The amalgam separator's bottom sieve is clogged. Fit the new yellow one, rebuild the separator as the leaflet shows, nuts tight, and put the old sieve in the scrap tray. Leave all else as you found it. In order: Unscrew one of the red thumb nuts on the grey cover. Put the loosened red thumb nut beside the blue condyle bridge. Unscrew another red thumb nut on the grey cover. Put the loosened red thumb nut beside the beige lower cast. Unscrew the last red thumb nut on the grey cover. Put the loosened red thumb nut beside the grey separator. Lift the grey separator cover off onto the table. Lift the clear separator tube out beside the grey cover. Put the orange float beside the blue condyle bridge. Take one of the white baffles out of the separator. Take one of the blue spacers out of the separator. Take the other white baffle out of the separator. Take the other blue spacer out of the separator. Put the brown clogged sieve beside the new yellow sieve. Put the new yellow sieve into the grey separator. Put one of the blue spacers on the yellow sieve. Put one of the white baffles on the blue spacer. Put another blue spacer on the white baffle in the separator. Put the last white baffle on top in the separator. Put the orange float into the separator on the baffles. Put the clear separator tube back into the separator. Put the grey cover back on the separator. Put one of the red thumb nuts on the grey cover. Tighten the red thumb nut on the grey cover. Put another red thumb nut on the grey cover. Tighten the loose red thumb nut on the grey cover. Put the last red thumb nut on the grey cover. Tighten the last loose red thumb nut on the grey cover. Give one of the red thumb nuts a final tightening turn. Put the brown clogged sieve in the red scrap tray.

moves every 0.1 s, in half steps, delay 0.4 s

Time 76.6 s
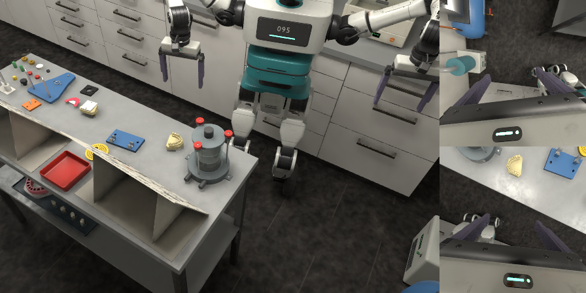C549 R472714516500600499403500525128e453631588 L654696471500600500403500525128e689636537

hold
B504500499
B515500496
B529500493
B542500490
B551499487
B557499486
B559499486
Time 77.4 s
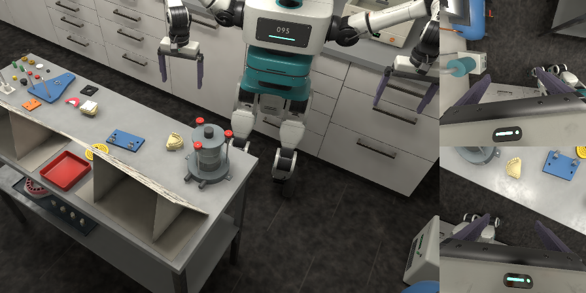C549 R470713512500600499403500526128e451631583 L652696465500600499404500526128e686636530

B556499486
B549500487
B540500490
B528500493
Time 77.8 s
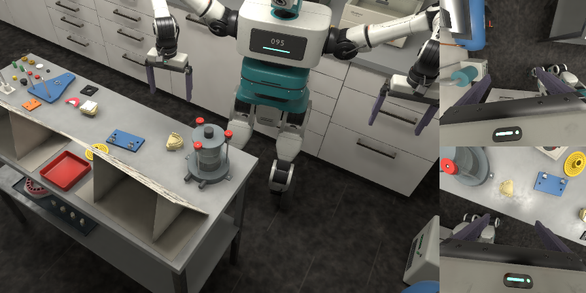C549 R460714492500600499405500530128e444631565 L639696437500600500405500530128e677636502

B514500497
hold
hold
hold
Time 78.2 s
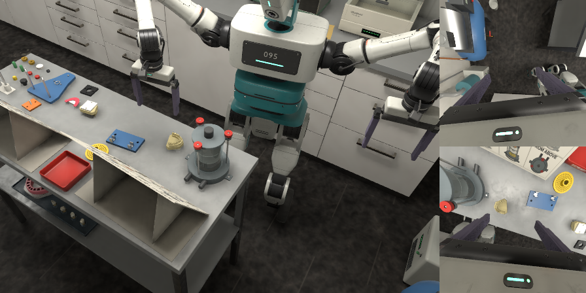C549 R452714477500600500406500533128e439631551 L629696417500600500406500533128e669636481

hold
hold
hold
R500496500
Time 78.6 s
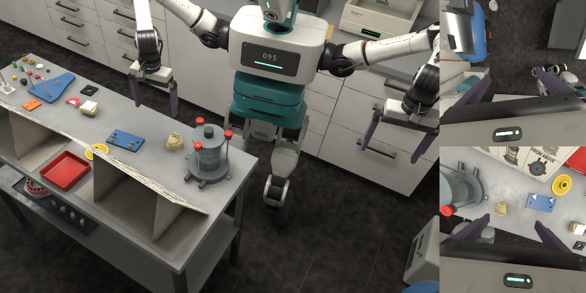C549 R452713478500600499406500533128e439631550 L629696417500600500406500533128e669636480

R500474500
R500446500
R500420500e507490511
R501406502e506494507
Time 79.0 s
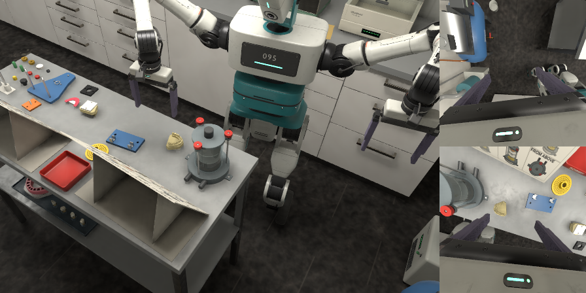C549 R452713477500600499406500533128e439631550 L629696417500600500406500533128e669636480

R501424502e509492502
R502450499e510488497
R502474499
hold
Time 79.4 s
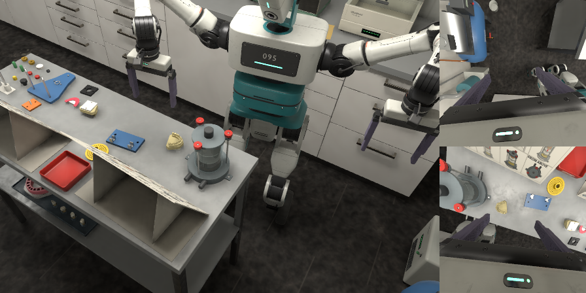C549 R452697477500600499406500533128e440629552 L629696417500600500406500533128e669636480

hold
hold
hold
R498500501500502500500
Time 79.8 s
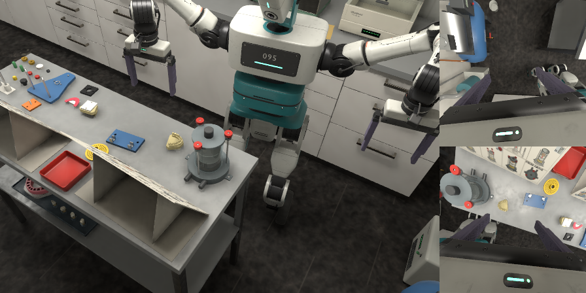C549 R452690477500600499406500533128e442628552 L629696417500600500406500533128e669635480

R495496504498506499500
R491494505496508499500
R489492507495512497500
R488490509493516496500
R485490512493520496500e496508532
R483490513491522496500e499508535
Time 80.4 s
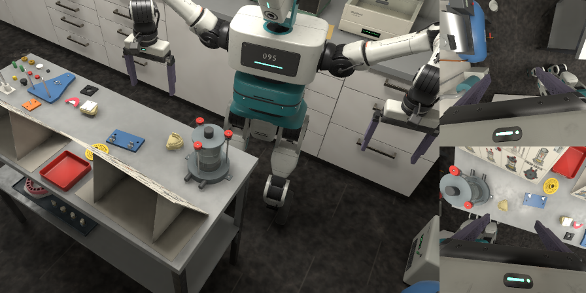C549 R451690478500600498407501536128e441628554 L629696417500600500406500533128e669636480

R483488513490524492500e496514538
R481488515489526491500e493520541
R481488515487528489500e491526542
R485490514486530487500e489530544
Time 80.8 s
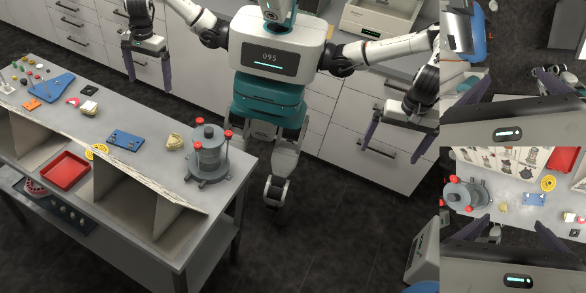C549 R448688480503600492412506548128e440631561 L629696417500600500406500533128e669636480

R487492514488530485500e489534542
R489492513487530483500e488540541
R492494510486532481500e488546539
R498494507487530476500e487548535
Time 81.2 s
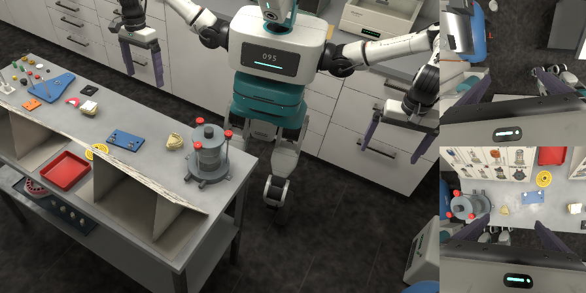C549 R444685483508598481425518564128e438636571 L629696417500600500406500533128e669636480

R502496501487528475500
R507496496487528475500
R514496492488526472500
R522494488490522470500e483560505
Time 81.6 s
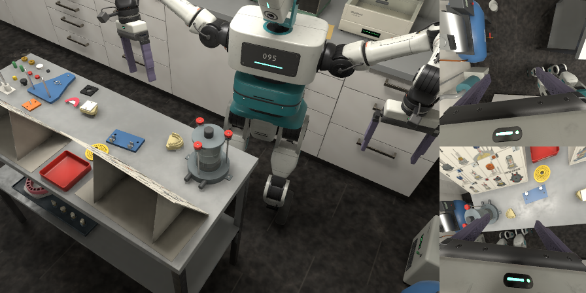C549 R442683486516593468446535576128e435647579 L629696417500600500406500533128e669636480

R527492484492518469500e479562493
R534490478494516469500e479560485
R543486474494512469500e479558477
R549482474496508470500e479552468
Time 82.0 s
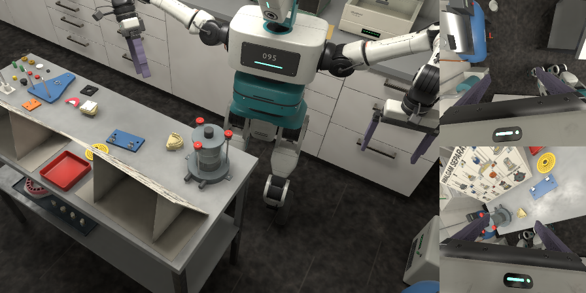C549 R444682485527585454472552581128e432660583 L629696417500600500406500533128e669636480

R553480473498506471500e479542460
R558484470503504472500e482538451
R562488469508504475500e482530441 Le500500500
R562494469515502477500e483522430
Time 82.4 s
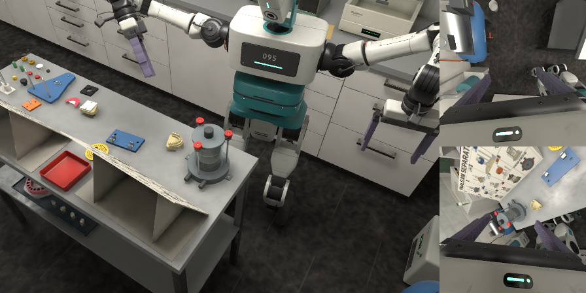C549 R452679479540574446495561579128e427672578 L629696417500600500406500533128e669636480

R565504466521502480500e487510423 Le500498500
R563520464531502483500e491500420 Le498500501
R559528467535504491500e496490416 Le498502499
R554534471537506498500e503482418
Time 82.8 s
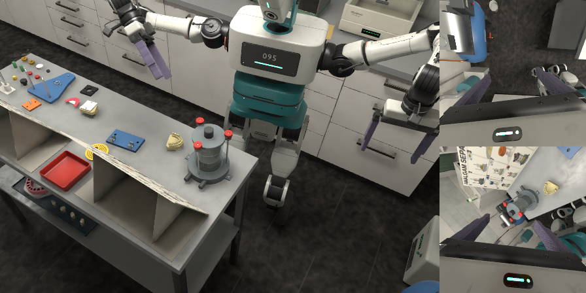C549 R465676473552567447510557582128e423679564 L629696417500600500406500533128e669635480

R549538474538508504500e507470426
R542540478536510511500e512466428
R535538482533512516500e515464434
R527536484530514519500e519456441
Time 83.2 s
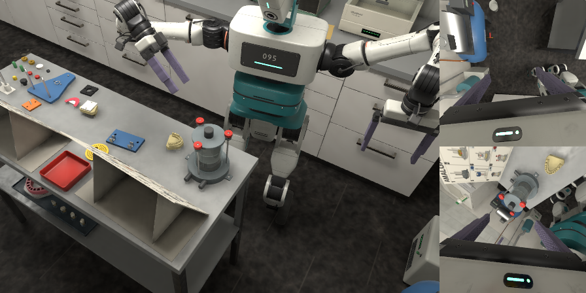C549 R479681465558572463517534593128e422677546 L629696417500600500406500533128e669635480

R520534488529516521500e521454449
R512530491525516524500e523456454
R504526493520518528500e526452460
R498522492516518527500e526452468
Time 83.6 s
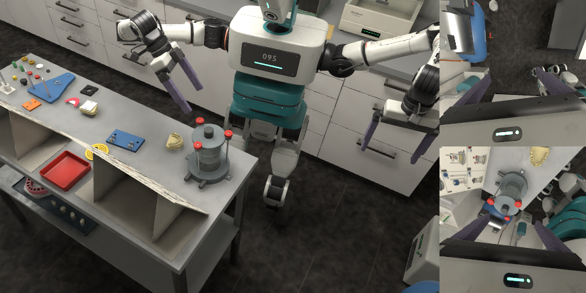C549 R488690461549585481523509597128e425669531 L629696417500600500406500533128e669635480

R492516494513518525500e526456472
R490512494511518524500e525460477
R488510495508516523500e524464481
R487508497508514521500e523468485
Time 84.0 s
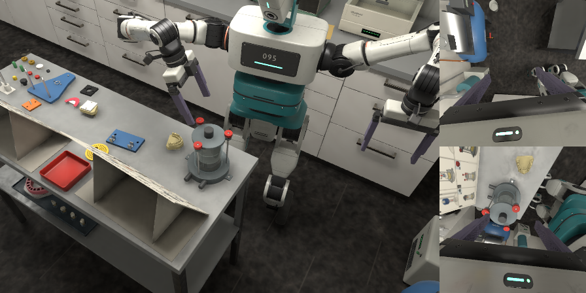C549 R490696459529595492536497593128e431658521 L629696417500600500406500533128e669635480

R487504497505514517500e520472488
R489502497504512515500e516478491
R491502498503508512500e512484492
R494500500500504508500e506490498
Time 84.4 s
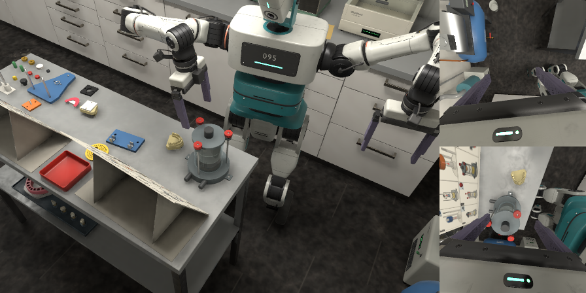C549 R487699458511599498548496588128e436650517 L629696417500600500406500533128e669636480

R496500499499502504500
hold
hold
R502500493500544500460
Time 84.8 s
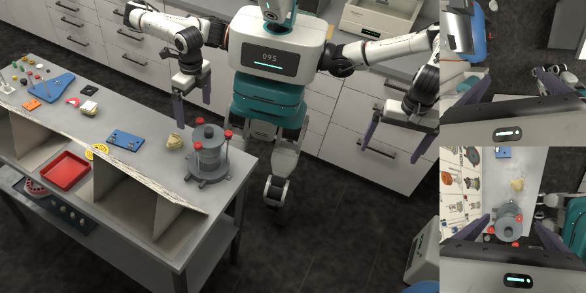C549 R485699457501600501555499583128e439646515 L629696417500600500406500533128e669635480

R503500489499588498460
R504500482499602498460e514478498
R504498478500602500500e521474494
R509498473500602500460e524476487
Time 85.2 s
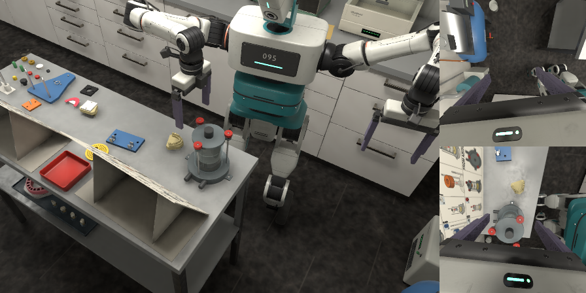C549 R484700457499600500559500580128e439646515 L629696417500600500406500533128e669635480

R511500466498602501460e527478484
R510498462500602500464e532478479
R511498458500602500500
R511500456498602501500
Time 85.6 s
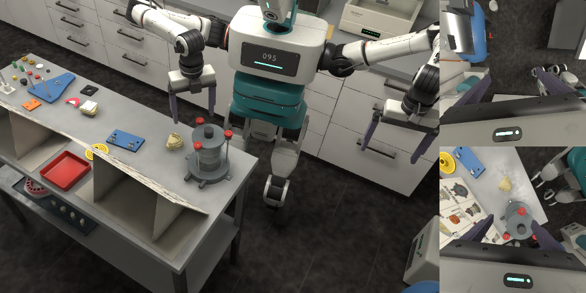C549 R485699453500600501599500515088e443641513 L629696417500600500406500533128e669635480

R511502458498602501500
R510502462500602500500
R508504467500602500500
R505508474498602501500e531482492
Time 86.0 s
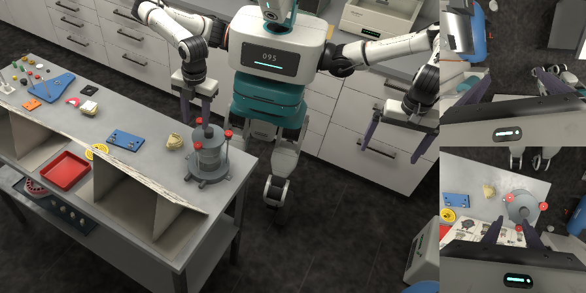C549 R488699445501600501580500441052e451636508 L629696417500600500406500533128e669635480

R504510482498602501500e528480496
R501508489500602500500
R500508494500596500500
R499506498500560500500
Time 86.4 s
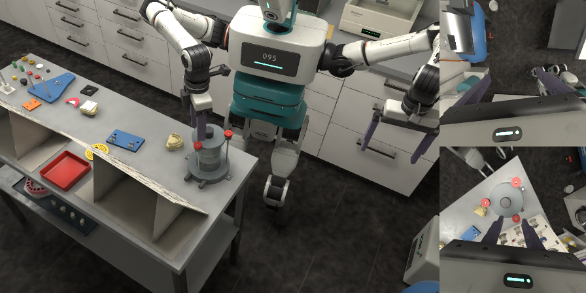C549 R490700437501600500514500401052e459633504 L629696417500600500406500533128e669636480

hold
R500500500
hold
hold
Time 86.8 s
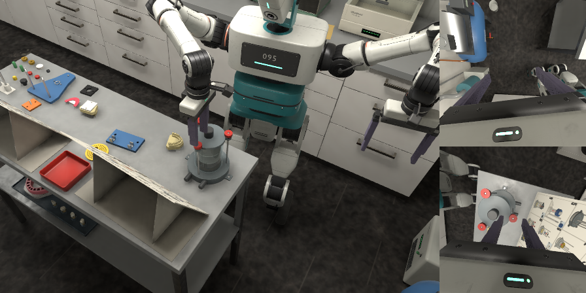C549 R491702434500600500445500416052e462631503 L629696417500600500406500533128e669636480

R496522501500522500500
R492544500500542500500
R494546502500530500500
R500534500500510500463
R502516499
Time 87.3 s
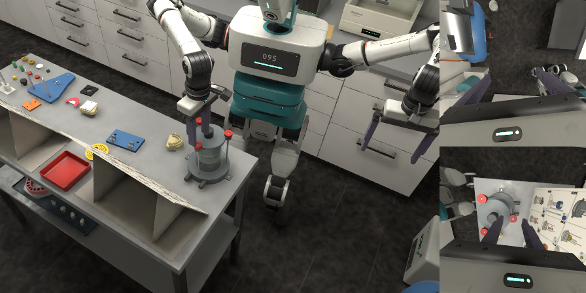C549 R491702434500600500441500420052e462631503 L629696417500600500406500533128e669636480

R500504500
hold
hold
hold
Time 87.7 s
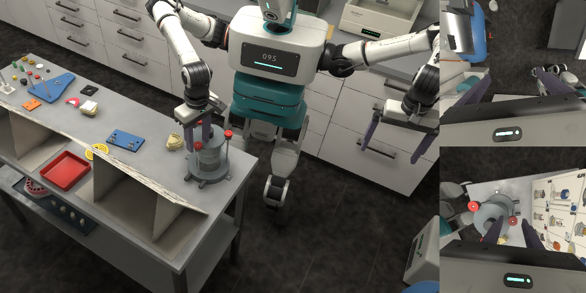C549 R490711434500600500427500432052e462632502 L629696417500600500406500533128e669636480

hold
hold
hold
hold
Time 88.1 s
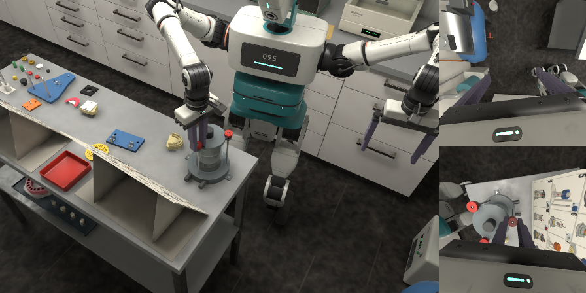C549 R490711434500600500427500432025e461632502 L629696417500600500406500533128e669636480

R500500500500450500500
R500500500500402500500
R500498500500386500500
R500498500500384500500e481520497
R500498500500384500500
R498498499499384498500
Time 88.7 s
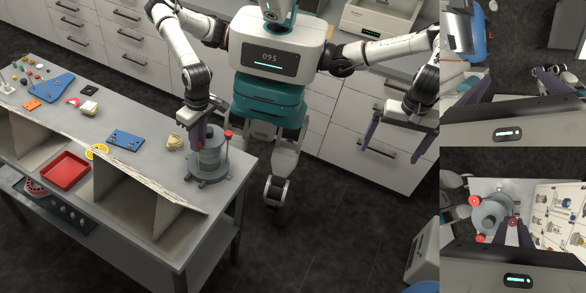C549 R490711434500600500457500410025e459634502 L629696417500600500406500533128e669636480

R499498498499384498500
R500498500500384500500e491518496
R500498500498384501500
R500498500500384500500
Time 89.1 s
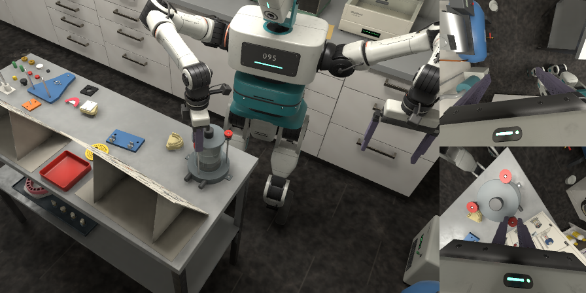C549 R490711435501600500543500410025e455640501 L629696417500600500406500533128e669635480

R500498500500384500500
R502500499500384500500e493516496
R502500499499384498500
R500500500499384498500
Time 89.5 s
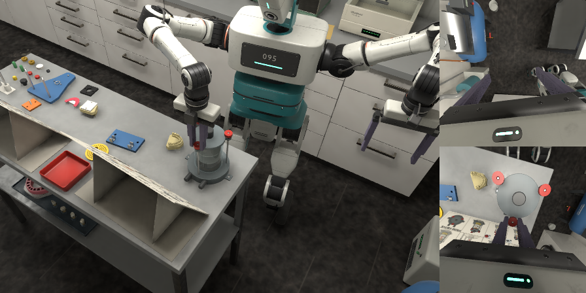C549 R489711434500600501597500477025e453644500 L629696417500600500406500533128e669636480

R502498499500384500500
R502498499500384500500e498512494
R502498499500384500500
R500498500500384500500
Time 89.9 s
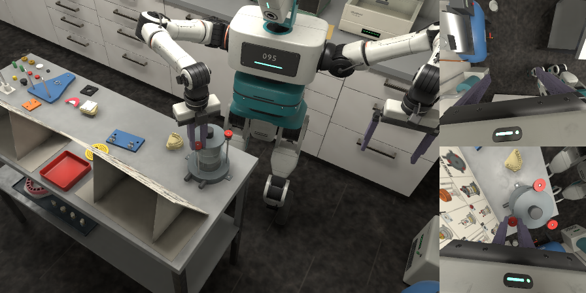C549 R489711434500600500579500561024e451649499 L629696417500600500406500533128e669635480

R500498500502384499500
R500498500502384499500
R500498500500384500500e499508496
R500498500500384500500
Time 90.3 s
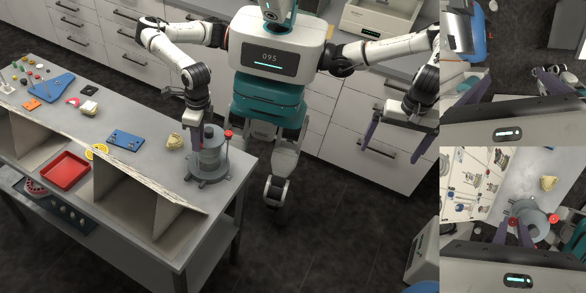C549 R489711434499600500502500600024e450652497 L629696417500600500406500533128e669636480

R500498500500384500500
R500498500500384500500
R500498500500384500500
R501498502500392500515e499506498
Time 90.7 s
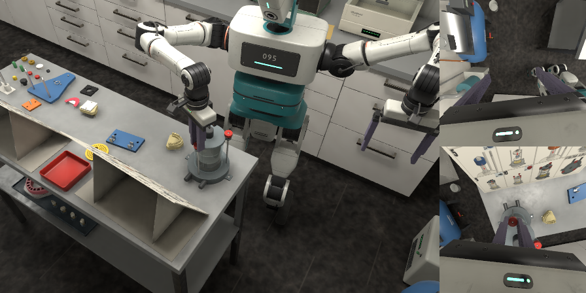C549 R490711434499600500424500565024e449655496 L629696417500600500406500533128e669635480

R501498502500432500513
hold
hold
R500500500
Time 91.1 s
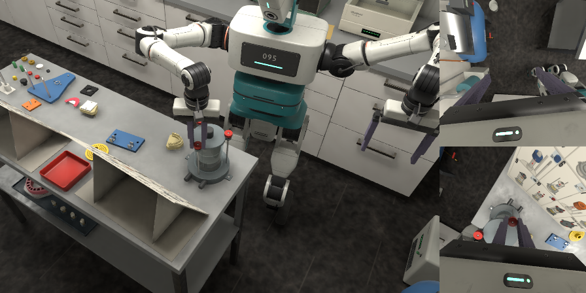C549 R490711434500600499401500484024e449658496 L629696417500600500406500533128e669636480

hold
hold
hold
R500500500500550500500
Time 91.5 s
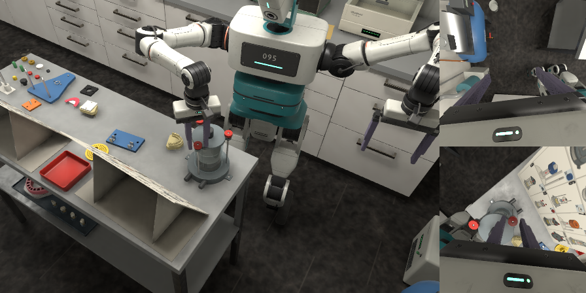C549 R490711434500600499404500474037e449658496 L629696417500600500406500533128e669636480

R500500500500598500500
R500500500500614500500
R500500500500616500500e505482503
R501500498500618500500
R500498500500618500500
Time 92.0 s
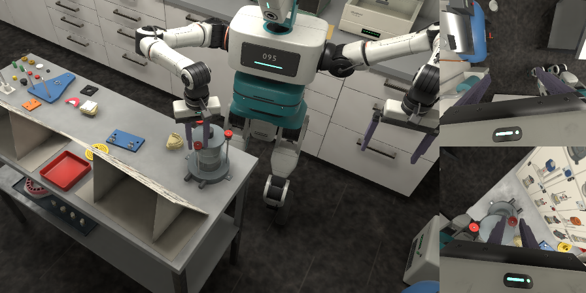C549 R490711434500600499400500500037e449657496 L629696417500600500406500533128e669636480

R500500500500616500500
R500500500499616498500
R500500500500616500500e502482508
R500500500500616500500
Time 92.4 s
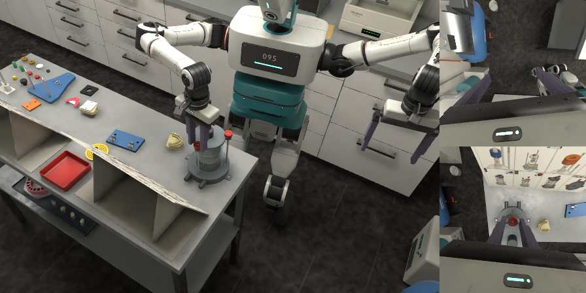C549 R490711434499600500437499578037e450654497 L629696417500600500406500533128e669636480

R500500500500616500500
R500500500500616500500
R500500500500616500500e505478509
R500500500500616500500
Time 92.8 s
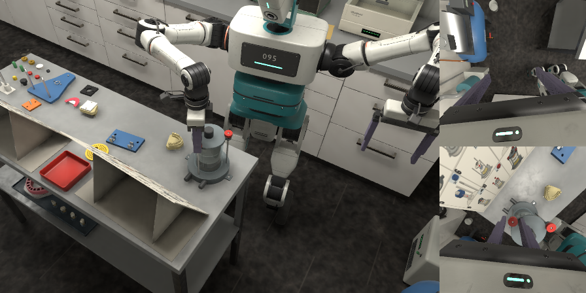C549 R489711434499600501521500598037e451651498 L629696417500600500406500533128e669635480

R500498500498616501500
R500500500498616501500
R498500501500616500500
R500500500500616500500e512478505
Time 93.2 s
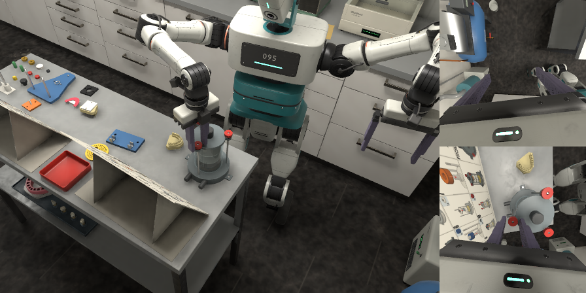C549 R489711434500600501590500544037e452647499 L629696417500600500406500533128e669635480

R499500498500618500500
R500500500500618500500
R502500499500616500500e514476506
R500500500500616500500
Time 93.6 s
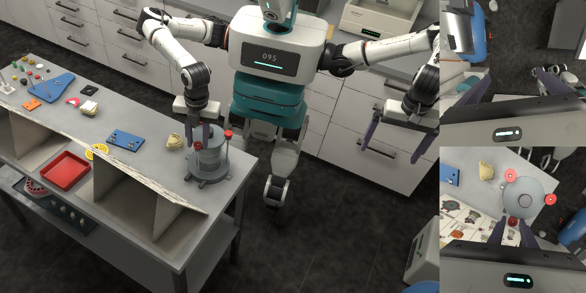C549 R489711434500600500591500458037e453643500 L629696417500600500406500533128e669635480

R500500500500616500500
R502500499500608500479
R500500500500566500500
R500500500500522500500
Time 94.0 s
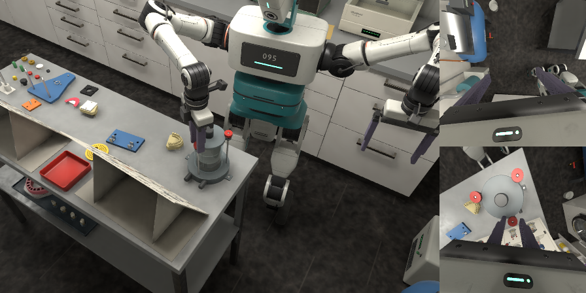C549 R490711434501600500523500403037e456638501 L629696417500600500406500533128e669635480

hold
R499500498
hold
hold
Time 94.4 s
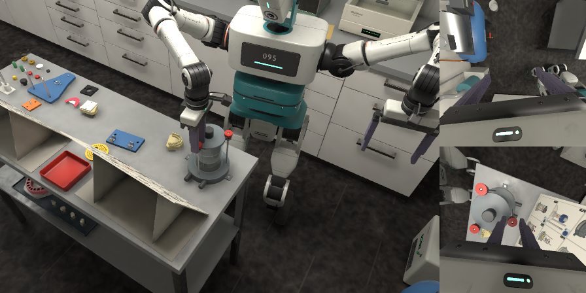C549 R490711434500600500461500408026e458635502 L629696417500600500406500533128e669635480

hold
R499500498500450500500
R499500498500400500500e489516497
R499500498500384500500
R499500498500384500500
R499498498500382500500
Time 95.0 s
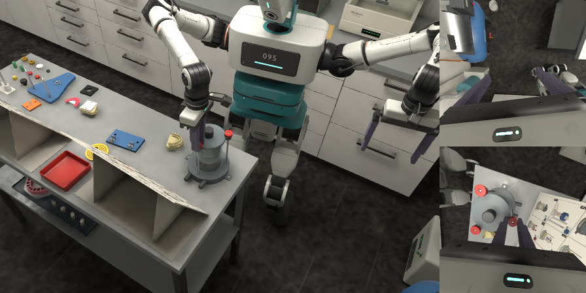C549 R490711434500600500476500403025e458636502 L629696417500600500406500533128e669635480

R499498498500382500500
R499498498500382500500
R499498498500382500500e491516496
R499498498499382498500
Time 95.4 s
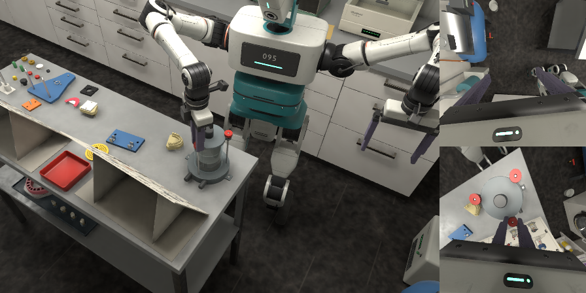C549 R489711435500600500560500420025e455641501 L629696417500600500406500533128e669636480

R499498498499384498500
R500498500499384498500
R500498500499382498500
R499498498500382500500e497512497
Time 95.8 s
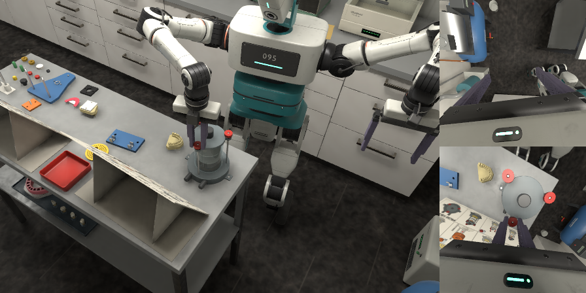C549 R489711434500600501600500497025e452645499 L629696417500600500406500533128e669635480

R499498498500384500500
R499498498500384500500
R500498500500384500500
R500498500500384500500
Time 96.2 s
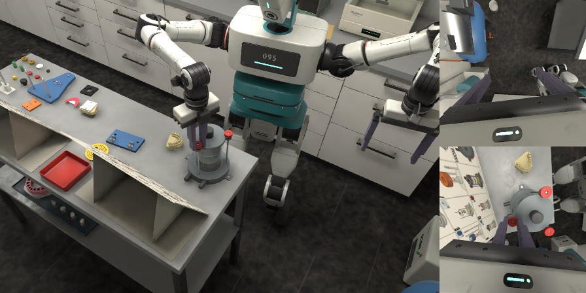C549 R489711434500600501565500576025e451649498 L629696417500600500406500533128e669635480

R500500500500382500500e499510496
R500500500500382500500
R500500500500384500500
R500500500500384500500
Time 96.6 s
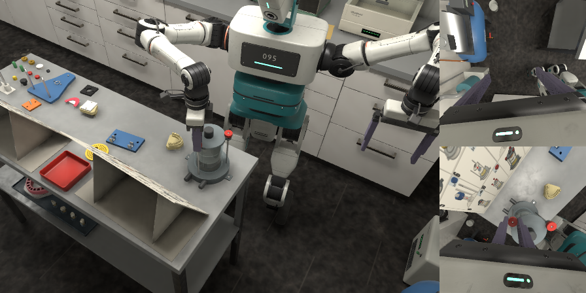C549 R489711434499600500481500598025e450653497 L629696417500600500406500533128e669636480

R500498500500384500500
R500498500500384500500e501506496
R500498500500392500515
R500498500500432500512
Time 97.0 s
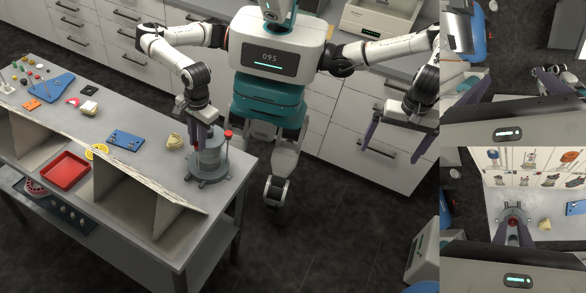C549 R490711434500600499411500546025e449656496 L629696417500600500406500533128e669636480

hold
hold
hold
hold
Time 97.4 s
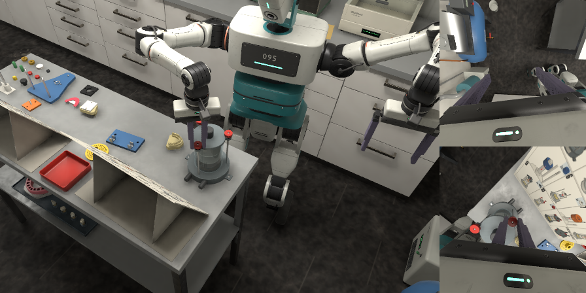C549 R490711434500600499403500475040e449658496 L629696417500600500406500533128e669636480

hold
R500502500500548500500
R500500500500598500500
R500500500500616500500
R500500500500616500500e505482503
R500500500500616500500
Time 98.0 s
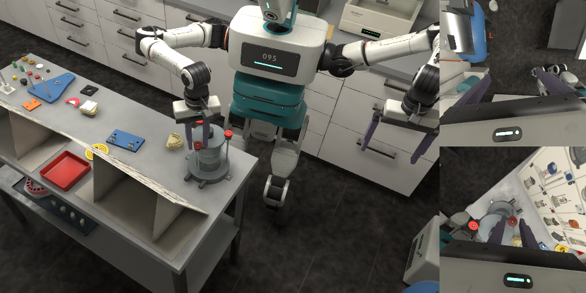C549 R490711434500600499402500479037e449658496 L629696417500600500406500533128e669636480

R500498500500616500500
R500500500500616500500
R500500500499616498500
R500500500499616498500e502482506
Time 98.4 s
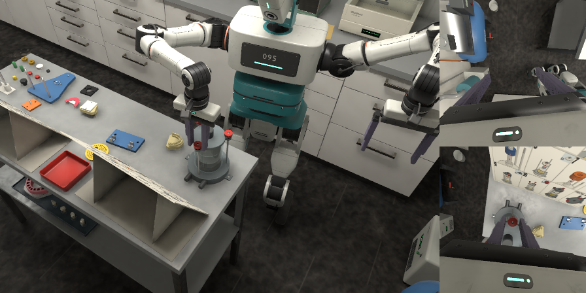C549 R490711434499600500421500562037e450655496 L629696417500600500406500533128e669636480

R500500500500616500500
R502498499500616500500
R500500500500616500500
R499500498500618500500e506480507
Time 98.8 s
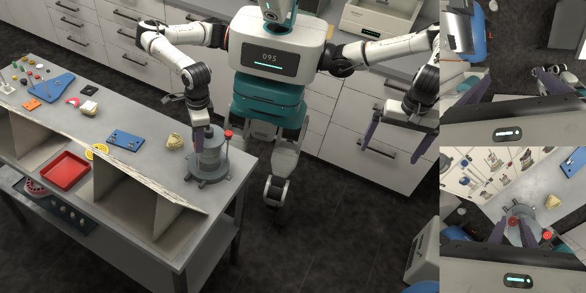C549 R489711434500600500499500600037e450652497 L629696417500600500406500533128e669635480

R500500500500618500500
R500498500500616500500
R500500500500616500500
R498500501498616501500
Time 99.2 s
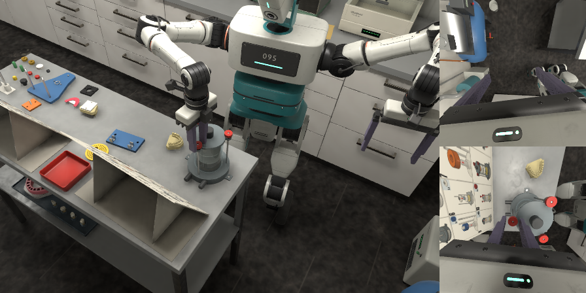C549 R489711434500600501577500564037e451648498 L629696417500600500406500533128e669635480

R501502502500616500500e509476510
R500500500500616500500
R499498498500616500500
R500500500500616500500
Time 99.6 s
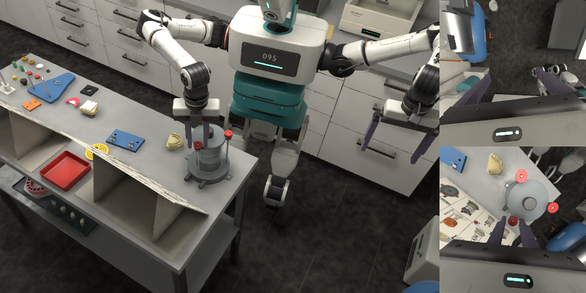C549 R489711434501600500598500479037e452645500 L629696417500600500406500533128e669635480

R500500500500608500479
R500500500500566500500
R500500500500522500500
R500500500
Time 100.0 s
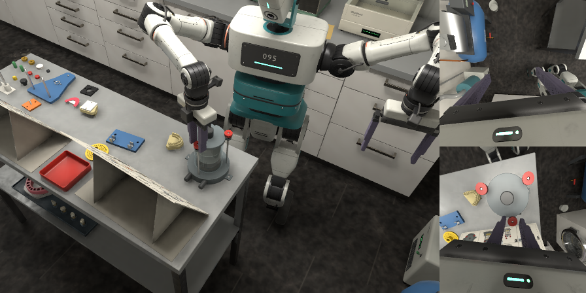C549 R489711434501600500545499411037e455640501 L629696417500600500406500533128e669636480

hold
hold
hold
hold
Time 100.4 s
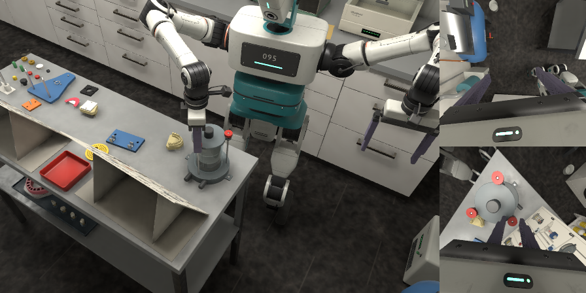C549 R490711435501600500505500400025e456638501 L629696417500600500406500533128e669636480

R500500500500450500500e498504499
R502500499500400500500
R501500498500386500500
R499500498500384500500
R499500498500384500500
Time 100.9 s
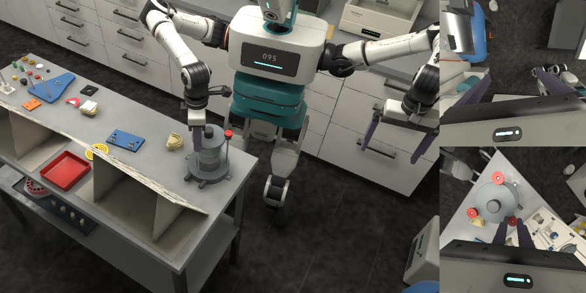C549 R489711435501600500521500402024e456639501 L629696417500600500406500533128e669636480

R499500498500384500500e491516496
R500500500500384500500
R500500500500384500500
R500500500500384500500
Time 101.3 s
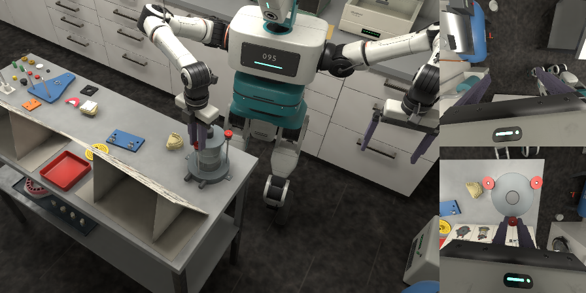C549 R489711434500600500589500455024e453644500 L629696417500600500406500533128e669636480

R499500498500384500500
R499500498500384500500e496514495
R499500498500384500500
R500500500500382500500
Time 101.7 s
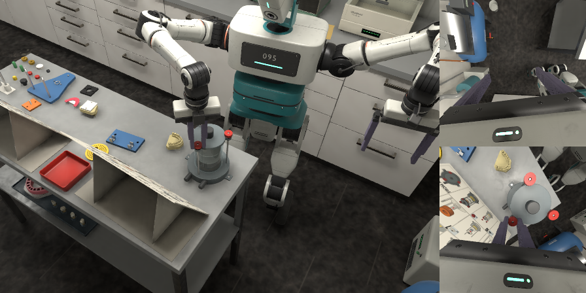C549 R489711434500600501591500541024e451648499 L629696417500600500406500533128e669635480

R500500500500382500500
R500500500500384500500
R499500498500384500500e501508496
R499500498500384500500
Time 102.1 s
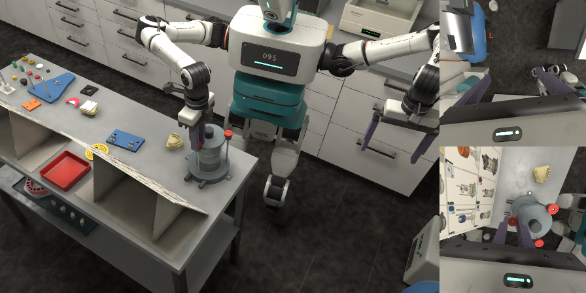C549 R489711434500600500525500597024e450652497 L629696417500600500406500533128e669635480

R499500498500384500500
R499500498500384500500
R499500498500384500500
R499500498500384500500e499508498
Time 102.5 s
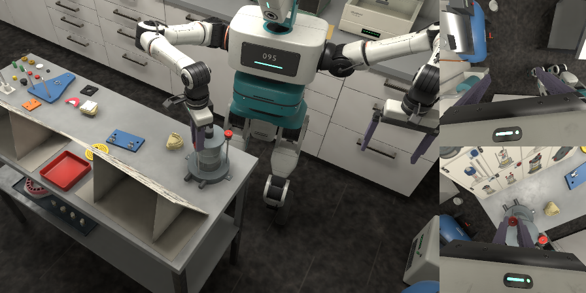C549 R490711434499600500440500580024e450654496 L629696417500600500406500533128e669636480

R499500498500392500514
R499500498500432500513
hold
hold
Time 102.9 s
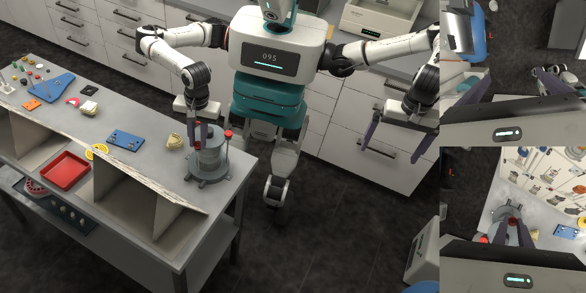C549 R490711434500600500400500503024e449657496 L629696417500600500406500533128e669636480

hold
R502500499500500500500
hold
R500500500
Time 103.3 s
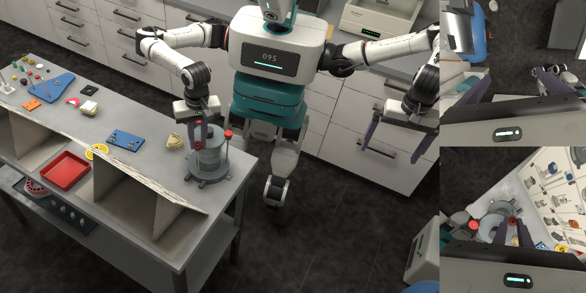C549 R490711434500600500404500474038e449658495 L629696417500600500406500533128e669636480

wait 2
R500500500500550500500
R500500500500600500500
R500500500500616500500e502482506
R501500502500616500500
R500500500500616500500
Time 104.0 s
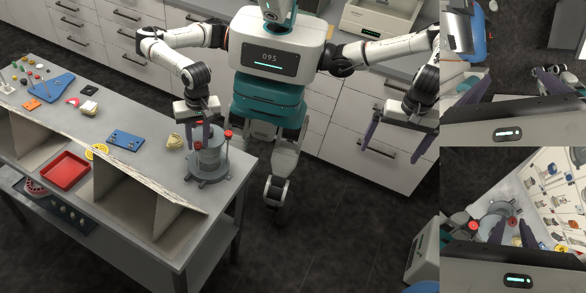C549 R490711434500600500402500479037e449658495 L629696417500600500406500533128e669636480

R500502500500616500500
R500500500500616500500
R500498500500616500500
R499500498500616500500e504484505
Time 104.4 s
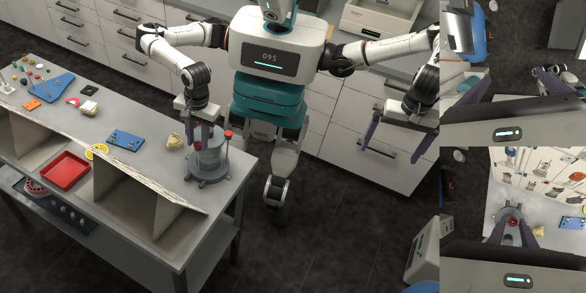C549 R490711434499600500421500562037e450655496 L629696417500600500406500533128e669635480

R500500500500616500500
R500500500498616499500
R500500500498616501500
R500500500500616500500e506478507
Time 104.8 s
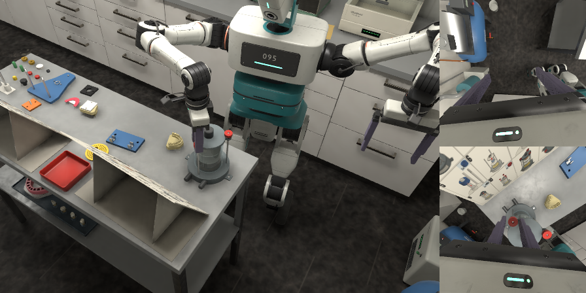C549 R489711433499600501499499600037e451652497 L629696417500600500406500533128e669635480

R502500499500616500500
R501498502500616500500
R500500500500616500500
R500500500500616500500e508478508
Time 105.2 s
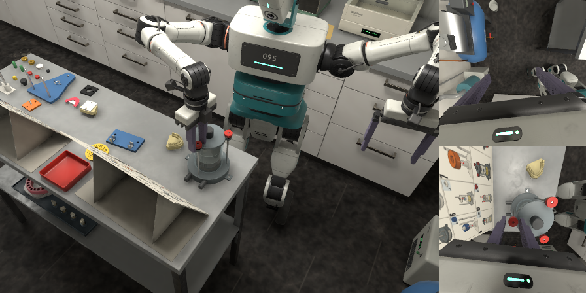C549 R489711434500600500577500563037e451648498 L629696417500600500406500533128e669635480

R500500500500616500500
R500498500498616501500
R500500500500616500500
R500500500500616500500
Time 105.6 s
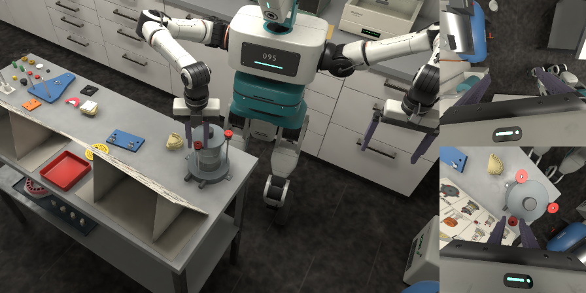C549 R489711434500600501598500480037e453644499 L629696417500600500406500533128e669635480

R500500500500608500479e516476506
R500500500500568500500
hold
R500500500
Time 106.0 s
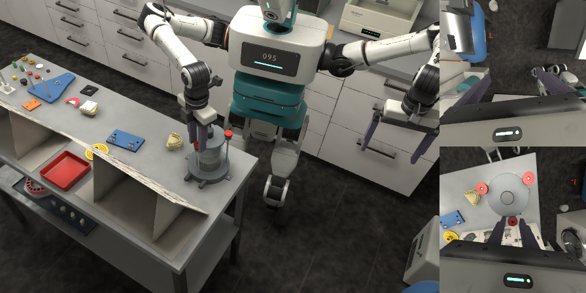C549 R489711434501600500545500411037e455640501 L629696417500600500406500533128e669635480

R500500500500500500500
hold
hold
hold
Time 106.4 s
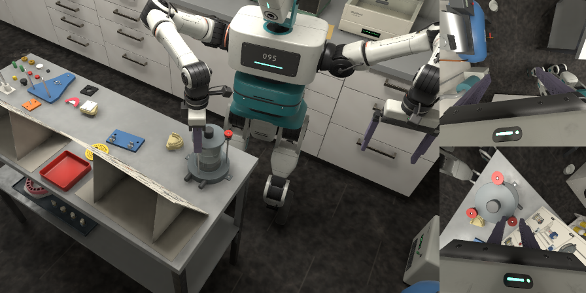C549 R490711434500600500506500400037e457638501 L629696417500600500406500533128e669636480

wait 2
R499500498500450500500
R499500498500400500500
R499500498500384500500
R499500498499384498500
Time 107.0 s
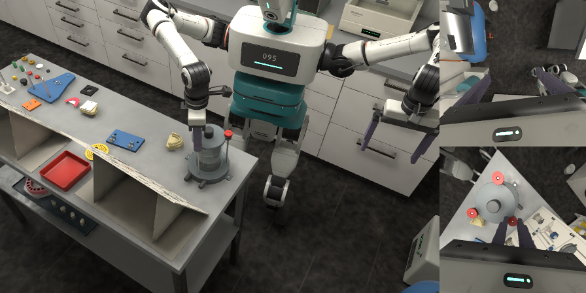C549 R490711435500600500506500400026e457638501 L629696417500600500406500533128e669636480

R499500498499384498500e489518497
R499500498500382500500
R499500498498384501500
R499500498499384498500
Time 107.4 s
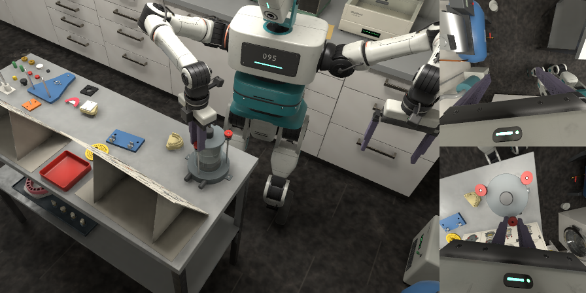C549 R489711434501600500577500436026e453643500 L629696417500600500406500533128e669636480

R499500498500384500500
R499500498500384500500e495514497
R500500500499384498500
R500498500500384500500
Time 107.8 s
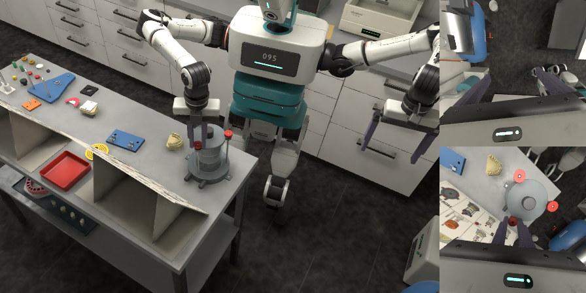C549 R489711434500600501598500520026e452647499 L629696417500600500406500533128e669636480

R500498500500382500500
R500498500500382500500
R499498498500384500500e497510497
R499498498500384500500
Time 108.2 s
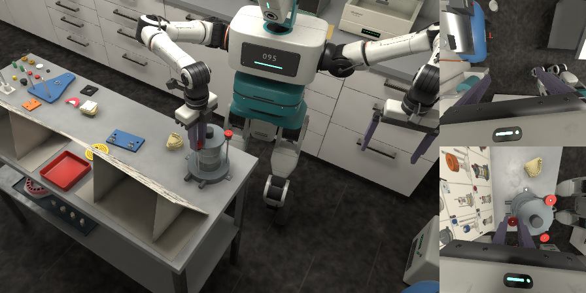C549 R489710434499600501546500589026e451651498 L629696417500600500406500533128e669636480

R499498498500384500500
R499500498500384500500
R499500498500384500500
R499498498500384500500e501504498
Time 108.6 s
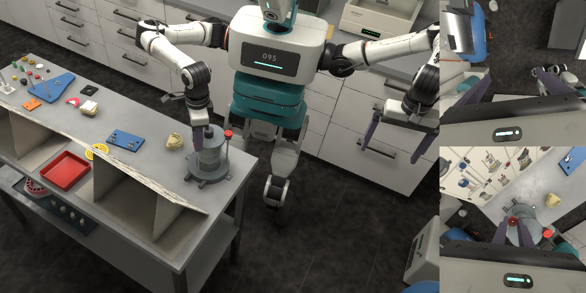C549 R490710434499600500459500591026e450654497 L629696417500600500406500533128e669635480

R499498498500384500500
R499498498500392500514
R499498498500432500511
hold
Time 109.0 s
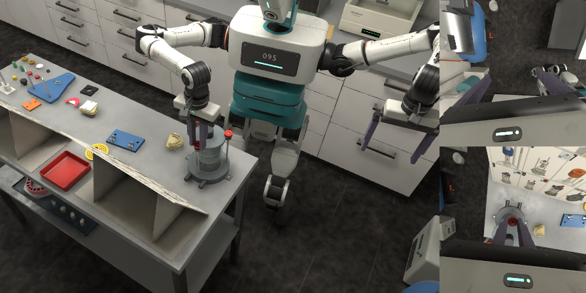C549 R490710434500600500403500525026e449657496 L629696417500600500406500533128e669635480

hold
R500500500500500500500
hold
hold
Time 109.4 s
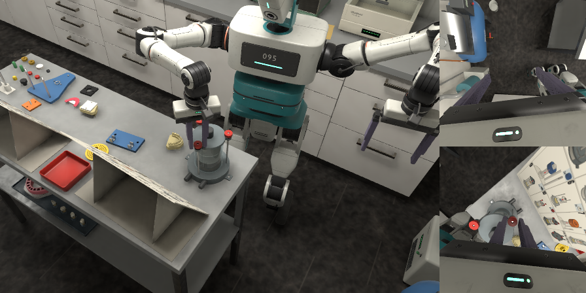C549 R490710434500600500404500474037e449658495 L629696417500600500406500533128e669635480

R501502502500546500500
R501502502500592500500
R500500500500606500500
R500500500500608500500e503484503
R500500500500608500500
R500500500500606500500
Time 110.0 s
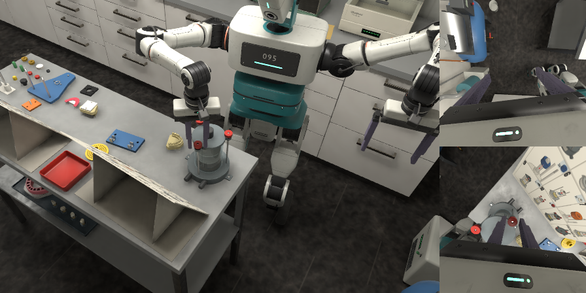C549 R490710434500600500400500508037e449658496 L629696417500600500406500533128e669636480

R500500500500606500500
R500500500500608500500
R502500501500608500500e502482508
R502498499499606498500
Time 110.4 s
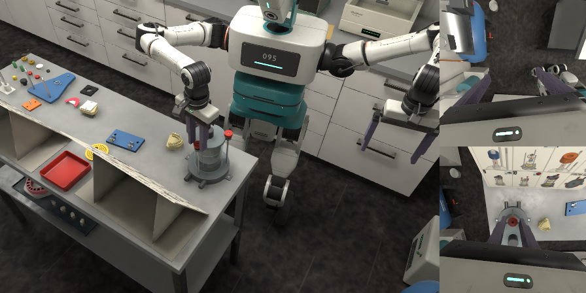C549 R490710434499600500438500578037e450655496 L629696417500600500406500533128e669635480

R500498500500606500500
R498500501500608500500
R500500500500608500500
R500500500500606500500e504482507
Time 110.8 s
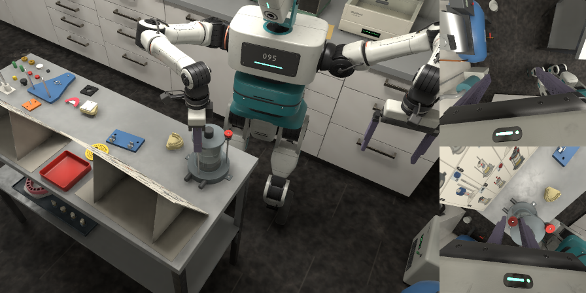C549 R489710434500600501515500599037e450652497 L629696417500600500406500533128e669635480

R500500500500606500500
R501500502500608500500
R500500500498608501500
R500500500500606500500e508480506
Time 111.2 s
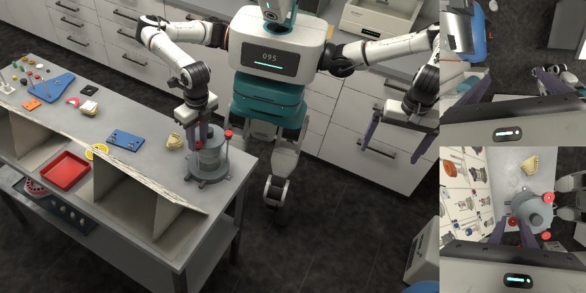C549 R489710434500600501583500556037e451649498 L629696417500600500406500533128e669635480

R500500500500606500500
R500500500500608500500
R500500500500608500500
R499500498500606500500
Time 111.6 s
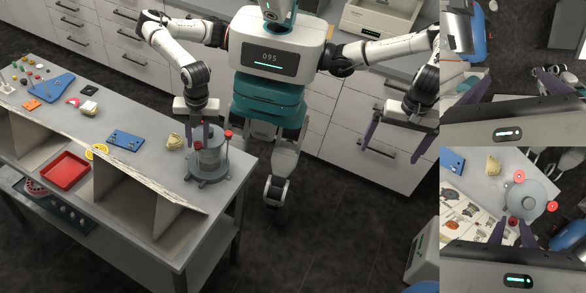C549 R489710434501600500597500477037e452645500 L629696417500600500406500533128e669636480

R500500500500606500500e514476506
R500500500500600500479
R500500500500562500500
hold
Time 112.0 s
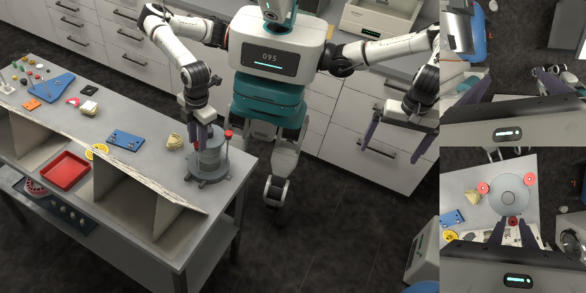C549 R489710435501600500549500413037e454641501 L629696417500600500406500533128e669636480

R500500500500502500500
hold
hold
R500500500500454500500
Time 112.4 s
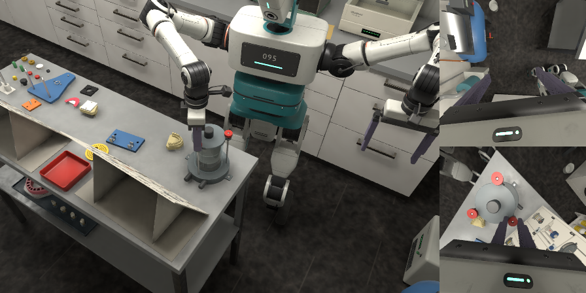C549 R490710435501600500503500400026e456638502 L629696417500600500406500533128e669636480

R500500500500408500500
R500500500500394500500
R500500500500394500500
R500500500500392500500e493514496
R500500500500392500500
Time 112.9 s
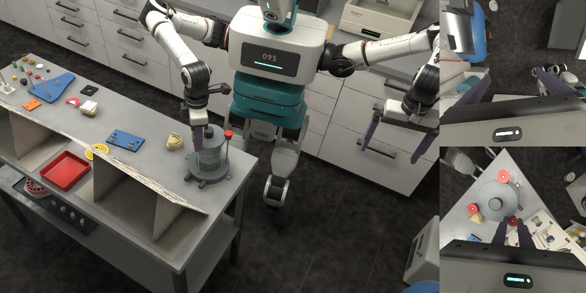C549 R489710435501600500537500407026e455640501 L629696417500600500406500533128e669636480

R500500500500394500500
R501500502500394500500
R501500502500392500500
R501500502500392500500
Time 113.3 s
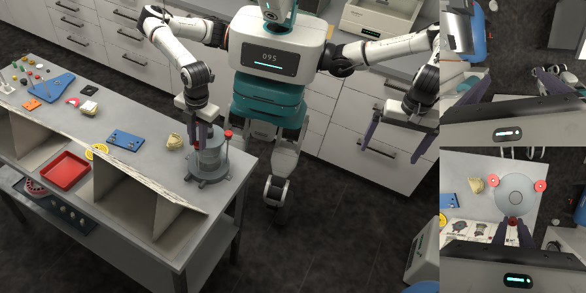C549 R489710434501600500593500464026e453644500 L629696417500600500406500533128e669635480

R500500500500392500500e497512497
R500500500500392500500
R501500502500394500500
R501500502500394500500
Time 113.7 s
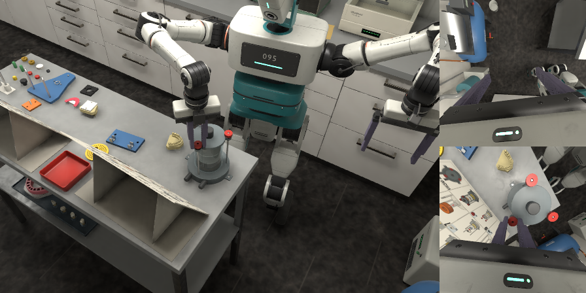C549 R489710434500600501590500544026e451649498 L629696417500600500406500533128e669636480

R498500501500392500500
R498500501500392500500e497510497
R500500500500394500500
R500500500500394500500
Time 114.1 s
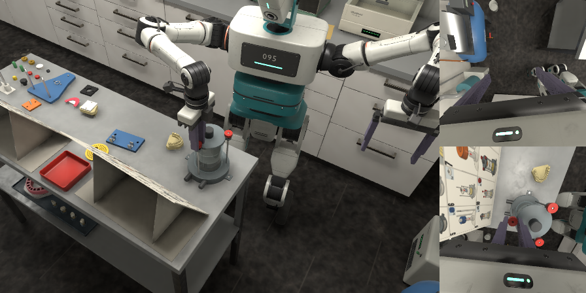C549 R489710434500600501529500596026e450652497 L629696417500600500406500533128e669636480

R500500500500392500500
R500500500500392500500
R500496500500392500500e499506498
R500494500500392500500
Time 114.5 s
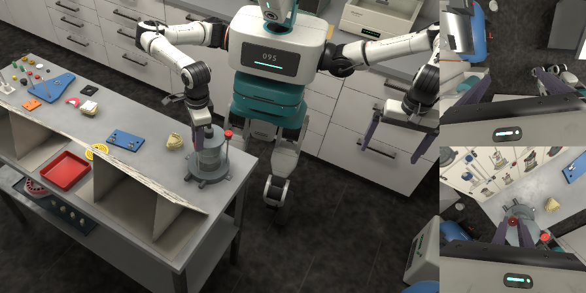C549 R490710434499600500450500586026e450655496 L629696417500600500406500533128e669635480

R500492500500394500500
R500494500500402500500
R500496500500438500500
hold
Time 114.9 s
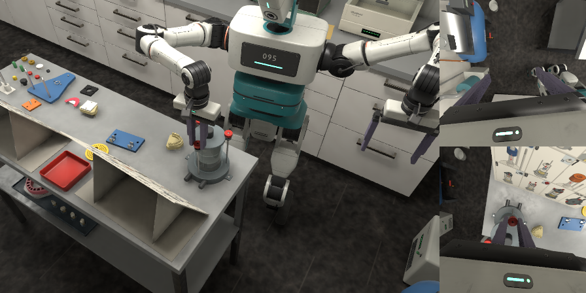C549 R490709434500600499402500521026e449657496 L629696417500600500406500533128e669635480

hold
hold
R500484500 L505522511
R496470501 L512546522
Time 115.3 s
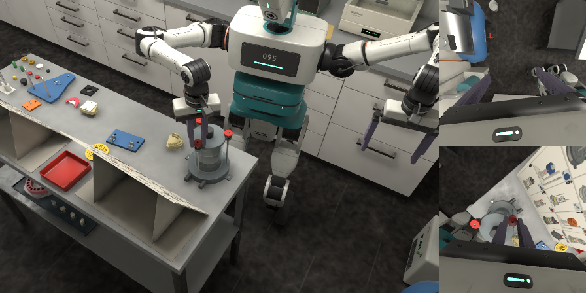C549 R490709434500600499404500474026e449658495 L629696417500600500406500533128e669635480

R482474509500510500500 L519564530
R460488519500526500500 L521576538
R430496532500554500500e457494547 L522582542
R408500542502578499500e446496562 L524582541
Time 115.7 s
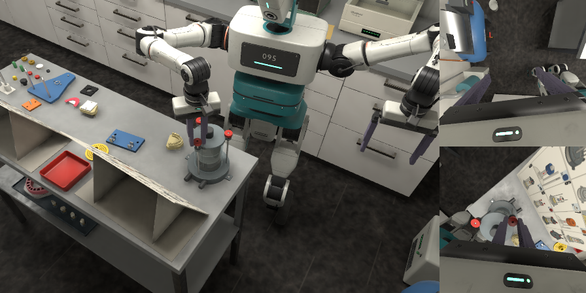C549 R490705434500600499403500474026e450657495 L631701419500600500406500533128e672639481

R397510547502588499500 L523580539e529550531
R393524548500588500500 L519574538e514510536
R396542545501588502500 L515558531
R405560540502588501500 L510540522
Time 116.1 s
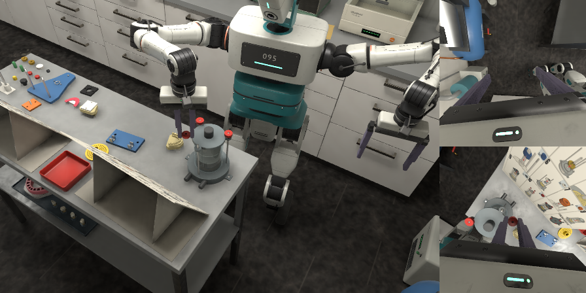C549 R475704441500600499401500513026e441656505 L636719428500600499406500533128e683655487

R420582532502588499500 L507520511
R435598526500588500500
R454608521501588502500
R473610516501590502500e486534526
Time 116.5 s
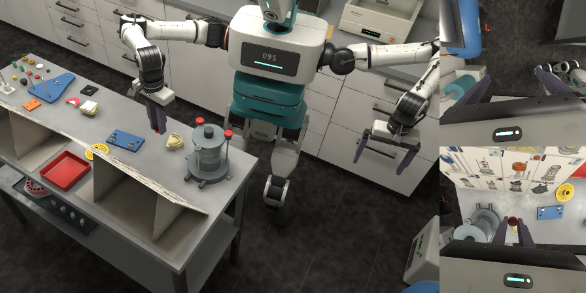C549 R452713450500600500431500573026e430661520 L639732434500600499406500533128e685655493

R486596510498590501500e491526519
R493576504498584501500e494524510
R496554501498564501500e497516505
R498538501500540500500
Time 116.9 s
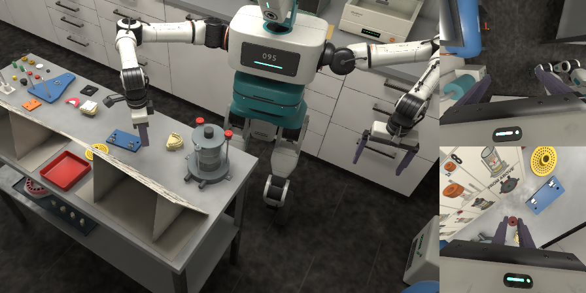C549 R441736455499600501493499600026e426670528 L639733435500600500406500533128e685655493

R498530501500518500500
R498526501500506500517
R500516500
hold
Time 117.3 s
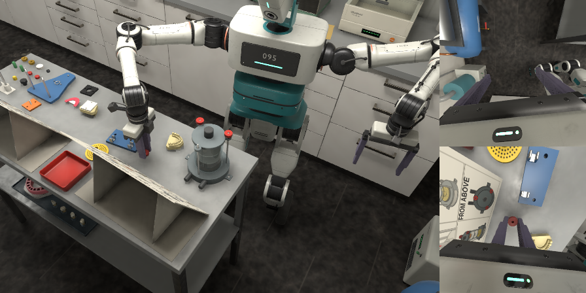C549 R440749456500600501541499591026e425674529 L639733435500600500406500533128e685655493

hold
hold
hold
hold
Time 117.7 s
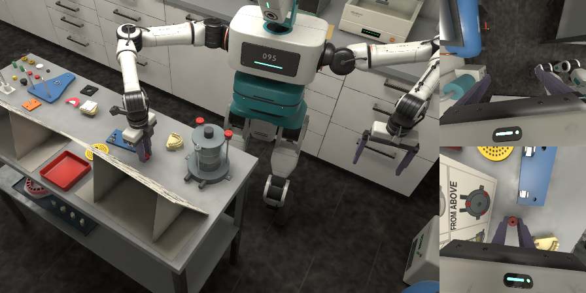C549 R440753456500600501544499590026e425675529 L639733435500600500406500533128e685655493

hold
R499474498500506500500
R502446499500518500503
R506418500500550500500
R510398499500582500500
R522388498500596500500e509454494
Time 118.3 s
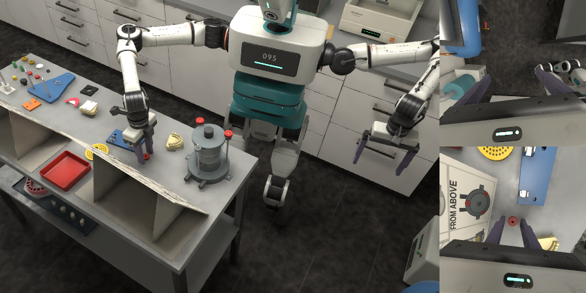C549 R440753456500600501544499590043e425675529 L639733435500600500406500533128e685655493

R538390496500598500500
R559400494500598500500
R576412492502598499500
R594426489502598499500e530448459
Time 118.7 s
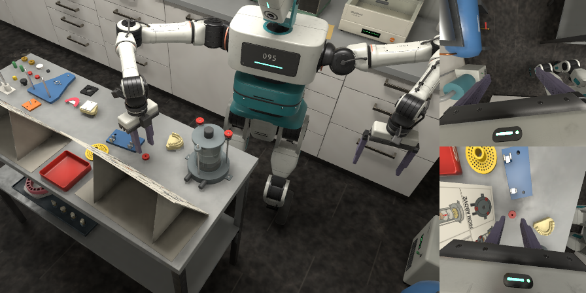C549 R442733456500600500580500561046e426667530 L639733435500600500406500533128e685655493

R606442486500600500500e537446455
R612464486500600500500e543454451 L500502500
R618482484499598498500e548458448
R618494482499598498500
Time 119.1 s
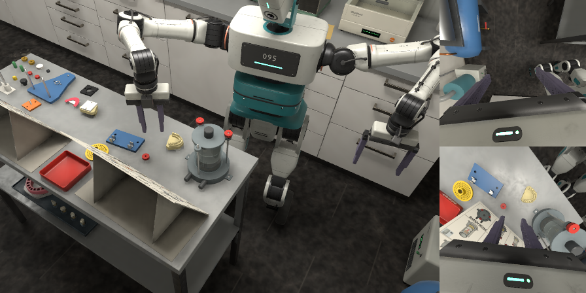C549 R456711455500600500599500490046e431657523 L639733435500600500406500533128e685655493

R618500484499598498500
R616504485499600498500
R612504484499600498500
R592508489499598498500e565464466
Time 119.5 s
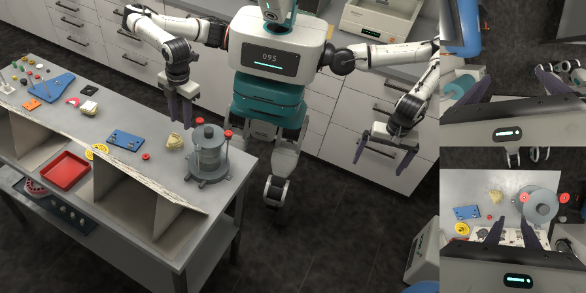C549 R482704452500600500565500424046e441647511 L639733435500600500406500533128e685655493

R567510494499592498500
R537516498499568498500
R512522499499538498500
R500526500499516498500
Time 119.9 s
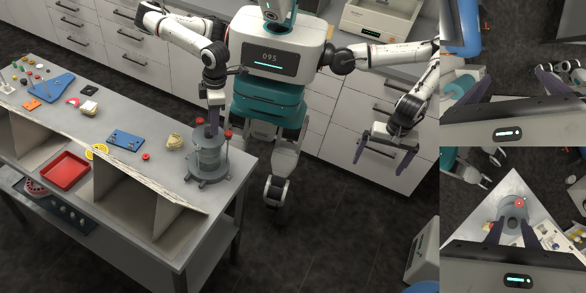C549 R507705448500600500495500400046e456638501 L639733435500600500406500533128e685655493

R498524501500504500469
R500514500500500500500
hold
hold
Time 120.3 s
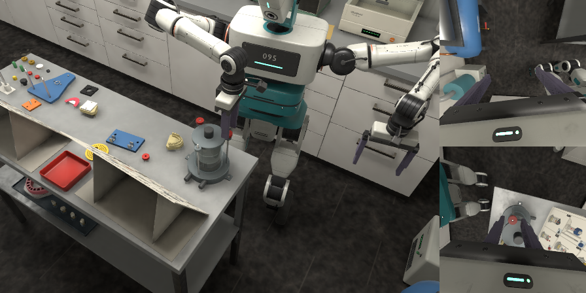C549 R514709448500600499454500411046e460637499 L639733435500600500406500533128e685655493

hold
hold
hold
hold
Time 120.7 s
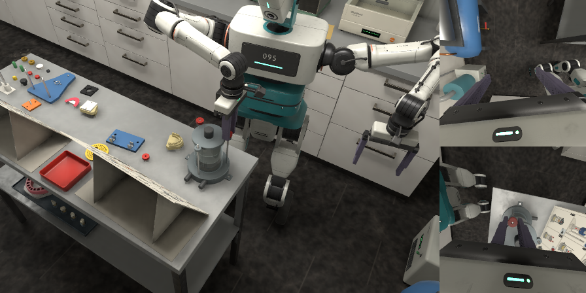C549 R514712448500600500453500412026e460638499 L639733435500600500406500533128e685655493

R498500499500450500500
R498500499500400500500
R498498499500384500500
R498498499500384500500
R498498499500382500500
R498498499500382500500
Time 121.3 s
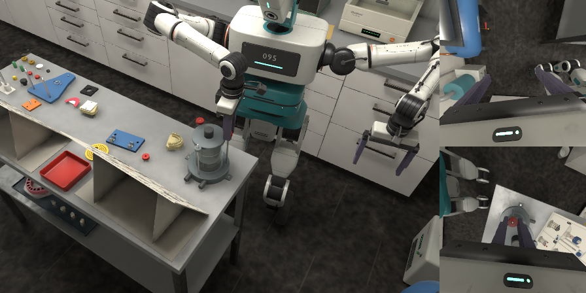C549 R514712448500600500488500401026e458641498 L639733435500600500406500533128e685655493

R498498499500384500500e494520493
R499498498500384500500
R499498498500382500500
R499498498500382500500
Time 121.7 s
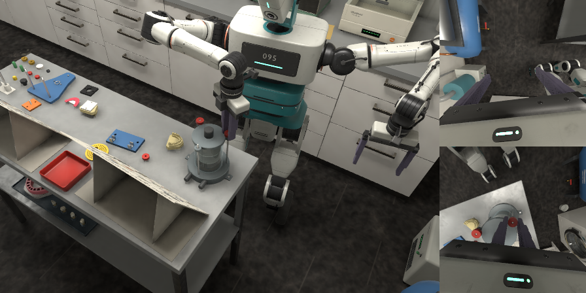C549 R514712448501600500571500429026e456647495 L639733435500600500406500533128e685655493

R499498498500384500500
R499498498500384500500
R501498498500384500500e502516491
R501498498500384500500
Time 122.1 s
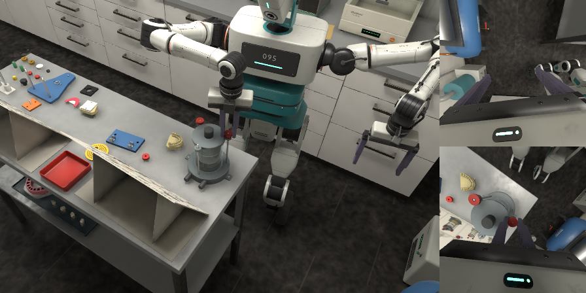C549 R513712448500600500599500511026e454652494 L639733435500600500406500533128e685655493

R500498500500384500500
R500498500500384500500
R500498500500382500500
R500498500500382500500e501510496
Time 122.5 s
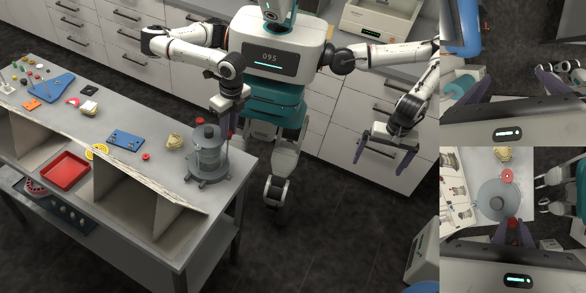C549 R513712447500600501554499584026e454656492 L639733435500600500406500533128e685655493

R500498500500384500500e499490504
R500498500500384500500
R500498500500382500500e499506498
R500498500500382500500e501492502
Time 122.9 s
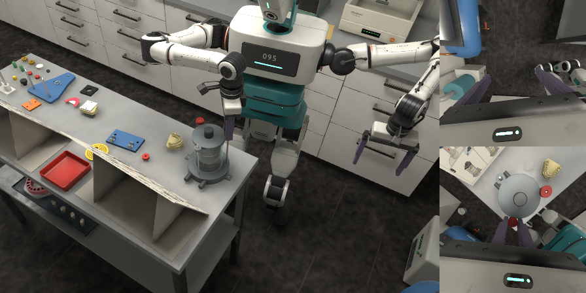C549 R514712447499600500468499595026e454660490 L639733435500600500406500533128e685655493

R500498500500384500500e499490504
R500498500500384500500
R500498500500384500500
R498498501500392500514
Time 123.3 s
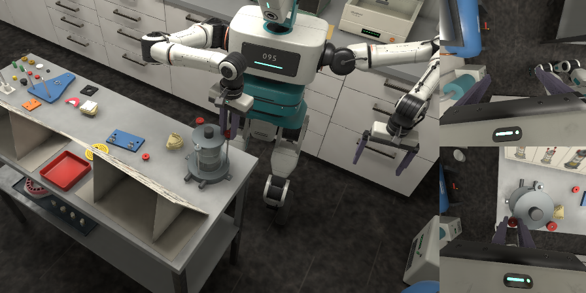C549 R514712447499600500406499533026e454659491 L639733435500600500406500533128e685655493

R498498501500432500511
hold
hold
hold
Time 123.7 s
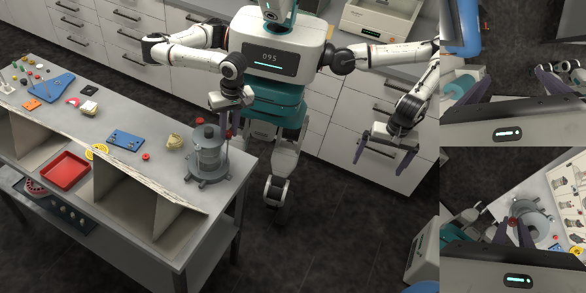C549 R514712448500600499413499450026e455662490 L639733435500600500406500533128e685655493

R500500500500500500500
hold
hold
R501500502500550500500e499488504
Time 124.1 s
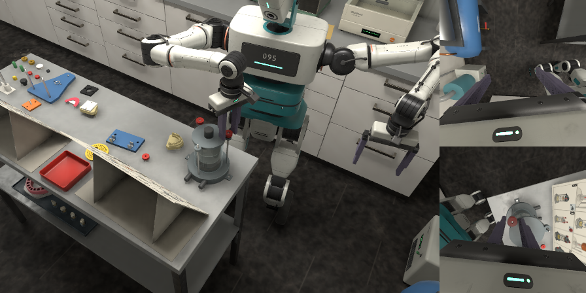C549 R514711448500600499419499441037e454662490 L639733435500600500406500533128e685655493

R501500502500600500500
R502500499500614500500
R500500500500616500500
R500500500499616498500e498478509
R500500500499616498500
R500498500500616500500
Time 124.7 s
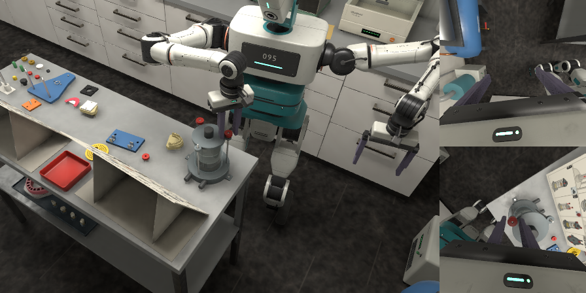C549 R514711448499600499401499486037e455659491 L639733435500600500406500533128e685655493

R500500500500616500500
R502500499500616500500
R501500502499618498500e501476510
R500500500499618498500
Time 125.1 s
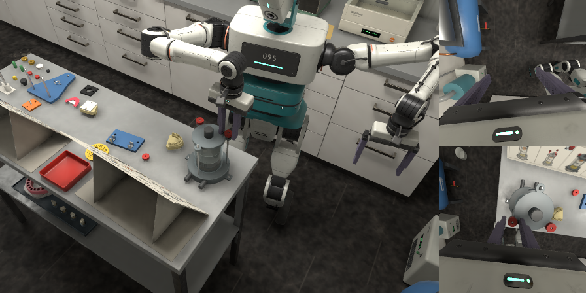C549 R514711447499600500427500568037e455655492 L639733435500600500406500533128e685655493

R500500500500616500500
R500500500500616500500
R500500500500616500500e505474511
R499500498500616500500
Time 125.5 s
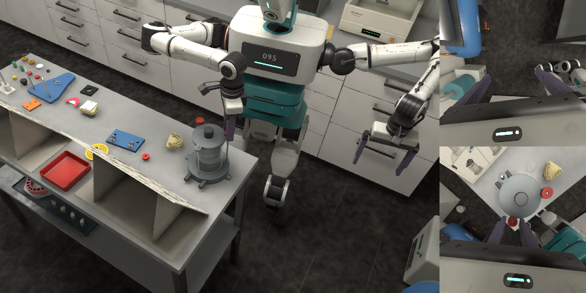C549 R513711447499600500508500600037e455650494 L639733435500600500406500533128e685655493

R501500498500616500500
R500500500500616500500e509472512
R500500500500616500500
R500500500498616501500
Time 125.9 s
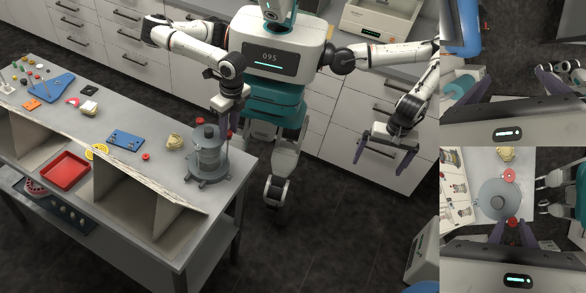C549 R513711447500600501583500556037e456645496 L639733435500600500406500533128e685655493

R500500500498616501500
R500500500500616500500e518468514
R500498500500608500479
R500498500500566500500
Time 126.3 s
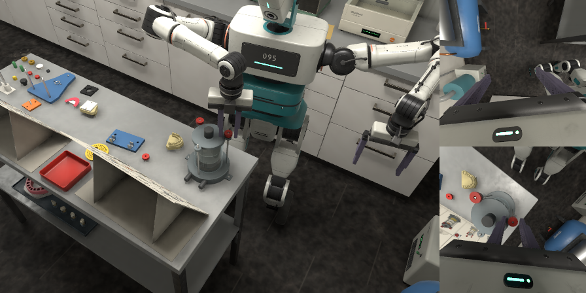C549 R513712448500600501596500471037e458639498 L639733435500600500406500533128e685655493

R500500500500522500500
hold
hold
hold
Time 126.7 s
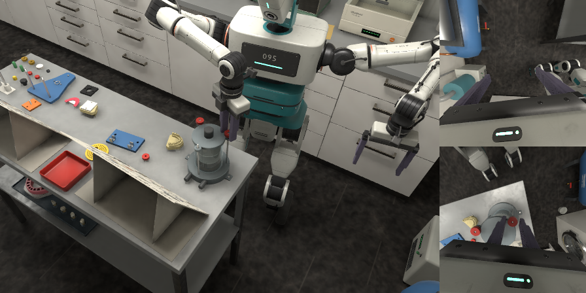C549 R514711448500600500544499410037e462634501 L639733435500600500406500533128e685655493

hold
hold
R502500499500450500500
R502500499500400500500
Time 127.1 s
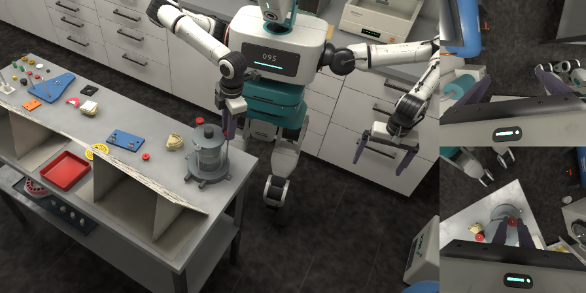C549 R514711448500600500540500409026e462634501 L639733435500600500406500533128e685655493

R502498499500384500500
R502498499500384500500
R502498499502384499500e489524489
R502498499502384499500
R500498500500384500500
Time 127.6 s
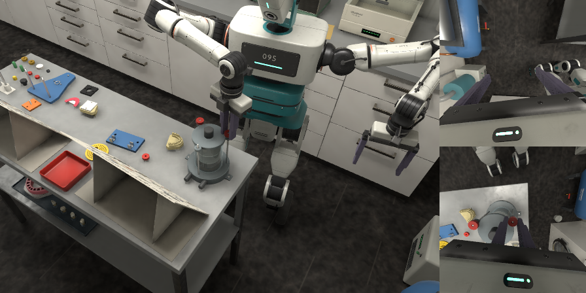C549 R513711448500600500585500447026e459638499 L639733435500600500406500533128e685655493

R500498500500384500500
R501498502500384500500
R501498502499382498500e494520493
R498498501500382500500
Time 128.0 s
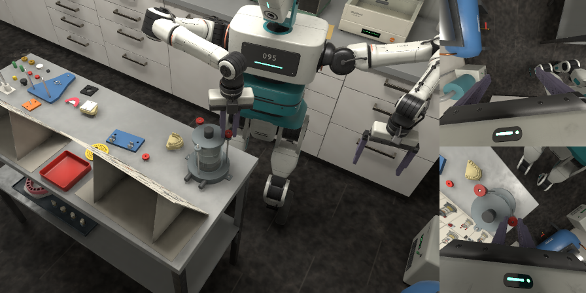C549 R513711447500600501594500533026e457644496 L639733435500600500406500533128e685655493

R498500501500384500500
R498500499500384500500
R498500499500384500500
R498500499500384500500e500516494
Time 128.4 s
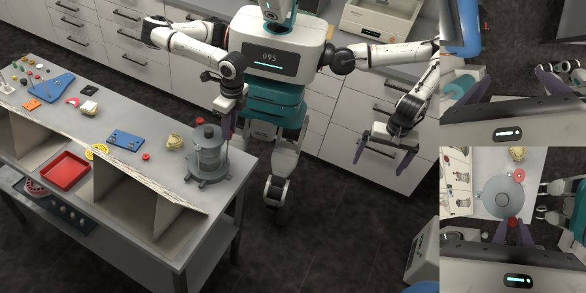C549 R514711447500600500533500595026e455650494 L639733435500600500406500533128e685655493

R498498499500384500500
R498500499500384500500
R498500499500384500500
R498500499500384500500
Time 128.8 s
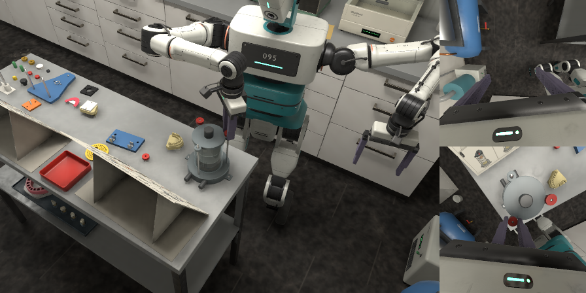C549 R514711447500600500447500585026e455655492 L639733435500600500406500533128e685655493

R499498498500384500500e501510496
R499498498500384500500
R499498496500392500514
R499498496500434500511
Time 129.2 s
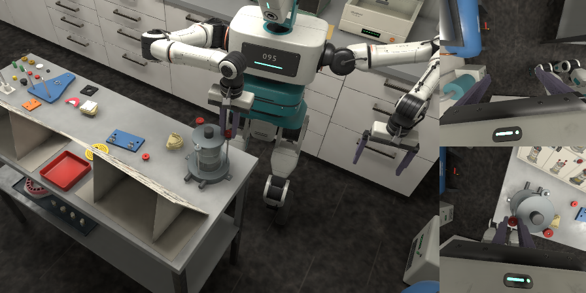C549 R514711448500600500401500512026e454660491 L639733435500600500406500533128e685655493

R499500498500478500500
hold
hold
hold
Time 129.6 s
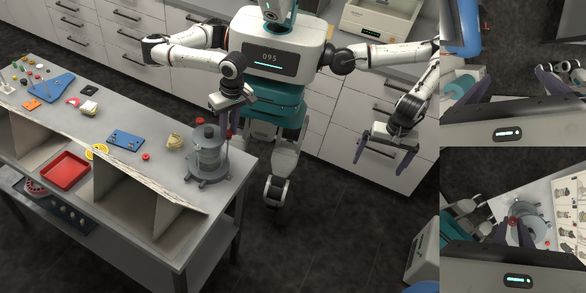C549 R514711448500600500418500443026e455662490 L639733435500600500406500533128e685655493

hold
hold
hold
hold
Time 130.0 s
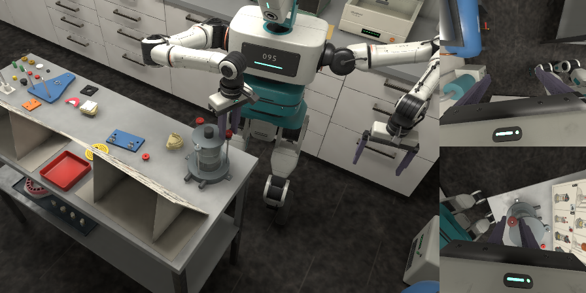C549 R514711448500600500419500442037e455662490 L639733435500600500406500533128e685655493

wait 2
R501500502500548500500
R501500502500598500500
R500498500498616501500e498478509
R500498500498616501500
R500500500499616498500
R500502500501616498500
R500500500500616500500e500478508
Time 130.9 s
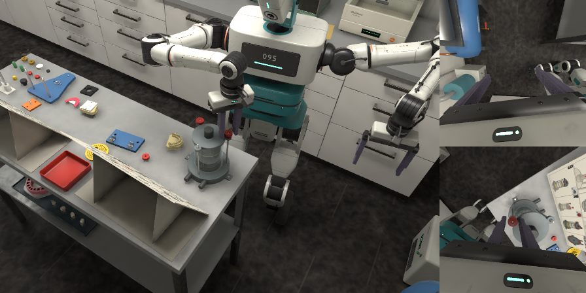C549 R514711448500600500401500485037e455659491 L639733435500600500406500533128e685655493

R502498499500616500500
R502500499500616500500
R500502500500618500500
R500500500500618500500e501476510
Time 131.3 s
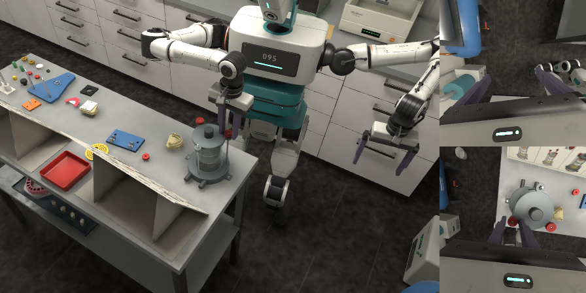C549 R514711447500600500427500568037e455655492 L639733435500600500406500533128e685655493

R500498500500616500500
R500498500500616500500
R500500500500616500500
R500500500498616501500e504472515
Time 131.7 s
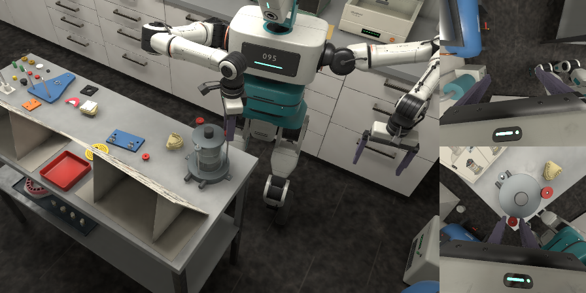C549 R514711447499600501508500600037e455651494 L639733435500600500406500533128e685655493

R499500502498616501500
R499498502500616500500
R500500500499616498500
R500500500500616500500e512468513
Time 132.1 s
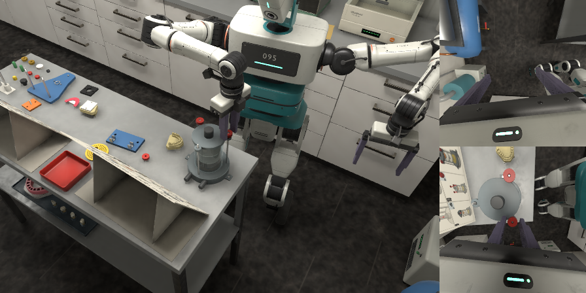C549 R513711447500600501583500556037e456645496 L639733435500600500406500533128e685655493

R500500500500616500500
R502500499500616500500
R500500500500608500479
R500500500500566500500
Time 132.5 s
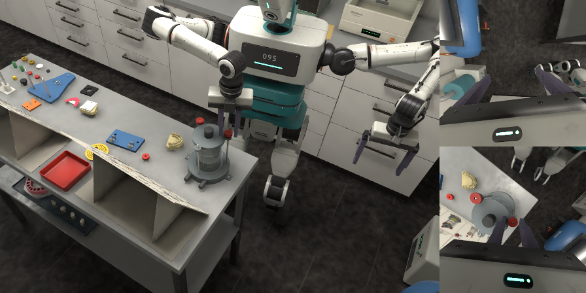C549 R513711448501600500596499471037e458639499 L639733435500600500406500533128e685655493

R500500500500522500500
hold
hold
hold
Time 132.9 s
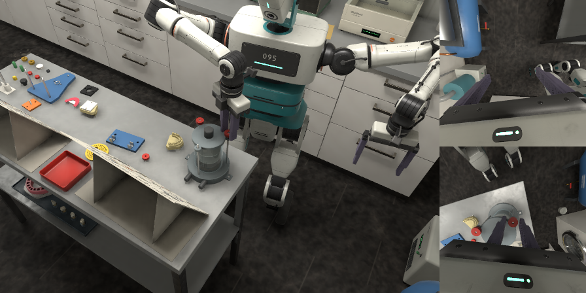C549 R514711448501600500544499410037e461634501 L639733435500600500406500533128e685655493

R499500502501450502500
R499500502501400502500e489522491
R499500502500384500500
R501500502500384500500
R501500502500384500500
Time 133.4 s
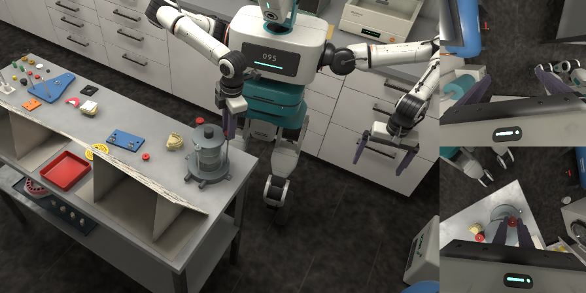C549 R514711448501600499545499411024e460635500 L639733435500600500406500533128e685655493

R500500500500384500500e492524488
R501500502501382502500
R501500502500382500500
R501500502500384500500
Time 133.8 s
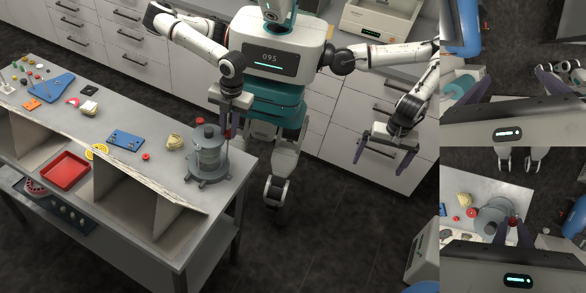C549 R513711448501600500597499478024e457642498 L639733435500600500406500533128e685655493

R501500502500384500500
R501498502500384500500e499518490
R502498501500384500500
R502498501500382500500
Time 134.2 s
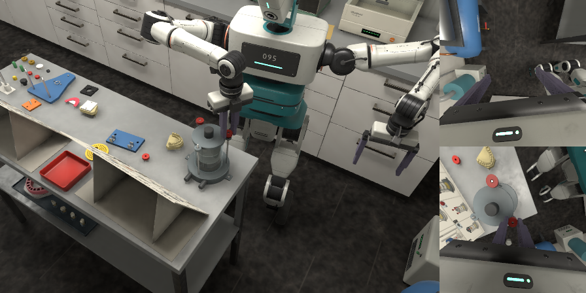C549 R513711448500600500578500563024e455648495 L639733435500600500406500533128e685655493

R503500503500382500500
R503500503500384500500
R503500503500384500500e502514493
R503500503500384500500
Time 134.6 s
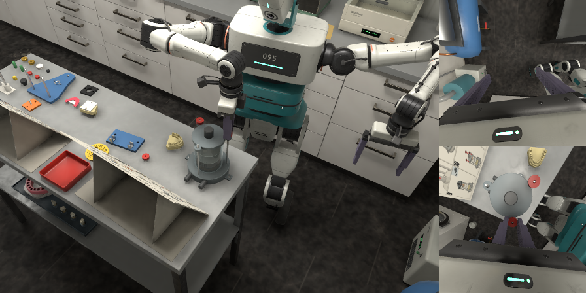C549 R513711447500600500500500600024e454653493 L639733435500600500406500533128e685655493

R501500504500382500500
R501500504500382500500
R501500504500384500500
R501500504500384500500e501512496
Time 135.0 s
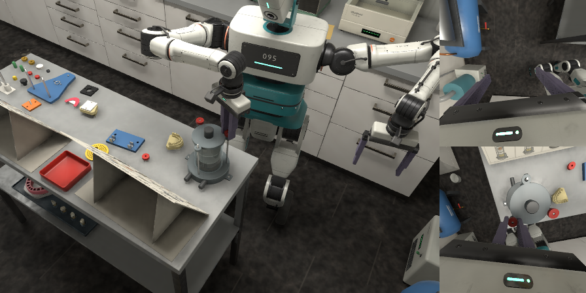C549 R514711447500600500422500563024e454657492 L639733435500600500406500533128e685655493

R499500504500392500514
R499500504500432500513
hold
hold
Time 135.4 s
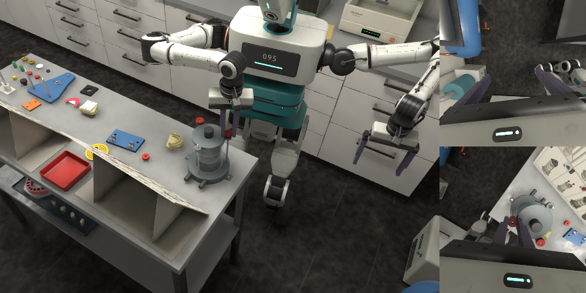C549 R514711447500600499402500479024e454661490 L639733435500600500406500533128e685655493

hold
R501500498500500500500
hold
R500500500
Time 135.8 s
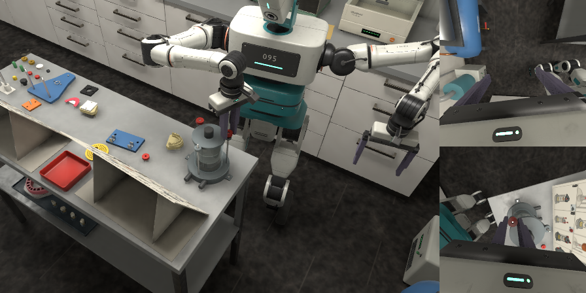C549 R514711448500600500419500441038e454662490 L639733435500600500406500533128e685655493

hold
hold
R500500500500550500500
R500500500500600500500
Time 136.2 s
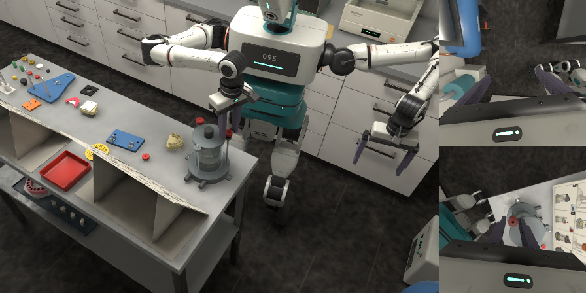C549 R514711448500600500419500441037e454662490 L639733435500600500406500533128e685655493

R500500500500614500500
R500500500500616500500e500478506
R500500500500618500500
R500498500500616500500
R500500500500616500500
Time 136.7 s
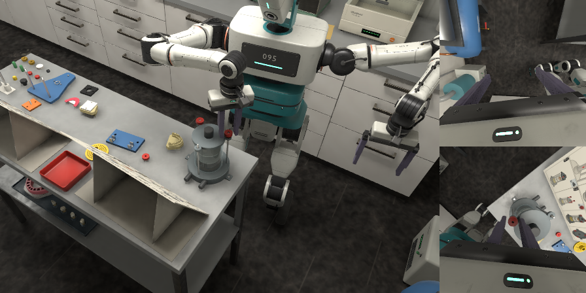C549 R514711448500600499400500496037e454660490 L639733435500600500406500533128e685655493

R500500500500616500500e501478510
R500500500500616500500
R500500500499616498500
R500500500499616498500
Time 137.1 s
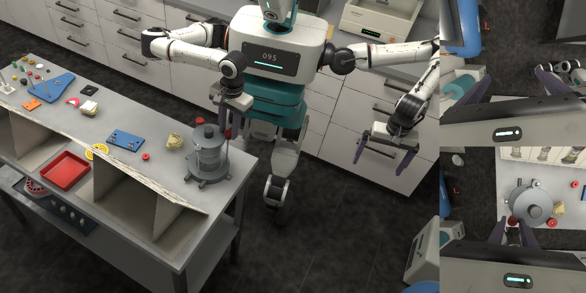C549 R514711447499600500435500576037e455656492 L639733435500600500406500533128e685655493

R500500500500616500500e503474510
R502498499500616500500
R502500499500616500500
R500500500500616500500
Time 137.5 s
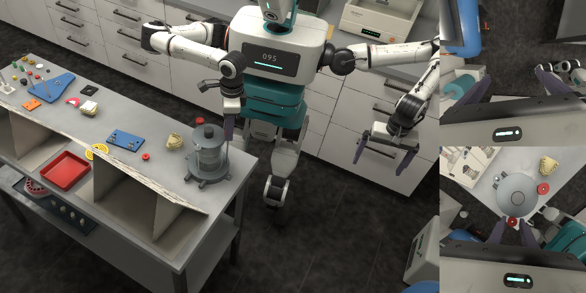C549 R513711447500600500519500598037e455652494 L639733435500600500406500533128e685655493

R500500500500616500500e508472512
R500500500500616500500
R500500500500616500500
R500500500500616500500
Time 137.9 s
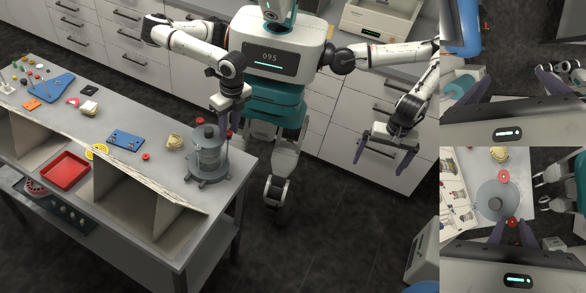C549 R513711448500600501588500547037e456646496 L639733435500600500406500533128e685655493

R500500500500616500500e514468513
R500500500500616500500
R500498500500608500479
R500500500500568500500
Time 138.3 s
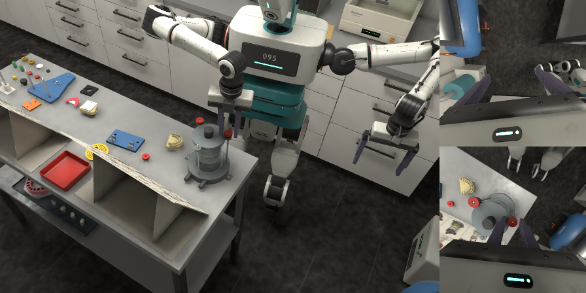C549 R513711448501600501592500461037e458640498 L639733435500600500406500533128e685655493

R500500500 L500500500
hold
hold
hold
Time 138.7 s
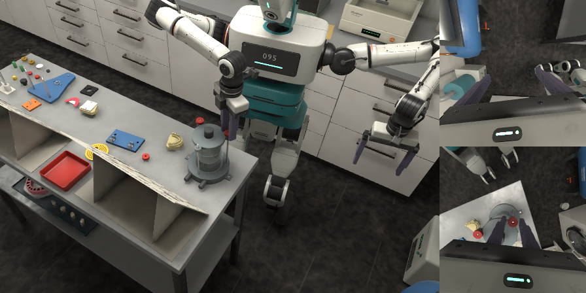C549 R514711448501600500542499409037e461634501 L639733435500600500406500533128e685655493

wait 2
R501500502501450502500
R501500502501402502500
R500498500500386500500
R500500500502382499500e487528489
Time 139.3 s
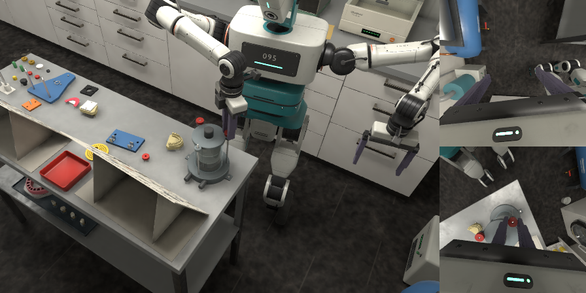C549 R514711448501600500541499409026e461634501 L639733435500600500406500533128e685655493

R500500500502382499500
R500500500500384500500
R500500500500384500500
R502500499500384500500
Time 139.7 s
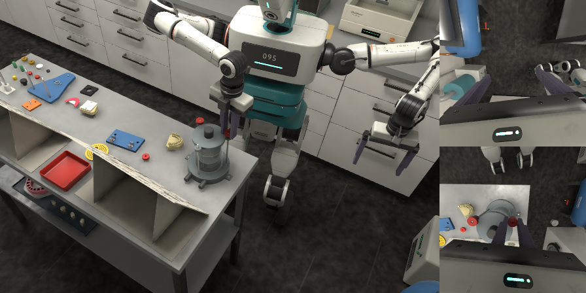C549 R513711448500600500590500457026e458640498 L639733435500600500406500533128e685655493

R502500499500384500500e495520491
R502500499500384500500
R502500499500384500500
R502500499500384500500
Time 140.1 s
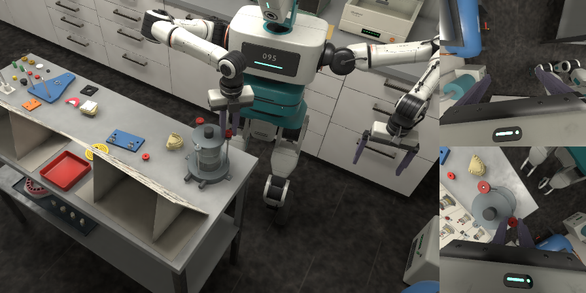C549 R513711448500600500590500544026e456647495 L639733435500600500406500533128e685655493

R502498501500384500500
R502498501500382500500e500516494
R502498501500382500500
R502498501500384500500
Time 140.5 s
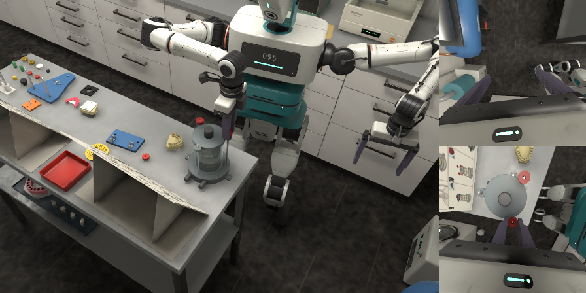C549 R513711447499600500523500597026e455652493 L639733435500600500406500533128e685655493

R502498501500384500500
R502498501500384500500e500514494
R502498501500384500500
R501498502500382500500e500500500
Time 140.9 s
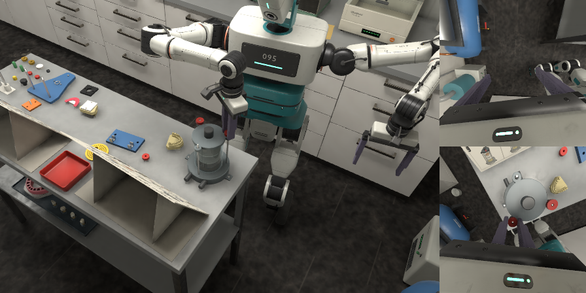C549 R514711447499600500438500578026e454656492 L639733435500600500406500533128e685655493

R501498502500382500500e499490504
R501498502500392500515
R501498502500434500511
R501498502501478502500
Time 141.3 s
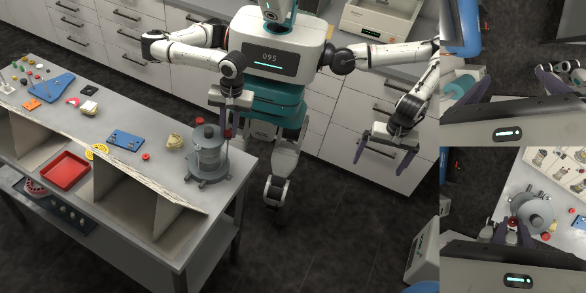C549 R514711447500600499400500501026e454659491 L639733435500600500406500533128e685655493

hold
R501498502500500500500
hold
hold
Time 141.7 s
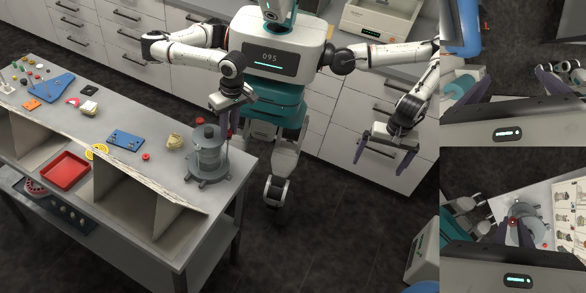C549 R514711448500600499419500441026e455659491 L639733435500600500406500533128e685655493

hold
R500500500500550500500
R499500498500600500500
R499500498500616500500e502476508
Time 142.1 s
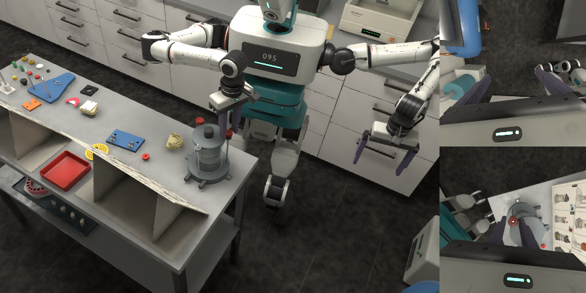C549 R514711448500600499419499441037e455659491 L639733435500600500406500533128e685655493

R500500500500616500500
R500500500499616498500
R500500500499616498500
R500500500500616500500
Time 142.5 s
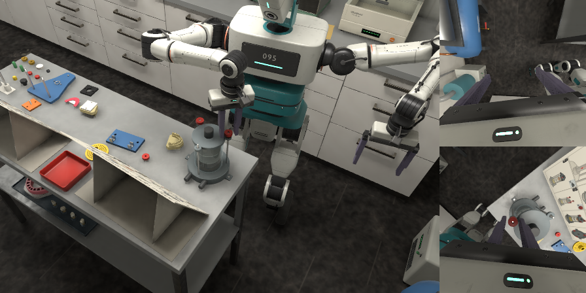C549 R514711447499600499400499497037e455656491 L639733435500600500406500533128e685655493

R500500500500618500500e503474510
R500500500500618500500
R499500502500616500500
R501500502499616498500
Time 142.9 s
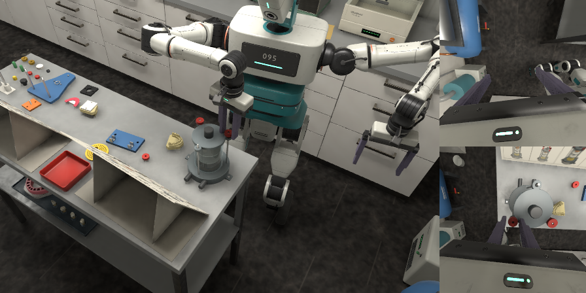C549 R514711447499600500435499576037e455652493 L639733435500600500406500533128e685655493

R500500500499616498500e504474514
R500500500500616500500
R500498500500616500500
R500500500500616500500
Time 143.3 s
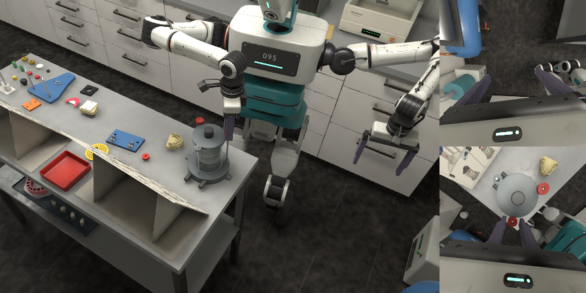C549 R514711447500600500519500598037e456647495 L639733435500600500406500533128e685655493

R500500500500616500500e512468513
R502500499500616500500
R502500499500616500500
R500500500500616500500
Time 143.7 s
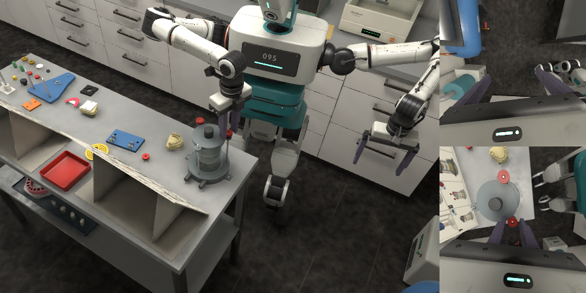C549 R513711448500600501589500546037e457642498 L639733435500600500406500533128e685655493

R498500499500616500500e521466515
R500500500500616500500
R500498500500616500500
R500498500500616500500
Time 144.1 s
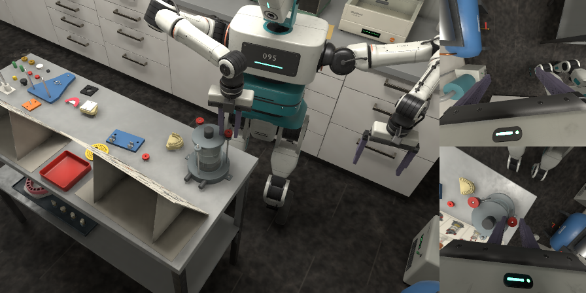C549 R514711448501600501592500460037e460635500 L639733435500600500406500533128e685655493

R500500500501608502479
R500500500501566502500
R500500500500522500500
hold
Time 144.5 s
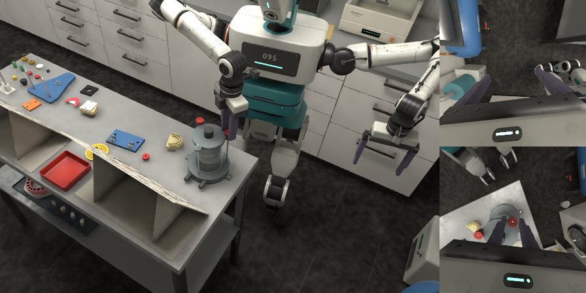C549 R514711448501600500526500403037e466628504 L639733435500600500406500533128e685655493

hold
hold
hold
R498500501500500500500
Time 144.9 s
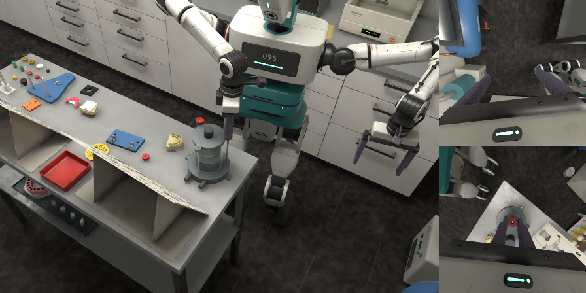C549 R514711448501600500496500400025e468626505 L639733435500600500406500533128e685655493

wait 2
R500500500500450500500
R500500500500400500500
R500500500500386500500e476528488
R500500500500384500500
R500500500500384500500
R500500500500384500500
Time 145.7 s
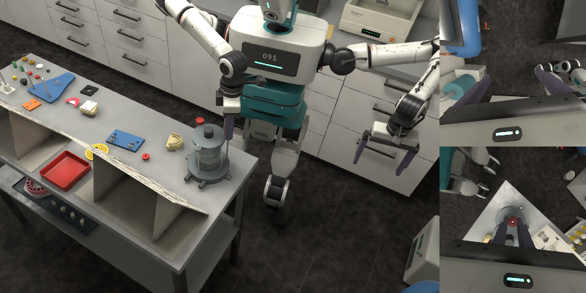C549 R514711448500600500523500403024e465629503 L639733435500600500406500533128e685655493

R500500500500384500500e483528490
R500500500500384500500
R500500500500384500500
R500500500500384500500
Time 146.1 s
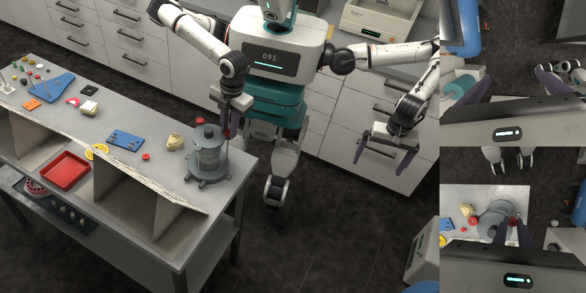C549 R513711448500600500590500456024e460636500 L639733435500600500406500533128e685655493

R500500500502382499500e491524490
R500500500502382499500
R502500499500384500500
R502500501500384500500
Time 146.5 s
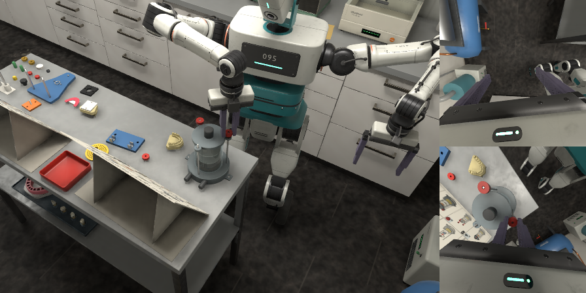C549 R513711448500600500590500543024e457642497 L639733435500600500406500533128e685655493

R502500501500384500500e495520491
R502500501500384500500
R502500501500384500500
R502500501500382500500
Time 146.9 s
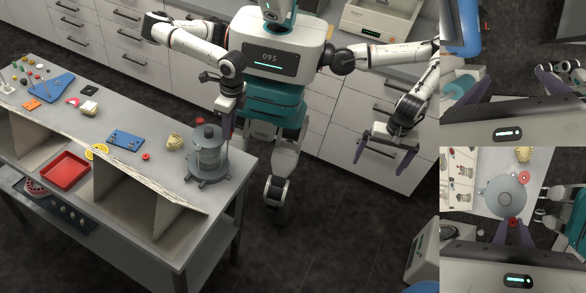C549 R513711447499600500523500597024e456648495 L639733435500600500406500533128e685655493

R502500501500382500500e502516491
R501500502500384500500
R501498502500384500500
R501494502500382500500
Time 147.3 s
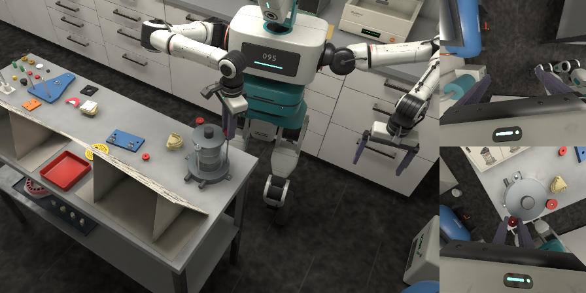C549 R514711447499600500438500579024e455653493 L639733435500600500406500533128e685655493

R501492502500382500500
R501494502501392502500e503508495
R501496502501434502500
R501498502500478500500
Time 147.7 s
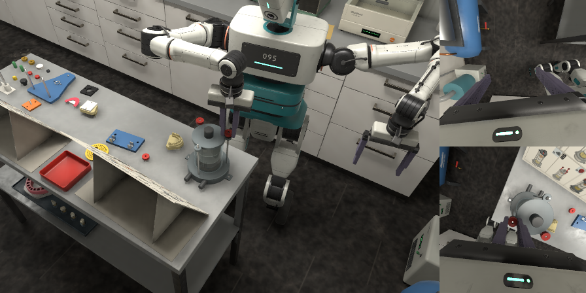C549 R514710447500600499400500501024e454657491 L639733435500600500406500533128e685655493

hold
hold
R500482500
R496466501
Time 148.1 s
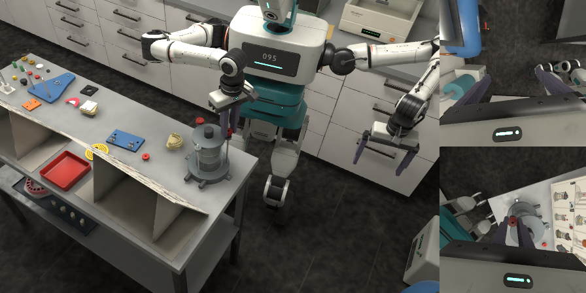C549 R514709448500600499419499441024e455659491 L639733435500600500406500533128e685655493

R483466505500504500500
R463478510500512500500
R432488518500538500500
R407496525501564502500e439480566
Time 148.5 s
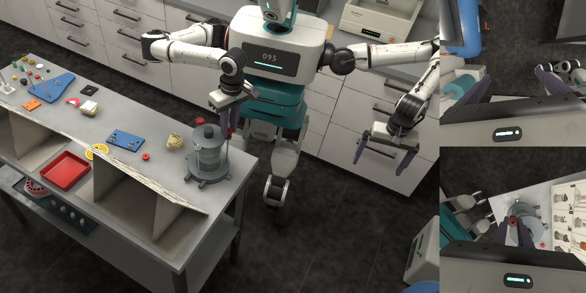C549 R514706448500600499419500441024e455657491 L639733435500600500406500533128e685655493

R391506528502576499500e435480580
R388512529502578499500
R384522530501578502500
R384530530501578502500
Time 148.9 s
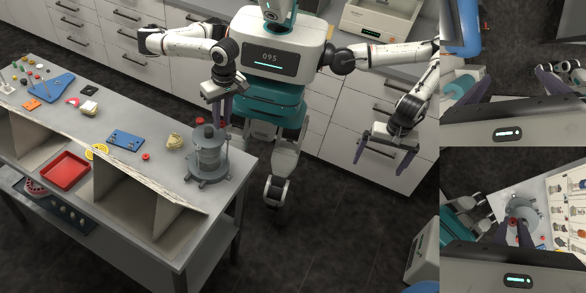C549 R503702451500600499409500459024e446654500 L639733435500600500406500533128e685655493

R392544529500578500500
R404562526501576502500e463532568
R419582522502576501500e472534555
R436596517500578500500e478536548
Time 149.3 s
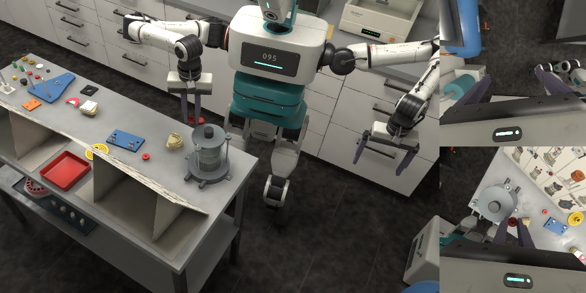C549 R478706457500600499402500519024e432658518 L639733435500600500406500533128e685655493

R454610513500578500500e483540536
R471614508500578500500e487548522
R484598502499578502500
R492574500499574502500
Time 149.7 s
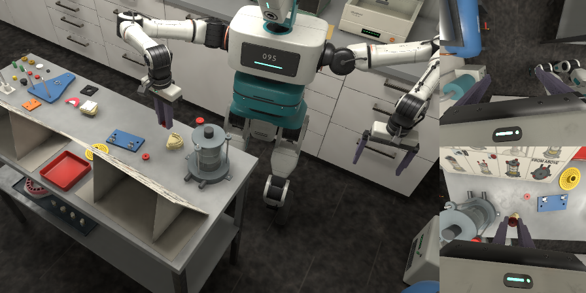C549 R457721463500600500430500571024e425666531 L639733435500600500406500533128e685655493

R498552501500554500500
R500536500499534498500
R500528500498516501500
R498524501498504501519
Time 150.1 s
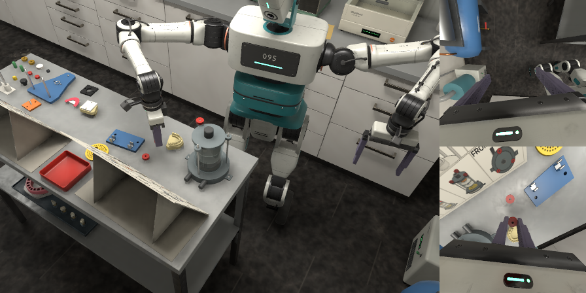C549 R451744464499600501482499598024e424674534 L639733435500600500406500533128e685655493

R500514500
R500504500
hold
hold
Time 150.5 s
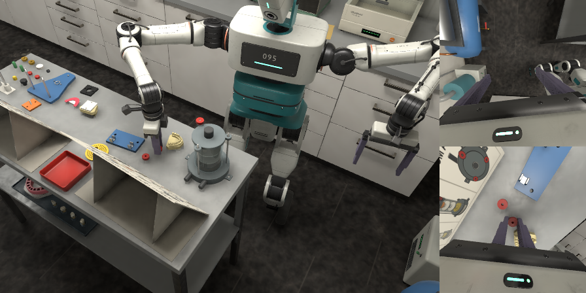C549 R451753464499600500505500600024e424677534 L639733435500600500406500533128e685655493

hold
hold
hold
hold
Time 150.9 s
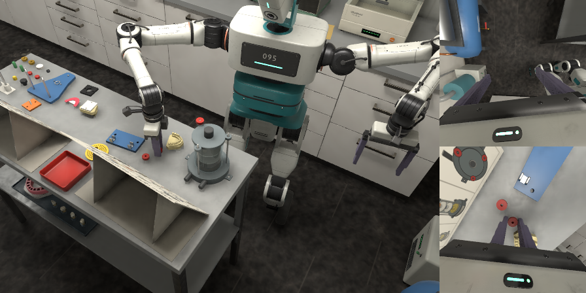C549 R451754464500600500505500600043e424677534 L639733435500600500406500533128e685655493

hold
R499500498
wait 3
R501474502
R501446502500500500506
R504420501
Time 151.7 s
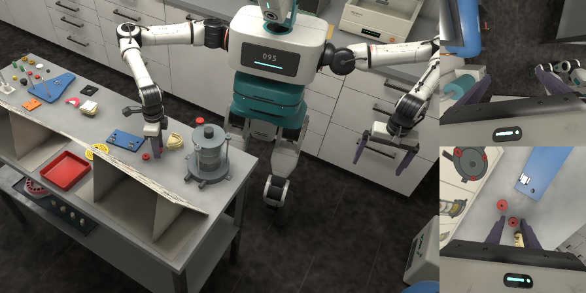C549 R451754464500600500505500600043e424677534 L639733435500600500406500533128e685655493

R508402500e505464495
R516390498e508456490
R524388498502504499506
R533398499502520499506
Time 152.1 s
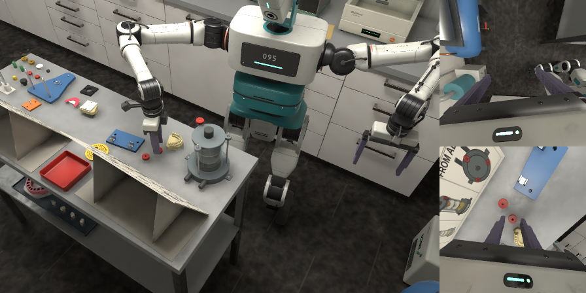C549 R451743464500600500505500600043e424674535 L639733435500600500406500533128e685655493

R537416498500542500506
R537440498500572500497
R535458499502596499500e514468482
R536468496502606499500e514466484
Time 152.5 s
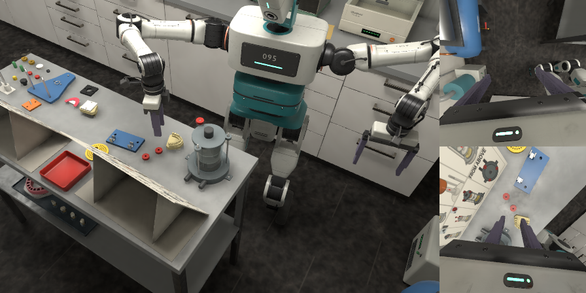C549 R456719464500600500511500599049e426665532 L639733435500600500406500533128e685655493

R540474495500608500507e514470484
R543480497500608500500e515472486
R543484499500608500500
R547488498500608500500
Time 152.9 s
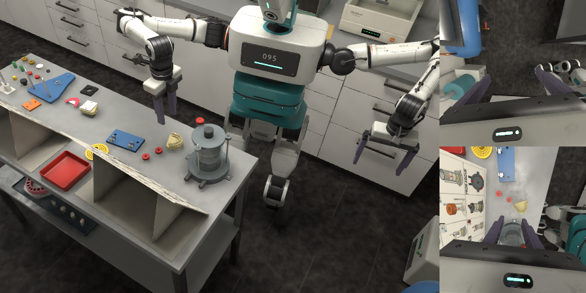C549 R464708464500600501570500571046e429658527 L639733435500600500406500533128e685655493

R549492497500608500500
R546496496500608500500e521470484
R544498494498608499500e522466488
R538502496498608499500e520470490
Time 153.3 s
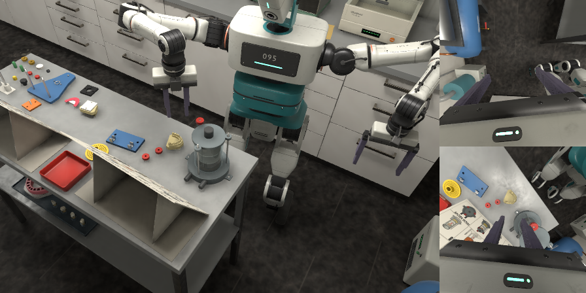C549 R474704463500600501600500496046e432651523 L639733435500600500406500533128e685655493

R532504497500608500500e519474493
R527506499500608500500e519474495
R522506498499608498500e518474497
R516506500499608498500
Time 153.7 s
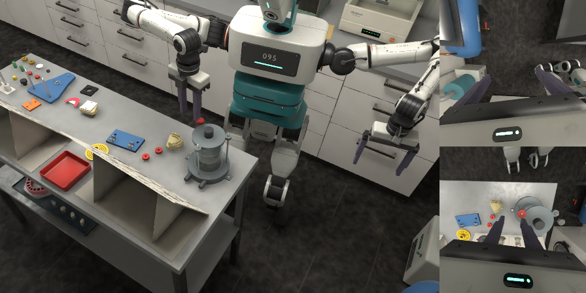C549 R484704463500600500564500423046e437645520 L639733435500600500406500533128e685655493

R512508499500604500500
R508516498500574500500
R502522499500540500500
R500524500500516500500
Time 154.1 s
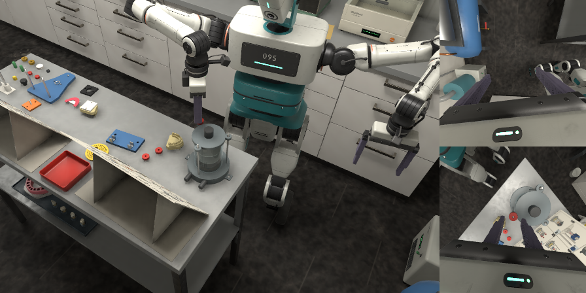C549 R489705462500600499487499401046e441639520 L639733435500600500406500533128e685655493

R501524502500504500469
R500514500
R498504501
hold
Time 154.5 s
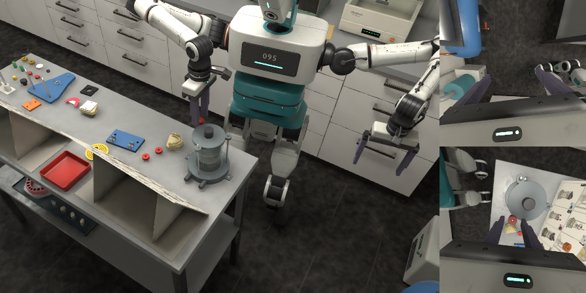C549 R490710462500600499451499413046e442638519 L639733435500600500406500533128e685655493

hold
hold
hold
hold
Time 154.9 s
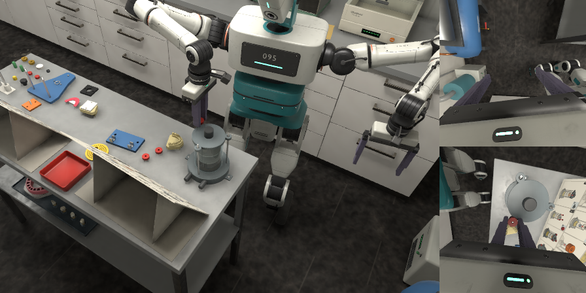C549 R490711462500600499451499413026e442638519 L639733435500600500406500533128e685655493

R500500500500450500500
R500500500500400500500
R500500500500386500500e490522494
R500500500500384500500
R500500500500384500500
R500502500500384500500
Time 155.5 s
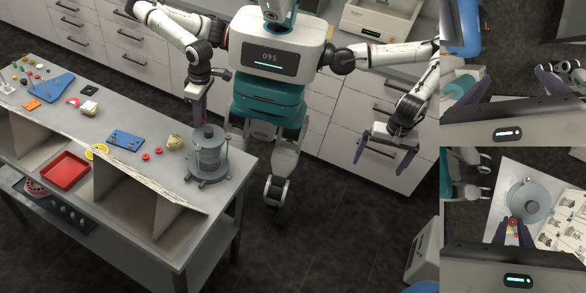C549 R490711462500600499486499401026e440641518 L639733435500600500406500533128e685655493

R499500498500384500500e494518493
R499500498500384500500
R499500498500384500500
R500500500500384500500
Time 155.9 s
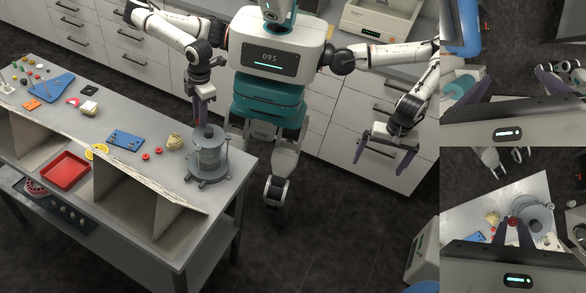C549 R490711462501600500568500427026e438647516 L639733435500600500406500533128e685655493

R500500500500384500500e496516493
R500500500500382500500
R500500500500382500500
R502502499500384500500e498516492
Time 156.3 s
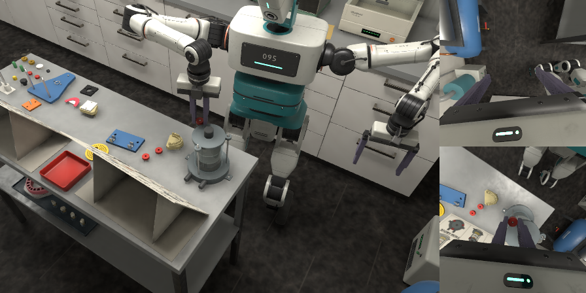C549 R490711462500600500600499507026e437651515 L639733435500600500406500533128e685655493

R502502499500384500500
R502502499500384500500
R502500499500384500500
R500500500500382500500e500512494
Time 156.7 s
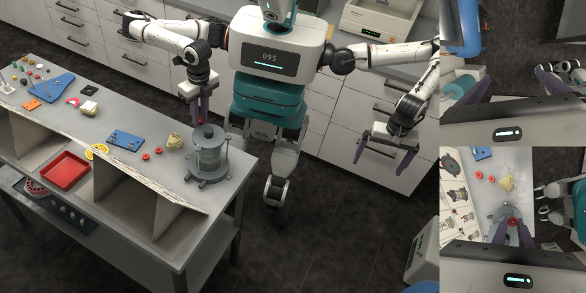C549 R490711462500600501556499583026e436655513 L639733435500600500406500533128e685655493

R500500500500382500500
R500500500500384500500
R500500500500384500500
R501500502500384500500e499510496
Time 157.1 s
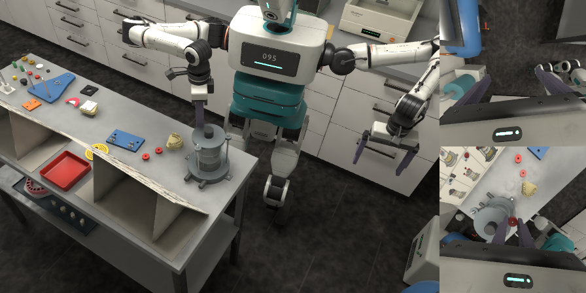C549 R490711461500600500471499596026e436659511 L639733435500600500406500533128e685655493

R500500500500384500500e499492504
R500500500500384500500
R500500500500384500500e499506498
R500500500500392500514
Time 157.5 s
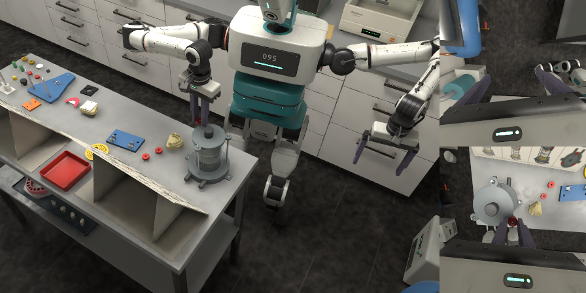C549 R490711461499600500407499537026e436662510 L639733435500600500406500533128e685655493

R500500500500432500511
R500500500500476500500
hold
hold
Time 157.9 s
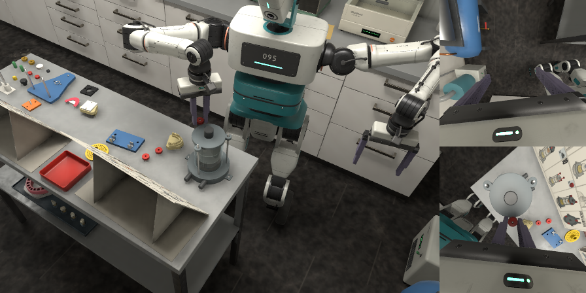C549 R491711462500600499412499453026e436663509 L639733435500600500406500533128e685655493

hold
hold
hold
R500500500500550500500
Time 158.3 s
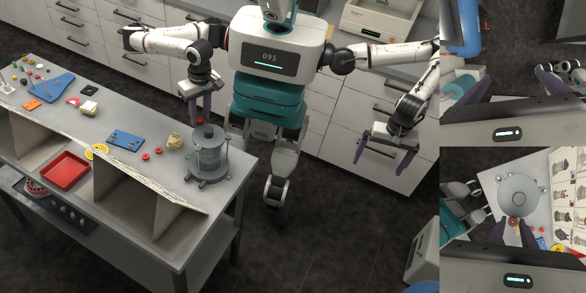C549 R491711462500600499417499444037e436663509 L639733435500600500406500533128e685655493

R500500500500600500500e498484509
R500500500500616500500
R501500502500616500500
R501500502500616500500
R500500500500616500500e501478510
R500500500499616498500
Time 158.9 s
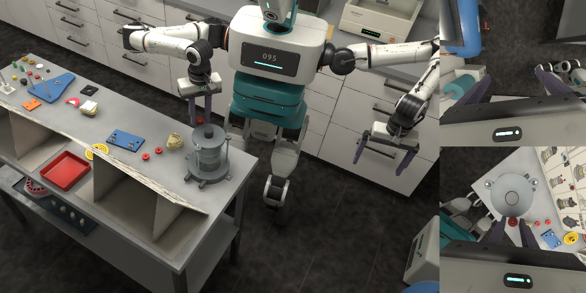C549 R490711462499600499401499489037e436661510 L639733435500600500406500533128e685655493

R500498500499616498500
R500500500500616500500
R500502500500616500500e504480507
R502500499500616500500
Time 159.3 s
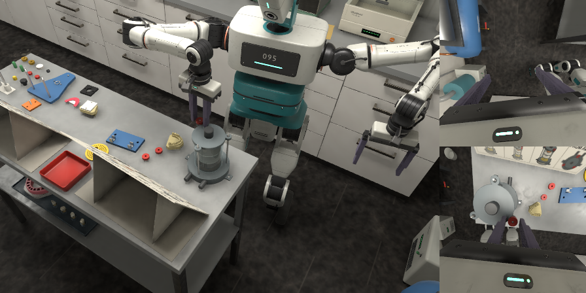C549 R490711461499600500429499571037e436657512 L639733435500600500406500533128e685655493

R500500500500618500500
R500502500500618500500
R500500500500616500500e505478509
R500500500500616500500
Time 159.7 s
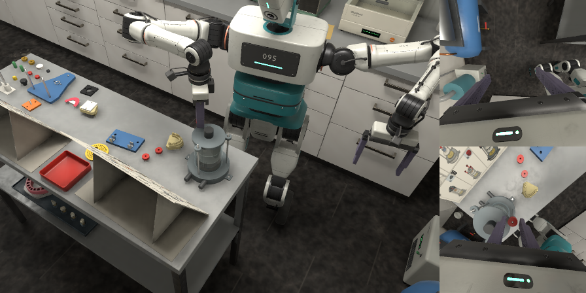C549 R490711461500600501511499599037e437653514 L639733435500600500406500533128e685655493

R500498500498616501500
R500500500500616500500e507476511
R500500500500616500500
R500500500500616500500
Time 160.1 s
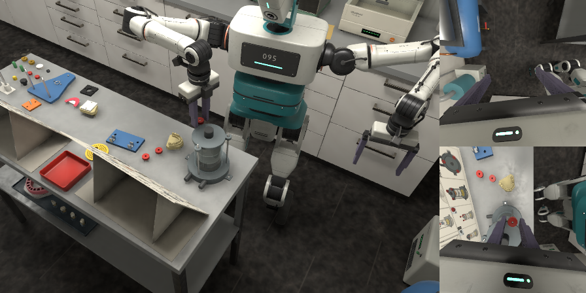C549 R490711462500600501585499553037e437649515 L639733435500600500406500533128e685655493

R498500501500616500500
R498500499500616500500e511472509
R500500500500616500500
R502500499500616500500
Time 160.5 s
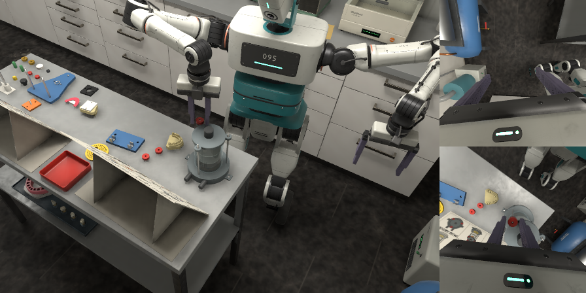C549 R490711462500600500594500467037e439644517 L639733435500600500406500533128e685655493

R500500500500608500479
R500498500500568500500
hold
hold
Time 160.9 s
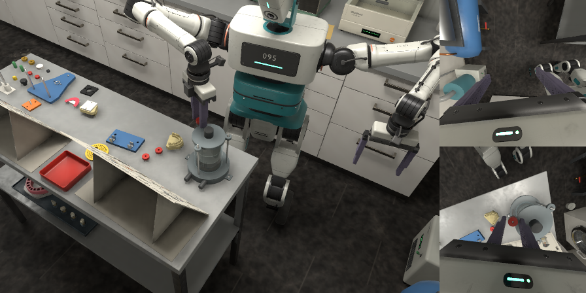C549 R490711462501600500533499406037e441639519 L639733435500600500406500533128e685655493

hold
hold
hold
hold
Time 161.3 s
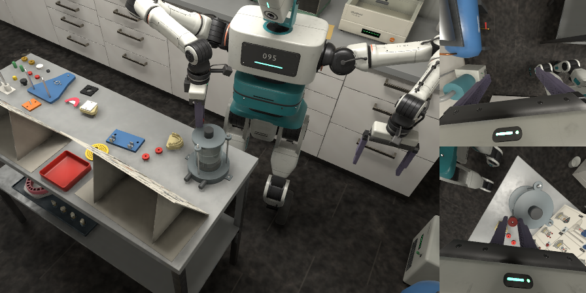C549 R490711462501600499493500400026e442637520 L639733435500600500406500533128e685655493

R500502500500450500500
R500502500500400500500e492518494
R500502500500386500500
R500502500500384500500
R500502500500382500500
R500500500500382500500e492522492
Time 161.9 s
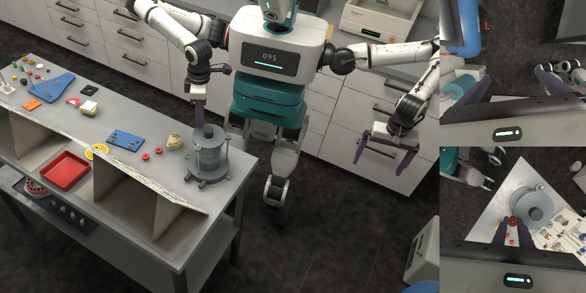C549 R490711462501600500519500402026e441639519 L639733435500600500406500533128e685655493

R500500500500382500500
R500500500500384500500
R500500500500384500500e494520491
R500500500500384500500
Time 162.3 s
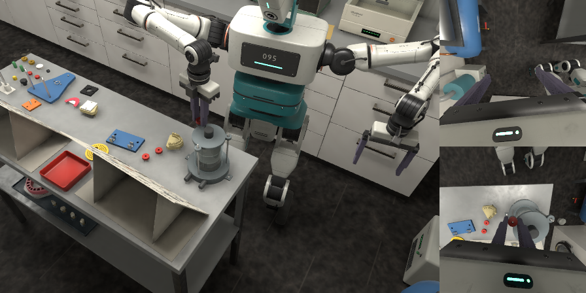C549 R490711462501600500588500453026e439645517 L639733435500600500406500533128e685655493

R500500500500384500500
R500500500500384500500e496518493
R500500500500382500500
R500500500500382500500
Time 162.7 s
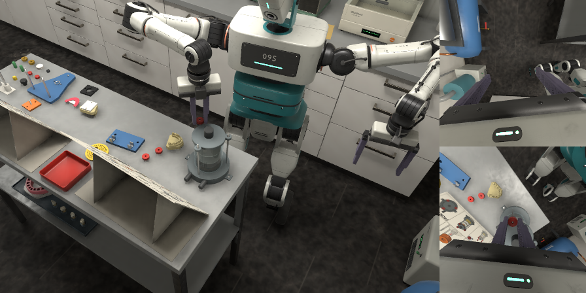C549 R489711462500600501592500540026e437650515 L639733435500600500406500533128e685655493

R500500500500384500500e496514495
R500500500500384500500
R498500501500384500500
R498500501500384500500
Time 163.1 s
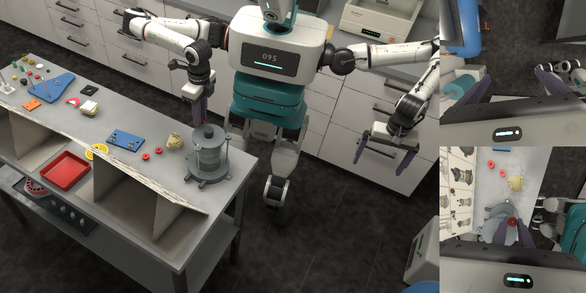C549 R490711461499600501526500597026e436654513 L639733435500600500406500533128e685655493

R498500501500384500500e497514497
R498500501500384500500
R498500501500384500500
R498500501500382500500e500514494
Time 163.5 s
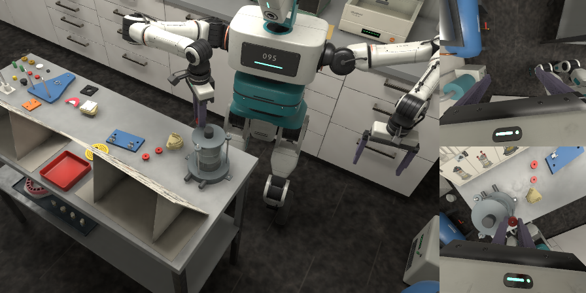C549 R490711461499600500441500581026e436658511 L639733435500600500406500533128e685655493

R498500501500382500500
R498500501500392500515
R498500501500434500511
R498500501500478500500
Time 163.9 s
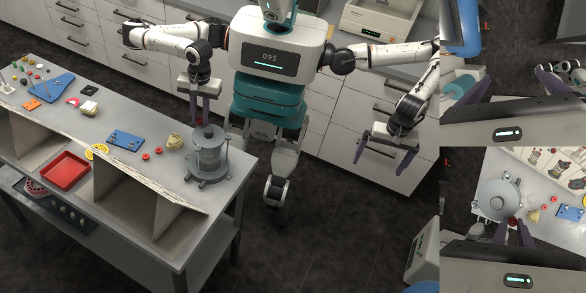C549 R490711462500600500400500504026e436661510 L639733435500600500406500533128e685655493

hold
hold
hold
hold
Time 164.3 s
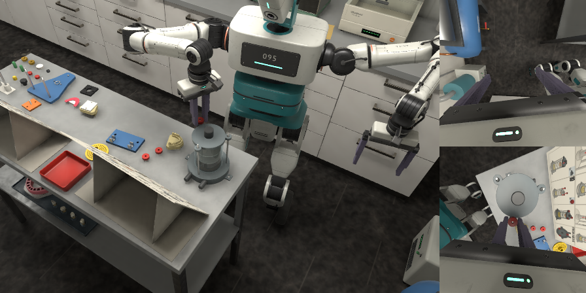C549 R490711462500600499417499444036e436664509 L639733435500600500406500533128e685655493

hold
R500500500500550500500e501488504
R500500500500598500500
R500500500500614500500
R502500499500616500500e502482506
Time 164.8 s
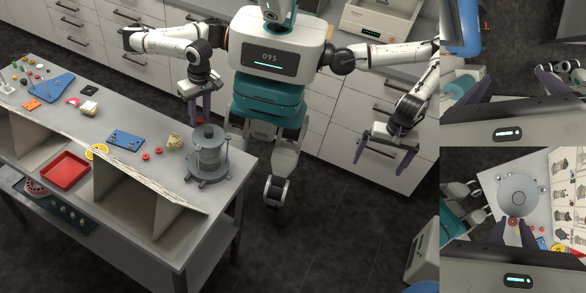C549 R490711462500600499417500444037e435664509 L639733435500600500406500533128e685655493

R502500499500618500500
R500500500500616500500
R500500500499616498500e499482511
R500500500499616498500
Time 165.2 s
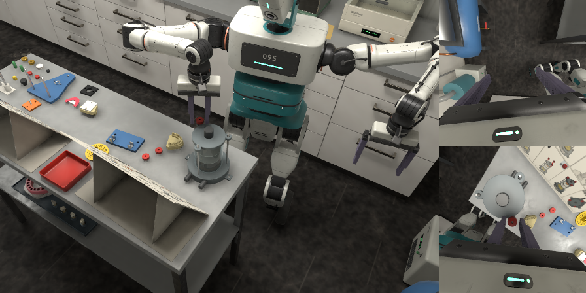C549 R490711462499600500403499522037e436660511 L639733435500600500406500533128e685655493

R500500500500616500500
R500500500500616500500
R502500499500616500500e503478510
R502500499500616500500
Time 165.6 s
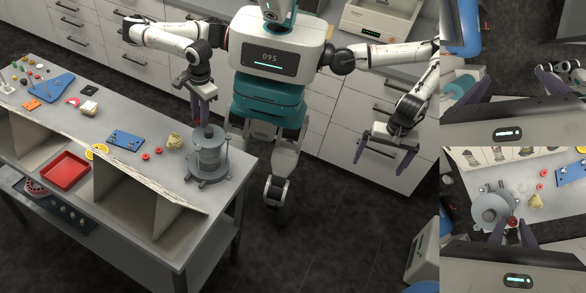C549 R490711461500600500457500590037e436656512 L639733435500600500406500533128e685655493

R500498500500616500500
R500498500500616500500e503480512
R500500500500616500500
R500500500498616501500
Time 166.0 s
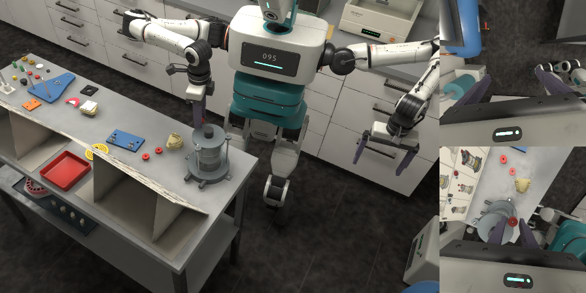C549 R490711461500600501543499590037e437652514 L639733435500600500406500533128e685655493

R500500500500616500500e505476511
R500500500500616500500
R500498500500616500500
R500500500500616500500
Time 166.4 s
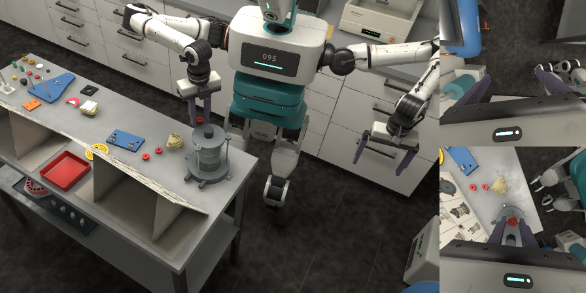C549 R490711462500600501597500523037e438648516 L639733435500600500406500533128e685655493

R500500500500616500500e511474509
R500500500500608500479
R500498500500568500500
R500500500
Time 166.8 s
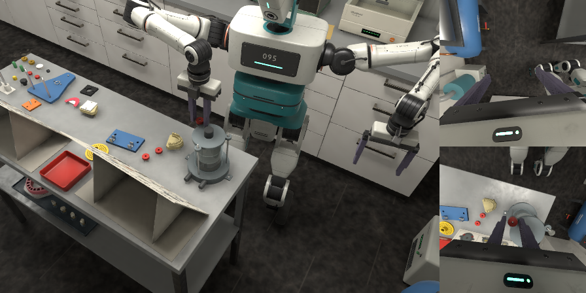C549 R490711462501600500579499438037e439643518 L639733435500600500406500533128e685655493

hold
hold
hold
hold
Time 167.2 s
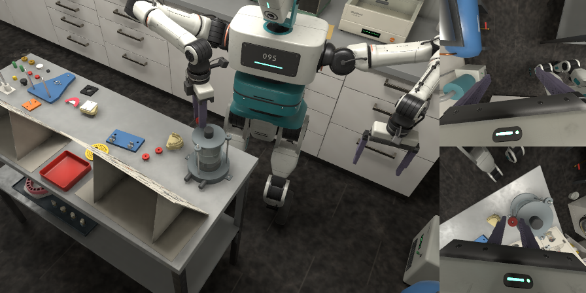C549 R490711462501600500537500407033e441640519 L639733435500600500406500533128e685655493

hold
R502500499500450500500
R501500498500402500500
R501500498500386500500e492520492
R501500498500382500500
R502500499500382500500
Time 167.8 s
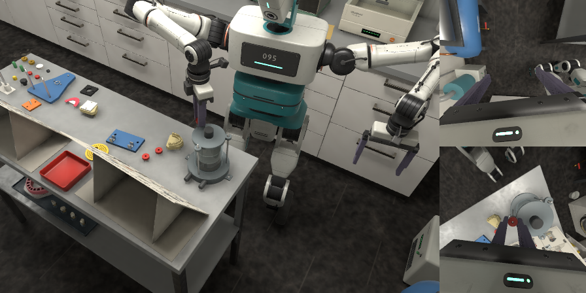C549 R490711462501600500543500410026e440641518 L639733435500600500406500533128e685655493

R502500499500382500500
R502500499500382500500e494518493
R500500500500384500500
R500502500500384500500
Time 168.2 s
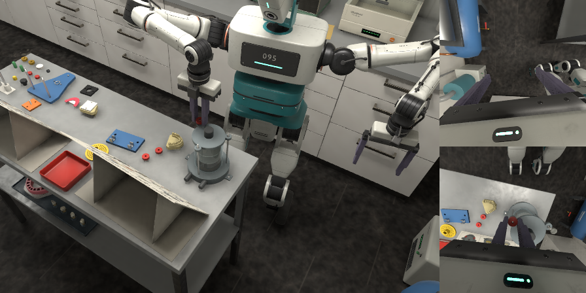C549 R490711462501600501597500474026e438646516 L639733435500600500406500533128e685655493

R500502500500384500500e494518493
R500502500500384500500
R500502500500382500500
R500502500500382500500
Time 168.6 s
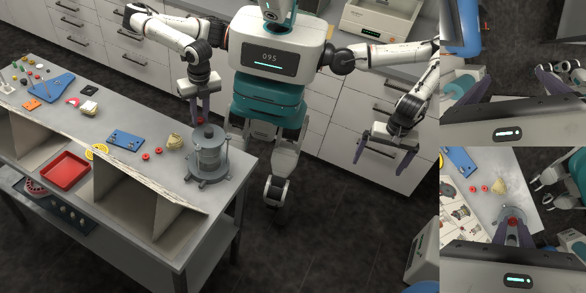C549 R490711462500600501580500559026e437651514 L639733435500600500406500533128e685655493

R500500500500384500500e497514497
R500500500500384500500
R500500500500384500500
R500500500500384500500
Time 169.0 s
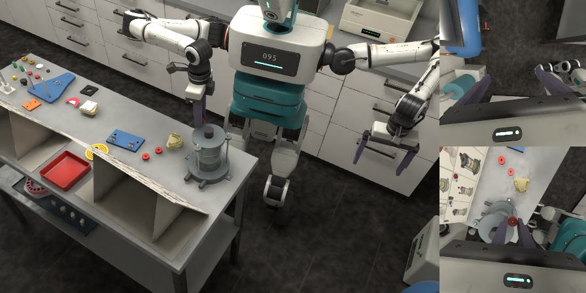C549 R490711461499600500503500600026e436655512 L639733435500600500406500533128e685655493

R500500500500384500500e498514494
R500500500500384500500
R500500500500384500500
R500500500500382500500e500516494
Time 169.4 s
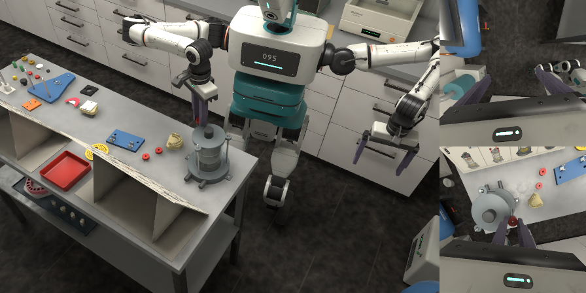C549 R490711461499600500424500565026e436659511 L639733435500600500406500533128e685655493

R500500500500392500515
R500500500500434500511
R500502500500476500500
hold
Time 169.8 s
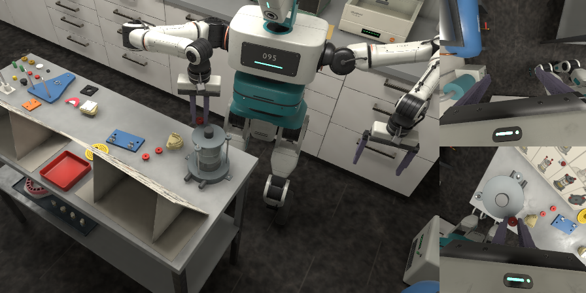C549 R490711462500600499402500482026e435663510 L639733435500600500406500533128e685655493

R500500500
hold
hold
hold
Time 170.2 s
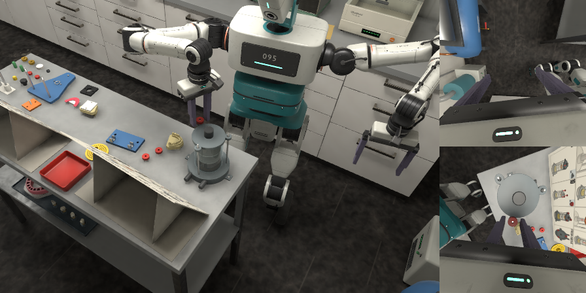C549 R490711462500600499417500444041e435664509 L639733435500600500406500533128e685655493

R500500500500550500500e501486504
R500500500500600500500
R500498500500616500500
R500500500502616499500
R500500500502616499500e502480508
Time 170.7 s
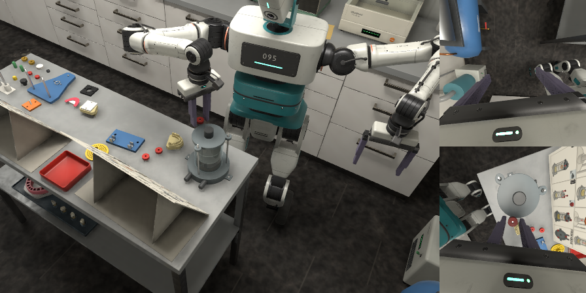C549 R490711462500600499414500448037e435663510 L639733435500600500406500533128e685655493

R500500500500616500500
R500500500500616500500
R500500500500616500500
R500500500500616500500e501480510
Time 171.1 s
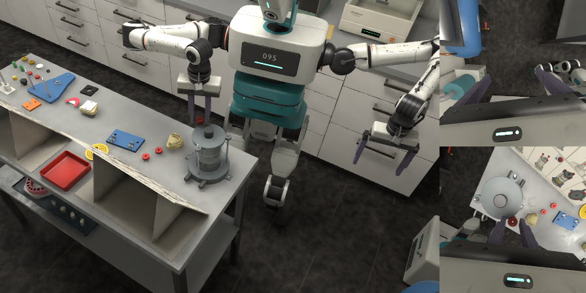C549 R490711462500600500406500533037e436659511 L639733435500600500406500533128e685655493

R500500500500616500500
R500500500500616500500
R500500500498616501500e503480510
R500500500498616501500
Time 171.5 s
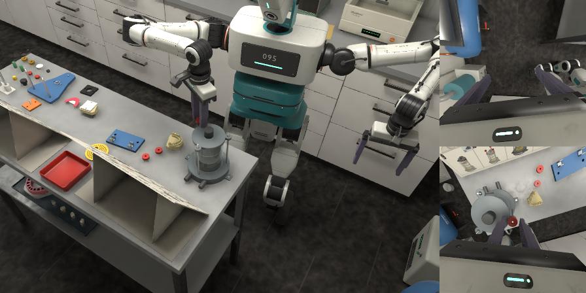C549 R490711461499600500467499594037e436656512 L639733435500600500406500533128e685655493

R502500499500618500500
R500500500500618500500e505480509
R499500498500616500500
R500500500500616500500
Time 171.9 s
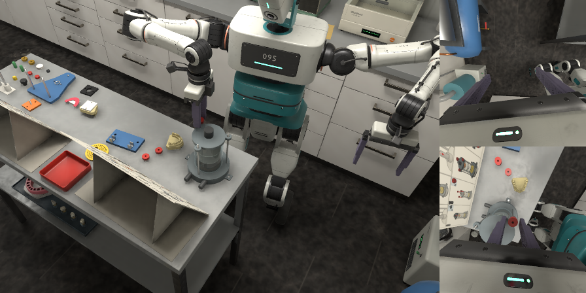C549 R489711461499600500553500585037e437651514 L639733435500600500406500533128e685655493

R500500500498616501500e505476511
R501500502498616501500
R500500500500616500500
R500500500500616500500e511474509
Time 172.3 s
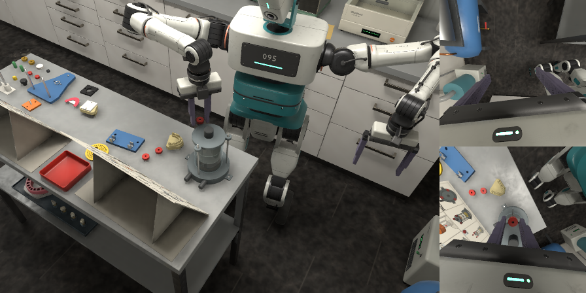C549 R490711462500600501599500512037e438647516 L639733435500600500406500533128e685655493

R500500500500608500479
R500500500500566500500
R500500500500522500500
hold
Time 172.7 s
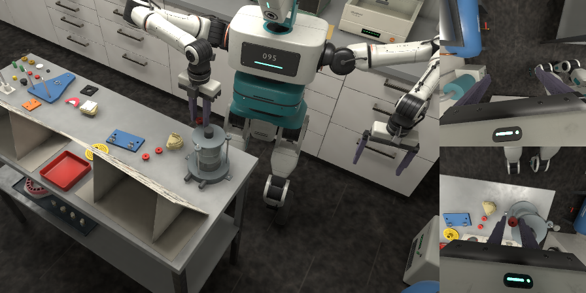C549 R490711462500600500571500430037e440642518 L639733435500600500406500533128e685655493

hold
hold
hold
hold
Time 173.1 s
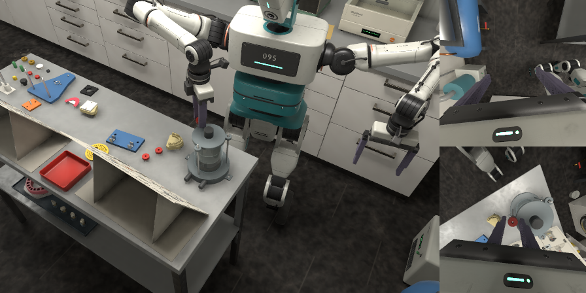C549 R490711462500600500537500407028e441640518 L639733435500600500406500533128e685655493

R500498500500450500500
R500498500500400500500
R500498500500386500500e490520494
R500498500500384500500
R500498500500384500500
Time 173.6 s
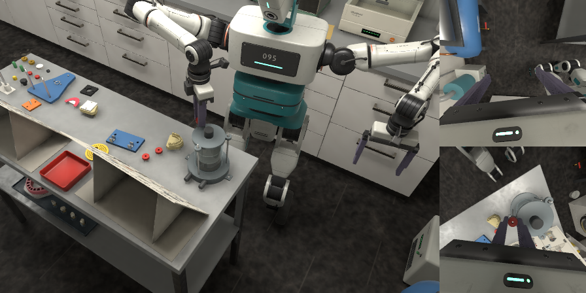C549 R490711462500600500551500414026e440641518 L639733435500600500406500533128e685655493

R500498500500384500500e494520493
R500498500500384500500
R500498500500384500500
R500498500500384500500e496516493
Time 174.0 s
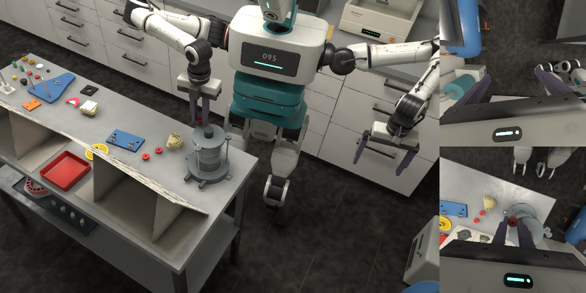C549 R490711462500600500599500486026e438647516 L639733435500600500406500533128e685655493

R500498500500384500500
R500498500500384500500
R500498500500382500500
R500498500500382500500e498516492
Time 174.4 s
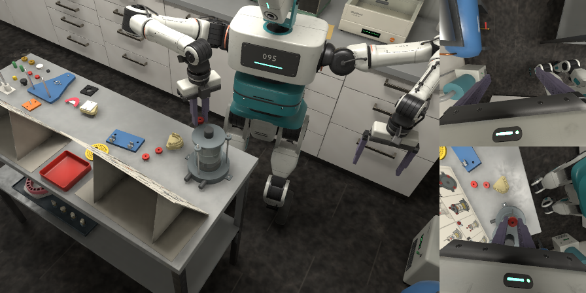C549 R490711462500600500573500568026e437651515 L639733435500600500406500533128e685655493

R500498500500384500500
R500498500500384500500
R500498500500384500500e500512494
R500498500500384500500
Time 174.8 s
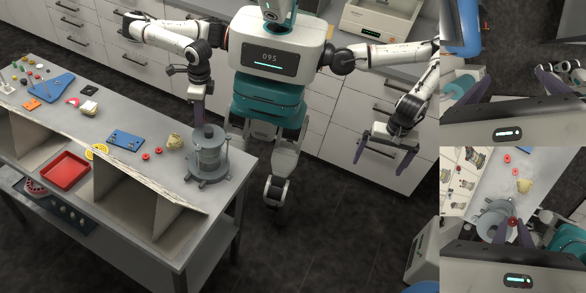C549 R490711461500600500492500600026e436655513 L639733435500600500406500533128e685655493

R500498500500384500500
R500498500500384500500e500510494
R499498498500384500500
R499498498500382500500
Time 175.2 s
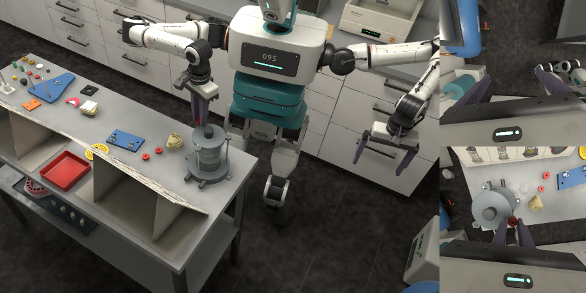C549 R490711461500600500418500557026e436659511 L639733435500600500406500533128e685655493

R499498498500392500515
R499498498500434500511
R499498498500478500500
hold
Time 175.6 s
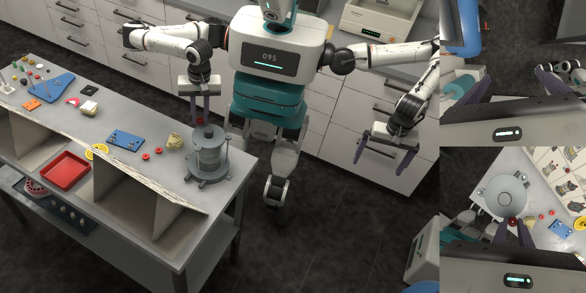C549 R490711462500600500404500471025e436663509 L639733435500600500406500533128e685655493

R500500500500500500500
hold
hold
hold
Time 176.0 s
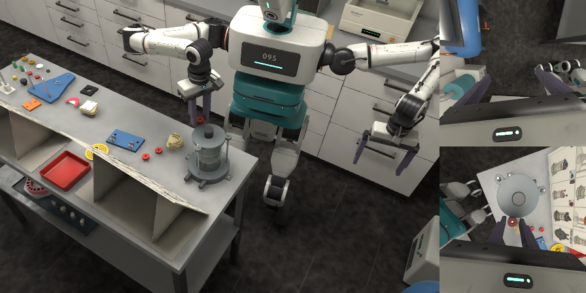C549 R490711462500600500417500444036e436664509 L639733435500600500406500533128e685655493

R500500500500550500500e500486506
R501500502500600500500
R501500502500616500500
R500500500500616500500
R500500500499616498500e500482508
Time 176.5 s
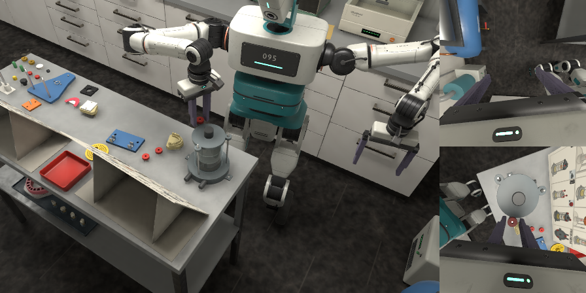C549 R490711462500600499410499457037e436663509 L639733435500600500406500533128e685655493

R500500500499616498500
R500500500500616500500
R502500499500616500500e504482505
R502500499500618500500
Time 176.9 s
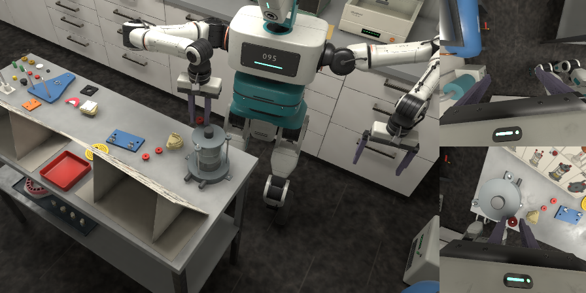C549 R490711461499600500410500544037e436659511 L639733435500600500406500533128e685655493

R500498500500618500500
R500500500500616500500e503480510
R500500500500616500500
R500500500500616500500
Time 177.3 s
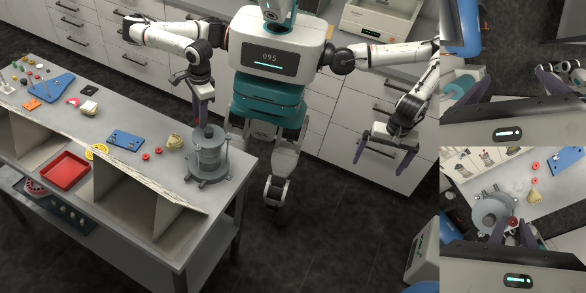C549 R490711461499600500478500598037e436656512 L639733435500600500406500533128e685655493

R500500500498616499500e501480512
R498500501498616501500
R500498500500616500500
R500500500500616500500e506478509
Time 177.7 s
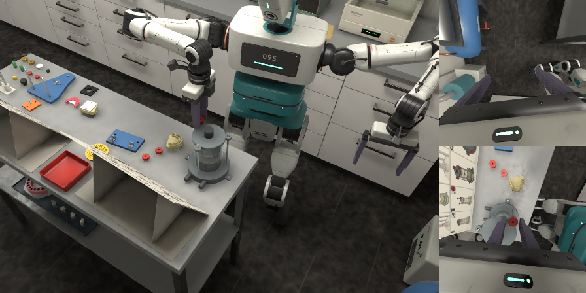C549 R490711461500600501563499578037e437652514 L639733435500600500406500533128e685655493

R500500500500616500500
R500498500500616500500
R500498500500616500500e509476510
R500500500500618500500
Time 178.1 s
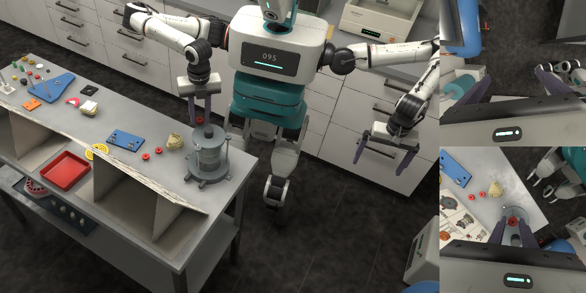C549 R489711462500600501600500500037e438647516 L639733435500600500406500533128e685655493

R502500499500608500479
R500500500500566500500
R500500500500522500500
R501500502500504500500
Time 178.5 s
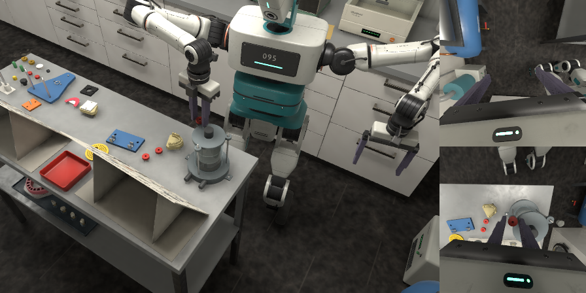C549 R490711462501600500562500422037e440642518 L639733435500600500406500533128e685655493

hold
R500500500
hold
hold
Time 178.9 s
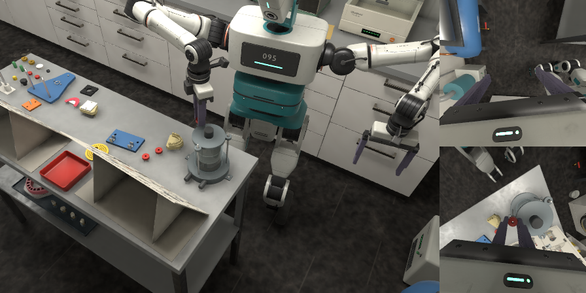C549 R490711462501600500536500407024e441640518 L639733435500600500406500533128e685655493

R500500500500450500500e498506499
R500500500500400500500
R500500500500384500500
R500500500500384500500e492520492
R500500500500384500500
R500500500500384500500
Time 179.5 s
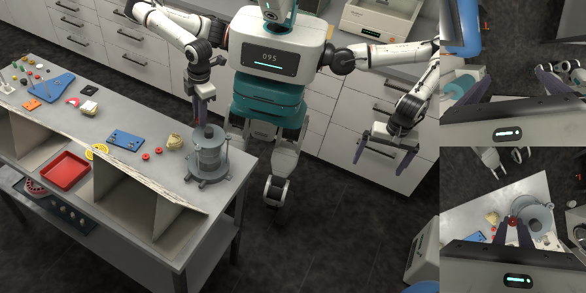C549 R490711462501600500568500427024e440642518 L639733435500600500406500533128e685655493

R500500500500384500500
R500500500500382500500e494518493
R500502500500382500500
R500502500500384500500
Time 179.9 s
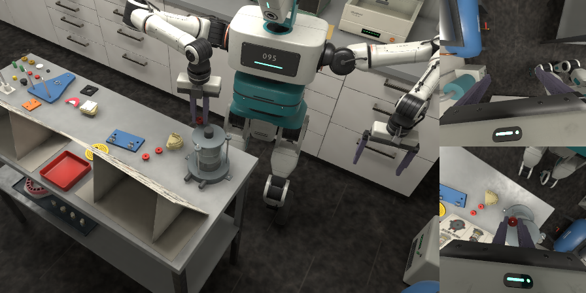C549 R490710462500600501600500507024e438648516 L639733435500600500406500533128e685655493

R500500500500384500500e498518492
R500500500500384500500
R500500500500384500500
R500500500500382500500e498516492
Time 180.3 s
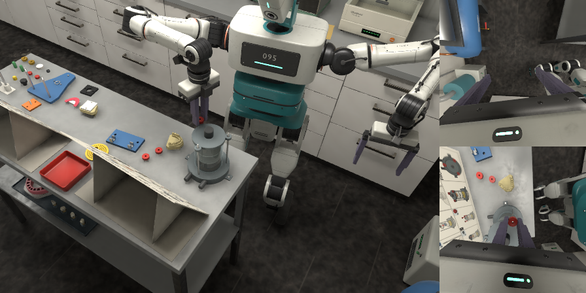C549 R490710462500600500557500582024e437652514 L639733435500600500406500533128e685655493

R500500500500382500500
R500500500500384500500
R500500500500384500500e502514491
R500500500500384500500
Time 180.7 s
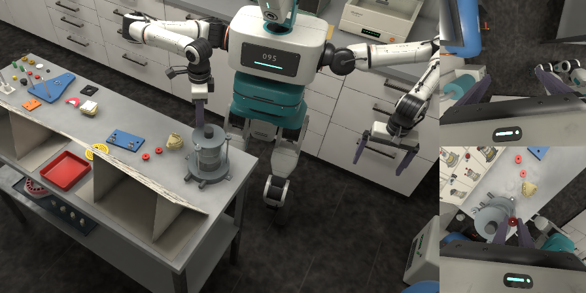C549 R490710461500600500471500596024e436656512 L639733435500600500406500533128e685655493

R500498500500384500500
R500496500501384502500e502510491
R500492500500382500500
R500492500500390500500
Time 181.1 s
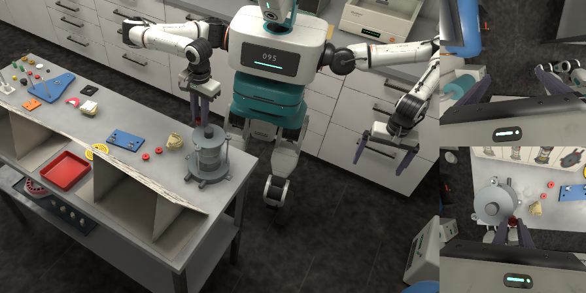C549 R490710462500600499407500537024e436660511 L639733435500600500406500533128e685655493

R499496498500434500500
R499498498500478500500
R500500500
hold
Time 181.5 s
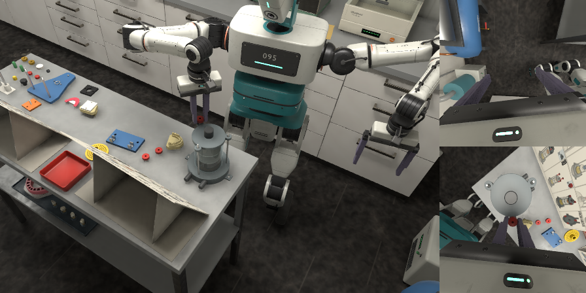C549 R490709462500600499412500452024e436663509 L639733435500600500406500533128e685655493

hold
hold
R502480499
R505462495501504502500e510472497
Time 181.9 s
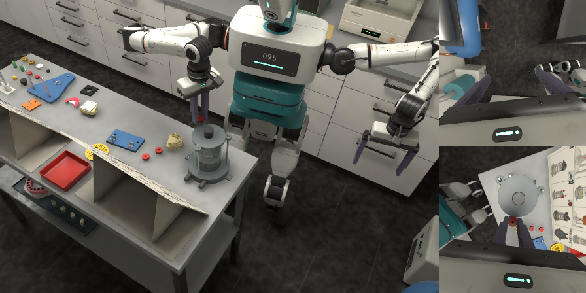C549 R490709462500600499417500444024e436664509 L639733435500600500406500533128e685655493

R515458473500522500500e525452487
R527460447500546500500e542448470
R538474419500576500500e559458451
R544496403498600501500e571472439
R548522402498610501500e571488441
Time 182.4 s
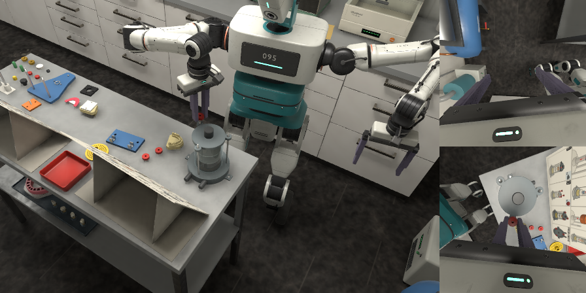C549 R491704461500600500415500447024e439658507 L639733435500600500406500533128e685655493

R548542408496610501500
R542568420496610501500
R538588434498612499500
R527602447498612499500
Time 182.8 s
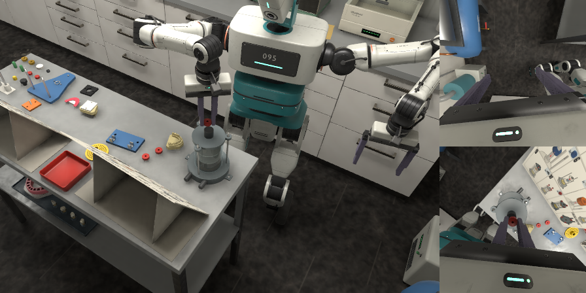C549 R500700442500600501400500507024e454651495 L639733435500600500406500533128e685655493

R518610460498612501500
R513612472498612501500
R509610481498610499500
R504594493498610499500
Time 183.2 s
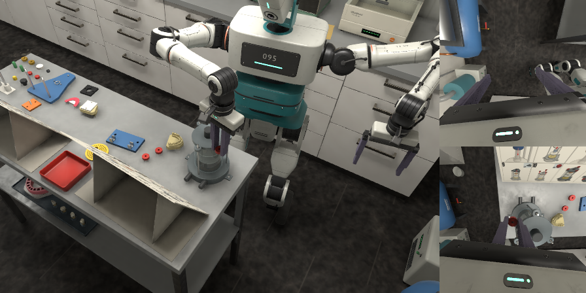C549 R508716425499600501440499580024e465657485 L639733435500600500406500533128e685655493

R500572500498606501500
R501552504498580501500
R503538503500550500500
R500532500500526500500
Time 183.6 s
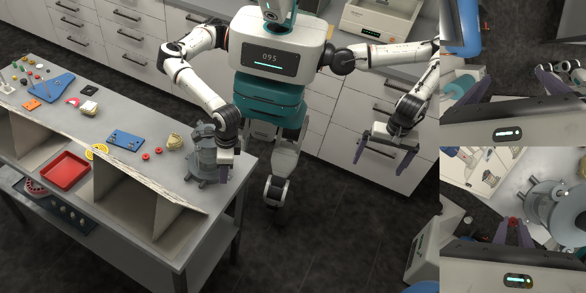C549 R510740420500600501521499598024e468667481 L639733435500600500406500533128e685655493

R500528500499508498519
R500516500
hold
hold
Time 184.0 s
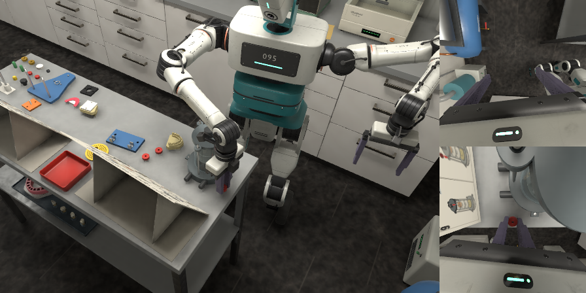C549 R510751420500600501568500573024e468670480 L639733435500600500406500533128e685655493

R500500500
hold
hold
R498474501500494500500
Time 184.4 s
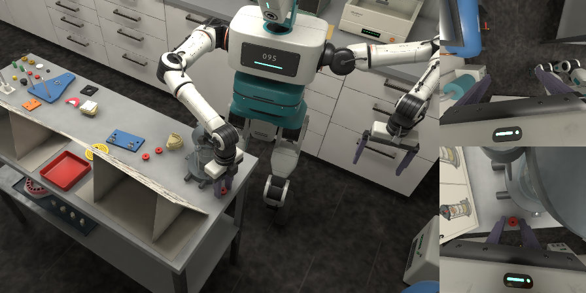C549 R510753420500600500569499572043e467672480 L639733435500600500406500533128e685655493

R499444502500486500511
R499414504500462500500
R499392502501436502500
R498382501501424502500
R498382501500424500500
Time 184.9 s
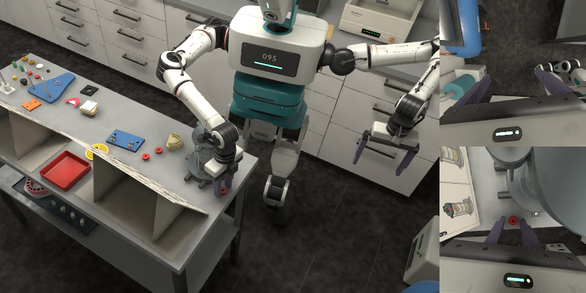C549 R510747420500600500565500576043e467669481 L639733435500600500406500533128e685655493

R494382510502424499500
R490388524502424501500
R477412552500422500500
R459440579500422500500
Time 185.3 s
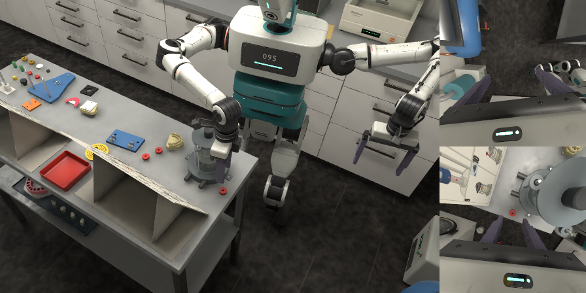C549 R510722420500600500517500598054e467659483 L639733435500600500406500533128e685655493

R451470594500424500500e420488557
R455496595502426501500e423502558
R469512571502428501500e445514540
R481522543502434501500
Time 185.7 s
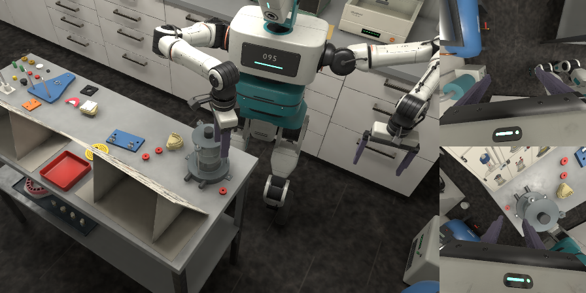C549 R505702431500600499459501591054e460651490 L639733435500600500406500533128e685655493

R491532519504460499500
R498540507
R501538502
R502530499501500502465
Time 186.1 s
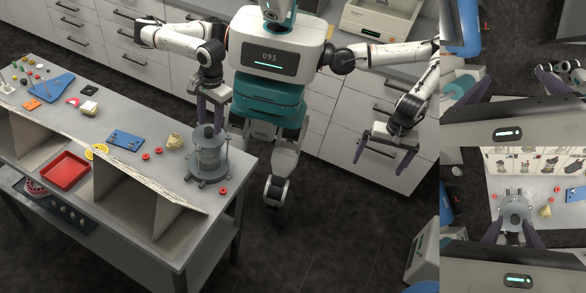C549 R498703447499600498417500556054e447653500 L639733435500600500406500533128e685655493

R502516499
hold
hold
hold
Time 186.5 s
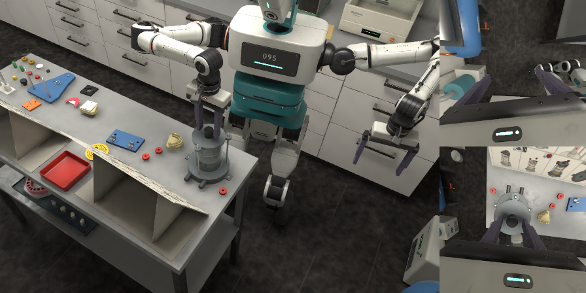C549 R498711448499600500414499551054e445657500 L639733435500600500406500533128e685655493

hold
hold
hold
R500482500
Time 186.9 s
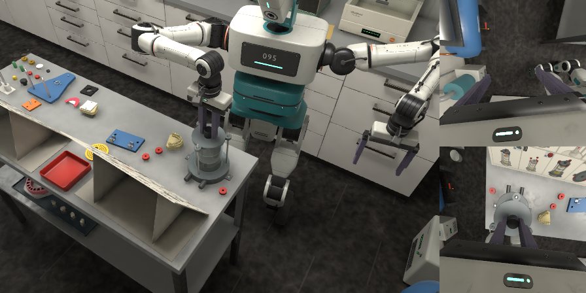C549 R498711448499600500414499551031e445657500 L639733435500600500406500533128e685655493

R500466500
R500460500
R500466500
R500480500
hold
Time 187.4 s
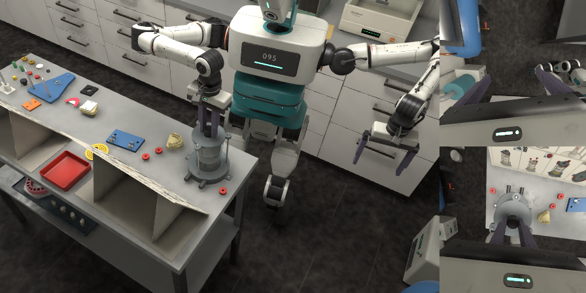C549 R498708448499600500414500551031e446656500 L639733435500600500406500533128e685655493

hold
hold
R487482499500530500500
R466466497500560500500e493476521
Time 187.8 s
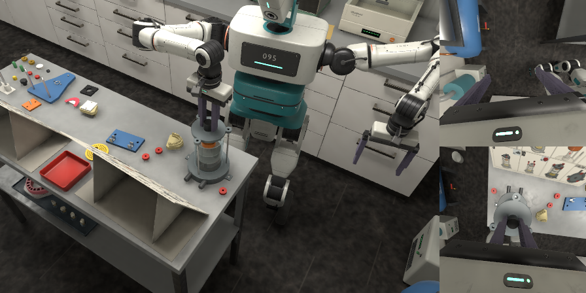C549 R498703448499600500414499552031e447654500 L639733435500600500406500533128e685655493

R432472494499570498500
R401490494500570500500e467490546
R388514493500570500500e464494551
R392538492500566500500e464510543
R411568491499546502500e467530530
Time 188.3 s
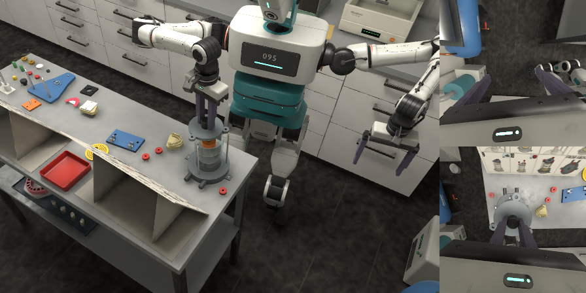C549 R493699447499600500433500574031e444651504 L639733435500600500406500533128e685655493

R434594493499524502500e472542518
R464610495e477550508
R485616498500502500500e482552503
R496618499e487554497
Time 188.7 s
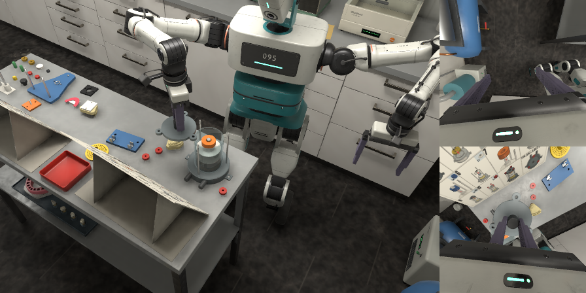C549 R469704446500600500478500598031e437653513 L639733435500600500406500533128e685655493

R498612499e491550496
R500592500
R501570502
R498548501
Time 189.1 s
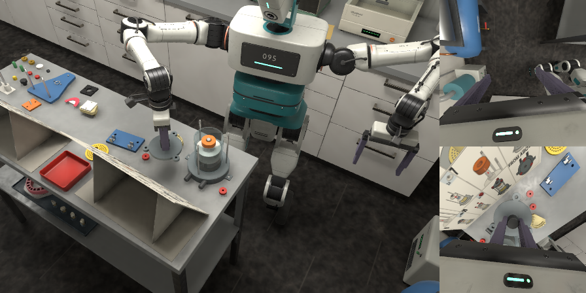C549 R462729445499600501485499599031e432665514 L639733435500600500406500533128e685655493

R498530501500500500517
R500514500
hold
hold
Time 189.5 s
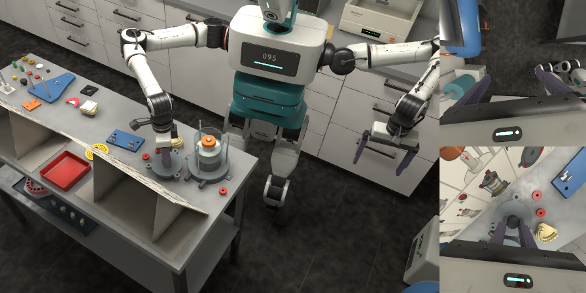C549 R461749445500600501485499599031e432672513 L639733435500600500406500533128e685655493

hold
hold
hold
hold
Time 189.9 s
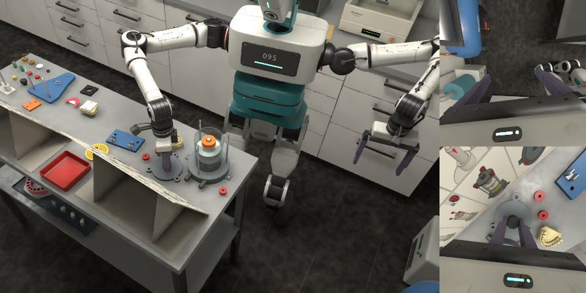C549 R461751445499600500485499599041e432673513 L639733435500600500406500533128e685655493

R500476500
R499448498500500500540
R500420500500500500540
R502402501500500500540
R513390501500500500540e510452499
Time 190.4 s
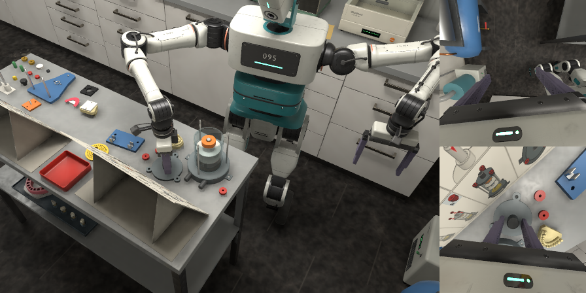C549 R461751445499600501485499599048e432672513 L639733435500600500406500533128e685655493

R527388501500498500540e518446491
R544396502502490499540
R561408502502478499540
R582428503500460500500
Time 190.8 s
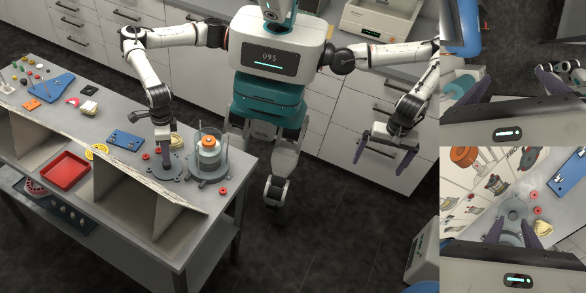C549 R462732445500600500485500599056e432664514 L639733435500600500406500533128e685655493

R597448505501446502500
R601472506501440502500
R597494505500438500500
R569520504501438498500e523504471
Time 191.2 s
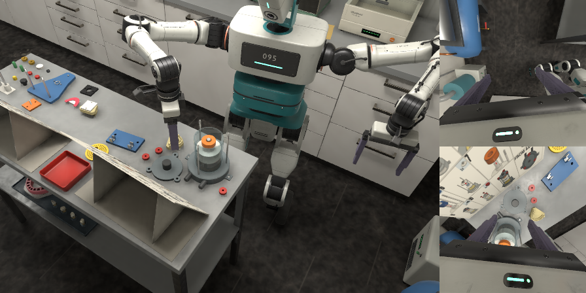C549 R473710445500600500472500596088e438655509 L639733435500600500406500533128e685655493

R540544504501442498500e508516483
R517568502499458498500
R505582503500476500500
R499574502
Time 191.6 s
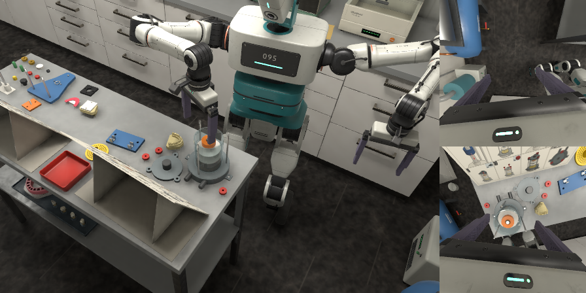C549 R495705446499600500432499573128e446653501 L639733435500600500406500533128e685655493

R499558502
R501542502
R501528502499500498461
R498514501
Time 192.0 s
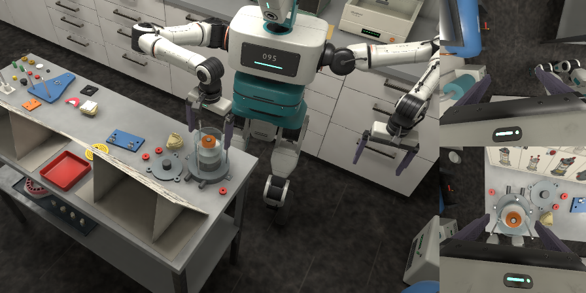C549 R498720447499600500414499551128e445660499 L639733435500600500406500533128e685655493

R498506501500500500500
hold
hold
hold
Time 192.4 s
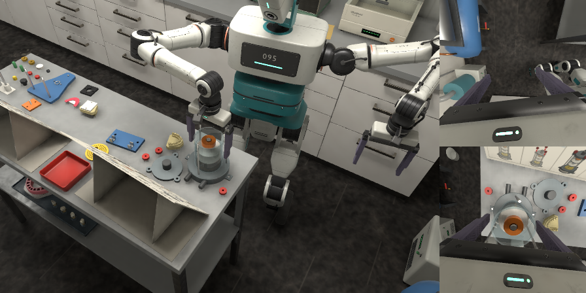C549 R498729447500600500414500552128e443664499 L639733435500600500406500533128e685655493

hold
hold
hold
hold
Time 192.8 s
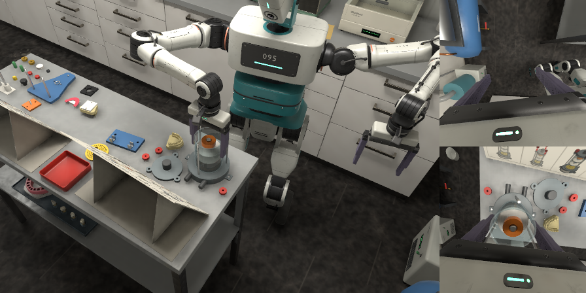C549 R498729447500600500414500552100e443664499 L639733435500600500406500533128e685655493

R500480500
R500458500
R500432500
R500414500e512456505
R500408500
R500406500
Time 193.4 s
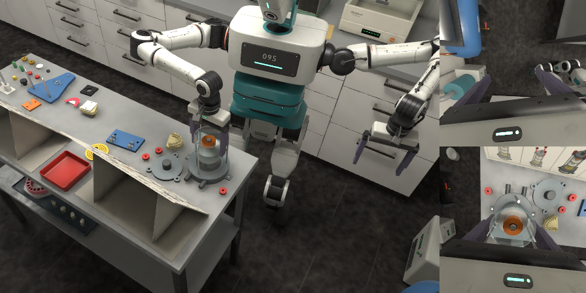C549 R498725447500600500414500552100e444662499 L639733435500600500406500533128e685655493

R498408501
R500414500e524442510
R500432500e522444513
R502450499e518462512
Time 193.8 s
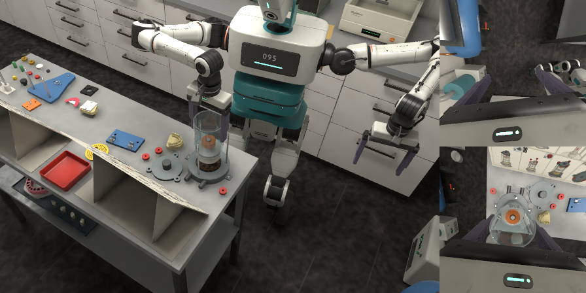C549 R498705447500600500414500552100e447653500 L639733435500600500406500533128e685655493

R500476500e510480506
hold
hold
R500500500
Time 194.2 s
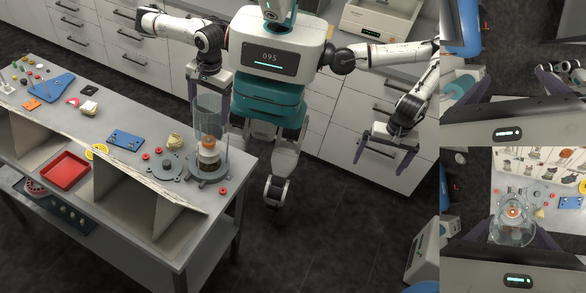C549 R498690447500600500414500552100e451642503 L639733435500600500406500533128e685655493

R496498501500502500500
R479498499500516500500
R453500496500532500500
R426500495500538500500
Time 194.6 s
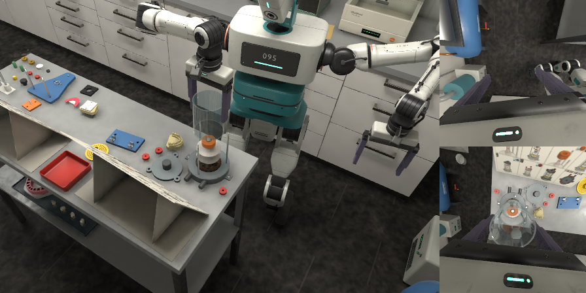C549 R498689447500600500414500552100e451642503 L639733435500600500406500533128e685655493

R406502497500538500500
R397514495500536500500
R397530493501536502500e467518532
R411556493501538502500
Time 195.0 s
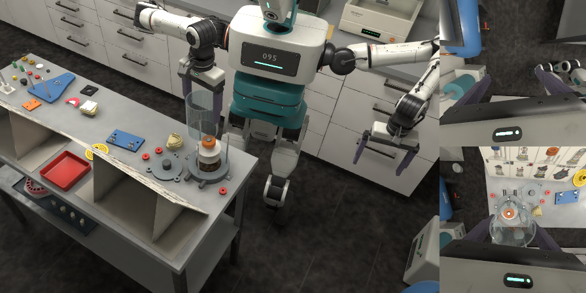C549 R488689447500600500426500568100e447643506 L639733435500600500406500533128e685655493

R432576494498538501500
R460596496500538500500
R482604496501538502500
R497604497501536502500
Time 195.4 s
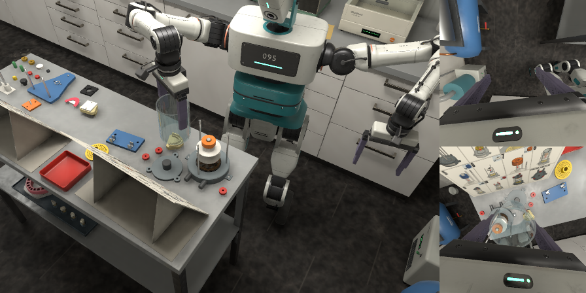C549 R466696446500600500449500586100e439648513 L639733435500600500406500533128e685655493

R502594499500532500500e488528503
R501574502499520498500
R500554500
R500538500
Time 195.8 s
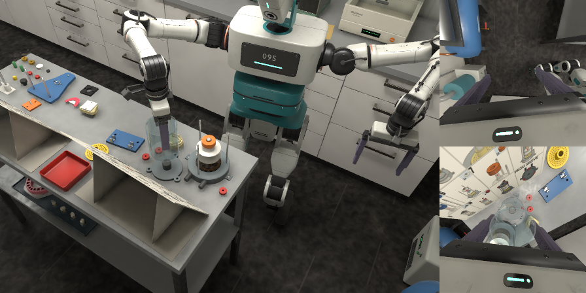C549 R460719445499600501476499597100e434657515 L639733435500600500406500533128e685655493

R500526500500500500524
hold
R500502500
hold
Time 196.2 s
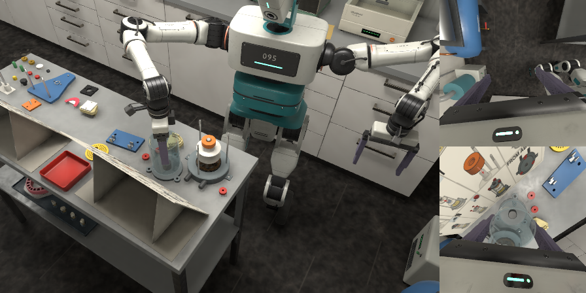C549 R460732445500600501485499599100e433662515 L639733435500600500406500533128e685655493

hold
hold
R500474500
R498446501500498500500
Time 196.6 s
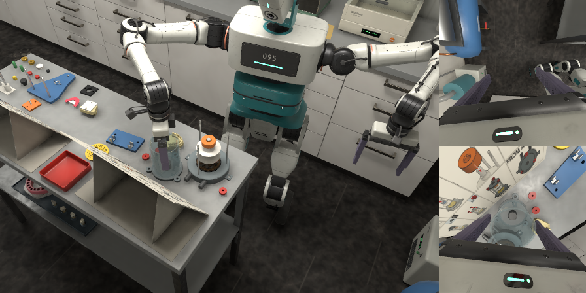C549 R460734445500600500485500599124e433662515 L639733435500600500406500533128e685655493

R500420500500496500500
R502404501500492500460
R522404504500474500460e518456497
R547416506501458502460
R582444505501454502460
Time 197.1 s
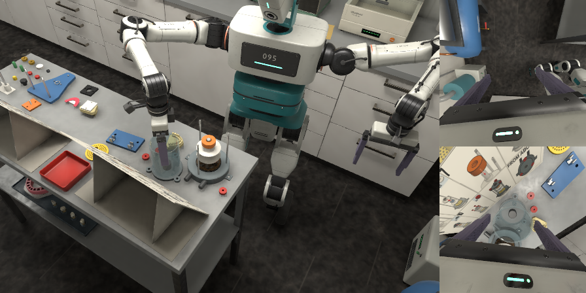C549 R460723445500600500483500599124e433659515 L639733435500600500406500533128e685655493

R611472505500452500470
R620492507500452500500
R612506509500452500500
R586528505502452499500e528500465
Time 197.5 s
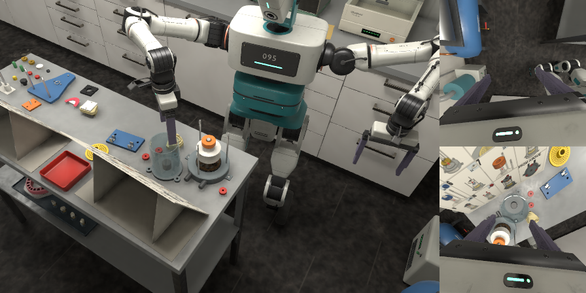C549 R471705446499600500458500591084e438650513 L639733435500600500406500533128e685655493

R554548502501454498500
R525562501501462498500
R506562500499474498500
R500550500499486498500
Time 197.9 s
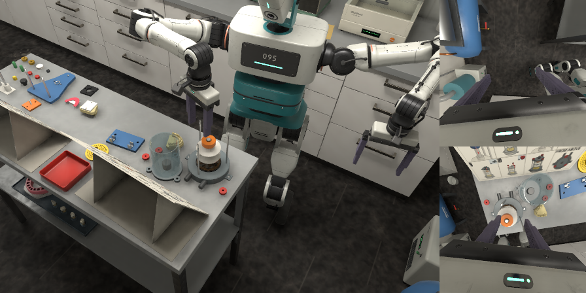C549 R495707447498600500427499569066e446648504 L639733435500600500406500533128e685655493

R498532501500496500469
R498516501
hold
hold
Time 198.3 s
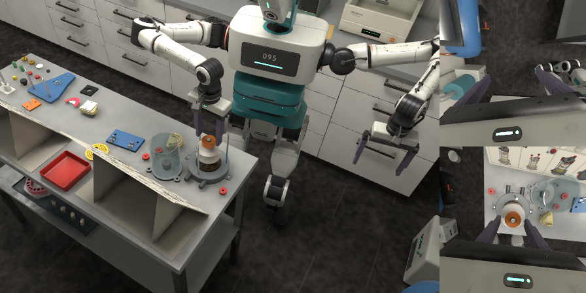C549 R498719447500600500414500551066e445655501 L639733435500600500406500533128e685655493

hold
hold
hold
hold
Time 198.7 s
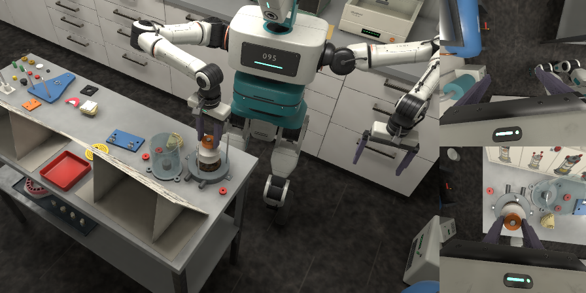C549 R498721447499600500414499551047e445656501 L639733435500600500406500533128e685655493

R500484500
R500466500
R499448498
R499440498
R498446499e510472506
R500462500
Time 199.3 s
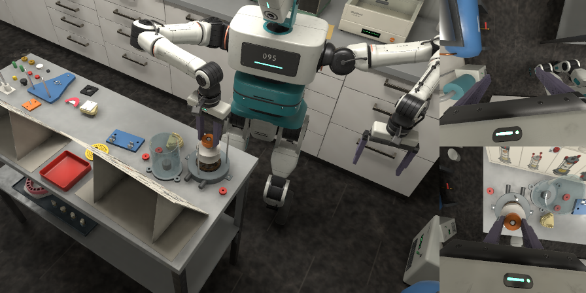C549 R498718447499600500414499551047e445654501 L639733435500600500406500533128e685655493

R500480500
hold
hold
hold
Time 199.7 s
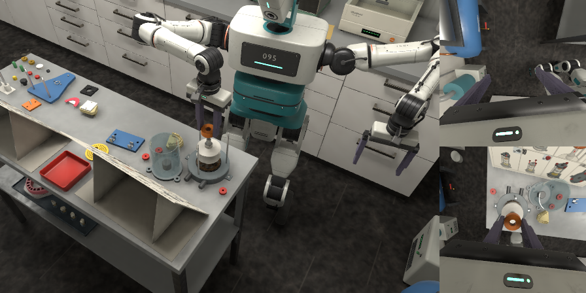C549 R498706447499600500414499552047e447649502 L639733435500600500406500533128e685655493

R479502514500508500500
R455502531500516500500
R428500549499518498500
R411504560500518500500
R399512565500518500500e440522591
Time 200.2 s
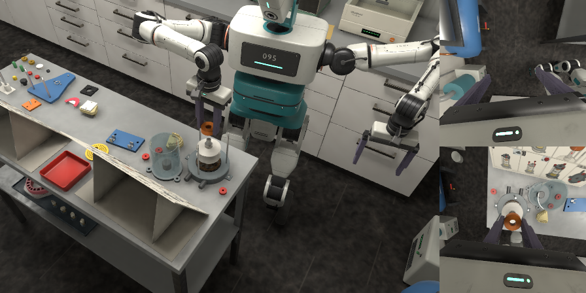C549 R497706447499600500415499552047e446649503 L639733435500600500406500533128e685655493

R396520566502518501500e447526595
R397534563502518501500e455536593
R400550560502518501500
R413570555502518501500
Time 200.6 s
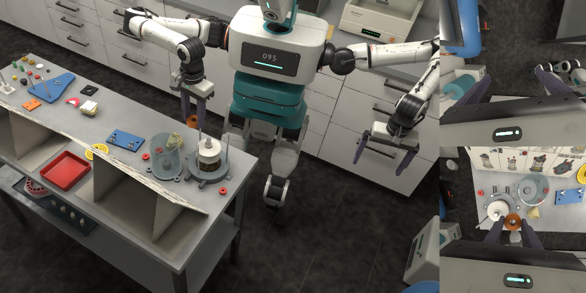C549 R480707459500600499423501564047e433653521 L639733435500600500406500533128e685655493

R428590547502518501500
R447604535501518502500
R466610526500520500500
R481598514498518501500
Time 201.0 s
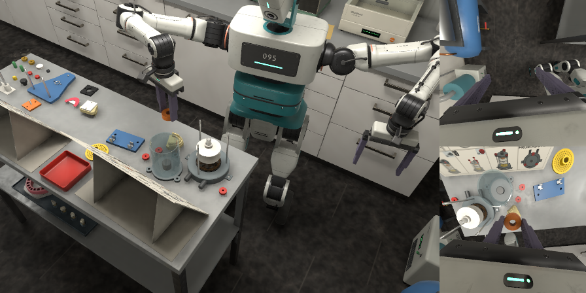C549 R458716473500600500432500574047e424663541 L639733435500600500406500533128e685655493

R491580506498516501500
R499556502500514500500
R501538502500510500500
R500530500
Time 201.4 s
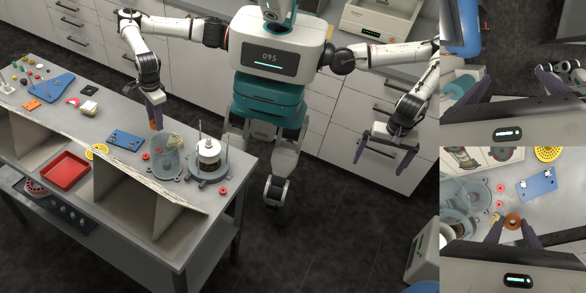C549 R448739480500600501444499583047e422673551 L639733435500600500406500533128e685655493

R500526500500500500517e501498496
R500516500
hold
hold
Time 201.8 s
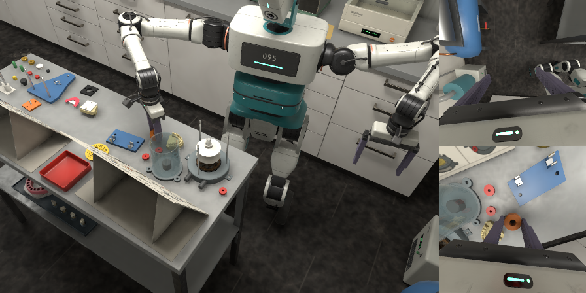C549 R447751481500600500452499587047e422676551 L639733435500600500406500533128e685655493

hold
hold
hold
hold
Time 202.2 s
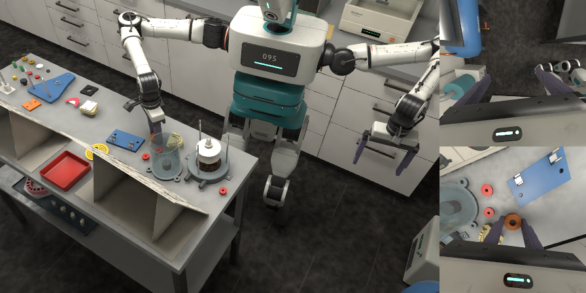C549 R447753480500600500451499587058e422675551 L639733435500600500406500533128e685655493

R500474500
R500444500500500500483
R505414496
R512396492
R529388484
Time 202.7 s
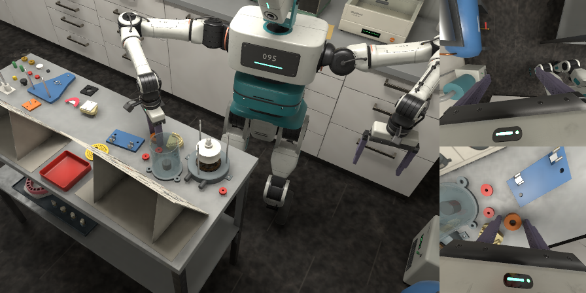C549 R447751481500600501451499587064e422675551 L639733435500600500406500533128e685655493

R546392473e509450450
R564406460500490500500e516442431
R580424451500480500500
R592450442500474500500
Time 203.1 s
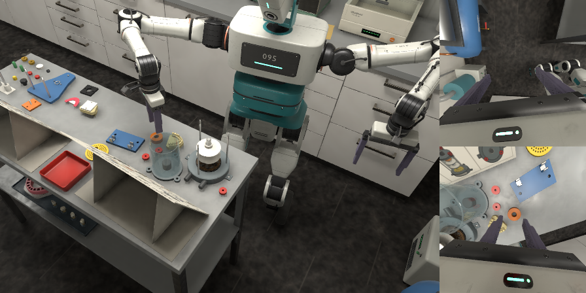C549 R450730479500600500451500587047e422670548 L639733435500600500406500533128e685655493

R598470434500472500500
R601488431500472500500e551466399
R601500431499472498500e557474406
R596512434499470498500e557488414
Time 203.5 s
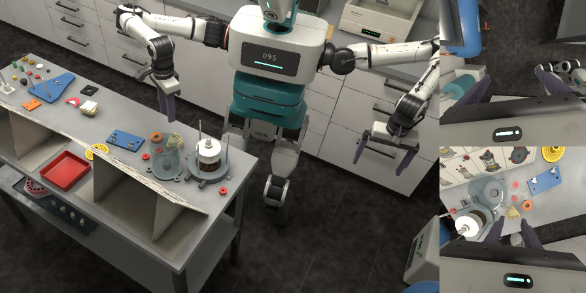C549 R467713468499600500440500580047e427658531 L639733435500600500406500533128e685655493

R584520444499470498500e554498425
R558526461498474499500
R532530479498478499500
R510538491498486499500
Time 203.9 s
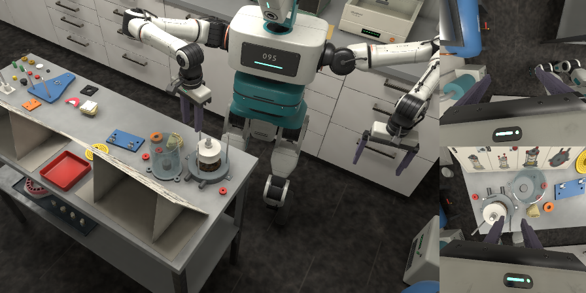C549 R489712453499600501424499565047e440652509 L639733435500600500406500533128e685655493

R499544498
R498538501
R500528500500500500468
R500516500
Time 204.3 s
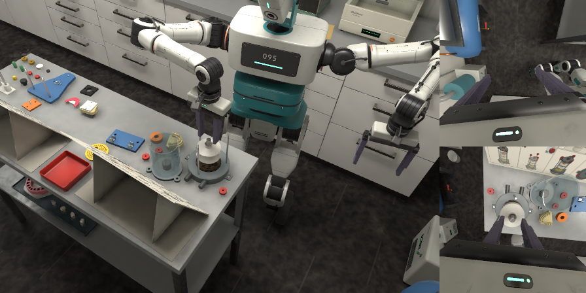C549 R498719447499600500414499552047e445655501 L639733435500600500406500533128e685655493

hold
hold
hold
hold
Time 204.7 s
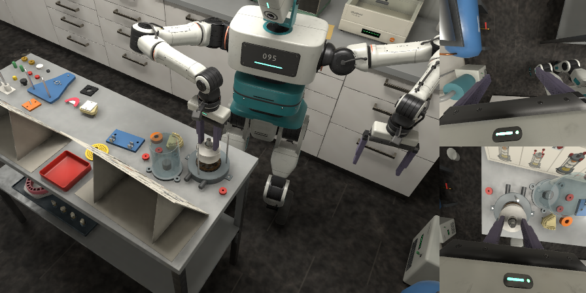C549 R498725447499600500414499551043e444658500 L639733435500600500406500533128e685655493

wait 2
R498478501
R498454501
R498432501
R500420500
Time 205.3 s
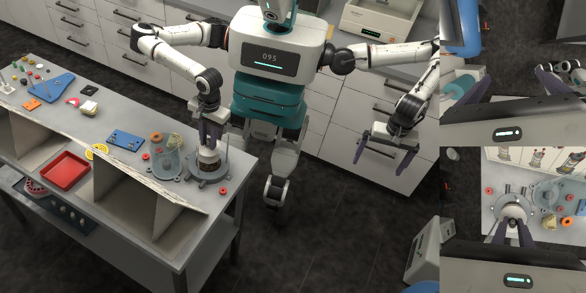C549 R498725447499600500414499551027e444658500 L639733435500600500406500533128e685655493

R502432499e514466505
R502452499e511474503
R502476499e506488500
hold
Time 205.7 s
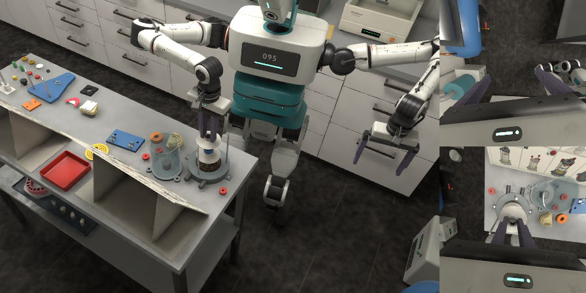C549 R498711447499600500414500551027e446652501 L639733435500600500406500533128e685655493

hold
hold
R494486514500492500500
R486472533500484500500
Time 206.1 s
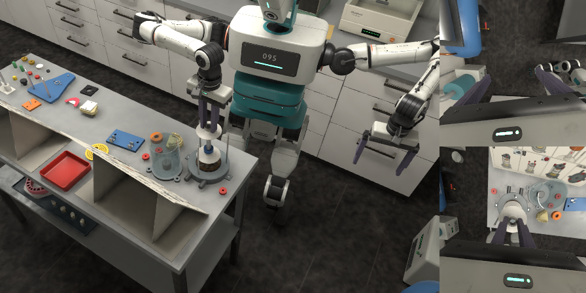C549 R498705447499600500414499552027e447649502 L639733435500600500406500533128e685655493

R475476561500482500500
R465488584500482500500
R461496593502482499500
R461504592502482499500e454514573
R469524571502482499500e462520560
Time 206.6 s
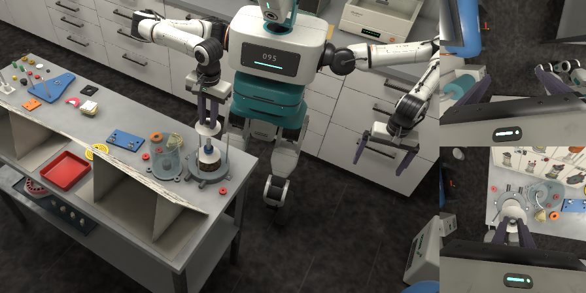C549 R496701452499600499410500545027e443648507 L639733435500600500406500533128e685655493

R480550547502482501500e473528536
R492578523502482501500e481536514
R500600508502482499500e484544502
R502610501502482499500e488546495
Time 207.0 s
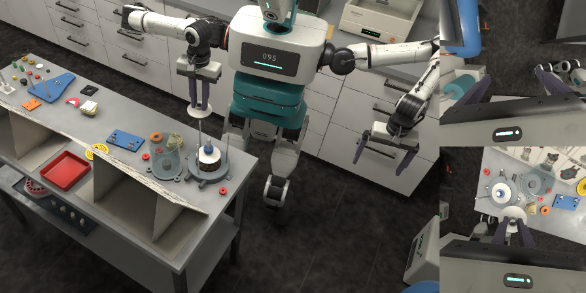C549 R488701472500600498405500532027e432652523 L639733435500600500406500533128e685655493

R500612500500482500500e490548494
R500608500498482499500e493548496
R500600500498482499500e493542498
R500580500498486501500
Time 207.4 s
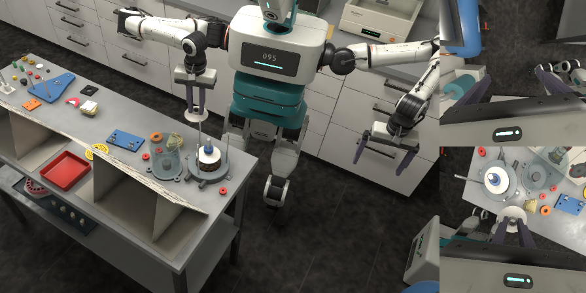C549 R487720477499600500402499518027e429661524 L639733435500600500406500533128e685655493

R498560501500492500500
R498540501500496500500
R498528501498500501517
R500514500
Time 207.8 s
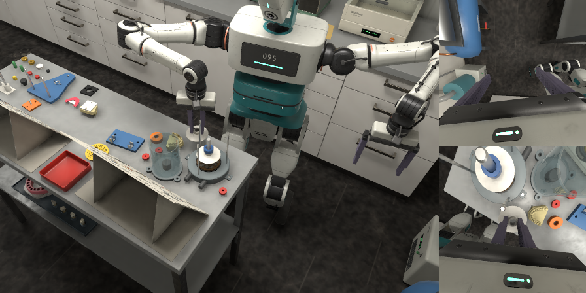C549 R487743477500600500400500504027e427671523 L639733435500600500406500533128e685655493

R500502500500500500500
hold
R500500500
hold
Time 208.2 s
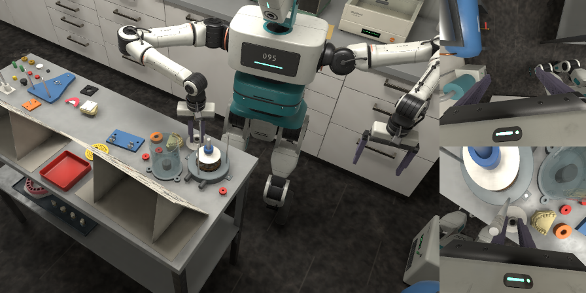C549 R486752477499600499400499502029e427674522 L639733435500600500406500533128e685655493

hold
R500474500500502500500
R500444500500504500508
R501414498500512500500
R503394495500520500500
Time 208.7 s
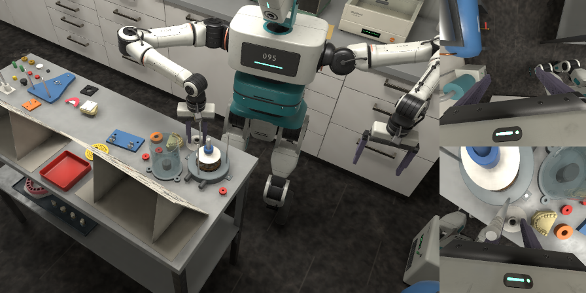C549 R486752477499600499400499502044e427674522 L639733435500600500406500533128e685655493

R505384486500524500500e513446494
R510384476502524499500e521440484
R519388457502522499500e534440464
R528398436502522499500e545444446
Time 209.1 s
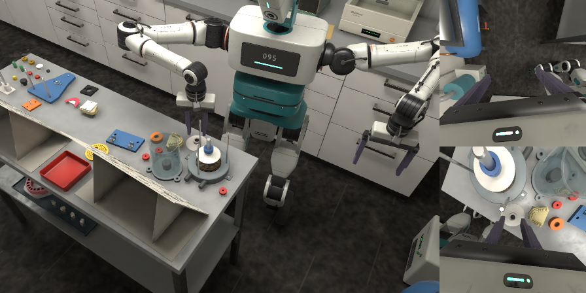C549 R487734476500600499401500511044e428667524 L639733435500600500406500533128e685655493

R535426416500524500500
R538458405500524500500
R531500415500522500500
R522540436498522501500
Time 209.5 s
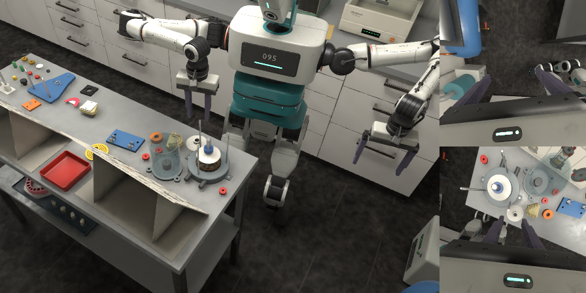C549 R490709467500600500404500528052e435654516 L639733435500600500406500533128e685655493

R511574466498520501500
R505594486498516501500e495532489
R501590498498510501500
R501572502
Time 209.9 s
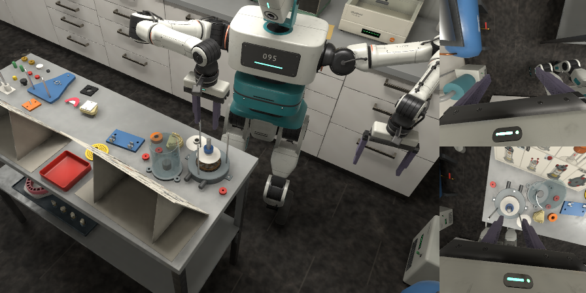C549 R497708449500600501411500545052e445651503 L639733435500600500406500533128e685655493

R500550500
R500534500500500500469
R500518500
hold
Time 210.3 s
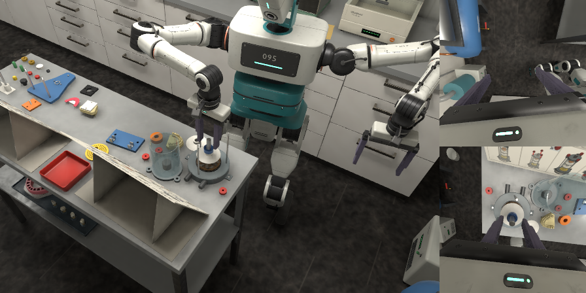C549 R498726448499600500414499552052e444658500 L639733435500600500406500533128e685655493

hold
hold
hold
hold
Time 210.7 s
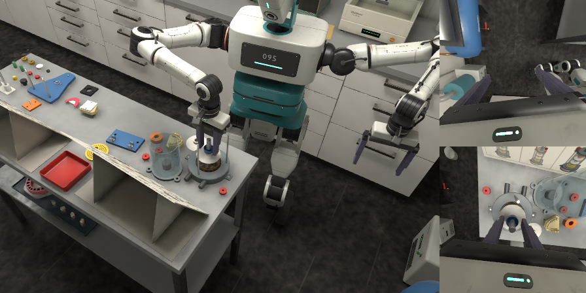C549 R498731448499600500415499552034e444661500 L639733435500600500406500533128e685655493

hold
R498484501
R499464502
R499442502
R497430503
R499424502
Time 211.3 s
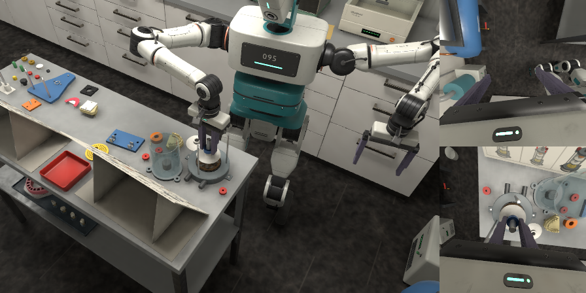C549 R498730448499600500414499552033e444660500 L639733435500600500406500533128e685655493

R499424502e510462508
R500440500
R501464498
R501484498
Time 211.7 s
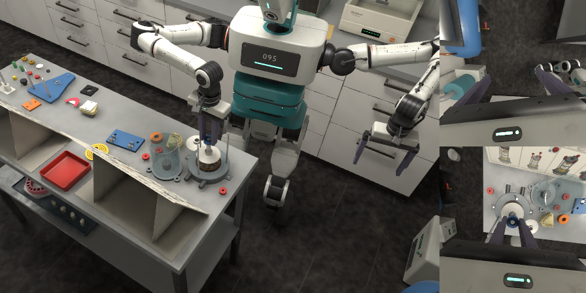C549 R498715448499600500415499552033e445654501 L639733435500600500406500533128e685655493

R499494498
hold
hold
R519490509500504500500
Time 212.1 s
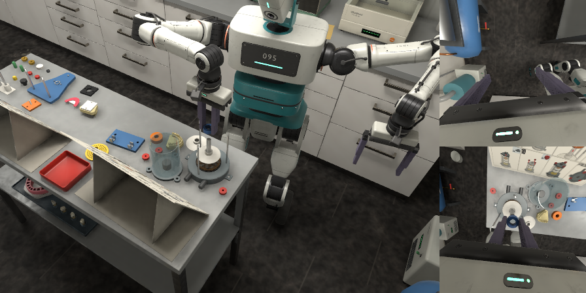C549 R498706448499600500415499552033e447650502 L639733435500600500406500533128e685655493

R543482519500510500500
R572492530498512501500
R593514539500512500500
R590548540501512498500e532496475
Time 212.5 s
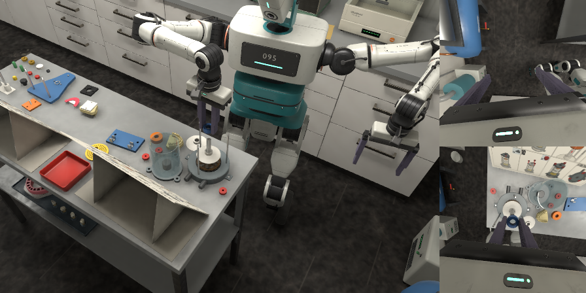C549 R499705448499600500415499553033e447649501 L639733435500600500406500533128e685655493

R573580534501512498500e526508474
R548606522499512498500
R526620512499512498500
R511624503499512498500
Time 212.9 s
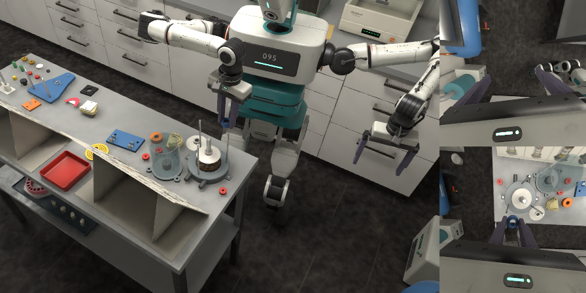C549 R517709456499600500421499561033e455646497 L639733435500600500406500533128e685655493

R502620499499510498500
R498598501499508498500
R498574501500508500500e503530489
R498550501
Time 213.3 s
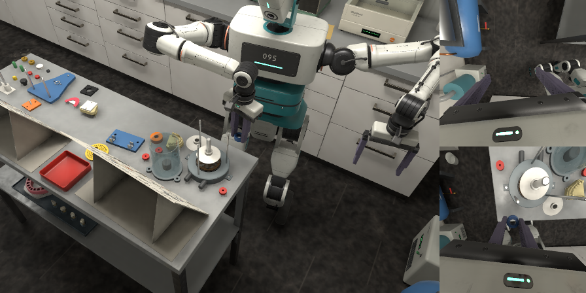C549 R524734459499600500427499568033e457655490 L639733435500600500406500533128e685655493

R501532502498500501516
R501514502
R500502500500500500500
hold
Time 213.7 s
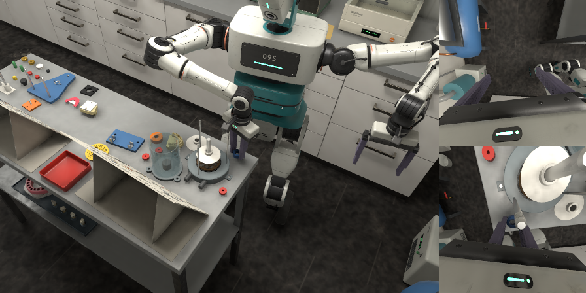C549 R524752459499600500430499572033e458663487 L639733435500600500406500533128e685655493

R500500500
hold
hold
hold
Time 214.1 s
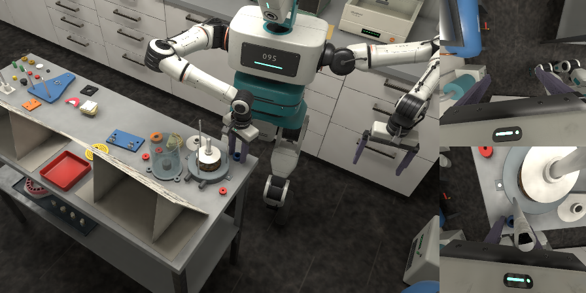C549 R524754459499600500430499572049e458664487 L639733435500600500406500533128e685655493

R499474498
R499446498500500500503
R498416499500496500500
R496396499500490500500
R493386496500488500500
R485384492500490500495e497448526
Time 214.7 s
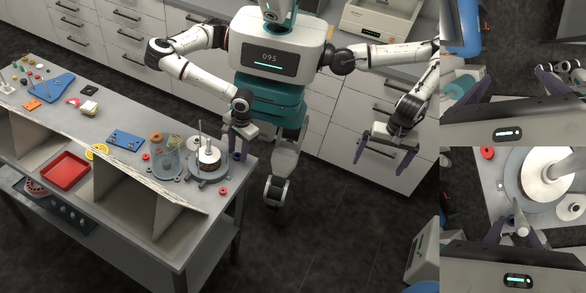C549 R524748459499600500430500572049e457661488 L639733435500600500406500533128e685655493

R475386486501490502500e495452526
R464394483502490501500e494464524
R444410478502490499505e483476529
R425428469500488500500
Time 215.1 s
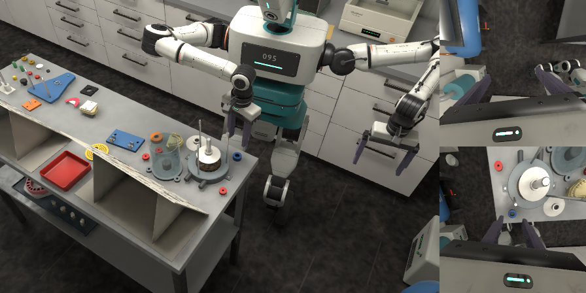C549 R522723458500600499425500566052e455651494 L639733435500600500406500533128e685655493

R420464464500488500500
R426504464501490502500
R448550475501490502500
R472584487499490502500
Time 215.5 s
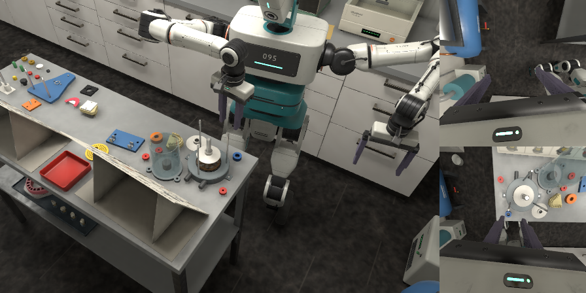C549 R510703453500600500420500559047e452645500 L639733435500600500406500533128e685655493

R487598497499494502500
R496596501500496500500e486538495
R500582500e491530496
R501566502
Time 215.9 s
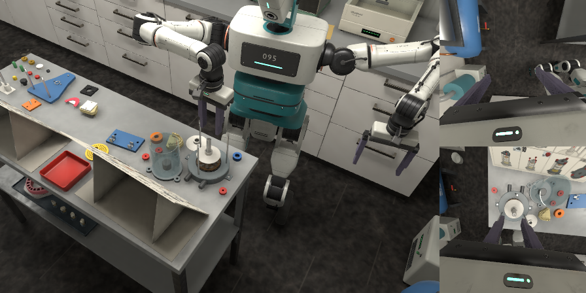C549 R499712448500600500415500553047e446652501 L639733435500600500406500533128e685655493

R501548502
R500532500498500501468
R499514498
hold
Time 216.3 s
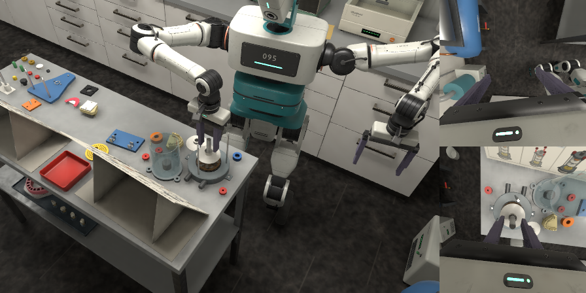C549 R498730448500600500414500551047e444660500 L639733435500600500406500533128e685655493

R500500500
hold
hold
hold
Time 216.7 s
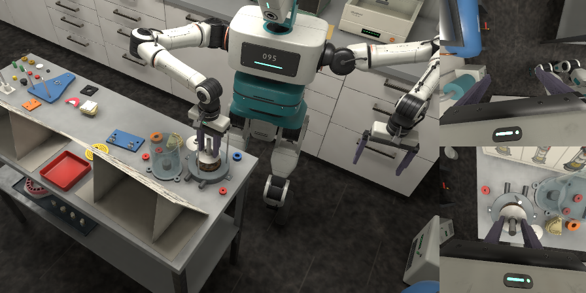C549 R498734448499600499414500551041e443662500 L639733435500600500406500533128e685655493

hold
R500480500
R499456498
R498432499
R498416501
R498410501e512456507
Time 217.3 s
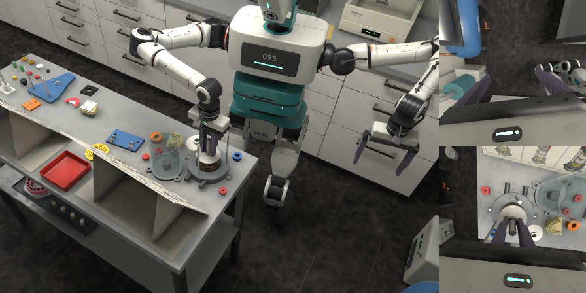C549 R498734448500600499414500551027e443661500 L639733435500600500406500533128e685655493

R500412500e514456506
R501432502
R501456502
R500478500
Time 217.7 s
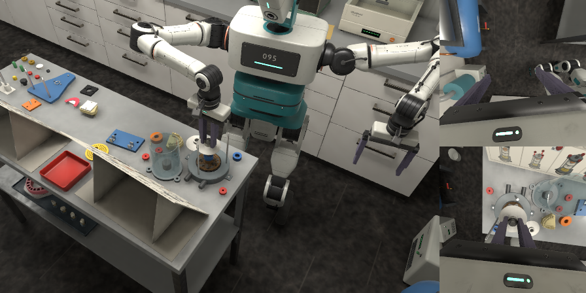C549 R498718448500600499414500551027e445654502 L639733435500600500406500533128e685655493

hold
R500500500
hold
R499498502
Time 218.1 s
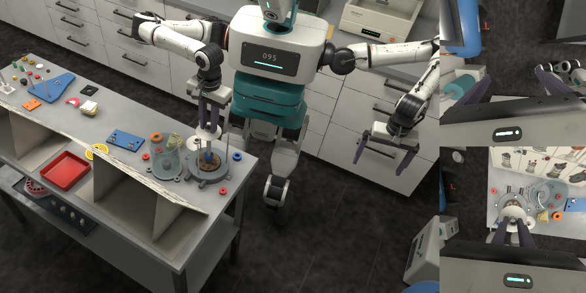C549 R498705448499600499414500551027e447649502 L639733435500600500406500533128e685655493

R493490519500492500500
R484484540500484500500
R469486569502480499500
R459494592502478499500
R458500598502480499500
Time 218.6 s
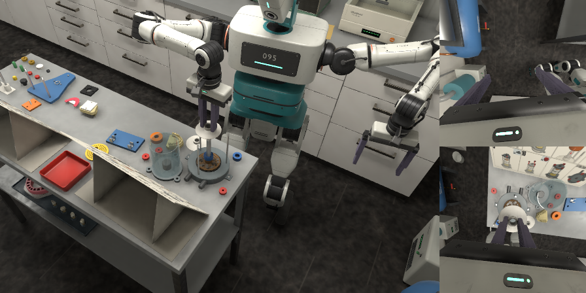C549 R498704449499600499414500550027e446649503 L639733435500600500406500533128e685655493

R463510593502480501500e456514574
R476536565502480501500
R488564532502480499500
R497596511502478499500
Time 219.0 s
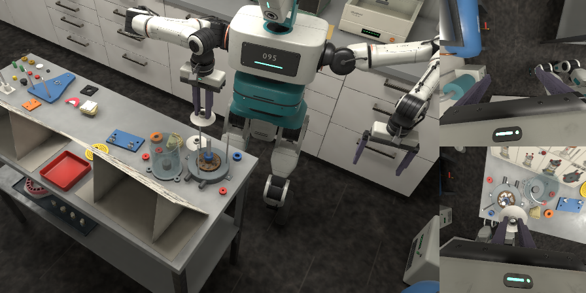C549 R491702465500600499407500536027e435651517 L639733435500600500406500533128e685655493

R501616502502478499500
R502618499500480500500e489546497
R502610501498480501500e495538495
R502590501498484501500
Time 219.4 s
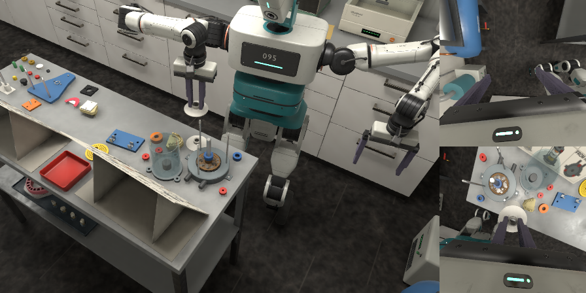C549 R486712477500600499402500521027e429659525 L639733435500600500406500533128e685655493

R499568498500488500500
R499548498
R500532500498498501517
R501516502
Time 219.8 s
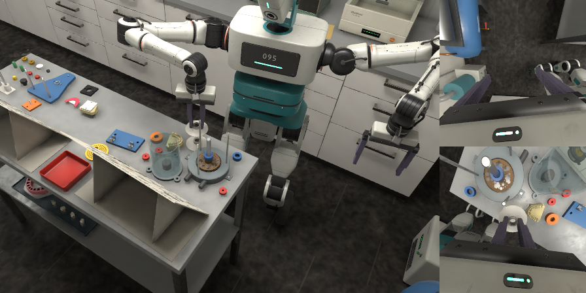C549 R487737477499600500400499506027e428668523 L639733435500600500406500533128e685655493

hold
hold
hold
hold
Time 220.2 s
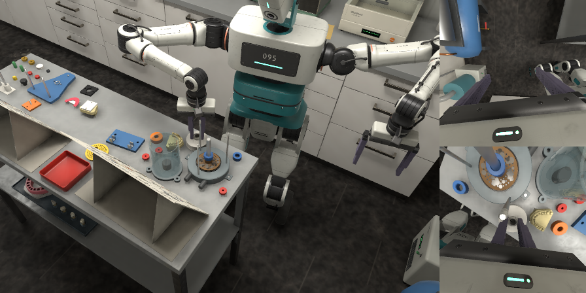C549 R487747477499600500400499501027e427672523 L639733435500600500406500533128e685655493

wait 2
R498474501500502500500
R498446501500504500508
R501418498500512500500
R504398493502520499500e510452497
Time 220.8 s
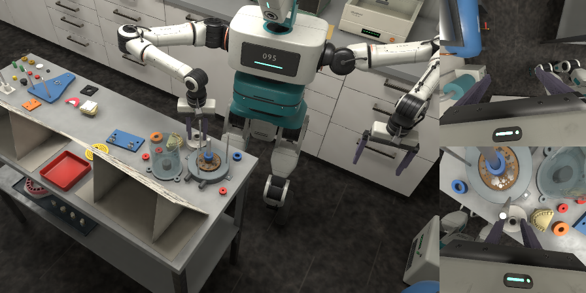C549 R487747477499600499400499502044e427672523 L639733435500600500406500533128e685655493

R510388483502522499500e517444487
R512386470500524500500e525444477
R520396451500524500500e536446459
R527412432502522499500e547450444
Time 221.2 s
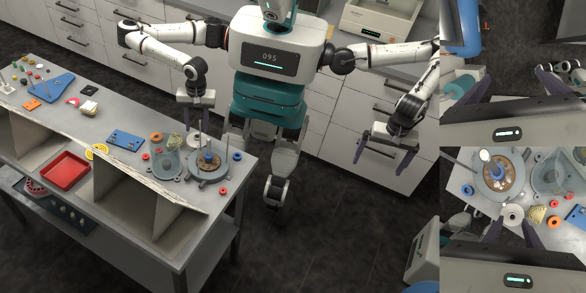C549 R487730476499600499401500511052e428665524 L639733435500600500406500533128e685655493

R535442414502522499500
R539474407500524500500
R532512421498524501500
R522542442498522501500
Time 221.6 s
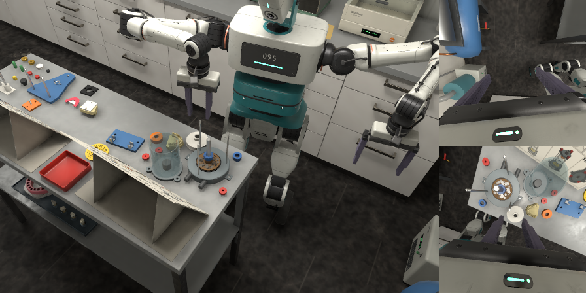C549 R491707466500600500404500528052e436653515 L639733435500600500406500533128e685655493

R512572468498520501500
R505592488498516501500e495532489
R502598499498508501500e488536495
R501594502e488538495
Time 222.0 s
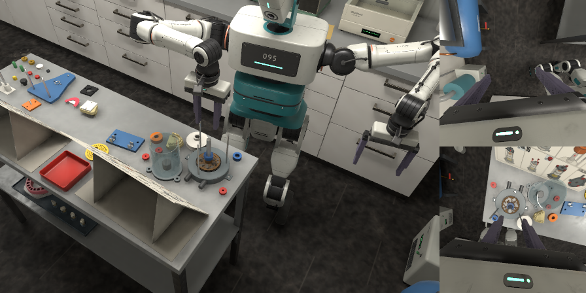C549 R498707449500600501411499545052e446651502 L639733435500600500406500533128e685655493

R501582502e492536494
R500566500e495530495
R499546498e497520497
R499530498499500498469
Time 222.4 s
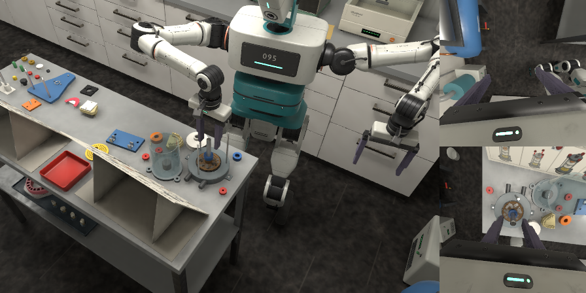C549 R498728448499600500414499551052e444659500 L639733435500600500406500533128e685655493

hold
R500504500
hold
hold
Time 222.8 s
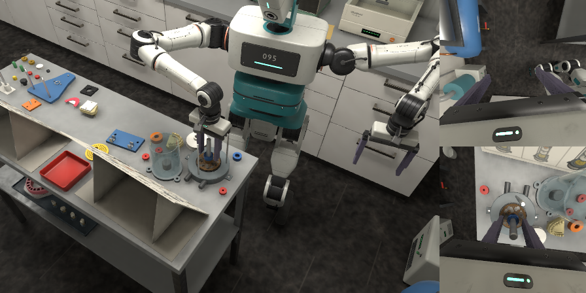C549 R498739448500600500414500551052e444664499 L639733435500600500406500533128e685655493

hold
hold
hold
R500484500
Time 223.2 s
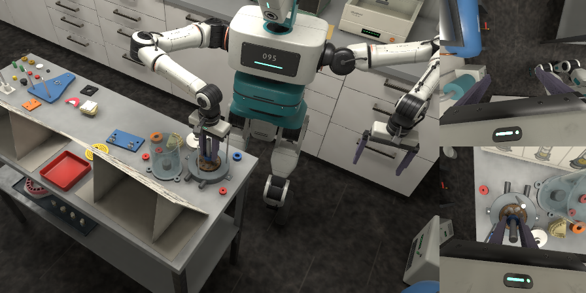C549 R498740448500600500414500551033e443664499 L639733435500600500406500533128e685655493

R499464498
R500444500
R500430500
R497422497
R497420497
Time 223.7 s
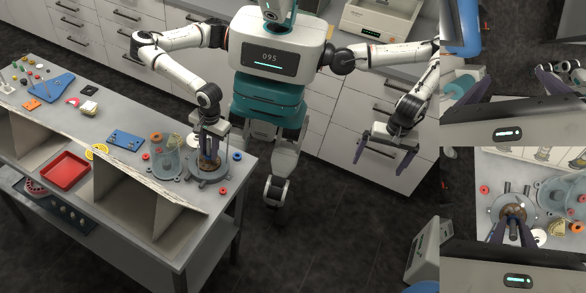C549 R498736448500600500414500551033e444663499 L639733435500600500406500533128e685655493

R499422496
R499428496e514462505
R502444499e512466505
R501464502e509480502
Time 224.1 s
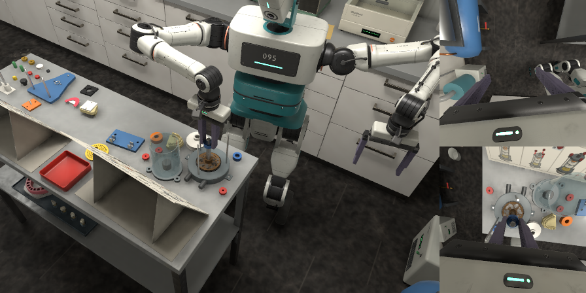C549 R498719448501600501414500551033e445657501 L639733435500600500406500533128e685655493

R501482502
hold
hold
hold
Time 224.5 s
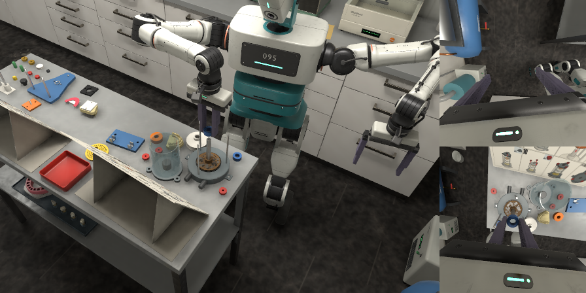C549 R498707447500600500414500551033e447650502 L639733435500600500406500533128e685655493

hold
hold
R500502500
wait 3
R497500474
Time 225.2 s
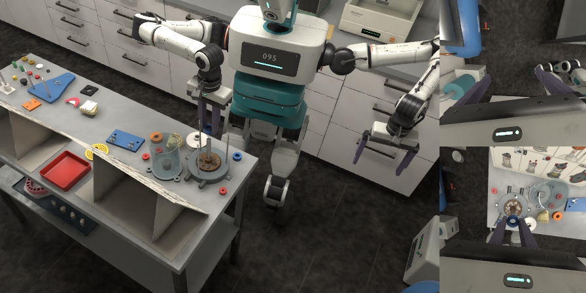C549 R498706447500600500414500551033e447650502 L639733435500600500406500533128e685655493

R494500441
R495506412
R493516392
R492540386
R492564394
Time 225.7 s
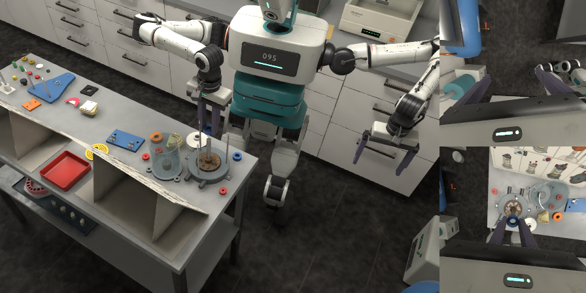C549 R498706443500600500414500551033e450651498 L639733435500600500406500533128e685655493

R495592421
R497612451
R496622478
R498620492
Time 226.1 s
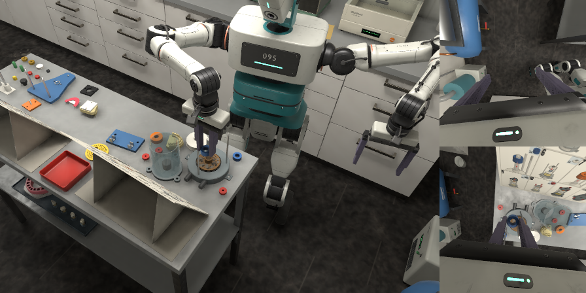C549 R496712421500600502414500551033e465657485 L639733435500600500406500533128e685655493

R500600500e491542498
R502576499
R502552501
R501534502500500500516
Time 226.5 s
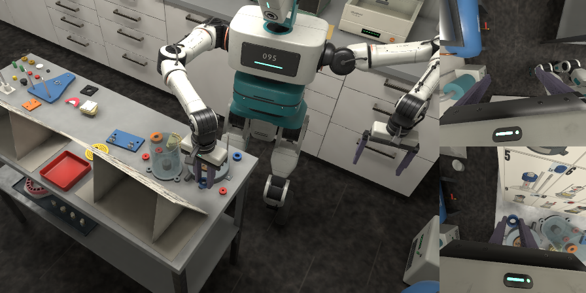C549 R495737412500600501414500551033e467670481 L639733435500600500406500533128e685655493

R500516500
hold
hold
hold
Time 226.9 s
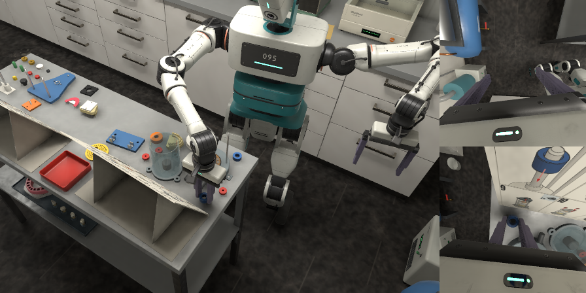C549 R496752412500600500414500551033e466676480 L639733435500600500406500533128e685655493

hold
hold
hold
R500474500
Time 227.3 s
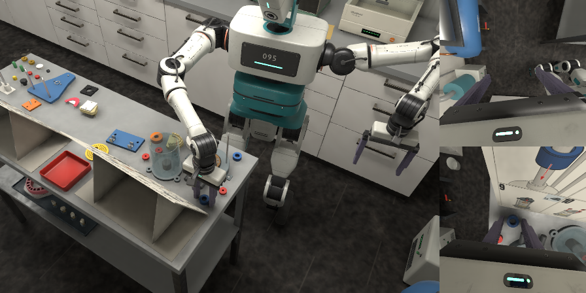C549 R496754412500600500414500551049e466676480 L639733435500600500406500533128e685655493

R500446500500500500503
R501416504
R501394510
R500384516500502500495
R502382522
R503384534
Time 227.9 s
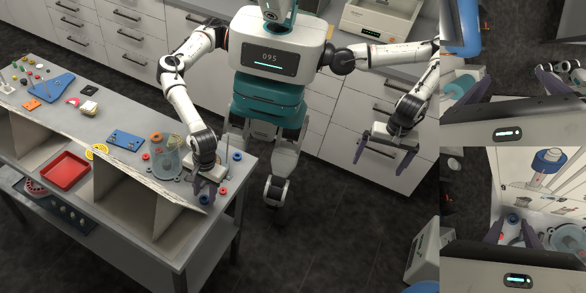C549 R496746412500600500414500551049e466671481 L639733435500600500406500533128e685655493

R502392551
R501410572e464446543
R504432590e454452552
R505464602
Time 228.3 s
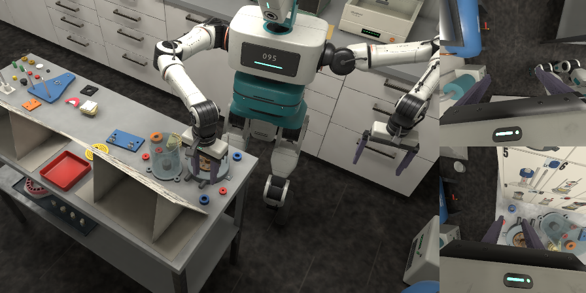C549 R496720416500600499415500552047e464658485 L639733435500600500406500533128e685655493

R506498600
R505538573
R503570543
R503594520
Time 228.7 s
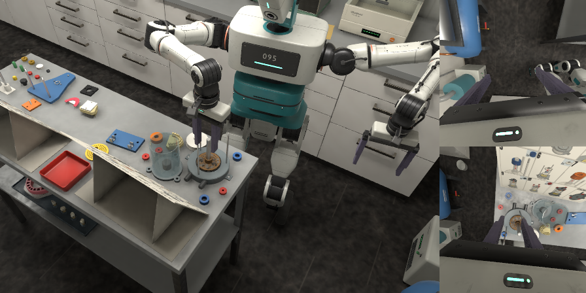C549 R497702433499600499414500552047e454648496 L639733435500600500406500533128e685655493

R502602506
R498602501e490540492
R498596501
R499582502
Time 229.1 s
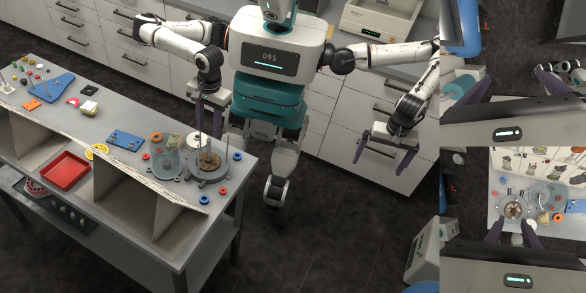C549 R498712447499600499414500552047e445654501 L639733435500600500406500533128e685655493

R498568501
R498548501
R501530502500498500469
R502514501
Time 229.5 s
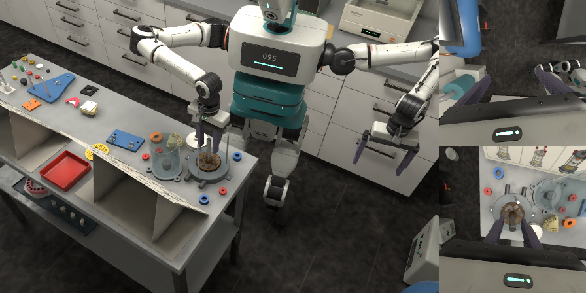C549 R498734447500600500415500552047e443663499 L639733435500600500406500533128e685655493

R502504499
hold
hold
hold
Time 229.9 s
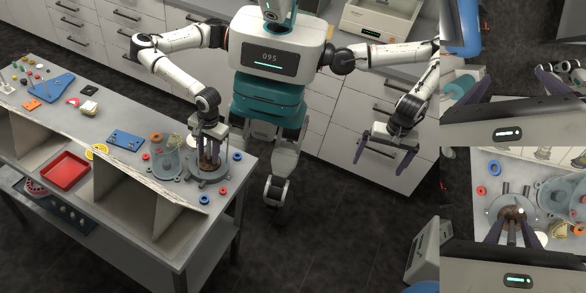C549 R498743448500600500414500551047e443667499 L639733435500600500406500533128e685655493

hold
hold
hold
hold
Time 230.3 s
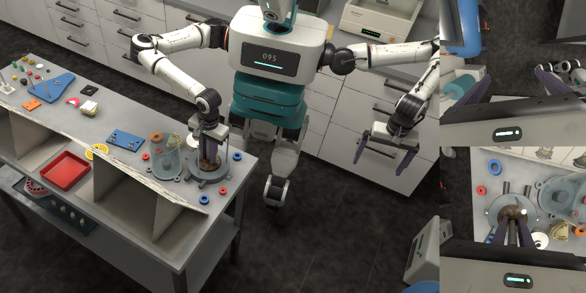C549 R498743447500600500414500551027e443667499 L639733435500600500406500533128e685655493

R498498501
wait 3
R500480500
R500458500
R500432500
R501412502
R500406500e510452508
R499408498
R502408499
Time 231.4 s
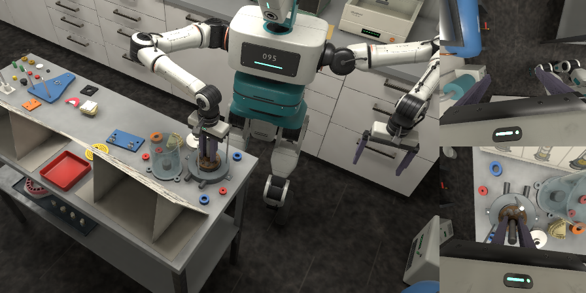C549 R498737447500600500414500551027e443663500 L639733435500600500406500533128e685655493

R500412500
R501432502
R501456502
R500478500
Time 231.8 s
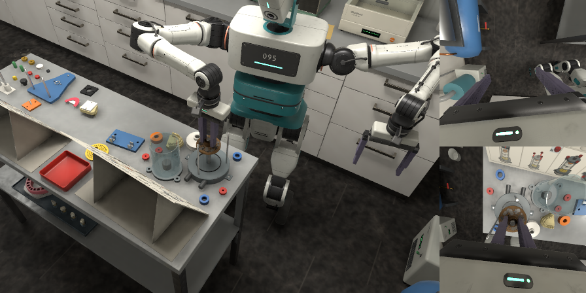C549 R498716447500600500414500551027e446653501 L639733435500600500406500533128e685655493

hold
hold
hold
hold
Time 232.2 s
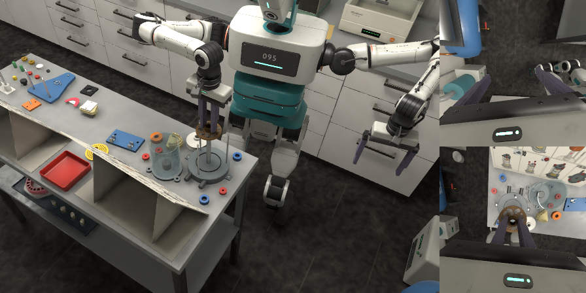C549 R498703448500600500414500551027e447649502 L639733435500600500406500533128e685655493

hold
R502502499
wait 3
R475498509500508500500
R448498516500516500500
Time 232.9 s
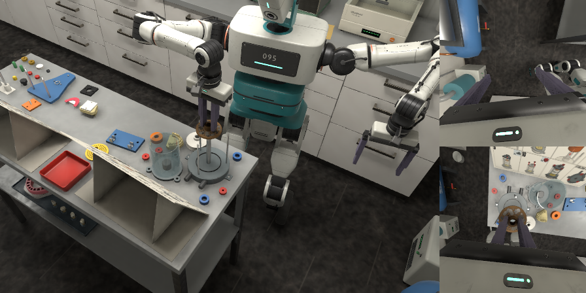C549 R498703447500600500414500551027e447649502 L639733435500600500406500533128e685655493

R422498525500518500500e456504551
R403498533500516500500e449508566
R394500537500516500500e449514572
R389502541502516501500
R387500541501516502500
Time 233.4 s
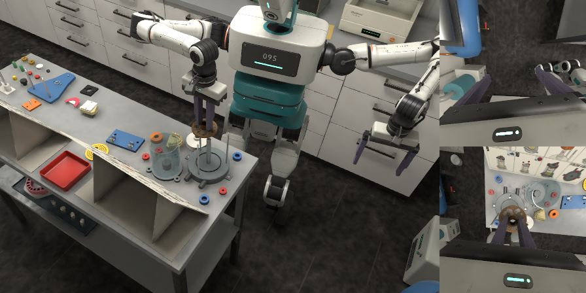C549 R491703450500600500418500558027e441650508 L639733435500600500406500533128e685655493

R382498540501516502500
R384496538501516502500
R388498537501516502500
R388500539501516502500e484514556
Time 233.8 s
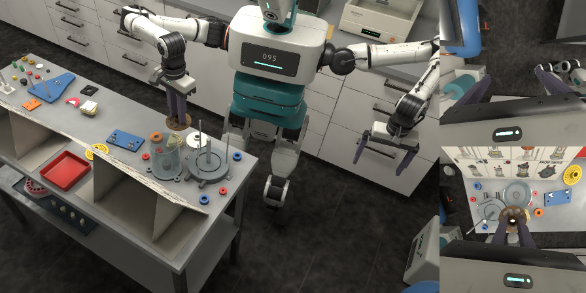C549 R467703458500600500426500567027e430655525 L639733435500600500406500533128e685655493

R387500541501516502500
R389502541501518502500
R389508541501518502500
R389516541501516502500
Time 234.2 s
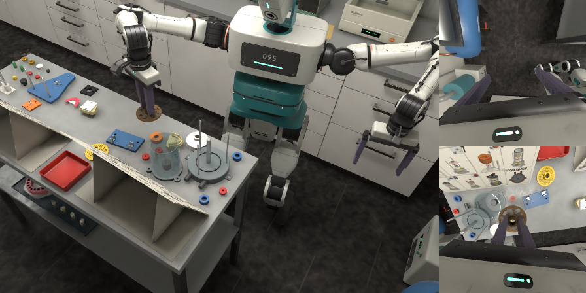C549 R441703467500600500435500576027e425660539 L639733435500600500406500533128e685655493

R391526540501516502500
R396544537501516502500
R403560531501516502500
R416578527501516502500
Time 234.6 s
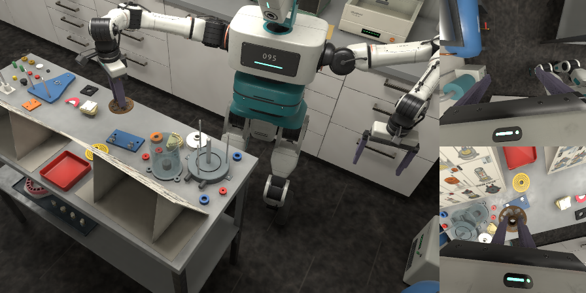C549 R416704477500600500446500584027e423664547 L639733435500600500406500533128e685655493

R432592523501516502500
R449602518499518502500
R465604509499516502500e499518511
R482590503501516502500
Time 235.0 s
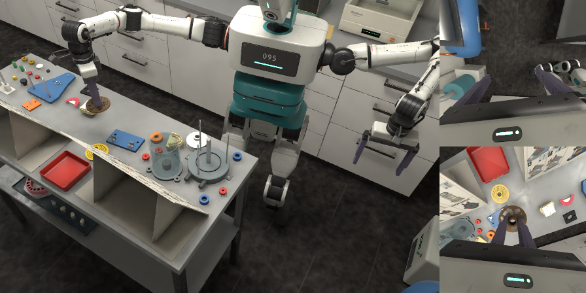C549 R394715485500600500456500590027e422670551 L639733435500600500406500533128e685655493

R496570499498516501500
R500552500498512501500
R500536500500506500500
R500528500500502500500
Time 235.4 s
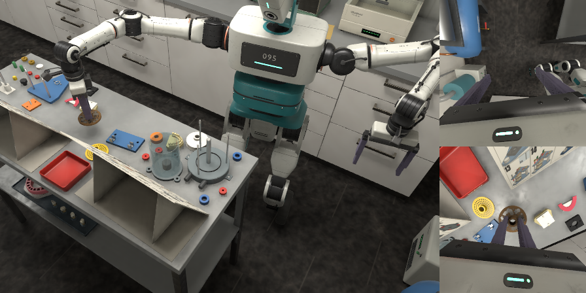C549 R384737489500600501468499595027e422674553 L639733435500600500406500533128e685655493

R500524500500500500517
R501514502500500500500
hold
hold
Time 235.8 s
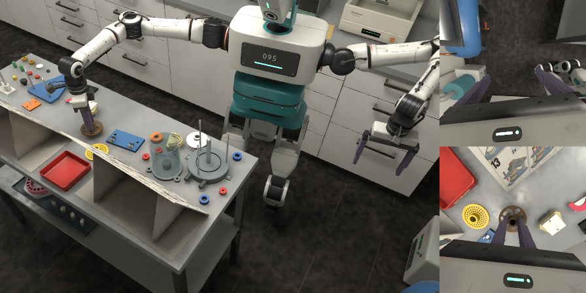C549 R383748489500600501476499597027e422676553 L639733435500600500406500533128e685655493

hold
hold
hold
hold
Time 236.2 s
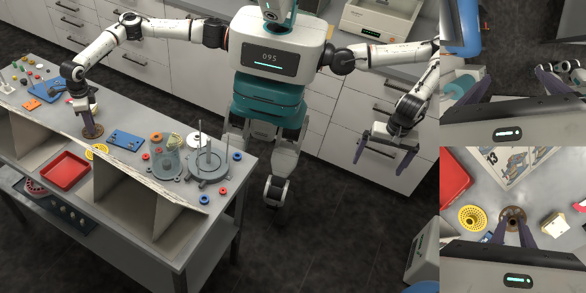C549 R383751489500600500476500597044e422677553 L639733435500600500406500533128e685655493

R500478500
R501456498500498500504
R508446483500492500500
R517450464500486500500
R530466436500484500500
R539486415500484500500
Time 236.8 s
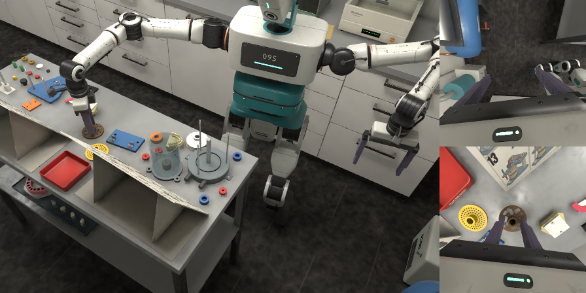C549 R383747489500600500475500597044e422676553 L639733435500600500406500533128e685655493

R538498411502484499500
R532504421500484500500
R524510444498484501500
R514514467500484500500
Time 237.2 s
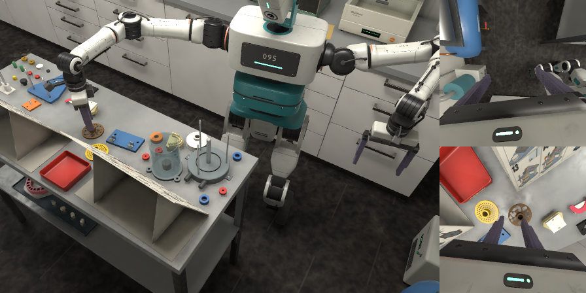C549 R388738478500600500465500594048e422673543 L639733435500600500406500533128e685655493

R506508484500490500500
hold
R500500500
hold
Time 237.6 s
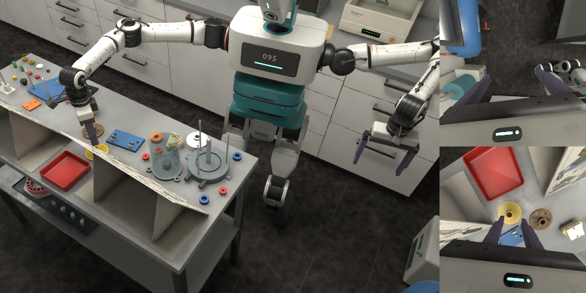C549 R395740463500600500454499589048e424673531 L639733435500600500406500533128e685655493

hold
R496524501e500502500
R494548500e501506498
R496548499e501516502
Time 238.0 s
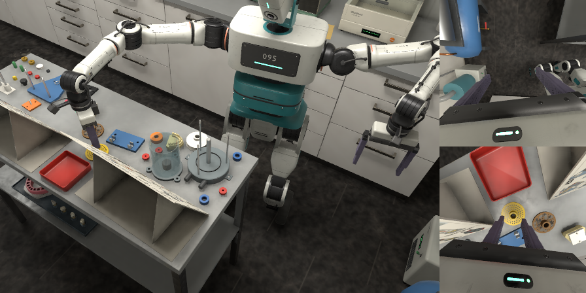C549 R395740462500600500452500587048e425673531 L639733435500600500406500533128e685655493

R500536500e499516504
R501520502e500508506
Re501500504
hold
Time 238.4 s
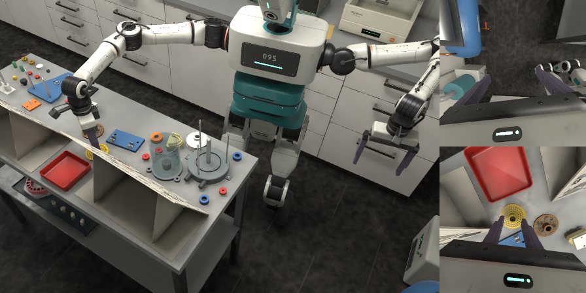C549 R394748462500600500451500587048e425675530 L639733435500600500406500533128e685655493

R500498500500500500468
hold
R500500500
hold
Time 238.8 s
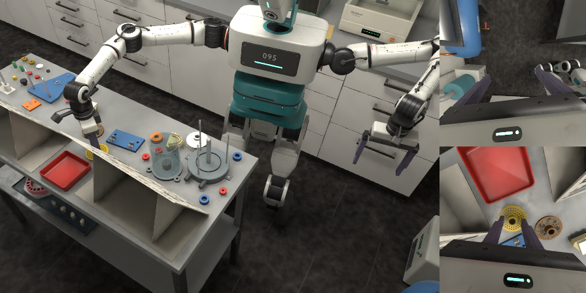C549 R394751462500600500452500588048e424675531 L639733435500600500406500533128e685655493

hold
hold
hold
hold
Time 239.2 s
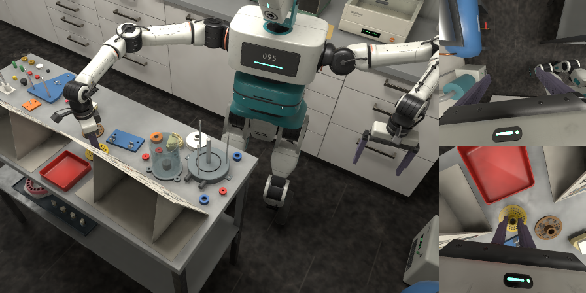C549 R394750462500600500452500588027e424675531 L639733435500600500406500533128e685655493

R498480501
R498454499
R498426499
R498406501
R502390501
R513382501
R530384496
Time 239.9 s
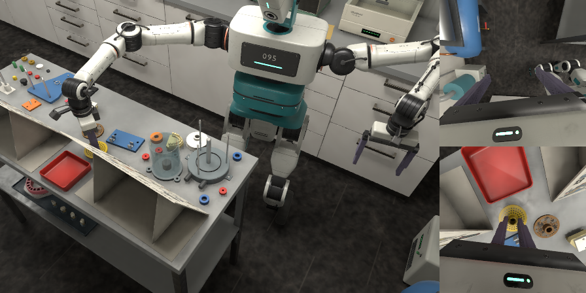C549 R394744462500600500452500588027e425672531 L639733435500600500406500533128e685655493

R550394493
R576412490500494500500e510460499
R598432486500486500500e509466502
R612458486502484499500e508476498
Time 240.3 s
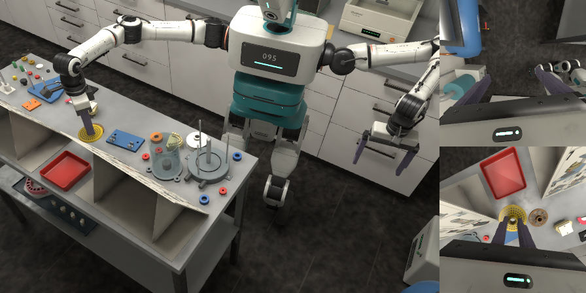C549 R396719462500600500452500588027e426664530 L639733435500600500406500533128e685655493

R621480486501484498500
R622492485501484498500
R624496483499484498500
R623500481499482498500
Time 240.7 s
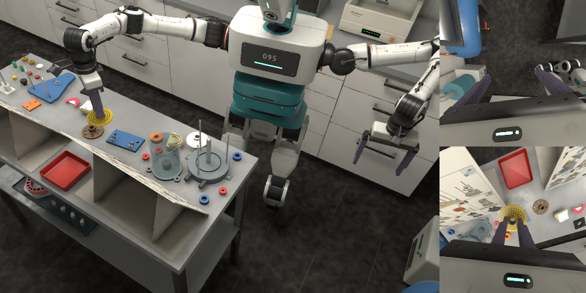C549 R414701459498600499446500584027e428656530 L639733435500600500406500533128e685655493

R623502479501482498500
R621504481501484496500e524482458
R622504483499482496500e528478459
R622504483499482498500
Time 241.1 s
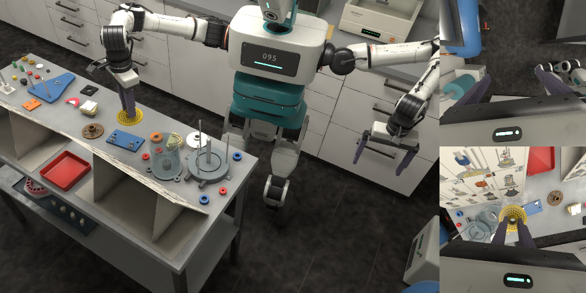C549 R441699456498600500436499577027e430654526 L639733435500600500406500533128e685655493

R621506481499484498500
R618514482499484498500
R610520486499482498500
R587530491499482498500e535496459
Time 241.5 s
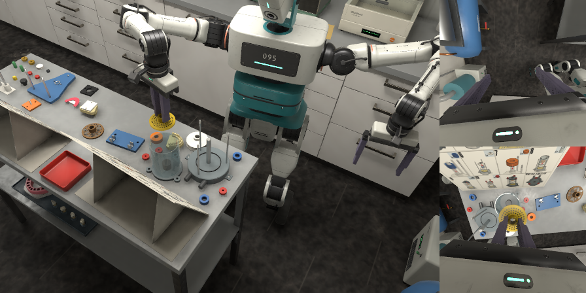C549 R468699452499600500426499568027e437650515 L639733435500600500406500533128e685655493

R559538496501484498500
R529536498499490498500
R508528498499496498500
R500518500
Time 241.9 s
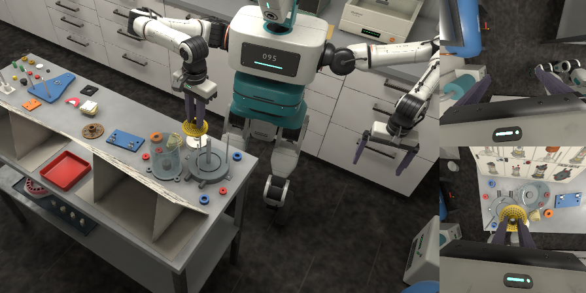C549 R493702448499600500418499557027e446648504 L639733435500600500406500533128e685655493

R498510501
R498506501
R500504500
hold
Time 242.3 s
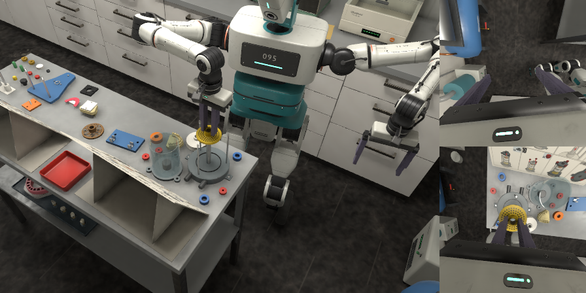C549 R498710448500600500414500552027e446651502 L639733435500600500406500533128e685655493

hold
R499502498
R499506498
R500514500
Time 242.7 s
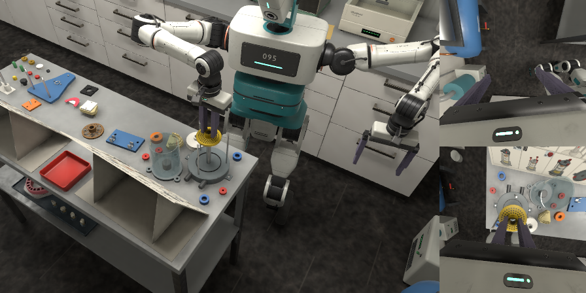C549 R498711448500600500415500552027e446651502 L639733435500600500406500533128e685655493

R501524502
R500534500
R500542500
R500554500
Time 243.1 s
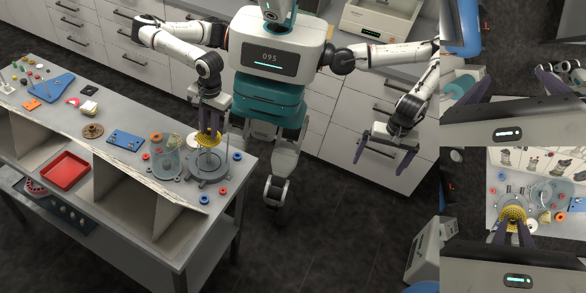C549 R498713448500600500415500552027e446652501 L639733435500600500406500533128e685655493

R500564500
R500568500
R498568499e496524495
R498560499
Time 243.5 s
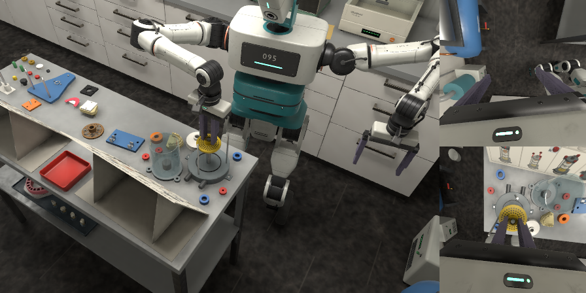C549 R498722448500600500415500552027e445656501 L639733435500600500406500533128e685655493

R498550501
R498538501
R500524500500498500518
R500512500
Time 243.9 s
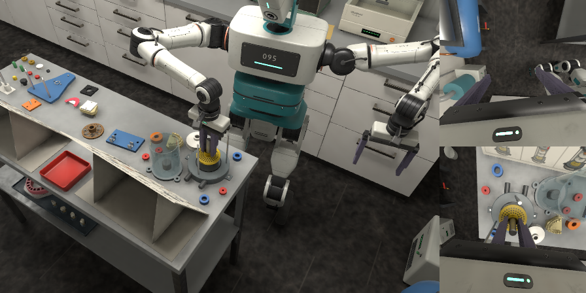C549 R498737448500600500415500552027e444662499 L639733435500600500406500533128e685655493

hold
hold
hold
hold
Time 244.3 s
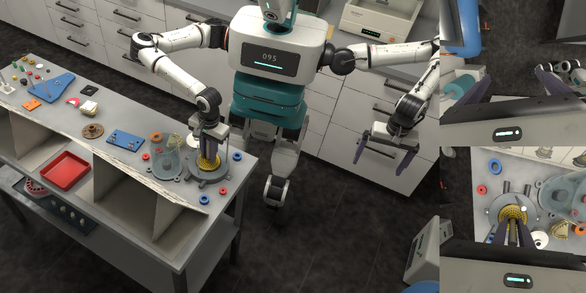C549 R498743448500600500414500551037e443665499 L639733435500600500406500533128e685655493

R500472500
R498444501
R500418500
R501400502
R500390500e511446511
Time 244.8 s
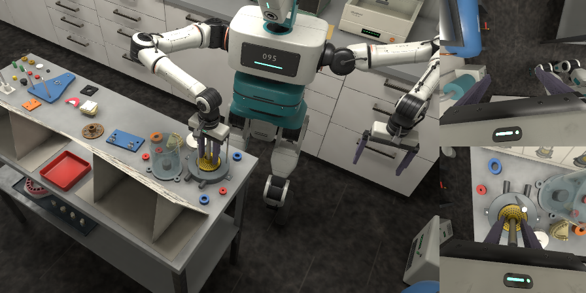C549 R498741448500600500414500551045e443664499 L639733435500600500406500533128e685655493

R500392492500502500507
R499408467
R496430439501500502500
R493464405
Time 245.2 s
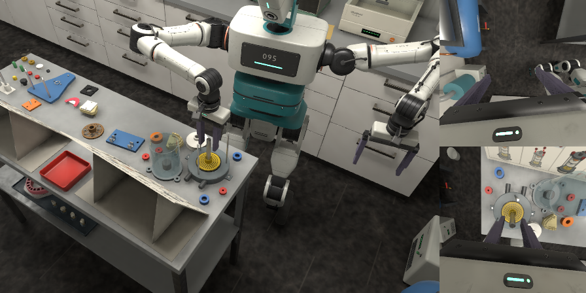C549 R498720448500600500414500551045e445655501 L639733435500600500406500533128e685655493

R491496382
R491536384
R494568396498500501500
R498598426
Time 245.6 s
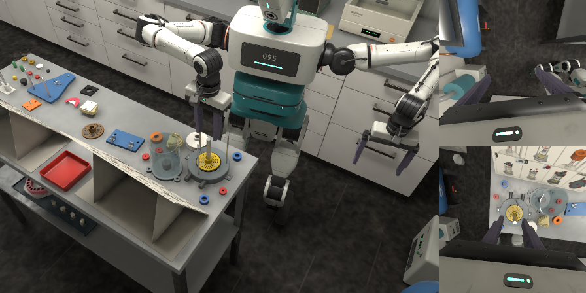C549 R497704435500600500414500552052e454650495 L639733435500600500406500533128e685655493

R501618456
R499620480e495550489
R496610495
R499584502
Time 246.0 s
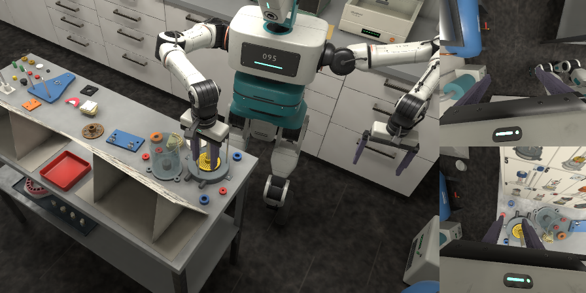C549 R496717413500600501414499552052e469659482 L639733435500600500406500533128e685655493

R499556502
R500526500
hold
hold
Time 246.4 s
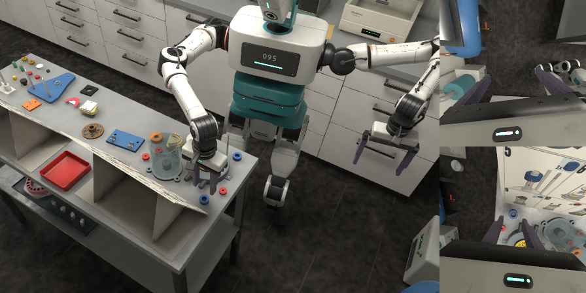C549 R496740411500600500414499552052e467669481 L639733435500600500406500533128e685655493

R500500500
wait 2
R500516500
R500532500
R500540500
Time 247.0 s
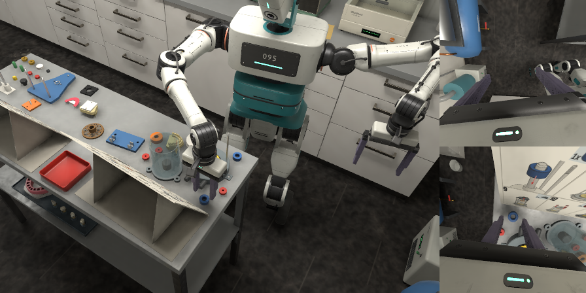C549 R496743411499600500414500552052e467670481 L639733435500600500406500533128e685655493

R500538500
R500530500
R498522501
R498512501
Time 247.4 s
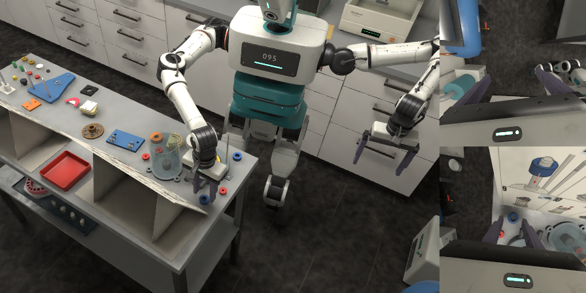C549 R496749411500600500414500552052e467673480 L639733435500600500406500533128e685655493

hold
hold
R500500500500500500469
hold
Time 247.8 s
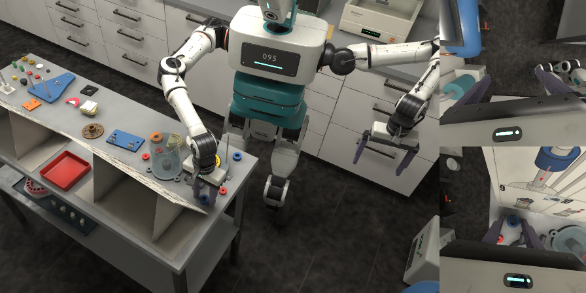C549 R496754411499600500414500552052e467676480 L639733435500600500406500533128e685655493

hold
hold
hold
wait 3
R502478499
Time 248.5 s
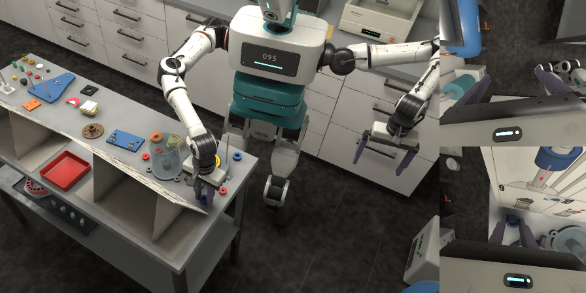C549 R496754411499600500414500552033e467676480 L639733435500600500406500533128e685655493

R502454499
R499428504
R498408507
R497390511
R499384521
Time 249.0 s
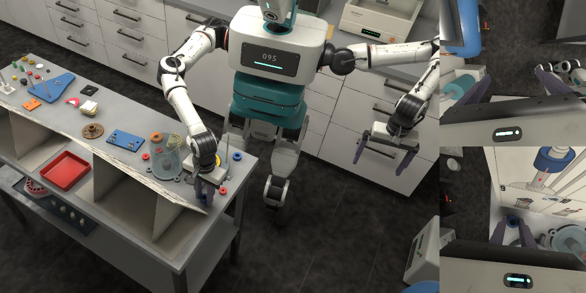C549 R496749411499600500414500552033e467673480 L639733435500600500406500533128e685655493

R502388537
R502396553
R502414574e460446544
R507438593
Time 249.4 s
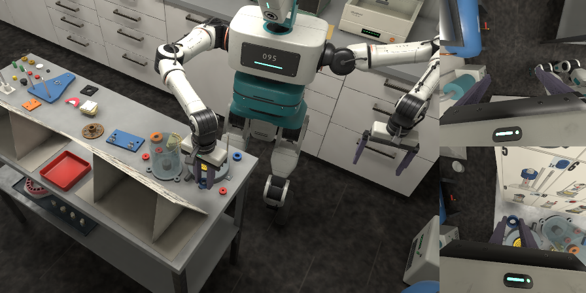C549 R496726414500600499414500552033e465662483 L639733435500600500406500533128e685655493

R508470604
R507498602
R504524576
R502540545
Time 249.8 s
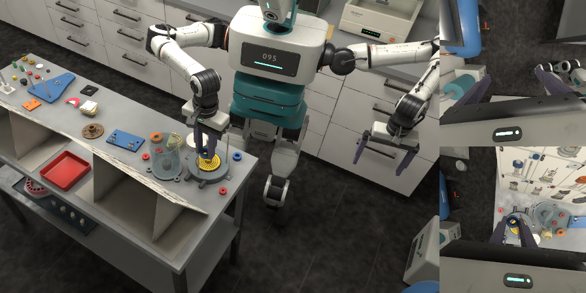C549 R497707430499600499414500552033e456651493 L639733435500600500406500533128e685655493

R501542520
R504530507
R502516501
R500508500
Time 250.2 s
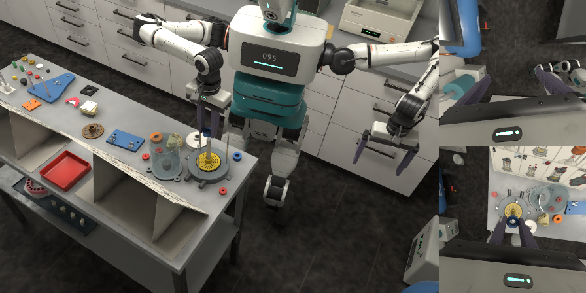C549 R497710446499600499414500552033e446651501 L639733435500600500406500533128e685655493

R500506500
hold
R500502500
hold
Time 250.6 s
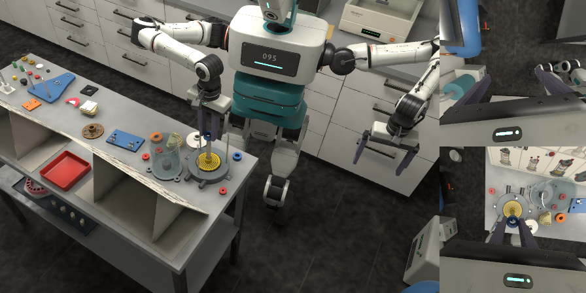C549 R498714447499600500414500552033e446653501 L639733435500600500406500533128e685655493

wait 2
R502502501
R502506501
R502514499e500500500
R500524500e498502501
R501536502
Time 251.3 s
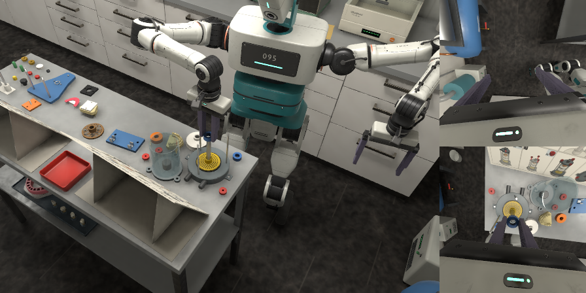C549 R498715447499600500414500552033e445654501 L639733435500600500406500533128e685655493

R501546502
R500558500
R502566499
R502562499
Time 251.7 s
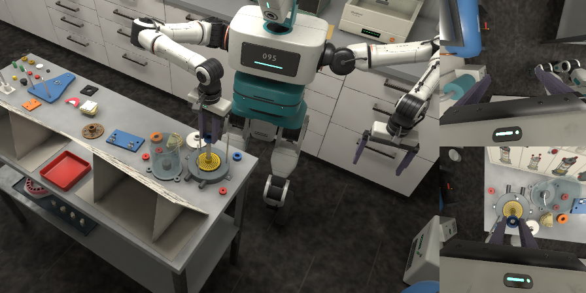C549 R498719448499600500414500552033e445655501 L639733435500600500406500533128e685655493

R500554500
R502540499
R502526499500500500516
R502514499
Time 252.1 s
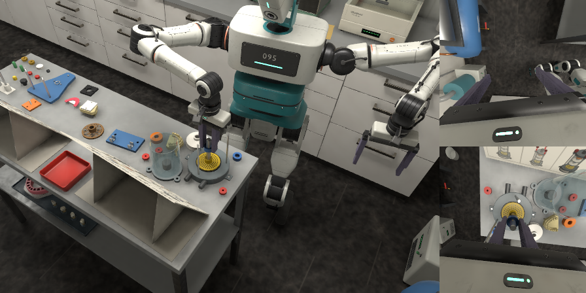C549 R498732448499600500414499552033e444661499 L639733435500600500406500533128e685655493

hold
hold
hold
R500500500
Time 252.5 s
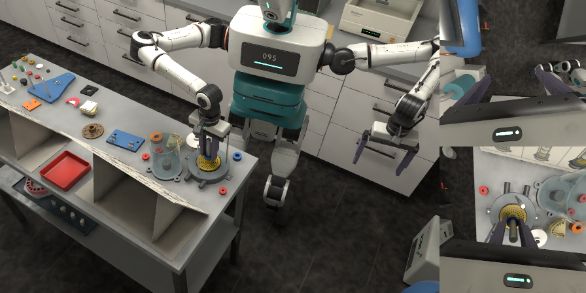C549 R498740448499600500414499552033e444664499 L639733435500600500406500533128e685655493

hold
hold
hold
R500500500
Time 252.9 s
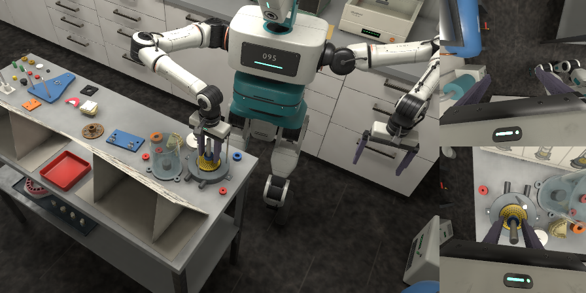C549 R499741447499600500414499552049e444664498 L639733435500600500406500533128e685655493

hold
R500486500
R498460501
R498430499e503464510
R498406499e506452513
R498392501500496500503e508454512
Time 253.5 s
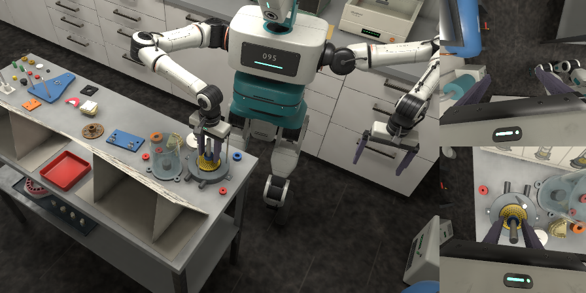C549 R498740448499600500414499552049e444664499 L639733435500600500406500533128e685655493

R496388507500490500500e508454514
R490404525500484500500
R483432550500480500500
R471472574502476501495
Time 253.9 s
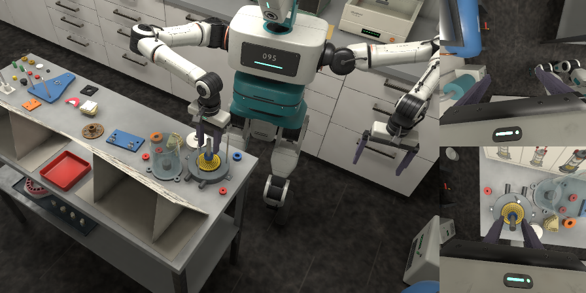C549 R498723447499600500414500551049e445655501 L639733435500600500406500533128e685655493

R459512594502476501500
R459554594502476499500
R469590577502476499500e450548561
R481608553502476499500e467548540
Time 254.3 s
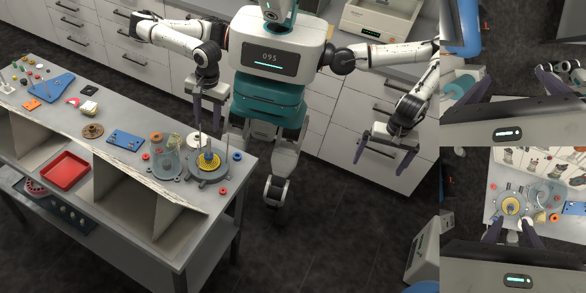C549 R495704455500600499408500539052e440650510 L639733435500600500406500533128e685655493

R488610530502476499500e477550523
R492594515502476499500
R496566507500476500500
R499538502500482500500
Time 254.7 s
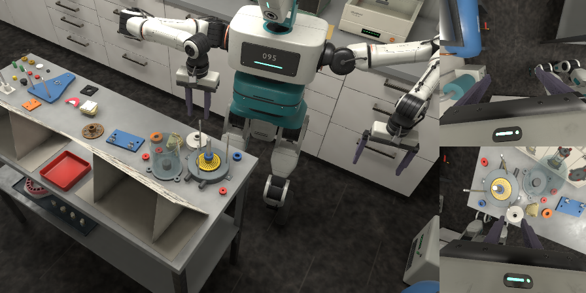C549 R488718474500600499402500522047e430660523 L639733435500600500406500533128e685655493

R500516500
hold
hold
hold
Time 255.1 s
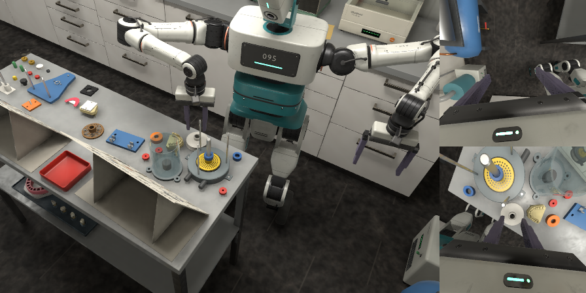C549 R486736477500600500400500503047e427667524 L639733435500600500406500533128e685655493

hold
R500498500
hold
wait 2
R500524500
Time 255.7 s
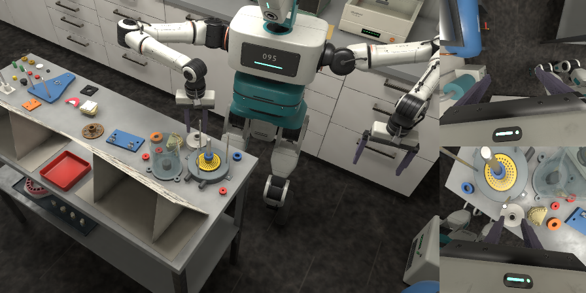C549 R486737477500600500400500502047e427667524 L639733435500600500406500533128e685655493

R500546500
R502546499
R502534499
R502518499
R501506502
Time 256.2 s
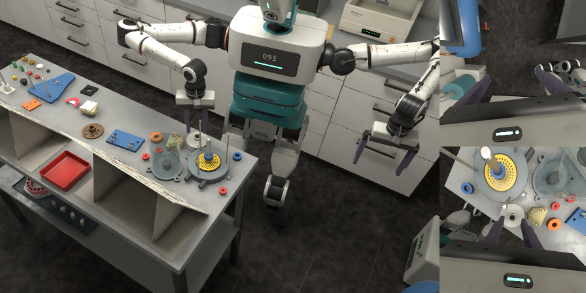C549 R486741477500600500400500502047e427670524 L639733435500600500406500533128e685655493

hold
R500500500500500500468
hold
hold
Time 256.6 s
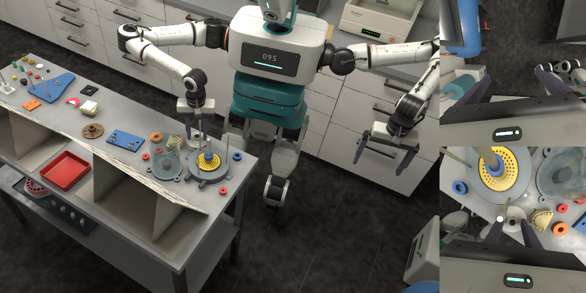C549 R487747477500600500400500502047e427672523 L639733435500600500406500533128e685655493

hold
hold
hold
hold
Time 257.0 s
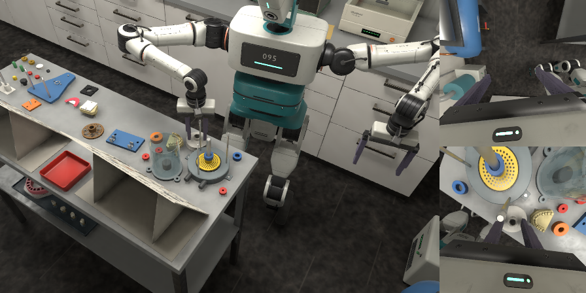C549 R487747477500600500400500502034e427672523 L639733435500600500406500533128e685655493

hold
R498478501
R496454501500504500500
R498432501500510500500e501464510
R501414502501516502500
R500398500501518502500
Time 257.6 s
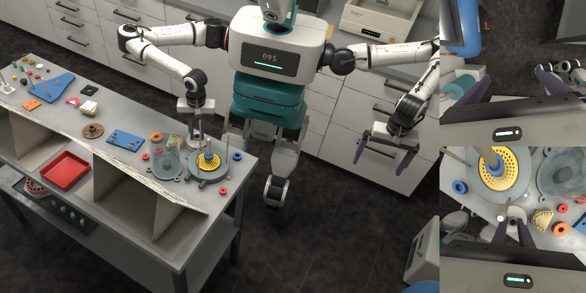C549 R487747477500600500400500502027e427671523 L639733435500600500406500533128e685655493

R500388500500518500500
R502388499502518499500e513450503
R505396495502518499500e519448495
R511418480500518500500
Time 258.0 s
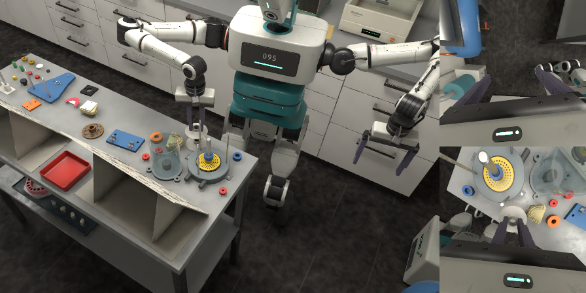C549 R486730477499600499401499511027e428663525 L639733435500600500406500533128e685655493

R517446462500516500500
R525474431501518502500
R533494408500518500500
R539504400500518500500
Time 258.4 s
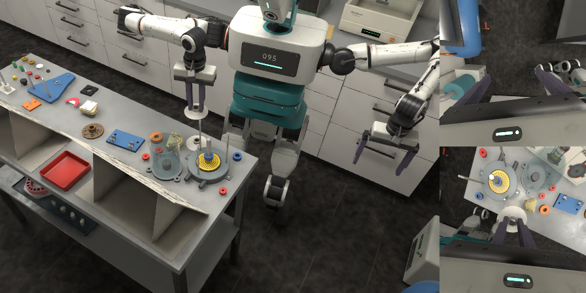C549 R487706476500600499403500525027e432652524 L639733435500600500406500533128e685655493

R537510407498518501500e553490436
R527528432496518501500e536498457
R515546463496516501500
R506548484498512499500
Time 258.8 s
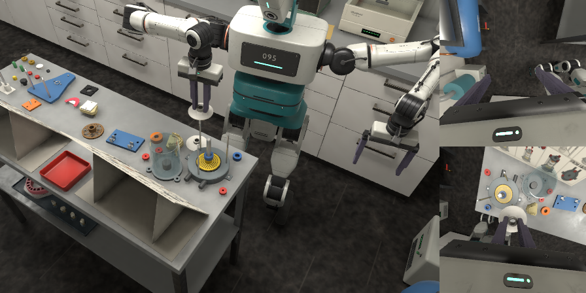C549 R493701460500600501407499538027e442648509 L639733435500600500406500533128e685655493

R503540495498508499500
R500524500
R498512501
R498506501
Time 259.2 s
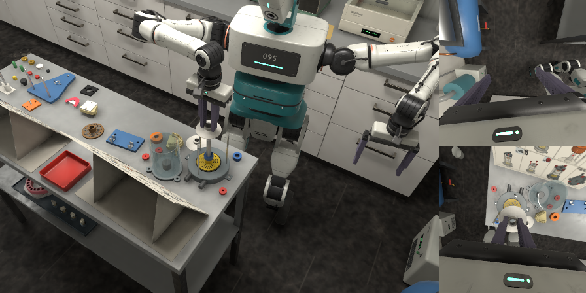C549 R498708448499600500413499549027e447650501 L639733435500600500406500533128e685655493

R498506501
R500504500
hold
hold
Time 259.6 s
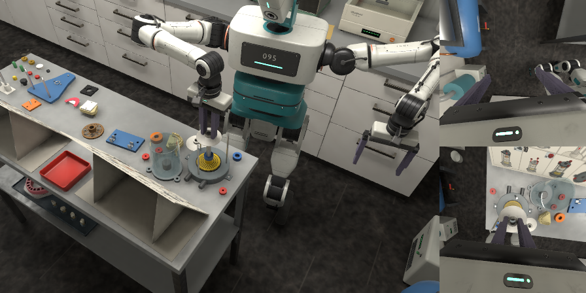C549 R498712447499600499414500551027e446652502 L639733435500600500406500533128e685655493

R500504500
R500508500
R500516500
R500526500
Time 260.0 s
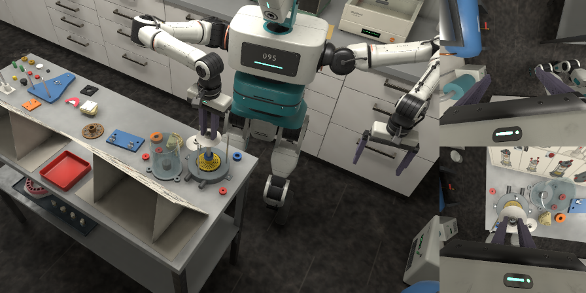C549 R498713447499600499414500551027e446652502 L639733435500600500406500533128e685655493

R498542501
R499556498
R499564498e495524495
R502564499e496522495
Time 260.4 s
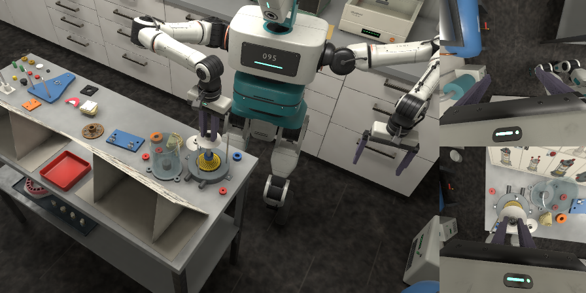C549 R498717447499600500414500551027e445654501 L639733435500600500406500533128e685655493

R502550499e497516497
R501532502500500500517e497516497
R501514502e498510499
hold
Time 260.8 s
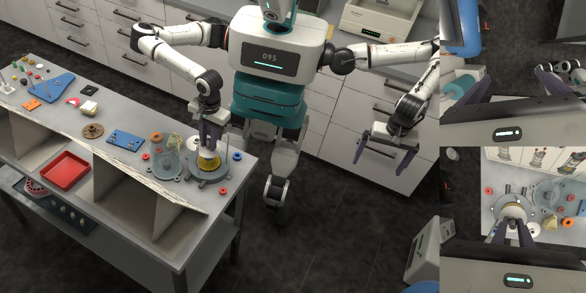C549 R498730447499600500414500551027e444659500 L639733435500600500406500533128e685655493

hold
hold
hold
hold
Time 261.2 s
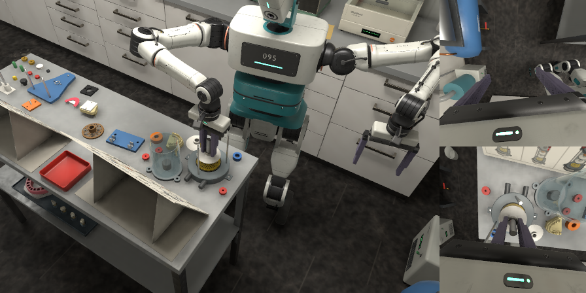C549 R498734447499600500414500551038e444661500 L639733435500600500406500533128e685655493

hold
R499474498
R499446498
R501418502
R502402506500502500508
R513400509500506500500e517450508
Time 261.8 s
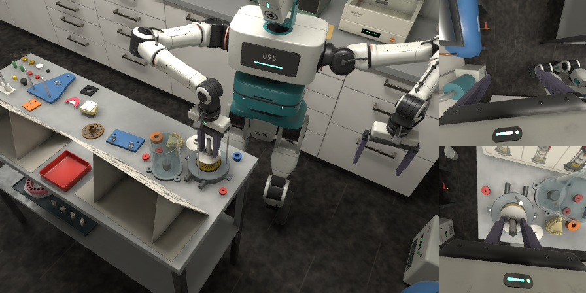C549 R498732447499600500414500551044e444660500 L639733435500600500406500533128e685655493

R533410514502508499500e527448501
R561442525502510499500
R584480535500512500500
R591526537500512500500
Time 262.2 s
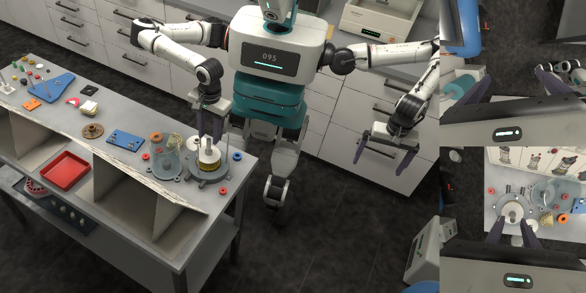C549 R499712448500600499415500553052e446651502 L639733435500600500406500533128e685655493

R582564536500510500500
R557598526502510499500e523522469
R533618514501512498500e511536472
R514618506499512498500
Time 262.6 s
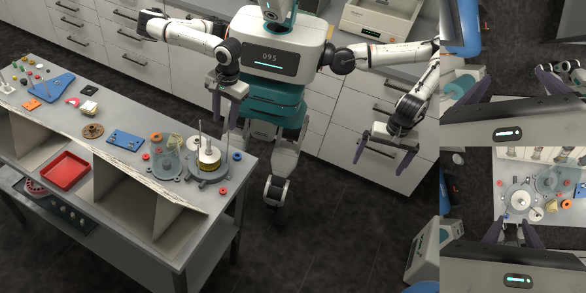C549 R516707455499600499420500560052e454645498 L639733435500600500406500533128e685655493

R503604503499510498500
R499578502499510498500
R498552501500510500500
R500524500500506500500
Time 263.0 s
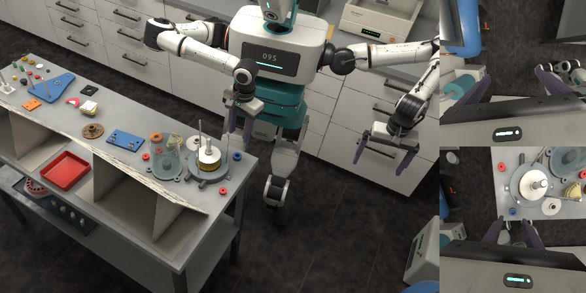C549 R524731459499600500426499567052e458652491 L639733435500600500406500533128e685655493

hold
R500500500
hold
hold
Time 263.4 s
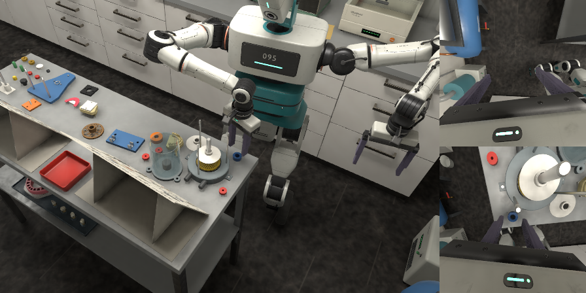C549 R524743459499600500430499572052e458658489 L639733435500600500406500533128e685655493

R500516500
R500532500
R500538500
R500536500
R501530502
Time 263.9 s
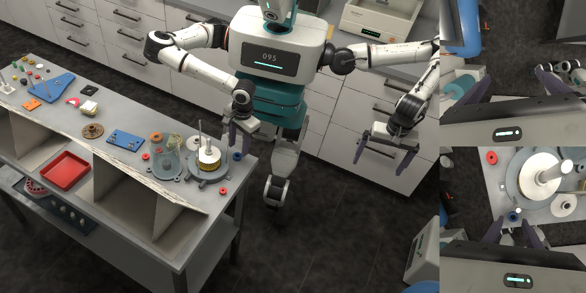C549 R524744459499600500430500572052e457659489 L639733435500600500406500533128e685655493

R501522502
hold
R500502500
R500500500500500500469
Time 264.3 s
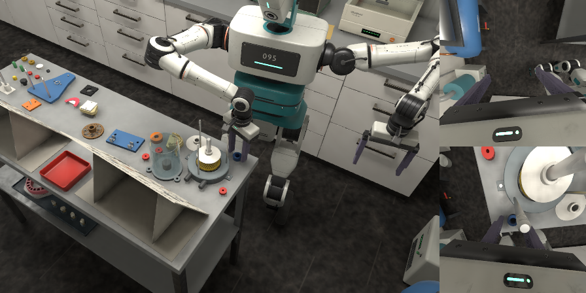C549 R524752459499600500430499572052e458663487 L639733435500600500406500533128e685655493

hold
hold
hold
hold
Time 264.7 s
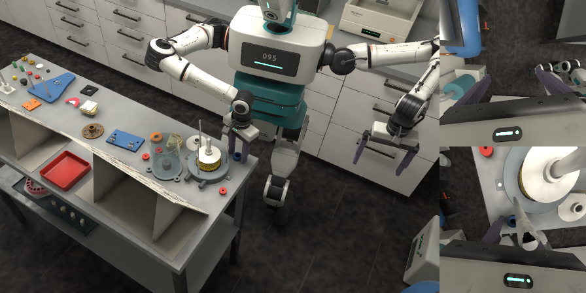C549 R525754459499600500430499572052e458664487 L639733435500600500406500533128e685655493

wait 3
R499478498e503482503
R499452498500498500500
R499426498500494500500
R497408497500490500500
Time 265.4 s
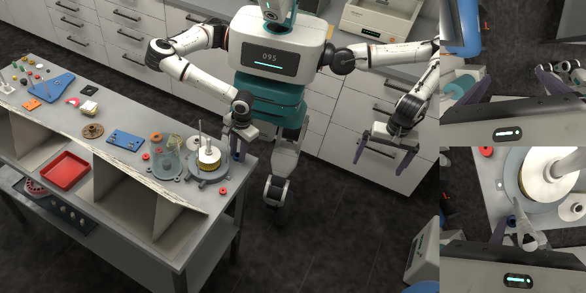C549 R525754459499600500430499572033e458664487 L639733435500600500406500533128e685655493

R491390496500490500500
R484380494500490500500
R472380489500490500500e490454532
R458388484502490501500e489458534
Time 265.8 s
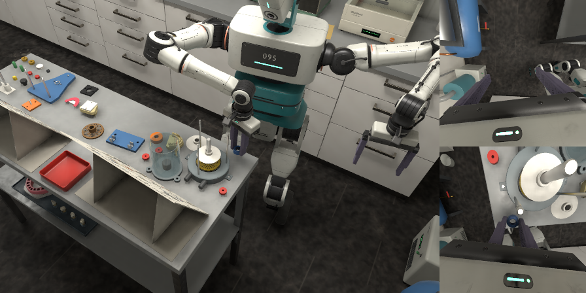C549 R524738459500600500427500569033e457656490 L639733435500600500406500533128e685655493

R438402478502490501500e482472532
R423424469501490502500e477488529
R418466464500490500500e473506522
R424508465501490502500
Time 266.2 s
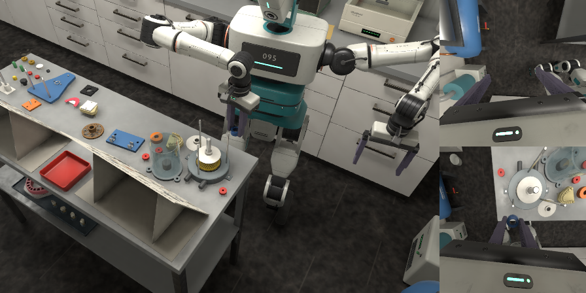C549 R518712456500600500422500563033e454646497 L639733435500600500406500533128e685655493

R449538474499490502500
R475554486499490502500
R492546494498492501500
R499530498500496500500
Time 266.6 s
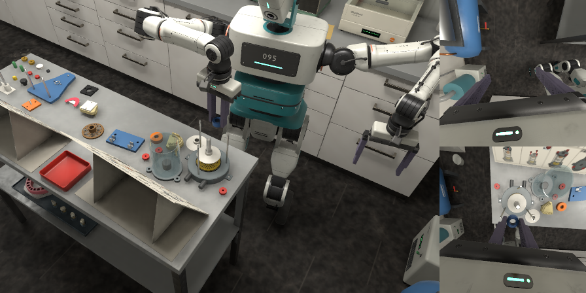C549 R501703450500600500417500556033e448647502 L639733435500600500406500533128e685655493

R500518500
R502510499
R500506500
R500506500
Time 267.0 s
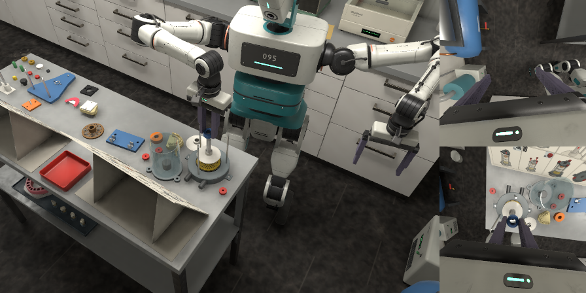C549 R498713448499600500414500551033e446652502 L639733435500600500406500533128e685655493

hold
hold
hold
R500502500
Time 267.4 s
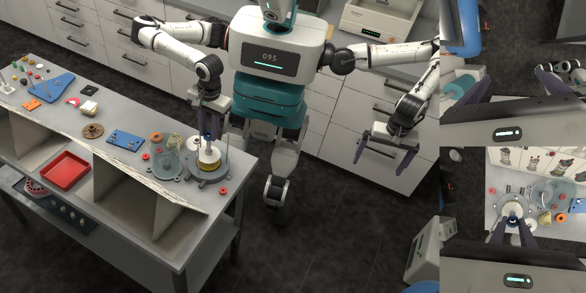C549 R498714448499600500414500551033e446653501 L639733435500600500406500533128e685655493

R501506502
R501514502
R500520500
R499530498
R499542498
R500548500e497514497
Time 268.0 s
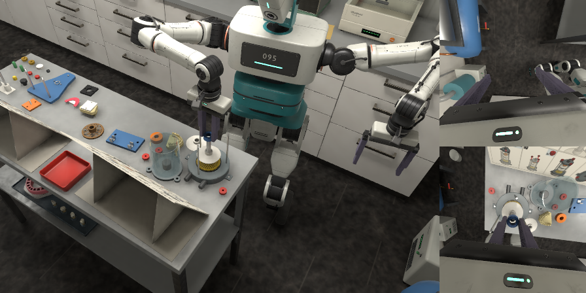C549 R498716448499600500414499551033e445653501 L639733435500600500406500533128e685655493

R500546500
R500536500
R500526500500500500516
R502512499
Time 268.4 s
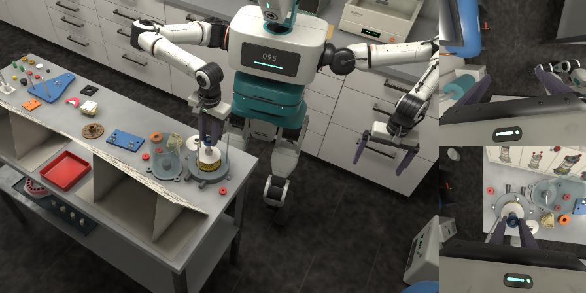C549 R498723448499600500414499551033e445656501 L639733435500600500406500533128e685655493

hold
R500500500
hold
hold
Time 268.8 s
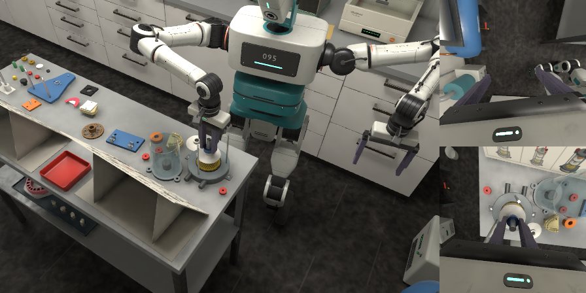C549 R498731448499600500414499551033e444659500 L639733435500600500406500533128e685655493

hold
hold
R500476500
R500448500
R502422499500498500500
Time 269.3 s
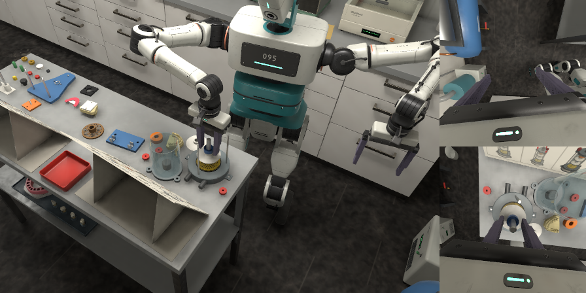C549 R498731448499600500414499551049e444659500 L639733435500600500406500533128e685655493

R501408502500494500503
R493408521500488500500
R482422542500482500500e485466537
R471456568500478500495
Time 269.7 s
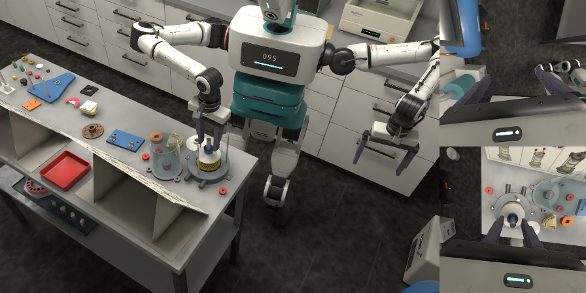C549 R498720448499600500414499551049e445655501 L639733435500600500406500533128e685655493

R462496587500478500500
R462538587502478499500
R467572577502478499500
R476596558502478499500e464548543
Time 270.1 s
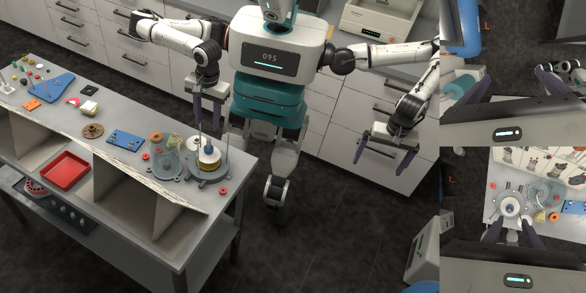C549 R495704457499600499408500540052e442649509 L639733435500600500406500533128e685655493

R486608539502480501500e472546528
R492606523502480501500e482546511
R495596512500478500500e490542503
R497572505500478500500
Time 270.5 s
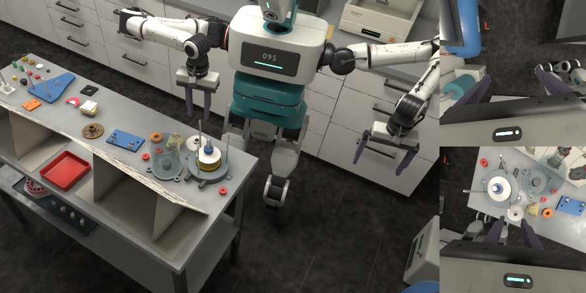C549 R488718473500600499403500523047e430658522 L639733435500600500406500533128e685655493

R499546502500480500500
R500522500500488500500
R500506500
hold
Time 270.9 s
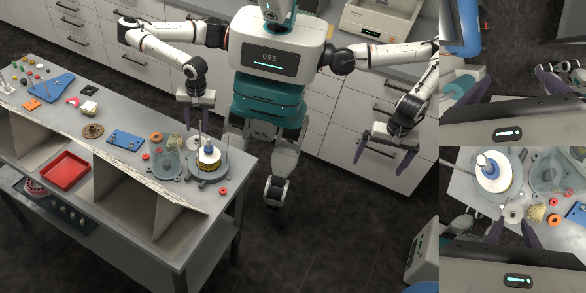C549 R486739477499600500400499507047e428667524 L639733435500600500406500533128e685655493

hold
hold
R499524502
R497546505
R497546503
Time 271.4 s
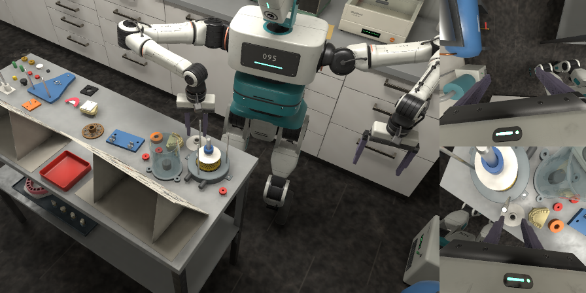C549 R486742477499600500400499502047e428668523 L639733435500600500406500533128e685655493

R498534499
R499518498
hold
hold
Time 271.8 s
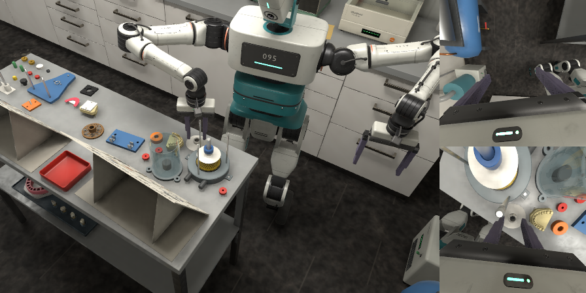C549 R486749478499600500400499502047e427672523 L639733435500600500406500533128e685655493

R500500500500500500468
hold
hold
hold
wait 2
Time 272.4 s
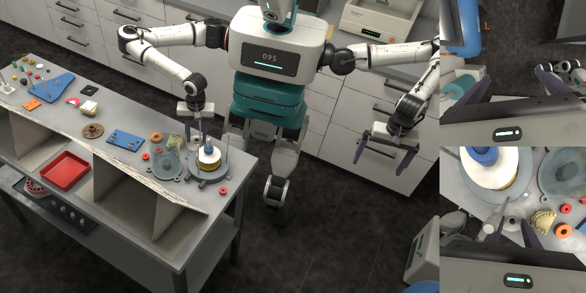C549 R486751477499600500400499502047e427673523 L639733435500600500406500533128e685655493

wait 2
R501478502
R501452502500504500500
R500428500500512500500e502464508
R499410498500516500500e503456510
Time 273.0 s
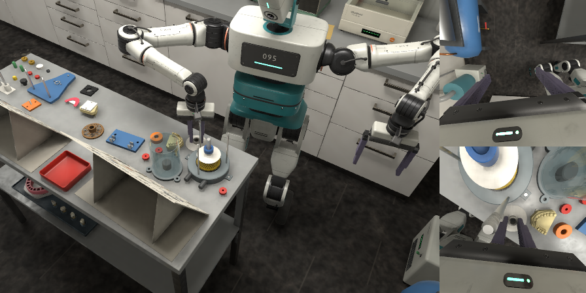C549 R486751477499600500400499502027e427673523 L639733435500600500406500533128e685655493

R501392498500518500500e508452506
R502382499502518499500e510450506
R501382502502518499500e512450505
R500388500500518500500e513454503
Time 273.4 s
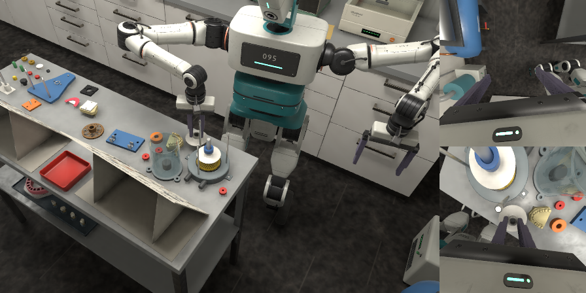C549 R486739477500600499400500508027e427666525 L639733435500600500406500533128e685655493

R505406488500518500500e520458488
R512430470502518501500e527462470
R526462437502518501500e539468444
R537488409500518500500e548476427
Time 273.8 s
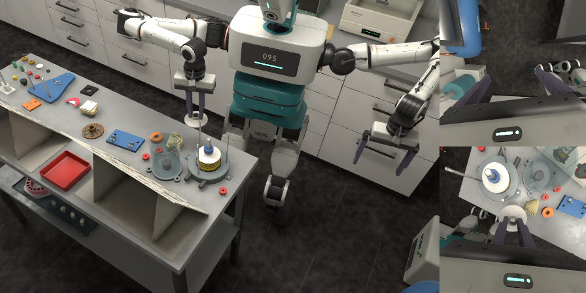C549 R486713477500600499402500522027e430655526 L639733435500600500406500533128e685655493

R542506397498518501500e555486421
R542520404498518501500e555496427
R531536429498516501500
R517546456496516499500
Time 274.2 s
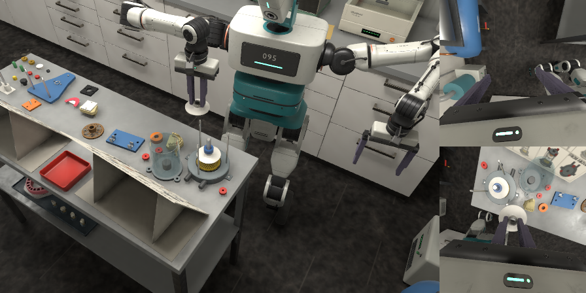C549 R490700467499600501406499535027e438648515 L639733435500600500406500533128e685655493

R507542479496512499500
R501530496498506501500
R500518500500502500500
R498510501
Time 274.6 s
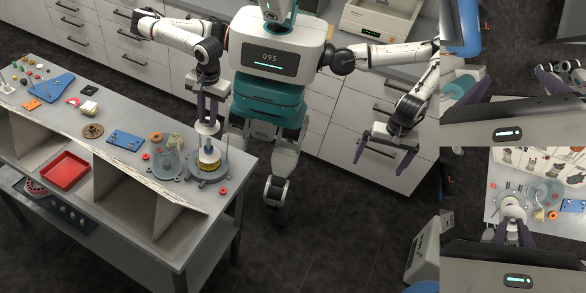C549 R498705449499600501412499547027e447649503 L639733435500600500406500533128e685655493

R498508499
hold
R500502500
hold
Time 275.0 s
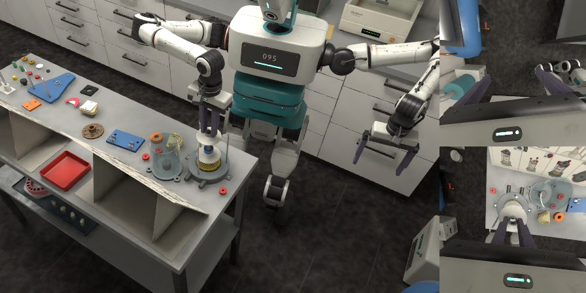C549 R498711448499600500414499551027e446651502 L639733435500600500406500533128e685655493

hold
R500502500
R500506500
R500516500
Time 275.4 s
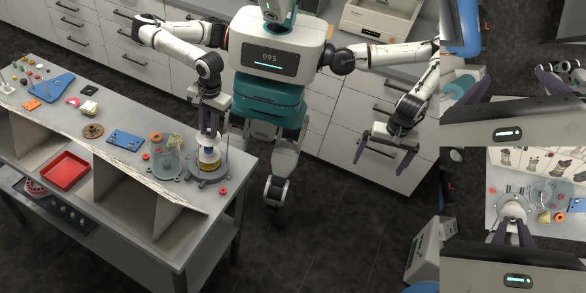C549 R498712448499600500414499551027e446651502 L639733435500600500406500533128e685655493

R502524501
R501536502
R500544500
R500540500
R500528500500500500517
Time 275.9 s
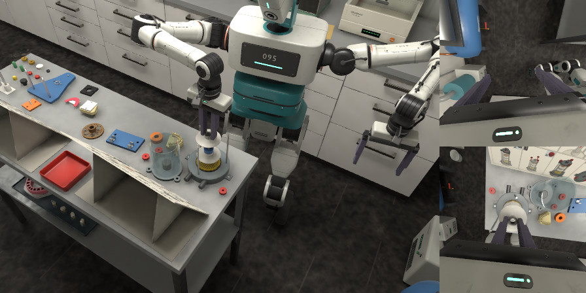C549 R498715448499600500414499551027e446652502 L639733435500600500406500533128e685655493

R500514500
hold
hold
hold
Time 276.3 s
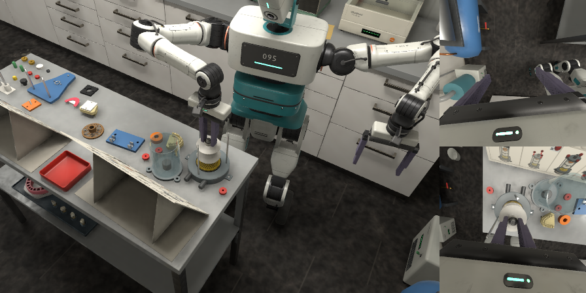C549 R498723448499600500414499551027e445656501 L639733435500600500406500533128e685655493

hold
hold
hold
R500476500e505482503
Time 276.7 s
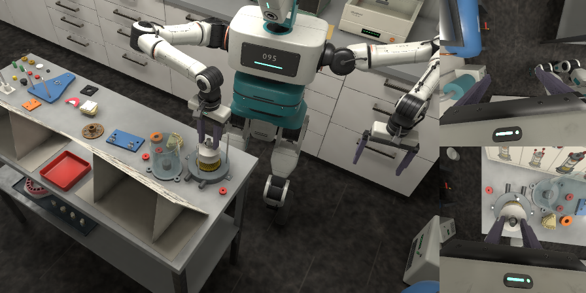C549 R498724448499600500414499551044e445657501 L639733435500600500406500533128e685655493

R500454500500502500522
R493448506500504500500
R483456513500508500500
R455466527500514500500
R432476541500518500500
R413486553500518500500
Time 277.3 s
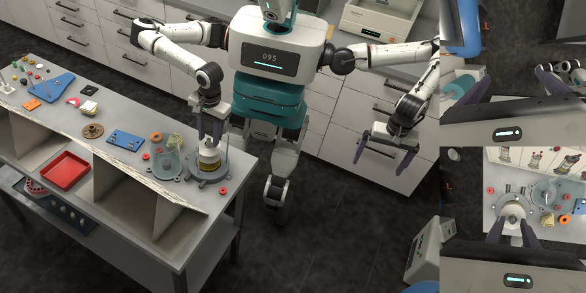C549 R498718448499600500415499552044e445652502 L639733435500600500406500533128e685655493

R402494560500518500500e444514590
R401504562502518499500e449520595
R404514566502518499500e457530593
R408530565502516501500e463538591
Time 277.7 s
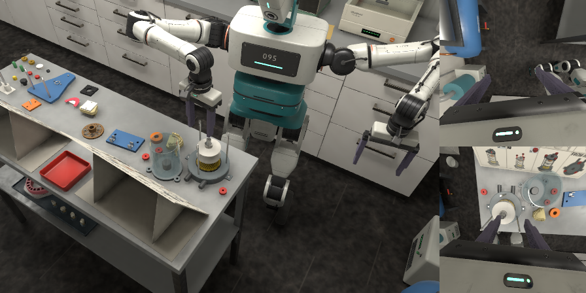C549 R487711455499600499421500561066e436653515 L639733435500600500406500533128e685655493

R413548561502518501500
R425570552502518501500
R440586539501518502500
R459592524501518502500
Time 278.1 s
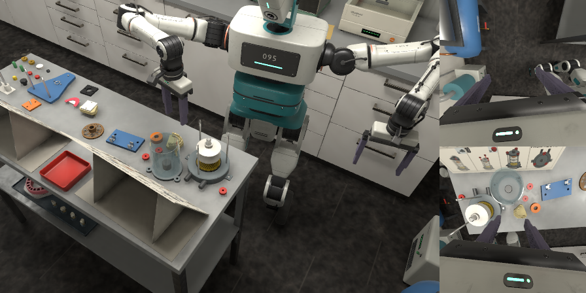C549 R465713469500600499430501572066e426659536 L639733435500600500406500533128e685655493

R473588514501518502500
R487568506500518500500
R497544503500516500500
R500522500
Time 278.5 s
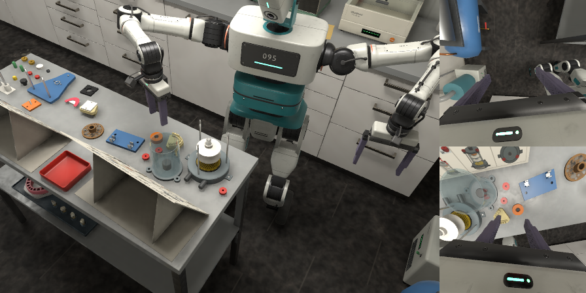C549 R450729480500600500441500581066e422670550 L639733435500600500406500533128e685655493

hold
R500500500
hold
R500500500500502500500
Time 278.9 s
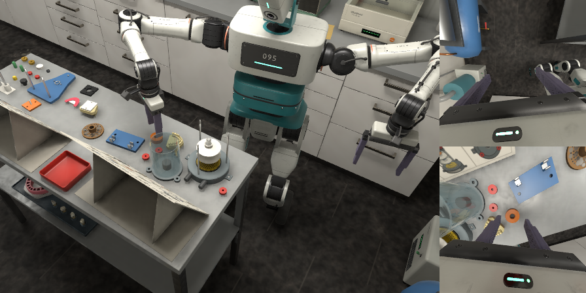C549 R447742481500600500451499587066e422673552 L639733435500600500406500533128e685655493

hold
hold
R499514496
R498530494
R499538496
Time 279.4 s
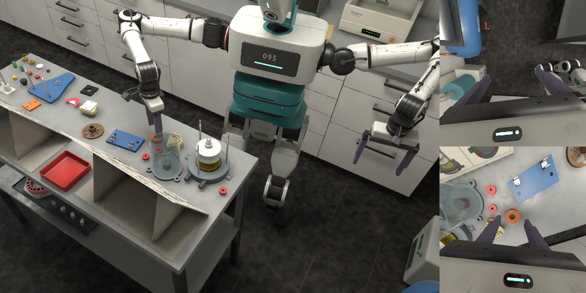C549 R447743481499600500452500588066e422673552 L639733435500600500406500533128e685655493

R499538498
R500530500e501500496
R501522502
R502512499
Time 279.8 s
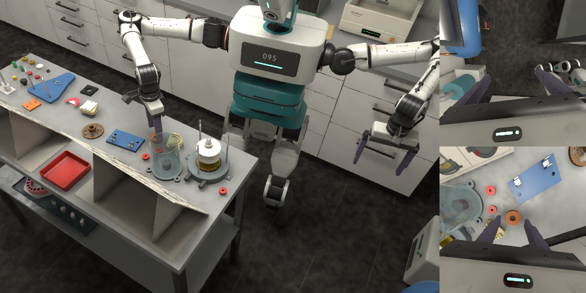C549 R447747480500600500452499588066e422674551 L639733435500600500406500533128e685655493

R501504502
hold
R500500500500500500469
hold
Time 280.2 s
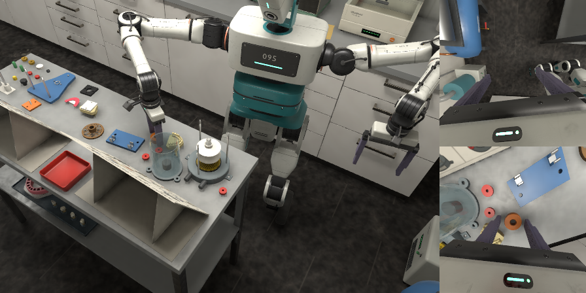C549 R447753480499600500452499588066e422675550 L639733435500600500406500533128e685655493

R500500500
hold
hold
hold
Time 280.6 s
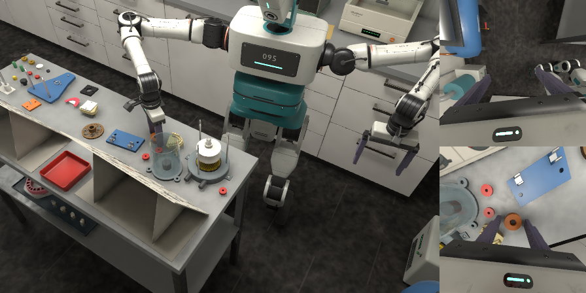C549 R447753480499600500452499588066e422675550 L639733435500600500406500533128e685655493

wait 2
R500478500500498500500
R502452499500494500500
R505424496500488500500
R511404495500484500500
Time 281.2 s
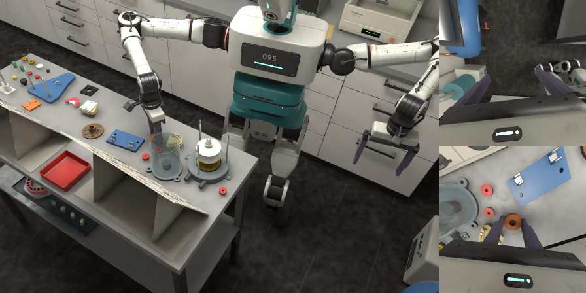C549 R447753480499600500452499588047e422675550 L639733435500600500406500533128e685655493

R524394487500484500500
R535392478502482499500e507454459
R553398465502482499500e514444438
R568408454500482500500e523442423
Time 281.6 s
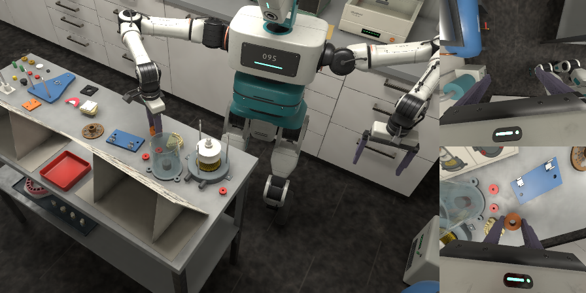C549 R448738480499600499445500583047e422672551 L639733435500600500406500533128e685655493

R580428445500482500500e531444415
R589446438500484500500
R596462434500484500500
R602474435499482498500
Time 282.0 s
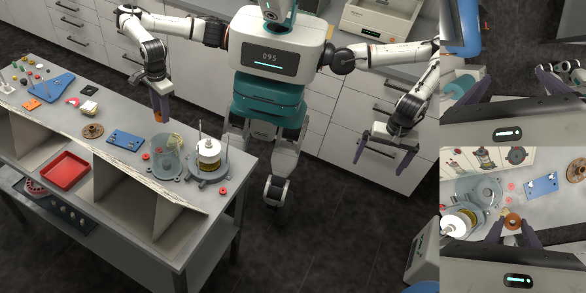C549 R460715472499600500434500575047e425661538 L639733435500600500406500533128e685655493

R603488437499482498500e559474413
R595500439498482499500e562480423
R572514451498482499500e546496442
R545526469498484499500e529506461
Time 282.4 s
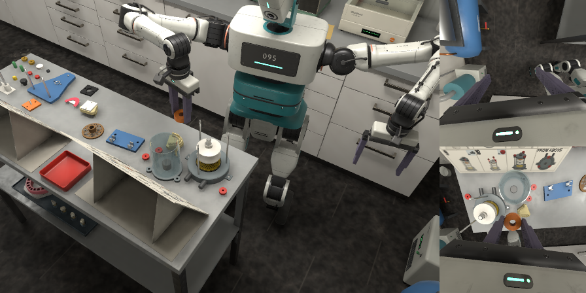C549 R481705458499600501424499565047e436651517 L639733435500600500406500533128e685655493

R521534486498488499500
R507536496499492498500
R501524502500496500500
R499512502
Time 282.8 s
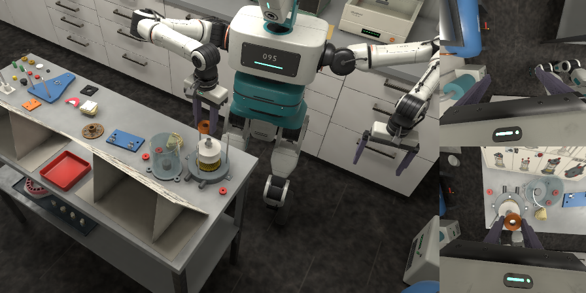C549 R497708448499600500416499555047e447649503 L639733435500600500406500533128e685655493

R500506500
R500506500
R500504500
R500502500
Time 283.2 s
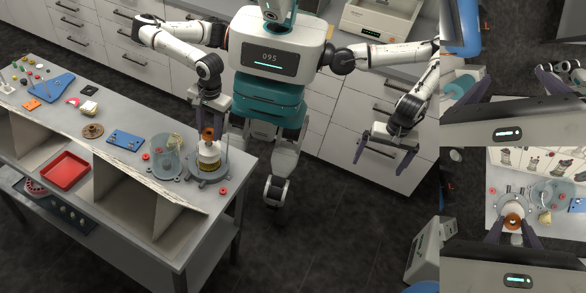C549 R498713448499600500414499551047e446651502 L639733435500600500406500533128e685655493

hold
hold
R499502498
R499506498
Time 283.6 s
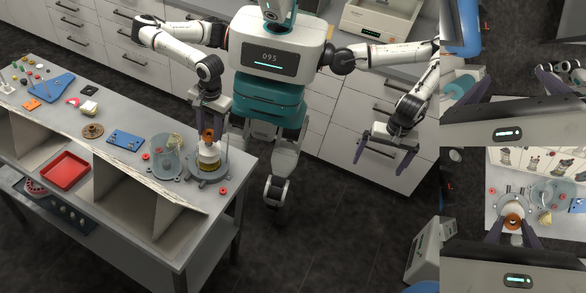C549 R498714447499600500414499552047e446652501 L639733435500600500406500533128e685655493

R499512498
R500518500
R498522501
R498522501
R498522499
R500516500500500500517
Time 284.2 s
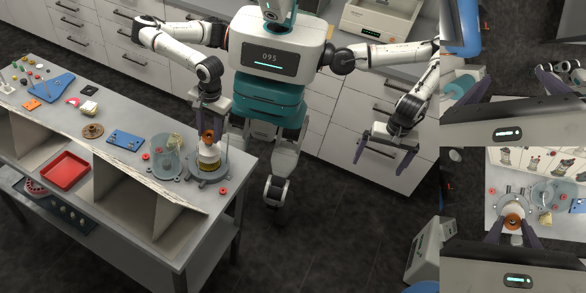C549 R498716447499600500414499551047e446653501 L639733435500600500406500533128e685655493

R500510500
hold
hold
hold
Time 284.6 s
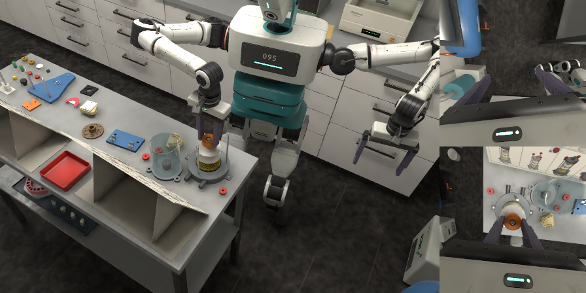C549 R498721447499600500414499551047e445655501 L639733435500600500406500533128e685655493

hold
hold
hold
hold
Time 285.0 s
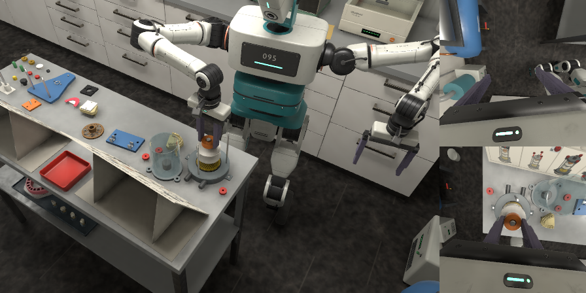C549 R498722447499600500414499552048e445655501 L639733435500600500406500533128e685655493

hold
R500474500
R499448498500504500540
R487434497500520500540e506468513
R468432496500536500540e499466521
R436448495500544500540e484480531
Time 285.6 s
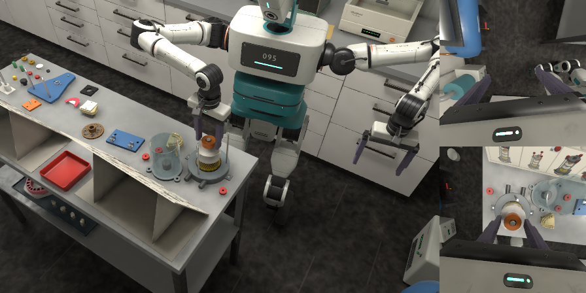C549 R498721447499600500414499552064e445654501 L639733435500600500406500533128e685655493

R409470494500544500540e473496536
R392490492500546500540e467506540
R388504493500546500524
R405526495500544500500
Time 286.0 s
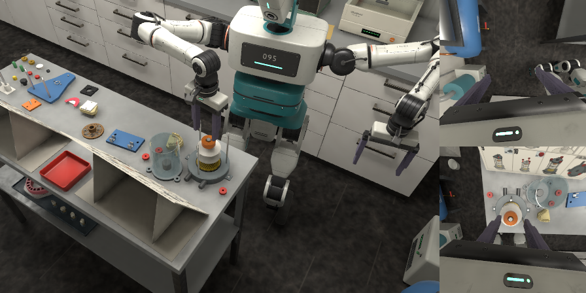C549 R493707446499600500426500567072e445648505 L639733435500600500406500533128e685655493

R427544497501544502500
R456544498501544502500
R481536499501542502500
R496520499500526500500
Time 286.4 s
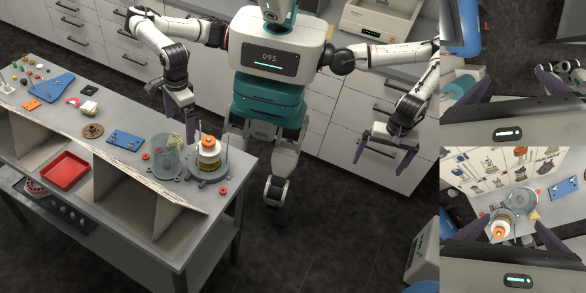C549 R469706445500600500453500588128e437651513 L639733435500600500406500533128e685655493

R500506500498508501500
R500500500
hold
hold
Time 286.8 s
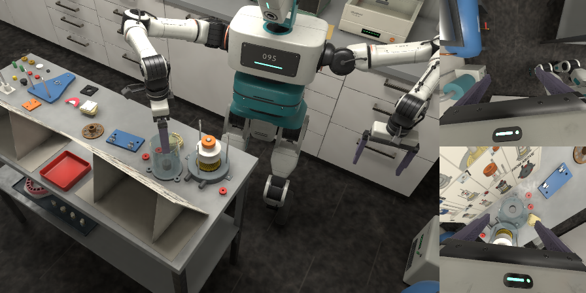C549 R461714445500600501483499599128e435655515 L639733435500600500406500533128e685655493

hold
R501518502
R499538502
R498554501
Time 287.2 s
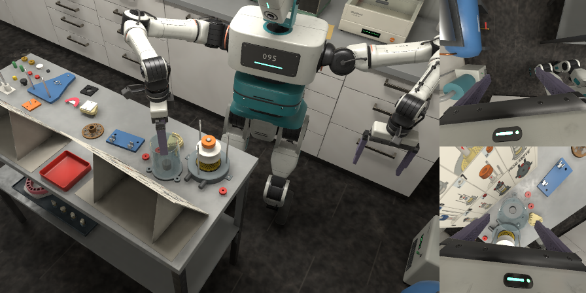C549 R461715445500600500485500599128e435655515 L639733435500600500406500533128e685655493

R500558500e495516497
R502554499e496514499
R502544501e496514499
R501536502
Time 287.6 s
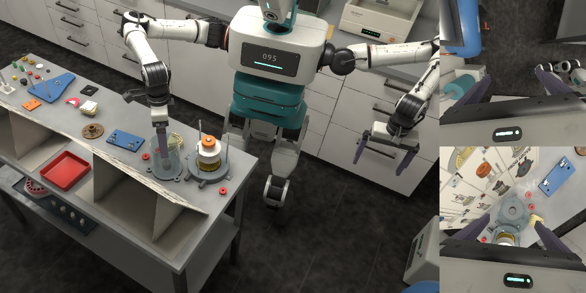C549 R461722445499600500485500599128e434658515 L639733435500600500406500533128e685655493

R500526500
R501514502
hold
hold
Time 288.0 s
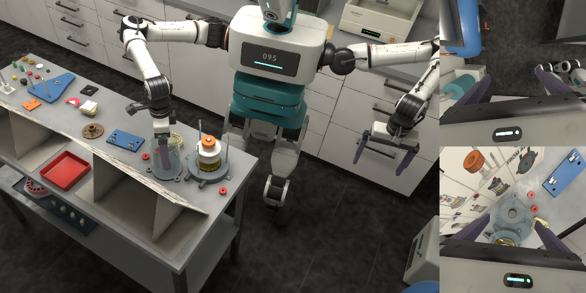C549 R461732445499600500485500599128e433661515 L639733435500600500406500533128e685655493

R499498498500500500460
hold
R500500500
hold
hold
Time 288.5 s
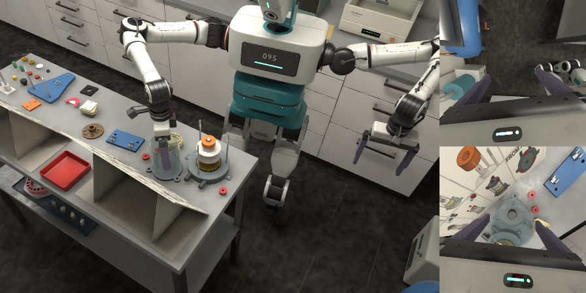C549 R461734445499600500485500599128e433661515 L639733435500600500406500533128e685655493

hold
hold
hold
hold
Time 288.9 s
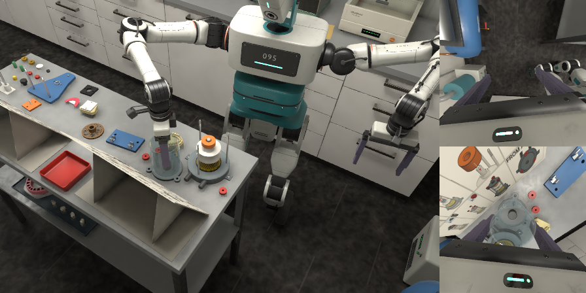C549 R461734445499600500485500599100e433661515 L639733435500600500406500533128e685655493

hold
R500502500
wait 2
R498480501
R498454501
R502422499
R506400498
R515386500e522450496
R527382501500496500500e529444492
R546384502500482500500
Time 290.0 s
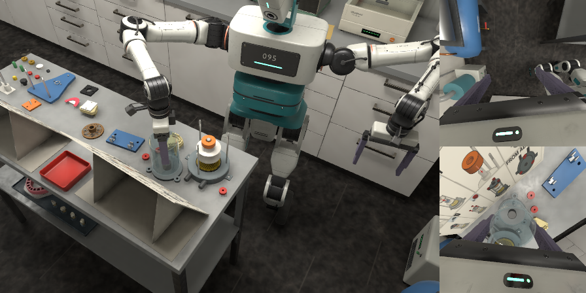C549 R461727445500600500485500599100e433658516 L639733435500600500406500533128e685655493

R567396502500466500500
R591422506501450502500
R606448508500436500500
R606474508500430500500
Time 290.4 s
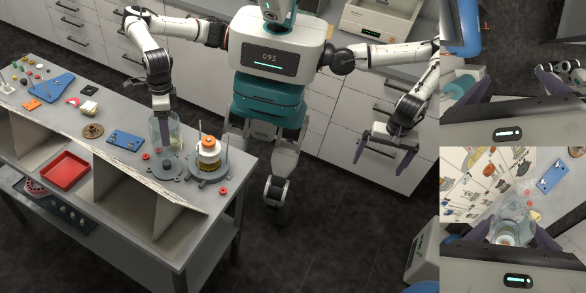C549 R465702445500600500482500598100e439647514 L639733435500600500406500533128e685655493

R595496507500432500500e535490468
R563512504502440499500e521500478
R530518502501454498500
R511514501499476498500
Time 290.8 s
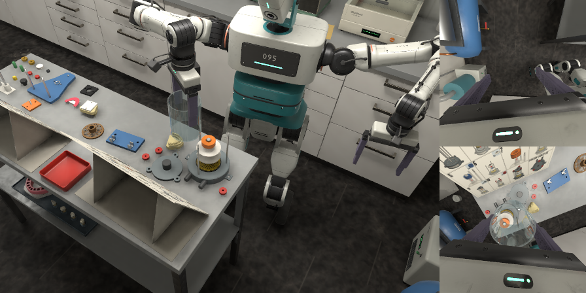C549 R486686447499600500443500582100e449641506 L639733435500600500406500533128e685655493

hold
R500498500500500500500
hold
R498504501
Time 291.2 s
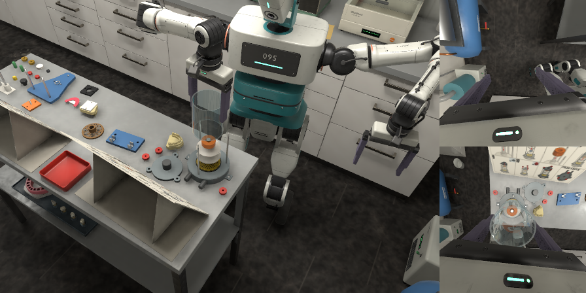C549 R498689448499600500415499552100e451642503 L639733435500600500406500533128e685655493

R498520499500500500500
R499538498
R501554498
R502560499
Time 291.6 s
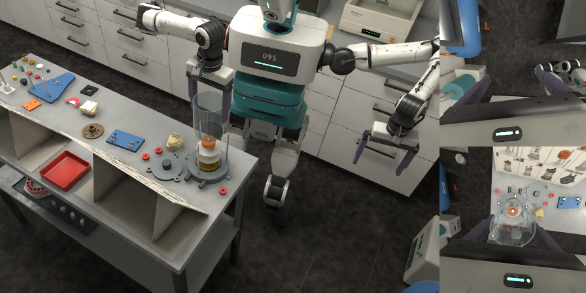C549 R498689448499600500414500552100e451642503 L639733435500600500406500533128e685655493

R502560501
R502554501e490518501
R498548501
R499542502
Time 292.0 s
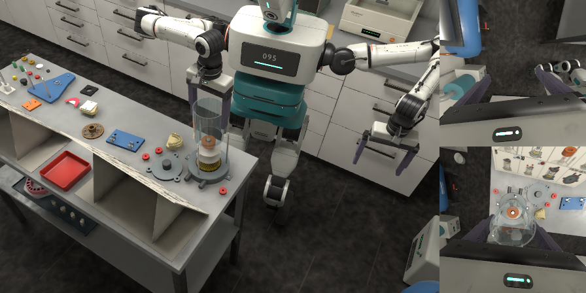C549 R498699447499600500414499551100e448647502 L639733435500600500406500533128e685655493

R499540502
R498540501
R500540500
R499540498
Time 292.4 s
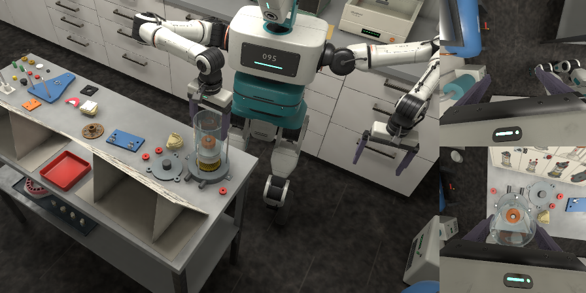C549 R498711447499600500414500552100e446651502 L639733435500600500406500533128e685655493

R500536500
R501530502
R501520502
R500512500
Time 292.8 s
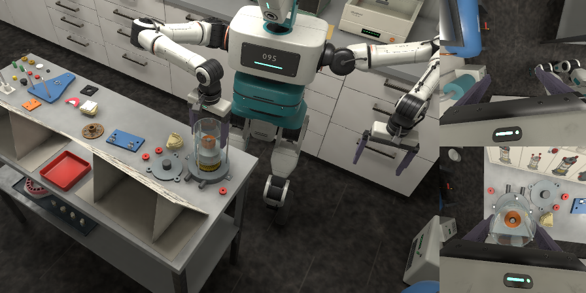C549 R498720448499600500414500552100e445656501 L639733435500600500406500533128e685655493

R500506500
R500506500
R500506500
R500508500
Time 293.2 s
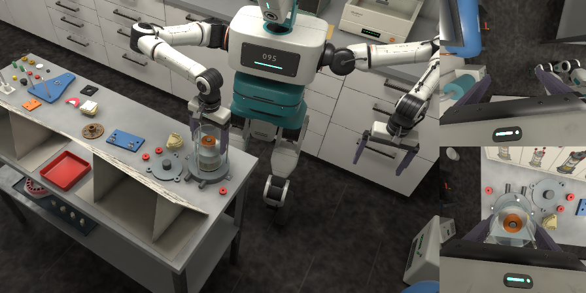C549 R498726448499600500414499552100e444658500 L639733435500600500406500533128e685655493

R500508500
R500506500
hold
hold
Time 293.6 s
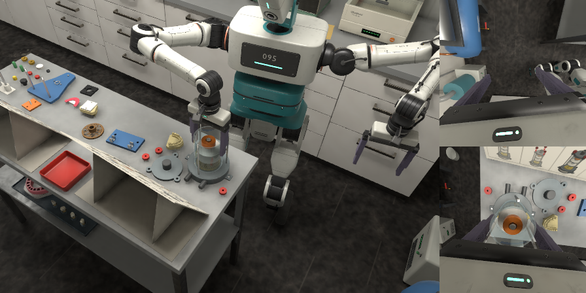C549 R498728448499600500414500552100e444659500 L639733435500600500406500533128e685655493

R500504500500500500524
hold
hold
hold
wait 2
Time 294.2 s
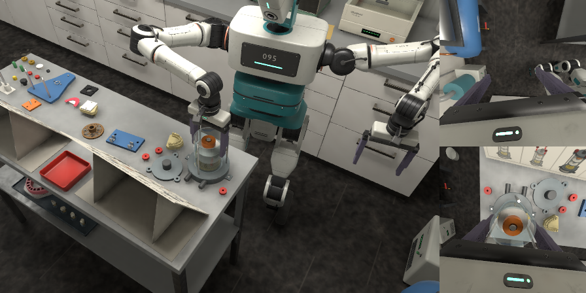C549 R498729448499600500414500552100e444659500 L639733435500600500406500533128e685655493

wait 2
R499474498e506482500
R501444498e509468504
R502420501500502500500e508462508
R497408503500506500460e509462510
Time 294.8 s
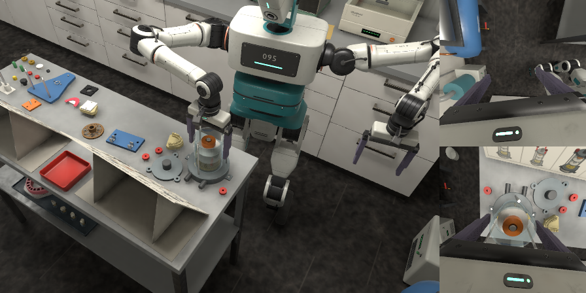C549 R498729448499600500414500552124e444659500 L639733435500600500406500533128e685655493

R478410502500518500460e503464518
R454424500500530500460e495470526
R420454497500536500460
R397488495502538499460
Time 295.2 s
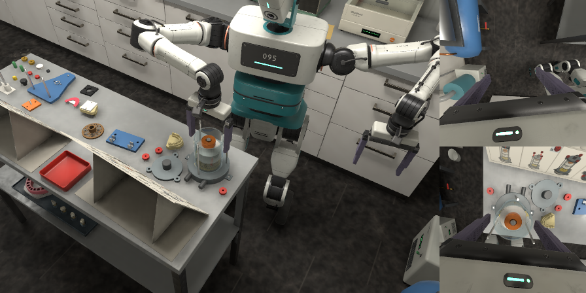C549 R498716448499600500415500553124e446652502 L639733435500600500406500533128e685655493

R391526495502538499470
R398556497500536500500
R418584495499536502500e467536530
R443602495501536502500e476538517
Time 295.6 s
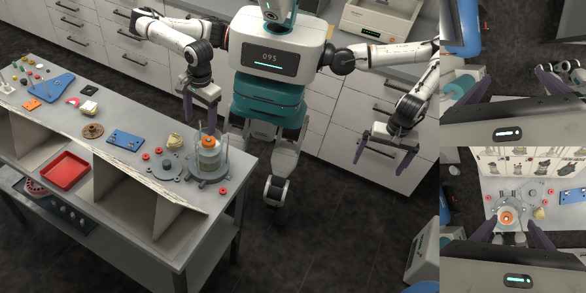C549 R485702447500600500429500571084e441649509 L639733435500600500406500533128e685655493

R467608492501536502500e483542505
R483600492499536502500e489536499
R493576498498536501500e494524500
R498548501500534500500
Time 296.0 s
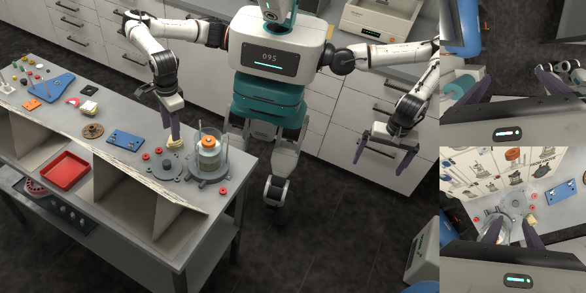C549 R465717446500600500452500588054e434658515 L639733435500600500406500533128e685655493

R500524500500520500500
hold
hold
hold
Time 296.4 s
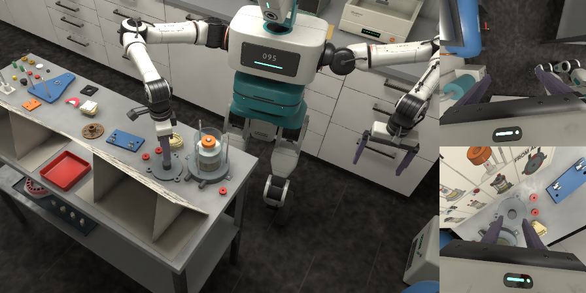C549 R461736445500600500478499598054e432663515 L639733435500600500406500533128e685655493

hold
hold
R500498500
hold
hold
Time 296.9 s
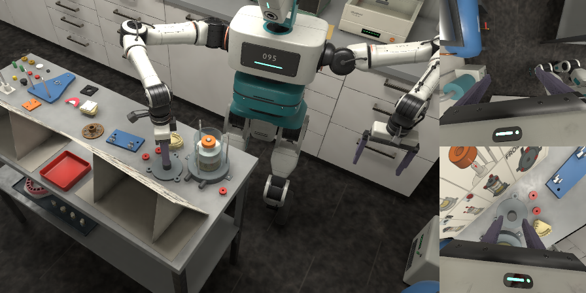C549 R461738445500600500484499599054e432664515 L639733435500600500406500533128e685655493

hold
R500518500500504500500
R502538499500506500500
R501550498
R501550498
R500540500
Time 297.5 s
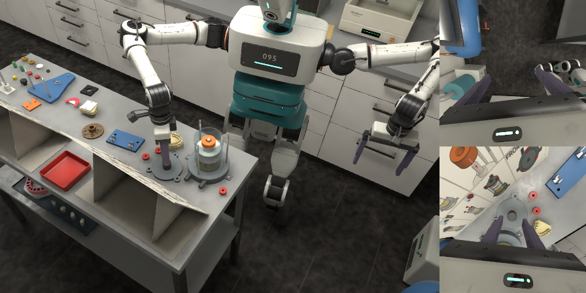C549 R461738445500600500484500599054e432664515 L639733435500600500406500533128e685655493

R500526500
R500514500
hold
hold
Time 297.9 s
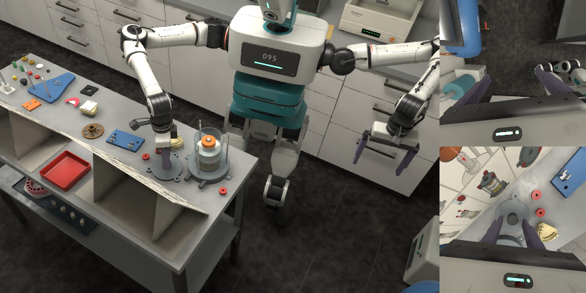C549 R461748445500600501486499599054e432669513 L639733435500600500406500533128e685655493

R500498500500500500466
hold
R500500500
hold
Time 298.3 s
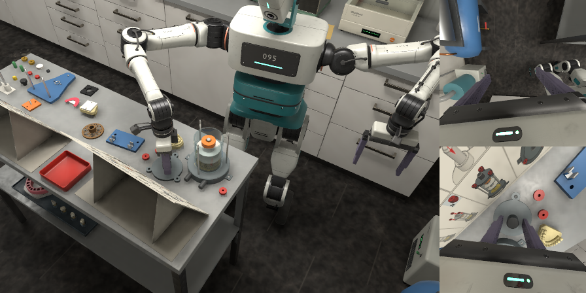C549 R461751445500600501486499599054e432669513 L639733435500600500406500533128e685655493

hold
hold
hold
hold
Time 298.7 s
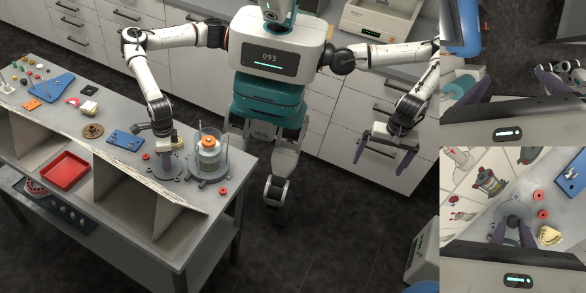C549 R461751445500600500486500599031e432669513 L639733435500600500406500533128e685655493

hold
hold
R500502500
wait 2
R500482500
R500458500
R501426498
R504406501
R508390500e509452504
R514384498e516444500
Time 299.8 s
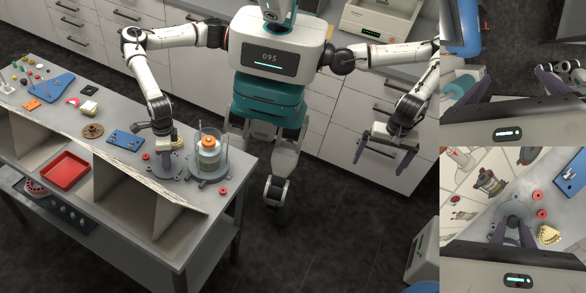C549 R461747445500600500486500599031e432668514 L639733435500600500406500533128e685655493

R525382499
R535388501500496500500
R552396502500478500500
R569408504500456500500
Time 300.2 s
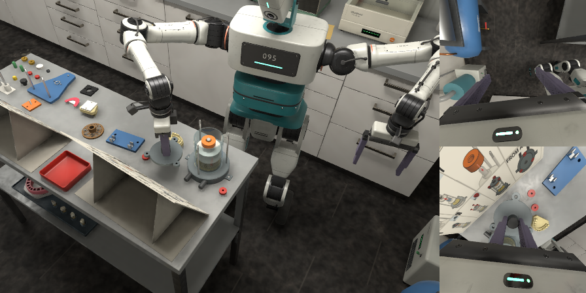C549 R463723445500600500486500599031e434658515 L639733435500600500406500533128e685655493

R591434506500446500500
R604462509500444500500
R598496509500444500500e535486468
R581524507500444500500e525500470
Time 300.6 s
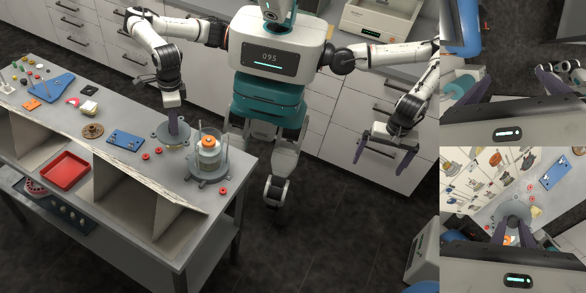C549 R474700445500600500469500595031e440648511 L639733435500600500406500533128e685655493

R549538503500444500500e511516478
R519536501501448498500e499522488
R506524500501468498500
R501510502
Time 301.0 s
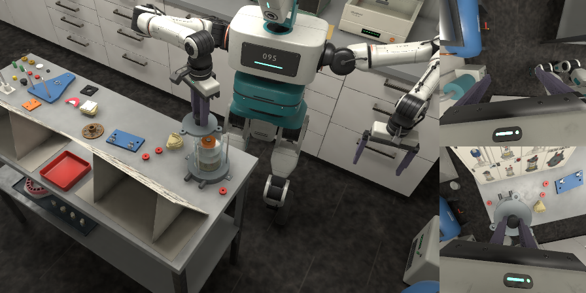C549 R495698447499600500432499573031e448645503 L639733435500600500406500533128e685655493

R501504502
R501502502500500500500
hold
R498500501
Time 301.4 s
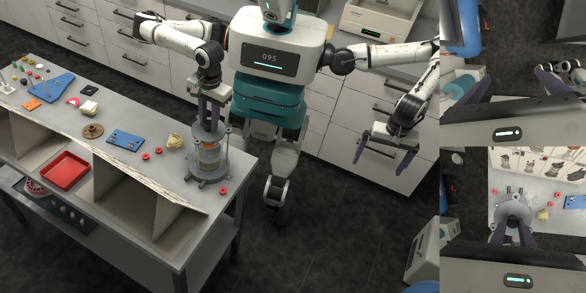C549 R498704447500600500415500553031e448649502 L639733435500600500406500533128e685655493

hold
R500500500
hold
hold
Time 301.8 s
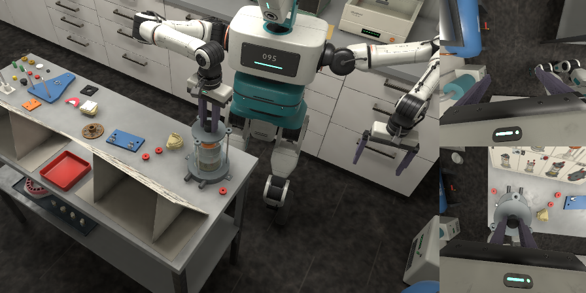C549 R498704448500600500415500553031e447649502 L639733435500600500406500533128e685655493

R500504500
R500512500
R500520500
R500522500
R499522498
R499520498
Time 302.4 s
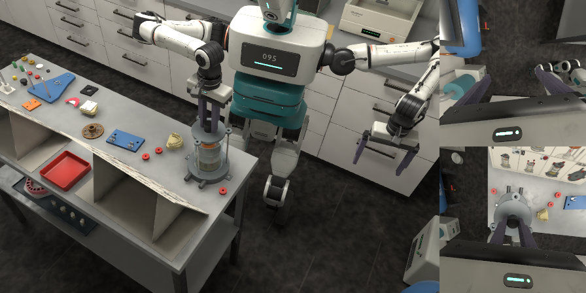C549 R498705448500600500415500553031e447650502 L639733435500600500406500533128e685655493

R499516498498500501500
R499510498
hold
hold
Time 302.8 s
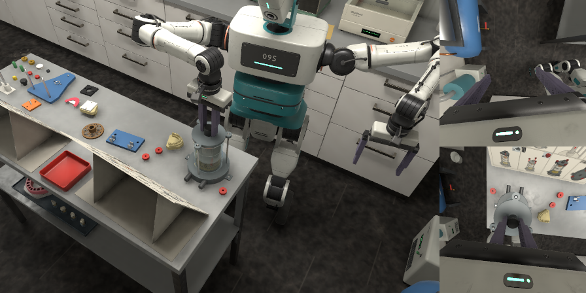C549 R498710448500600500415500553031e446652501 L639733435500600500406500533128e685655493

R499502498500500500517
hold
hold
hold
hold
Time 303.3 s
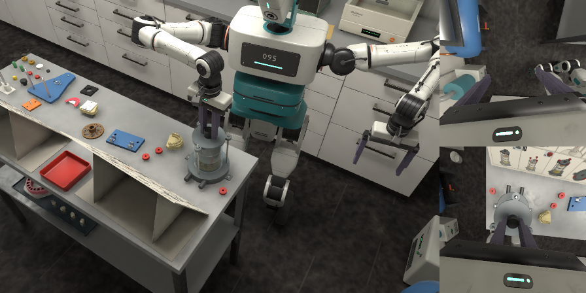C549 R498711448499600500415500553031e446652501 L639733435500600500406500533128e685655493

R501500502
hold
hold
R498476501
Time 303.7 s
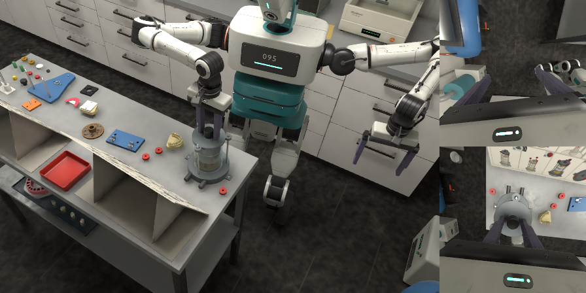C549 R498712447499600500415500553048e446652501 L639733435500600500406500533128e685655493

R500452500500504500503
R503442497500522500500
R505446488500544500500
R517464464500558500500e538468481
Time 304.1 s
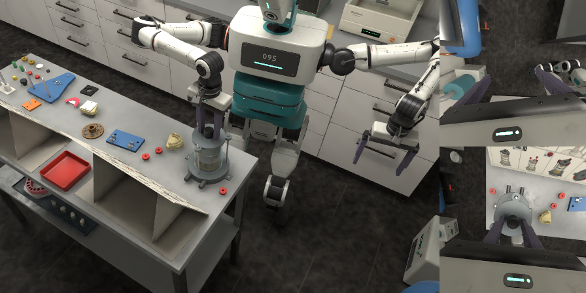C549 R498710448499600500415500553048e446652501 L639733435500600500406500533128e685655493

R531488438500564500495e556476464
R540518419500566500500
R540546412500568500500
R533576425498568501500
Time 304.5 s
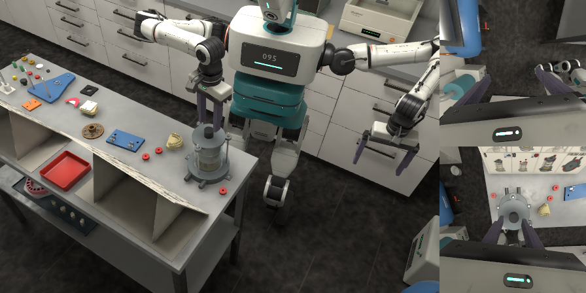C549 R500699444500600500434500575051e452645500 L639733435500600500406500533128e685655493

R526598443498568501500
R519610462498568501500
R510614476498566501500
R505610486498566501500
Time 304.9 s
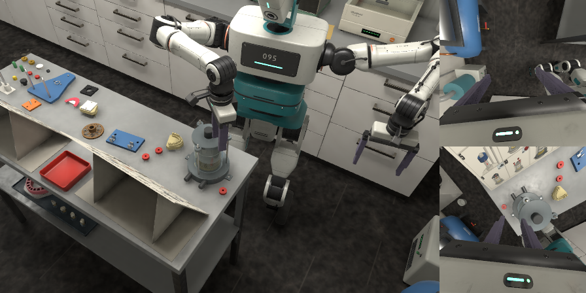C549 R508708426499600501481499598046e466648488 L639733435500600500406500533128e685655493

R500598492498568501500e499534490
R501572496498568499500e500518494
R502546499498562499500
R502520501498538501500
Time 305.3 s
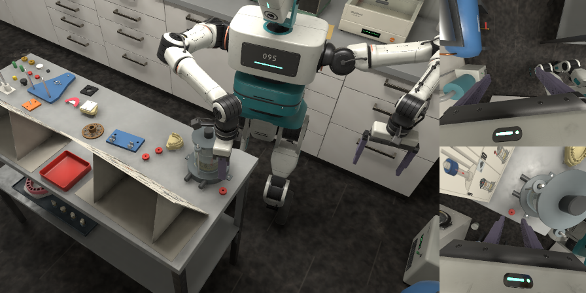C549 R510732420499600502532499595046e469658482 L639733435500600500406500533128e685655493

hold
R500500500500502500500
hold
hold
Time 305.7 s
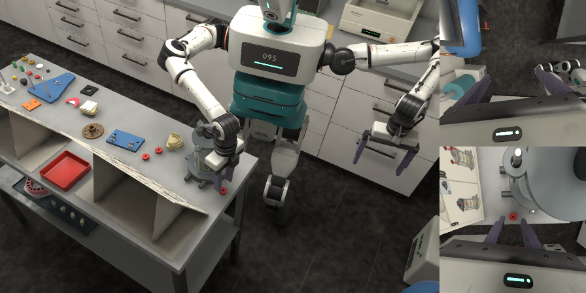C549 R510743420500600501568500573046e470661481 L639733435500600500406500533128e685655493

hold
R498526501
R496550501
R497550503
R500536500
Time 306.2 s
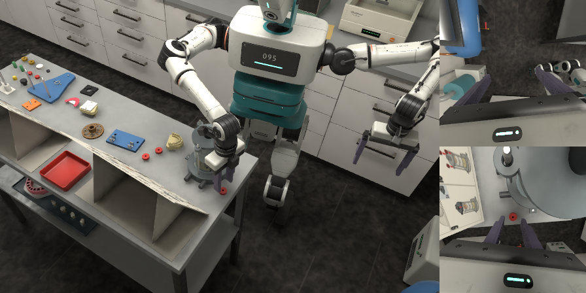C549 R510743420500600501569500572046e470661481 L639733435500600500406500533128e685655493

R500520500
hold
hold
R500500500500500500469
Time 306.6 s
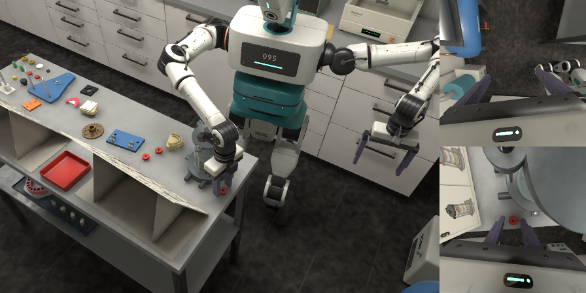C549 R510752420500600501569499572046e469666480 L639733435500600500406500533128e685655493

hold
hold
hold
hold
hold
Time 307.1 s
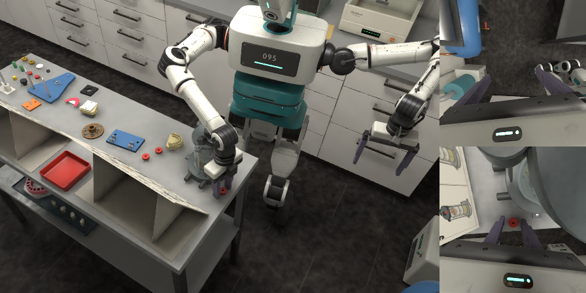C549 R510754420500600501569500572046e469666480 L639733435500600500406500533128e685655493

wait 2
R500476500500486500500
R498450501500468500500
R497422503500440500500
R496404509500412500500
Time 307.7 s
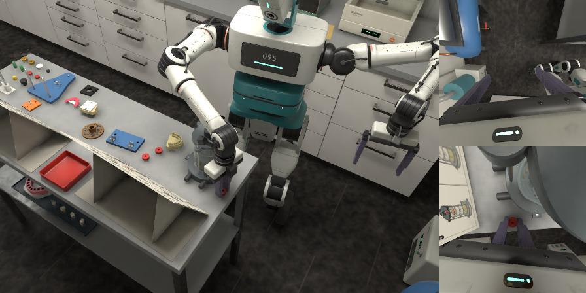C549 R510754420500600501569500572024e469666480 L639733435500600500406500533128e685655493

R495386512500398500500
R492378517502396499500
R485378529502396501500
R479384543501396502500e478452533
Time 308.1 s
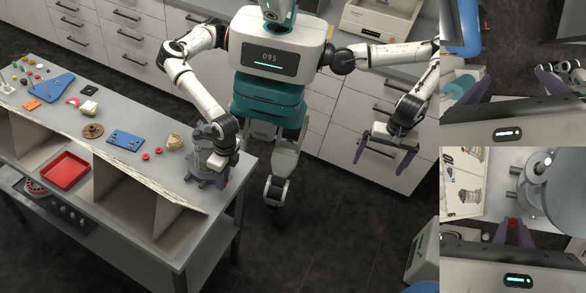C549 R509738421500600500531500595024e467660483 L639733435500600500406500533128e685655493

R469398562500396500500e460458544
R460418581502396499500e444472553
R452448598502396501500
R446474608502396501500
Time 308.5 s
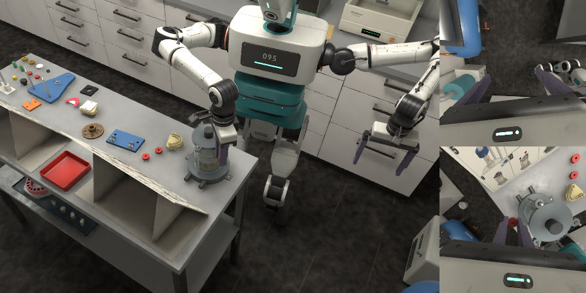C549 R507711427499600499453500588024e463650489 L639733435500600500406500533128e685655493

R449504601502396501500
R457528586504396501500e438534554
R474540555504396501500e459536532
R488540526502402501500e478536510
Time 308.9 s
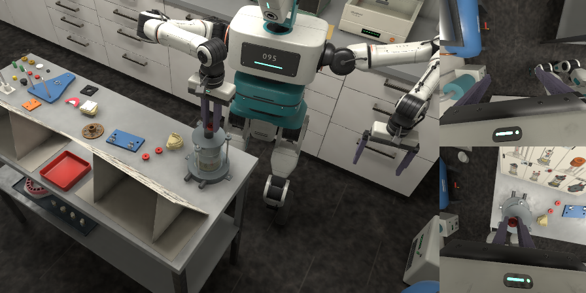C549 R497698448500600498404500527024e447647503 L639733435500600500406500533128e685655493

R496530509502440501500
R501514502
R501506502500498500500
R499506502
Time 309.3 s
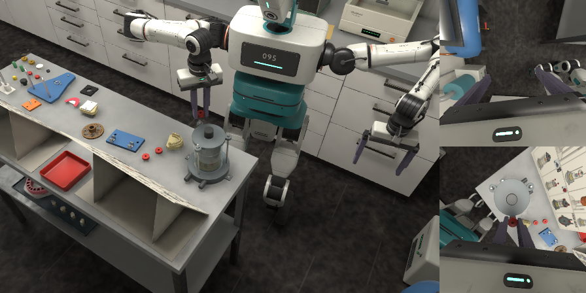C549 R491705461500600499413500451024e437655511 L639733435500600500406500533128e685655493

R498504501500500500500
R500500500
hold
hold
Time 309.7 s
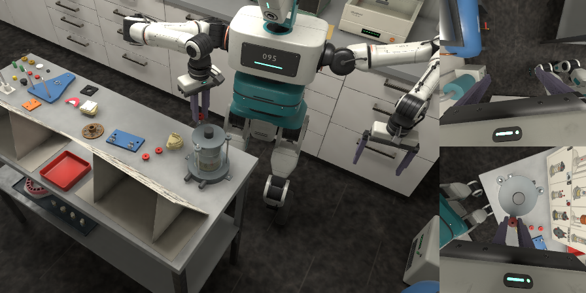C549 R491707462500600499417500444024e437657511 L639733435500600500406500533128e685655493

R500502500
R499506498
R499512498
R500514500
R501516502
R501514502
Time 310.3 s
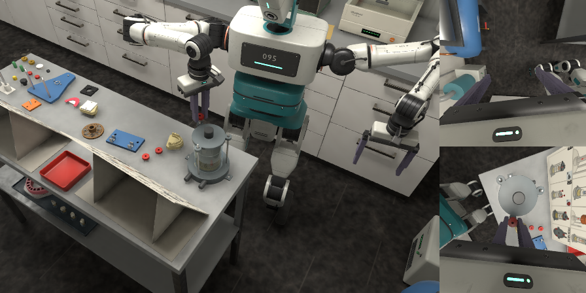C549 R491707462500600499417500444024e437657511 L639733435500600500406500533128e685655493

R498508501
hold
hold
hold
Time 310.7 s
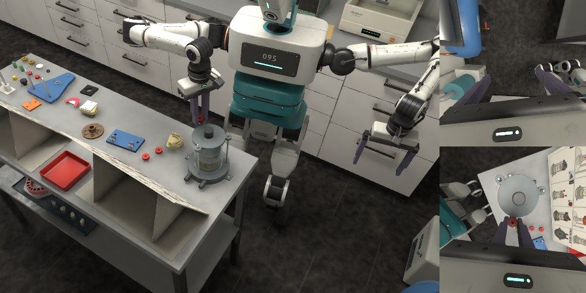C549 R491710462500600499417499444024e436659511 L639733435500600500406500533128e685655493

R498502501500548500500
R498502501500598500500e502484506
R498502501500616500500
R498502501500618500500
R498502501500616500500e503480510
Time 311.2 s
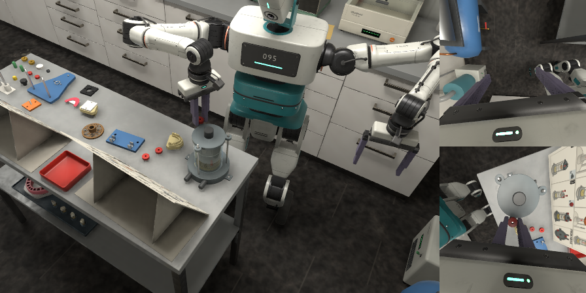C549 R491711462500600499414499448024e436658511 L639733435500600500406500533128e685655493

R498502501500616500500
R498502501500616500500
R498502501500616500500e503480510
R498500501500616500500
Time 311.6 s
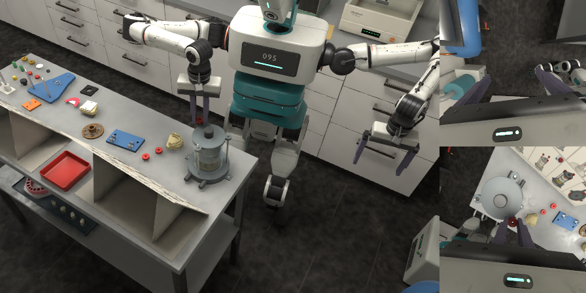C549 R490711461499600500406500533024e436654513 L639733435500600500406500533128e685655493

R498500501500616500500
R500500500500616500500e505478511
R500500500500616500500
R500500500500616500500
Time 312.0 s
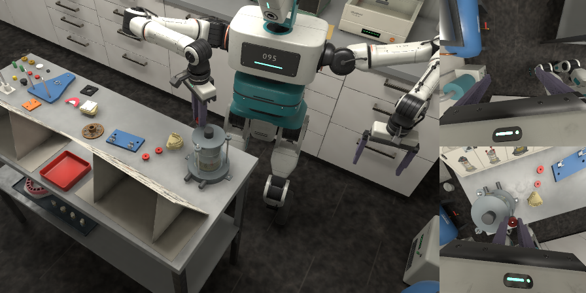C549 R490711461499600500466499594024e437650515 L639733435500600500406500533128e685655493

R500500500500616500500e508476508
R500500500500616500500
R500500500500616500500
R500500500500616500500e513472511
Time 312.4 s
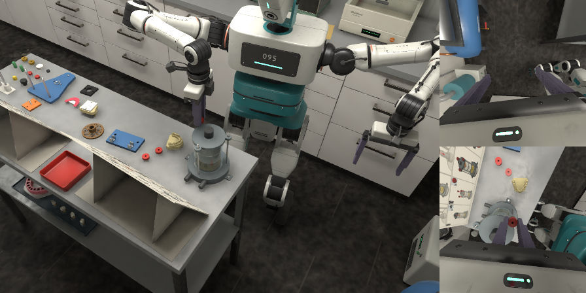C549 R489711462500600501552500585024e438646517 L639733435500600500406500533128e685655493

R502500499500616500500
R502500499500616500500
R502500499500616500500
R502500499500616500500e521468509
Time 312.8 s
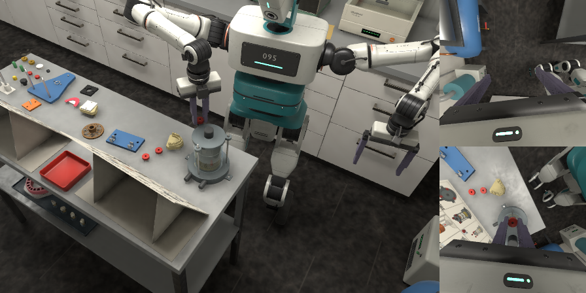C549 R489711462500600500599499513024e441640519 L639733435500600500406500533128e685655493

R502500499500616500500
R502500499500616500500
R500500500500616500500
R500500500500616500500e530464511
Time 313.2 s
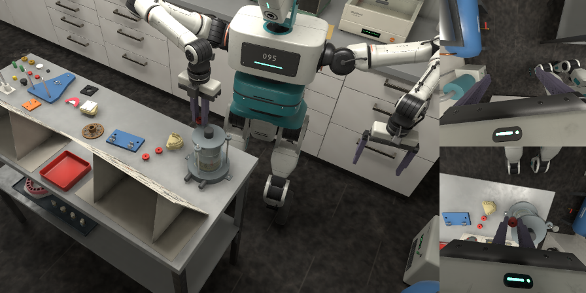C549 R490711462501600500572500431024e444634521 L639733435500600500406500533128e685655493

R500500500500608500514
R500500500500566500513
R500500500500522500500
hold
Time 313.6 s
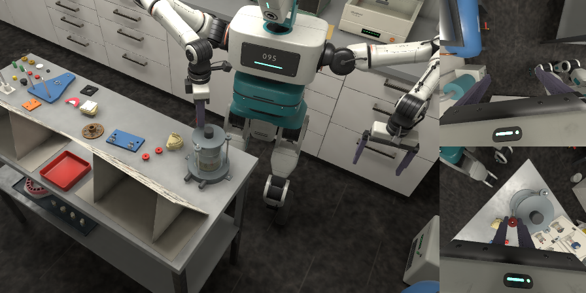C549 R490711462500600499492500400024e449627523 L639733435500600500406500533128e685655493

R500500500500500500500
hold
hold
hold
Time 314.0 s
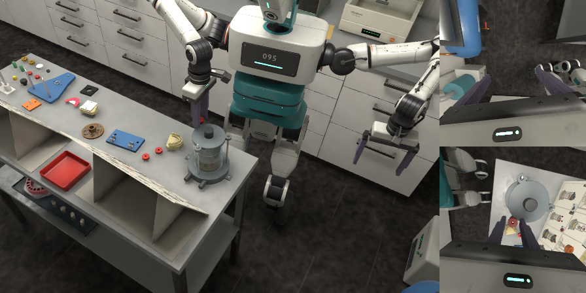C549 R491711462500600499452500412037e452624524 L639733435500600500406500533128e685655493

hold
R500500500500454500500
R500500500500406500500
R498500501500392500500
R500500500500392500500
R500500500500392500500e481526491
R499500498500392500500
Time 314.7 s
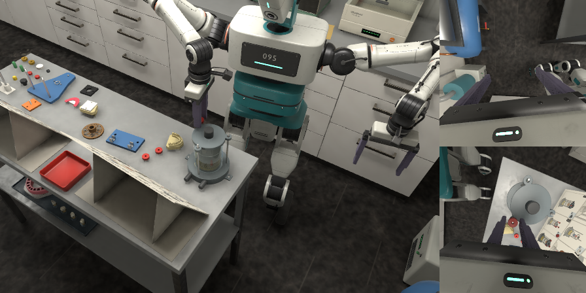C549 R491711462501600500486500401037e449628523 L639733435500600500406500533128e685655493

R499500498500390500500
R499500498500390500500e485524492
R500500500500392500500
R500500500500392500500
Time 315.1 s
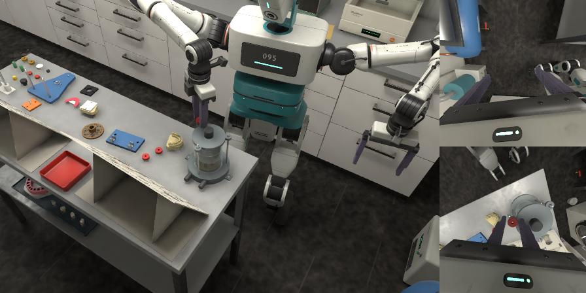C549 R490711462501600500564500423037e444634520 L639733435500600500406500533128e685655493

R500502500500392500500
R500502500500392500500e490520494
R498500501500390500500
R501498502500390500500
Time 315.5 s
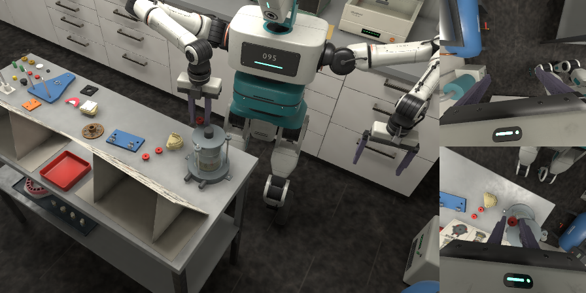C549 R490711462500600501600500496037e441640518 L639733435500600500406500533128e685655493

R500500500500392500500e492520494
R500502500500392500500
R500500500502392499500
R500502500502392499500e496516493
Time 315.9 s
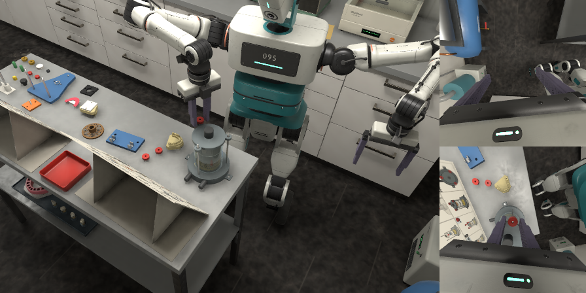C549 R490711461500600500569500572037e439645517 L639733435500600500406500533128e685655493

R500502500500392500500
R501500502500390500500
R498500501500390500500e496516493
R498500499500392500500
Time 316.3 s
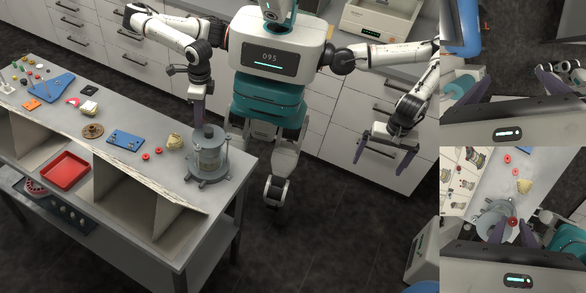C549 R490711461500600501494499600037e437649515 L639733435500600500406500533128e685655493

R500500500500392500500
R500500500500400500478
R500500500500438500500
R500500500500478500500
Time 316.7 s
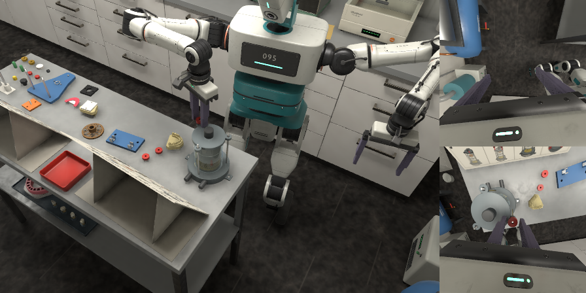C549 R490711461500600500421500562037e436653513 L639733435500600500406500533128e685655493

hold
R500500500
Re502492501
hold
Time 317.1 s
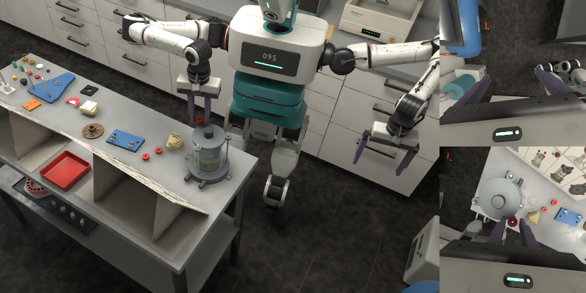C549 R490711462500600500402500517026e436656512 L639733435500600500406500533128e685655493

hold
R500500500501548502500
R500500500501594502500
R500500500500608500500e504480507
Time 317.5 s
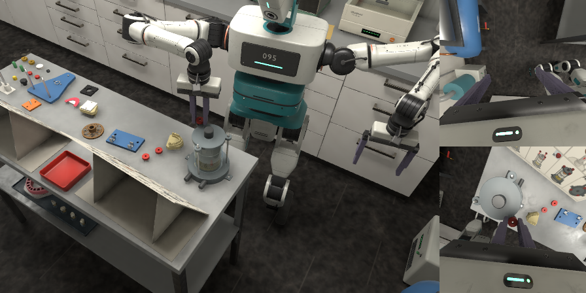C549 R490711462500600500402500517026e436656513 L639733435500600500406500533128e685655493

R500500500500608500500
R500500500500608500500
R501500502500608500500e506480507
R500500500500608500500
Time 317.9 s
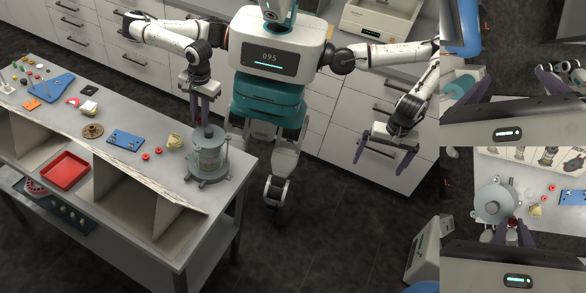C549 R490711461500600500426500567026e436653514 L639733435500600500406500533128e685655493

R500500500500608500500
R500500500500610500500e508478508
R500500500500610500500
R500500500500610500500
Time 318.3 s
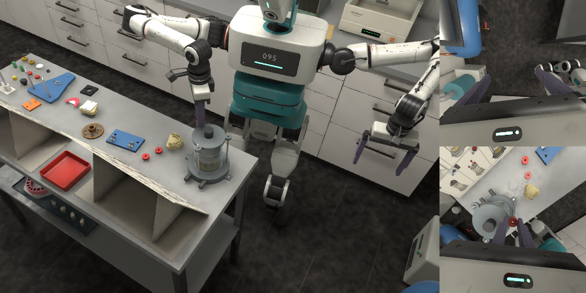C549 R490711461500600500500500600026e437649515 L639733435500600500406500533128e685655493

R500500500500608500500e508478508
R500498500500608500500
R500498500500610500500
R500498500500610500500e511474509
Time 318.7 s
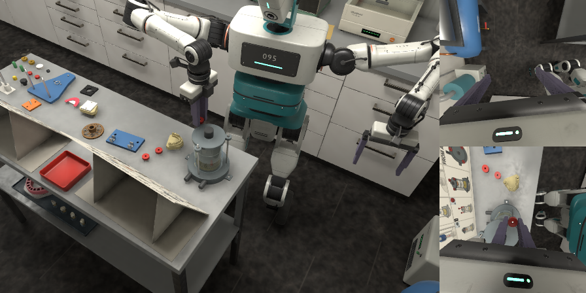C549 R489711462500600500575500566026e439645517 L639733435500600500406500533128e685655493

R499498498500608500500
R499500498500608500500
R499500498500610500500e515472510
R499500498500610500500
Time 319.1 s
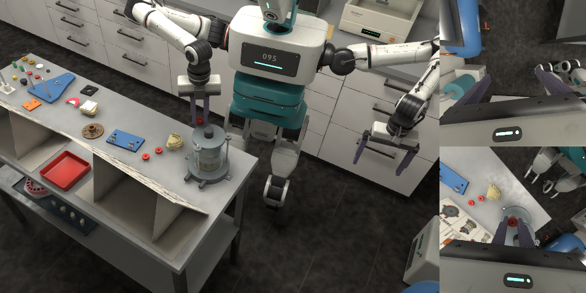C549 R490711462500600500599500489026e441640519 L639733435500600500406500533128e685655493

R500500500500608500500
R498500501500608500500
R498500501500608500500e522468513
R498500501498608501500
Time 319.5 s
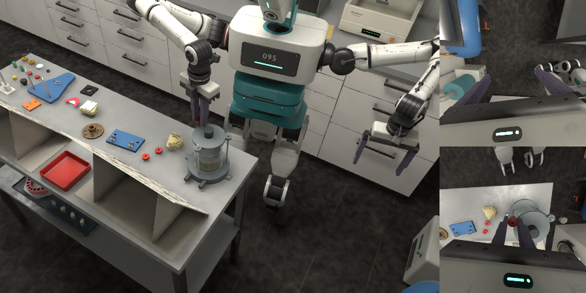C549 R490711462500600500558500419026e444634521 L639733435500600500406500533128e685655493

R500500500500602500514
R498500501500564500511
hold
hold
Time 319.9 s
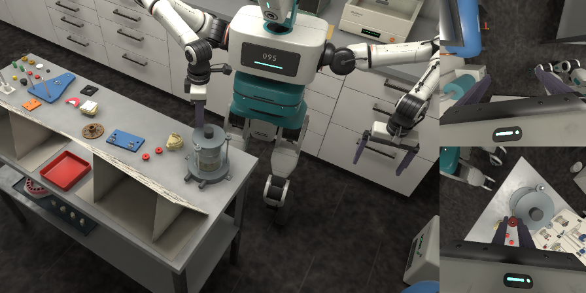C549 R490711462501600500479500402026e449628523 L639733435500600500406500533128e685655493

hold
hold
hold
hold
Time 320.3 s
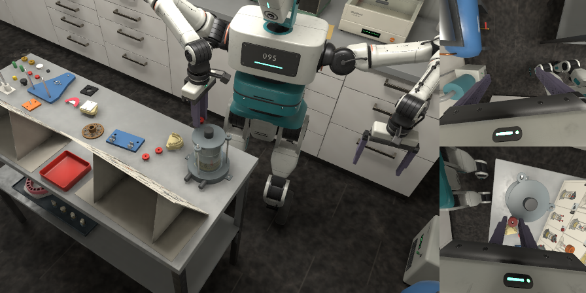C549 R490711462501600500452500412037e451626524 L639733435500600500406500533128e685655493

R501500498500454500500
R501500498500408500500
R500500500500392500500
R500500500500392500500e481526493
R500500500500392500500
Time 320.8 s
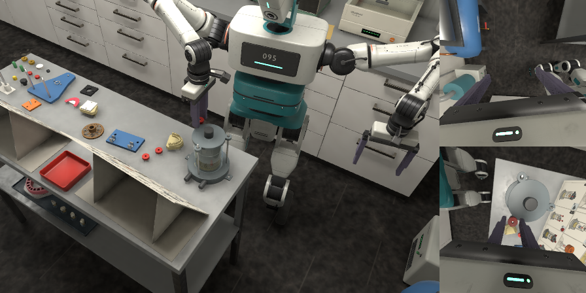C549 R490711462500600500466500406037e450627523 L639733435500600500406500533128e685655493

R500500500500392500500
R500500500500390500500
R500502500500390500500e486522494
R500500500500392500500
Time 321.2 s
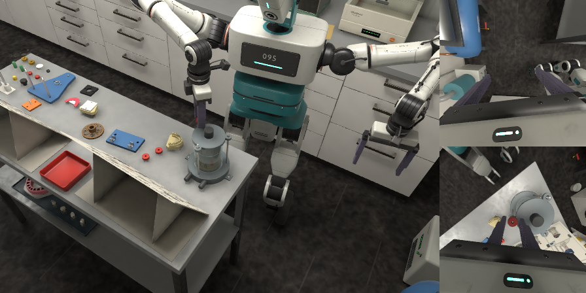C549 R490711462500600500546500411037e445633521 L639733435500600500406500533128e685655493

R502500501500392500500
R500500500500392500500
R500500500500392500500e490520492
R500500500500390500500
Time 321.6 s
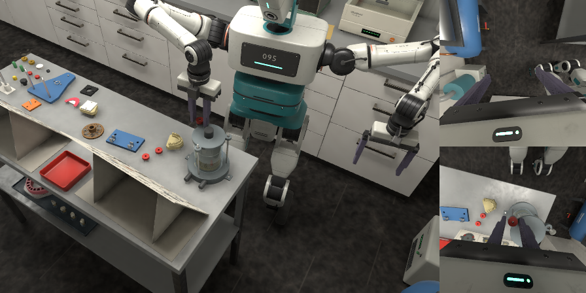C549 R490711462500600501597500475037e441639519 L639733435500600500406500533128e685655493

R501500502500390500500
R500502500500392500500e494518493
R500500500502392499500
R500500500502392499500
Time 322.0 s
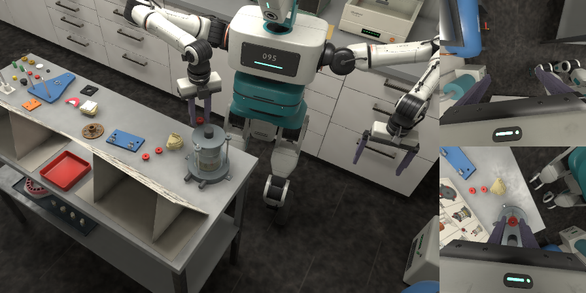C549 R490711462500600500583500556037e439644517 L639733435500600500406500533128e685655493

R498500501500392500500e496518493
R500500500500392500500
R500500500500390500500
R500502500500390500500e498516492
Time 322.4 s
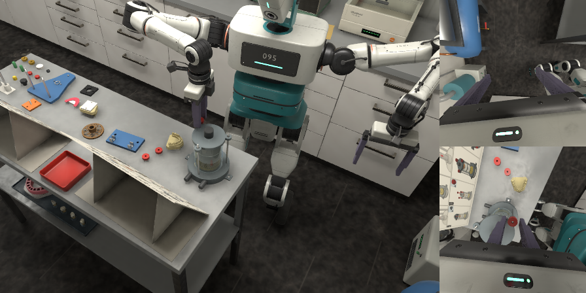C549 R490711461499600501514499599037e437649515 L639733435500600500406500533128e685655493

R500500500500392500500
R500500500500392500500
R500502500500400500478e498514494
R500500500500438500500
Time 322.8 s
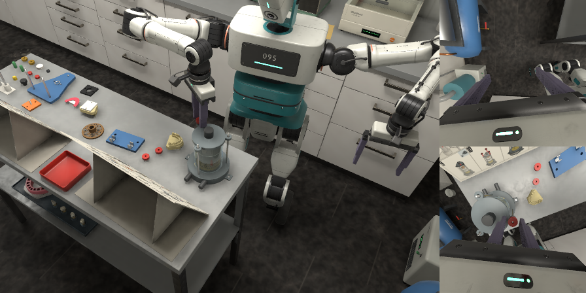C549 R490711461499600500436500577037e437653514 L639733435500600500406500533128e685655493

R500498500500478500500
R500500500
hold
hold
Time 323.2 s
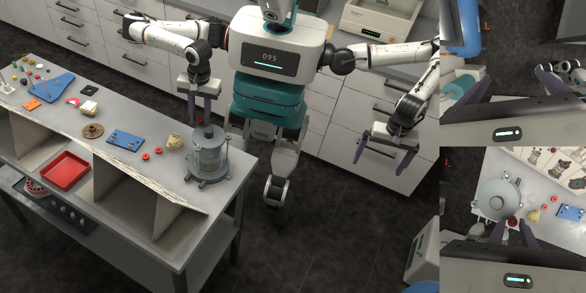C549 R490711462500600499402500519031e436656513 L639733435500600500406500533128e685655493

R500500500501548502500
R500500500500594500500
R500500500500608500500e504480507
R500500500500608500500
R500500500500608500500
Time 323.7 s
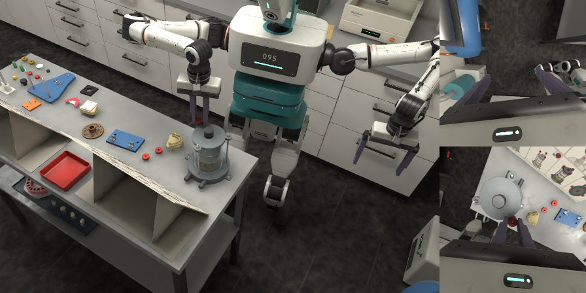C549 R490711462500600499405500532025e436655513 L639733435500600500406500533128e685655493

R500500500500608500500e506480507
R500500500500610500500
R500502500502610499500
R500500500500608500500e506480507
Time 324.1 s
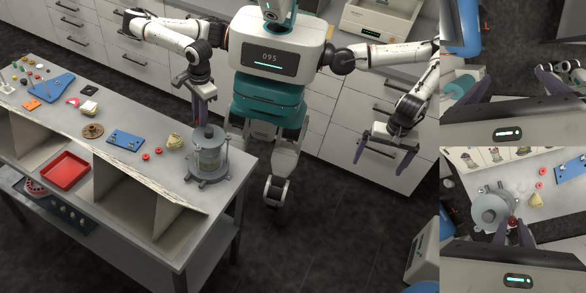C549 R490711461499600500460500591025e437652514 L639733435500600500406500533128e685655493

R500500500500608500500
R500500500500610500500e506478509
R500500500500610500500
R500500500500608500500e509478510
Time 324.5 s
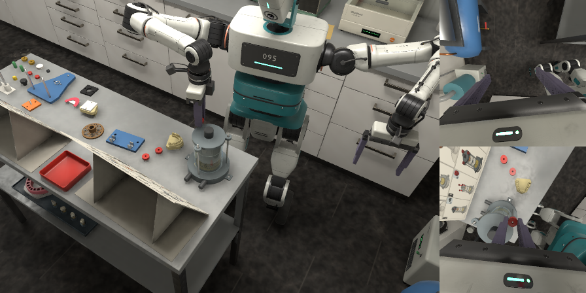C549 R490711461499600500541500591025e438647516 L639733435500600500406500533128e685655493

R500500500500608500500
R502500499500610500500
R499500498500610500500e512474507
R499500498500608500500
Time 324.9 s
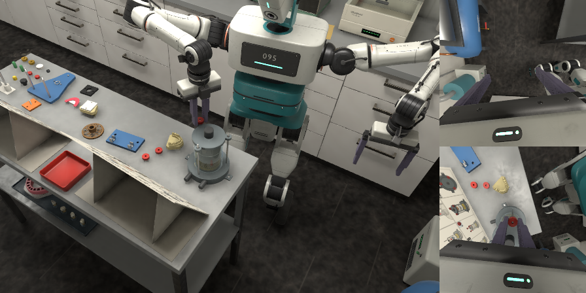C549 R489711462500600501595500531025e440643518 L639733435500600500406500533128e685655493

R499500498500608500500
R500500500500608500500e517472510
R500500500498608501500
R500500500500610500500
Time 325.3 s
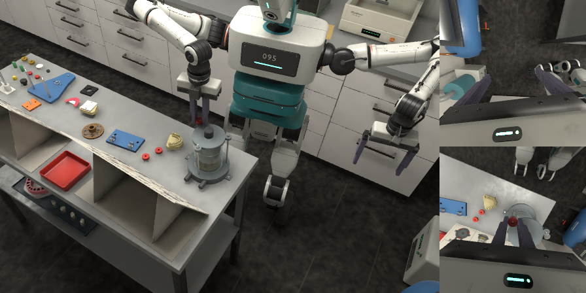C549 R490711462501600501586500449025e442637519 L639733435500600500406500533128e685655493

R500500500500610500500
R499500498500608500500e527466509
R499500498501600502514
R499500498501562502512
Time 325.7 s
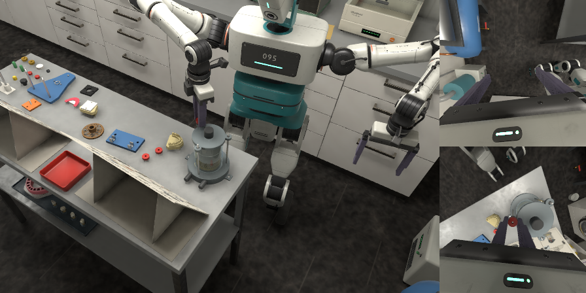C549 R490711462501600500520500402025e446632522 L639733435500600500406500533128e685655493

R499500498500522500500
hold
hold
hold
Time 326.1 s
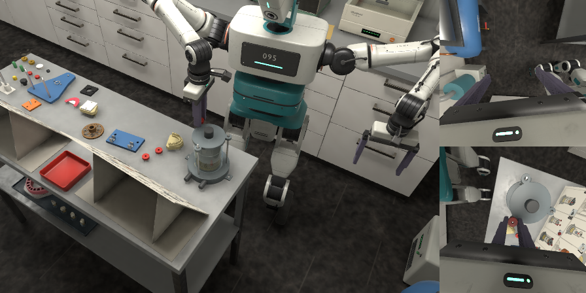C549 R490711462500600500454500411025e451626523 L639733435500600500406500533128e685655493

hold
hold
R501502502500452500500
R501502502500406500500
R500502500500392500500
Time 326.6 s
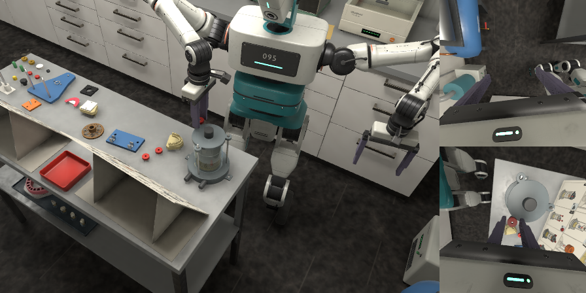C549 R490711462500600500452500412037e451626523 L639733435500600500406500533128e685655493

R500500500500392500500
R500500500500392500500e481526493
R500500500500392500500
R500500500500392500500
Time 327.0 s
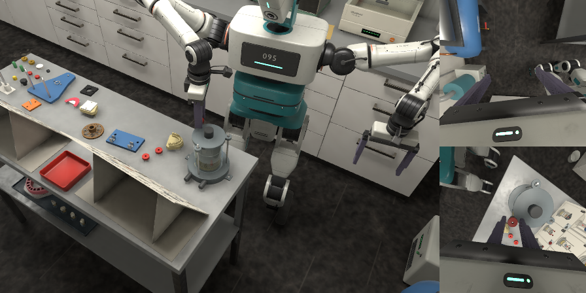C549 R490712462501600500507500400037e446631522 L639733435500600500406500533128e685655493

R500500500500392500500
R500500500500390500500e488522493
R500500500500390500500
R500500500500392500500
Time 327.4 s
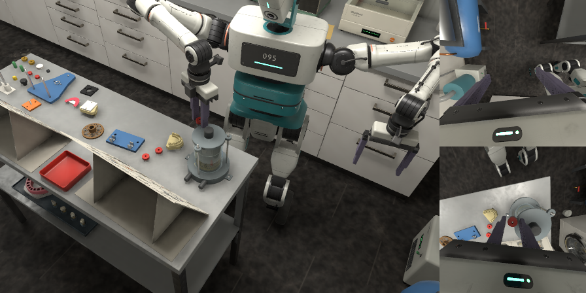C549 R490711462500600500578500438037e442637520 L639733435500600500406500533128e685655493

R500500500500392500500e490520494
R500500500500392500500
R502500501500390500500
R500502500500390500500e494520491
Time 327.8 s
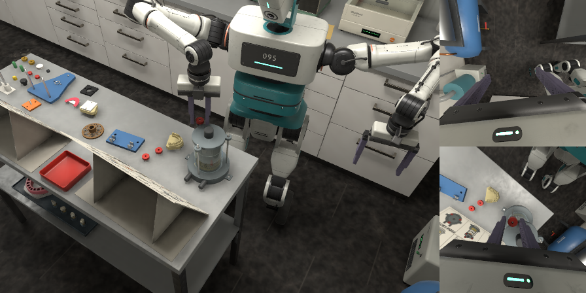C549 R489711462500600501599500517037e440642518 L639733435500600500406500533128e685655493

R500500500502392499500
R500500500502392499500
R500500500500392500500e496516495
R500500500500392500500
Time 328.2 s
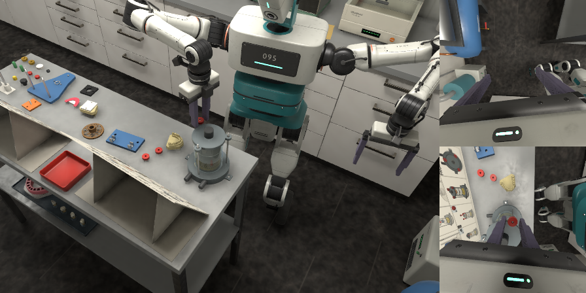C549 R490711461500600500553500585037e438647516 L639733435500600500406500533128e685655493

R500500500500392500500
R500500500500392500500e496516493
R498500501500390500500
R500500500500390500500
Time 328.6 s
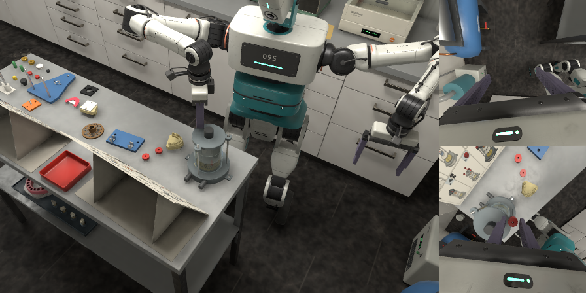C549 R490711461499600500473500596037e437651514 L639733435500600500406500533128e685655493

R500500500500400500478e498514494
R500500500500438500500
R500500500
hold
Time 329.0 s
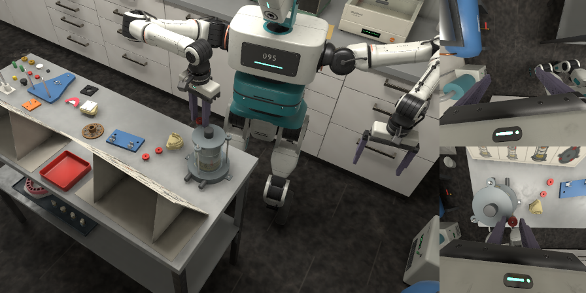C549 R490711462500600500410500544037e436655513 L639733435500600500406500533128e685655493

R500500500500500500500
hold
hold
hold
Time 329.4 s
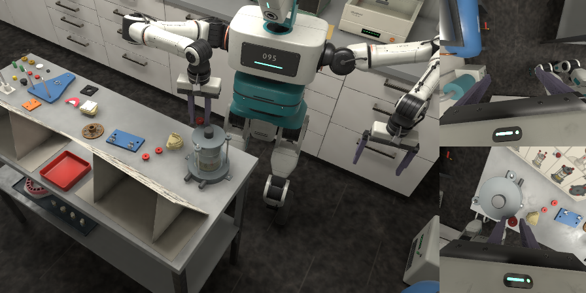C549 R490711462500600500402500518037e436656512 L639733435500600500406500533128e685655493

hold
hold
hold
hold
R500500500501546502500
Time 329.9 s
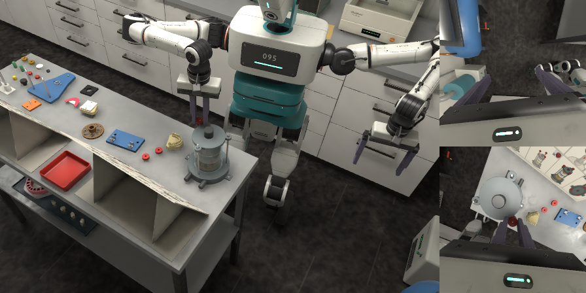C549 R490711462500600499402500518025e436656513 L639733435500600500406500533128e685655493

R500500500501592502500
R500500500500608500500e504480507
R500500500500610500500
R500500500500608500500
R500500500500608500500e505478509
R500500500500610500500
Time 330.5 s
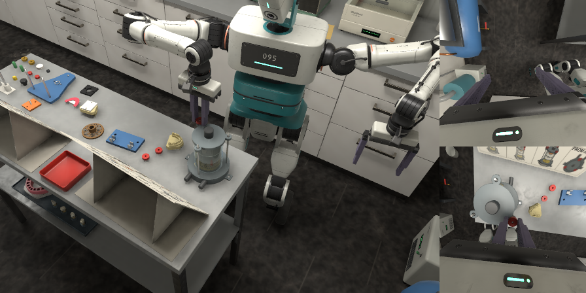C549 R490711461500600500426500567025e436654513 L639733435500600500406500533128e685655493

R500500500500610500500
R500500500500608500500
R500500500500608500500e506478509
R500500500500610500500
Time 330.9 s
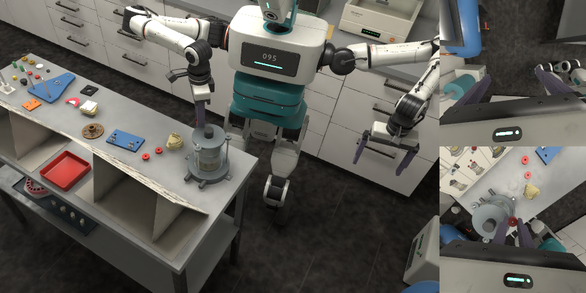C549 R490711461500600500501500600025e437650515 L639733435500600500406500533128e685655493

R500500500500610500500
R500500500500608500500e509476510
R500500500500608500500
R500500500500608500500
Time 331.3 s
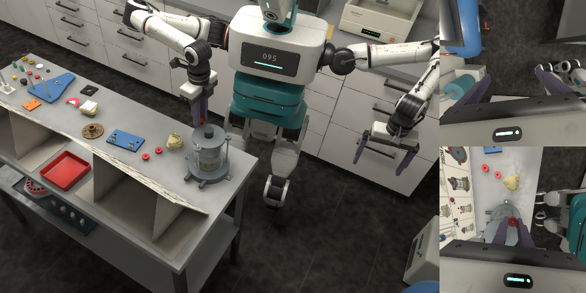C549 R490711462500600501575500566024e438646517 L639733435500600500406500533128e685655493

R500500500500608500500e513474509
R500500500500610500500
R500500500500610500500
R500500500500608500500
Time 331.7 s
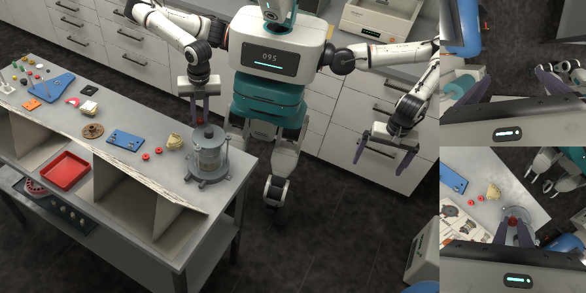C549 R490711462500600500599500489024e440641519 L639733435500600500406500533128e685655493

R500500500500608500500e519470509
R500500500500610500500
R499500498500610500500
R499500498500608500500
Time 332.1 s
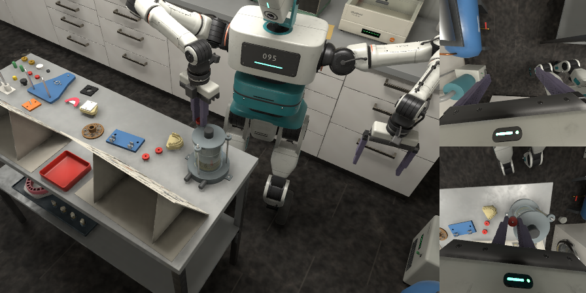C549 R490711462501600500558500419024e443635520 L639733435500600500406500533128e685655493

R499500498500600500514e525470508
R499500498500562500513
R499500498500522500500
hold
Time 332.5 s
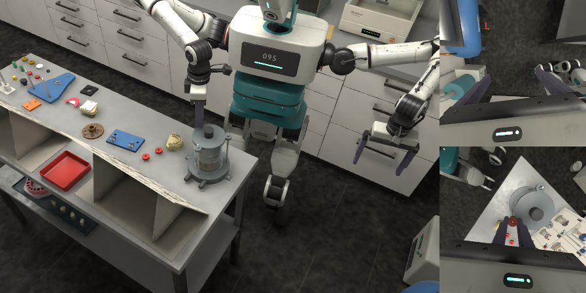C549 R490712462500600500479500402024e448629522 L639733435500600500406500533128e685655493

hold
hold
hold
hold
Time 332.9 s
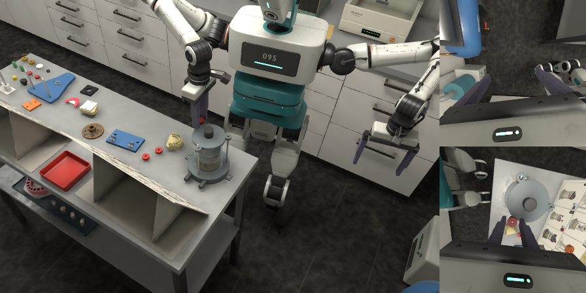C549 R490712462500600499452500412037e450626523 L639733435500600500406500533128e685655493

R500500500500452500500
R500500500500406500500
R500500500500392500500
R500500500500392500500
R500500500500392500500e484524494
R500500500500392500500
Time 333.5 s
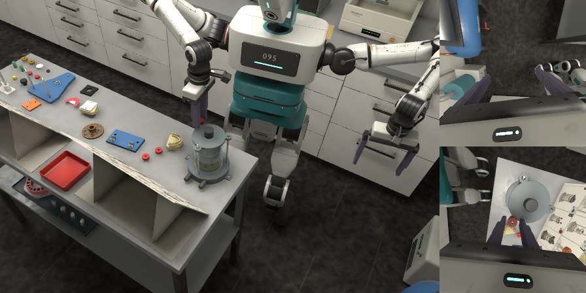C549 R490711462500600500476500403037e447629522 L639733435500600500406500533128e685655493

R500500500500392500500
R500502500500392500500
R500502500500390500500e488522493
R500500500500390500500
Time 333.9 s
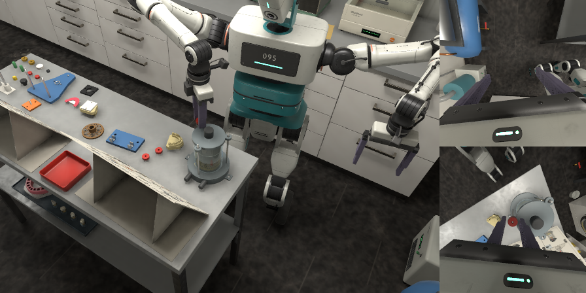C549 R490711462501600500555500417037e443636520 L639733435500600500406500533128e685655493

R502500499500392500500
R500500500500392500500
R500500500500392500500e492518494
R500500500500392500500
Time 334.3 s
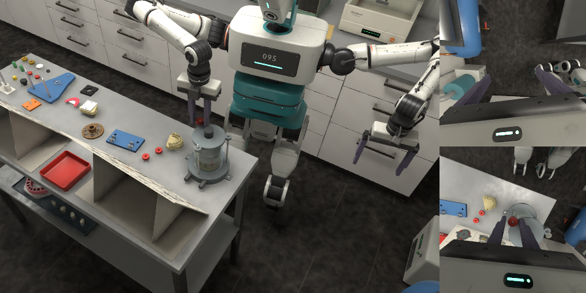C549 R489712462500600501599500486037e440641518 L639733435500600500406500533128e685655493

R501500502500390500500
R501502502502390499500e494518493
R500500500502392499500
R500498500500392500500
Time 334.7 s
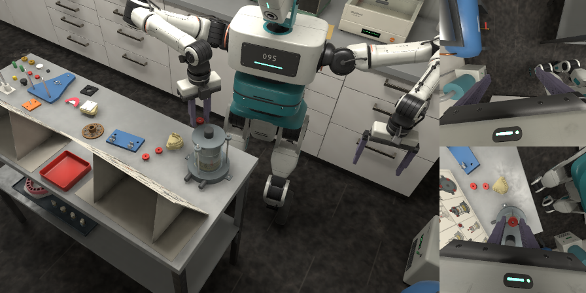C549 R489712461500600500577500564037e438646516 L639733435500600500406500533128e685655493

R500500500500392500500e496518493
R500500500500392500500
R502500499500390500500
R500502500500390500500e498516492
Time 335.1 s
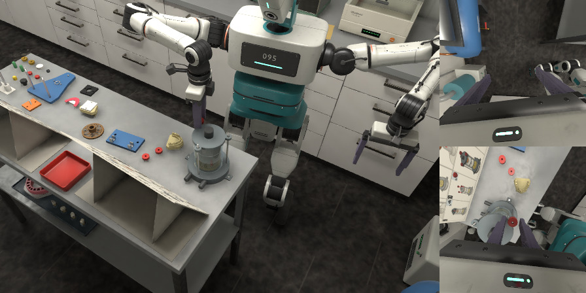C549 R490711461500600500504500600037e437651515 L639733435500600500406500533128e685655493

R500502500500392500500
R498500501500400500463
R500500500500438500500
R500500500501478502500
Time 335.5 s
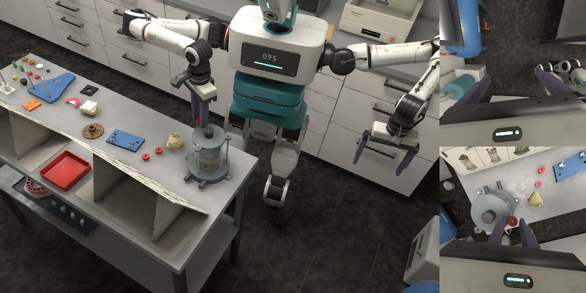C549 R490712461500600500428500569037e436655513 L639733435500600500406500533128e685655493

R500500500
hold
R500500500500502500500
hold
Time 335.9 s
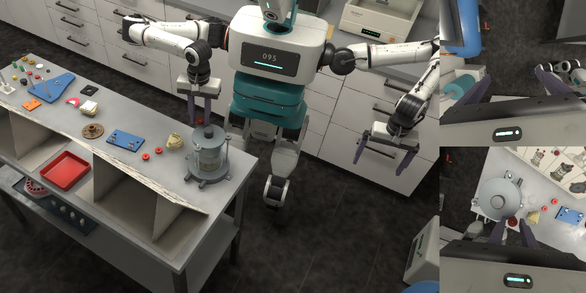C549 R490712462500600499402500518035e436657512 L639733435500600500406500533128e685655493

hold
R500500500500546500500e502486506
R500500500500592500500
R500500500500608500500
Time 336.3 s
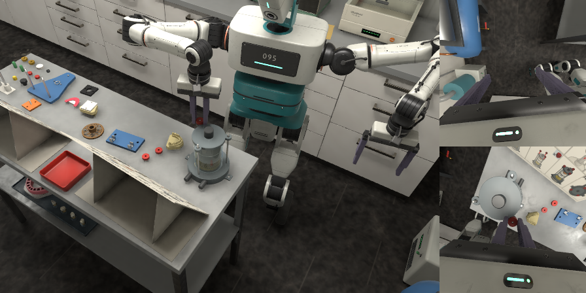C549 R490712462500600500402500518026e436657512 L639733435500600500406500533128e685655493

R500500500500610500500e504480507
R500500500500608500500
R500500500500608500500
R500500500500610500500e506480507
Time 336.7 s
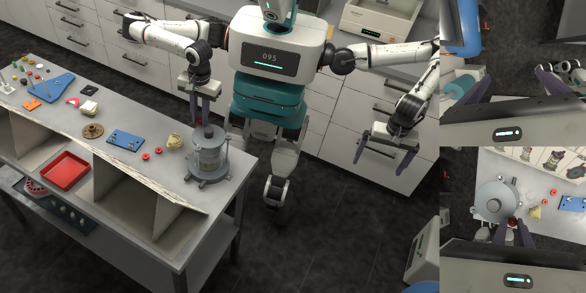C549 R490712461500600500419500559026e436654513 L639733435500600500406500533128e685655493

R500500500500610500500
R500500500500608500500
R501500502500608500500e505478511
R501500502500610500500
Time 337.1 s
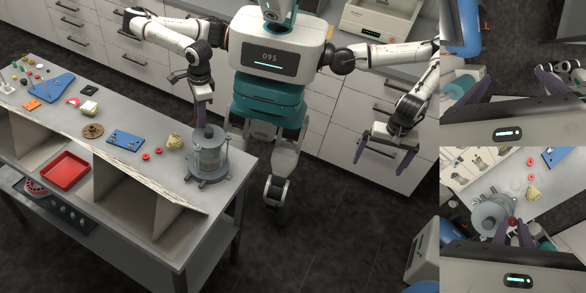C549 R490712461500600500490500599026e437650515 L639733435500600500406500533128e685655493

R500500500500610500500
R500500500500608500500e508478508
R500500500500608500500
R500500500500608500500
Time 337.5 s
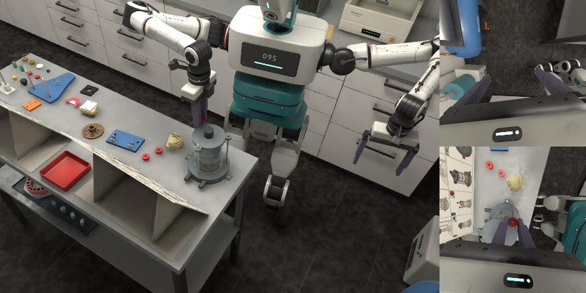C549 R490712462500600500567500574026e438646517 L639733435500600500406500533128e685655493

R500500500500608500500e511476509
R500500500500610500500
R500500500500610500500
R500500500500608500500e515472508
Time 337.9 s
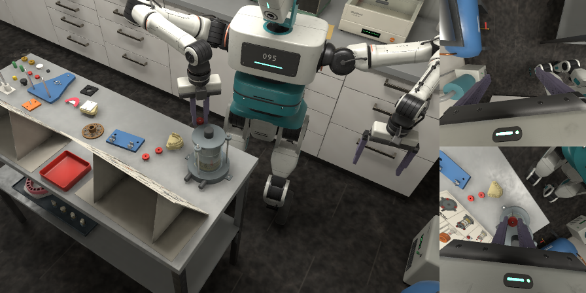C549 R490712462500600500600500500026e440641518 L639733435500600500406500533128e685655493

R500500500500608500500
R500500500500610500500
R500500500500610500500e522472511
R500500500500608500500
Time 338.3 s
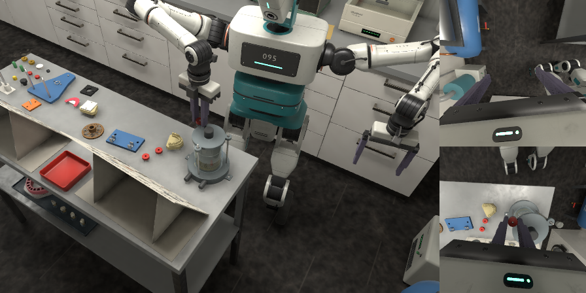C549 R490712462500600500566500425026e443635520 L639733435500600500406500533128e685655493

R500500500500600500517
R500500500500562500500
R500500500500522500500
hold
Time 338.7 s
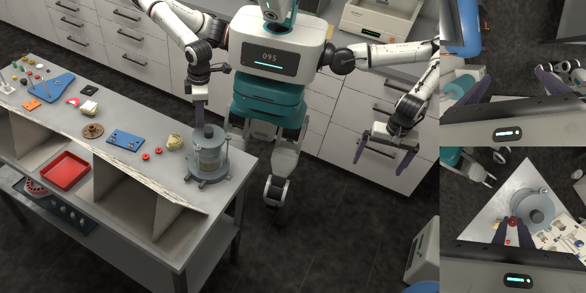C549 R490712462501600500489500401026e448629522 L639733435500600500406500533128e685655493

hold
hold
R500478500500496500500
R498456499500486500503
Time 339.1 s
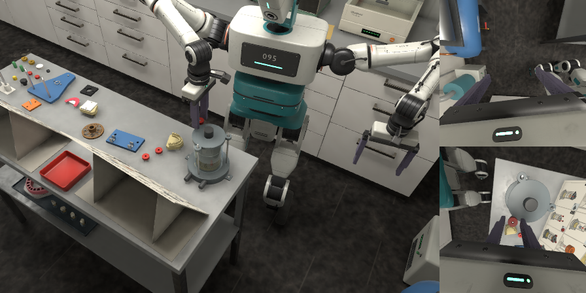C549 R490712462500600500452500412043e449627523 L639733435500600500406500533128e685655493

R498452499500452500500
R498462501500416500500
R488478501500400500500e479520499
R474490503500398500500e474524505
R452496505500398500500
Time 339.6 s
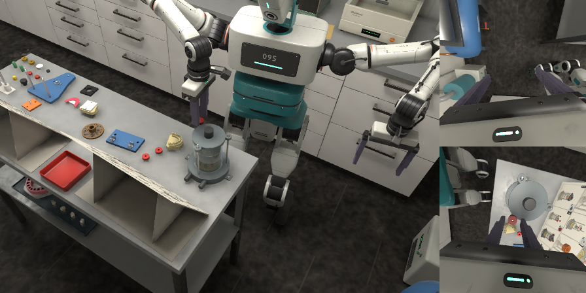C549 R490706462500600499461500408043e449627524 L639733435500600500406500533128e685655493

R433502504500396500500
R418516504500396500500
R412530505500398500500e457552526
R418546502501398502500e463550525
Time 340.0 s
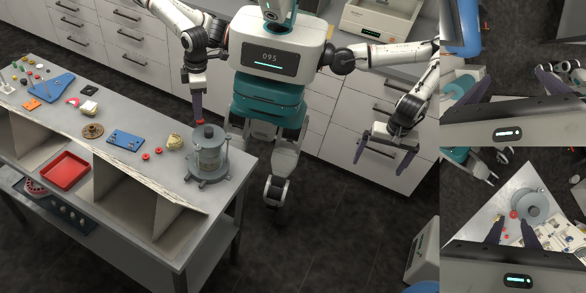C549 R486701463501600500535500406046e442633526 L639733435500600500406500533128e685655493

R425560500499396502500e468552519
R437572503498396501500e470552521
R448582506500396500500e474550519
R462590506501396502500e480548512
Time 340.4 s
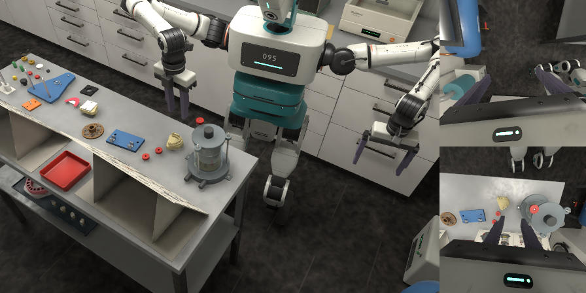C549 R467706464501600501591499459046e433645531 L639733435500600500406500533128e685655493

R476594502498398501500e485544506
R486586502498398501500e490536501
R492572502500396500500
R496552501500396500500
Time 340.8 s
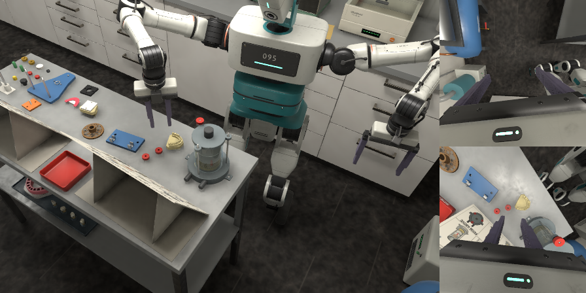C549 R454723464501600501593499537046e427657534 L639733435500600500406500533128e685655493

R498532501498406501500
R500514500498442501500
R500504500500480500500
hold
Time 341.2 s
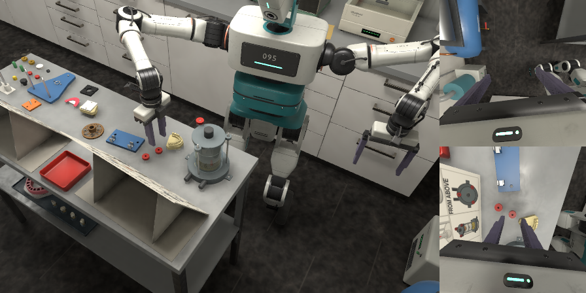C549 R451741464500600501539499592046e425664534 L639733435500600500406500533128e685655493

hold
R500524500
R498548499e501508489
R498550499
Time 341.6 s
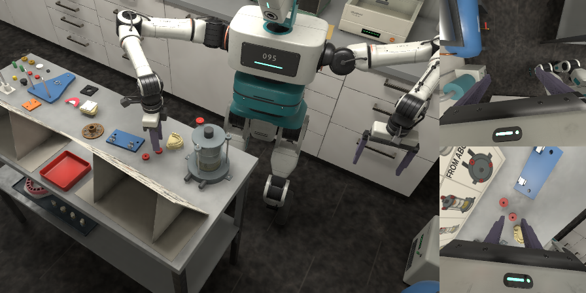C549 R451743464500600500504500600046e425665534 L639733435500600500406500533128e685655493

R499536498
R500518500
R499504498
hold
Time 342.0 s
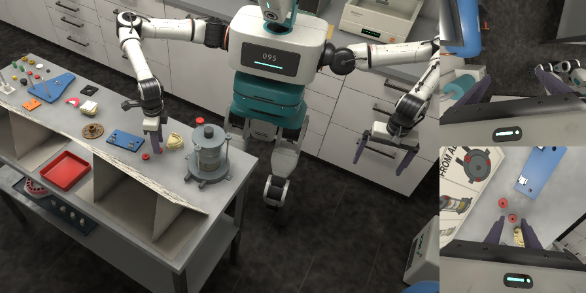C549 R451750464500600501504499600046e425667533 L639733435500600500406500533128e685655493

R500500500500500500469
hold
hold
hold
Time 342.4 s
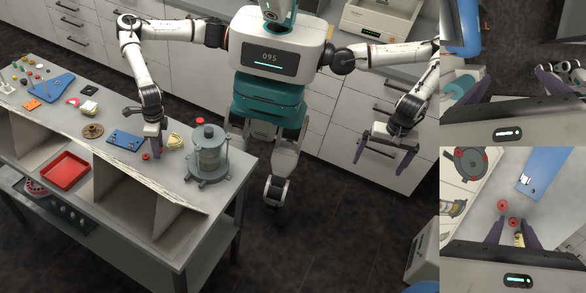C549 R451754464500600500504500600046e425668532 L639733435500600500406500533128e685655493

hold
hold
hold
hold
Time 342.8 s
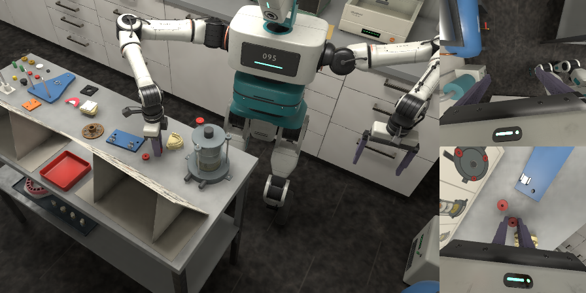C549 R451754464500600500504500600024e425668532 L639733435500600500406500533128e685655493

R501478502500492500500
R502452501500478500500
R504426499500456500500
R506406498500438500500
R515390496502430499500e510462497
R529384492502426499500e515454486
R547386489501426502500e520454474
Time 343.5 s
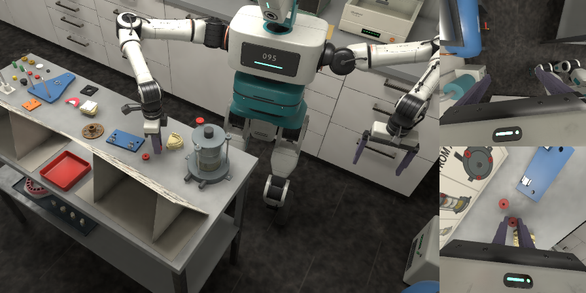C549 R451746464500600500492500600024e425665534 L639733435500600500406500533128e685655493

R563396487501428502500e525454464
R580414482502428499500e534456449
R595430476502426499500e539460439
R607450473500426500500e546464434
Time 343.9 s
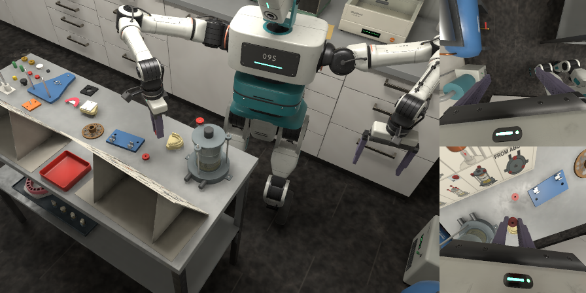C549 R456722463500600499441500581024e428656532 L639733435500600500406500533128e685655493

R614466471500428500500e553470429
R618482468499428498500e559480426
R618496468499428498500e561490425
R611508468499428498500e562498429
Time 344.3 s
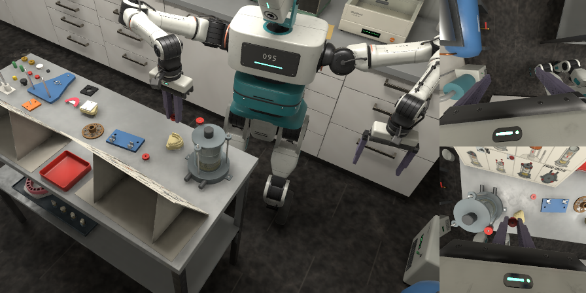C549 R475704458499600500407499536024e436647519 L639733435500600500406500533128e685655493

R600516471499426498500e559506436
R569524481499426498500e539516454
R537526490498432499500
R513518494498460499500
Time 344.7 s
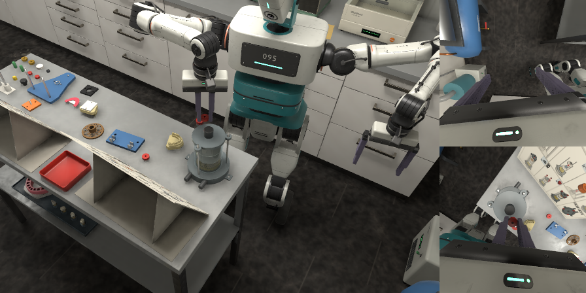C549 R501700452499600500402499481024e451644502 L639733435500600500406500533128e685655493

R501510498
R499506498500498500500
hold
hold
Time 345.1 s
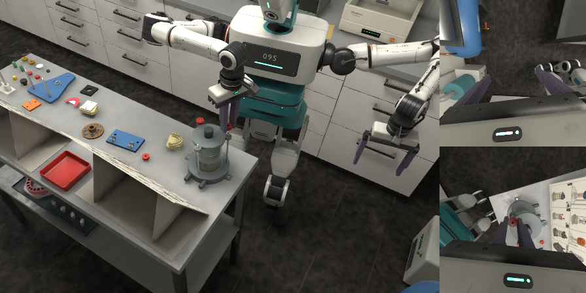C549 R514705448500600499424500435024e456647495 L639733435500600500406500533128e685655493

R500502500
hold
hold
R498502501
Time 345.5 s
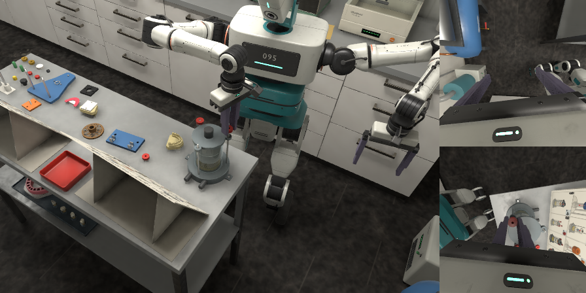C549 R514706448500600499426500433024e456648494 L639733435500600500406500533128e685655493

R498504501
R500510500
R500516500
R500516500
R502514499
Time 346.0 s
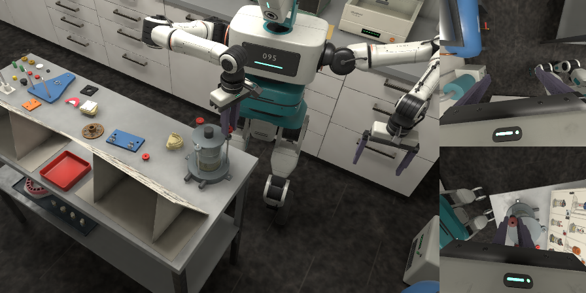C549 R514707448500600499426499433024e456648494 L639733435500600500406500533128e685655493

hold
R500504500
hold
hold
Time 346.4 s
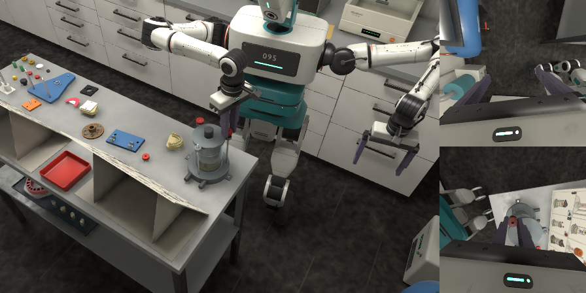C549 R514710448500600499426500433024e455650494 L639733435500600500406500533128e685655493

R500500500500550500500
R500500500500600500500e505478509
R500500500500616500500
R500500500500616500500e507474511
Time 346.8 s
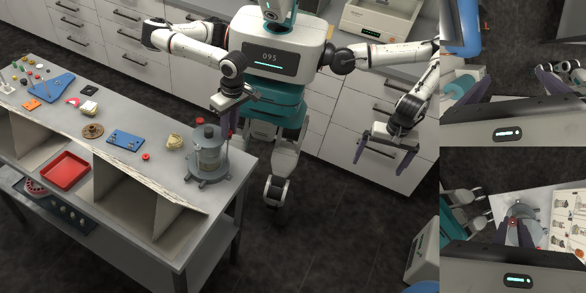C549 R514711448500600499426499433024e455650494 L639733435500600500406500533128e685655493

R500500500500616500500
R500500500500616500500e508474512
R500500500500616500500
R500500500500616500500e510472514
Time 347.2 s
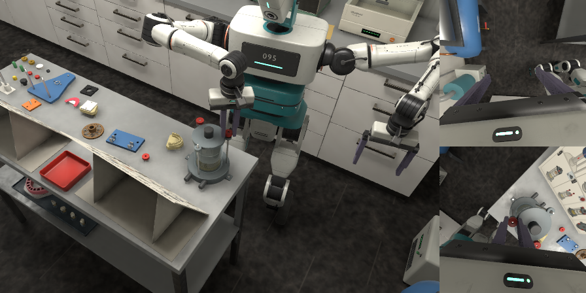C549 R514711447499600500400500509024e457645496 L639733435500600500406500533128e685655493

R500500500500616500500
R500500500500616500500
R500500500500618500500e516468514
R502500499500618500500
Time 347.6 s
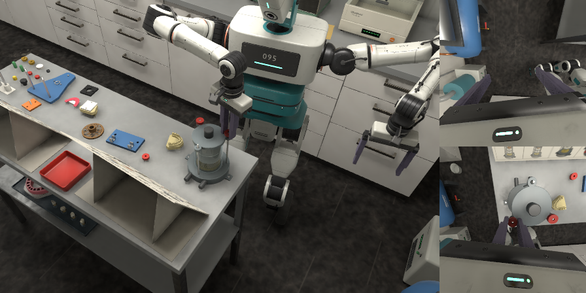C549 R514711447500600500445500583024e459639498 L639733435500600500406500533128e685655493

R502500499500616500500
R500500500500616500500e523468516
R500500500500616500500
R500500500500616500500
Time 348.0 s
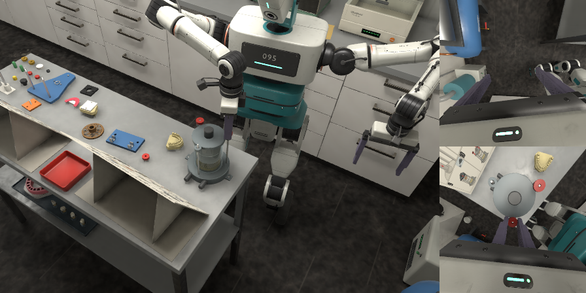C549 R513711447500600501531499595024e462633501 L639733435500600500406500533128e685655493

R500500500500616500500e536466517
R500500500500616500500
R499500498500616500500
R499498498500616500500e527480507
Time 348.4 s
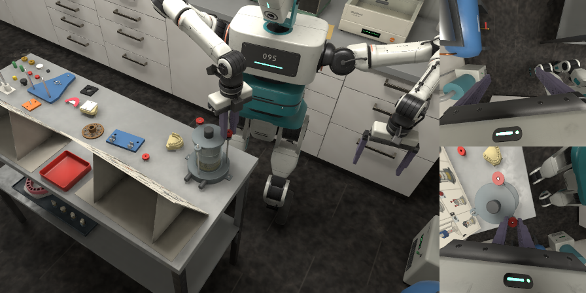C549 R513711448501600501593499536024e467626505 L639733435500600500406500533128e685655493

R499498498500616500500e513490503
R499498498500616500500e506496500
R499500498500618500500e499502498
R499500498500618500500e499504498
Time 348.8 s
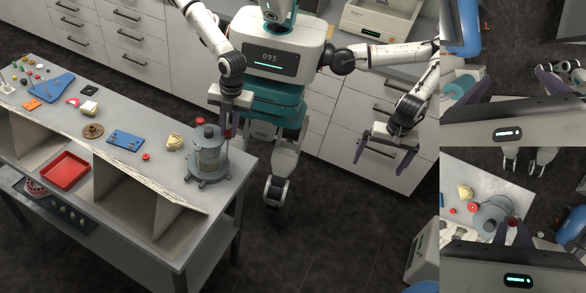C549 R514711448501600500586499449024e475620508 L639733435500600500406500533128e685655493

R498500499500616500500e511496501
R498500501500608500515
R498500501500568500513
hold
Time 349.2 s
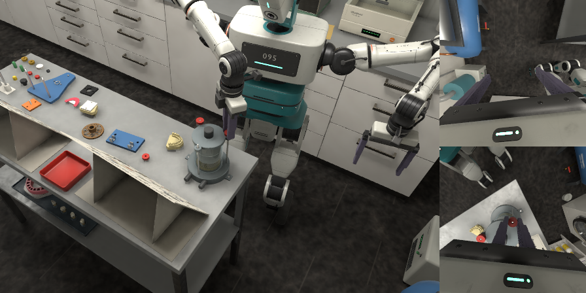C549 R514711448501600499514499401024e476619508 L639733435500600500406500533128e685655493

hold
R500500500500500500500
hold
hold
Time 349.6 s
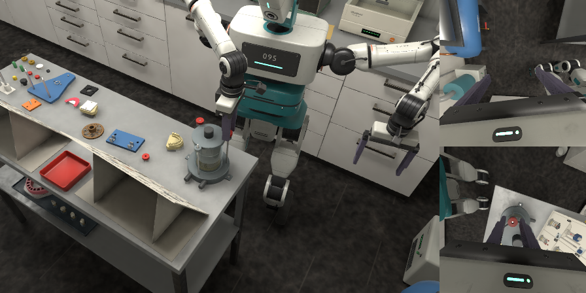C549 R514711448500600499462499407038e479617509 L639733435500600500406500533128e685655493

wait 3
R501500502500450500500e460524484
R501500502500402500500
R498502499500388500500
R500500500500386500500
R502500499500386500500
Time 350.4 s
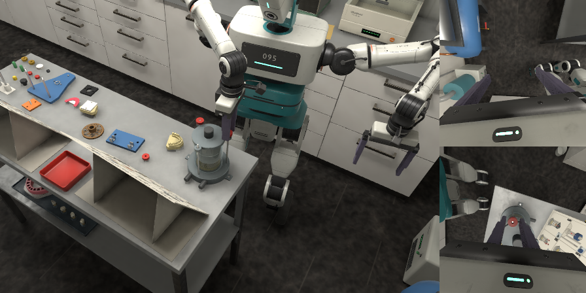C549 R514711448500600499477499403037e476619508 L639733435500600500406500533128e685655493

R499500498500386500500
R499500498500386500500
R500500500500386500500e480528487
R500502500500386500500
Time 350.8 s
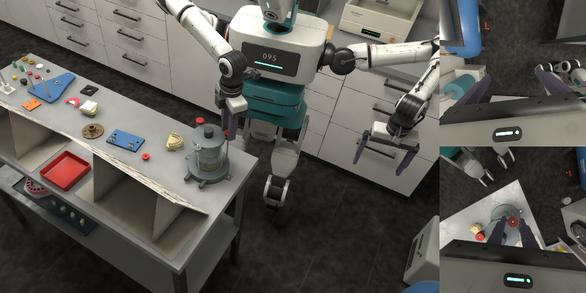C549 R514711448501600500560499420037e466627504 L639733435500600500406500533128e685655493

R500500500500388500500
R500500500500388500500
R500500500500386500500e489526489
R500502500500386500500
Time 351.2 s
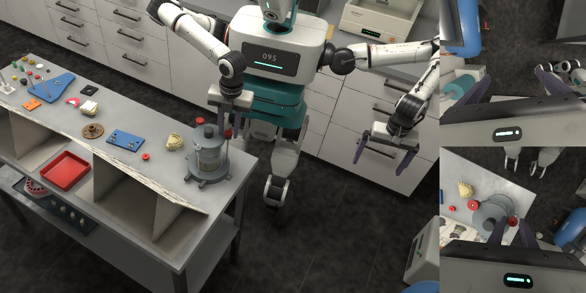C549 R513711448500600501600500495037e461634501 L639733435500600500406500533128e685655493

R500500500500386500500
R500500500500386500500
R500500500500386500500e493522489
R500500500500386500500e498510494
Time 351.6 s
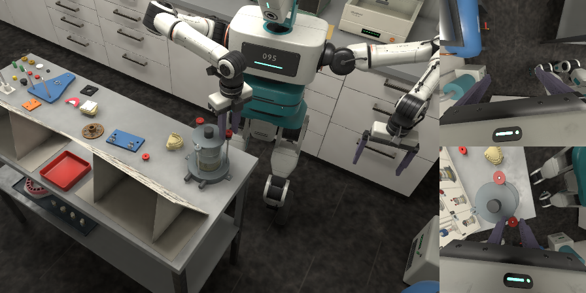C549 R513711447500600500568500574037e458640498 L639733435500600500406500533128e685655493

R500500500500386500500
R500500500500386500500e498518492
R500502500500386500500
R500500500500386500500
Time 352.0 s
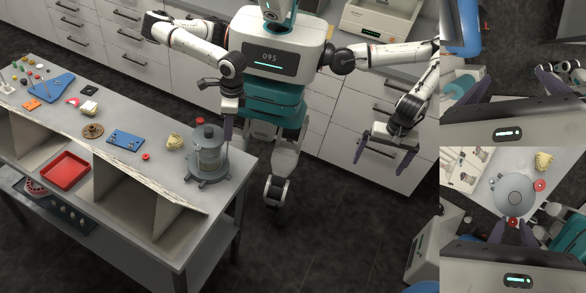C549 R514711447500600500487500599037e456645496 L639733435500600500406500533128e685655493

R500500500501386502500
R500500500501386502500e500516492
R500500500500394500478
R500500500500434500500
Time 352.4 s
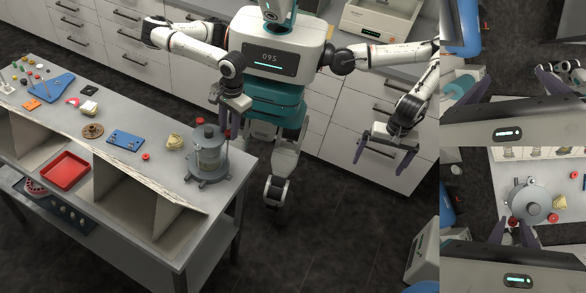C549 R514711447500600500415500553037e455650494 L639733435500600500406500533128e685655493

hold
hold
hold
hold
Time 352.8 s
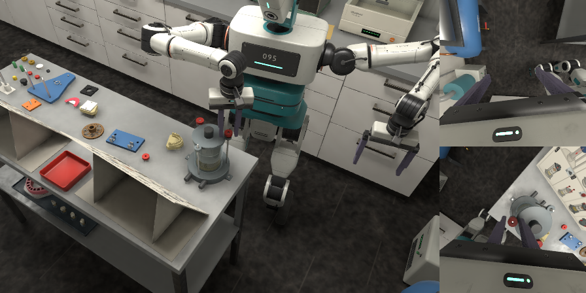C549 R514711447500600499401500484037e455654493 L639733435500600500406500533128e685655493

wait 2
R500500500500548500500
R500500500500598500500e502480508
R500500500500612500500
R500500500500614500500
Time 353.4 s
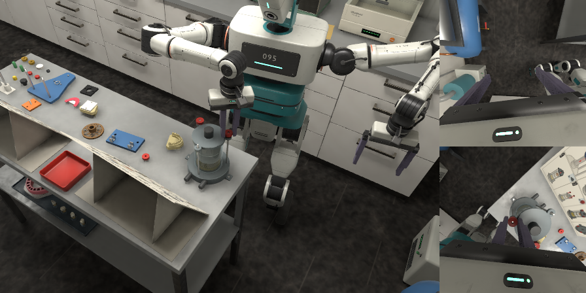C549 R514711447500600499401500483026e455654493 L639733435500600500406500533128e685655493

R500500500500614500500e505476509
R500500500500614500500
R500500500500614500500
R500500500500614500500e507474511
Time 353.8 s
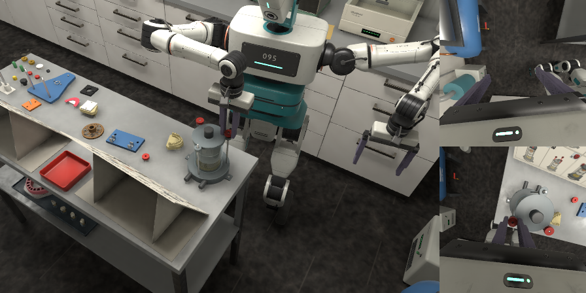C549 R514711447499600500419500559026e455650494 L639733435500600500406500533128e685655493

R500500500500614500500
R500500500500614500500
R500500500500614500500e510472514
R500500500500614500500
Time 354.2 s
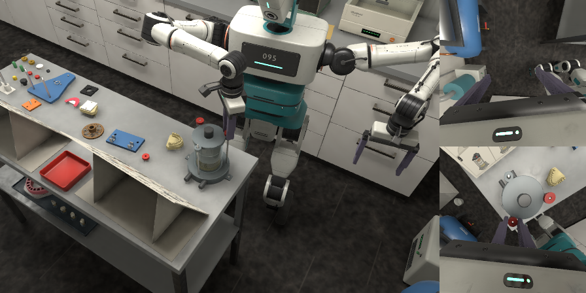C549 R514711447499600500494500600026e457644496 L639733435500600500406500533128e685655493

R500500500500614500500
R500500500500614500500e516468514
R500500500500614500500
R500500500500614500500
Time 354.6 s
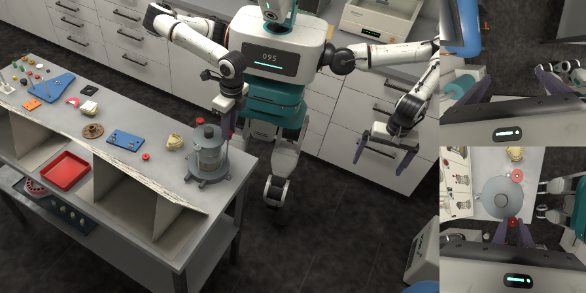C549 R513711447500600501573500569026e459638499 L639733435500600500406500533128e685655493

R500500500500614500500
R500500500500614500500e525466516
R500500500500614500500
R499500498500614500500
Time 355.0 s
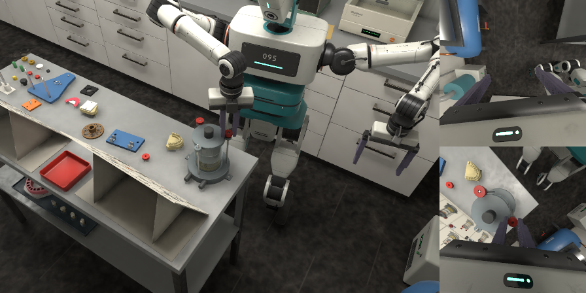C549 R513711448500600501599500488026e463632502 L639733435500600500406500533128e685655493

R499500498500614500500
R499500498500614500500
R500500500501614502500e526480512
R500500500501606502515
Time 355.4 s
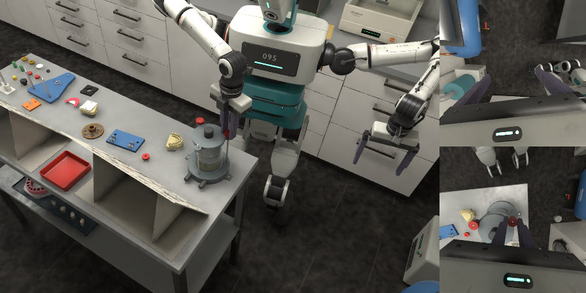C549 R514711448501600500554500416026e468625505 L639733435500600500406500533128e685655493

R500500500500566500511
hold
hold
hold
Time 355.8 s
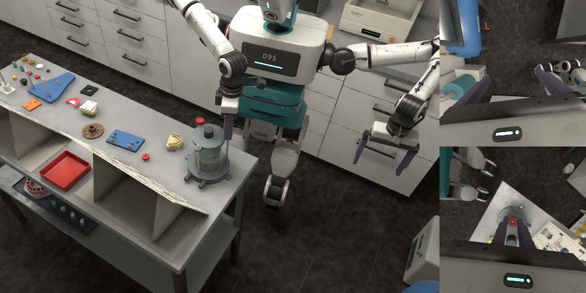C549 R514711448501600500472500404026e475620507 L639733435500600500406500533128e685655493

hold
R500500500500452500500
R500500500500402500500
R498500499500388500500
R499500498500388500500
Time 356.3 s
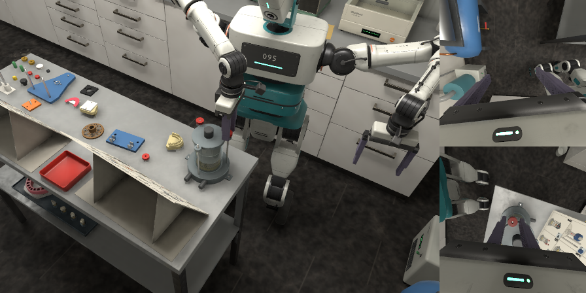C549 R514711448501600499463500407037e476619508 L639733435500600500406500533128e685655493

R502500499500386500500
R500502500500386500500
R498502501500386500500e476528488
R498500501500386500500
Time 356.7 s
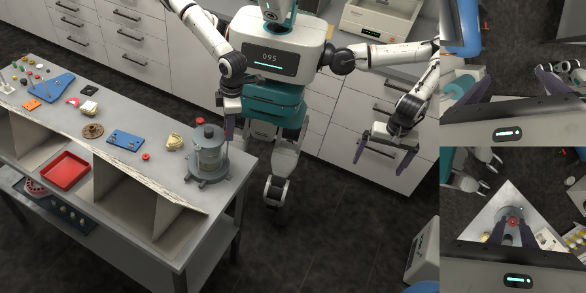C549 R514711448501600500530500405037e468626504 L639733435500600500406500533128e685655493

R500500500500386500500
R500500500500386500500
R501500502500386500500e485526490
R501500502500386500500
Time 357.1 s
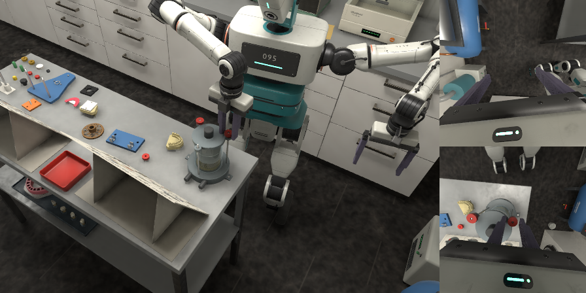C549 R513711448500600501593500463037e462633501 L639733435500600500406500533128e685655493

R502500499500386500500
R500502500500386500500e491526488
R500502500502386499500
R500500500502386499500
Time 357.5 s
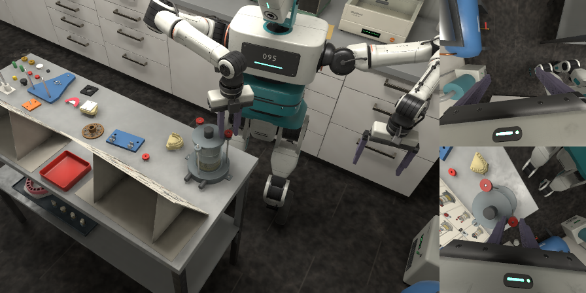C549 R513711447500600500588500548037e458640498 L639733435500600500406500533128e685655493

R500500500500386500500e494522491
R500500500500386500500
R500500500500386500500
R499500498500386500500e496520493
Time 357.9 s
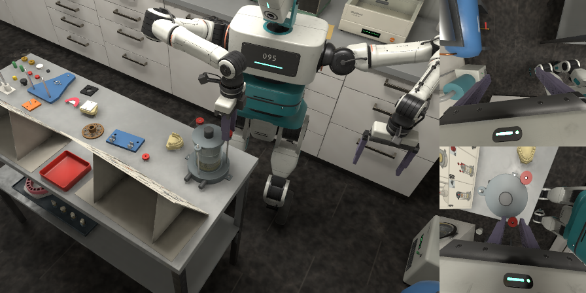C549 R513711447500600501519500598037e456646496 L639733435500600500406500533128e685655493

R500500500500386500500
R500500500500386500500
R501500502500386500500
R500500500500394500478e500514494
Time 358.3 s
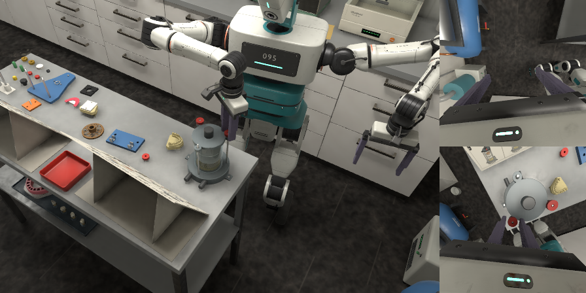C549 R514711447500600500437500577037e455651494 L639733435500600500406500533128e685655493

R500500500501436502500
R500500500501478502500
hold
hold
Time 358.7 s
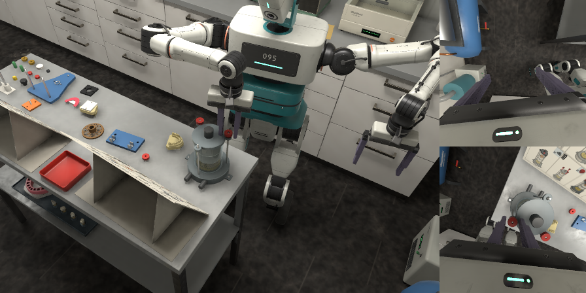C549 R514711447500600500400500501037e454655492 L639733435500600500406500533128e685655493

hold
hold
hold
R500500500500550500500
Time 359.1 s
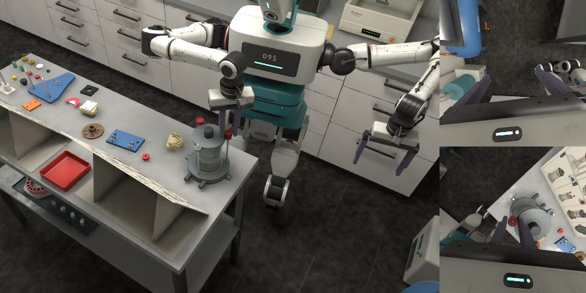C549 R514711448500600500402500482026e455655492 L639733435500600500406500533128e685655493

R499502498500598500500
R499500498500612500500e501476510
R499500498500614500500
R499500498498614501500
R499500498498614501500
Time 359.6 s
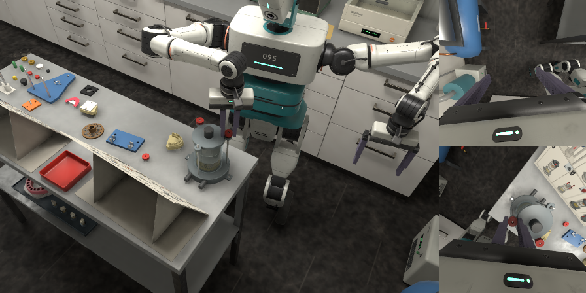C549 R514711447500600500402500519026e455654492 L639733435500600500406500533128e685655493

R500500500500616500500
R498502501500616500500e505474511
R500500500500614500500
R500500500500614500500
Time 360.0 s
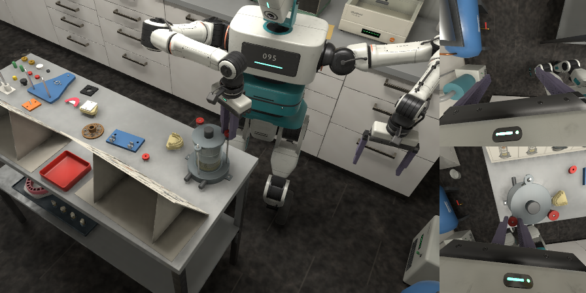C549 R514711447500600500452500588026e455649494 L639733435500600500406500533128e685655493

R500502500500614500500e509472512
R500502500500614500500
R500502500500614500500
R500502500500614500500
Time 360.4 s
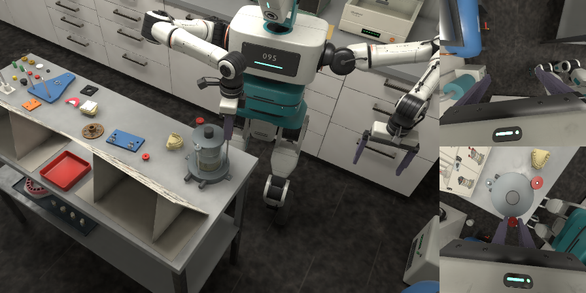C549 R514711447500600501537500593026e457644496 L639733435500600500406500533128e685655493

R500502500500614500500e518468512
R500502500500614500500
R500500500500614500500
R500500500500614500500
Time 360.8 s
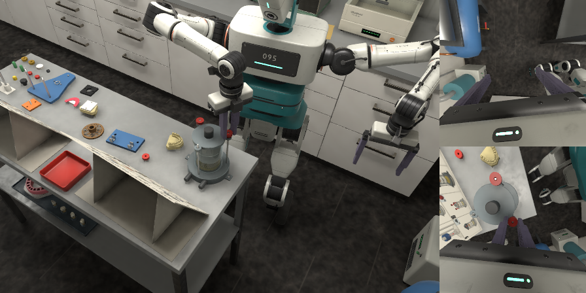C549 R513711447500600500595499531026e459638499 L639733435500600500406500533128e685655493

R500500500500614500500e526468514
R500500500500614500500
R500500500500614500500
R499500498500614500500
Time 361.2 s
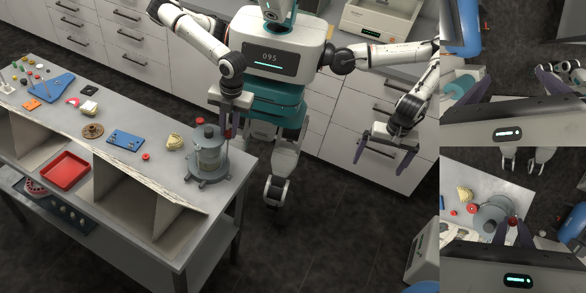C549 R513711448501600500584500446026e463631502 L639733435500600500406500533128e685655493

R500500500500614500500e538468517
R500500500500606500515
R500500500500564500511
R500500500500522500500
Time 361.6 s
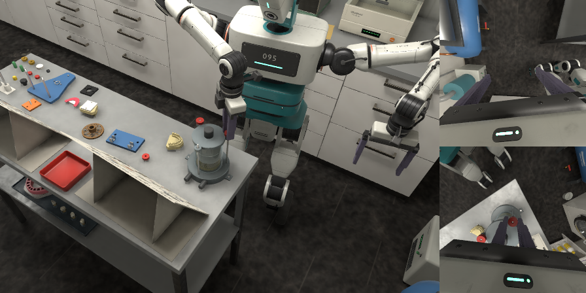C549 R514711448501600500513500401026e469624505 L639733435500600500406500533128e685655493

hold
hold
hold
hold
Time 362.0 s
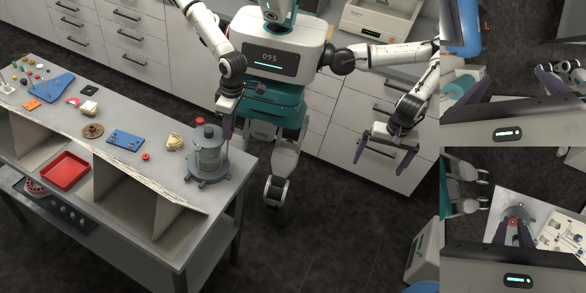C549 R514711448501600499462500407041e475620507 L639733435500600500406500533128e685655493

hold
R500500500500450500500
R500500500500402500500
R498502499500388500500
R499500498500386500500
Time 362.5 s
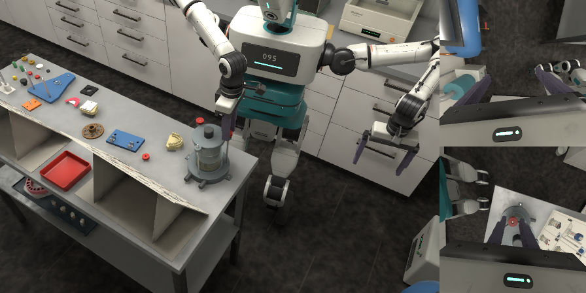C549 R514711448500600499462500407037e475620507 L639733435500600500406500533128e685655493

R502500499500386500500e474528486
R500502500500386500500
R500502500500386500500
R500500500500386500500
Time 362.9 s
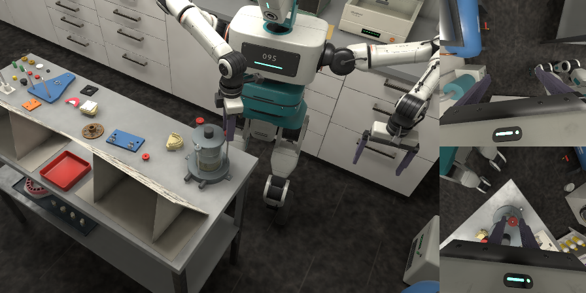C549 R514711448501600500541500409037e467627504 L639733435500600500406500533128e685655493

R500500500500386500500e482526488
R500500500500386500500
R501500502500386500500
R500500500500386500500
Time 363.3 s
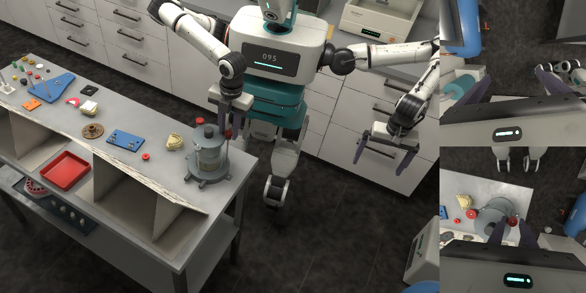C549 R513711448500600501596500473037e461634501 L639733435500600500406500533128e685655493

R500500500500386500500e489526489
R502500499500386500500
R500500500500386500500
R498502501502388499500e494522491
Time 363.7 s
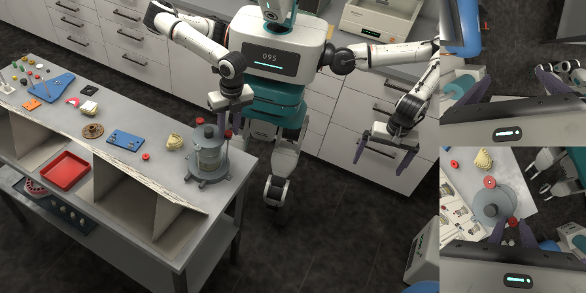C549 R513711447500600500582500557037e458640498 L639733435500600500406500533128e685655493

R500502500502388499500
R500500500500386500500
R500500500500386500500
R500500500500386500500e498518492
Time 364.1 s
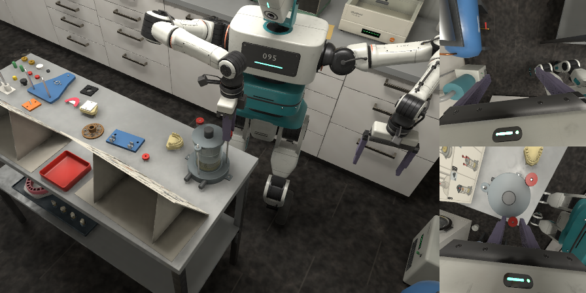C549 R513711447500600500509500600037e456646496 L639733435500600500406500533128e685655493

R500500500500386500500
R500500500500386500500
R500500500500386500500
R500500500500394500478e500514494
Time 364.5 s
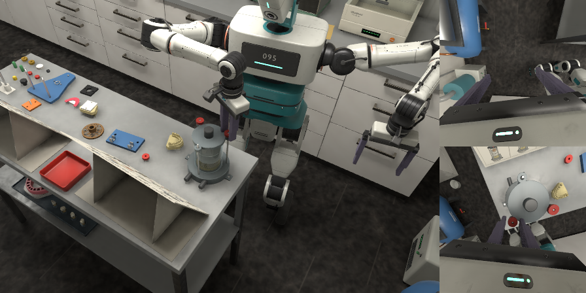C549 R514711447500600500429500570037e455651494 L639733435500600500406500533128e685655493

R500500500501434502500
hold
R500500500500498500500
hold
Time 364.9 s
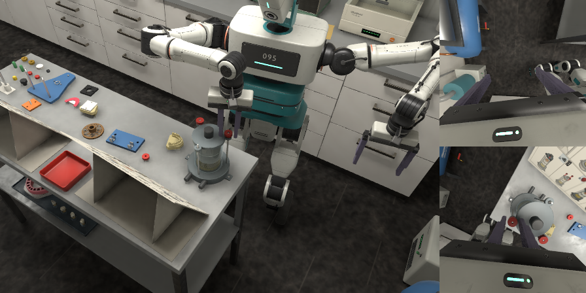C549 R514711447500600500400500493037e454656492 L639733435500600500406500533128e685655493

hold
hold
hold
R500502500500548500500
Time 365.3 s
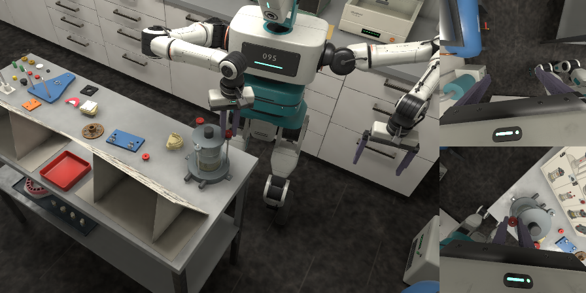C549 R514711447500600500401500483024e455656492 L639733435500600500406500533128e685655493

R500502500500598500500
R500502500500612500500
R500502500500614500500e501476510
R500502500500614500500
R500502500500614500500
R500502500500614500500
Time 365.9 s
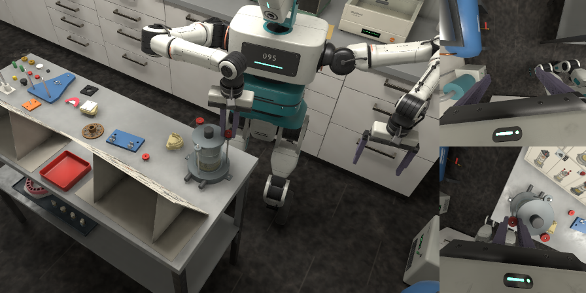C549 R514711447499600500408500540024e455653493 L639733435500600500406500533128e685655493

R502502499500614500500e507474511
R502502499500614500500
R501502498500614500500
R499502498500614500500
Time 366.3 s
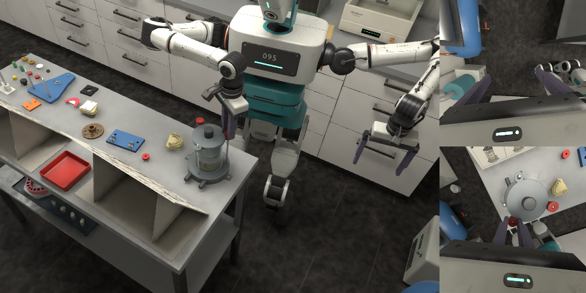C549 R514711447500600500472499596024e455649494 L639733435500600500406500533128e685655493

R499502498500614500500e511470511
R499502498500614500500
R499502498500614500500
R499502498500614500500
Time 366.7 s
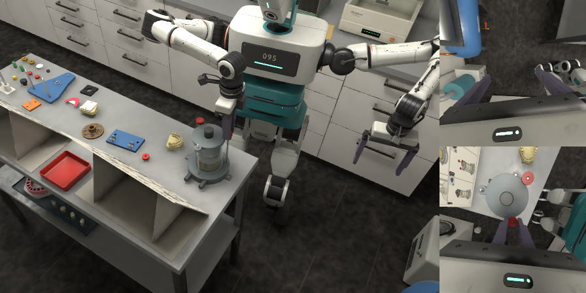C549 R513711447500600501556499583024e457643497 L639733435500600500406500533128e685655493

R499502498500614500500e520468511
R499502498500614500500
R499502498500614500500
R499502498500614500500
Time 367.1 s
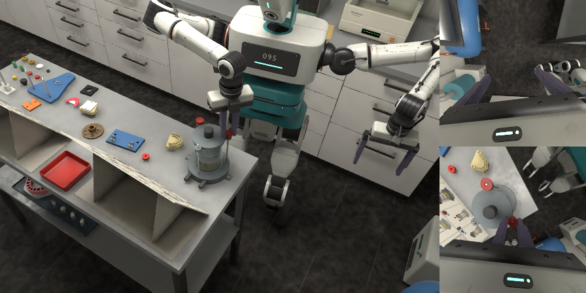C549 R513711448501600500600499510024e459637500 L639733435500600500406500533128e685655493

R499502498500614500500e529468515
R498502499500614500500
R498500499500614500500
R498500499500614500500
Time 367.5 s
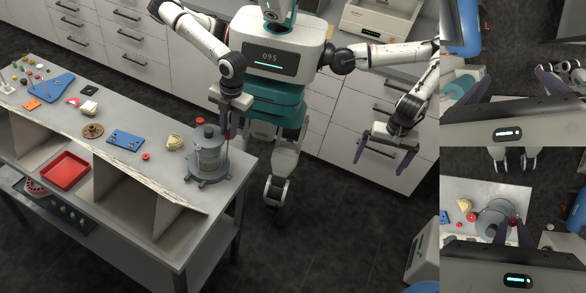C549 R514711448501600500571499430024e464630503 L639733435500600500406500533128e685655493

R498500499500606500515
R498500501501566502513
R498500501501522502500
hold
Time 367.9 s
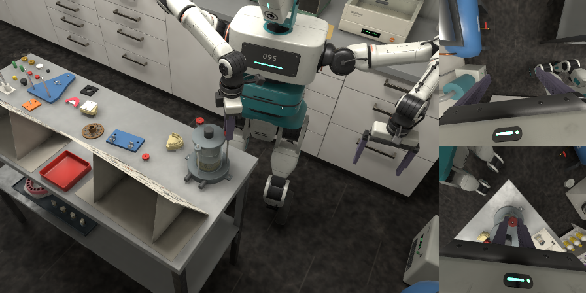C549 R514711448501600499491500400024e471623506 L639733435500600500406500533128e685655493

R500500500
hold
R500500500500500500500
R500500500
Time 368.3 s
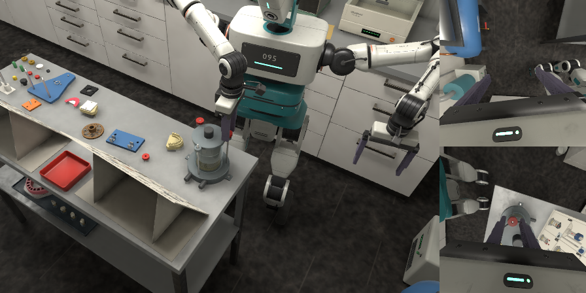C549 R514711448500600499462500407039e474621507 L639733435500600500406500533128e685655493

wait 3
R500500500500450500500
R502500499500402500500e472522487
R500502500500386500500
R500500500500386500500
R500500500500386500500
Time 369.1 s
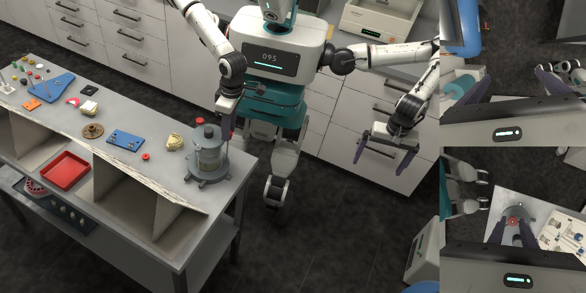C549 R514711448500600499467499405037e472622506 L639733435500600500406500533128e685655493

R499500498500386500500
R500500500500386500500e480528487
R501500502500386500500
R501500502500386500500
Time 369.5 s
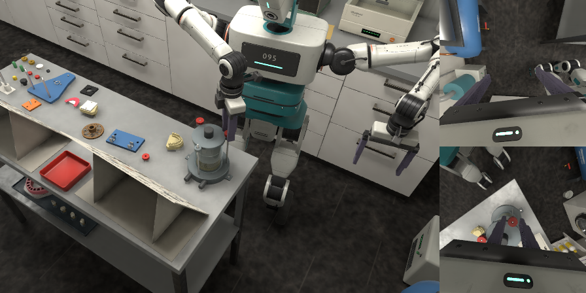C549 R514711448501600500551500414037e465629503 L639733435500600500406500533128e685655493

R500500500500384500500
R499500498500384500500e487526489
R499500498500386500500
R500500500500386500500
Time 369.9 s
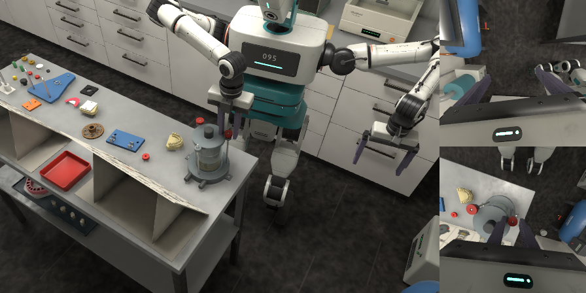C549 R513711448500600500599500485037e460636500 L639733435500600500406500533128e685655493

R500502500500386500500
R500502500500386500500e493524489
R500500500500386500500
R500500500500386500500
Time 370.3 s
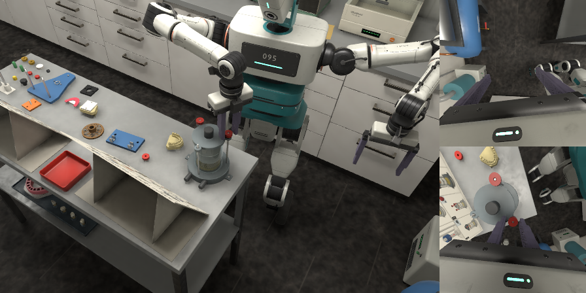C549 R513711447500600500574500567037e457642497 L639733435500600500406500533128e685655493

R500502500500386500500e497522490
R500502500501384502500
R500500500500384500500
R500500500500386500500
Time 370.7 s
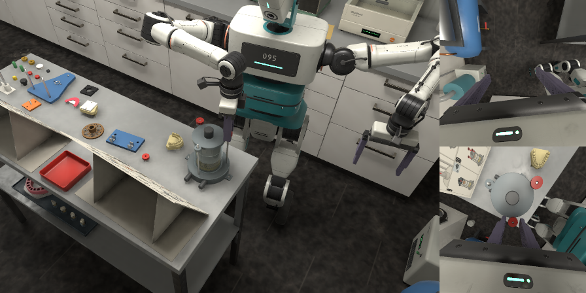C549 R514711447500600500496500600037e455648495 L639733435500600500406500533128e685655493

R498500501500386500500e498514494
R500500500501386502500
R501500502501386502500
R500502500500384500500
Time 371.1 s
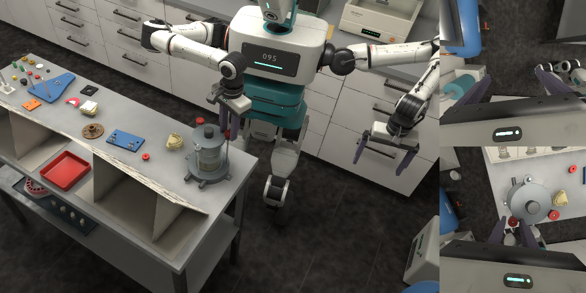C549 R514711447500600500420500560037e454654493 L639733435500600500406500533128e685655493

R500500500500392500463
R500500500500434500500
hold
hold
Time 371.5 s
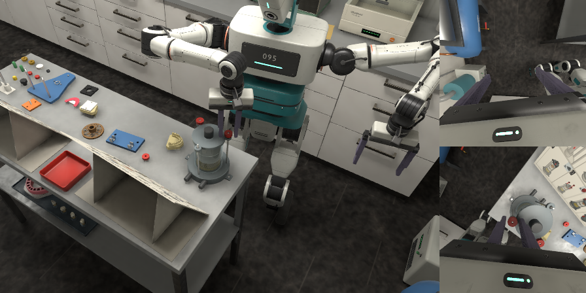C549 R514712448500600499403500476037e454658491 L639733435500600500406500533128e685655493

hold
hold
hold
hold
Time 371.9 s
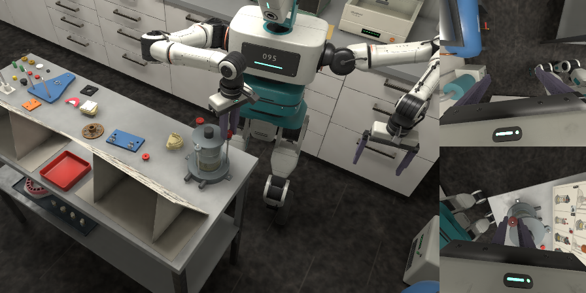C549 R514712448500600500420500440026e454659491 L639733435500600500406500533128e685655493

R498500501501548502500e503484503
R498500501501598502500
R498500501500614500500
R498500501500614500500
R498500501500614500500e502476508
R500500500501614502500
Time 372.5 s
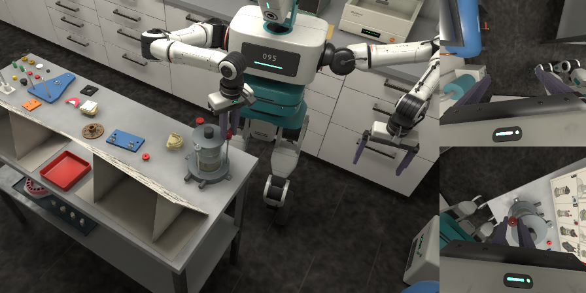C549 R514712448500600500404500473026e454657492 L639733435500600500406500533128e685655493

R498500501501614502500
R498500501500614500500
R498500501500614500500e505474511
R500500500500614500500
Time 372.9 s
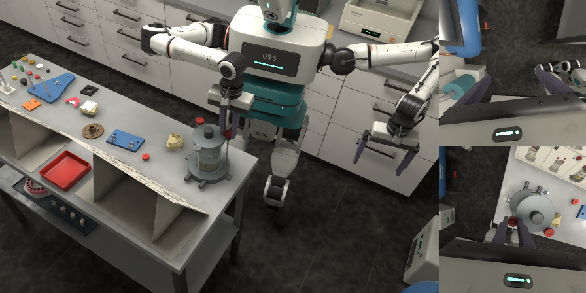C549 R514712447500600500417500557026e455652493 L639733435500600500406500533128e685655493

R500500500500614500500
R500500500500614500500
R500500500500614500500e509472510
R500500500502614499500
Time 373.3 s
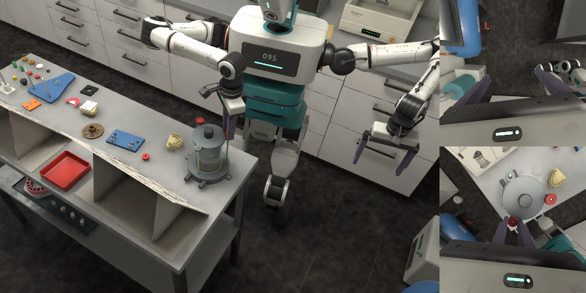C549 R514712447500600500491500600026e455648495 L639733435500600500406500533128e685655493

R500500500502616499500
R500500500500616500500e514468513
R500500500500614500500
R500500500500614500500
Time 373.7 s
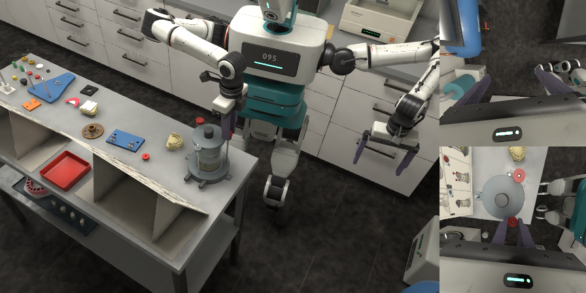C549 R513712447500600500570500571026e457642497 L639733435500600500406500533128e685655493

R500500500500616500500
R500500500500616500500e523466515
R500500500500616500500
R500500500500616500500
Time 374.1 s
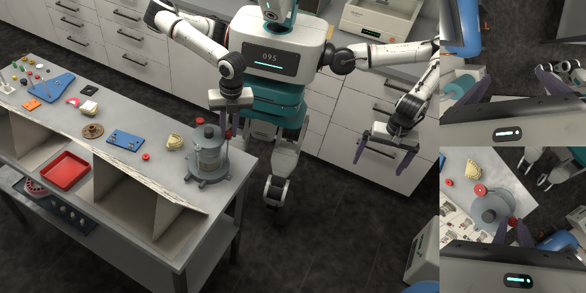C549 R513712448501600500600499491024e460636500 L639733435500600500406500533128e685655493

R500500500500616500500
R500500500500610500500e533468514
R498500501500572500500
R498500501500528500500
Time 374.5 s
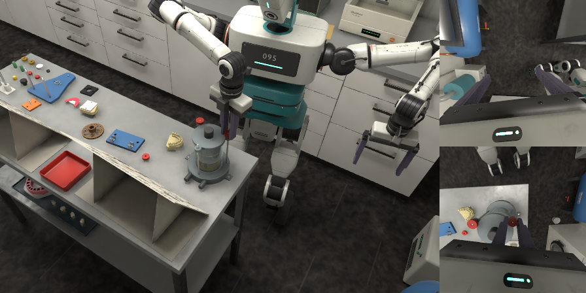C549 R514712448501600500558499419024e465629503 L639733435500600500406500533128e685655493

hold
hold
R500500500500504500517
hold
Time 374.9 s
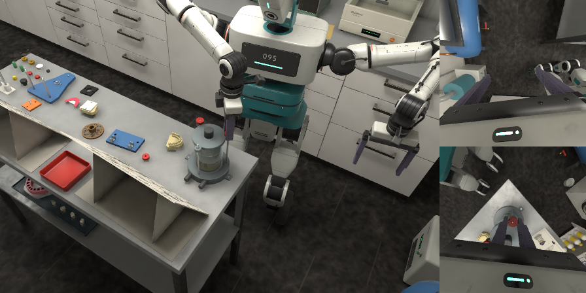C549 R514712448501600499510499401026e469625505 L639733435500600500406500533128e685655493

hold
hold
hold
hold
hold
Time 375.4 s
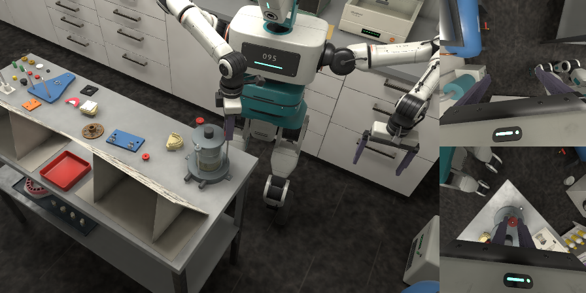C549 R514712448501600499510499400026e469625505 L639733435500600500406500533128e685655493

hold
R500480500
R496460499500492500503
R478456504500466500500
R454466506500440500500
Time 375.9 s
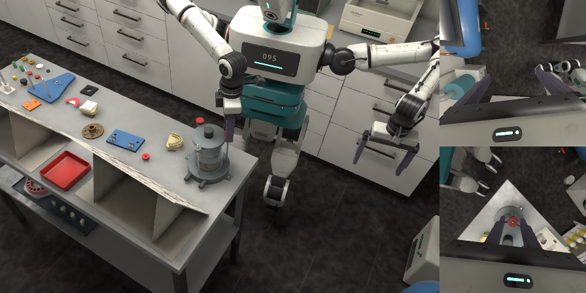C549 R514712448501600499508499400043e469625505 L639733435500600500406500533128e685655493

R425476508502428499500
R401486510501426502500
R387492512501424502500
R382498516500424500500e429536544
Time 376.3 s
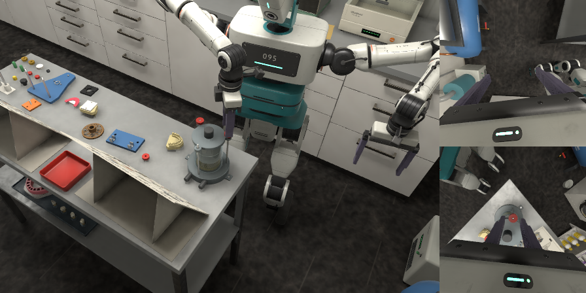C549 R510704449501600499526499403044e464625508 L639733435500600500406500533128e685655493

R382504516500426500500
R384512517501426502500
R388526514501424502500
R391540511501424502500
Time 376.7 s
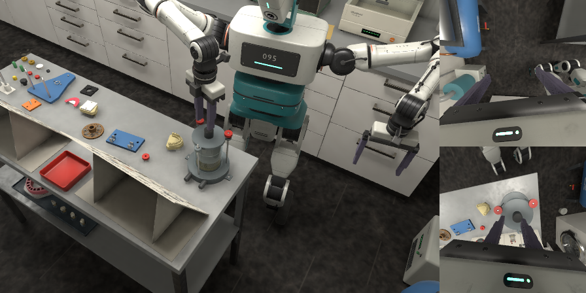C549 R488701451501600500575499433046e447633517 L639733435500600500406500533128e685655493

R399560511501426502500
R411576510501426502500e468548525
R429590507500424500500e474546519
R447600504498424501500e478548512
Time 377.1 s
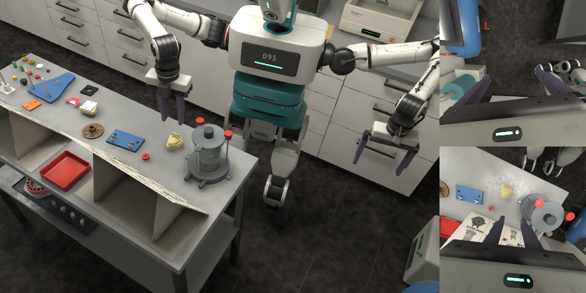C549 R462705454501600500599499485046e435644526 L639733435500600500406500533128e685655493

R465602501499424502500e485542504
R480594501499426502500
R490568501500426500500
R496542501500430500500
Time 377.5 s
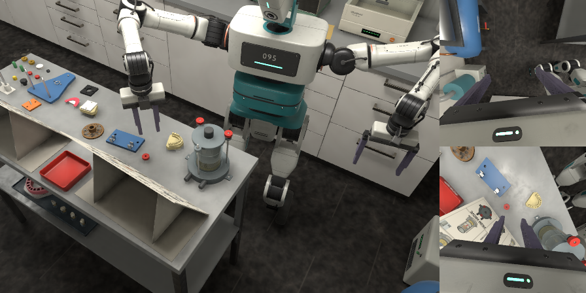C549 R444723456501600501591499541046e428656530 L639733435500600500406500533128e685655493

R500520500498456501500
hold
hold
hold
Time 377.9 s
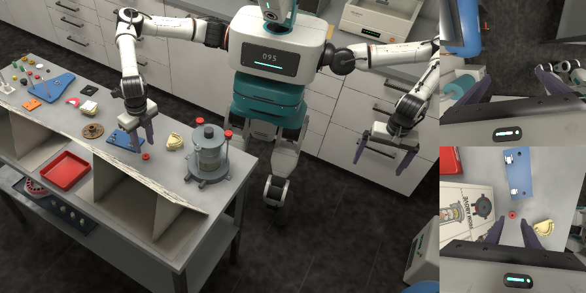C549 R440741456500600501554499584046e427662529 L639733435500600500406500533128e685655493

hold
R500524500
R498548501
R499550502
R499538502
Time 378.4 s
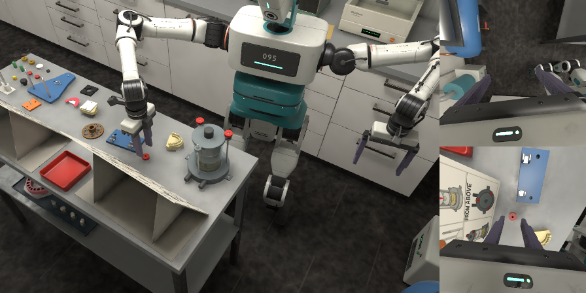C549 R440743456500600500543500590046e426663530 L639733435500600500406500533128e685655493

R500520500500500500500
R500506500
hold
R500500500500500500468
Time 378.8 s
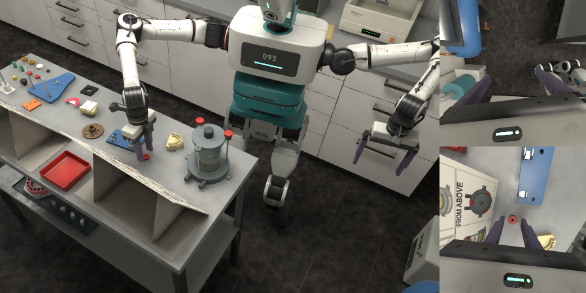C549 R440752456500600500543500590046e426667528 L639733435500600500406500533128e685655493

hold
hold
hold
hold
hold
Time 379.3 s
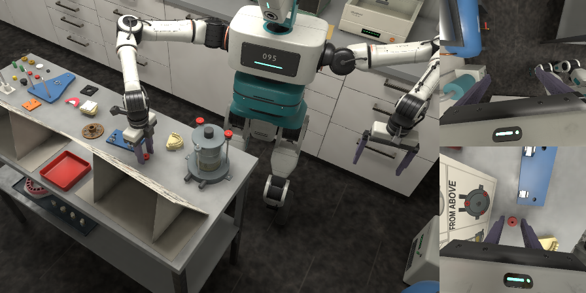C549 R440753456500600501544500590046e426667528 L639733435500600500406500533128e685655493

hold
hold
R501478502500490500500
R501452502500476500500e501480510
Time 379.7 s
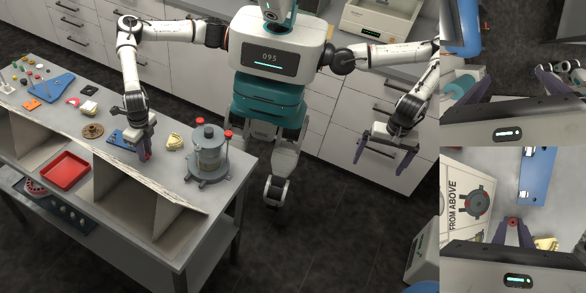C549 R440753456500600501544500590026e426667528 L639733435500600500406500533128e685655493

R503424497500450500500e504470507
R507404494502426499500
R518390489502416499500
R531384485500414500500
R546388479501414502500
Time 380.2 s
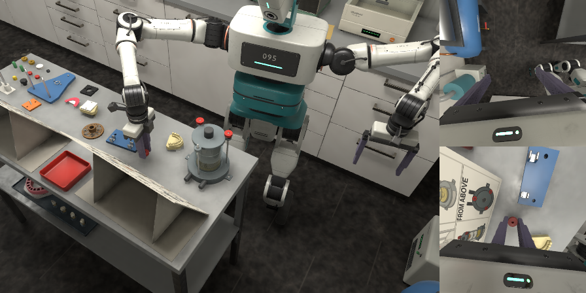C549 R440744456500600500524500597026e426663530 L639733435500600500406500533128e685655493

R561396471502414501500e532454458
R577416464502414499500e540456448
R594436458500414500500e544466440
R605458453500414500500e550476432
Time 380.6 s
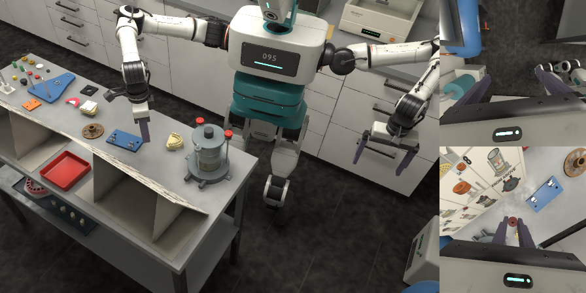C549 R447718453499600499459500591026e430656526 L639733435500600500406500533128e685655493

R609478450500414500500e557484427
R607494450499414498500e556494431
R596504455499414498500e554502438
R568512467498414499500
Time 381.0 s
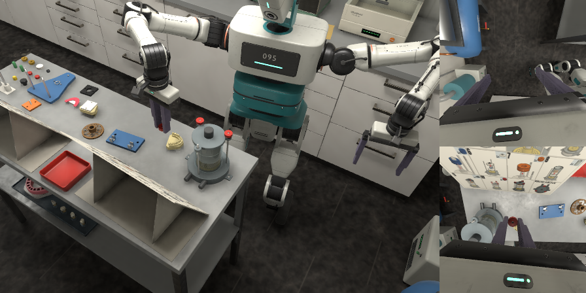C549 R467703444499600500412499547026e440647513 L639733435500600500406500533128e685655493

R540516481498420499500
R519514493499452498500
R506510498500484500500
R500506500
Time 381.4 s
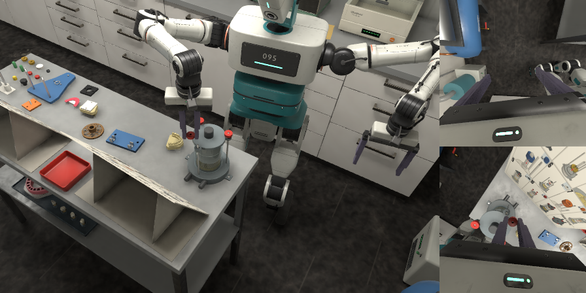C549 R488704435499600500402499482026e451648499 L639733435500600500406500533128e685655493

R500504500
R501504502
hold
R498500501
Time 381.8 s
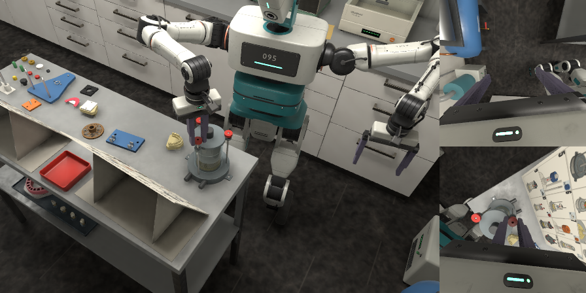C549 R490706434500600500408500461026e452650497 L639733435500600500406500533128e685655493

hold
hold
hold
R500502500
R500506500
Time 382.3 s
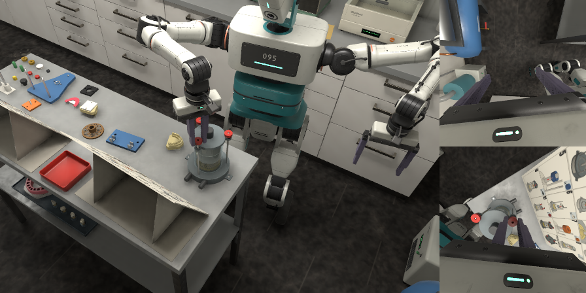C549 R490706434500600500408500461026e451650497 L639733435500600500406500533128e685655493

R500512500
R500516500
R501518502
R501516502
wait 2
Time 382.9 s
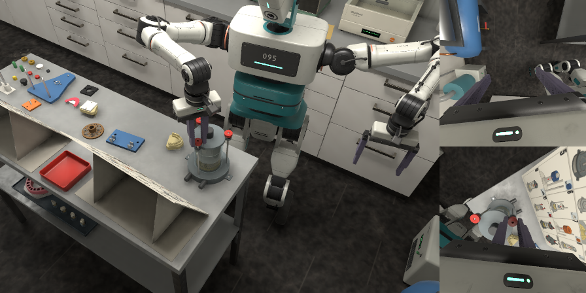C549 R490708434500600500408500461026e451651497 L639733435500600500406500533128e685655493

R500504500500550500500
R500504500500600500500e504484505
R500504500500616500500
R500504500500618500500
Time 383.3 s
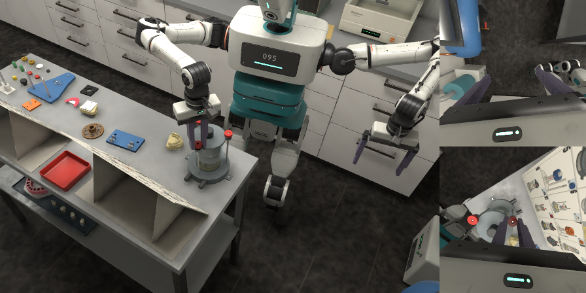C549 R490710434500600499408500461026e450652497 L639733435500600500406500533128e685655493

R500504500500618500500e506482507
R500504500500616500500
R500504500500616500500
R500504500500618500500e508480506
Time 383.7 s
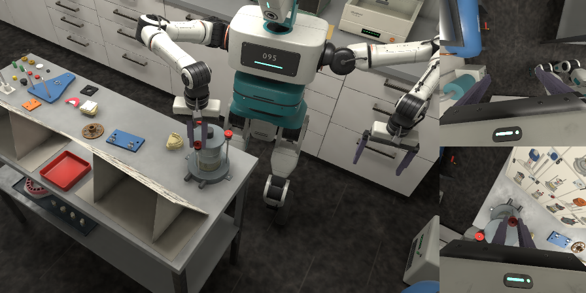C549 R490710434500600500405500530026e451648498 L639733435500600500406500533128e685655493

R500504500500618500500
R500504500500618500500
R500504500500618500500e512478507
R498504501500618500500
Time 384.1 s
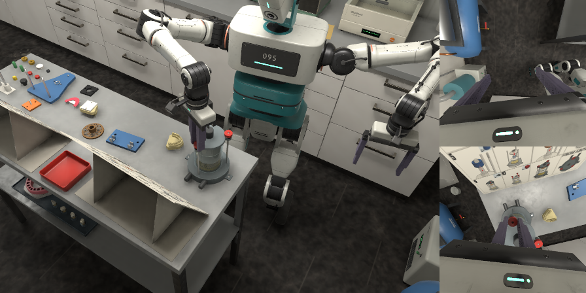C549 R490711434500600500464500593026e453644500 L639733435500600500406500533128e685655493

R500504500500618500500
R500504500500616500500e516474506
R500504500500616500500
R500504500500618500500
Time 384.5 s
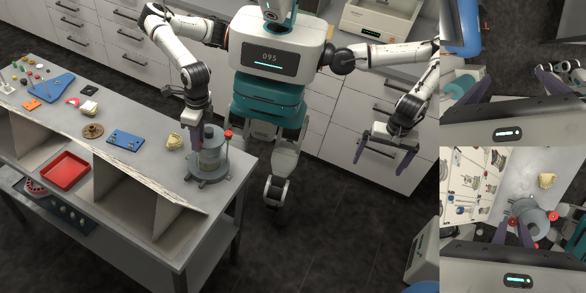C549 R489711434500600500551500586026e455640501 L639733435500600500406500533128e685655493

R500504500500618500500
R500504500500618500500
R500502500500616500500e502498501
R500502500500616500500
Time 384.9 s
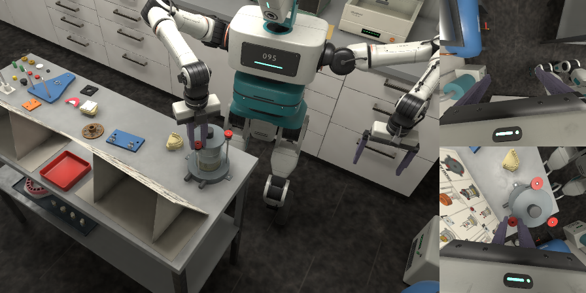C549 R489711434500600500599500514026e459634502 L639733435500600500406500533128e685655493

R500502500500618500500e498500501
R500502500500618500500e493506498
R500502500500616500500e498502499
R500502500500616500500e499502498
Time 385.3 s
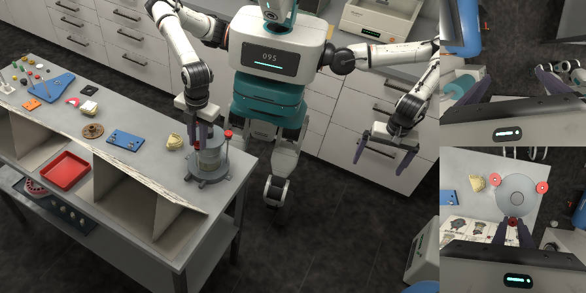C549 R489711435501600500573500432026e461632503 L639733435500600500406500533128e685655493

R500502500500618500500
R500502500500610500515
R500502500500566500511
R500502500500522500500
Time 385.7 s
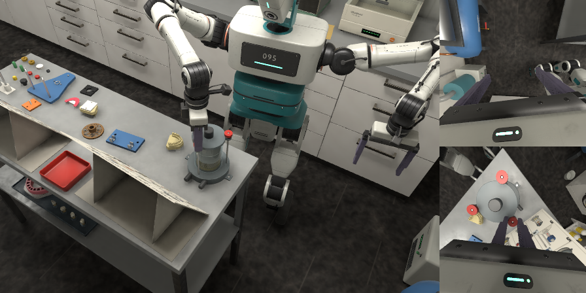C549 R490711435500600500492500400026e460633503 L639733435500600500406500533128e685655493

hold
hold
hold
hold
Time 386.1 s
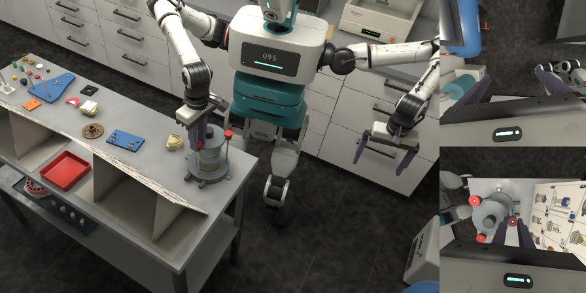C549 R490711434500600499434500425026e463630503 L639733435500600500406500533128e685655493

hold
R500500500500450500500
R500500500500402500500
R499500498500388500500
R500500500500386500500
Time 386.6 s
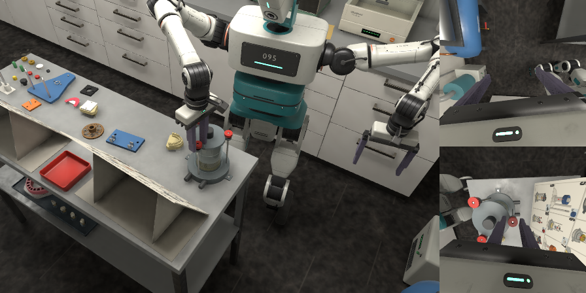C549 R490711434500600500434500425037e463630503 L639733435500600500406500533128e685655493

R500500500500386500500
R500500500500386500500
R499500498500386500500e488520495
R500500500500386500500
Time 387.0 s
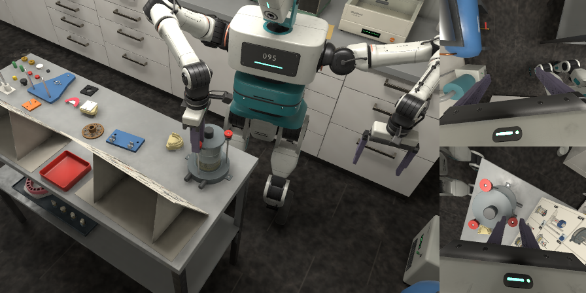C549 R490711434500600500498500400037e458636502 L639733435500600500406500533128e685655493

R500500500500386500500
R500502500500386500500
R500500500500386500500e491516496
R500500500500386500500
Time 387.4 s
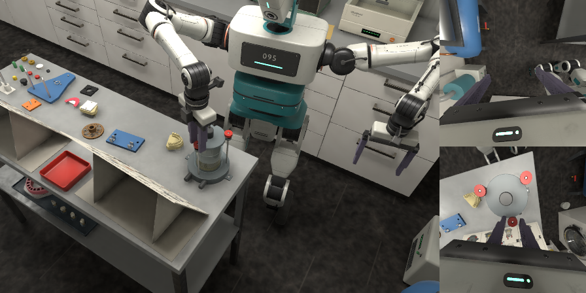C549 R489711434500600500576500435037e455641501 L639733435500600500406500533128e685655493

R502500499500386500500
R500500500500386500500
R498500501500386500500
R500500500502386499500e498514494
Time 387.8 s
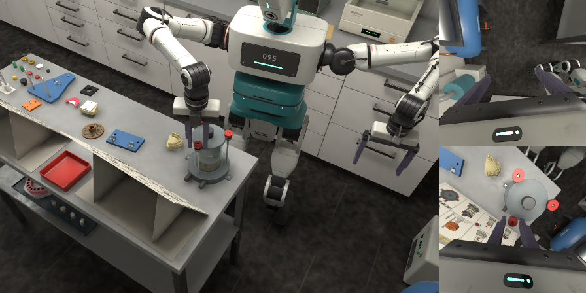C549 R489711434500600500599500517037e452645499 L639733435500600500406500533128e685655493

R500502500502386499500
R500502500500386500500
R500500500500386500500
R500500500500386500500e499510496
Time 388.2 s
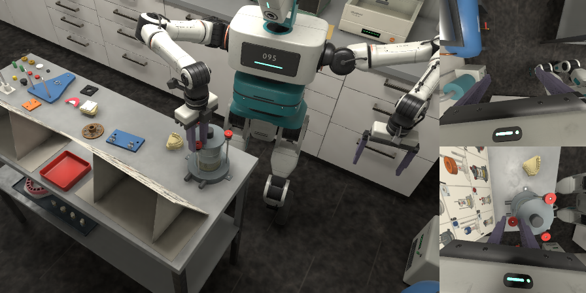C549 R489711434500600500550500587037e451649498 L639733435500600500406500533128e685655493

R500500500500386500500
R500500500500386500500
R499500498500386500500
R499500498500394500478
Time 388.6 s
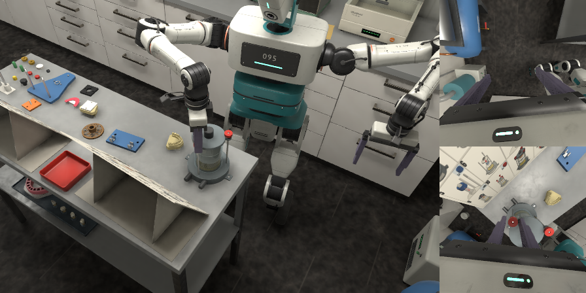C549 R490711434500600500465500594037e450653497 L639733435500600500406500533128e685655493

R500500500500436500500
R500500500500478500500
hold
R500500500
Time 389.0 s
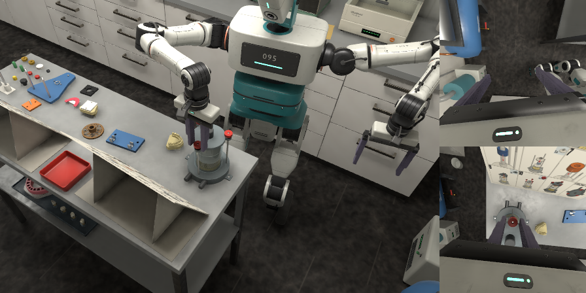C549 R490711433500600500406500534037e449656496 L639733435500600500406500533128e685655493

hold
hold
hold
hold
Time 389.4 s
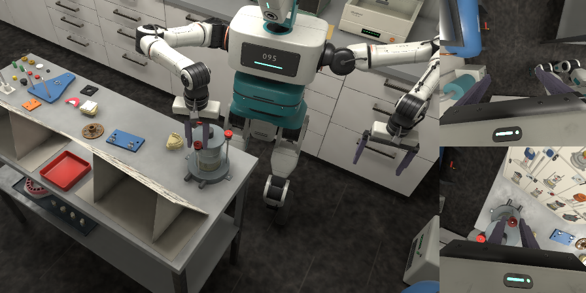C549 R490711434500600500401500515037e449657496 L639733435500600500406500533128e685655493

hold
hold
hold
R498500501500550500500e501486504
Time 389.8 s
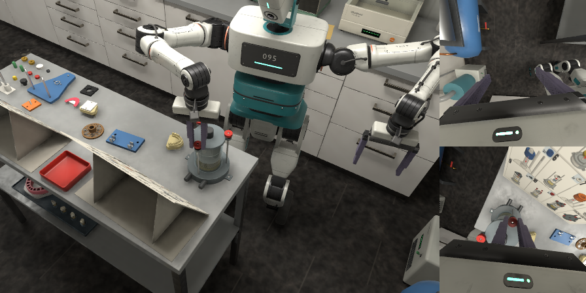C549 R490711434500600500401500516025e449657496 L639733435500600500406500533128e685655493

R498500501500598500500
R501500502500612500500
R500500500500614500500
R500500500500614500500
R500500500500614500500e504482505
R502500499500614500500
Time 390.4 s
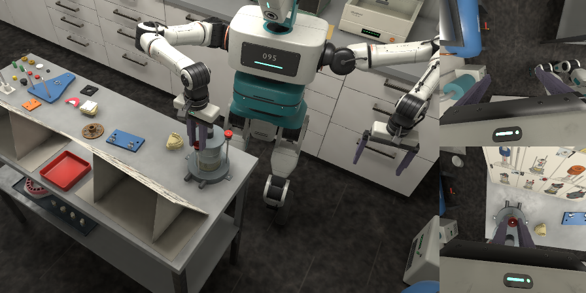C549 R490711433500600500426500568025e450654497 L639733435500600500406500533128e685655493

R502500499500614500500
R502500499500614500500
R502500499500614500500e508480506
R501500498500614500500
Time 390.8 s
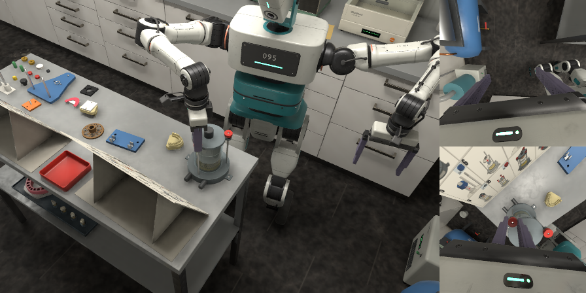C549 R489711434500600500505500600025e450651498 L639733435500600500406500533128e685655493

R501500498500614500500
R501500498500614500500
R499500498500614500500e508476508
R499500498500614500500
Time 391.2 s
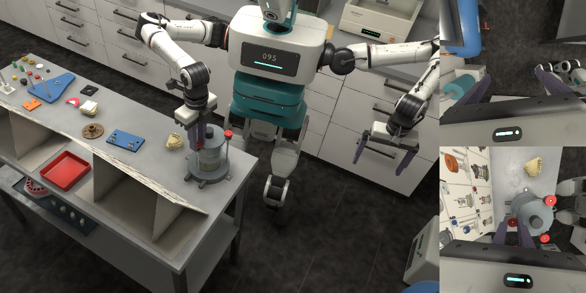C549 R489711434500600501580500560025e451647499 L639733435500600500406500533128e685655493

R499500498500616500500
R499500498500616500500
R499500498500614500500
R500500500500614500500e517474508
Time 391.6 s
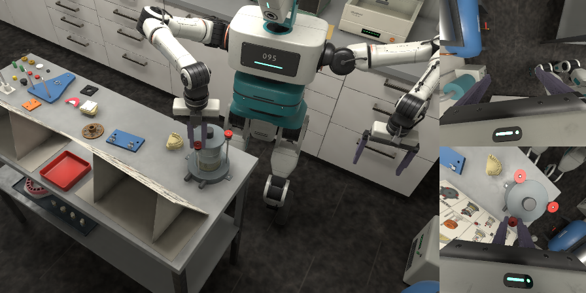C549 R489711434501600501597500477024e453643500 L639733435500600500406500533128e685655493

R500502500500614500500
R498500501501614502500
R498500499501614502500
R498500499500614500500
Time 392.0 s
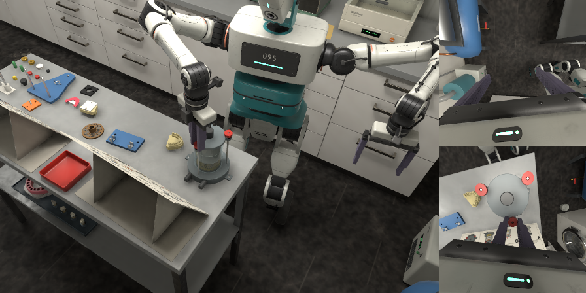C549 R489711435501600500544500410024e456638501 L639733435500600500406500533128e685655493

R498500499500606500514
R498500499501566502513
R498500499501522502500
hold
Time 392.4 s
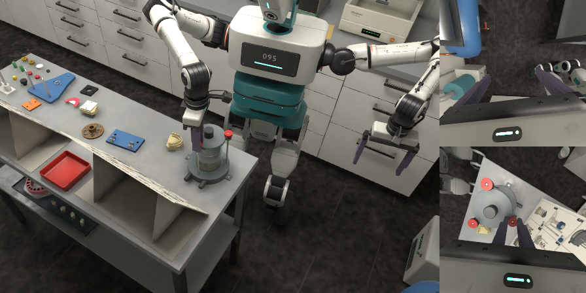C549 R490711434501600499459500409024e460633503 L639733435500600500406500533128e685655493

hold
hold
hold
hold
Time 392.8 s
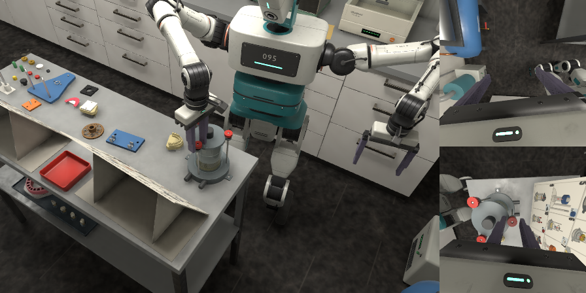C549 R490711434500600499434500425037e462632503 L639733435500600500406500533128e685655493

R500500500500452500500
R502500499500402500500e484516496
R501502502500386500500
R501500502500386500500
R500500500500386500500
R499500498500386500500
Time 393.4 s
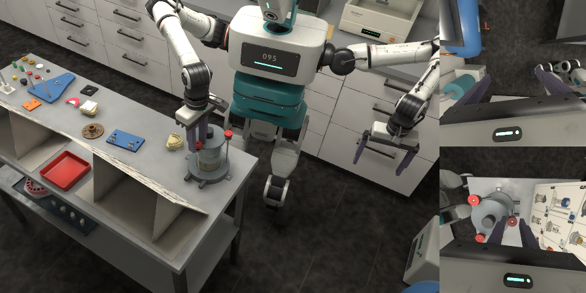C549 R490711434500600499456499410037e460633502 L639733435500600500406500533128e685655493

R500500500500386500500
R500500500500386500500e490518494
R500500500500386500500
R500500500500386500500
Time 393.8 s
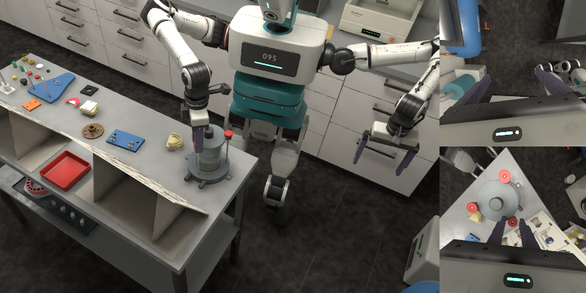C549 R489711434501600500541499409037e455639501 L639733435500600500406500533128e685655493

R501502502500386500500
R500500500500386500500
R500500500500386500500e495514495
R500500500500386500500
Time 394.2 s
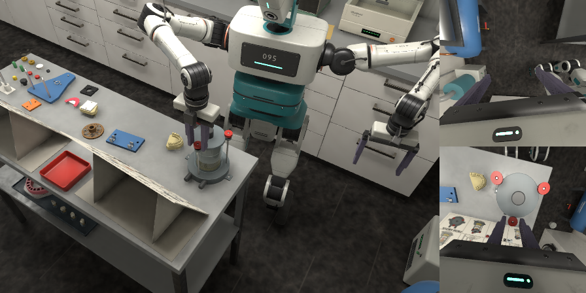C549 R489711434500600500596500473037e453644500 L639733435500600500406500533128e685655493

R502500499500386500500
R500500500500388500500
R500500500500388500500e496514495
R500500500500386500500
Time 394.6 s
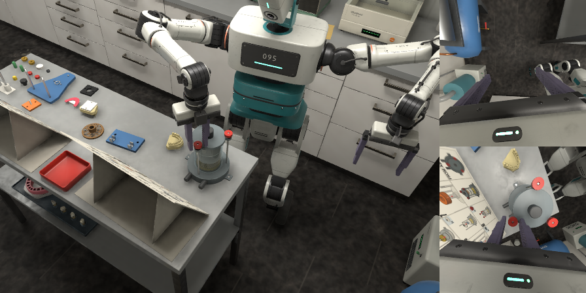C549 R489711434500600500582500557037e451648499 L639733435500600500406500533128e685655493

R502500499500384500500
R501502502501386502500
R501502502500386500500e499508496
R500500500500386500500
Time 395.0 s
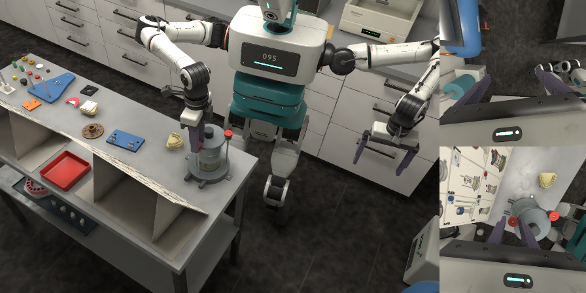C549 R489711434500600500509500600037e450652498 L639733435500600500406500533128e685655493

R498500501500386500500
R500500500500394500478
R500500500501434502500
R500500500501478502500
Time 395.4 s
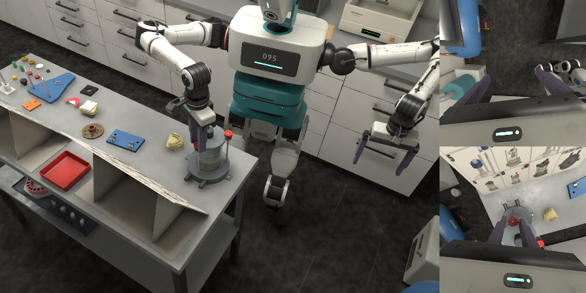C549 R490711434500600500429500570037e449654497 L639733435500600500406500533128e685655493

hold
hold
hold
hold
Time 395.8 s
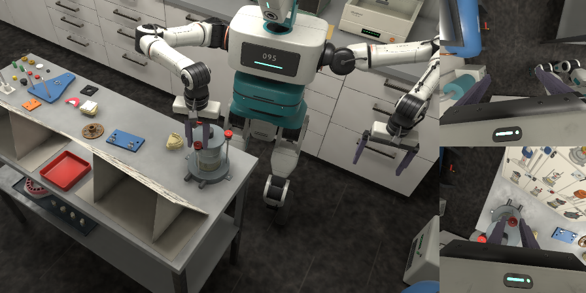C549 R490711434499600500401499516028e449656496 L639733435500600500406500533128e685655493

hold
R500500500500548500500
R500500500500598500500e502486506
R500500500500614500500
R500500500500614500500
R500500500500614500500
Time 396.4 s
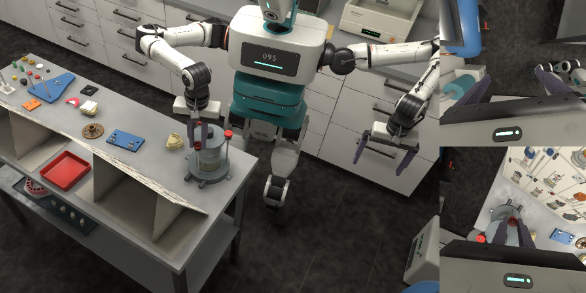C549 R490711434499600500405499530026e449656496 L639733435500600500406500533128e685655493

R500500500500614500500e502482508
R498500501500614500500
R498500501500614500500
R498500501500614500500
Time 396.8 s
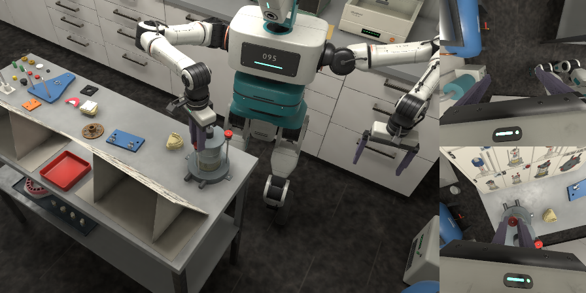C549 R490711434499600500462499593026e450653497 L639733435500600500406500533128e685655493

R498500501500614500500e504480507
R498500501500614500500
R498500501500614500500
R498500501500614500500
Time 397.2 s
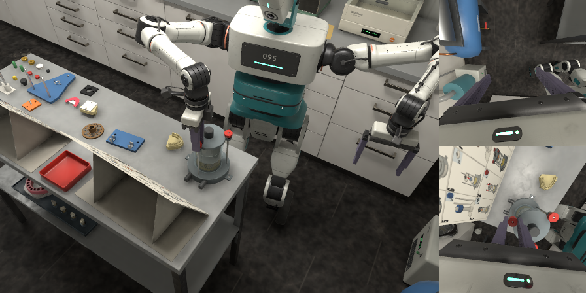C549 R489711434500600501547499588026e451650498 L639733435500600500406500533128e685655493

R498500501500614500500e510478506
R498500501500616500500
R498500501500614500500
R498500501500614500500
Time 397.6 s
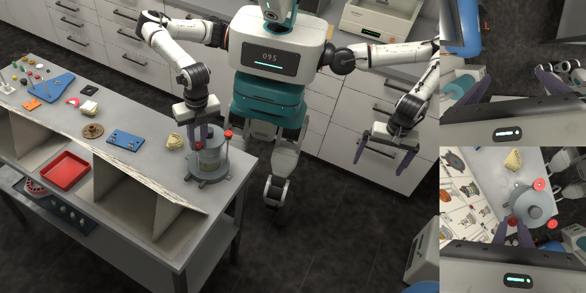C549 R489711434501600501598499520026e452646499 L639733435500600500406500533128e685655493

R498500501500614500500e514476506
R498500501500614500500
R500500500500614500500
R500502500500614500500
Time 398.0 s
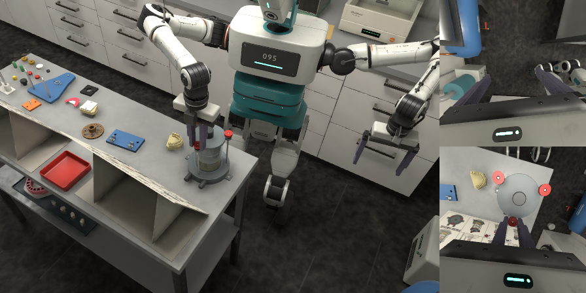C549 R489711434501600500578499437026e454641501 L639733435500600500406500533128e685655493

R500502500500614500500
R500502500500614500500e524472504
R500502500500606500515
R500502500500566500511
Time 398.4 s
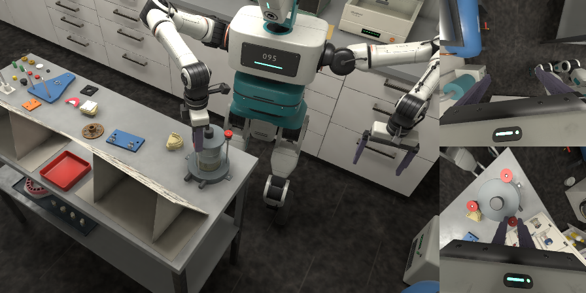C549 R490711435501600499502499400026e457636502 L639733435500600500406500533128e685655493

hold
R499500498500502500500
hold
hold
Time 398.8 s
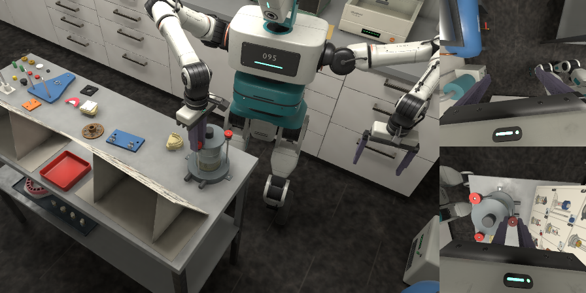C549 R490711434500600499435499424032e461631503 L639733435500600500406500533128e685655493

hold
hold
hold
R500500500500452500500
R500500500500402500500
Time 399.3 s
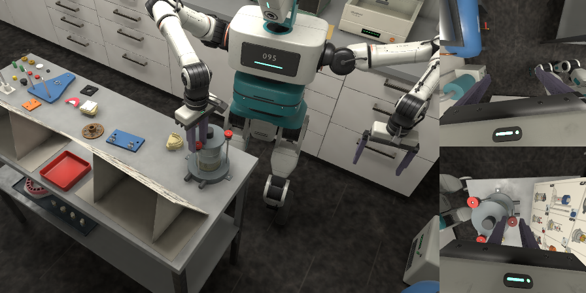C549 R490711434500600499434499425037e461631503 L639733435500600500406500533128e685655493

R498500501500388500500
R498500501500388500500
R501500502501386502500
R500500500500386500500e488518495
R500500500500386500500
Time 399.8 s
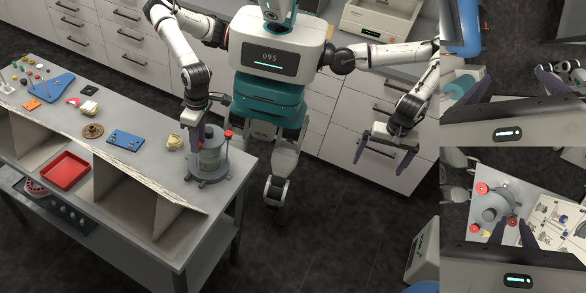C549 R490711434501600499487499401037e458635502 L639733435500600500406500533128e685655493

R500500500500386500500
R502502499500386500500
R500502500500386500500
R500500500500386500500
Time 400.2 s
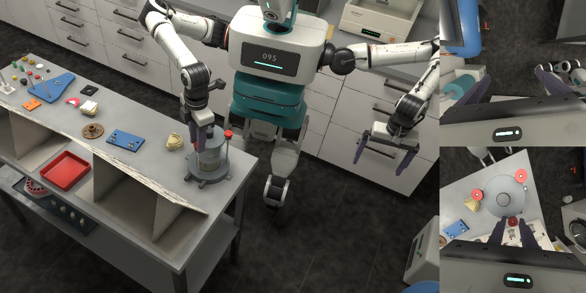C549 R489711435501600500568500426037e455640501 L639733435500600500406500533128e685655493

R500500500500386500500e495514495
R500500500500386500500
R500500500500386500500
R500500500500386500500
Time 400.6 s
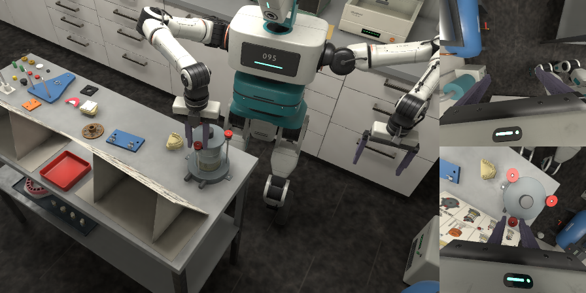C549 R489711434500600501600500505037e452646499 L639733435500600500406500533128e685655493

R498500501500386500500
R500500500500386500500e497512497
R500500500500386500500
R502498499500386500500
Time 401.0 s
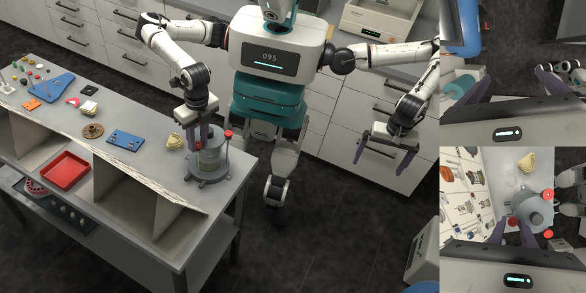C549 R489711434500600500560500580037e451649498 L639733435500600500406500533128e685655493

R500500500502386499500
R500502500500386500500e500510494
R500502500500386500500
R500500500501386502500
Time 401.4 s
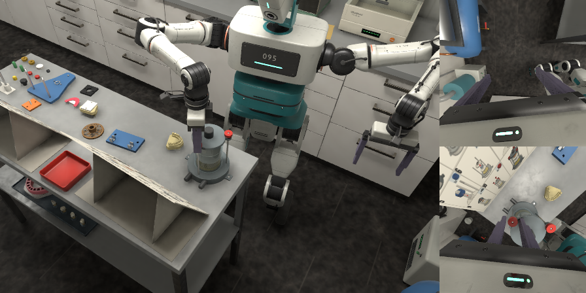C549 R489711434500600500476500597037e450653497 L639733435500600500406500533128e685655493

R500500500500394500478
R500500500500434500500
hold
hold
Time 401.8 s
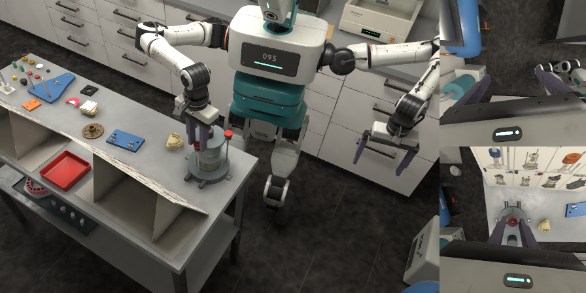C549 R490711434500600500410500544037e449656496 L639733435500600500406500533128e685655493

R500500500500500500500
hold
hold
hold
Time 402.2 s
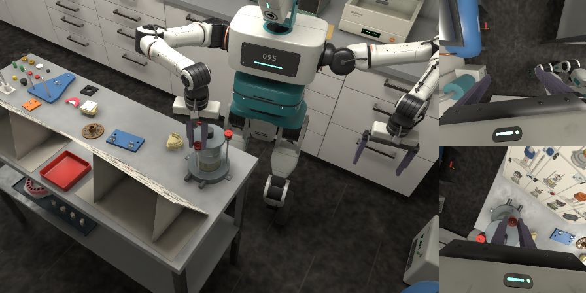C549 R490711434500600500401500516026e449657496 L639733435500600500406500533128e685655493

R500500500500548500500
R500502500500598500500e503484503
R500502500500614500500
R500502500500614500500
R500502500500614500500
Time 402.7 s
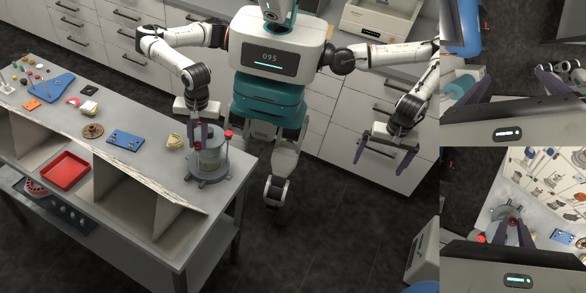C549 R490711434500600500405500530026e449657496 L639733435500600500406500533128e685655493

R500502500500614500500
R500502500500614500500e504482505
R500502500500614500500
R500502500500614500500
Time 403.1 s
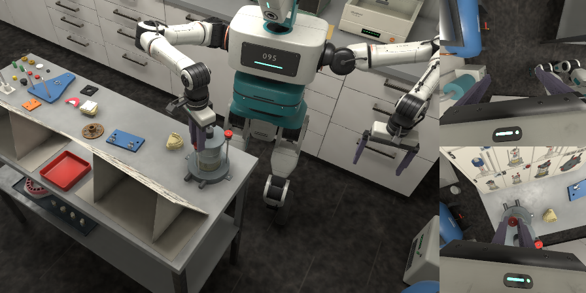C549 R490711434500600500462500593026e450653497 L639733435500600500406500533128e685655493

R500502500500614500500
R500500500500614500500e508480506
R500500500500614500500
R500500500500614500500
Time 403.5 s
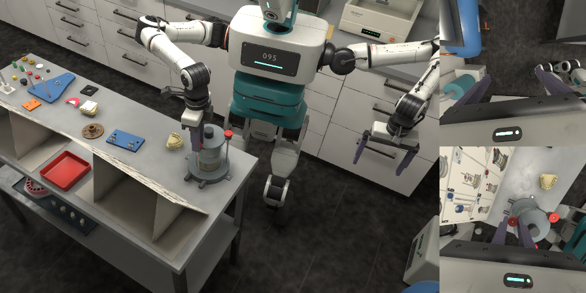C549 R489711434500600500547500588026e450650498 L639733435500600500406500533128e685655493

R500500500500614500500
R500502500500614500500e510478506
R500502500500614500500
R500502500500614500500
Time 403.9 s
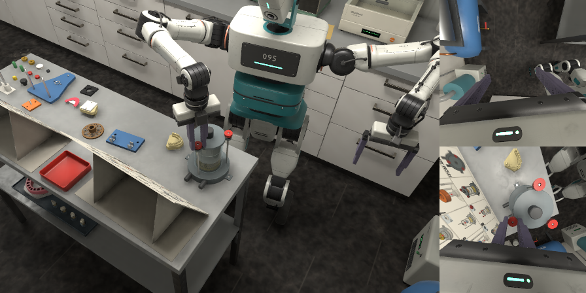C549 R489711434500600500598500520026e452646499 L639733435500600500406500533128e685655493

R500502500500614500500
R500500500500614500500e514476506
R498500501500614500500
R500500500500614500500
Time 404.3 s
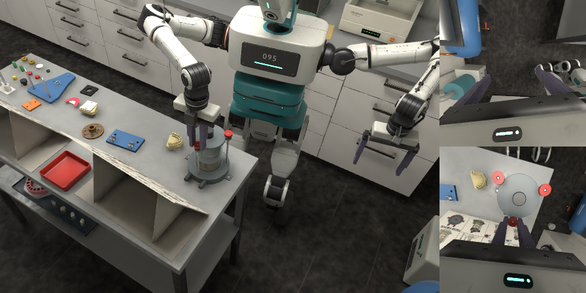C549 R489711434500600500578500437026e454642501 L639733435500600500406500533128e685655493

R500500500500614500500
R500500500500614500500e522472506
R500500500500608500515
R500500500500566500511
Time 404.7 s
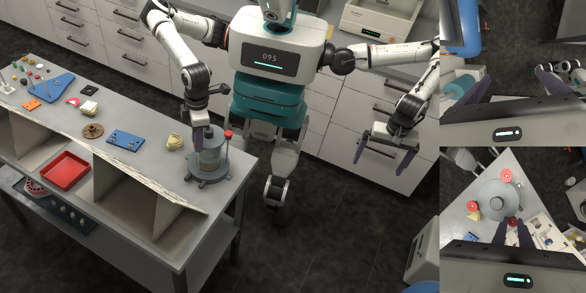C549 R490711435500600500502500400026e457637502 L639733435500600500406500533128e685655493

R500500500500522500500
hold
hold
hold
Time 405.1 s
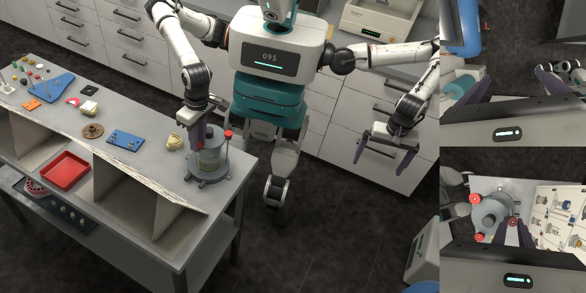C549 R490711434500600500435500424026e461632503 L639733435500600500406500533128e685655493

hold
hold
R499500498500450500500
R499500498500402500500
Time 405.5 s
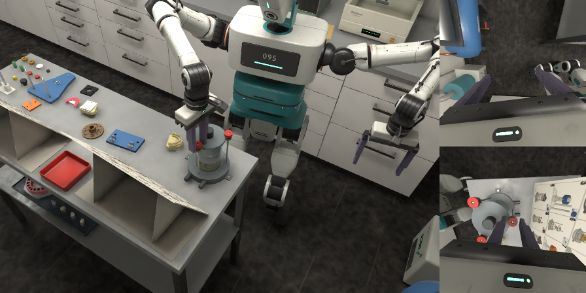C549 R490711434500600500434500425037e461632503 L639733435500600500406500533128e685655493

R498502501500388500500
R500500500500386500500
R500500500500384500500
R500500500500384500500e487518497
R500500500500386500500
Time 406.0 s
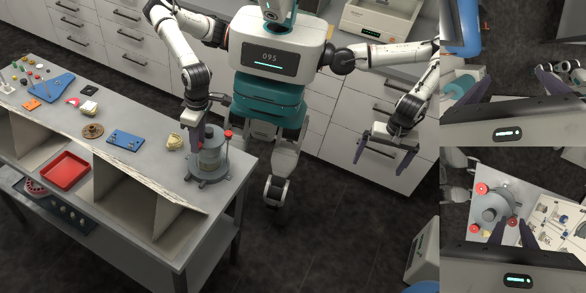C549 R490712434501600500487500401037e458636502 L639733435500600500406500533128e685655493

R500500500500386500500
R500502500500386500500
R500500500500386500500
R500500500500386500500
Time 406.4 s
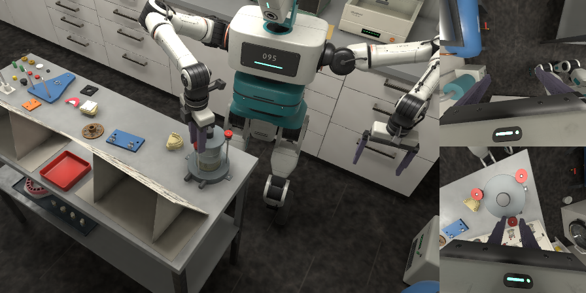C549 R489711434500600500569500427037e455641501 L639733435500600500406500533128e685655493

R500500500499386498500e491516498
R499502502500384500500
R498500501500384500500
R502500499500386500500
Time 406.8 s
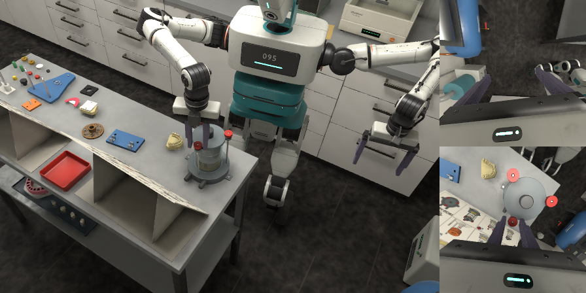C549 R489711434500600501600500506037e452646499 L639733435500600500406500533128e685655493

R500502500500386500500e496514495
R500502500500384500500
R500500500500384500500
R502498499500386500500
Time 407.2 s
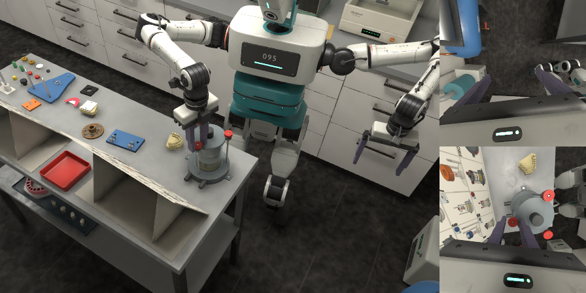C549 R489711434500600500558500581037e450650498 L639733435500600500406500533128e685655493

R500500500500386500500e499510496
R500500500500386500500
R498500501500386500500
R498500501501386502500
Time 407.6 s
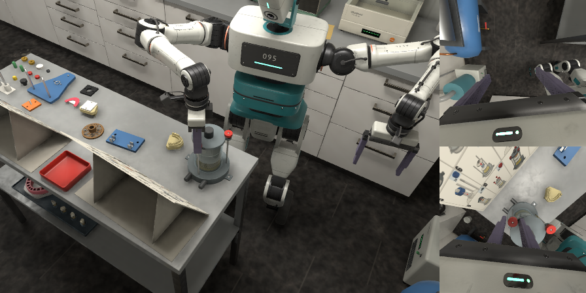C549 R490712434500600500474500597037e450653497 L639733435500600500406500533128e685655493

R500500500501386502500
R502500501500384500500e501506496
R502500499500392500463
R500500500500434500500
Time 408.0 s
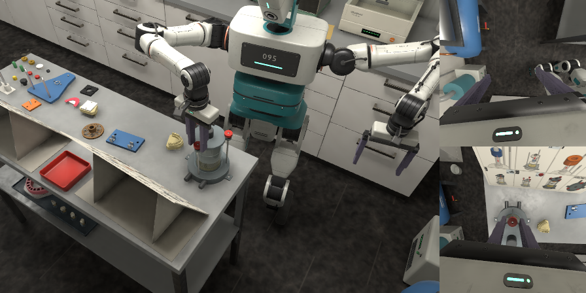C549 R490711434500600499409500541037e449656496 L639733435500600500406500533128e685655493

hold
R500500500500498500500
hold
hold
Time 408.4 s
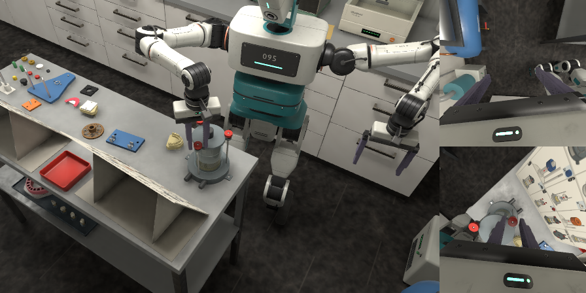C549 R490711434500600499405500470027e449658496 L639733435500600500406500533128e685655493

R500500500500548500500
R500500500500598500500
R500500500500614500500
R500500500500614500500e503484503
R500500500500614500500
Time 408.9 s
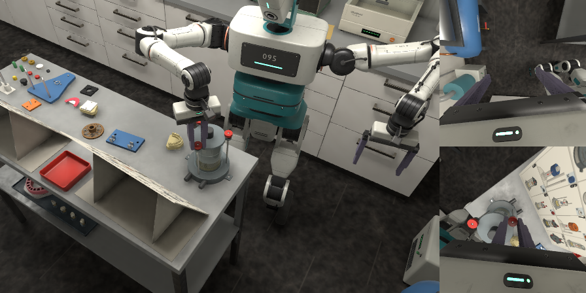C549 R490711434500600499401500484026e449658496 L639733435500600500406500533128e685655493

R500500500500614500500
R500500500500614500500
R500500500500614500500e504482505
R500500500500614500500
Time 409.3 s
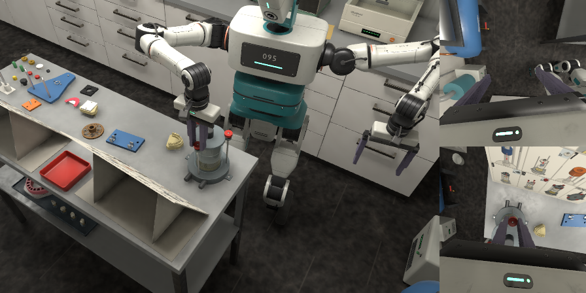C549 R490712434499600500424500565026e449655497 L639733435500600500406500533128e685655493

R500500500500614500500
R500500500500614500500
R500500500500614500500e506480507
R500500500500614500500
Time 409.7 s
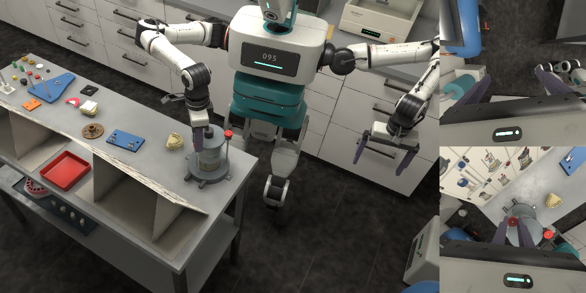C549 R489712434499600500502500600026e450652497 L639733435500600500406500533128e685655493

R500500500500614500500
R500500500500614500500
R500500500500614500500
R500500500500614500500e510476506
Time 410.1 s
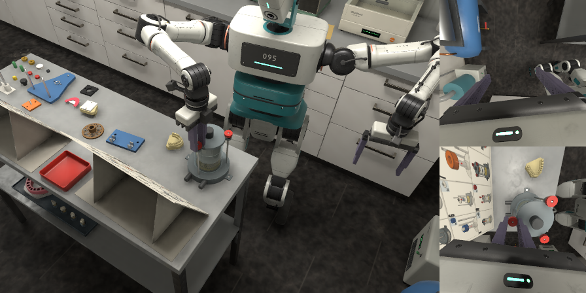C549 R489712434500600501578500562026e451648499 L639733435500600500406500533128e685655493

R500500500500616500500
R500500500500616500500
R500500500500616500500
R500500500500616500500
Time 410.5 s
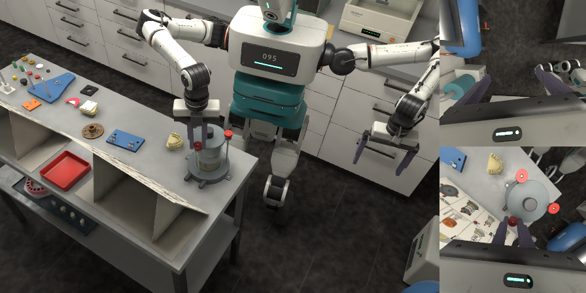C549 R489712434500600501598500480026e453644500 L639733435500600500406500533128e685655493

R500502500500616500500e517474508
R499502498500618500500
R500500500500610500500
R500500500500568500500
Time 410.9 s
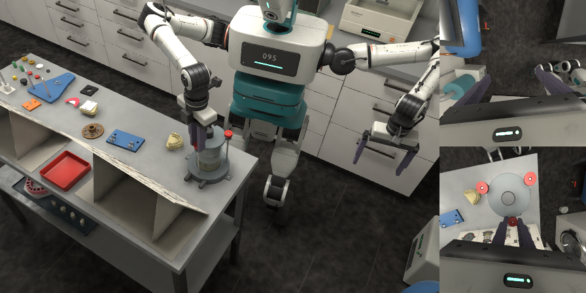C549 R489712435501600500548500412027e455640501 L639733435500600500406500533128e685655493

hold
hold
hold
R499500498500504500518
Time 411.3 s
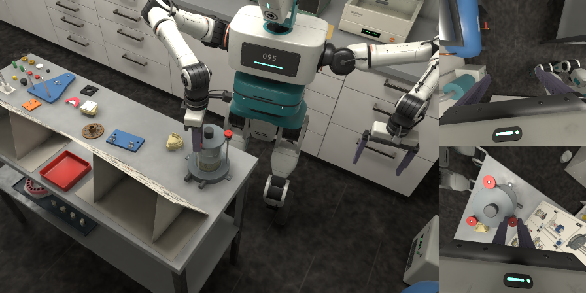C549 R490712435501600499478500402025e458636502 L639733435500600500406500533128e685655493

hold
hold
hold
hold
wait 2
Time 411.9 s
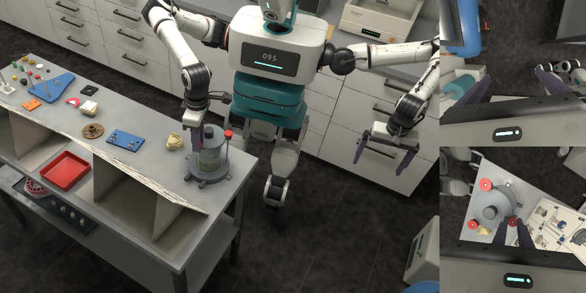C549 R490712434501600499477500403043e458636502 L639733435500600500406500533128e685655493

hold
R501478502
R501456504500492500503
R502446516500464500500
R501450535500436500500
R499466566500424500500
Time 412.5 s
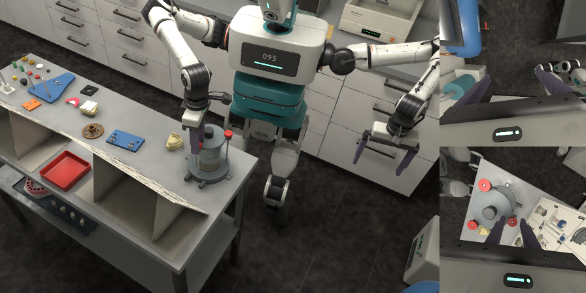C549 R490711434501600500476500403043e458635502 L639733435500600500406500533128e685655493

R498486592500422500500
R500504598500422500500e446504562
R499520589502422501500e452512552
R502530560502422501500e464524526
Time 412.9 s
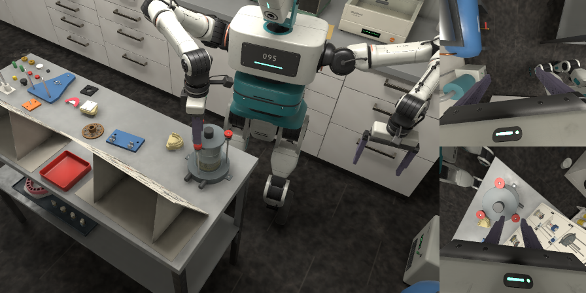C549 R490700440501600499510499400046e454633509 L639733435500600500406500533128e685655493

R502538531502426499500e474530505
R501536512502452499500
R501528502502480499500
R502524499
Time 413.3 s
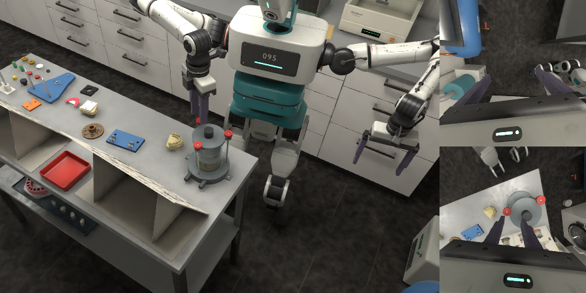C549 R490702460500600499565499424046e443635520 L639733435500600500406500533128e685655493

R500524500502500499460
R499514498500500500460
R499504498500500500460
R500500500500502500460
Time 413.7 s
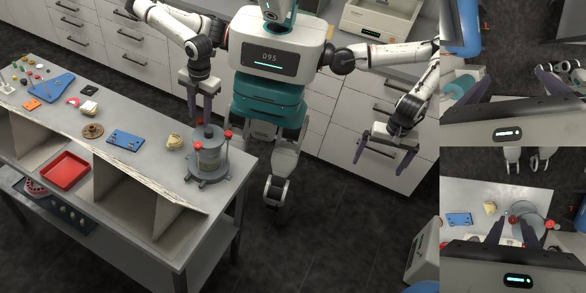C549 R490709462500600500585500447046e441639519 L639733435500600500406500533128e685655493

R500500500500502500474
hold
hold
hold
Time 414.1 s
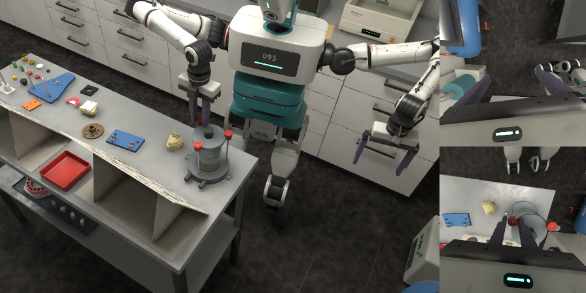C549 R490712462500600500585500447026e441640518 L639733435500600500406500533128e685655493

R502500499500544500500
R502500499500588500500
R502498499500600500500e515474508
R502498499500596500500
R501498498500564500500
hold
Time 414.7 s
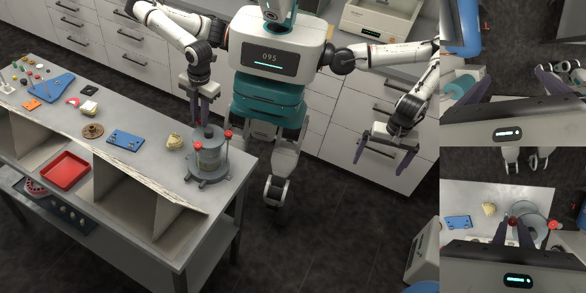C549 R490712462500600500570500428025e442638519 L639733435500600500406500533128e685655493

hold
hold
R501498498498506501518
hold
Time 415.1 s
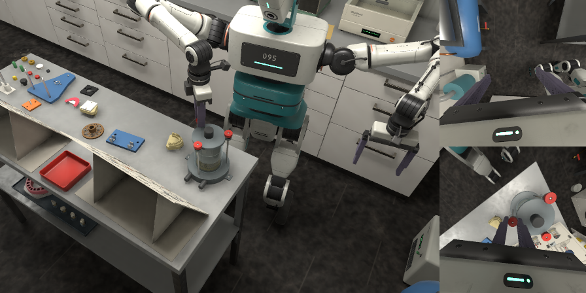C549 R490712462500600500524500403025e444635520 L639733435500600500406500533128e685655493

hold
hold
hold
hold
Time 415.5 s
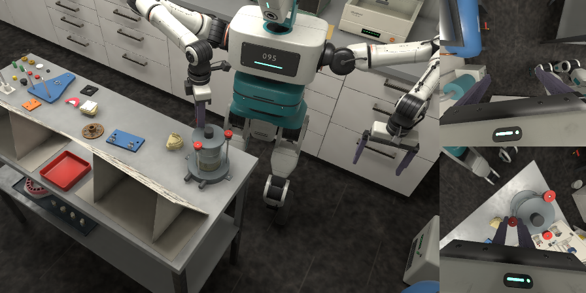C549 R490712462500600500523500403025e444635520 L639733435500600500406500533128e685655493

R498500501500500500500
hold
hold
hold
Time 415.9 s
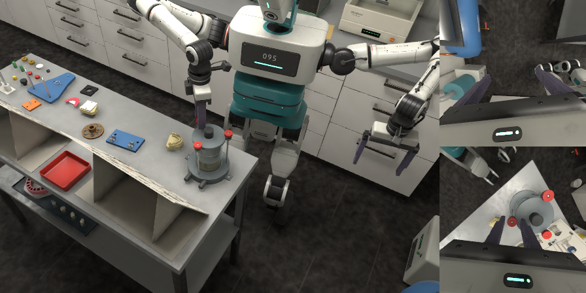C549 R490711462500600500522500402043e444635520 L639733435500600500406500533128e685655493

R502482499
R500466500500496500504
R486468504500472500500
R466482511500446500500
R434490518500432500500e461530538
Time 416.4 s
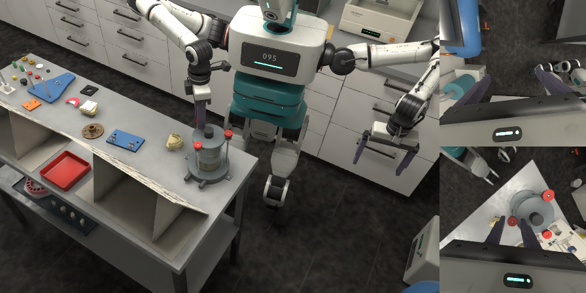C549 R490711462500600500522500402043e444634520 L639733435500600500406500533128e685655493

R407492525500426500500e453538554
R388494531500424500500e449548564
R377498534500424500500e453554565
R375500534501424502500e461554562
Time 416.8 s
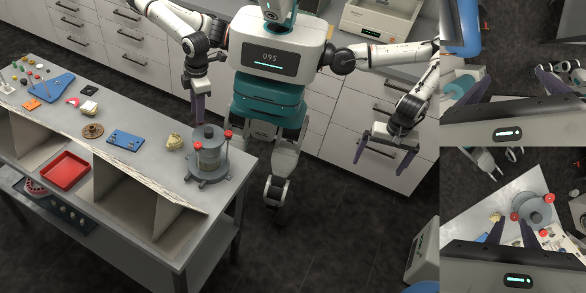C549 R485705464500600500548499412047e439638526 L639733435500600500406500533128e685655493

R377502534501424502500e470550556
R376500532501424502500e478544549
R375500530501424502500e486536539
R375500530501424502500e490530532
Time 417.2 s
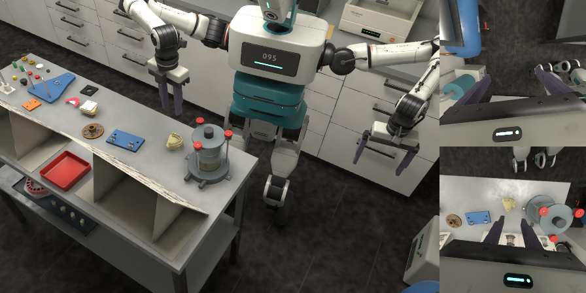C549 R459704470501600500588499453047e429649541 L639733435500600500406500533128e685655493

R376502532501424504500e492524525
R376508532501426504500e494520516
R379518529501426502500e494520510
R385536525499424502500e496518507
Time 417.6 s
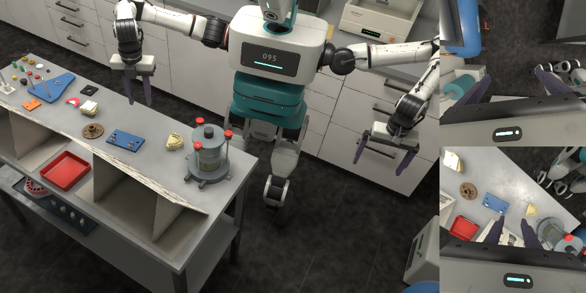C549 R432704477502600500600498510047e425658550 L639733435500600500406500533128e685655493

R392554523499424502500
R406576519499424504500
R421594513501424504500
R444602509501424502500
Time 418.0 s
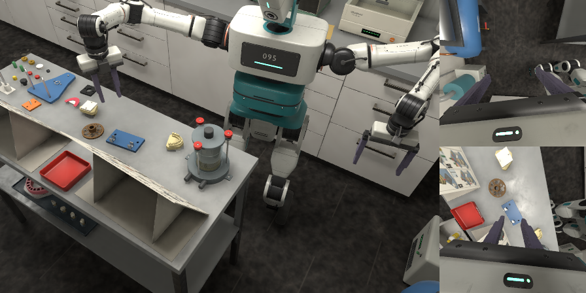C549 R405707484501600500578499562047e424663554 L639733435500600500406500533128e685655493

R466600505499424502500
R484578502499424502500
R494550502499430502500
R500524500499458502500
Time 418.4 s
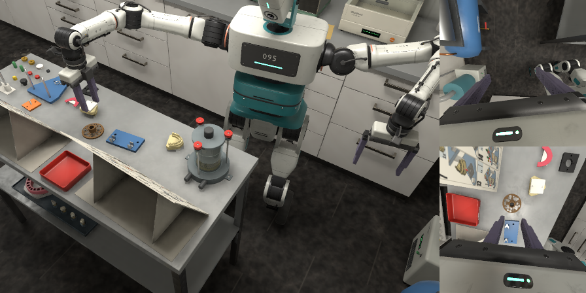C549 R386725488501600501531499595047e423668553 L639733435500600500406500533128e685655493

R500506500500486500500
R499500498500498500500
hold
hold
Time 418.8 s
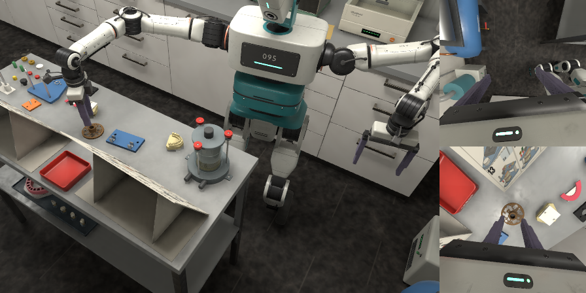C549 R384740489500600500478500598047e422672554 L639733435500600500406500533128e685655493

hold
R500524500
R500548500e499502496
R500550500
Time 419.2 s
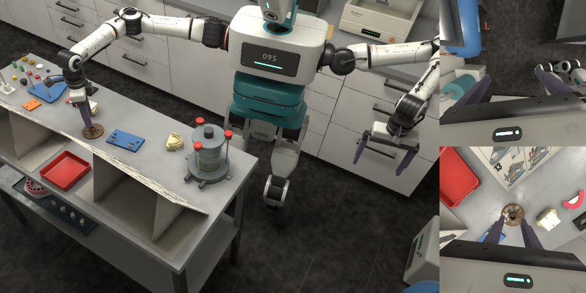C549 R384740489499600500476500597047e422672554 L639733435500600500406500533128e685655493

R500534500
R501518502
R500506500
hold
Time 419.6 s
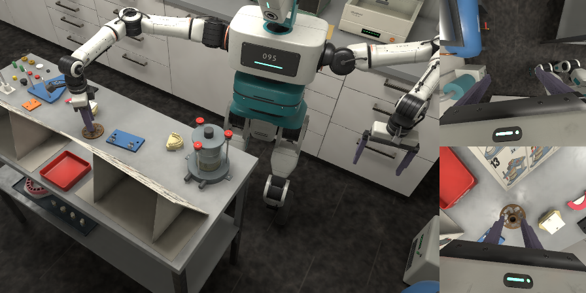C549 R384748489499600500476499597047e422673553 L639733435500600500406500533128e685655493

R500500500500500500469
hold
hold
hold
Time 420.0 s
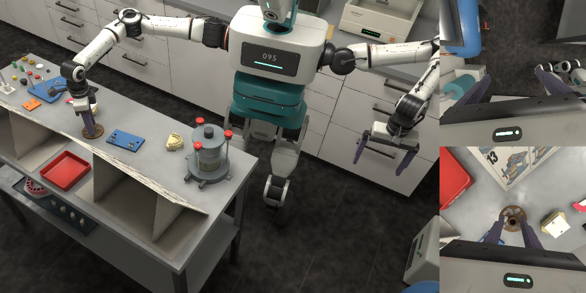C549 R384751489499600500476500597047e422673553 L639733435500600500406500533128e685655493

hold
hold
hold
hold
R499474498498500501500
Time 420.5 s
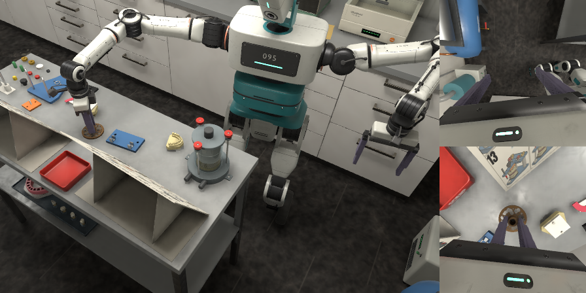C549 R384751489499600500476500597027e422673553 L639733435500600500406500533128e685655493

R499446498494500502500
R499420498493500504500
R499406496495504504500
R497420488496522501500
R497446482494544500500
R499472482493572496500
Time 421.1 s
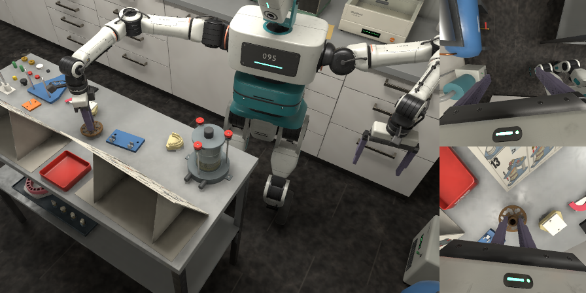C549 R383743489498600497476502597027e422672556 L639733435500600500406500533128e685655493

R499488482490596494500
R498498478490606492500e501492496
R497500474490608492500e502488493
R496500470489608491500
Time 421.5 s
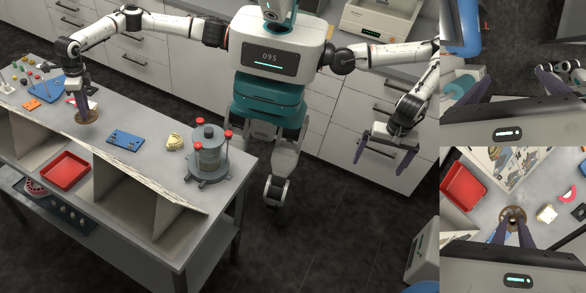C549 R383727486496600493501507600027e422670555 L639733435500600500406500533128e685655493

R496502470487608489500
R496504470487608489500
R498504469486608487500
R498502469486606485500
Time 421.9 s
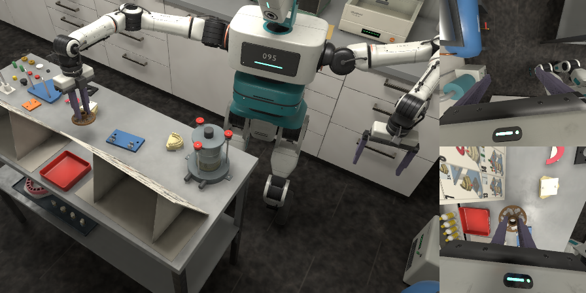C549 R382727481495599489573511568027e423668553 L639733435500600500406500533128e685655493

R496502470486606485500e501492487
R496502470485608483500e500490484
R496500470485608481500e500494485
R495504472484606479500e500496485
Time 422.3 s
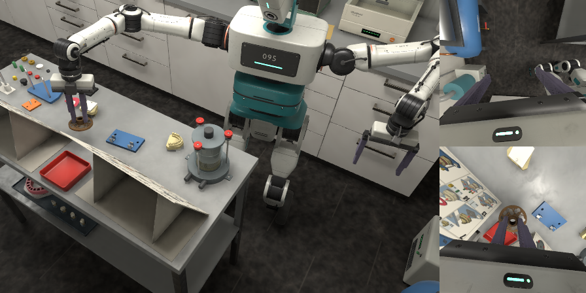C549 R381728475493599484599505491027e423668551 L639733435500600500406500533128e685655493

R495504472484604479500
R495504472484606479500
R496502470484606478500
R496502470483604476500
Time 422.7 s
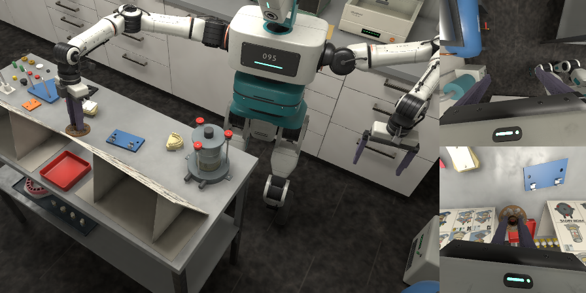C549 R381728468492597479560488421027e423666547 L639733435500600500406500533128e685655493

R496502470481604474500
R496502470481604474500e502494485
R496502470480604472500e503488481
R494502471479604470500e503492481
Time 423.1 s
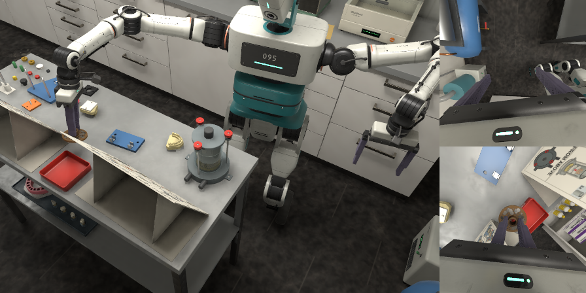C549 R380729462490596475482473405027e423666544 L639733435500600500406500533128e685655493

R493502473479602470500e502500483
R493504475481602468500e504500482
R493504475481596468500
R493506473485568477500
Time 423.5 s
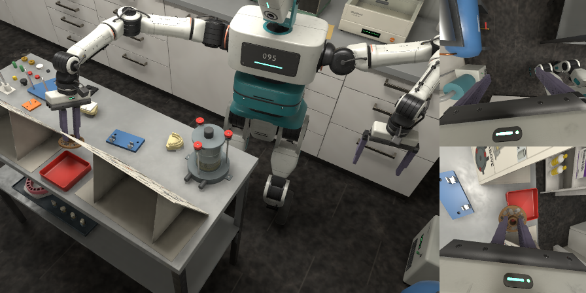C549 R379730455487594470416473453027e424665540 L639733435500600500406500533128e685655493

R490510470492538488500e511492464
R489510468494524493500e515474450
R485508467
R481506470498504501500
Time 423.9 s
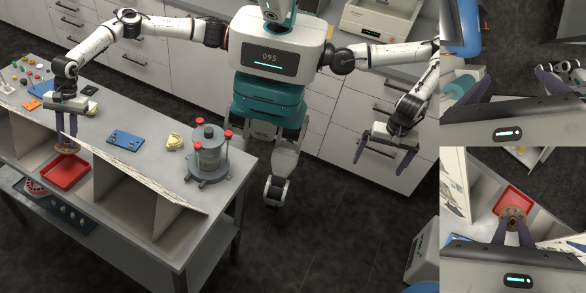C549 R377731448485593466403494525027e425665535 L639733435500600500406500533128e685655493

R489510482
hold
R500498500
hold
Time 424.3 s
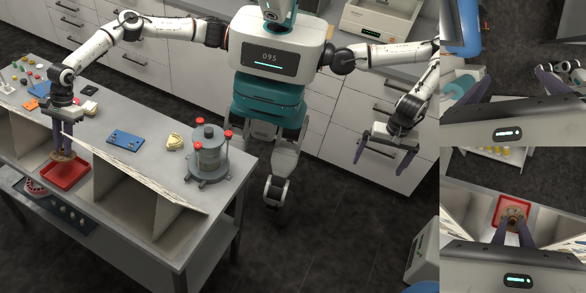C549 R374733441485593465408500539027e428664524 L639733435500600500406500533128e685655493

hold
hold
R500516492500500500509
R498536484
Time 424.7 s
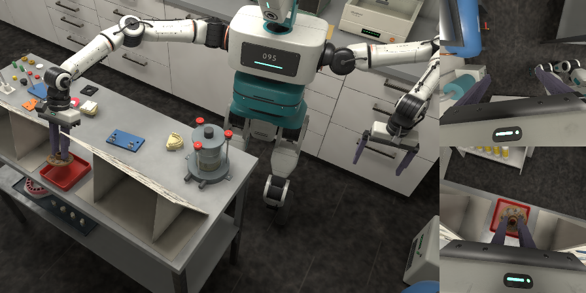C549 R373734440484592465408499540027e428664523 L639733435500600500406500533128e685655493

R497548488
R499548496
R500538500
R500528500
R500522500
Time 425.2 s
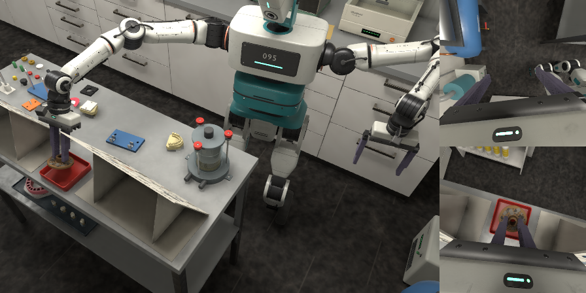C549 R373739438484593466408499540028e429668520 L639733435500600500406500533128e685655493

R501520502500500500517
R500512500
hold
R500500500
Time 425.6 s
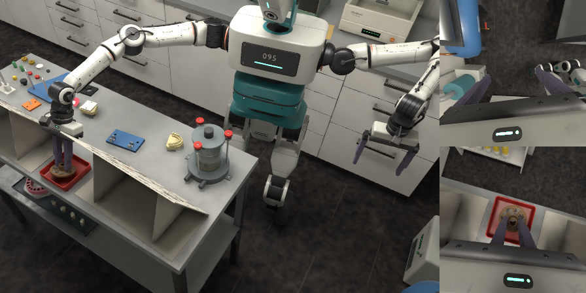C549 R373747437484592465408499540028e429671519 L639733435500600500406500533128e685655493

hold
hold
R502480506
R505458511
R509442516502500499500e490476525
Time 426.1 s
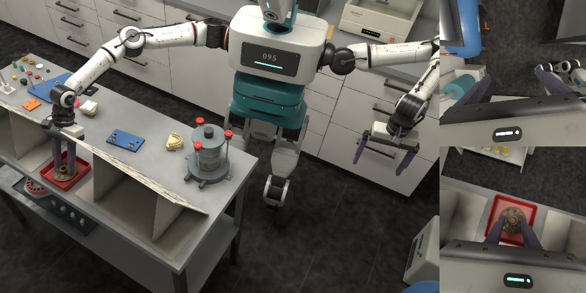C549 R373749437484592465408499540045e429672519 L639733435500600500406500533128e685655493

R512434522505500496500e494478524
R521424538513500494500e499462521
R531416554521500492500e511438516
R538414564522500490500e516428514
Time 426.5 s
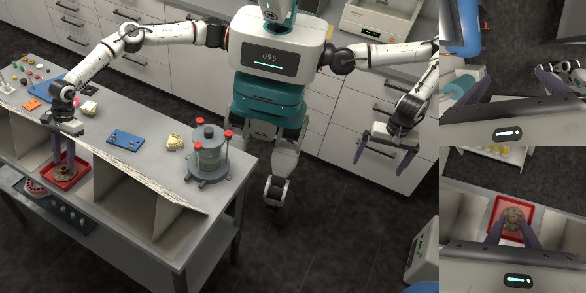C549 R374741440484593466408499540045e428668523 L639733435500600500406500533128e685655493

R539418566522500490540e518434514
R536428565524500489540e517452508
R532438558524500489540
R524456543524500489540
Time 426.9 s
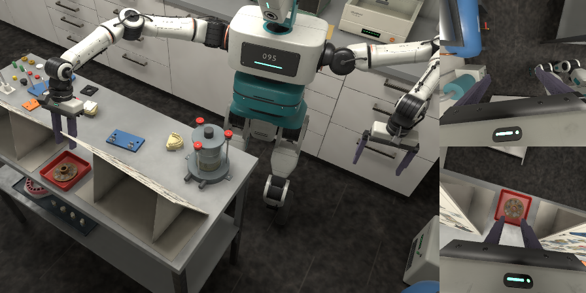C549 R380723450489597477408499540045e429656528 L639733435500600500406500533128e685655493

R517472531522500490540e511504464
R511488516514500492540
R504498505505500496540
R500500500500500500526
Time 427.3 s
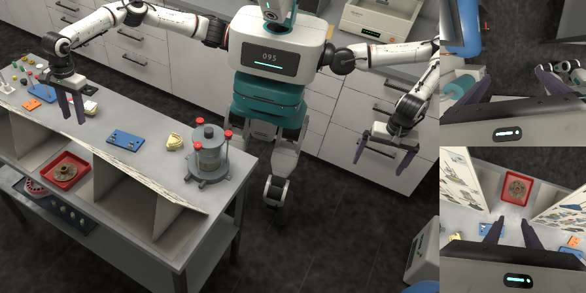C549 R387710463496600494408499540071e432648528 L639733435500600500406500533128e685655493

hold
hold
hold
hold
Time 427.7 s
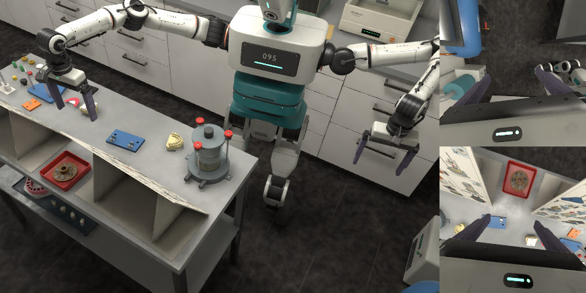C549 R388708465500600499408500540128e433649525 L639733435500600500406500533128e685655493

hold
hold
hold
hold
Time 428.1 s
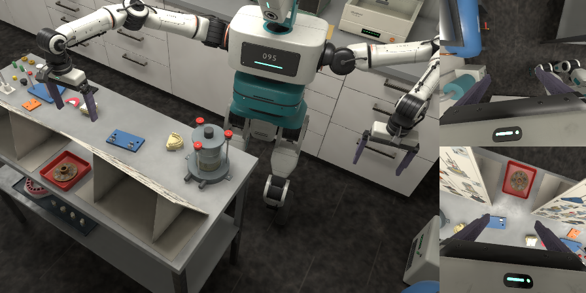C549 R388708465500600499408500540128e433649525 L639733435500600500406500533128e685655493

hold
hold
hold
hold
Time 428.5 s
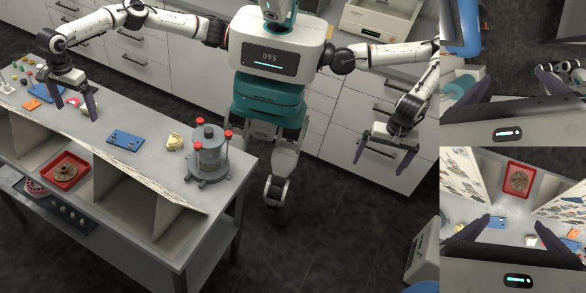C549 R388708465500600499408500540128e433649525 L639733435500600500406500533128e685655493

done
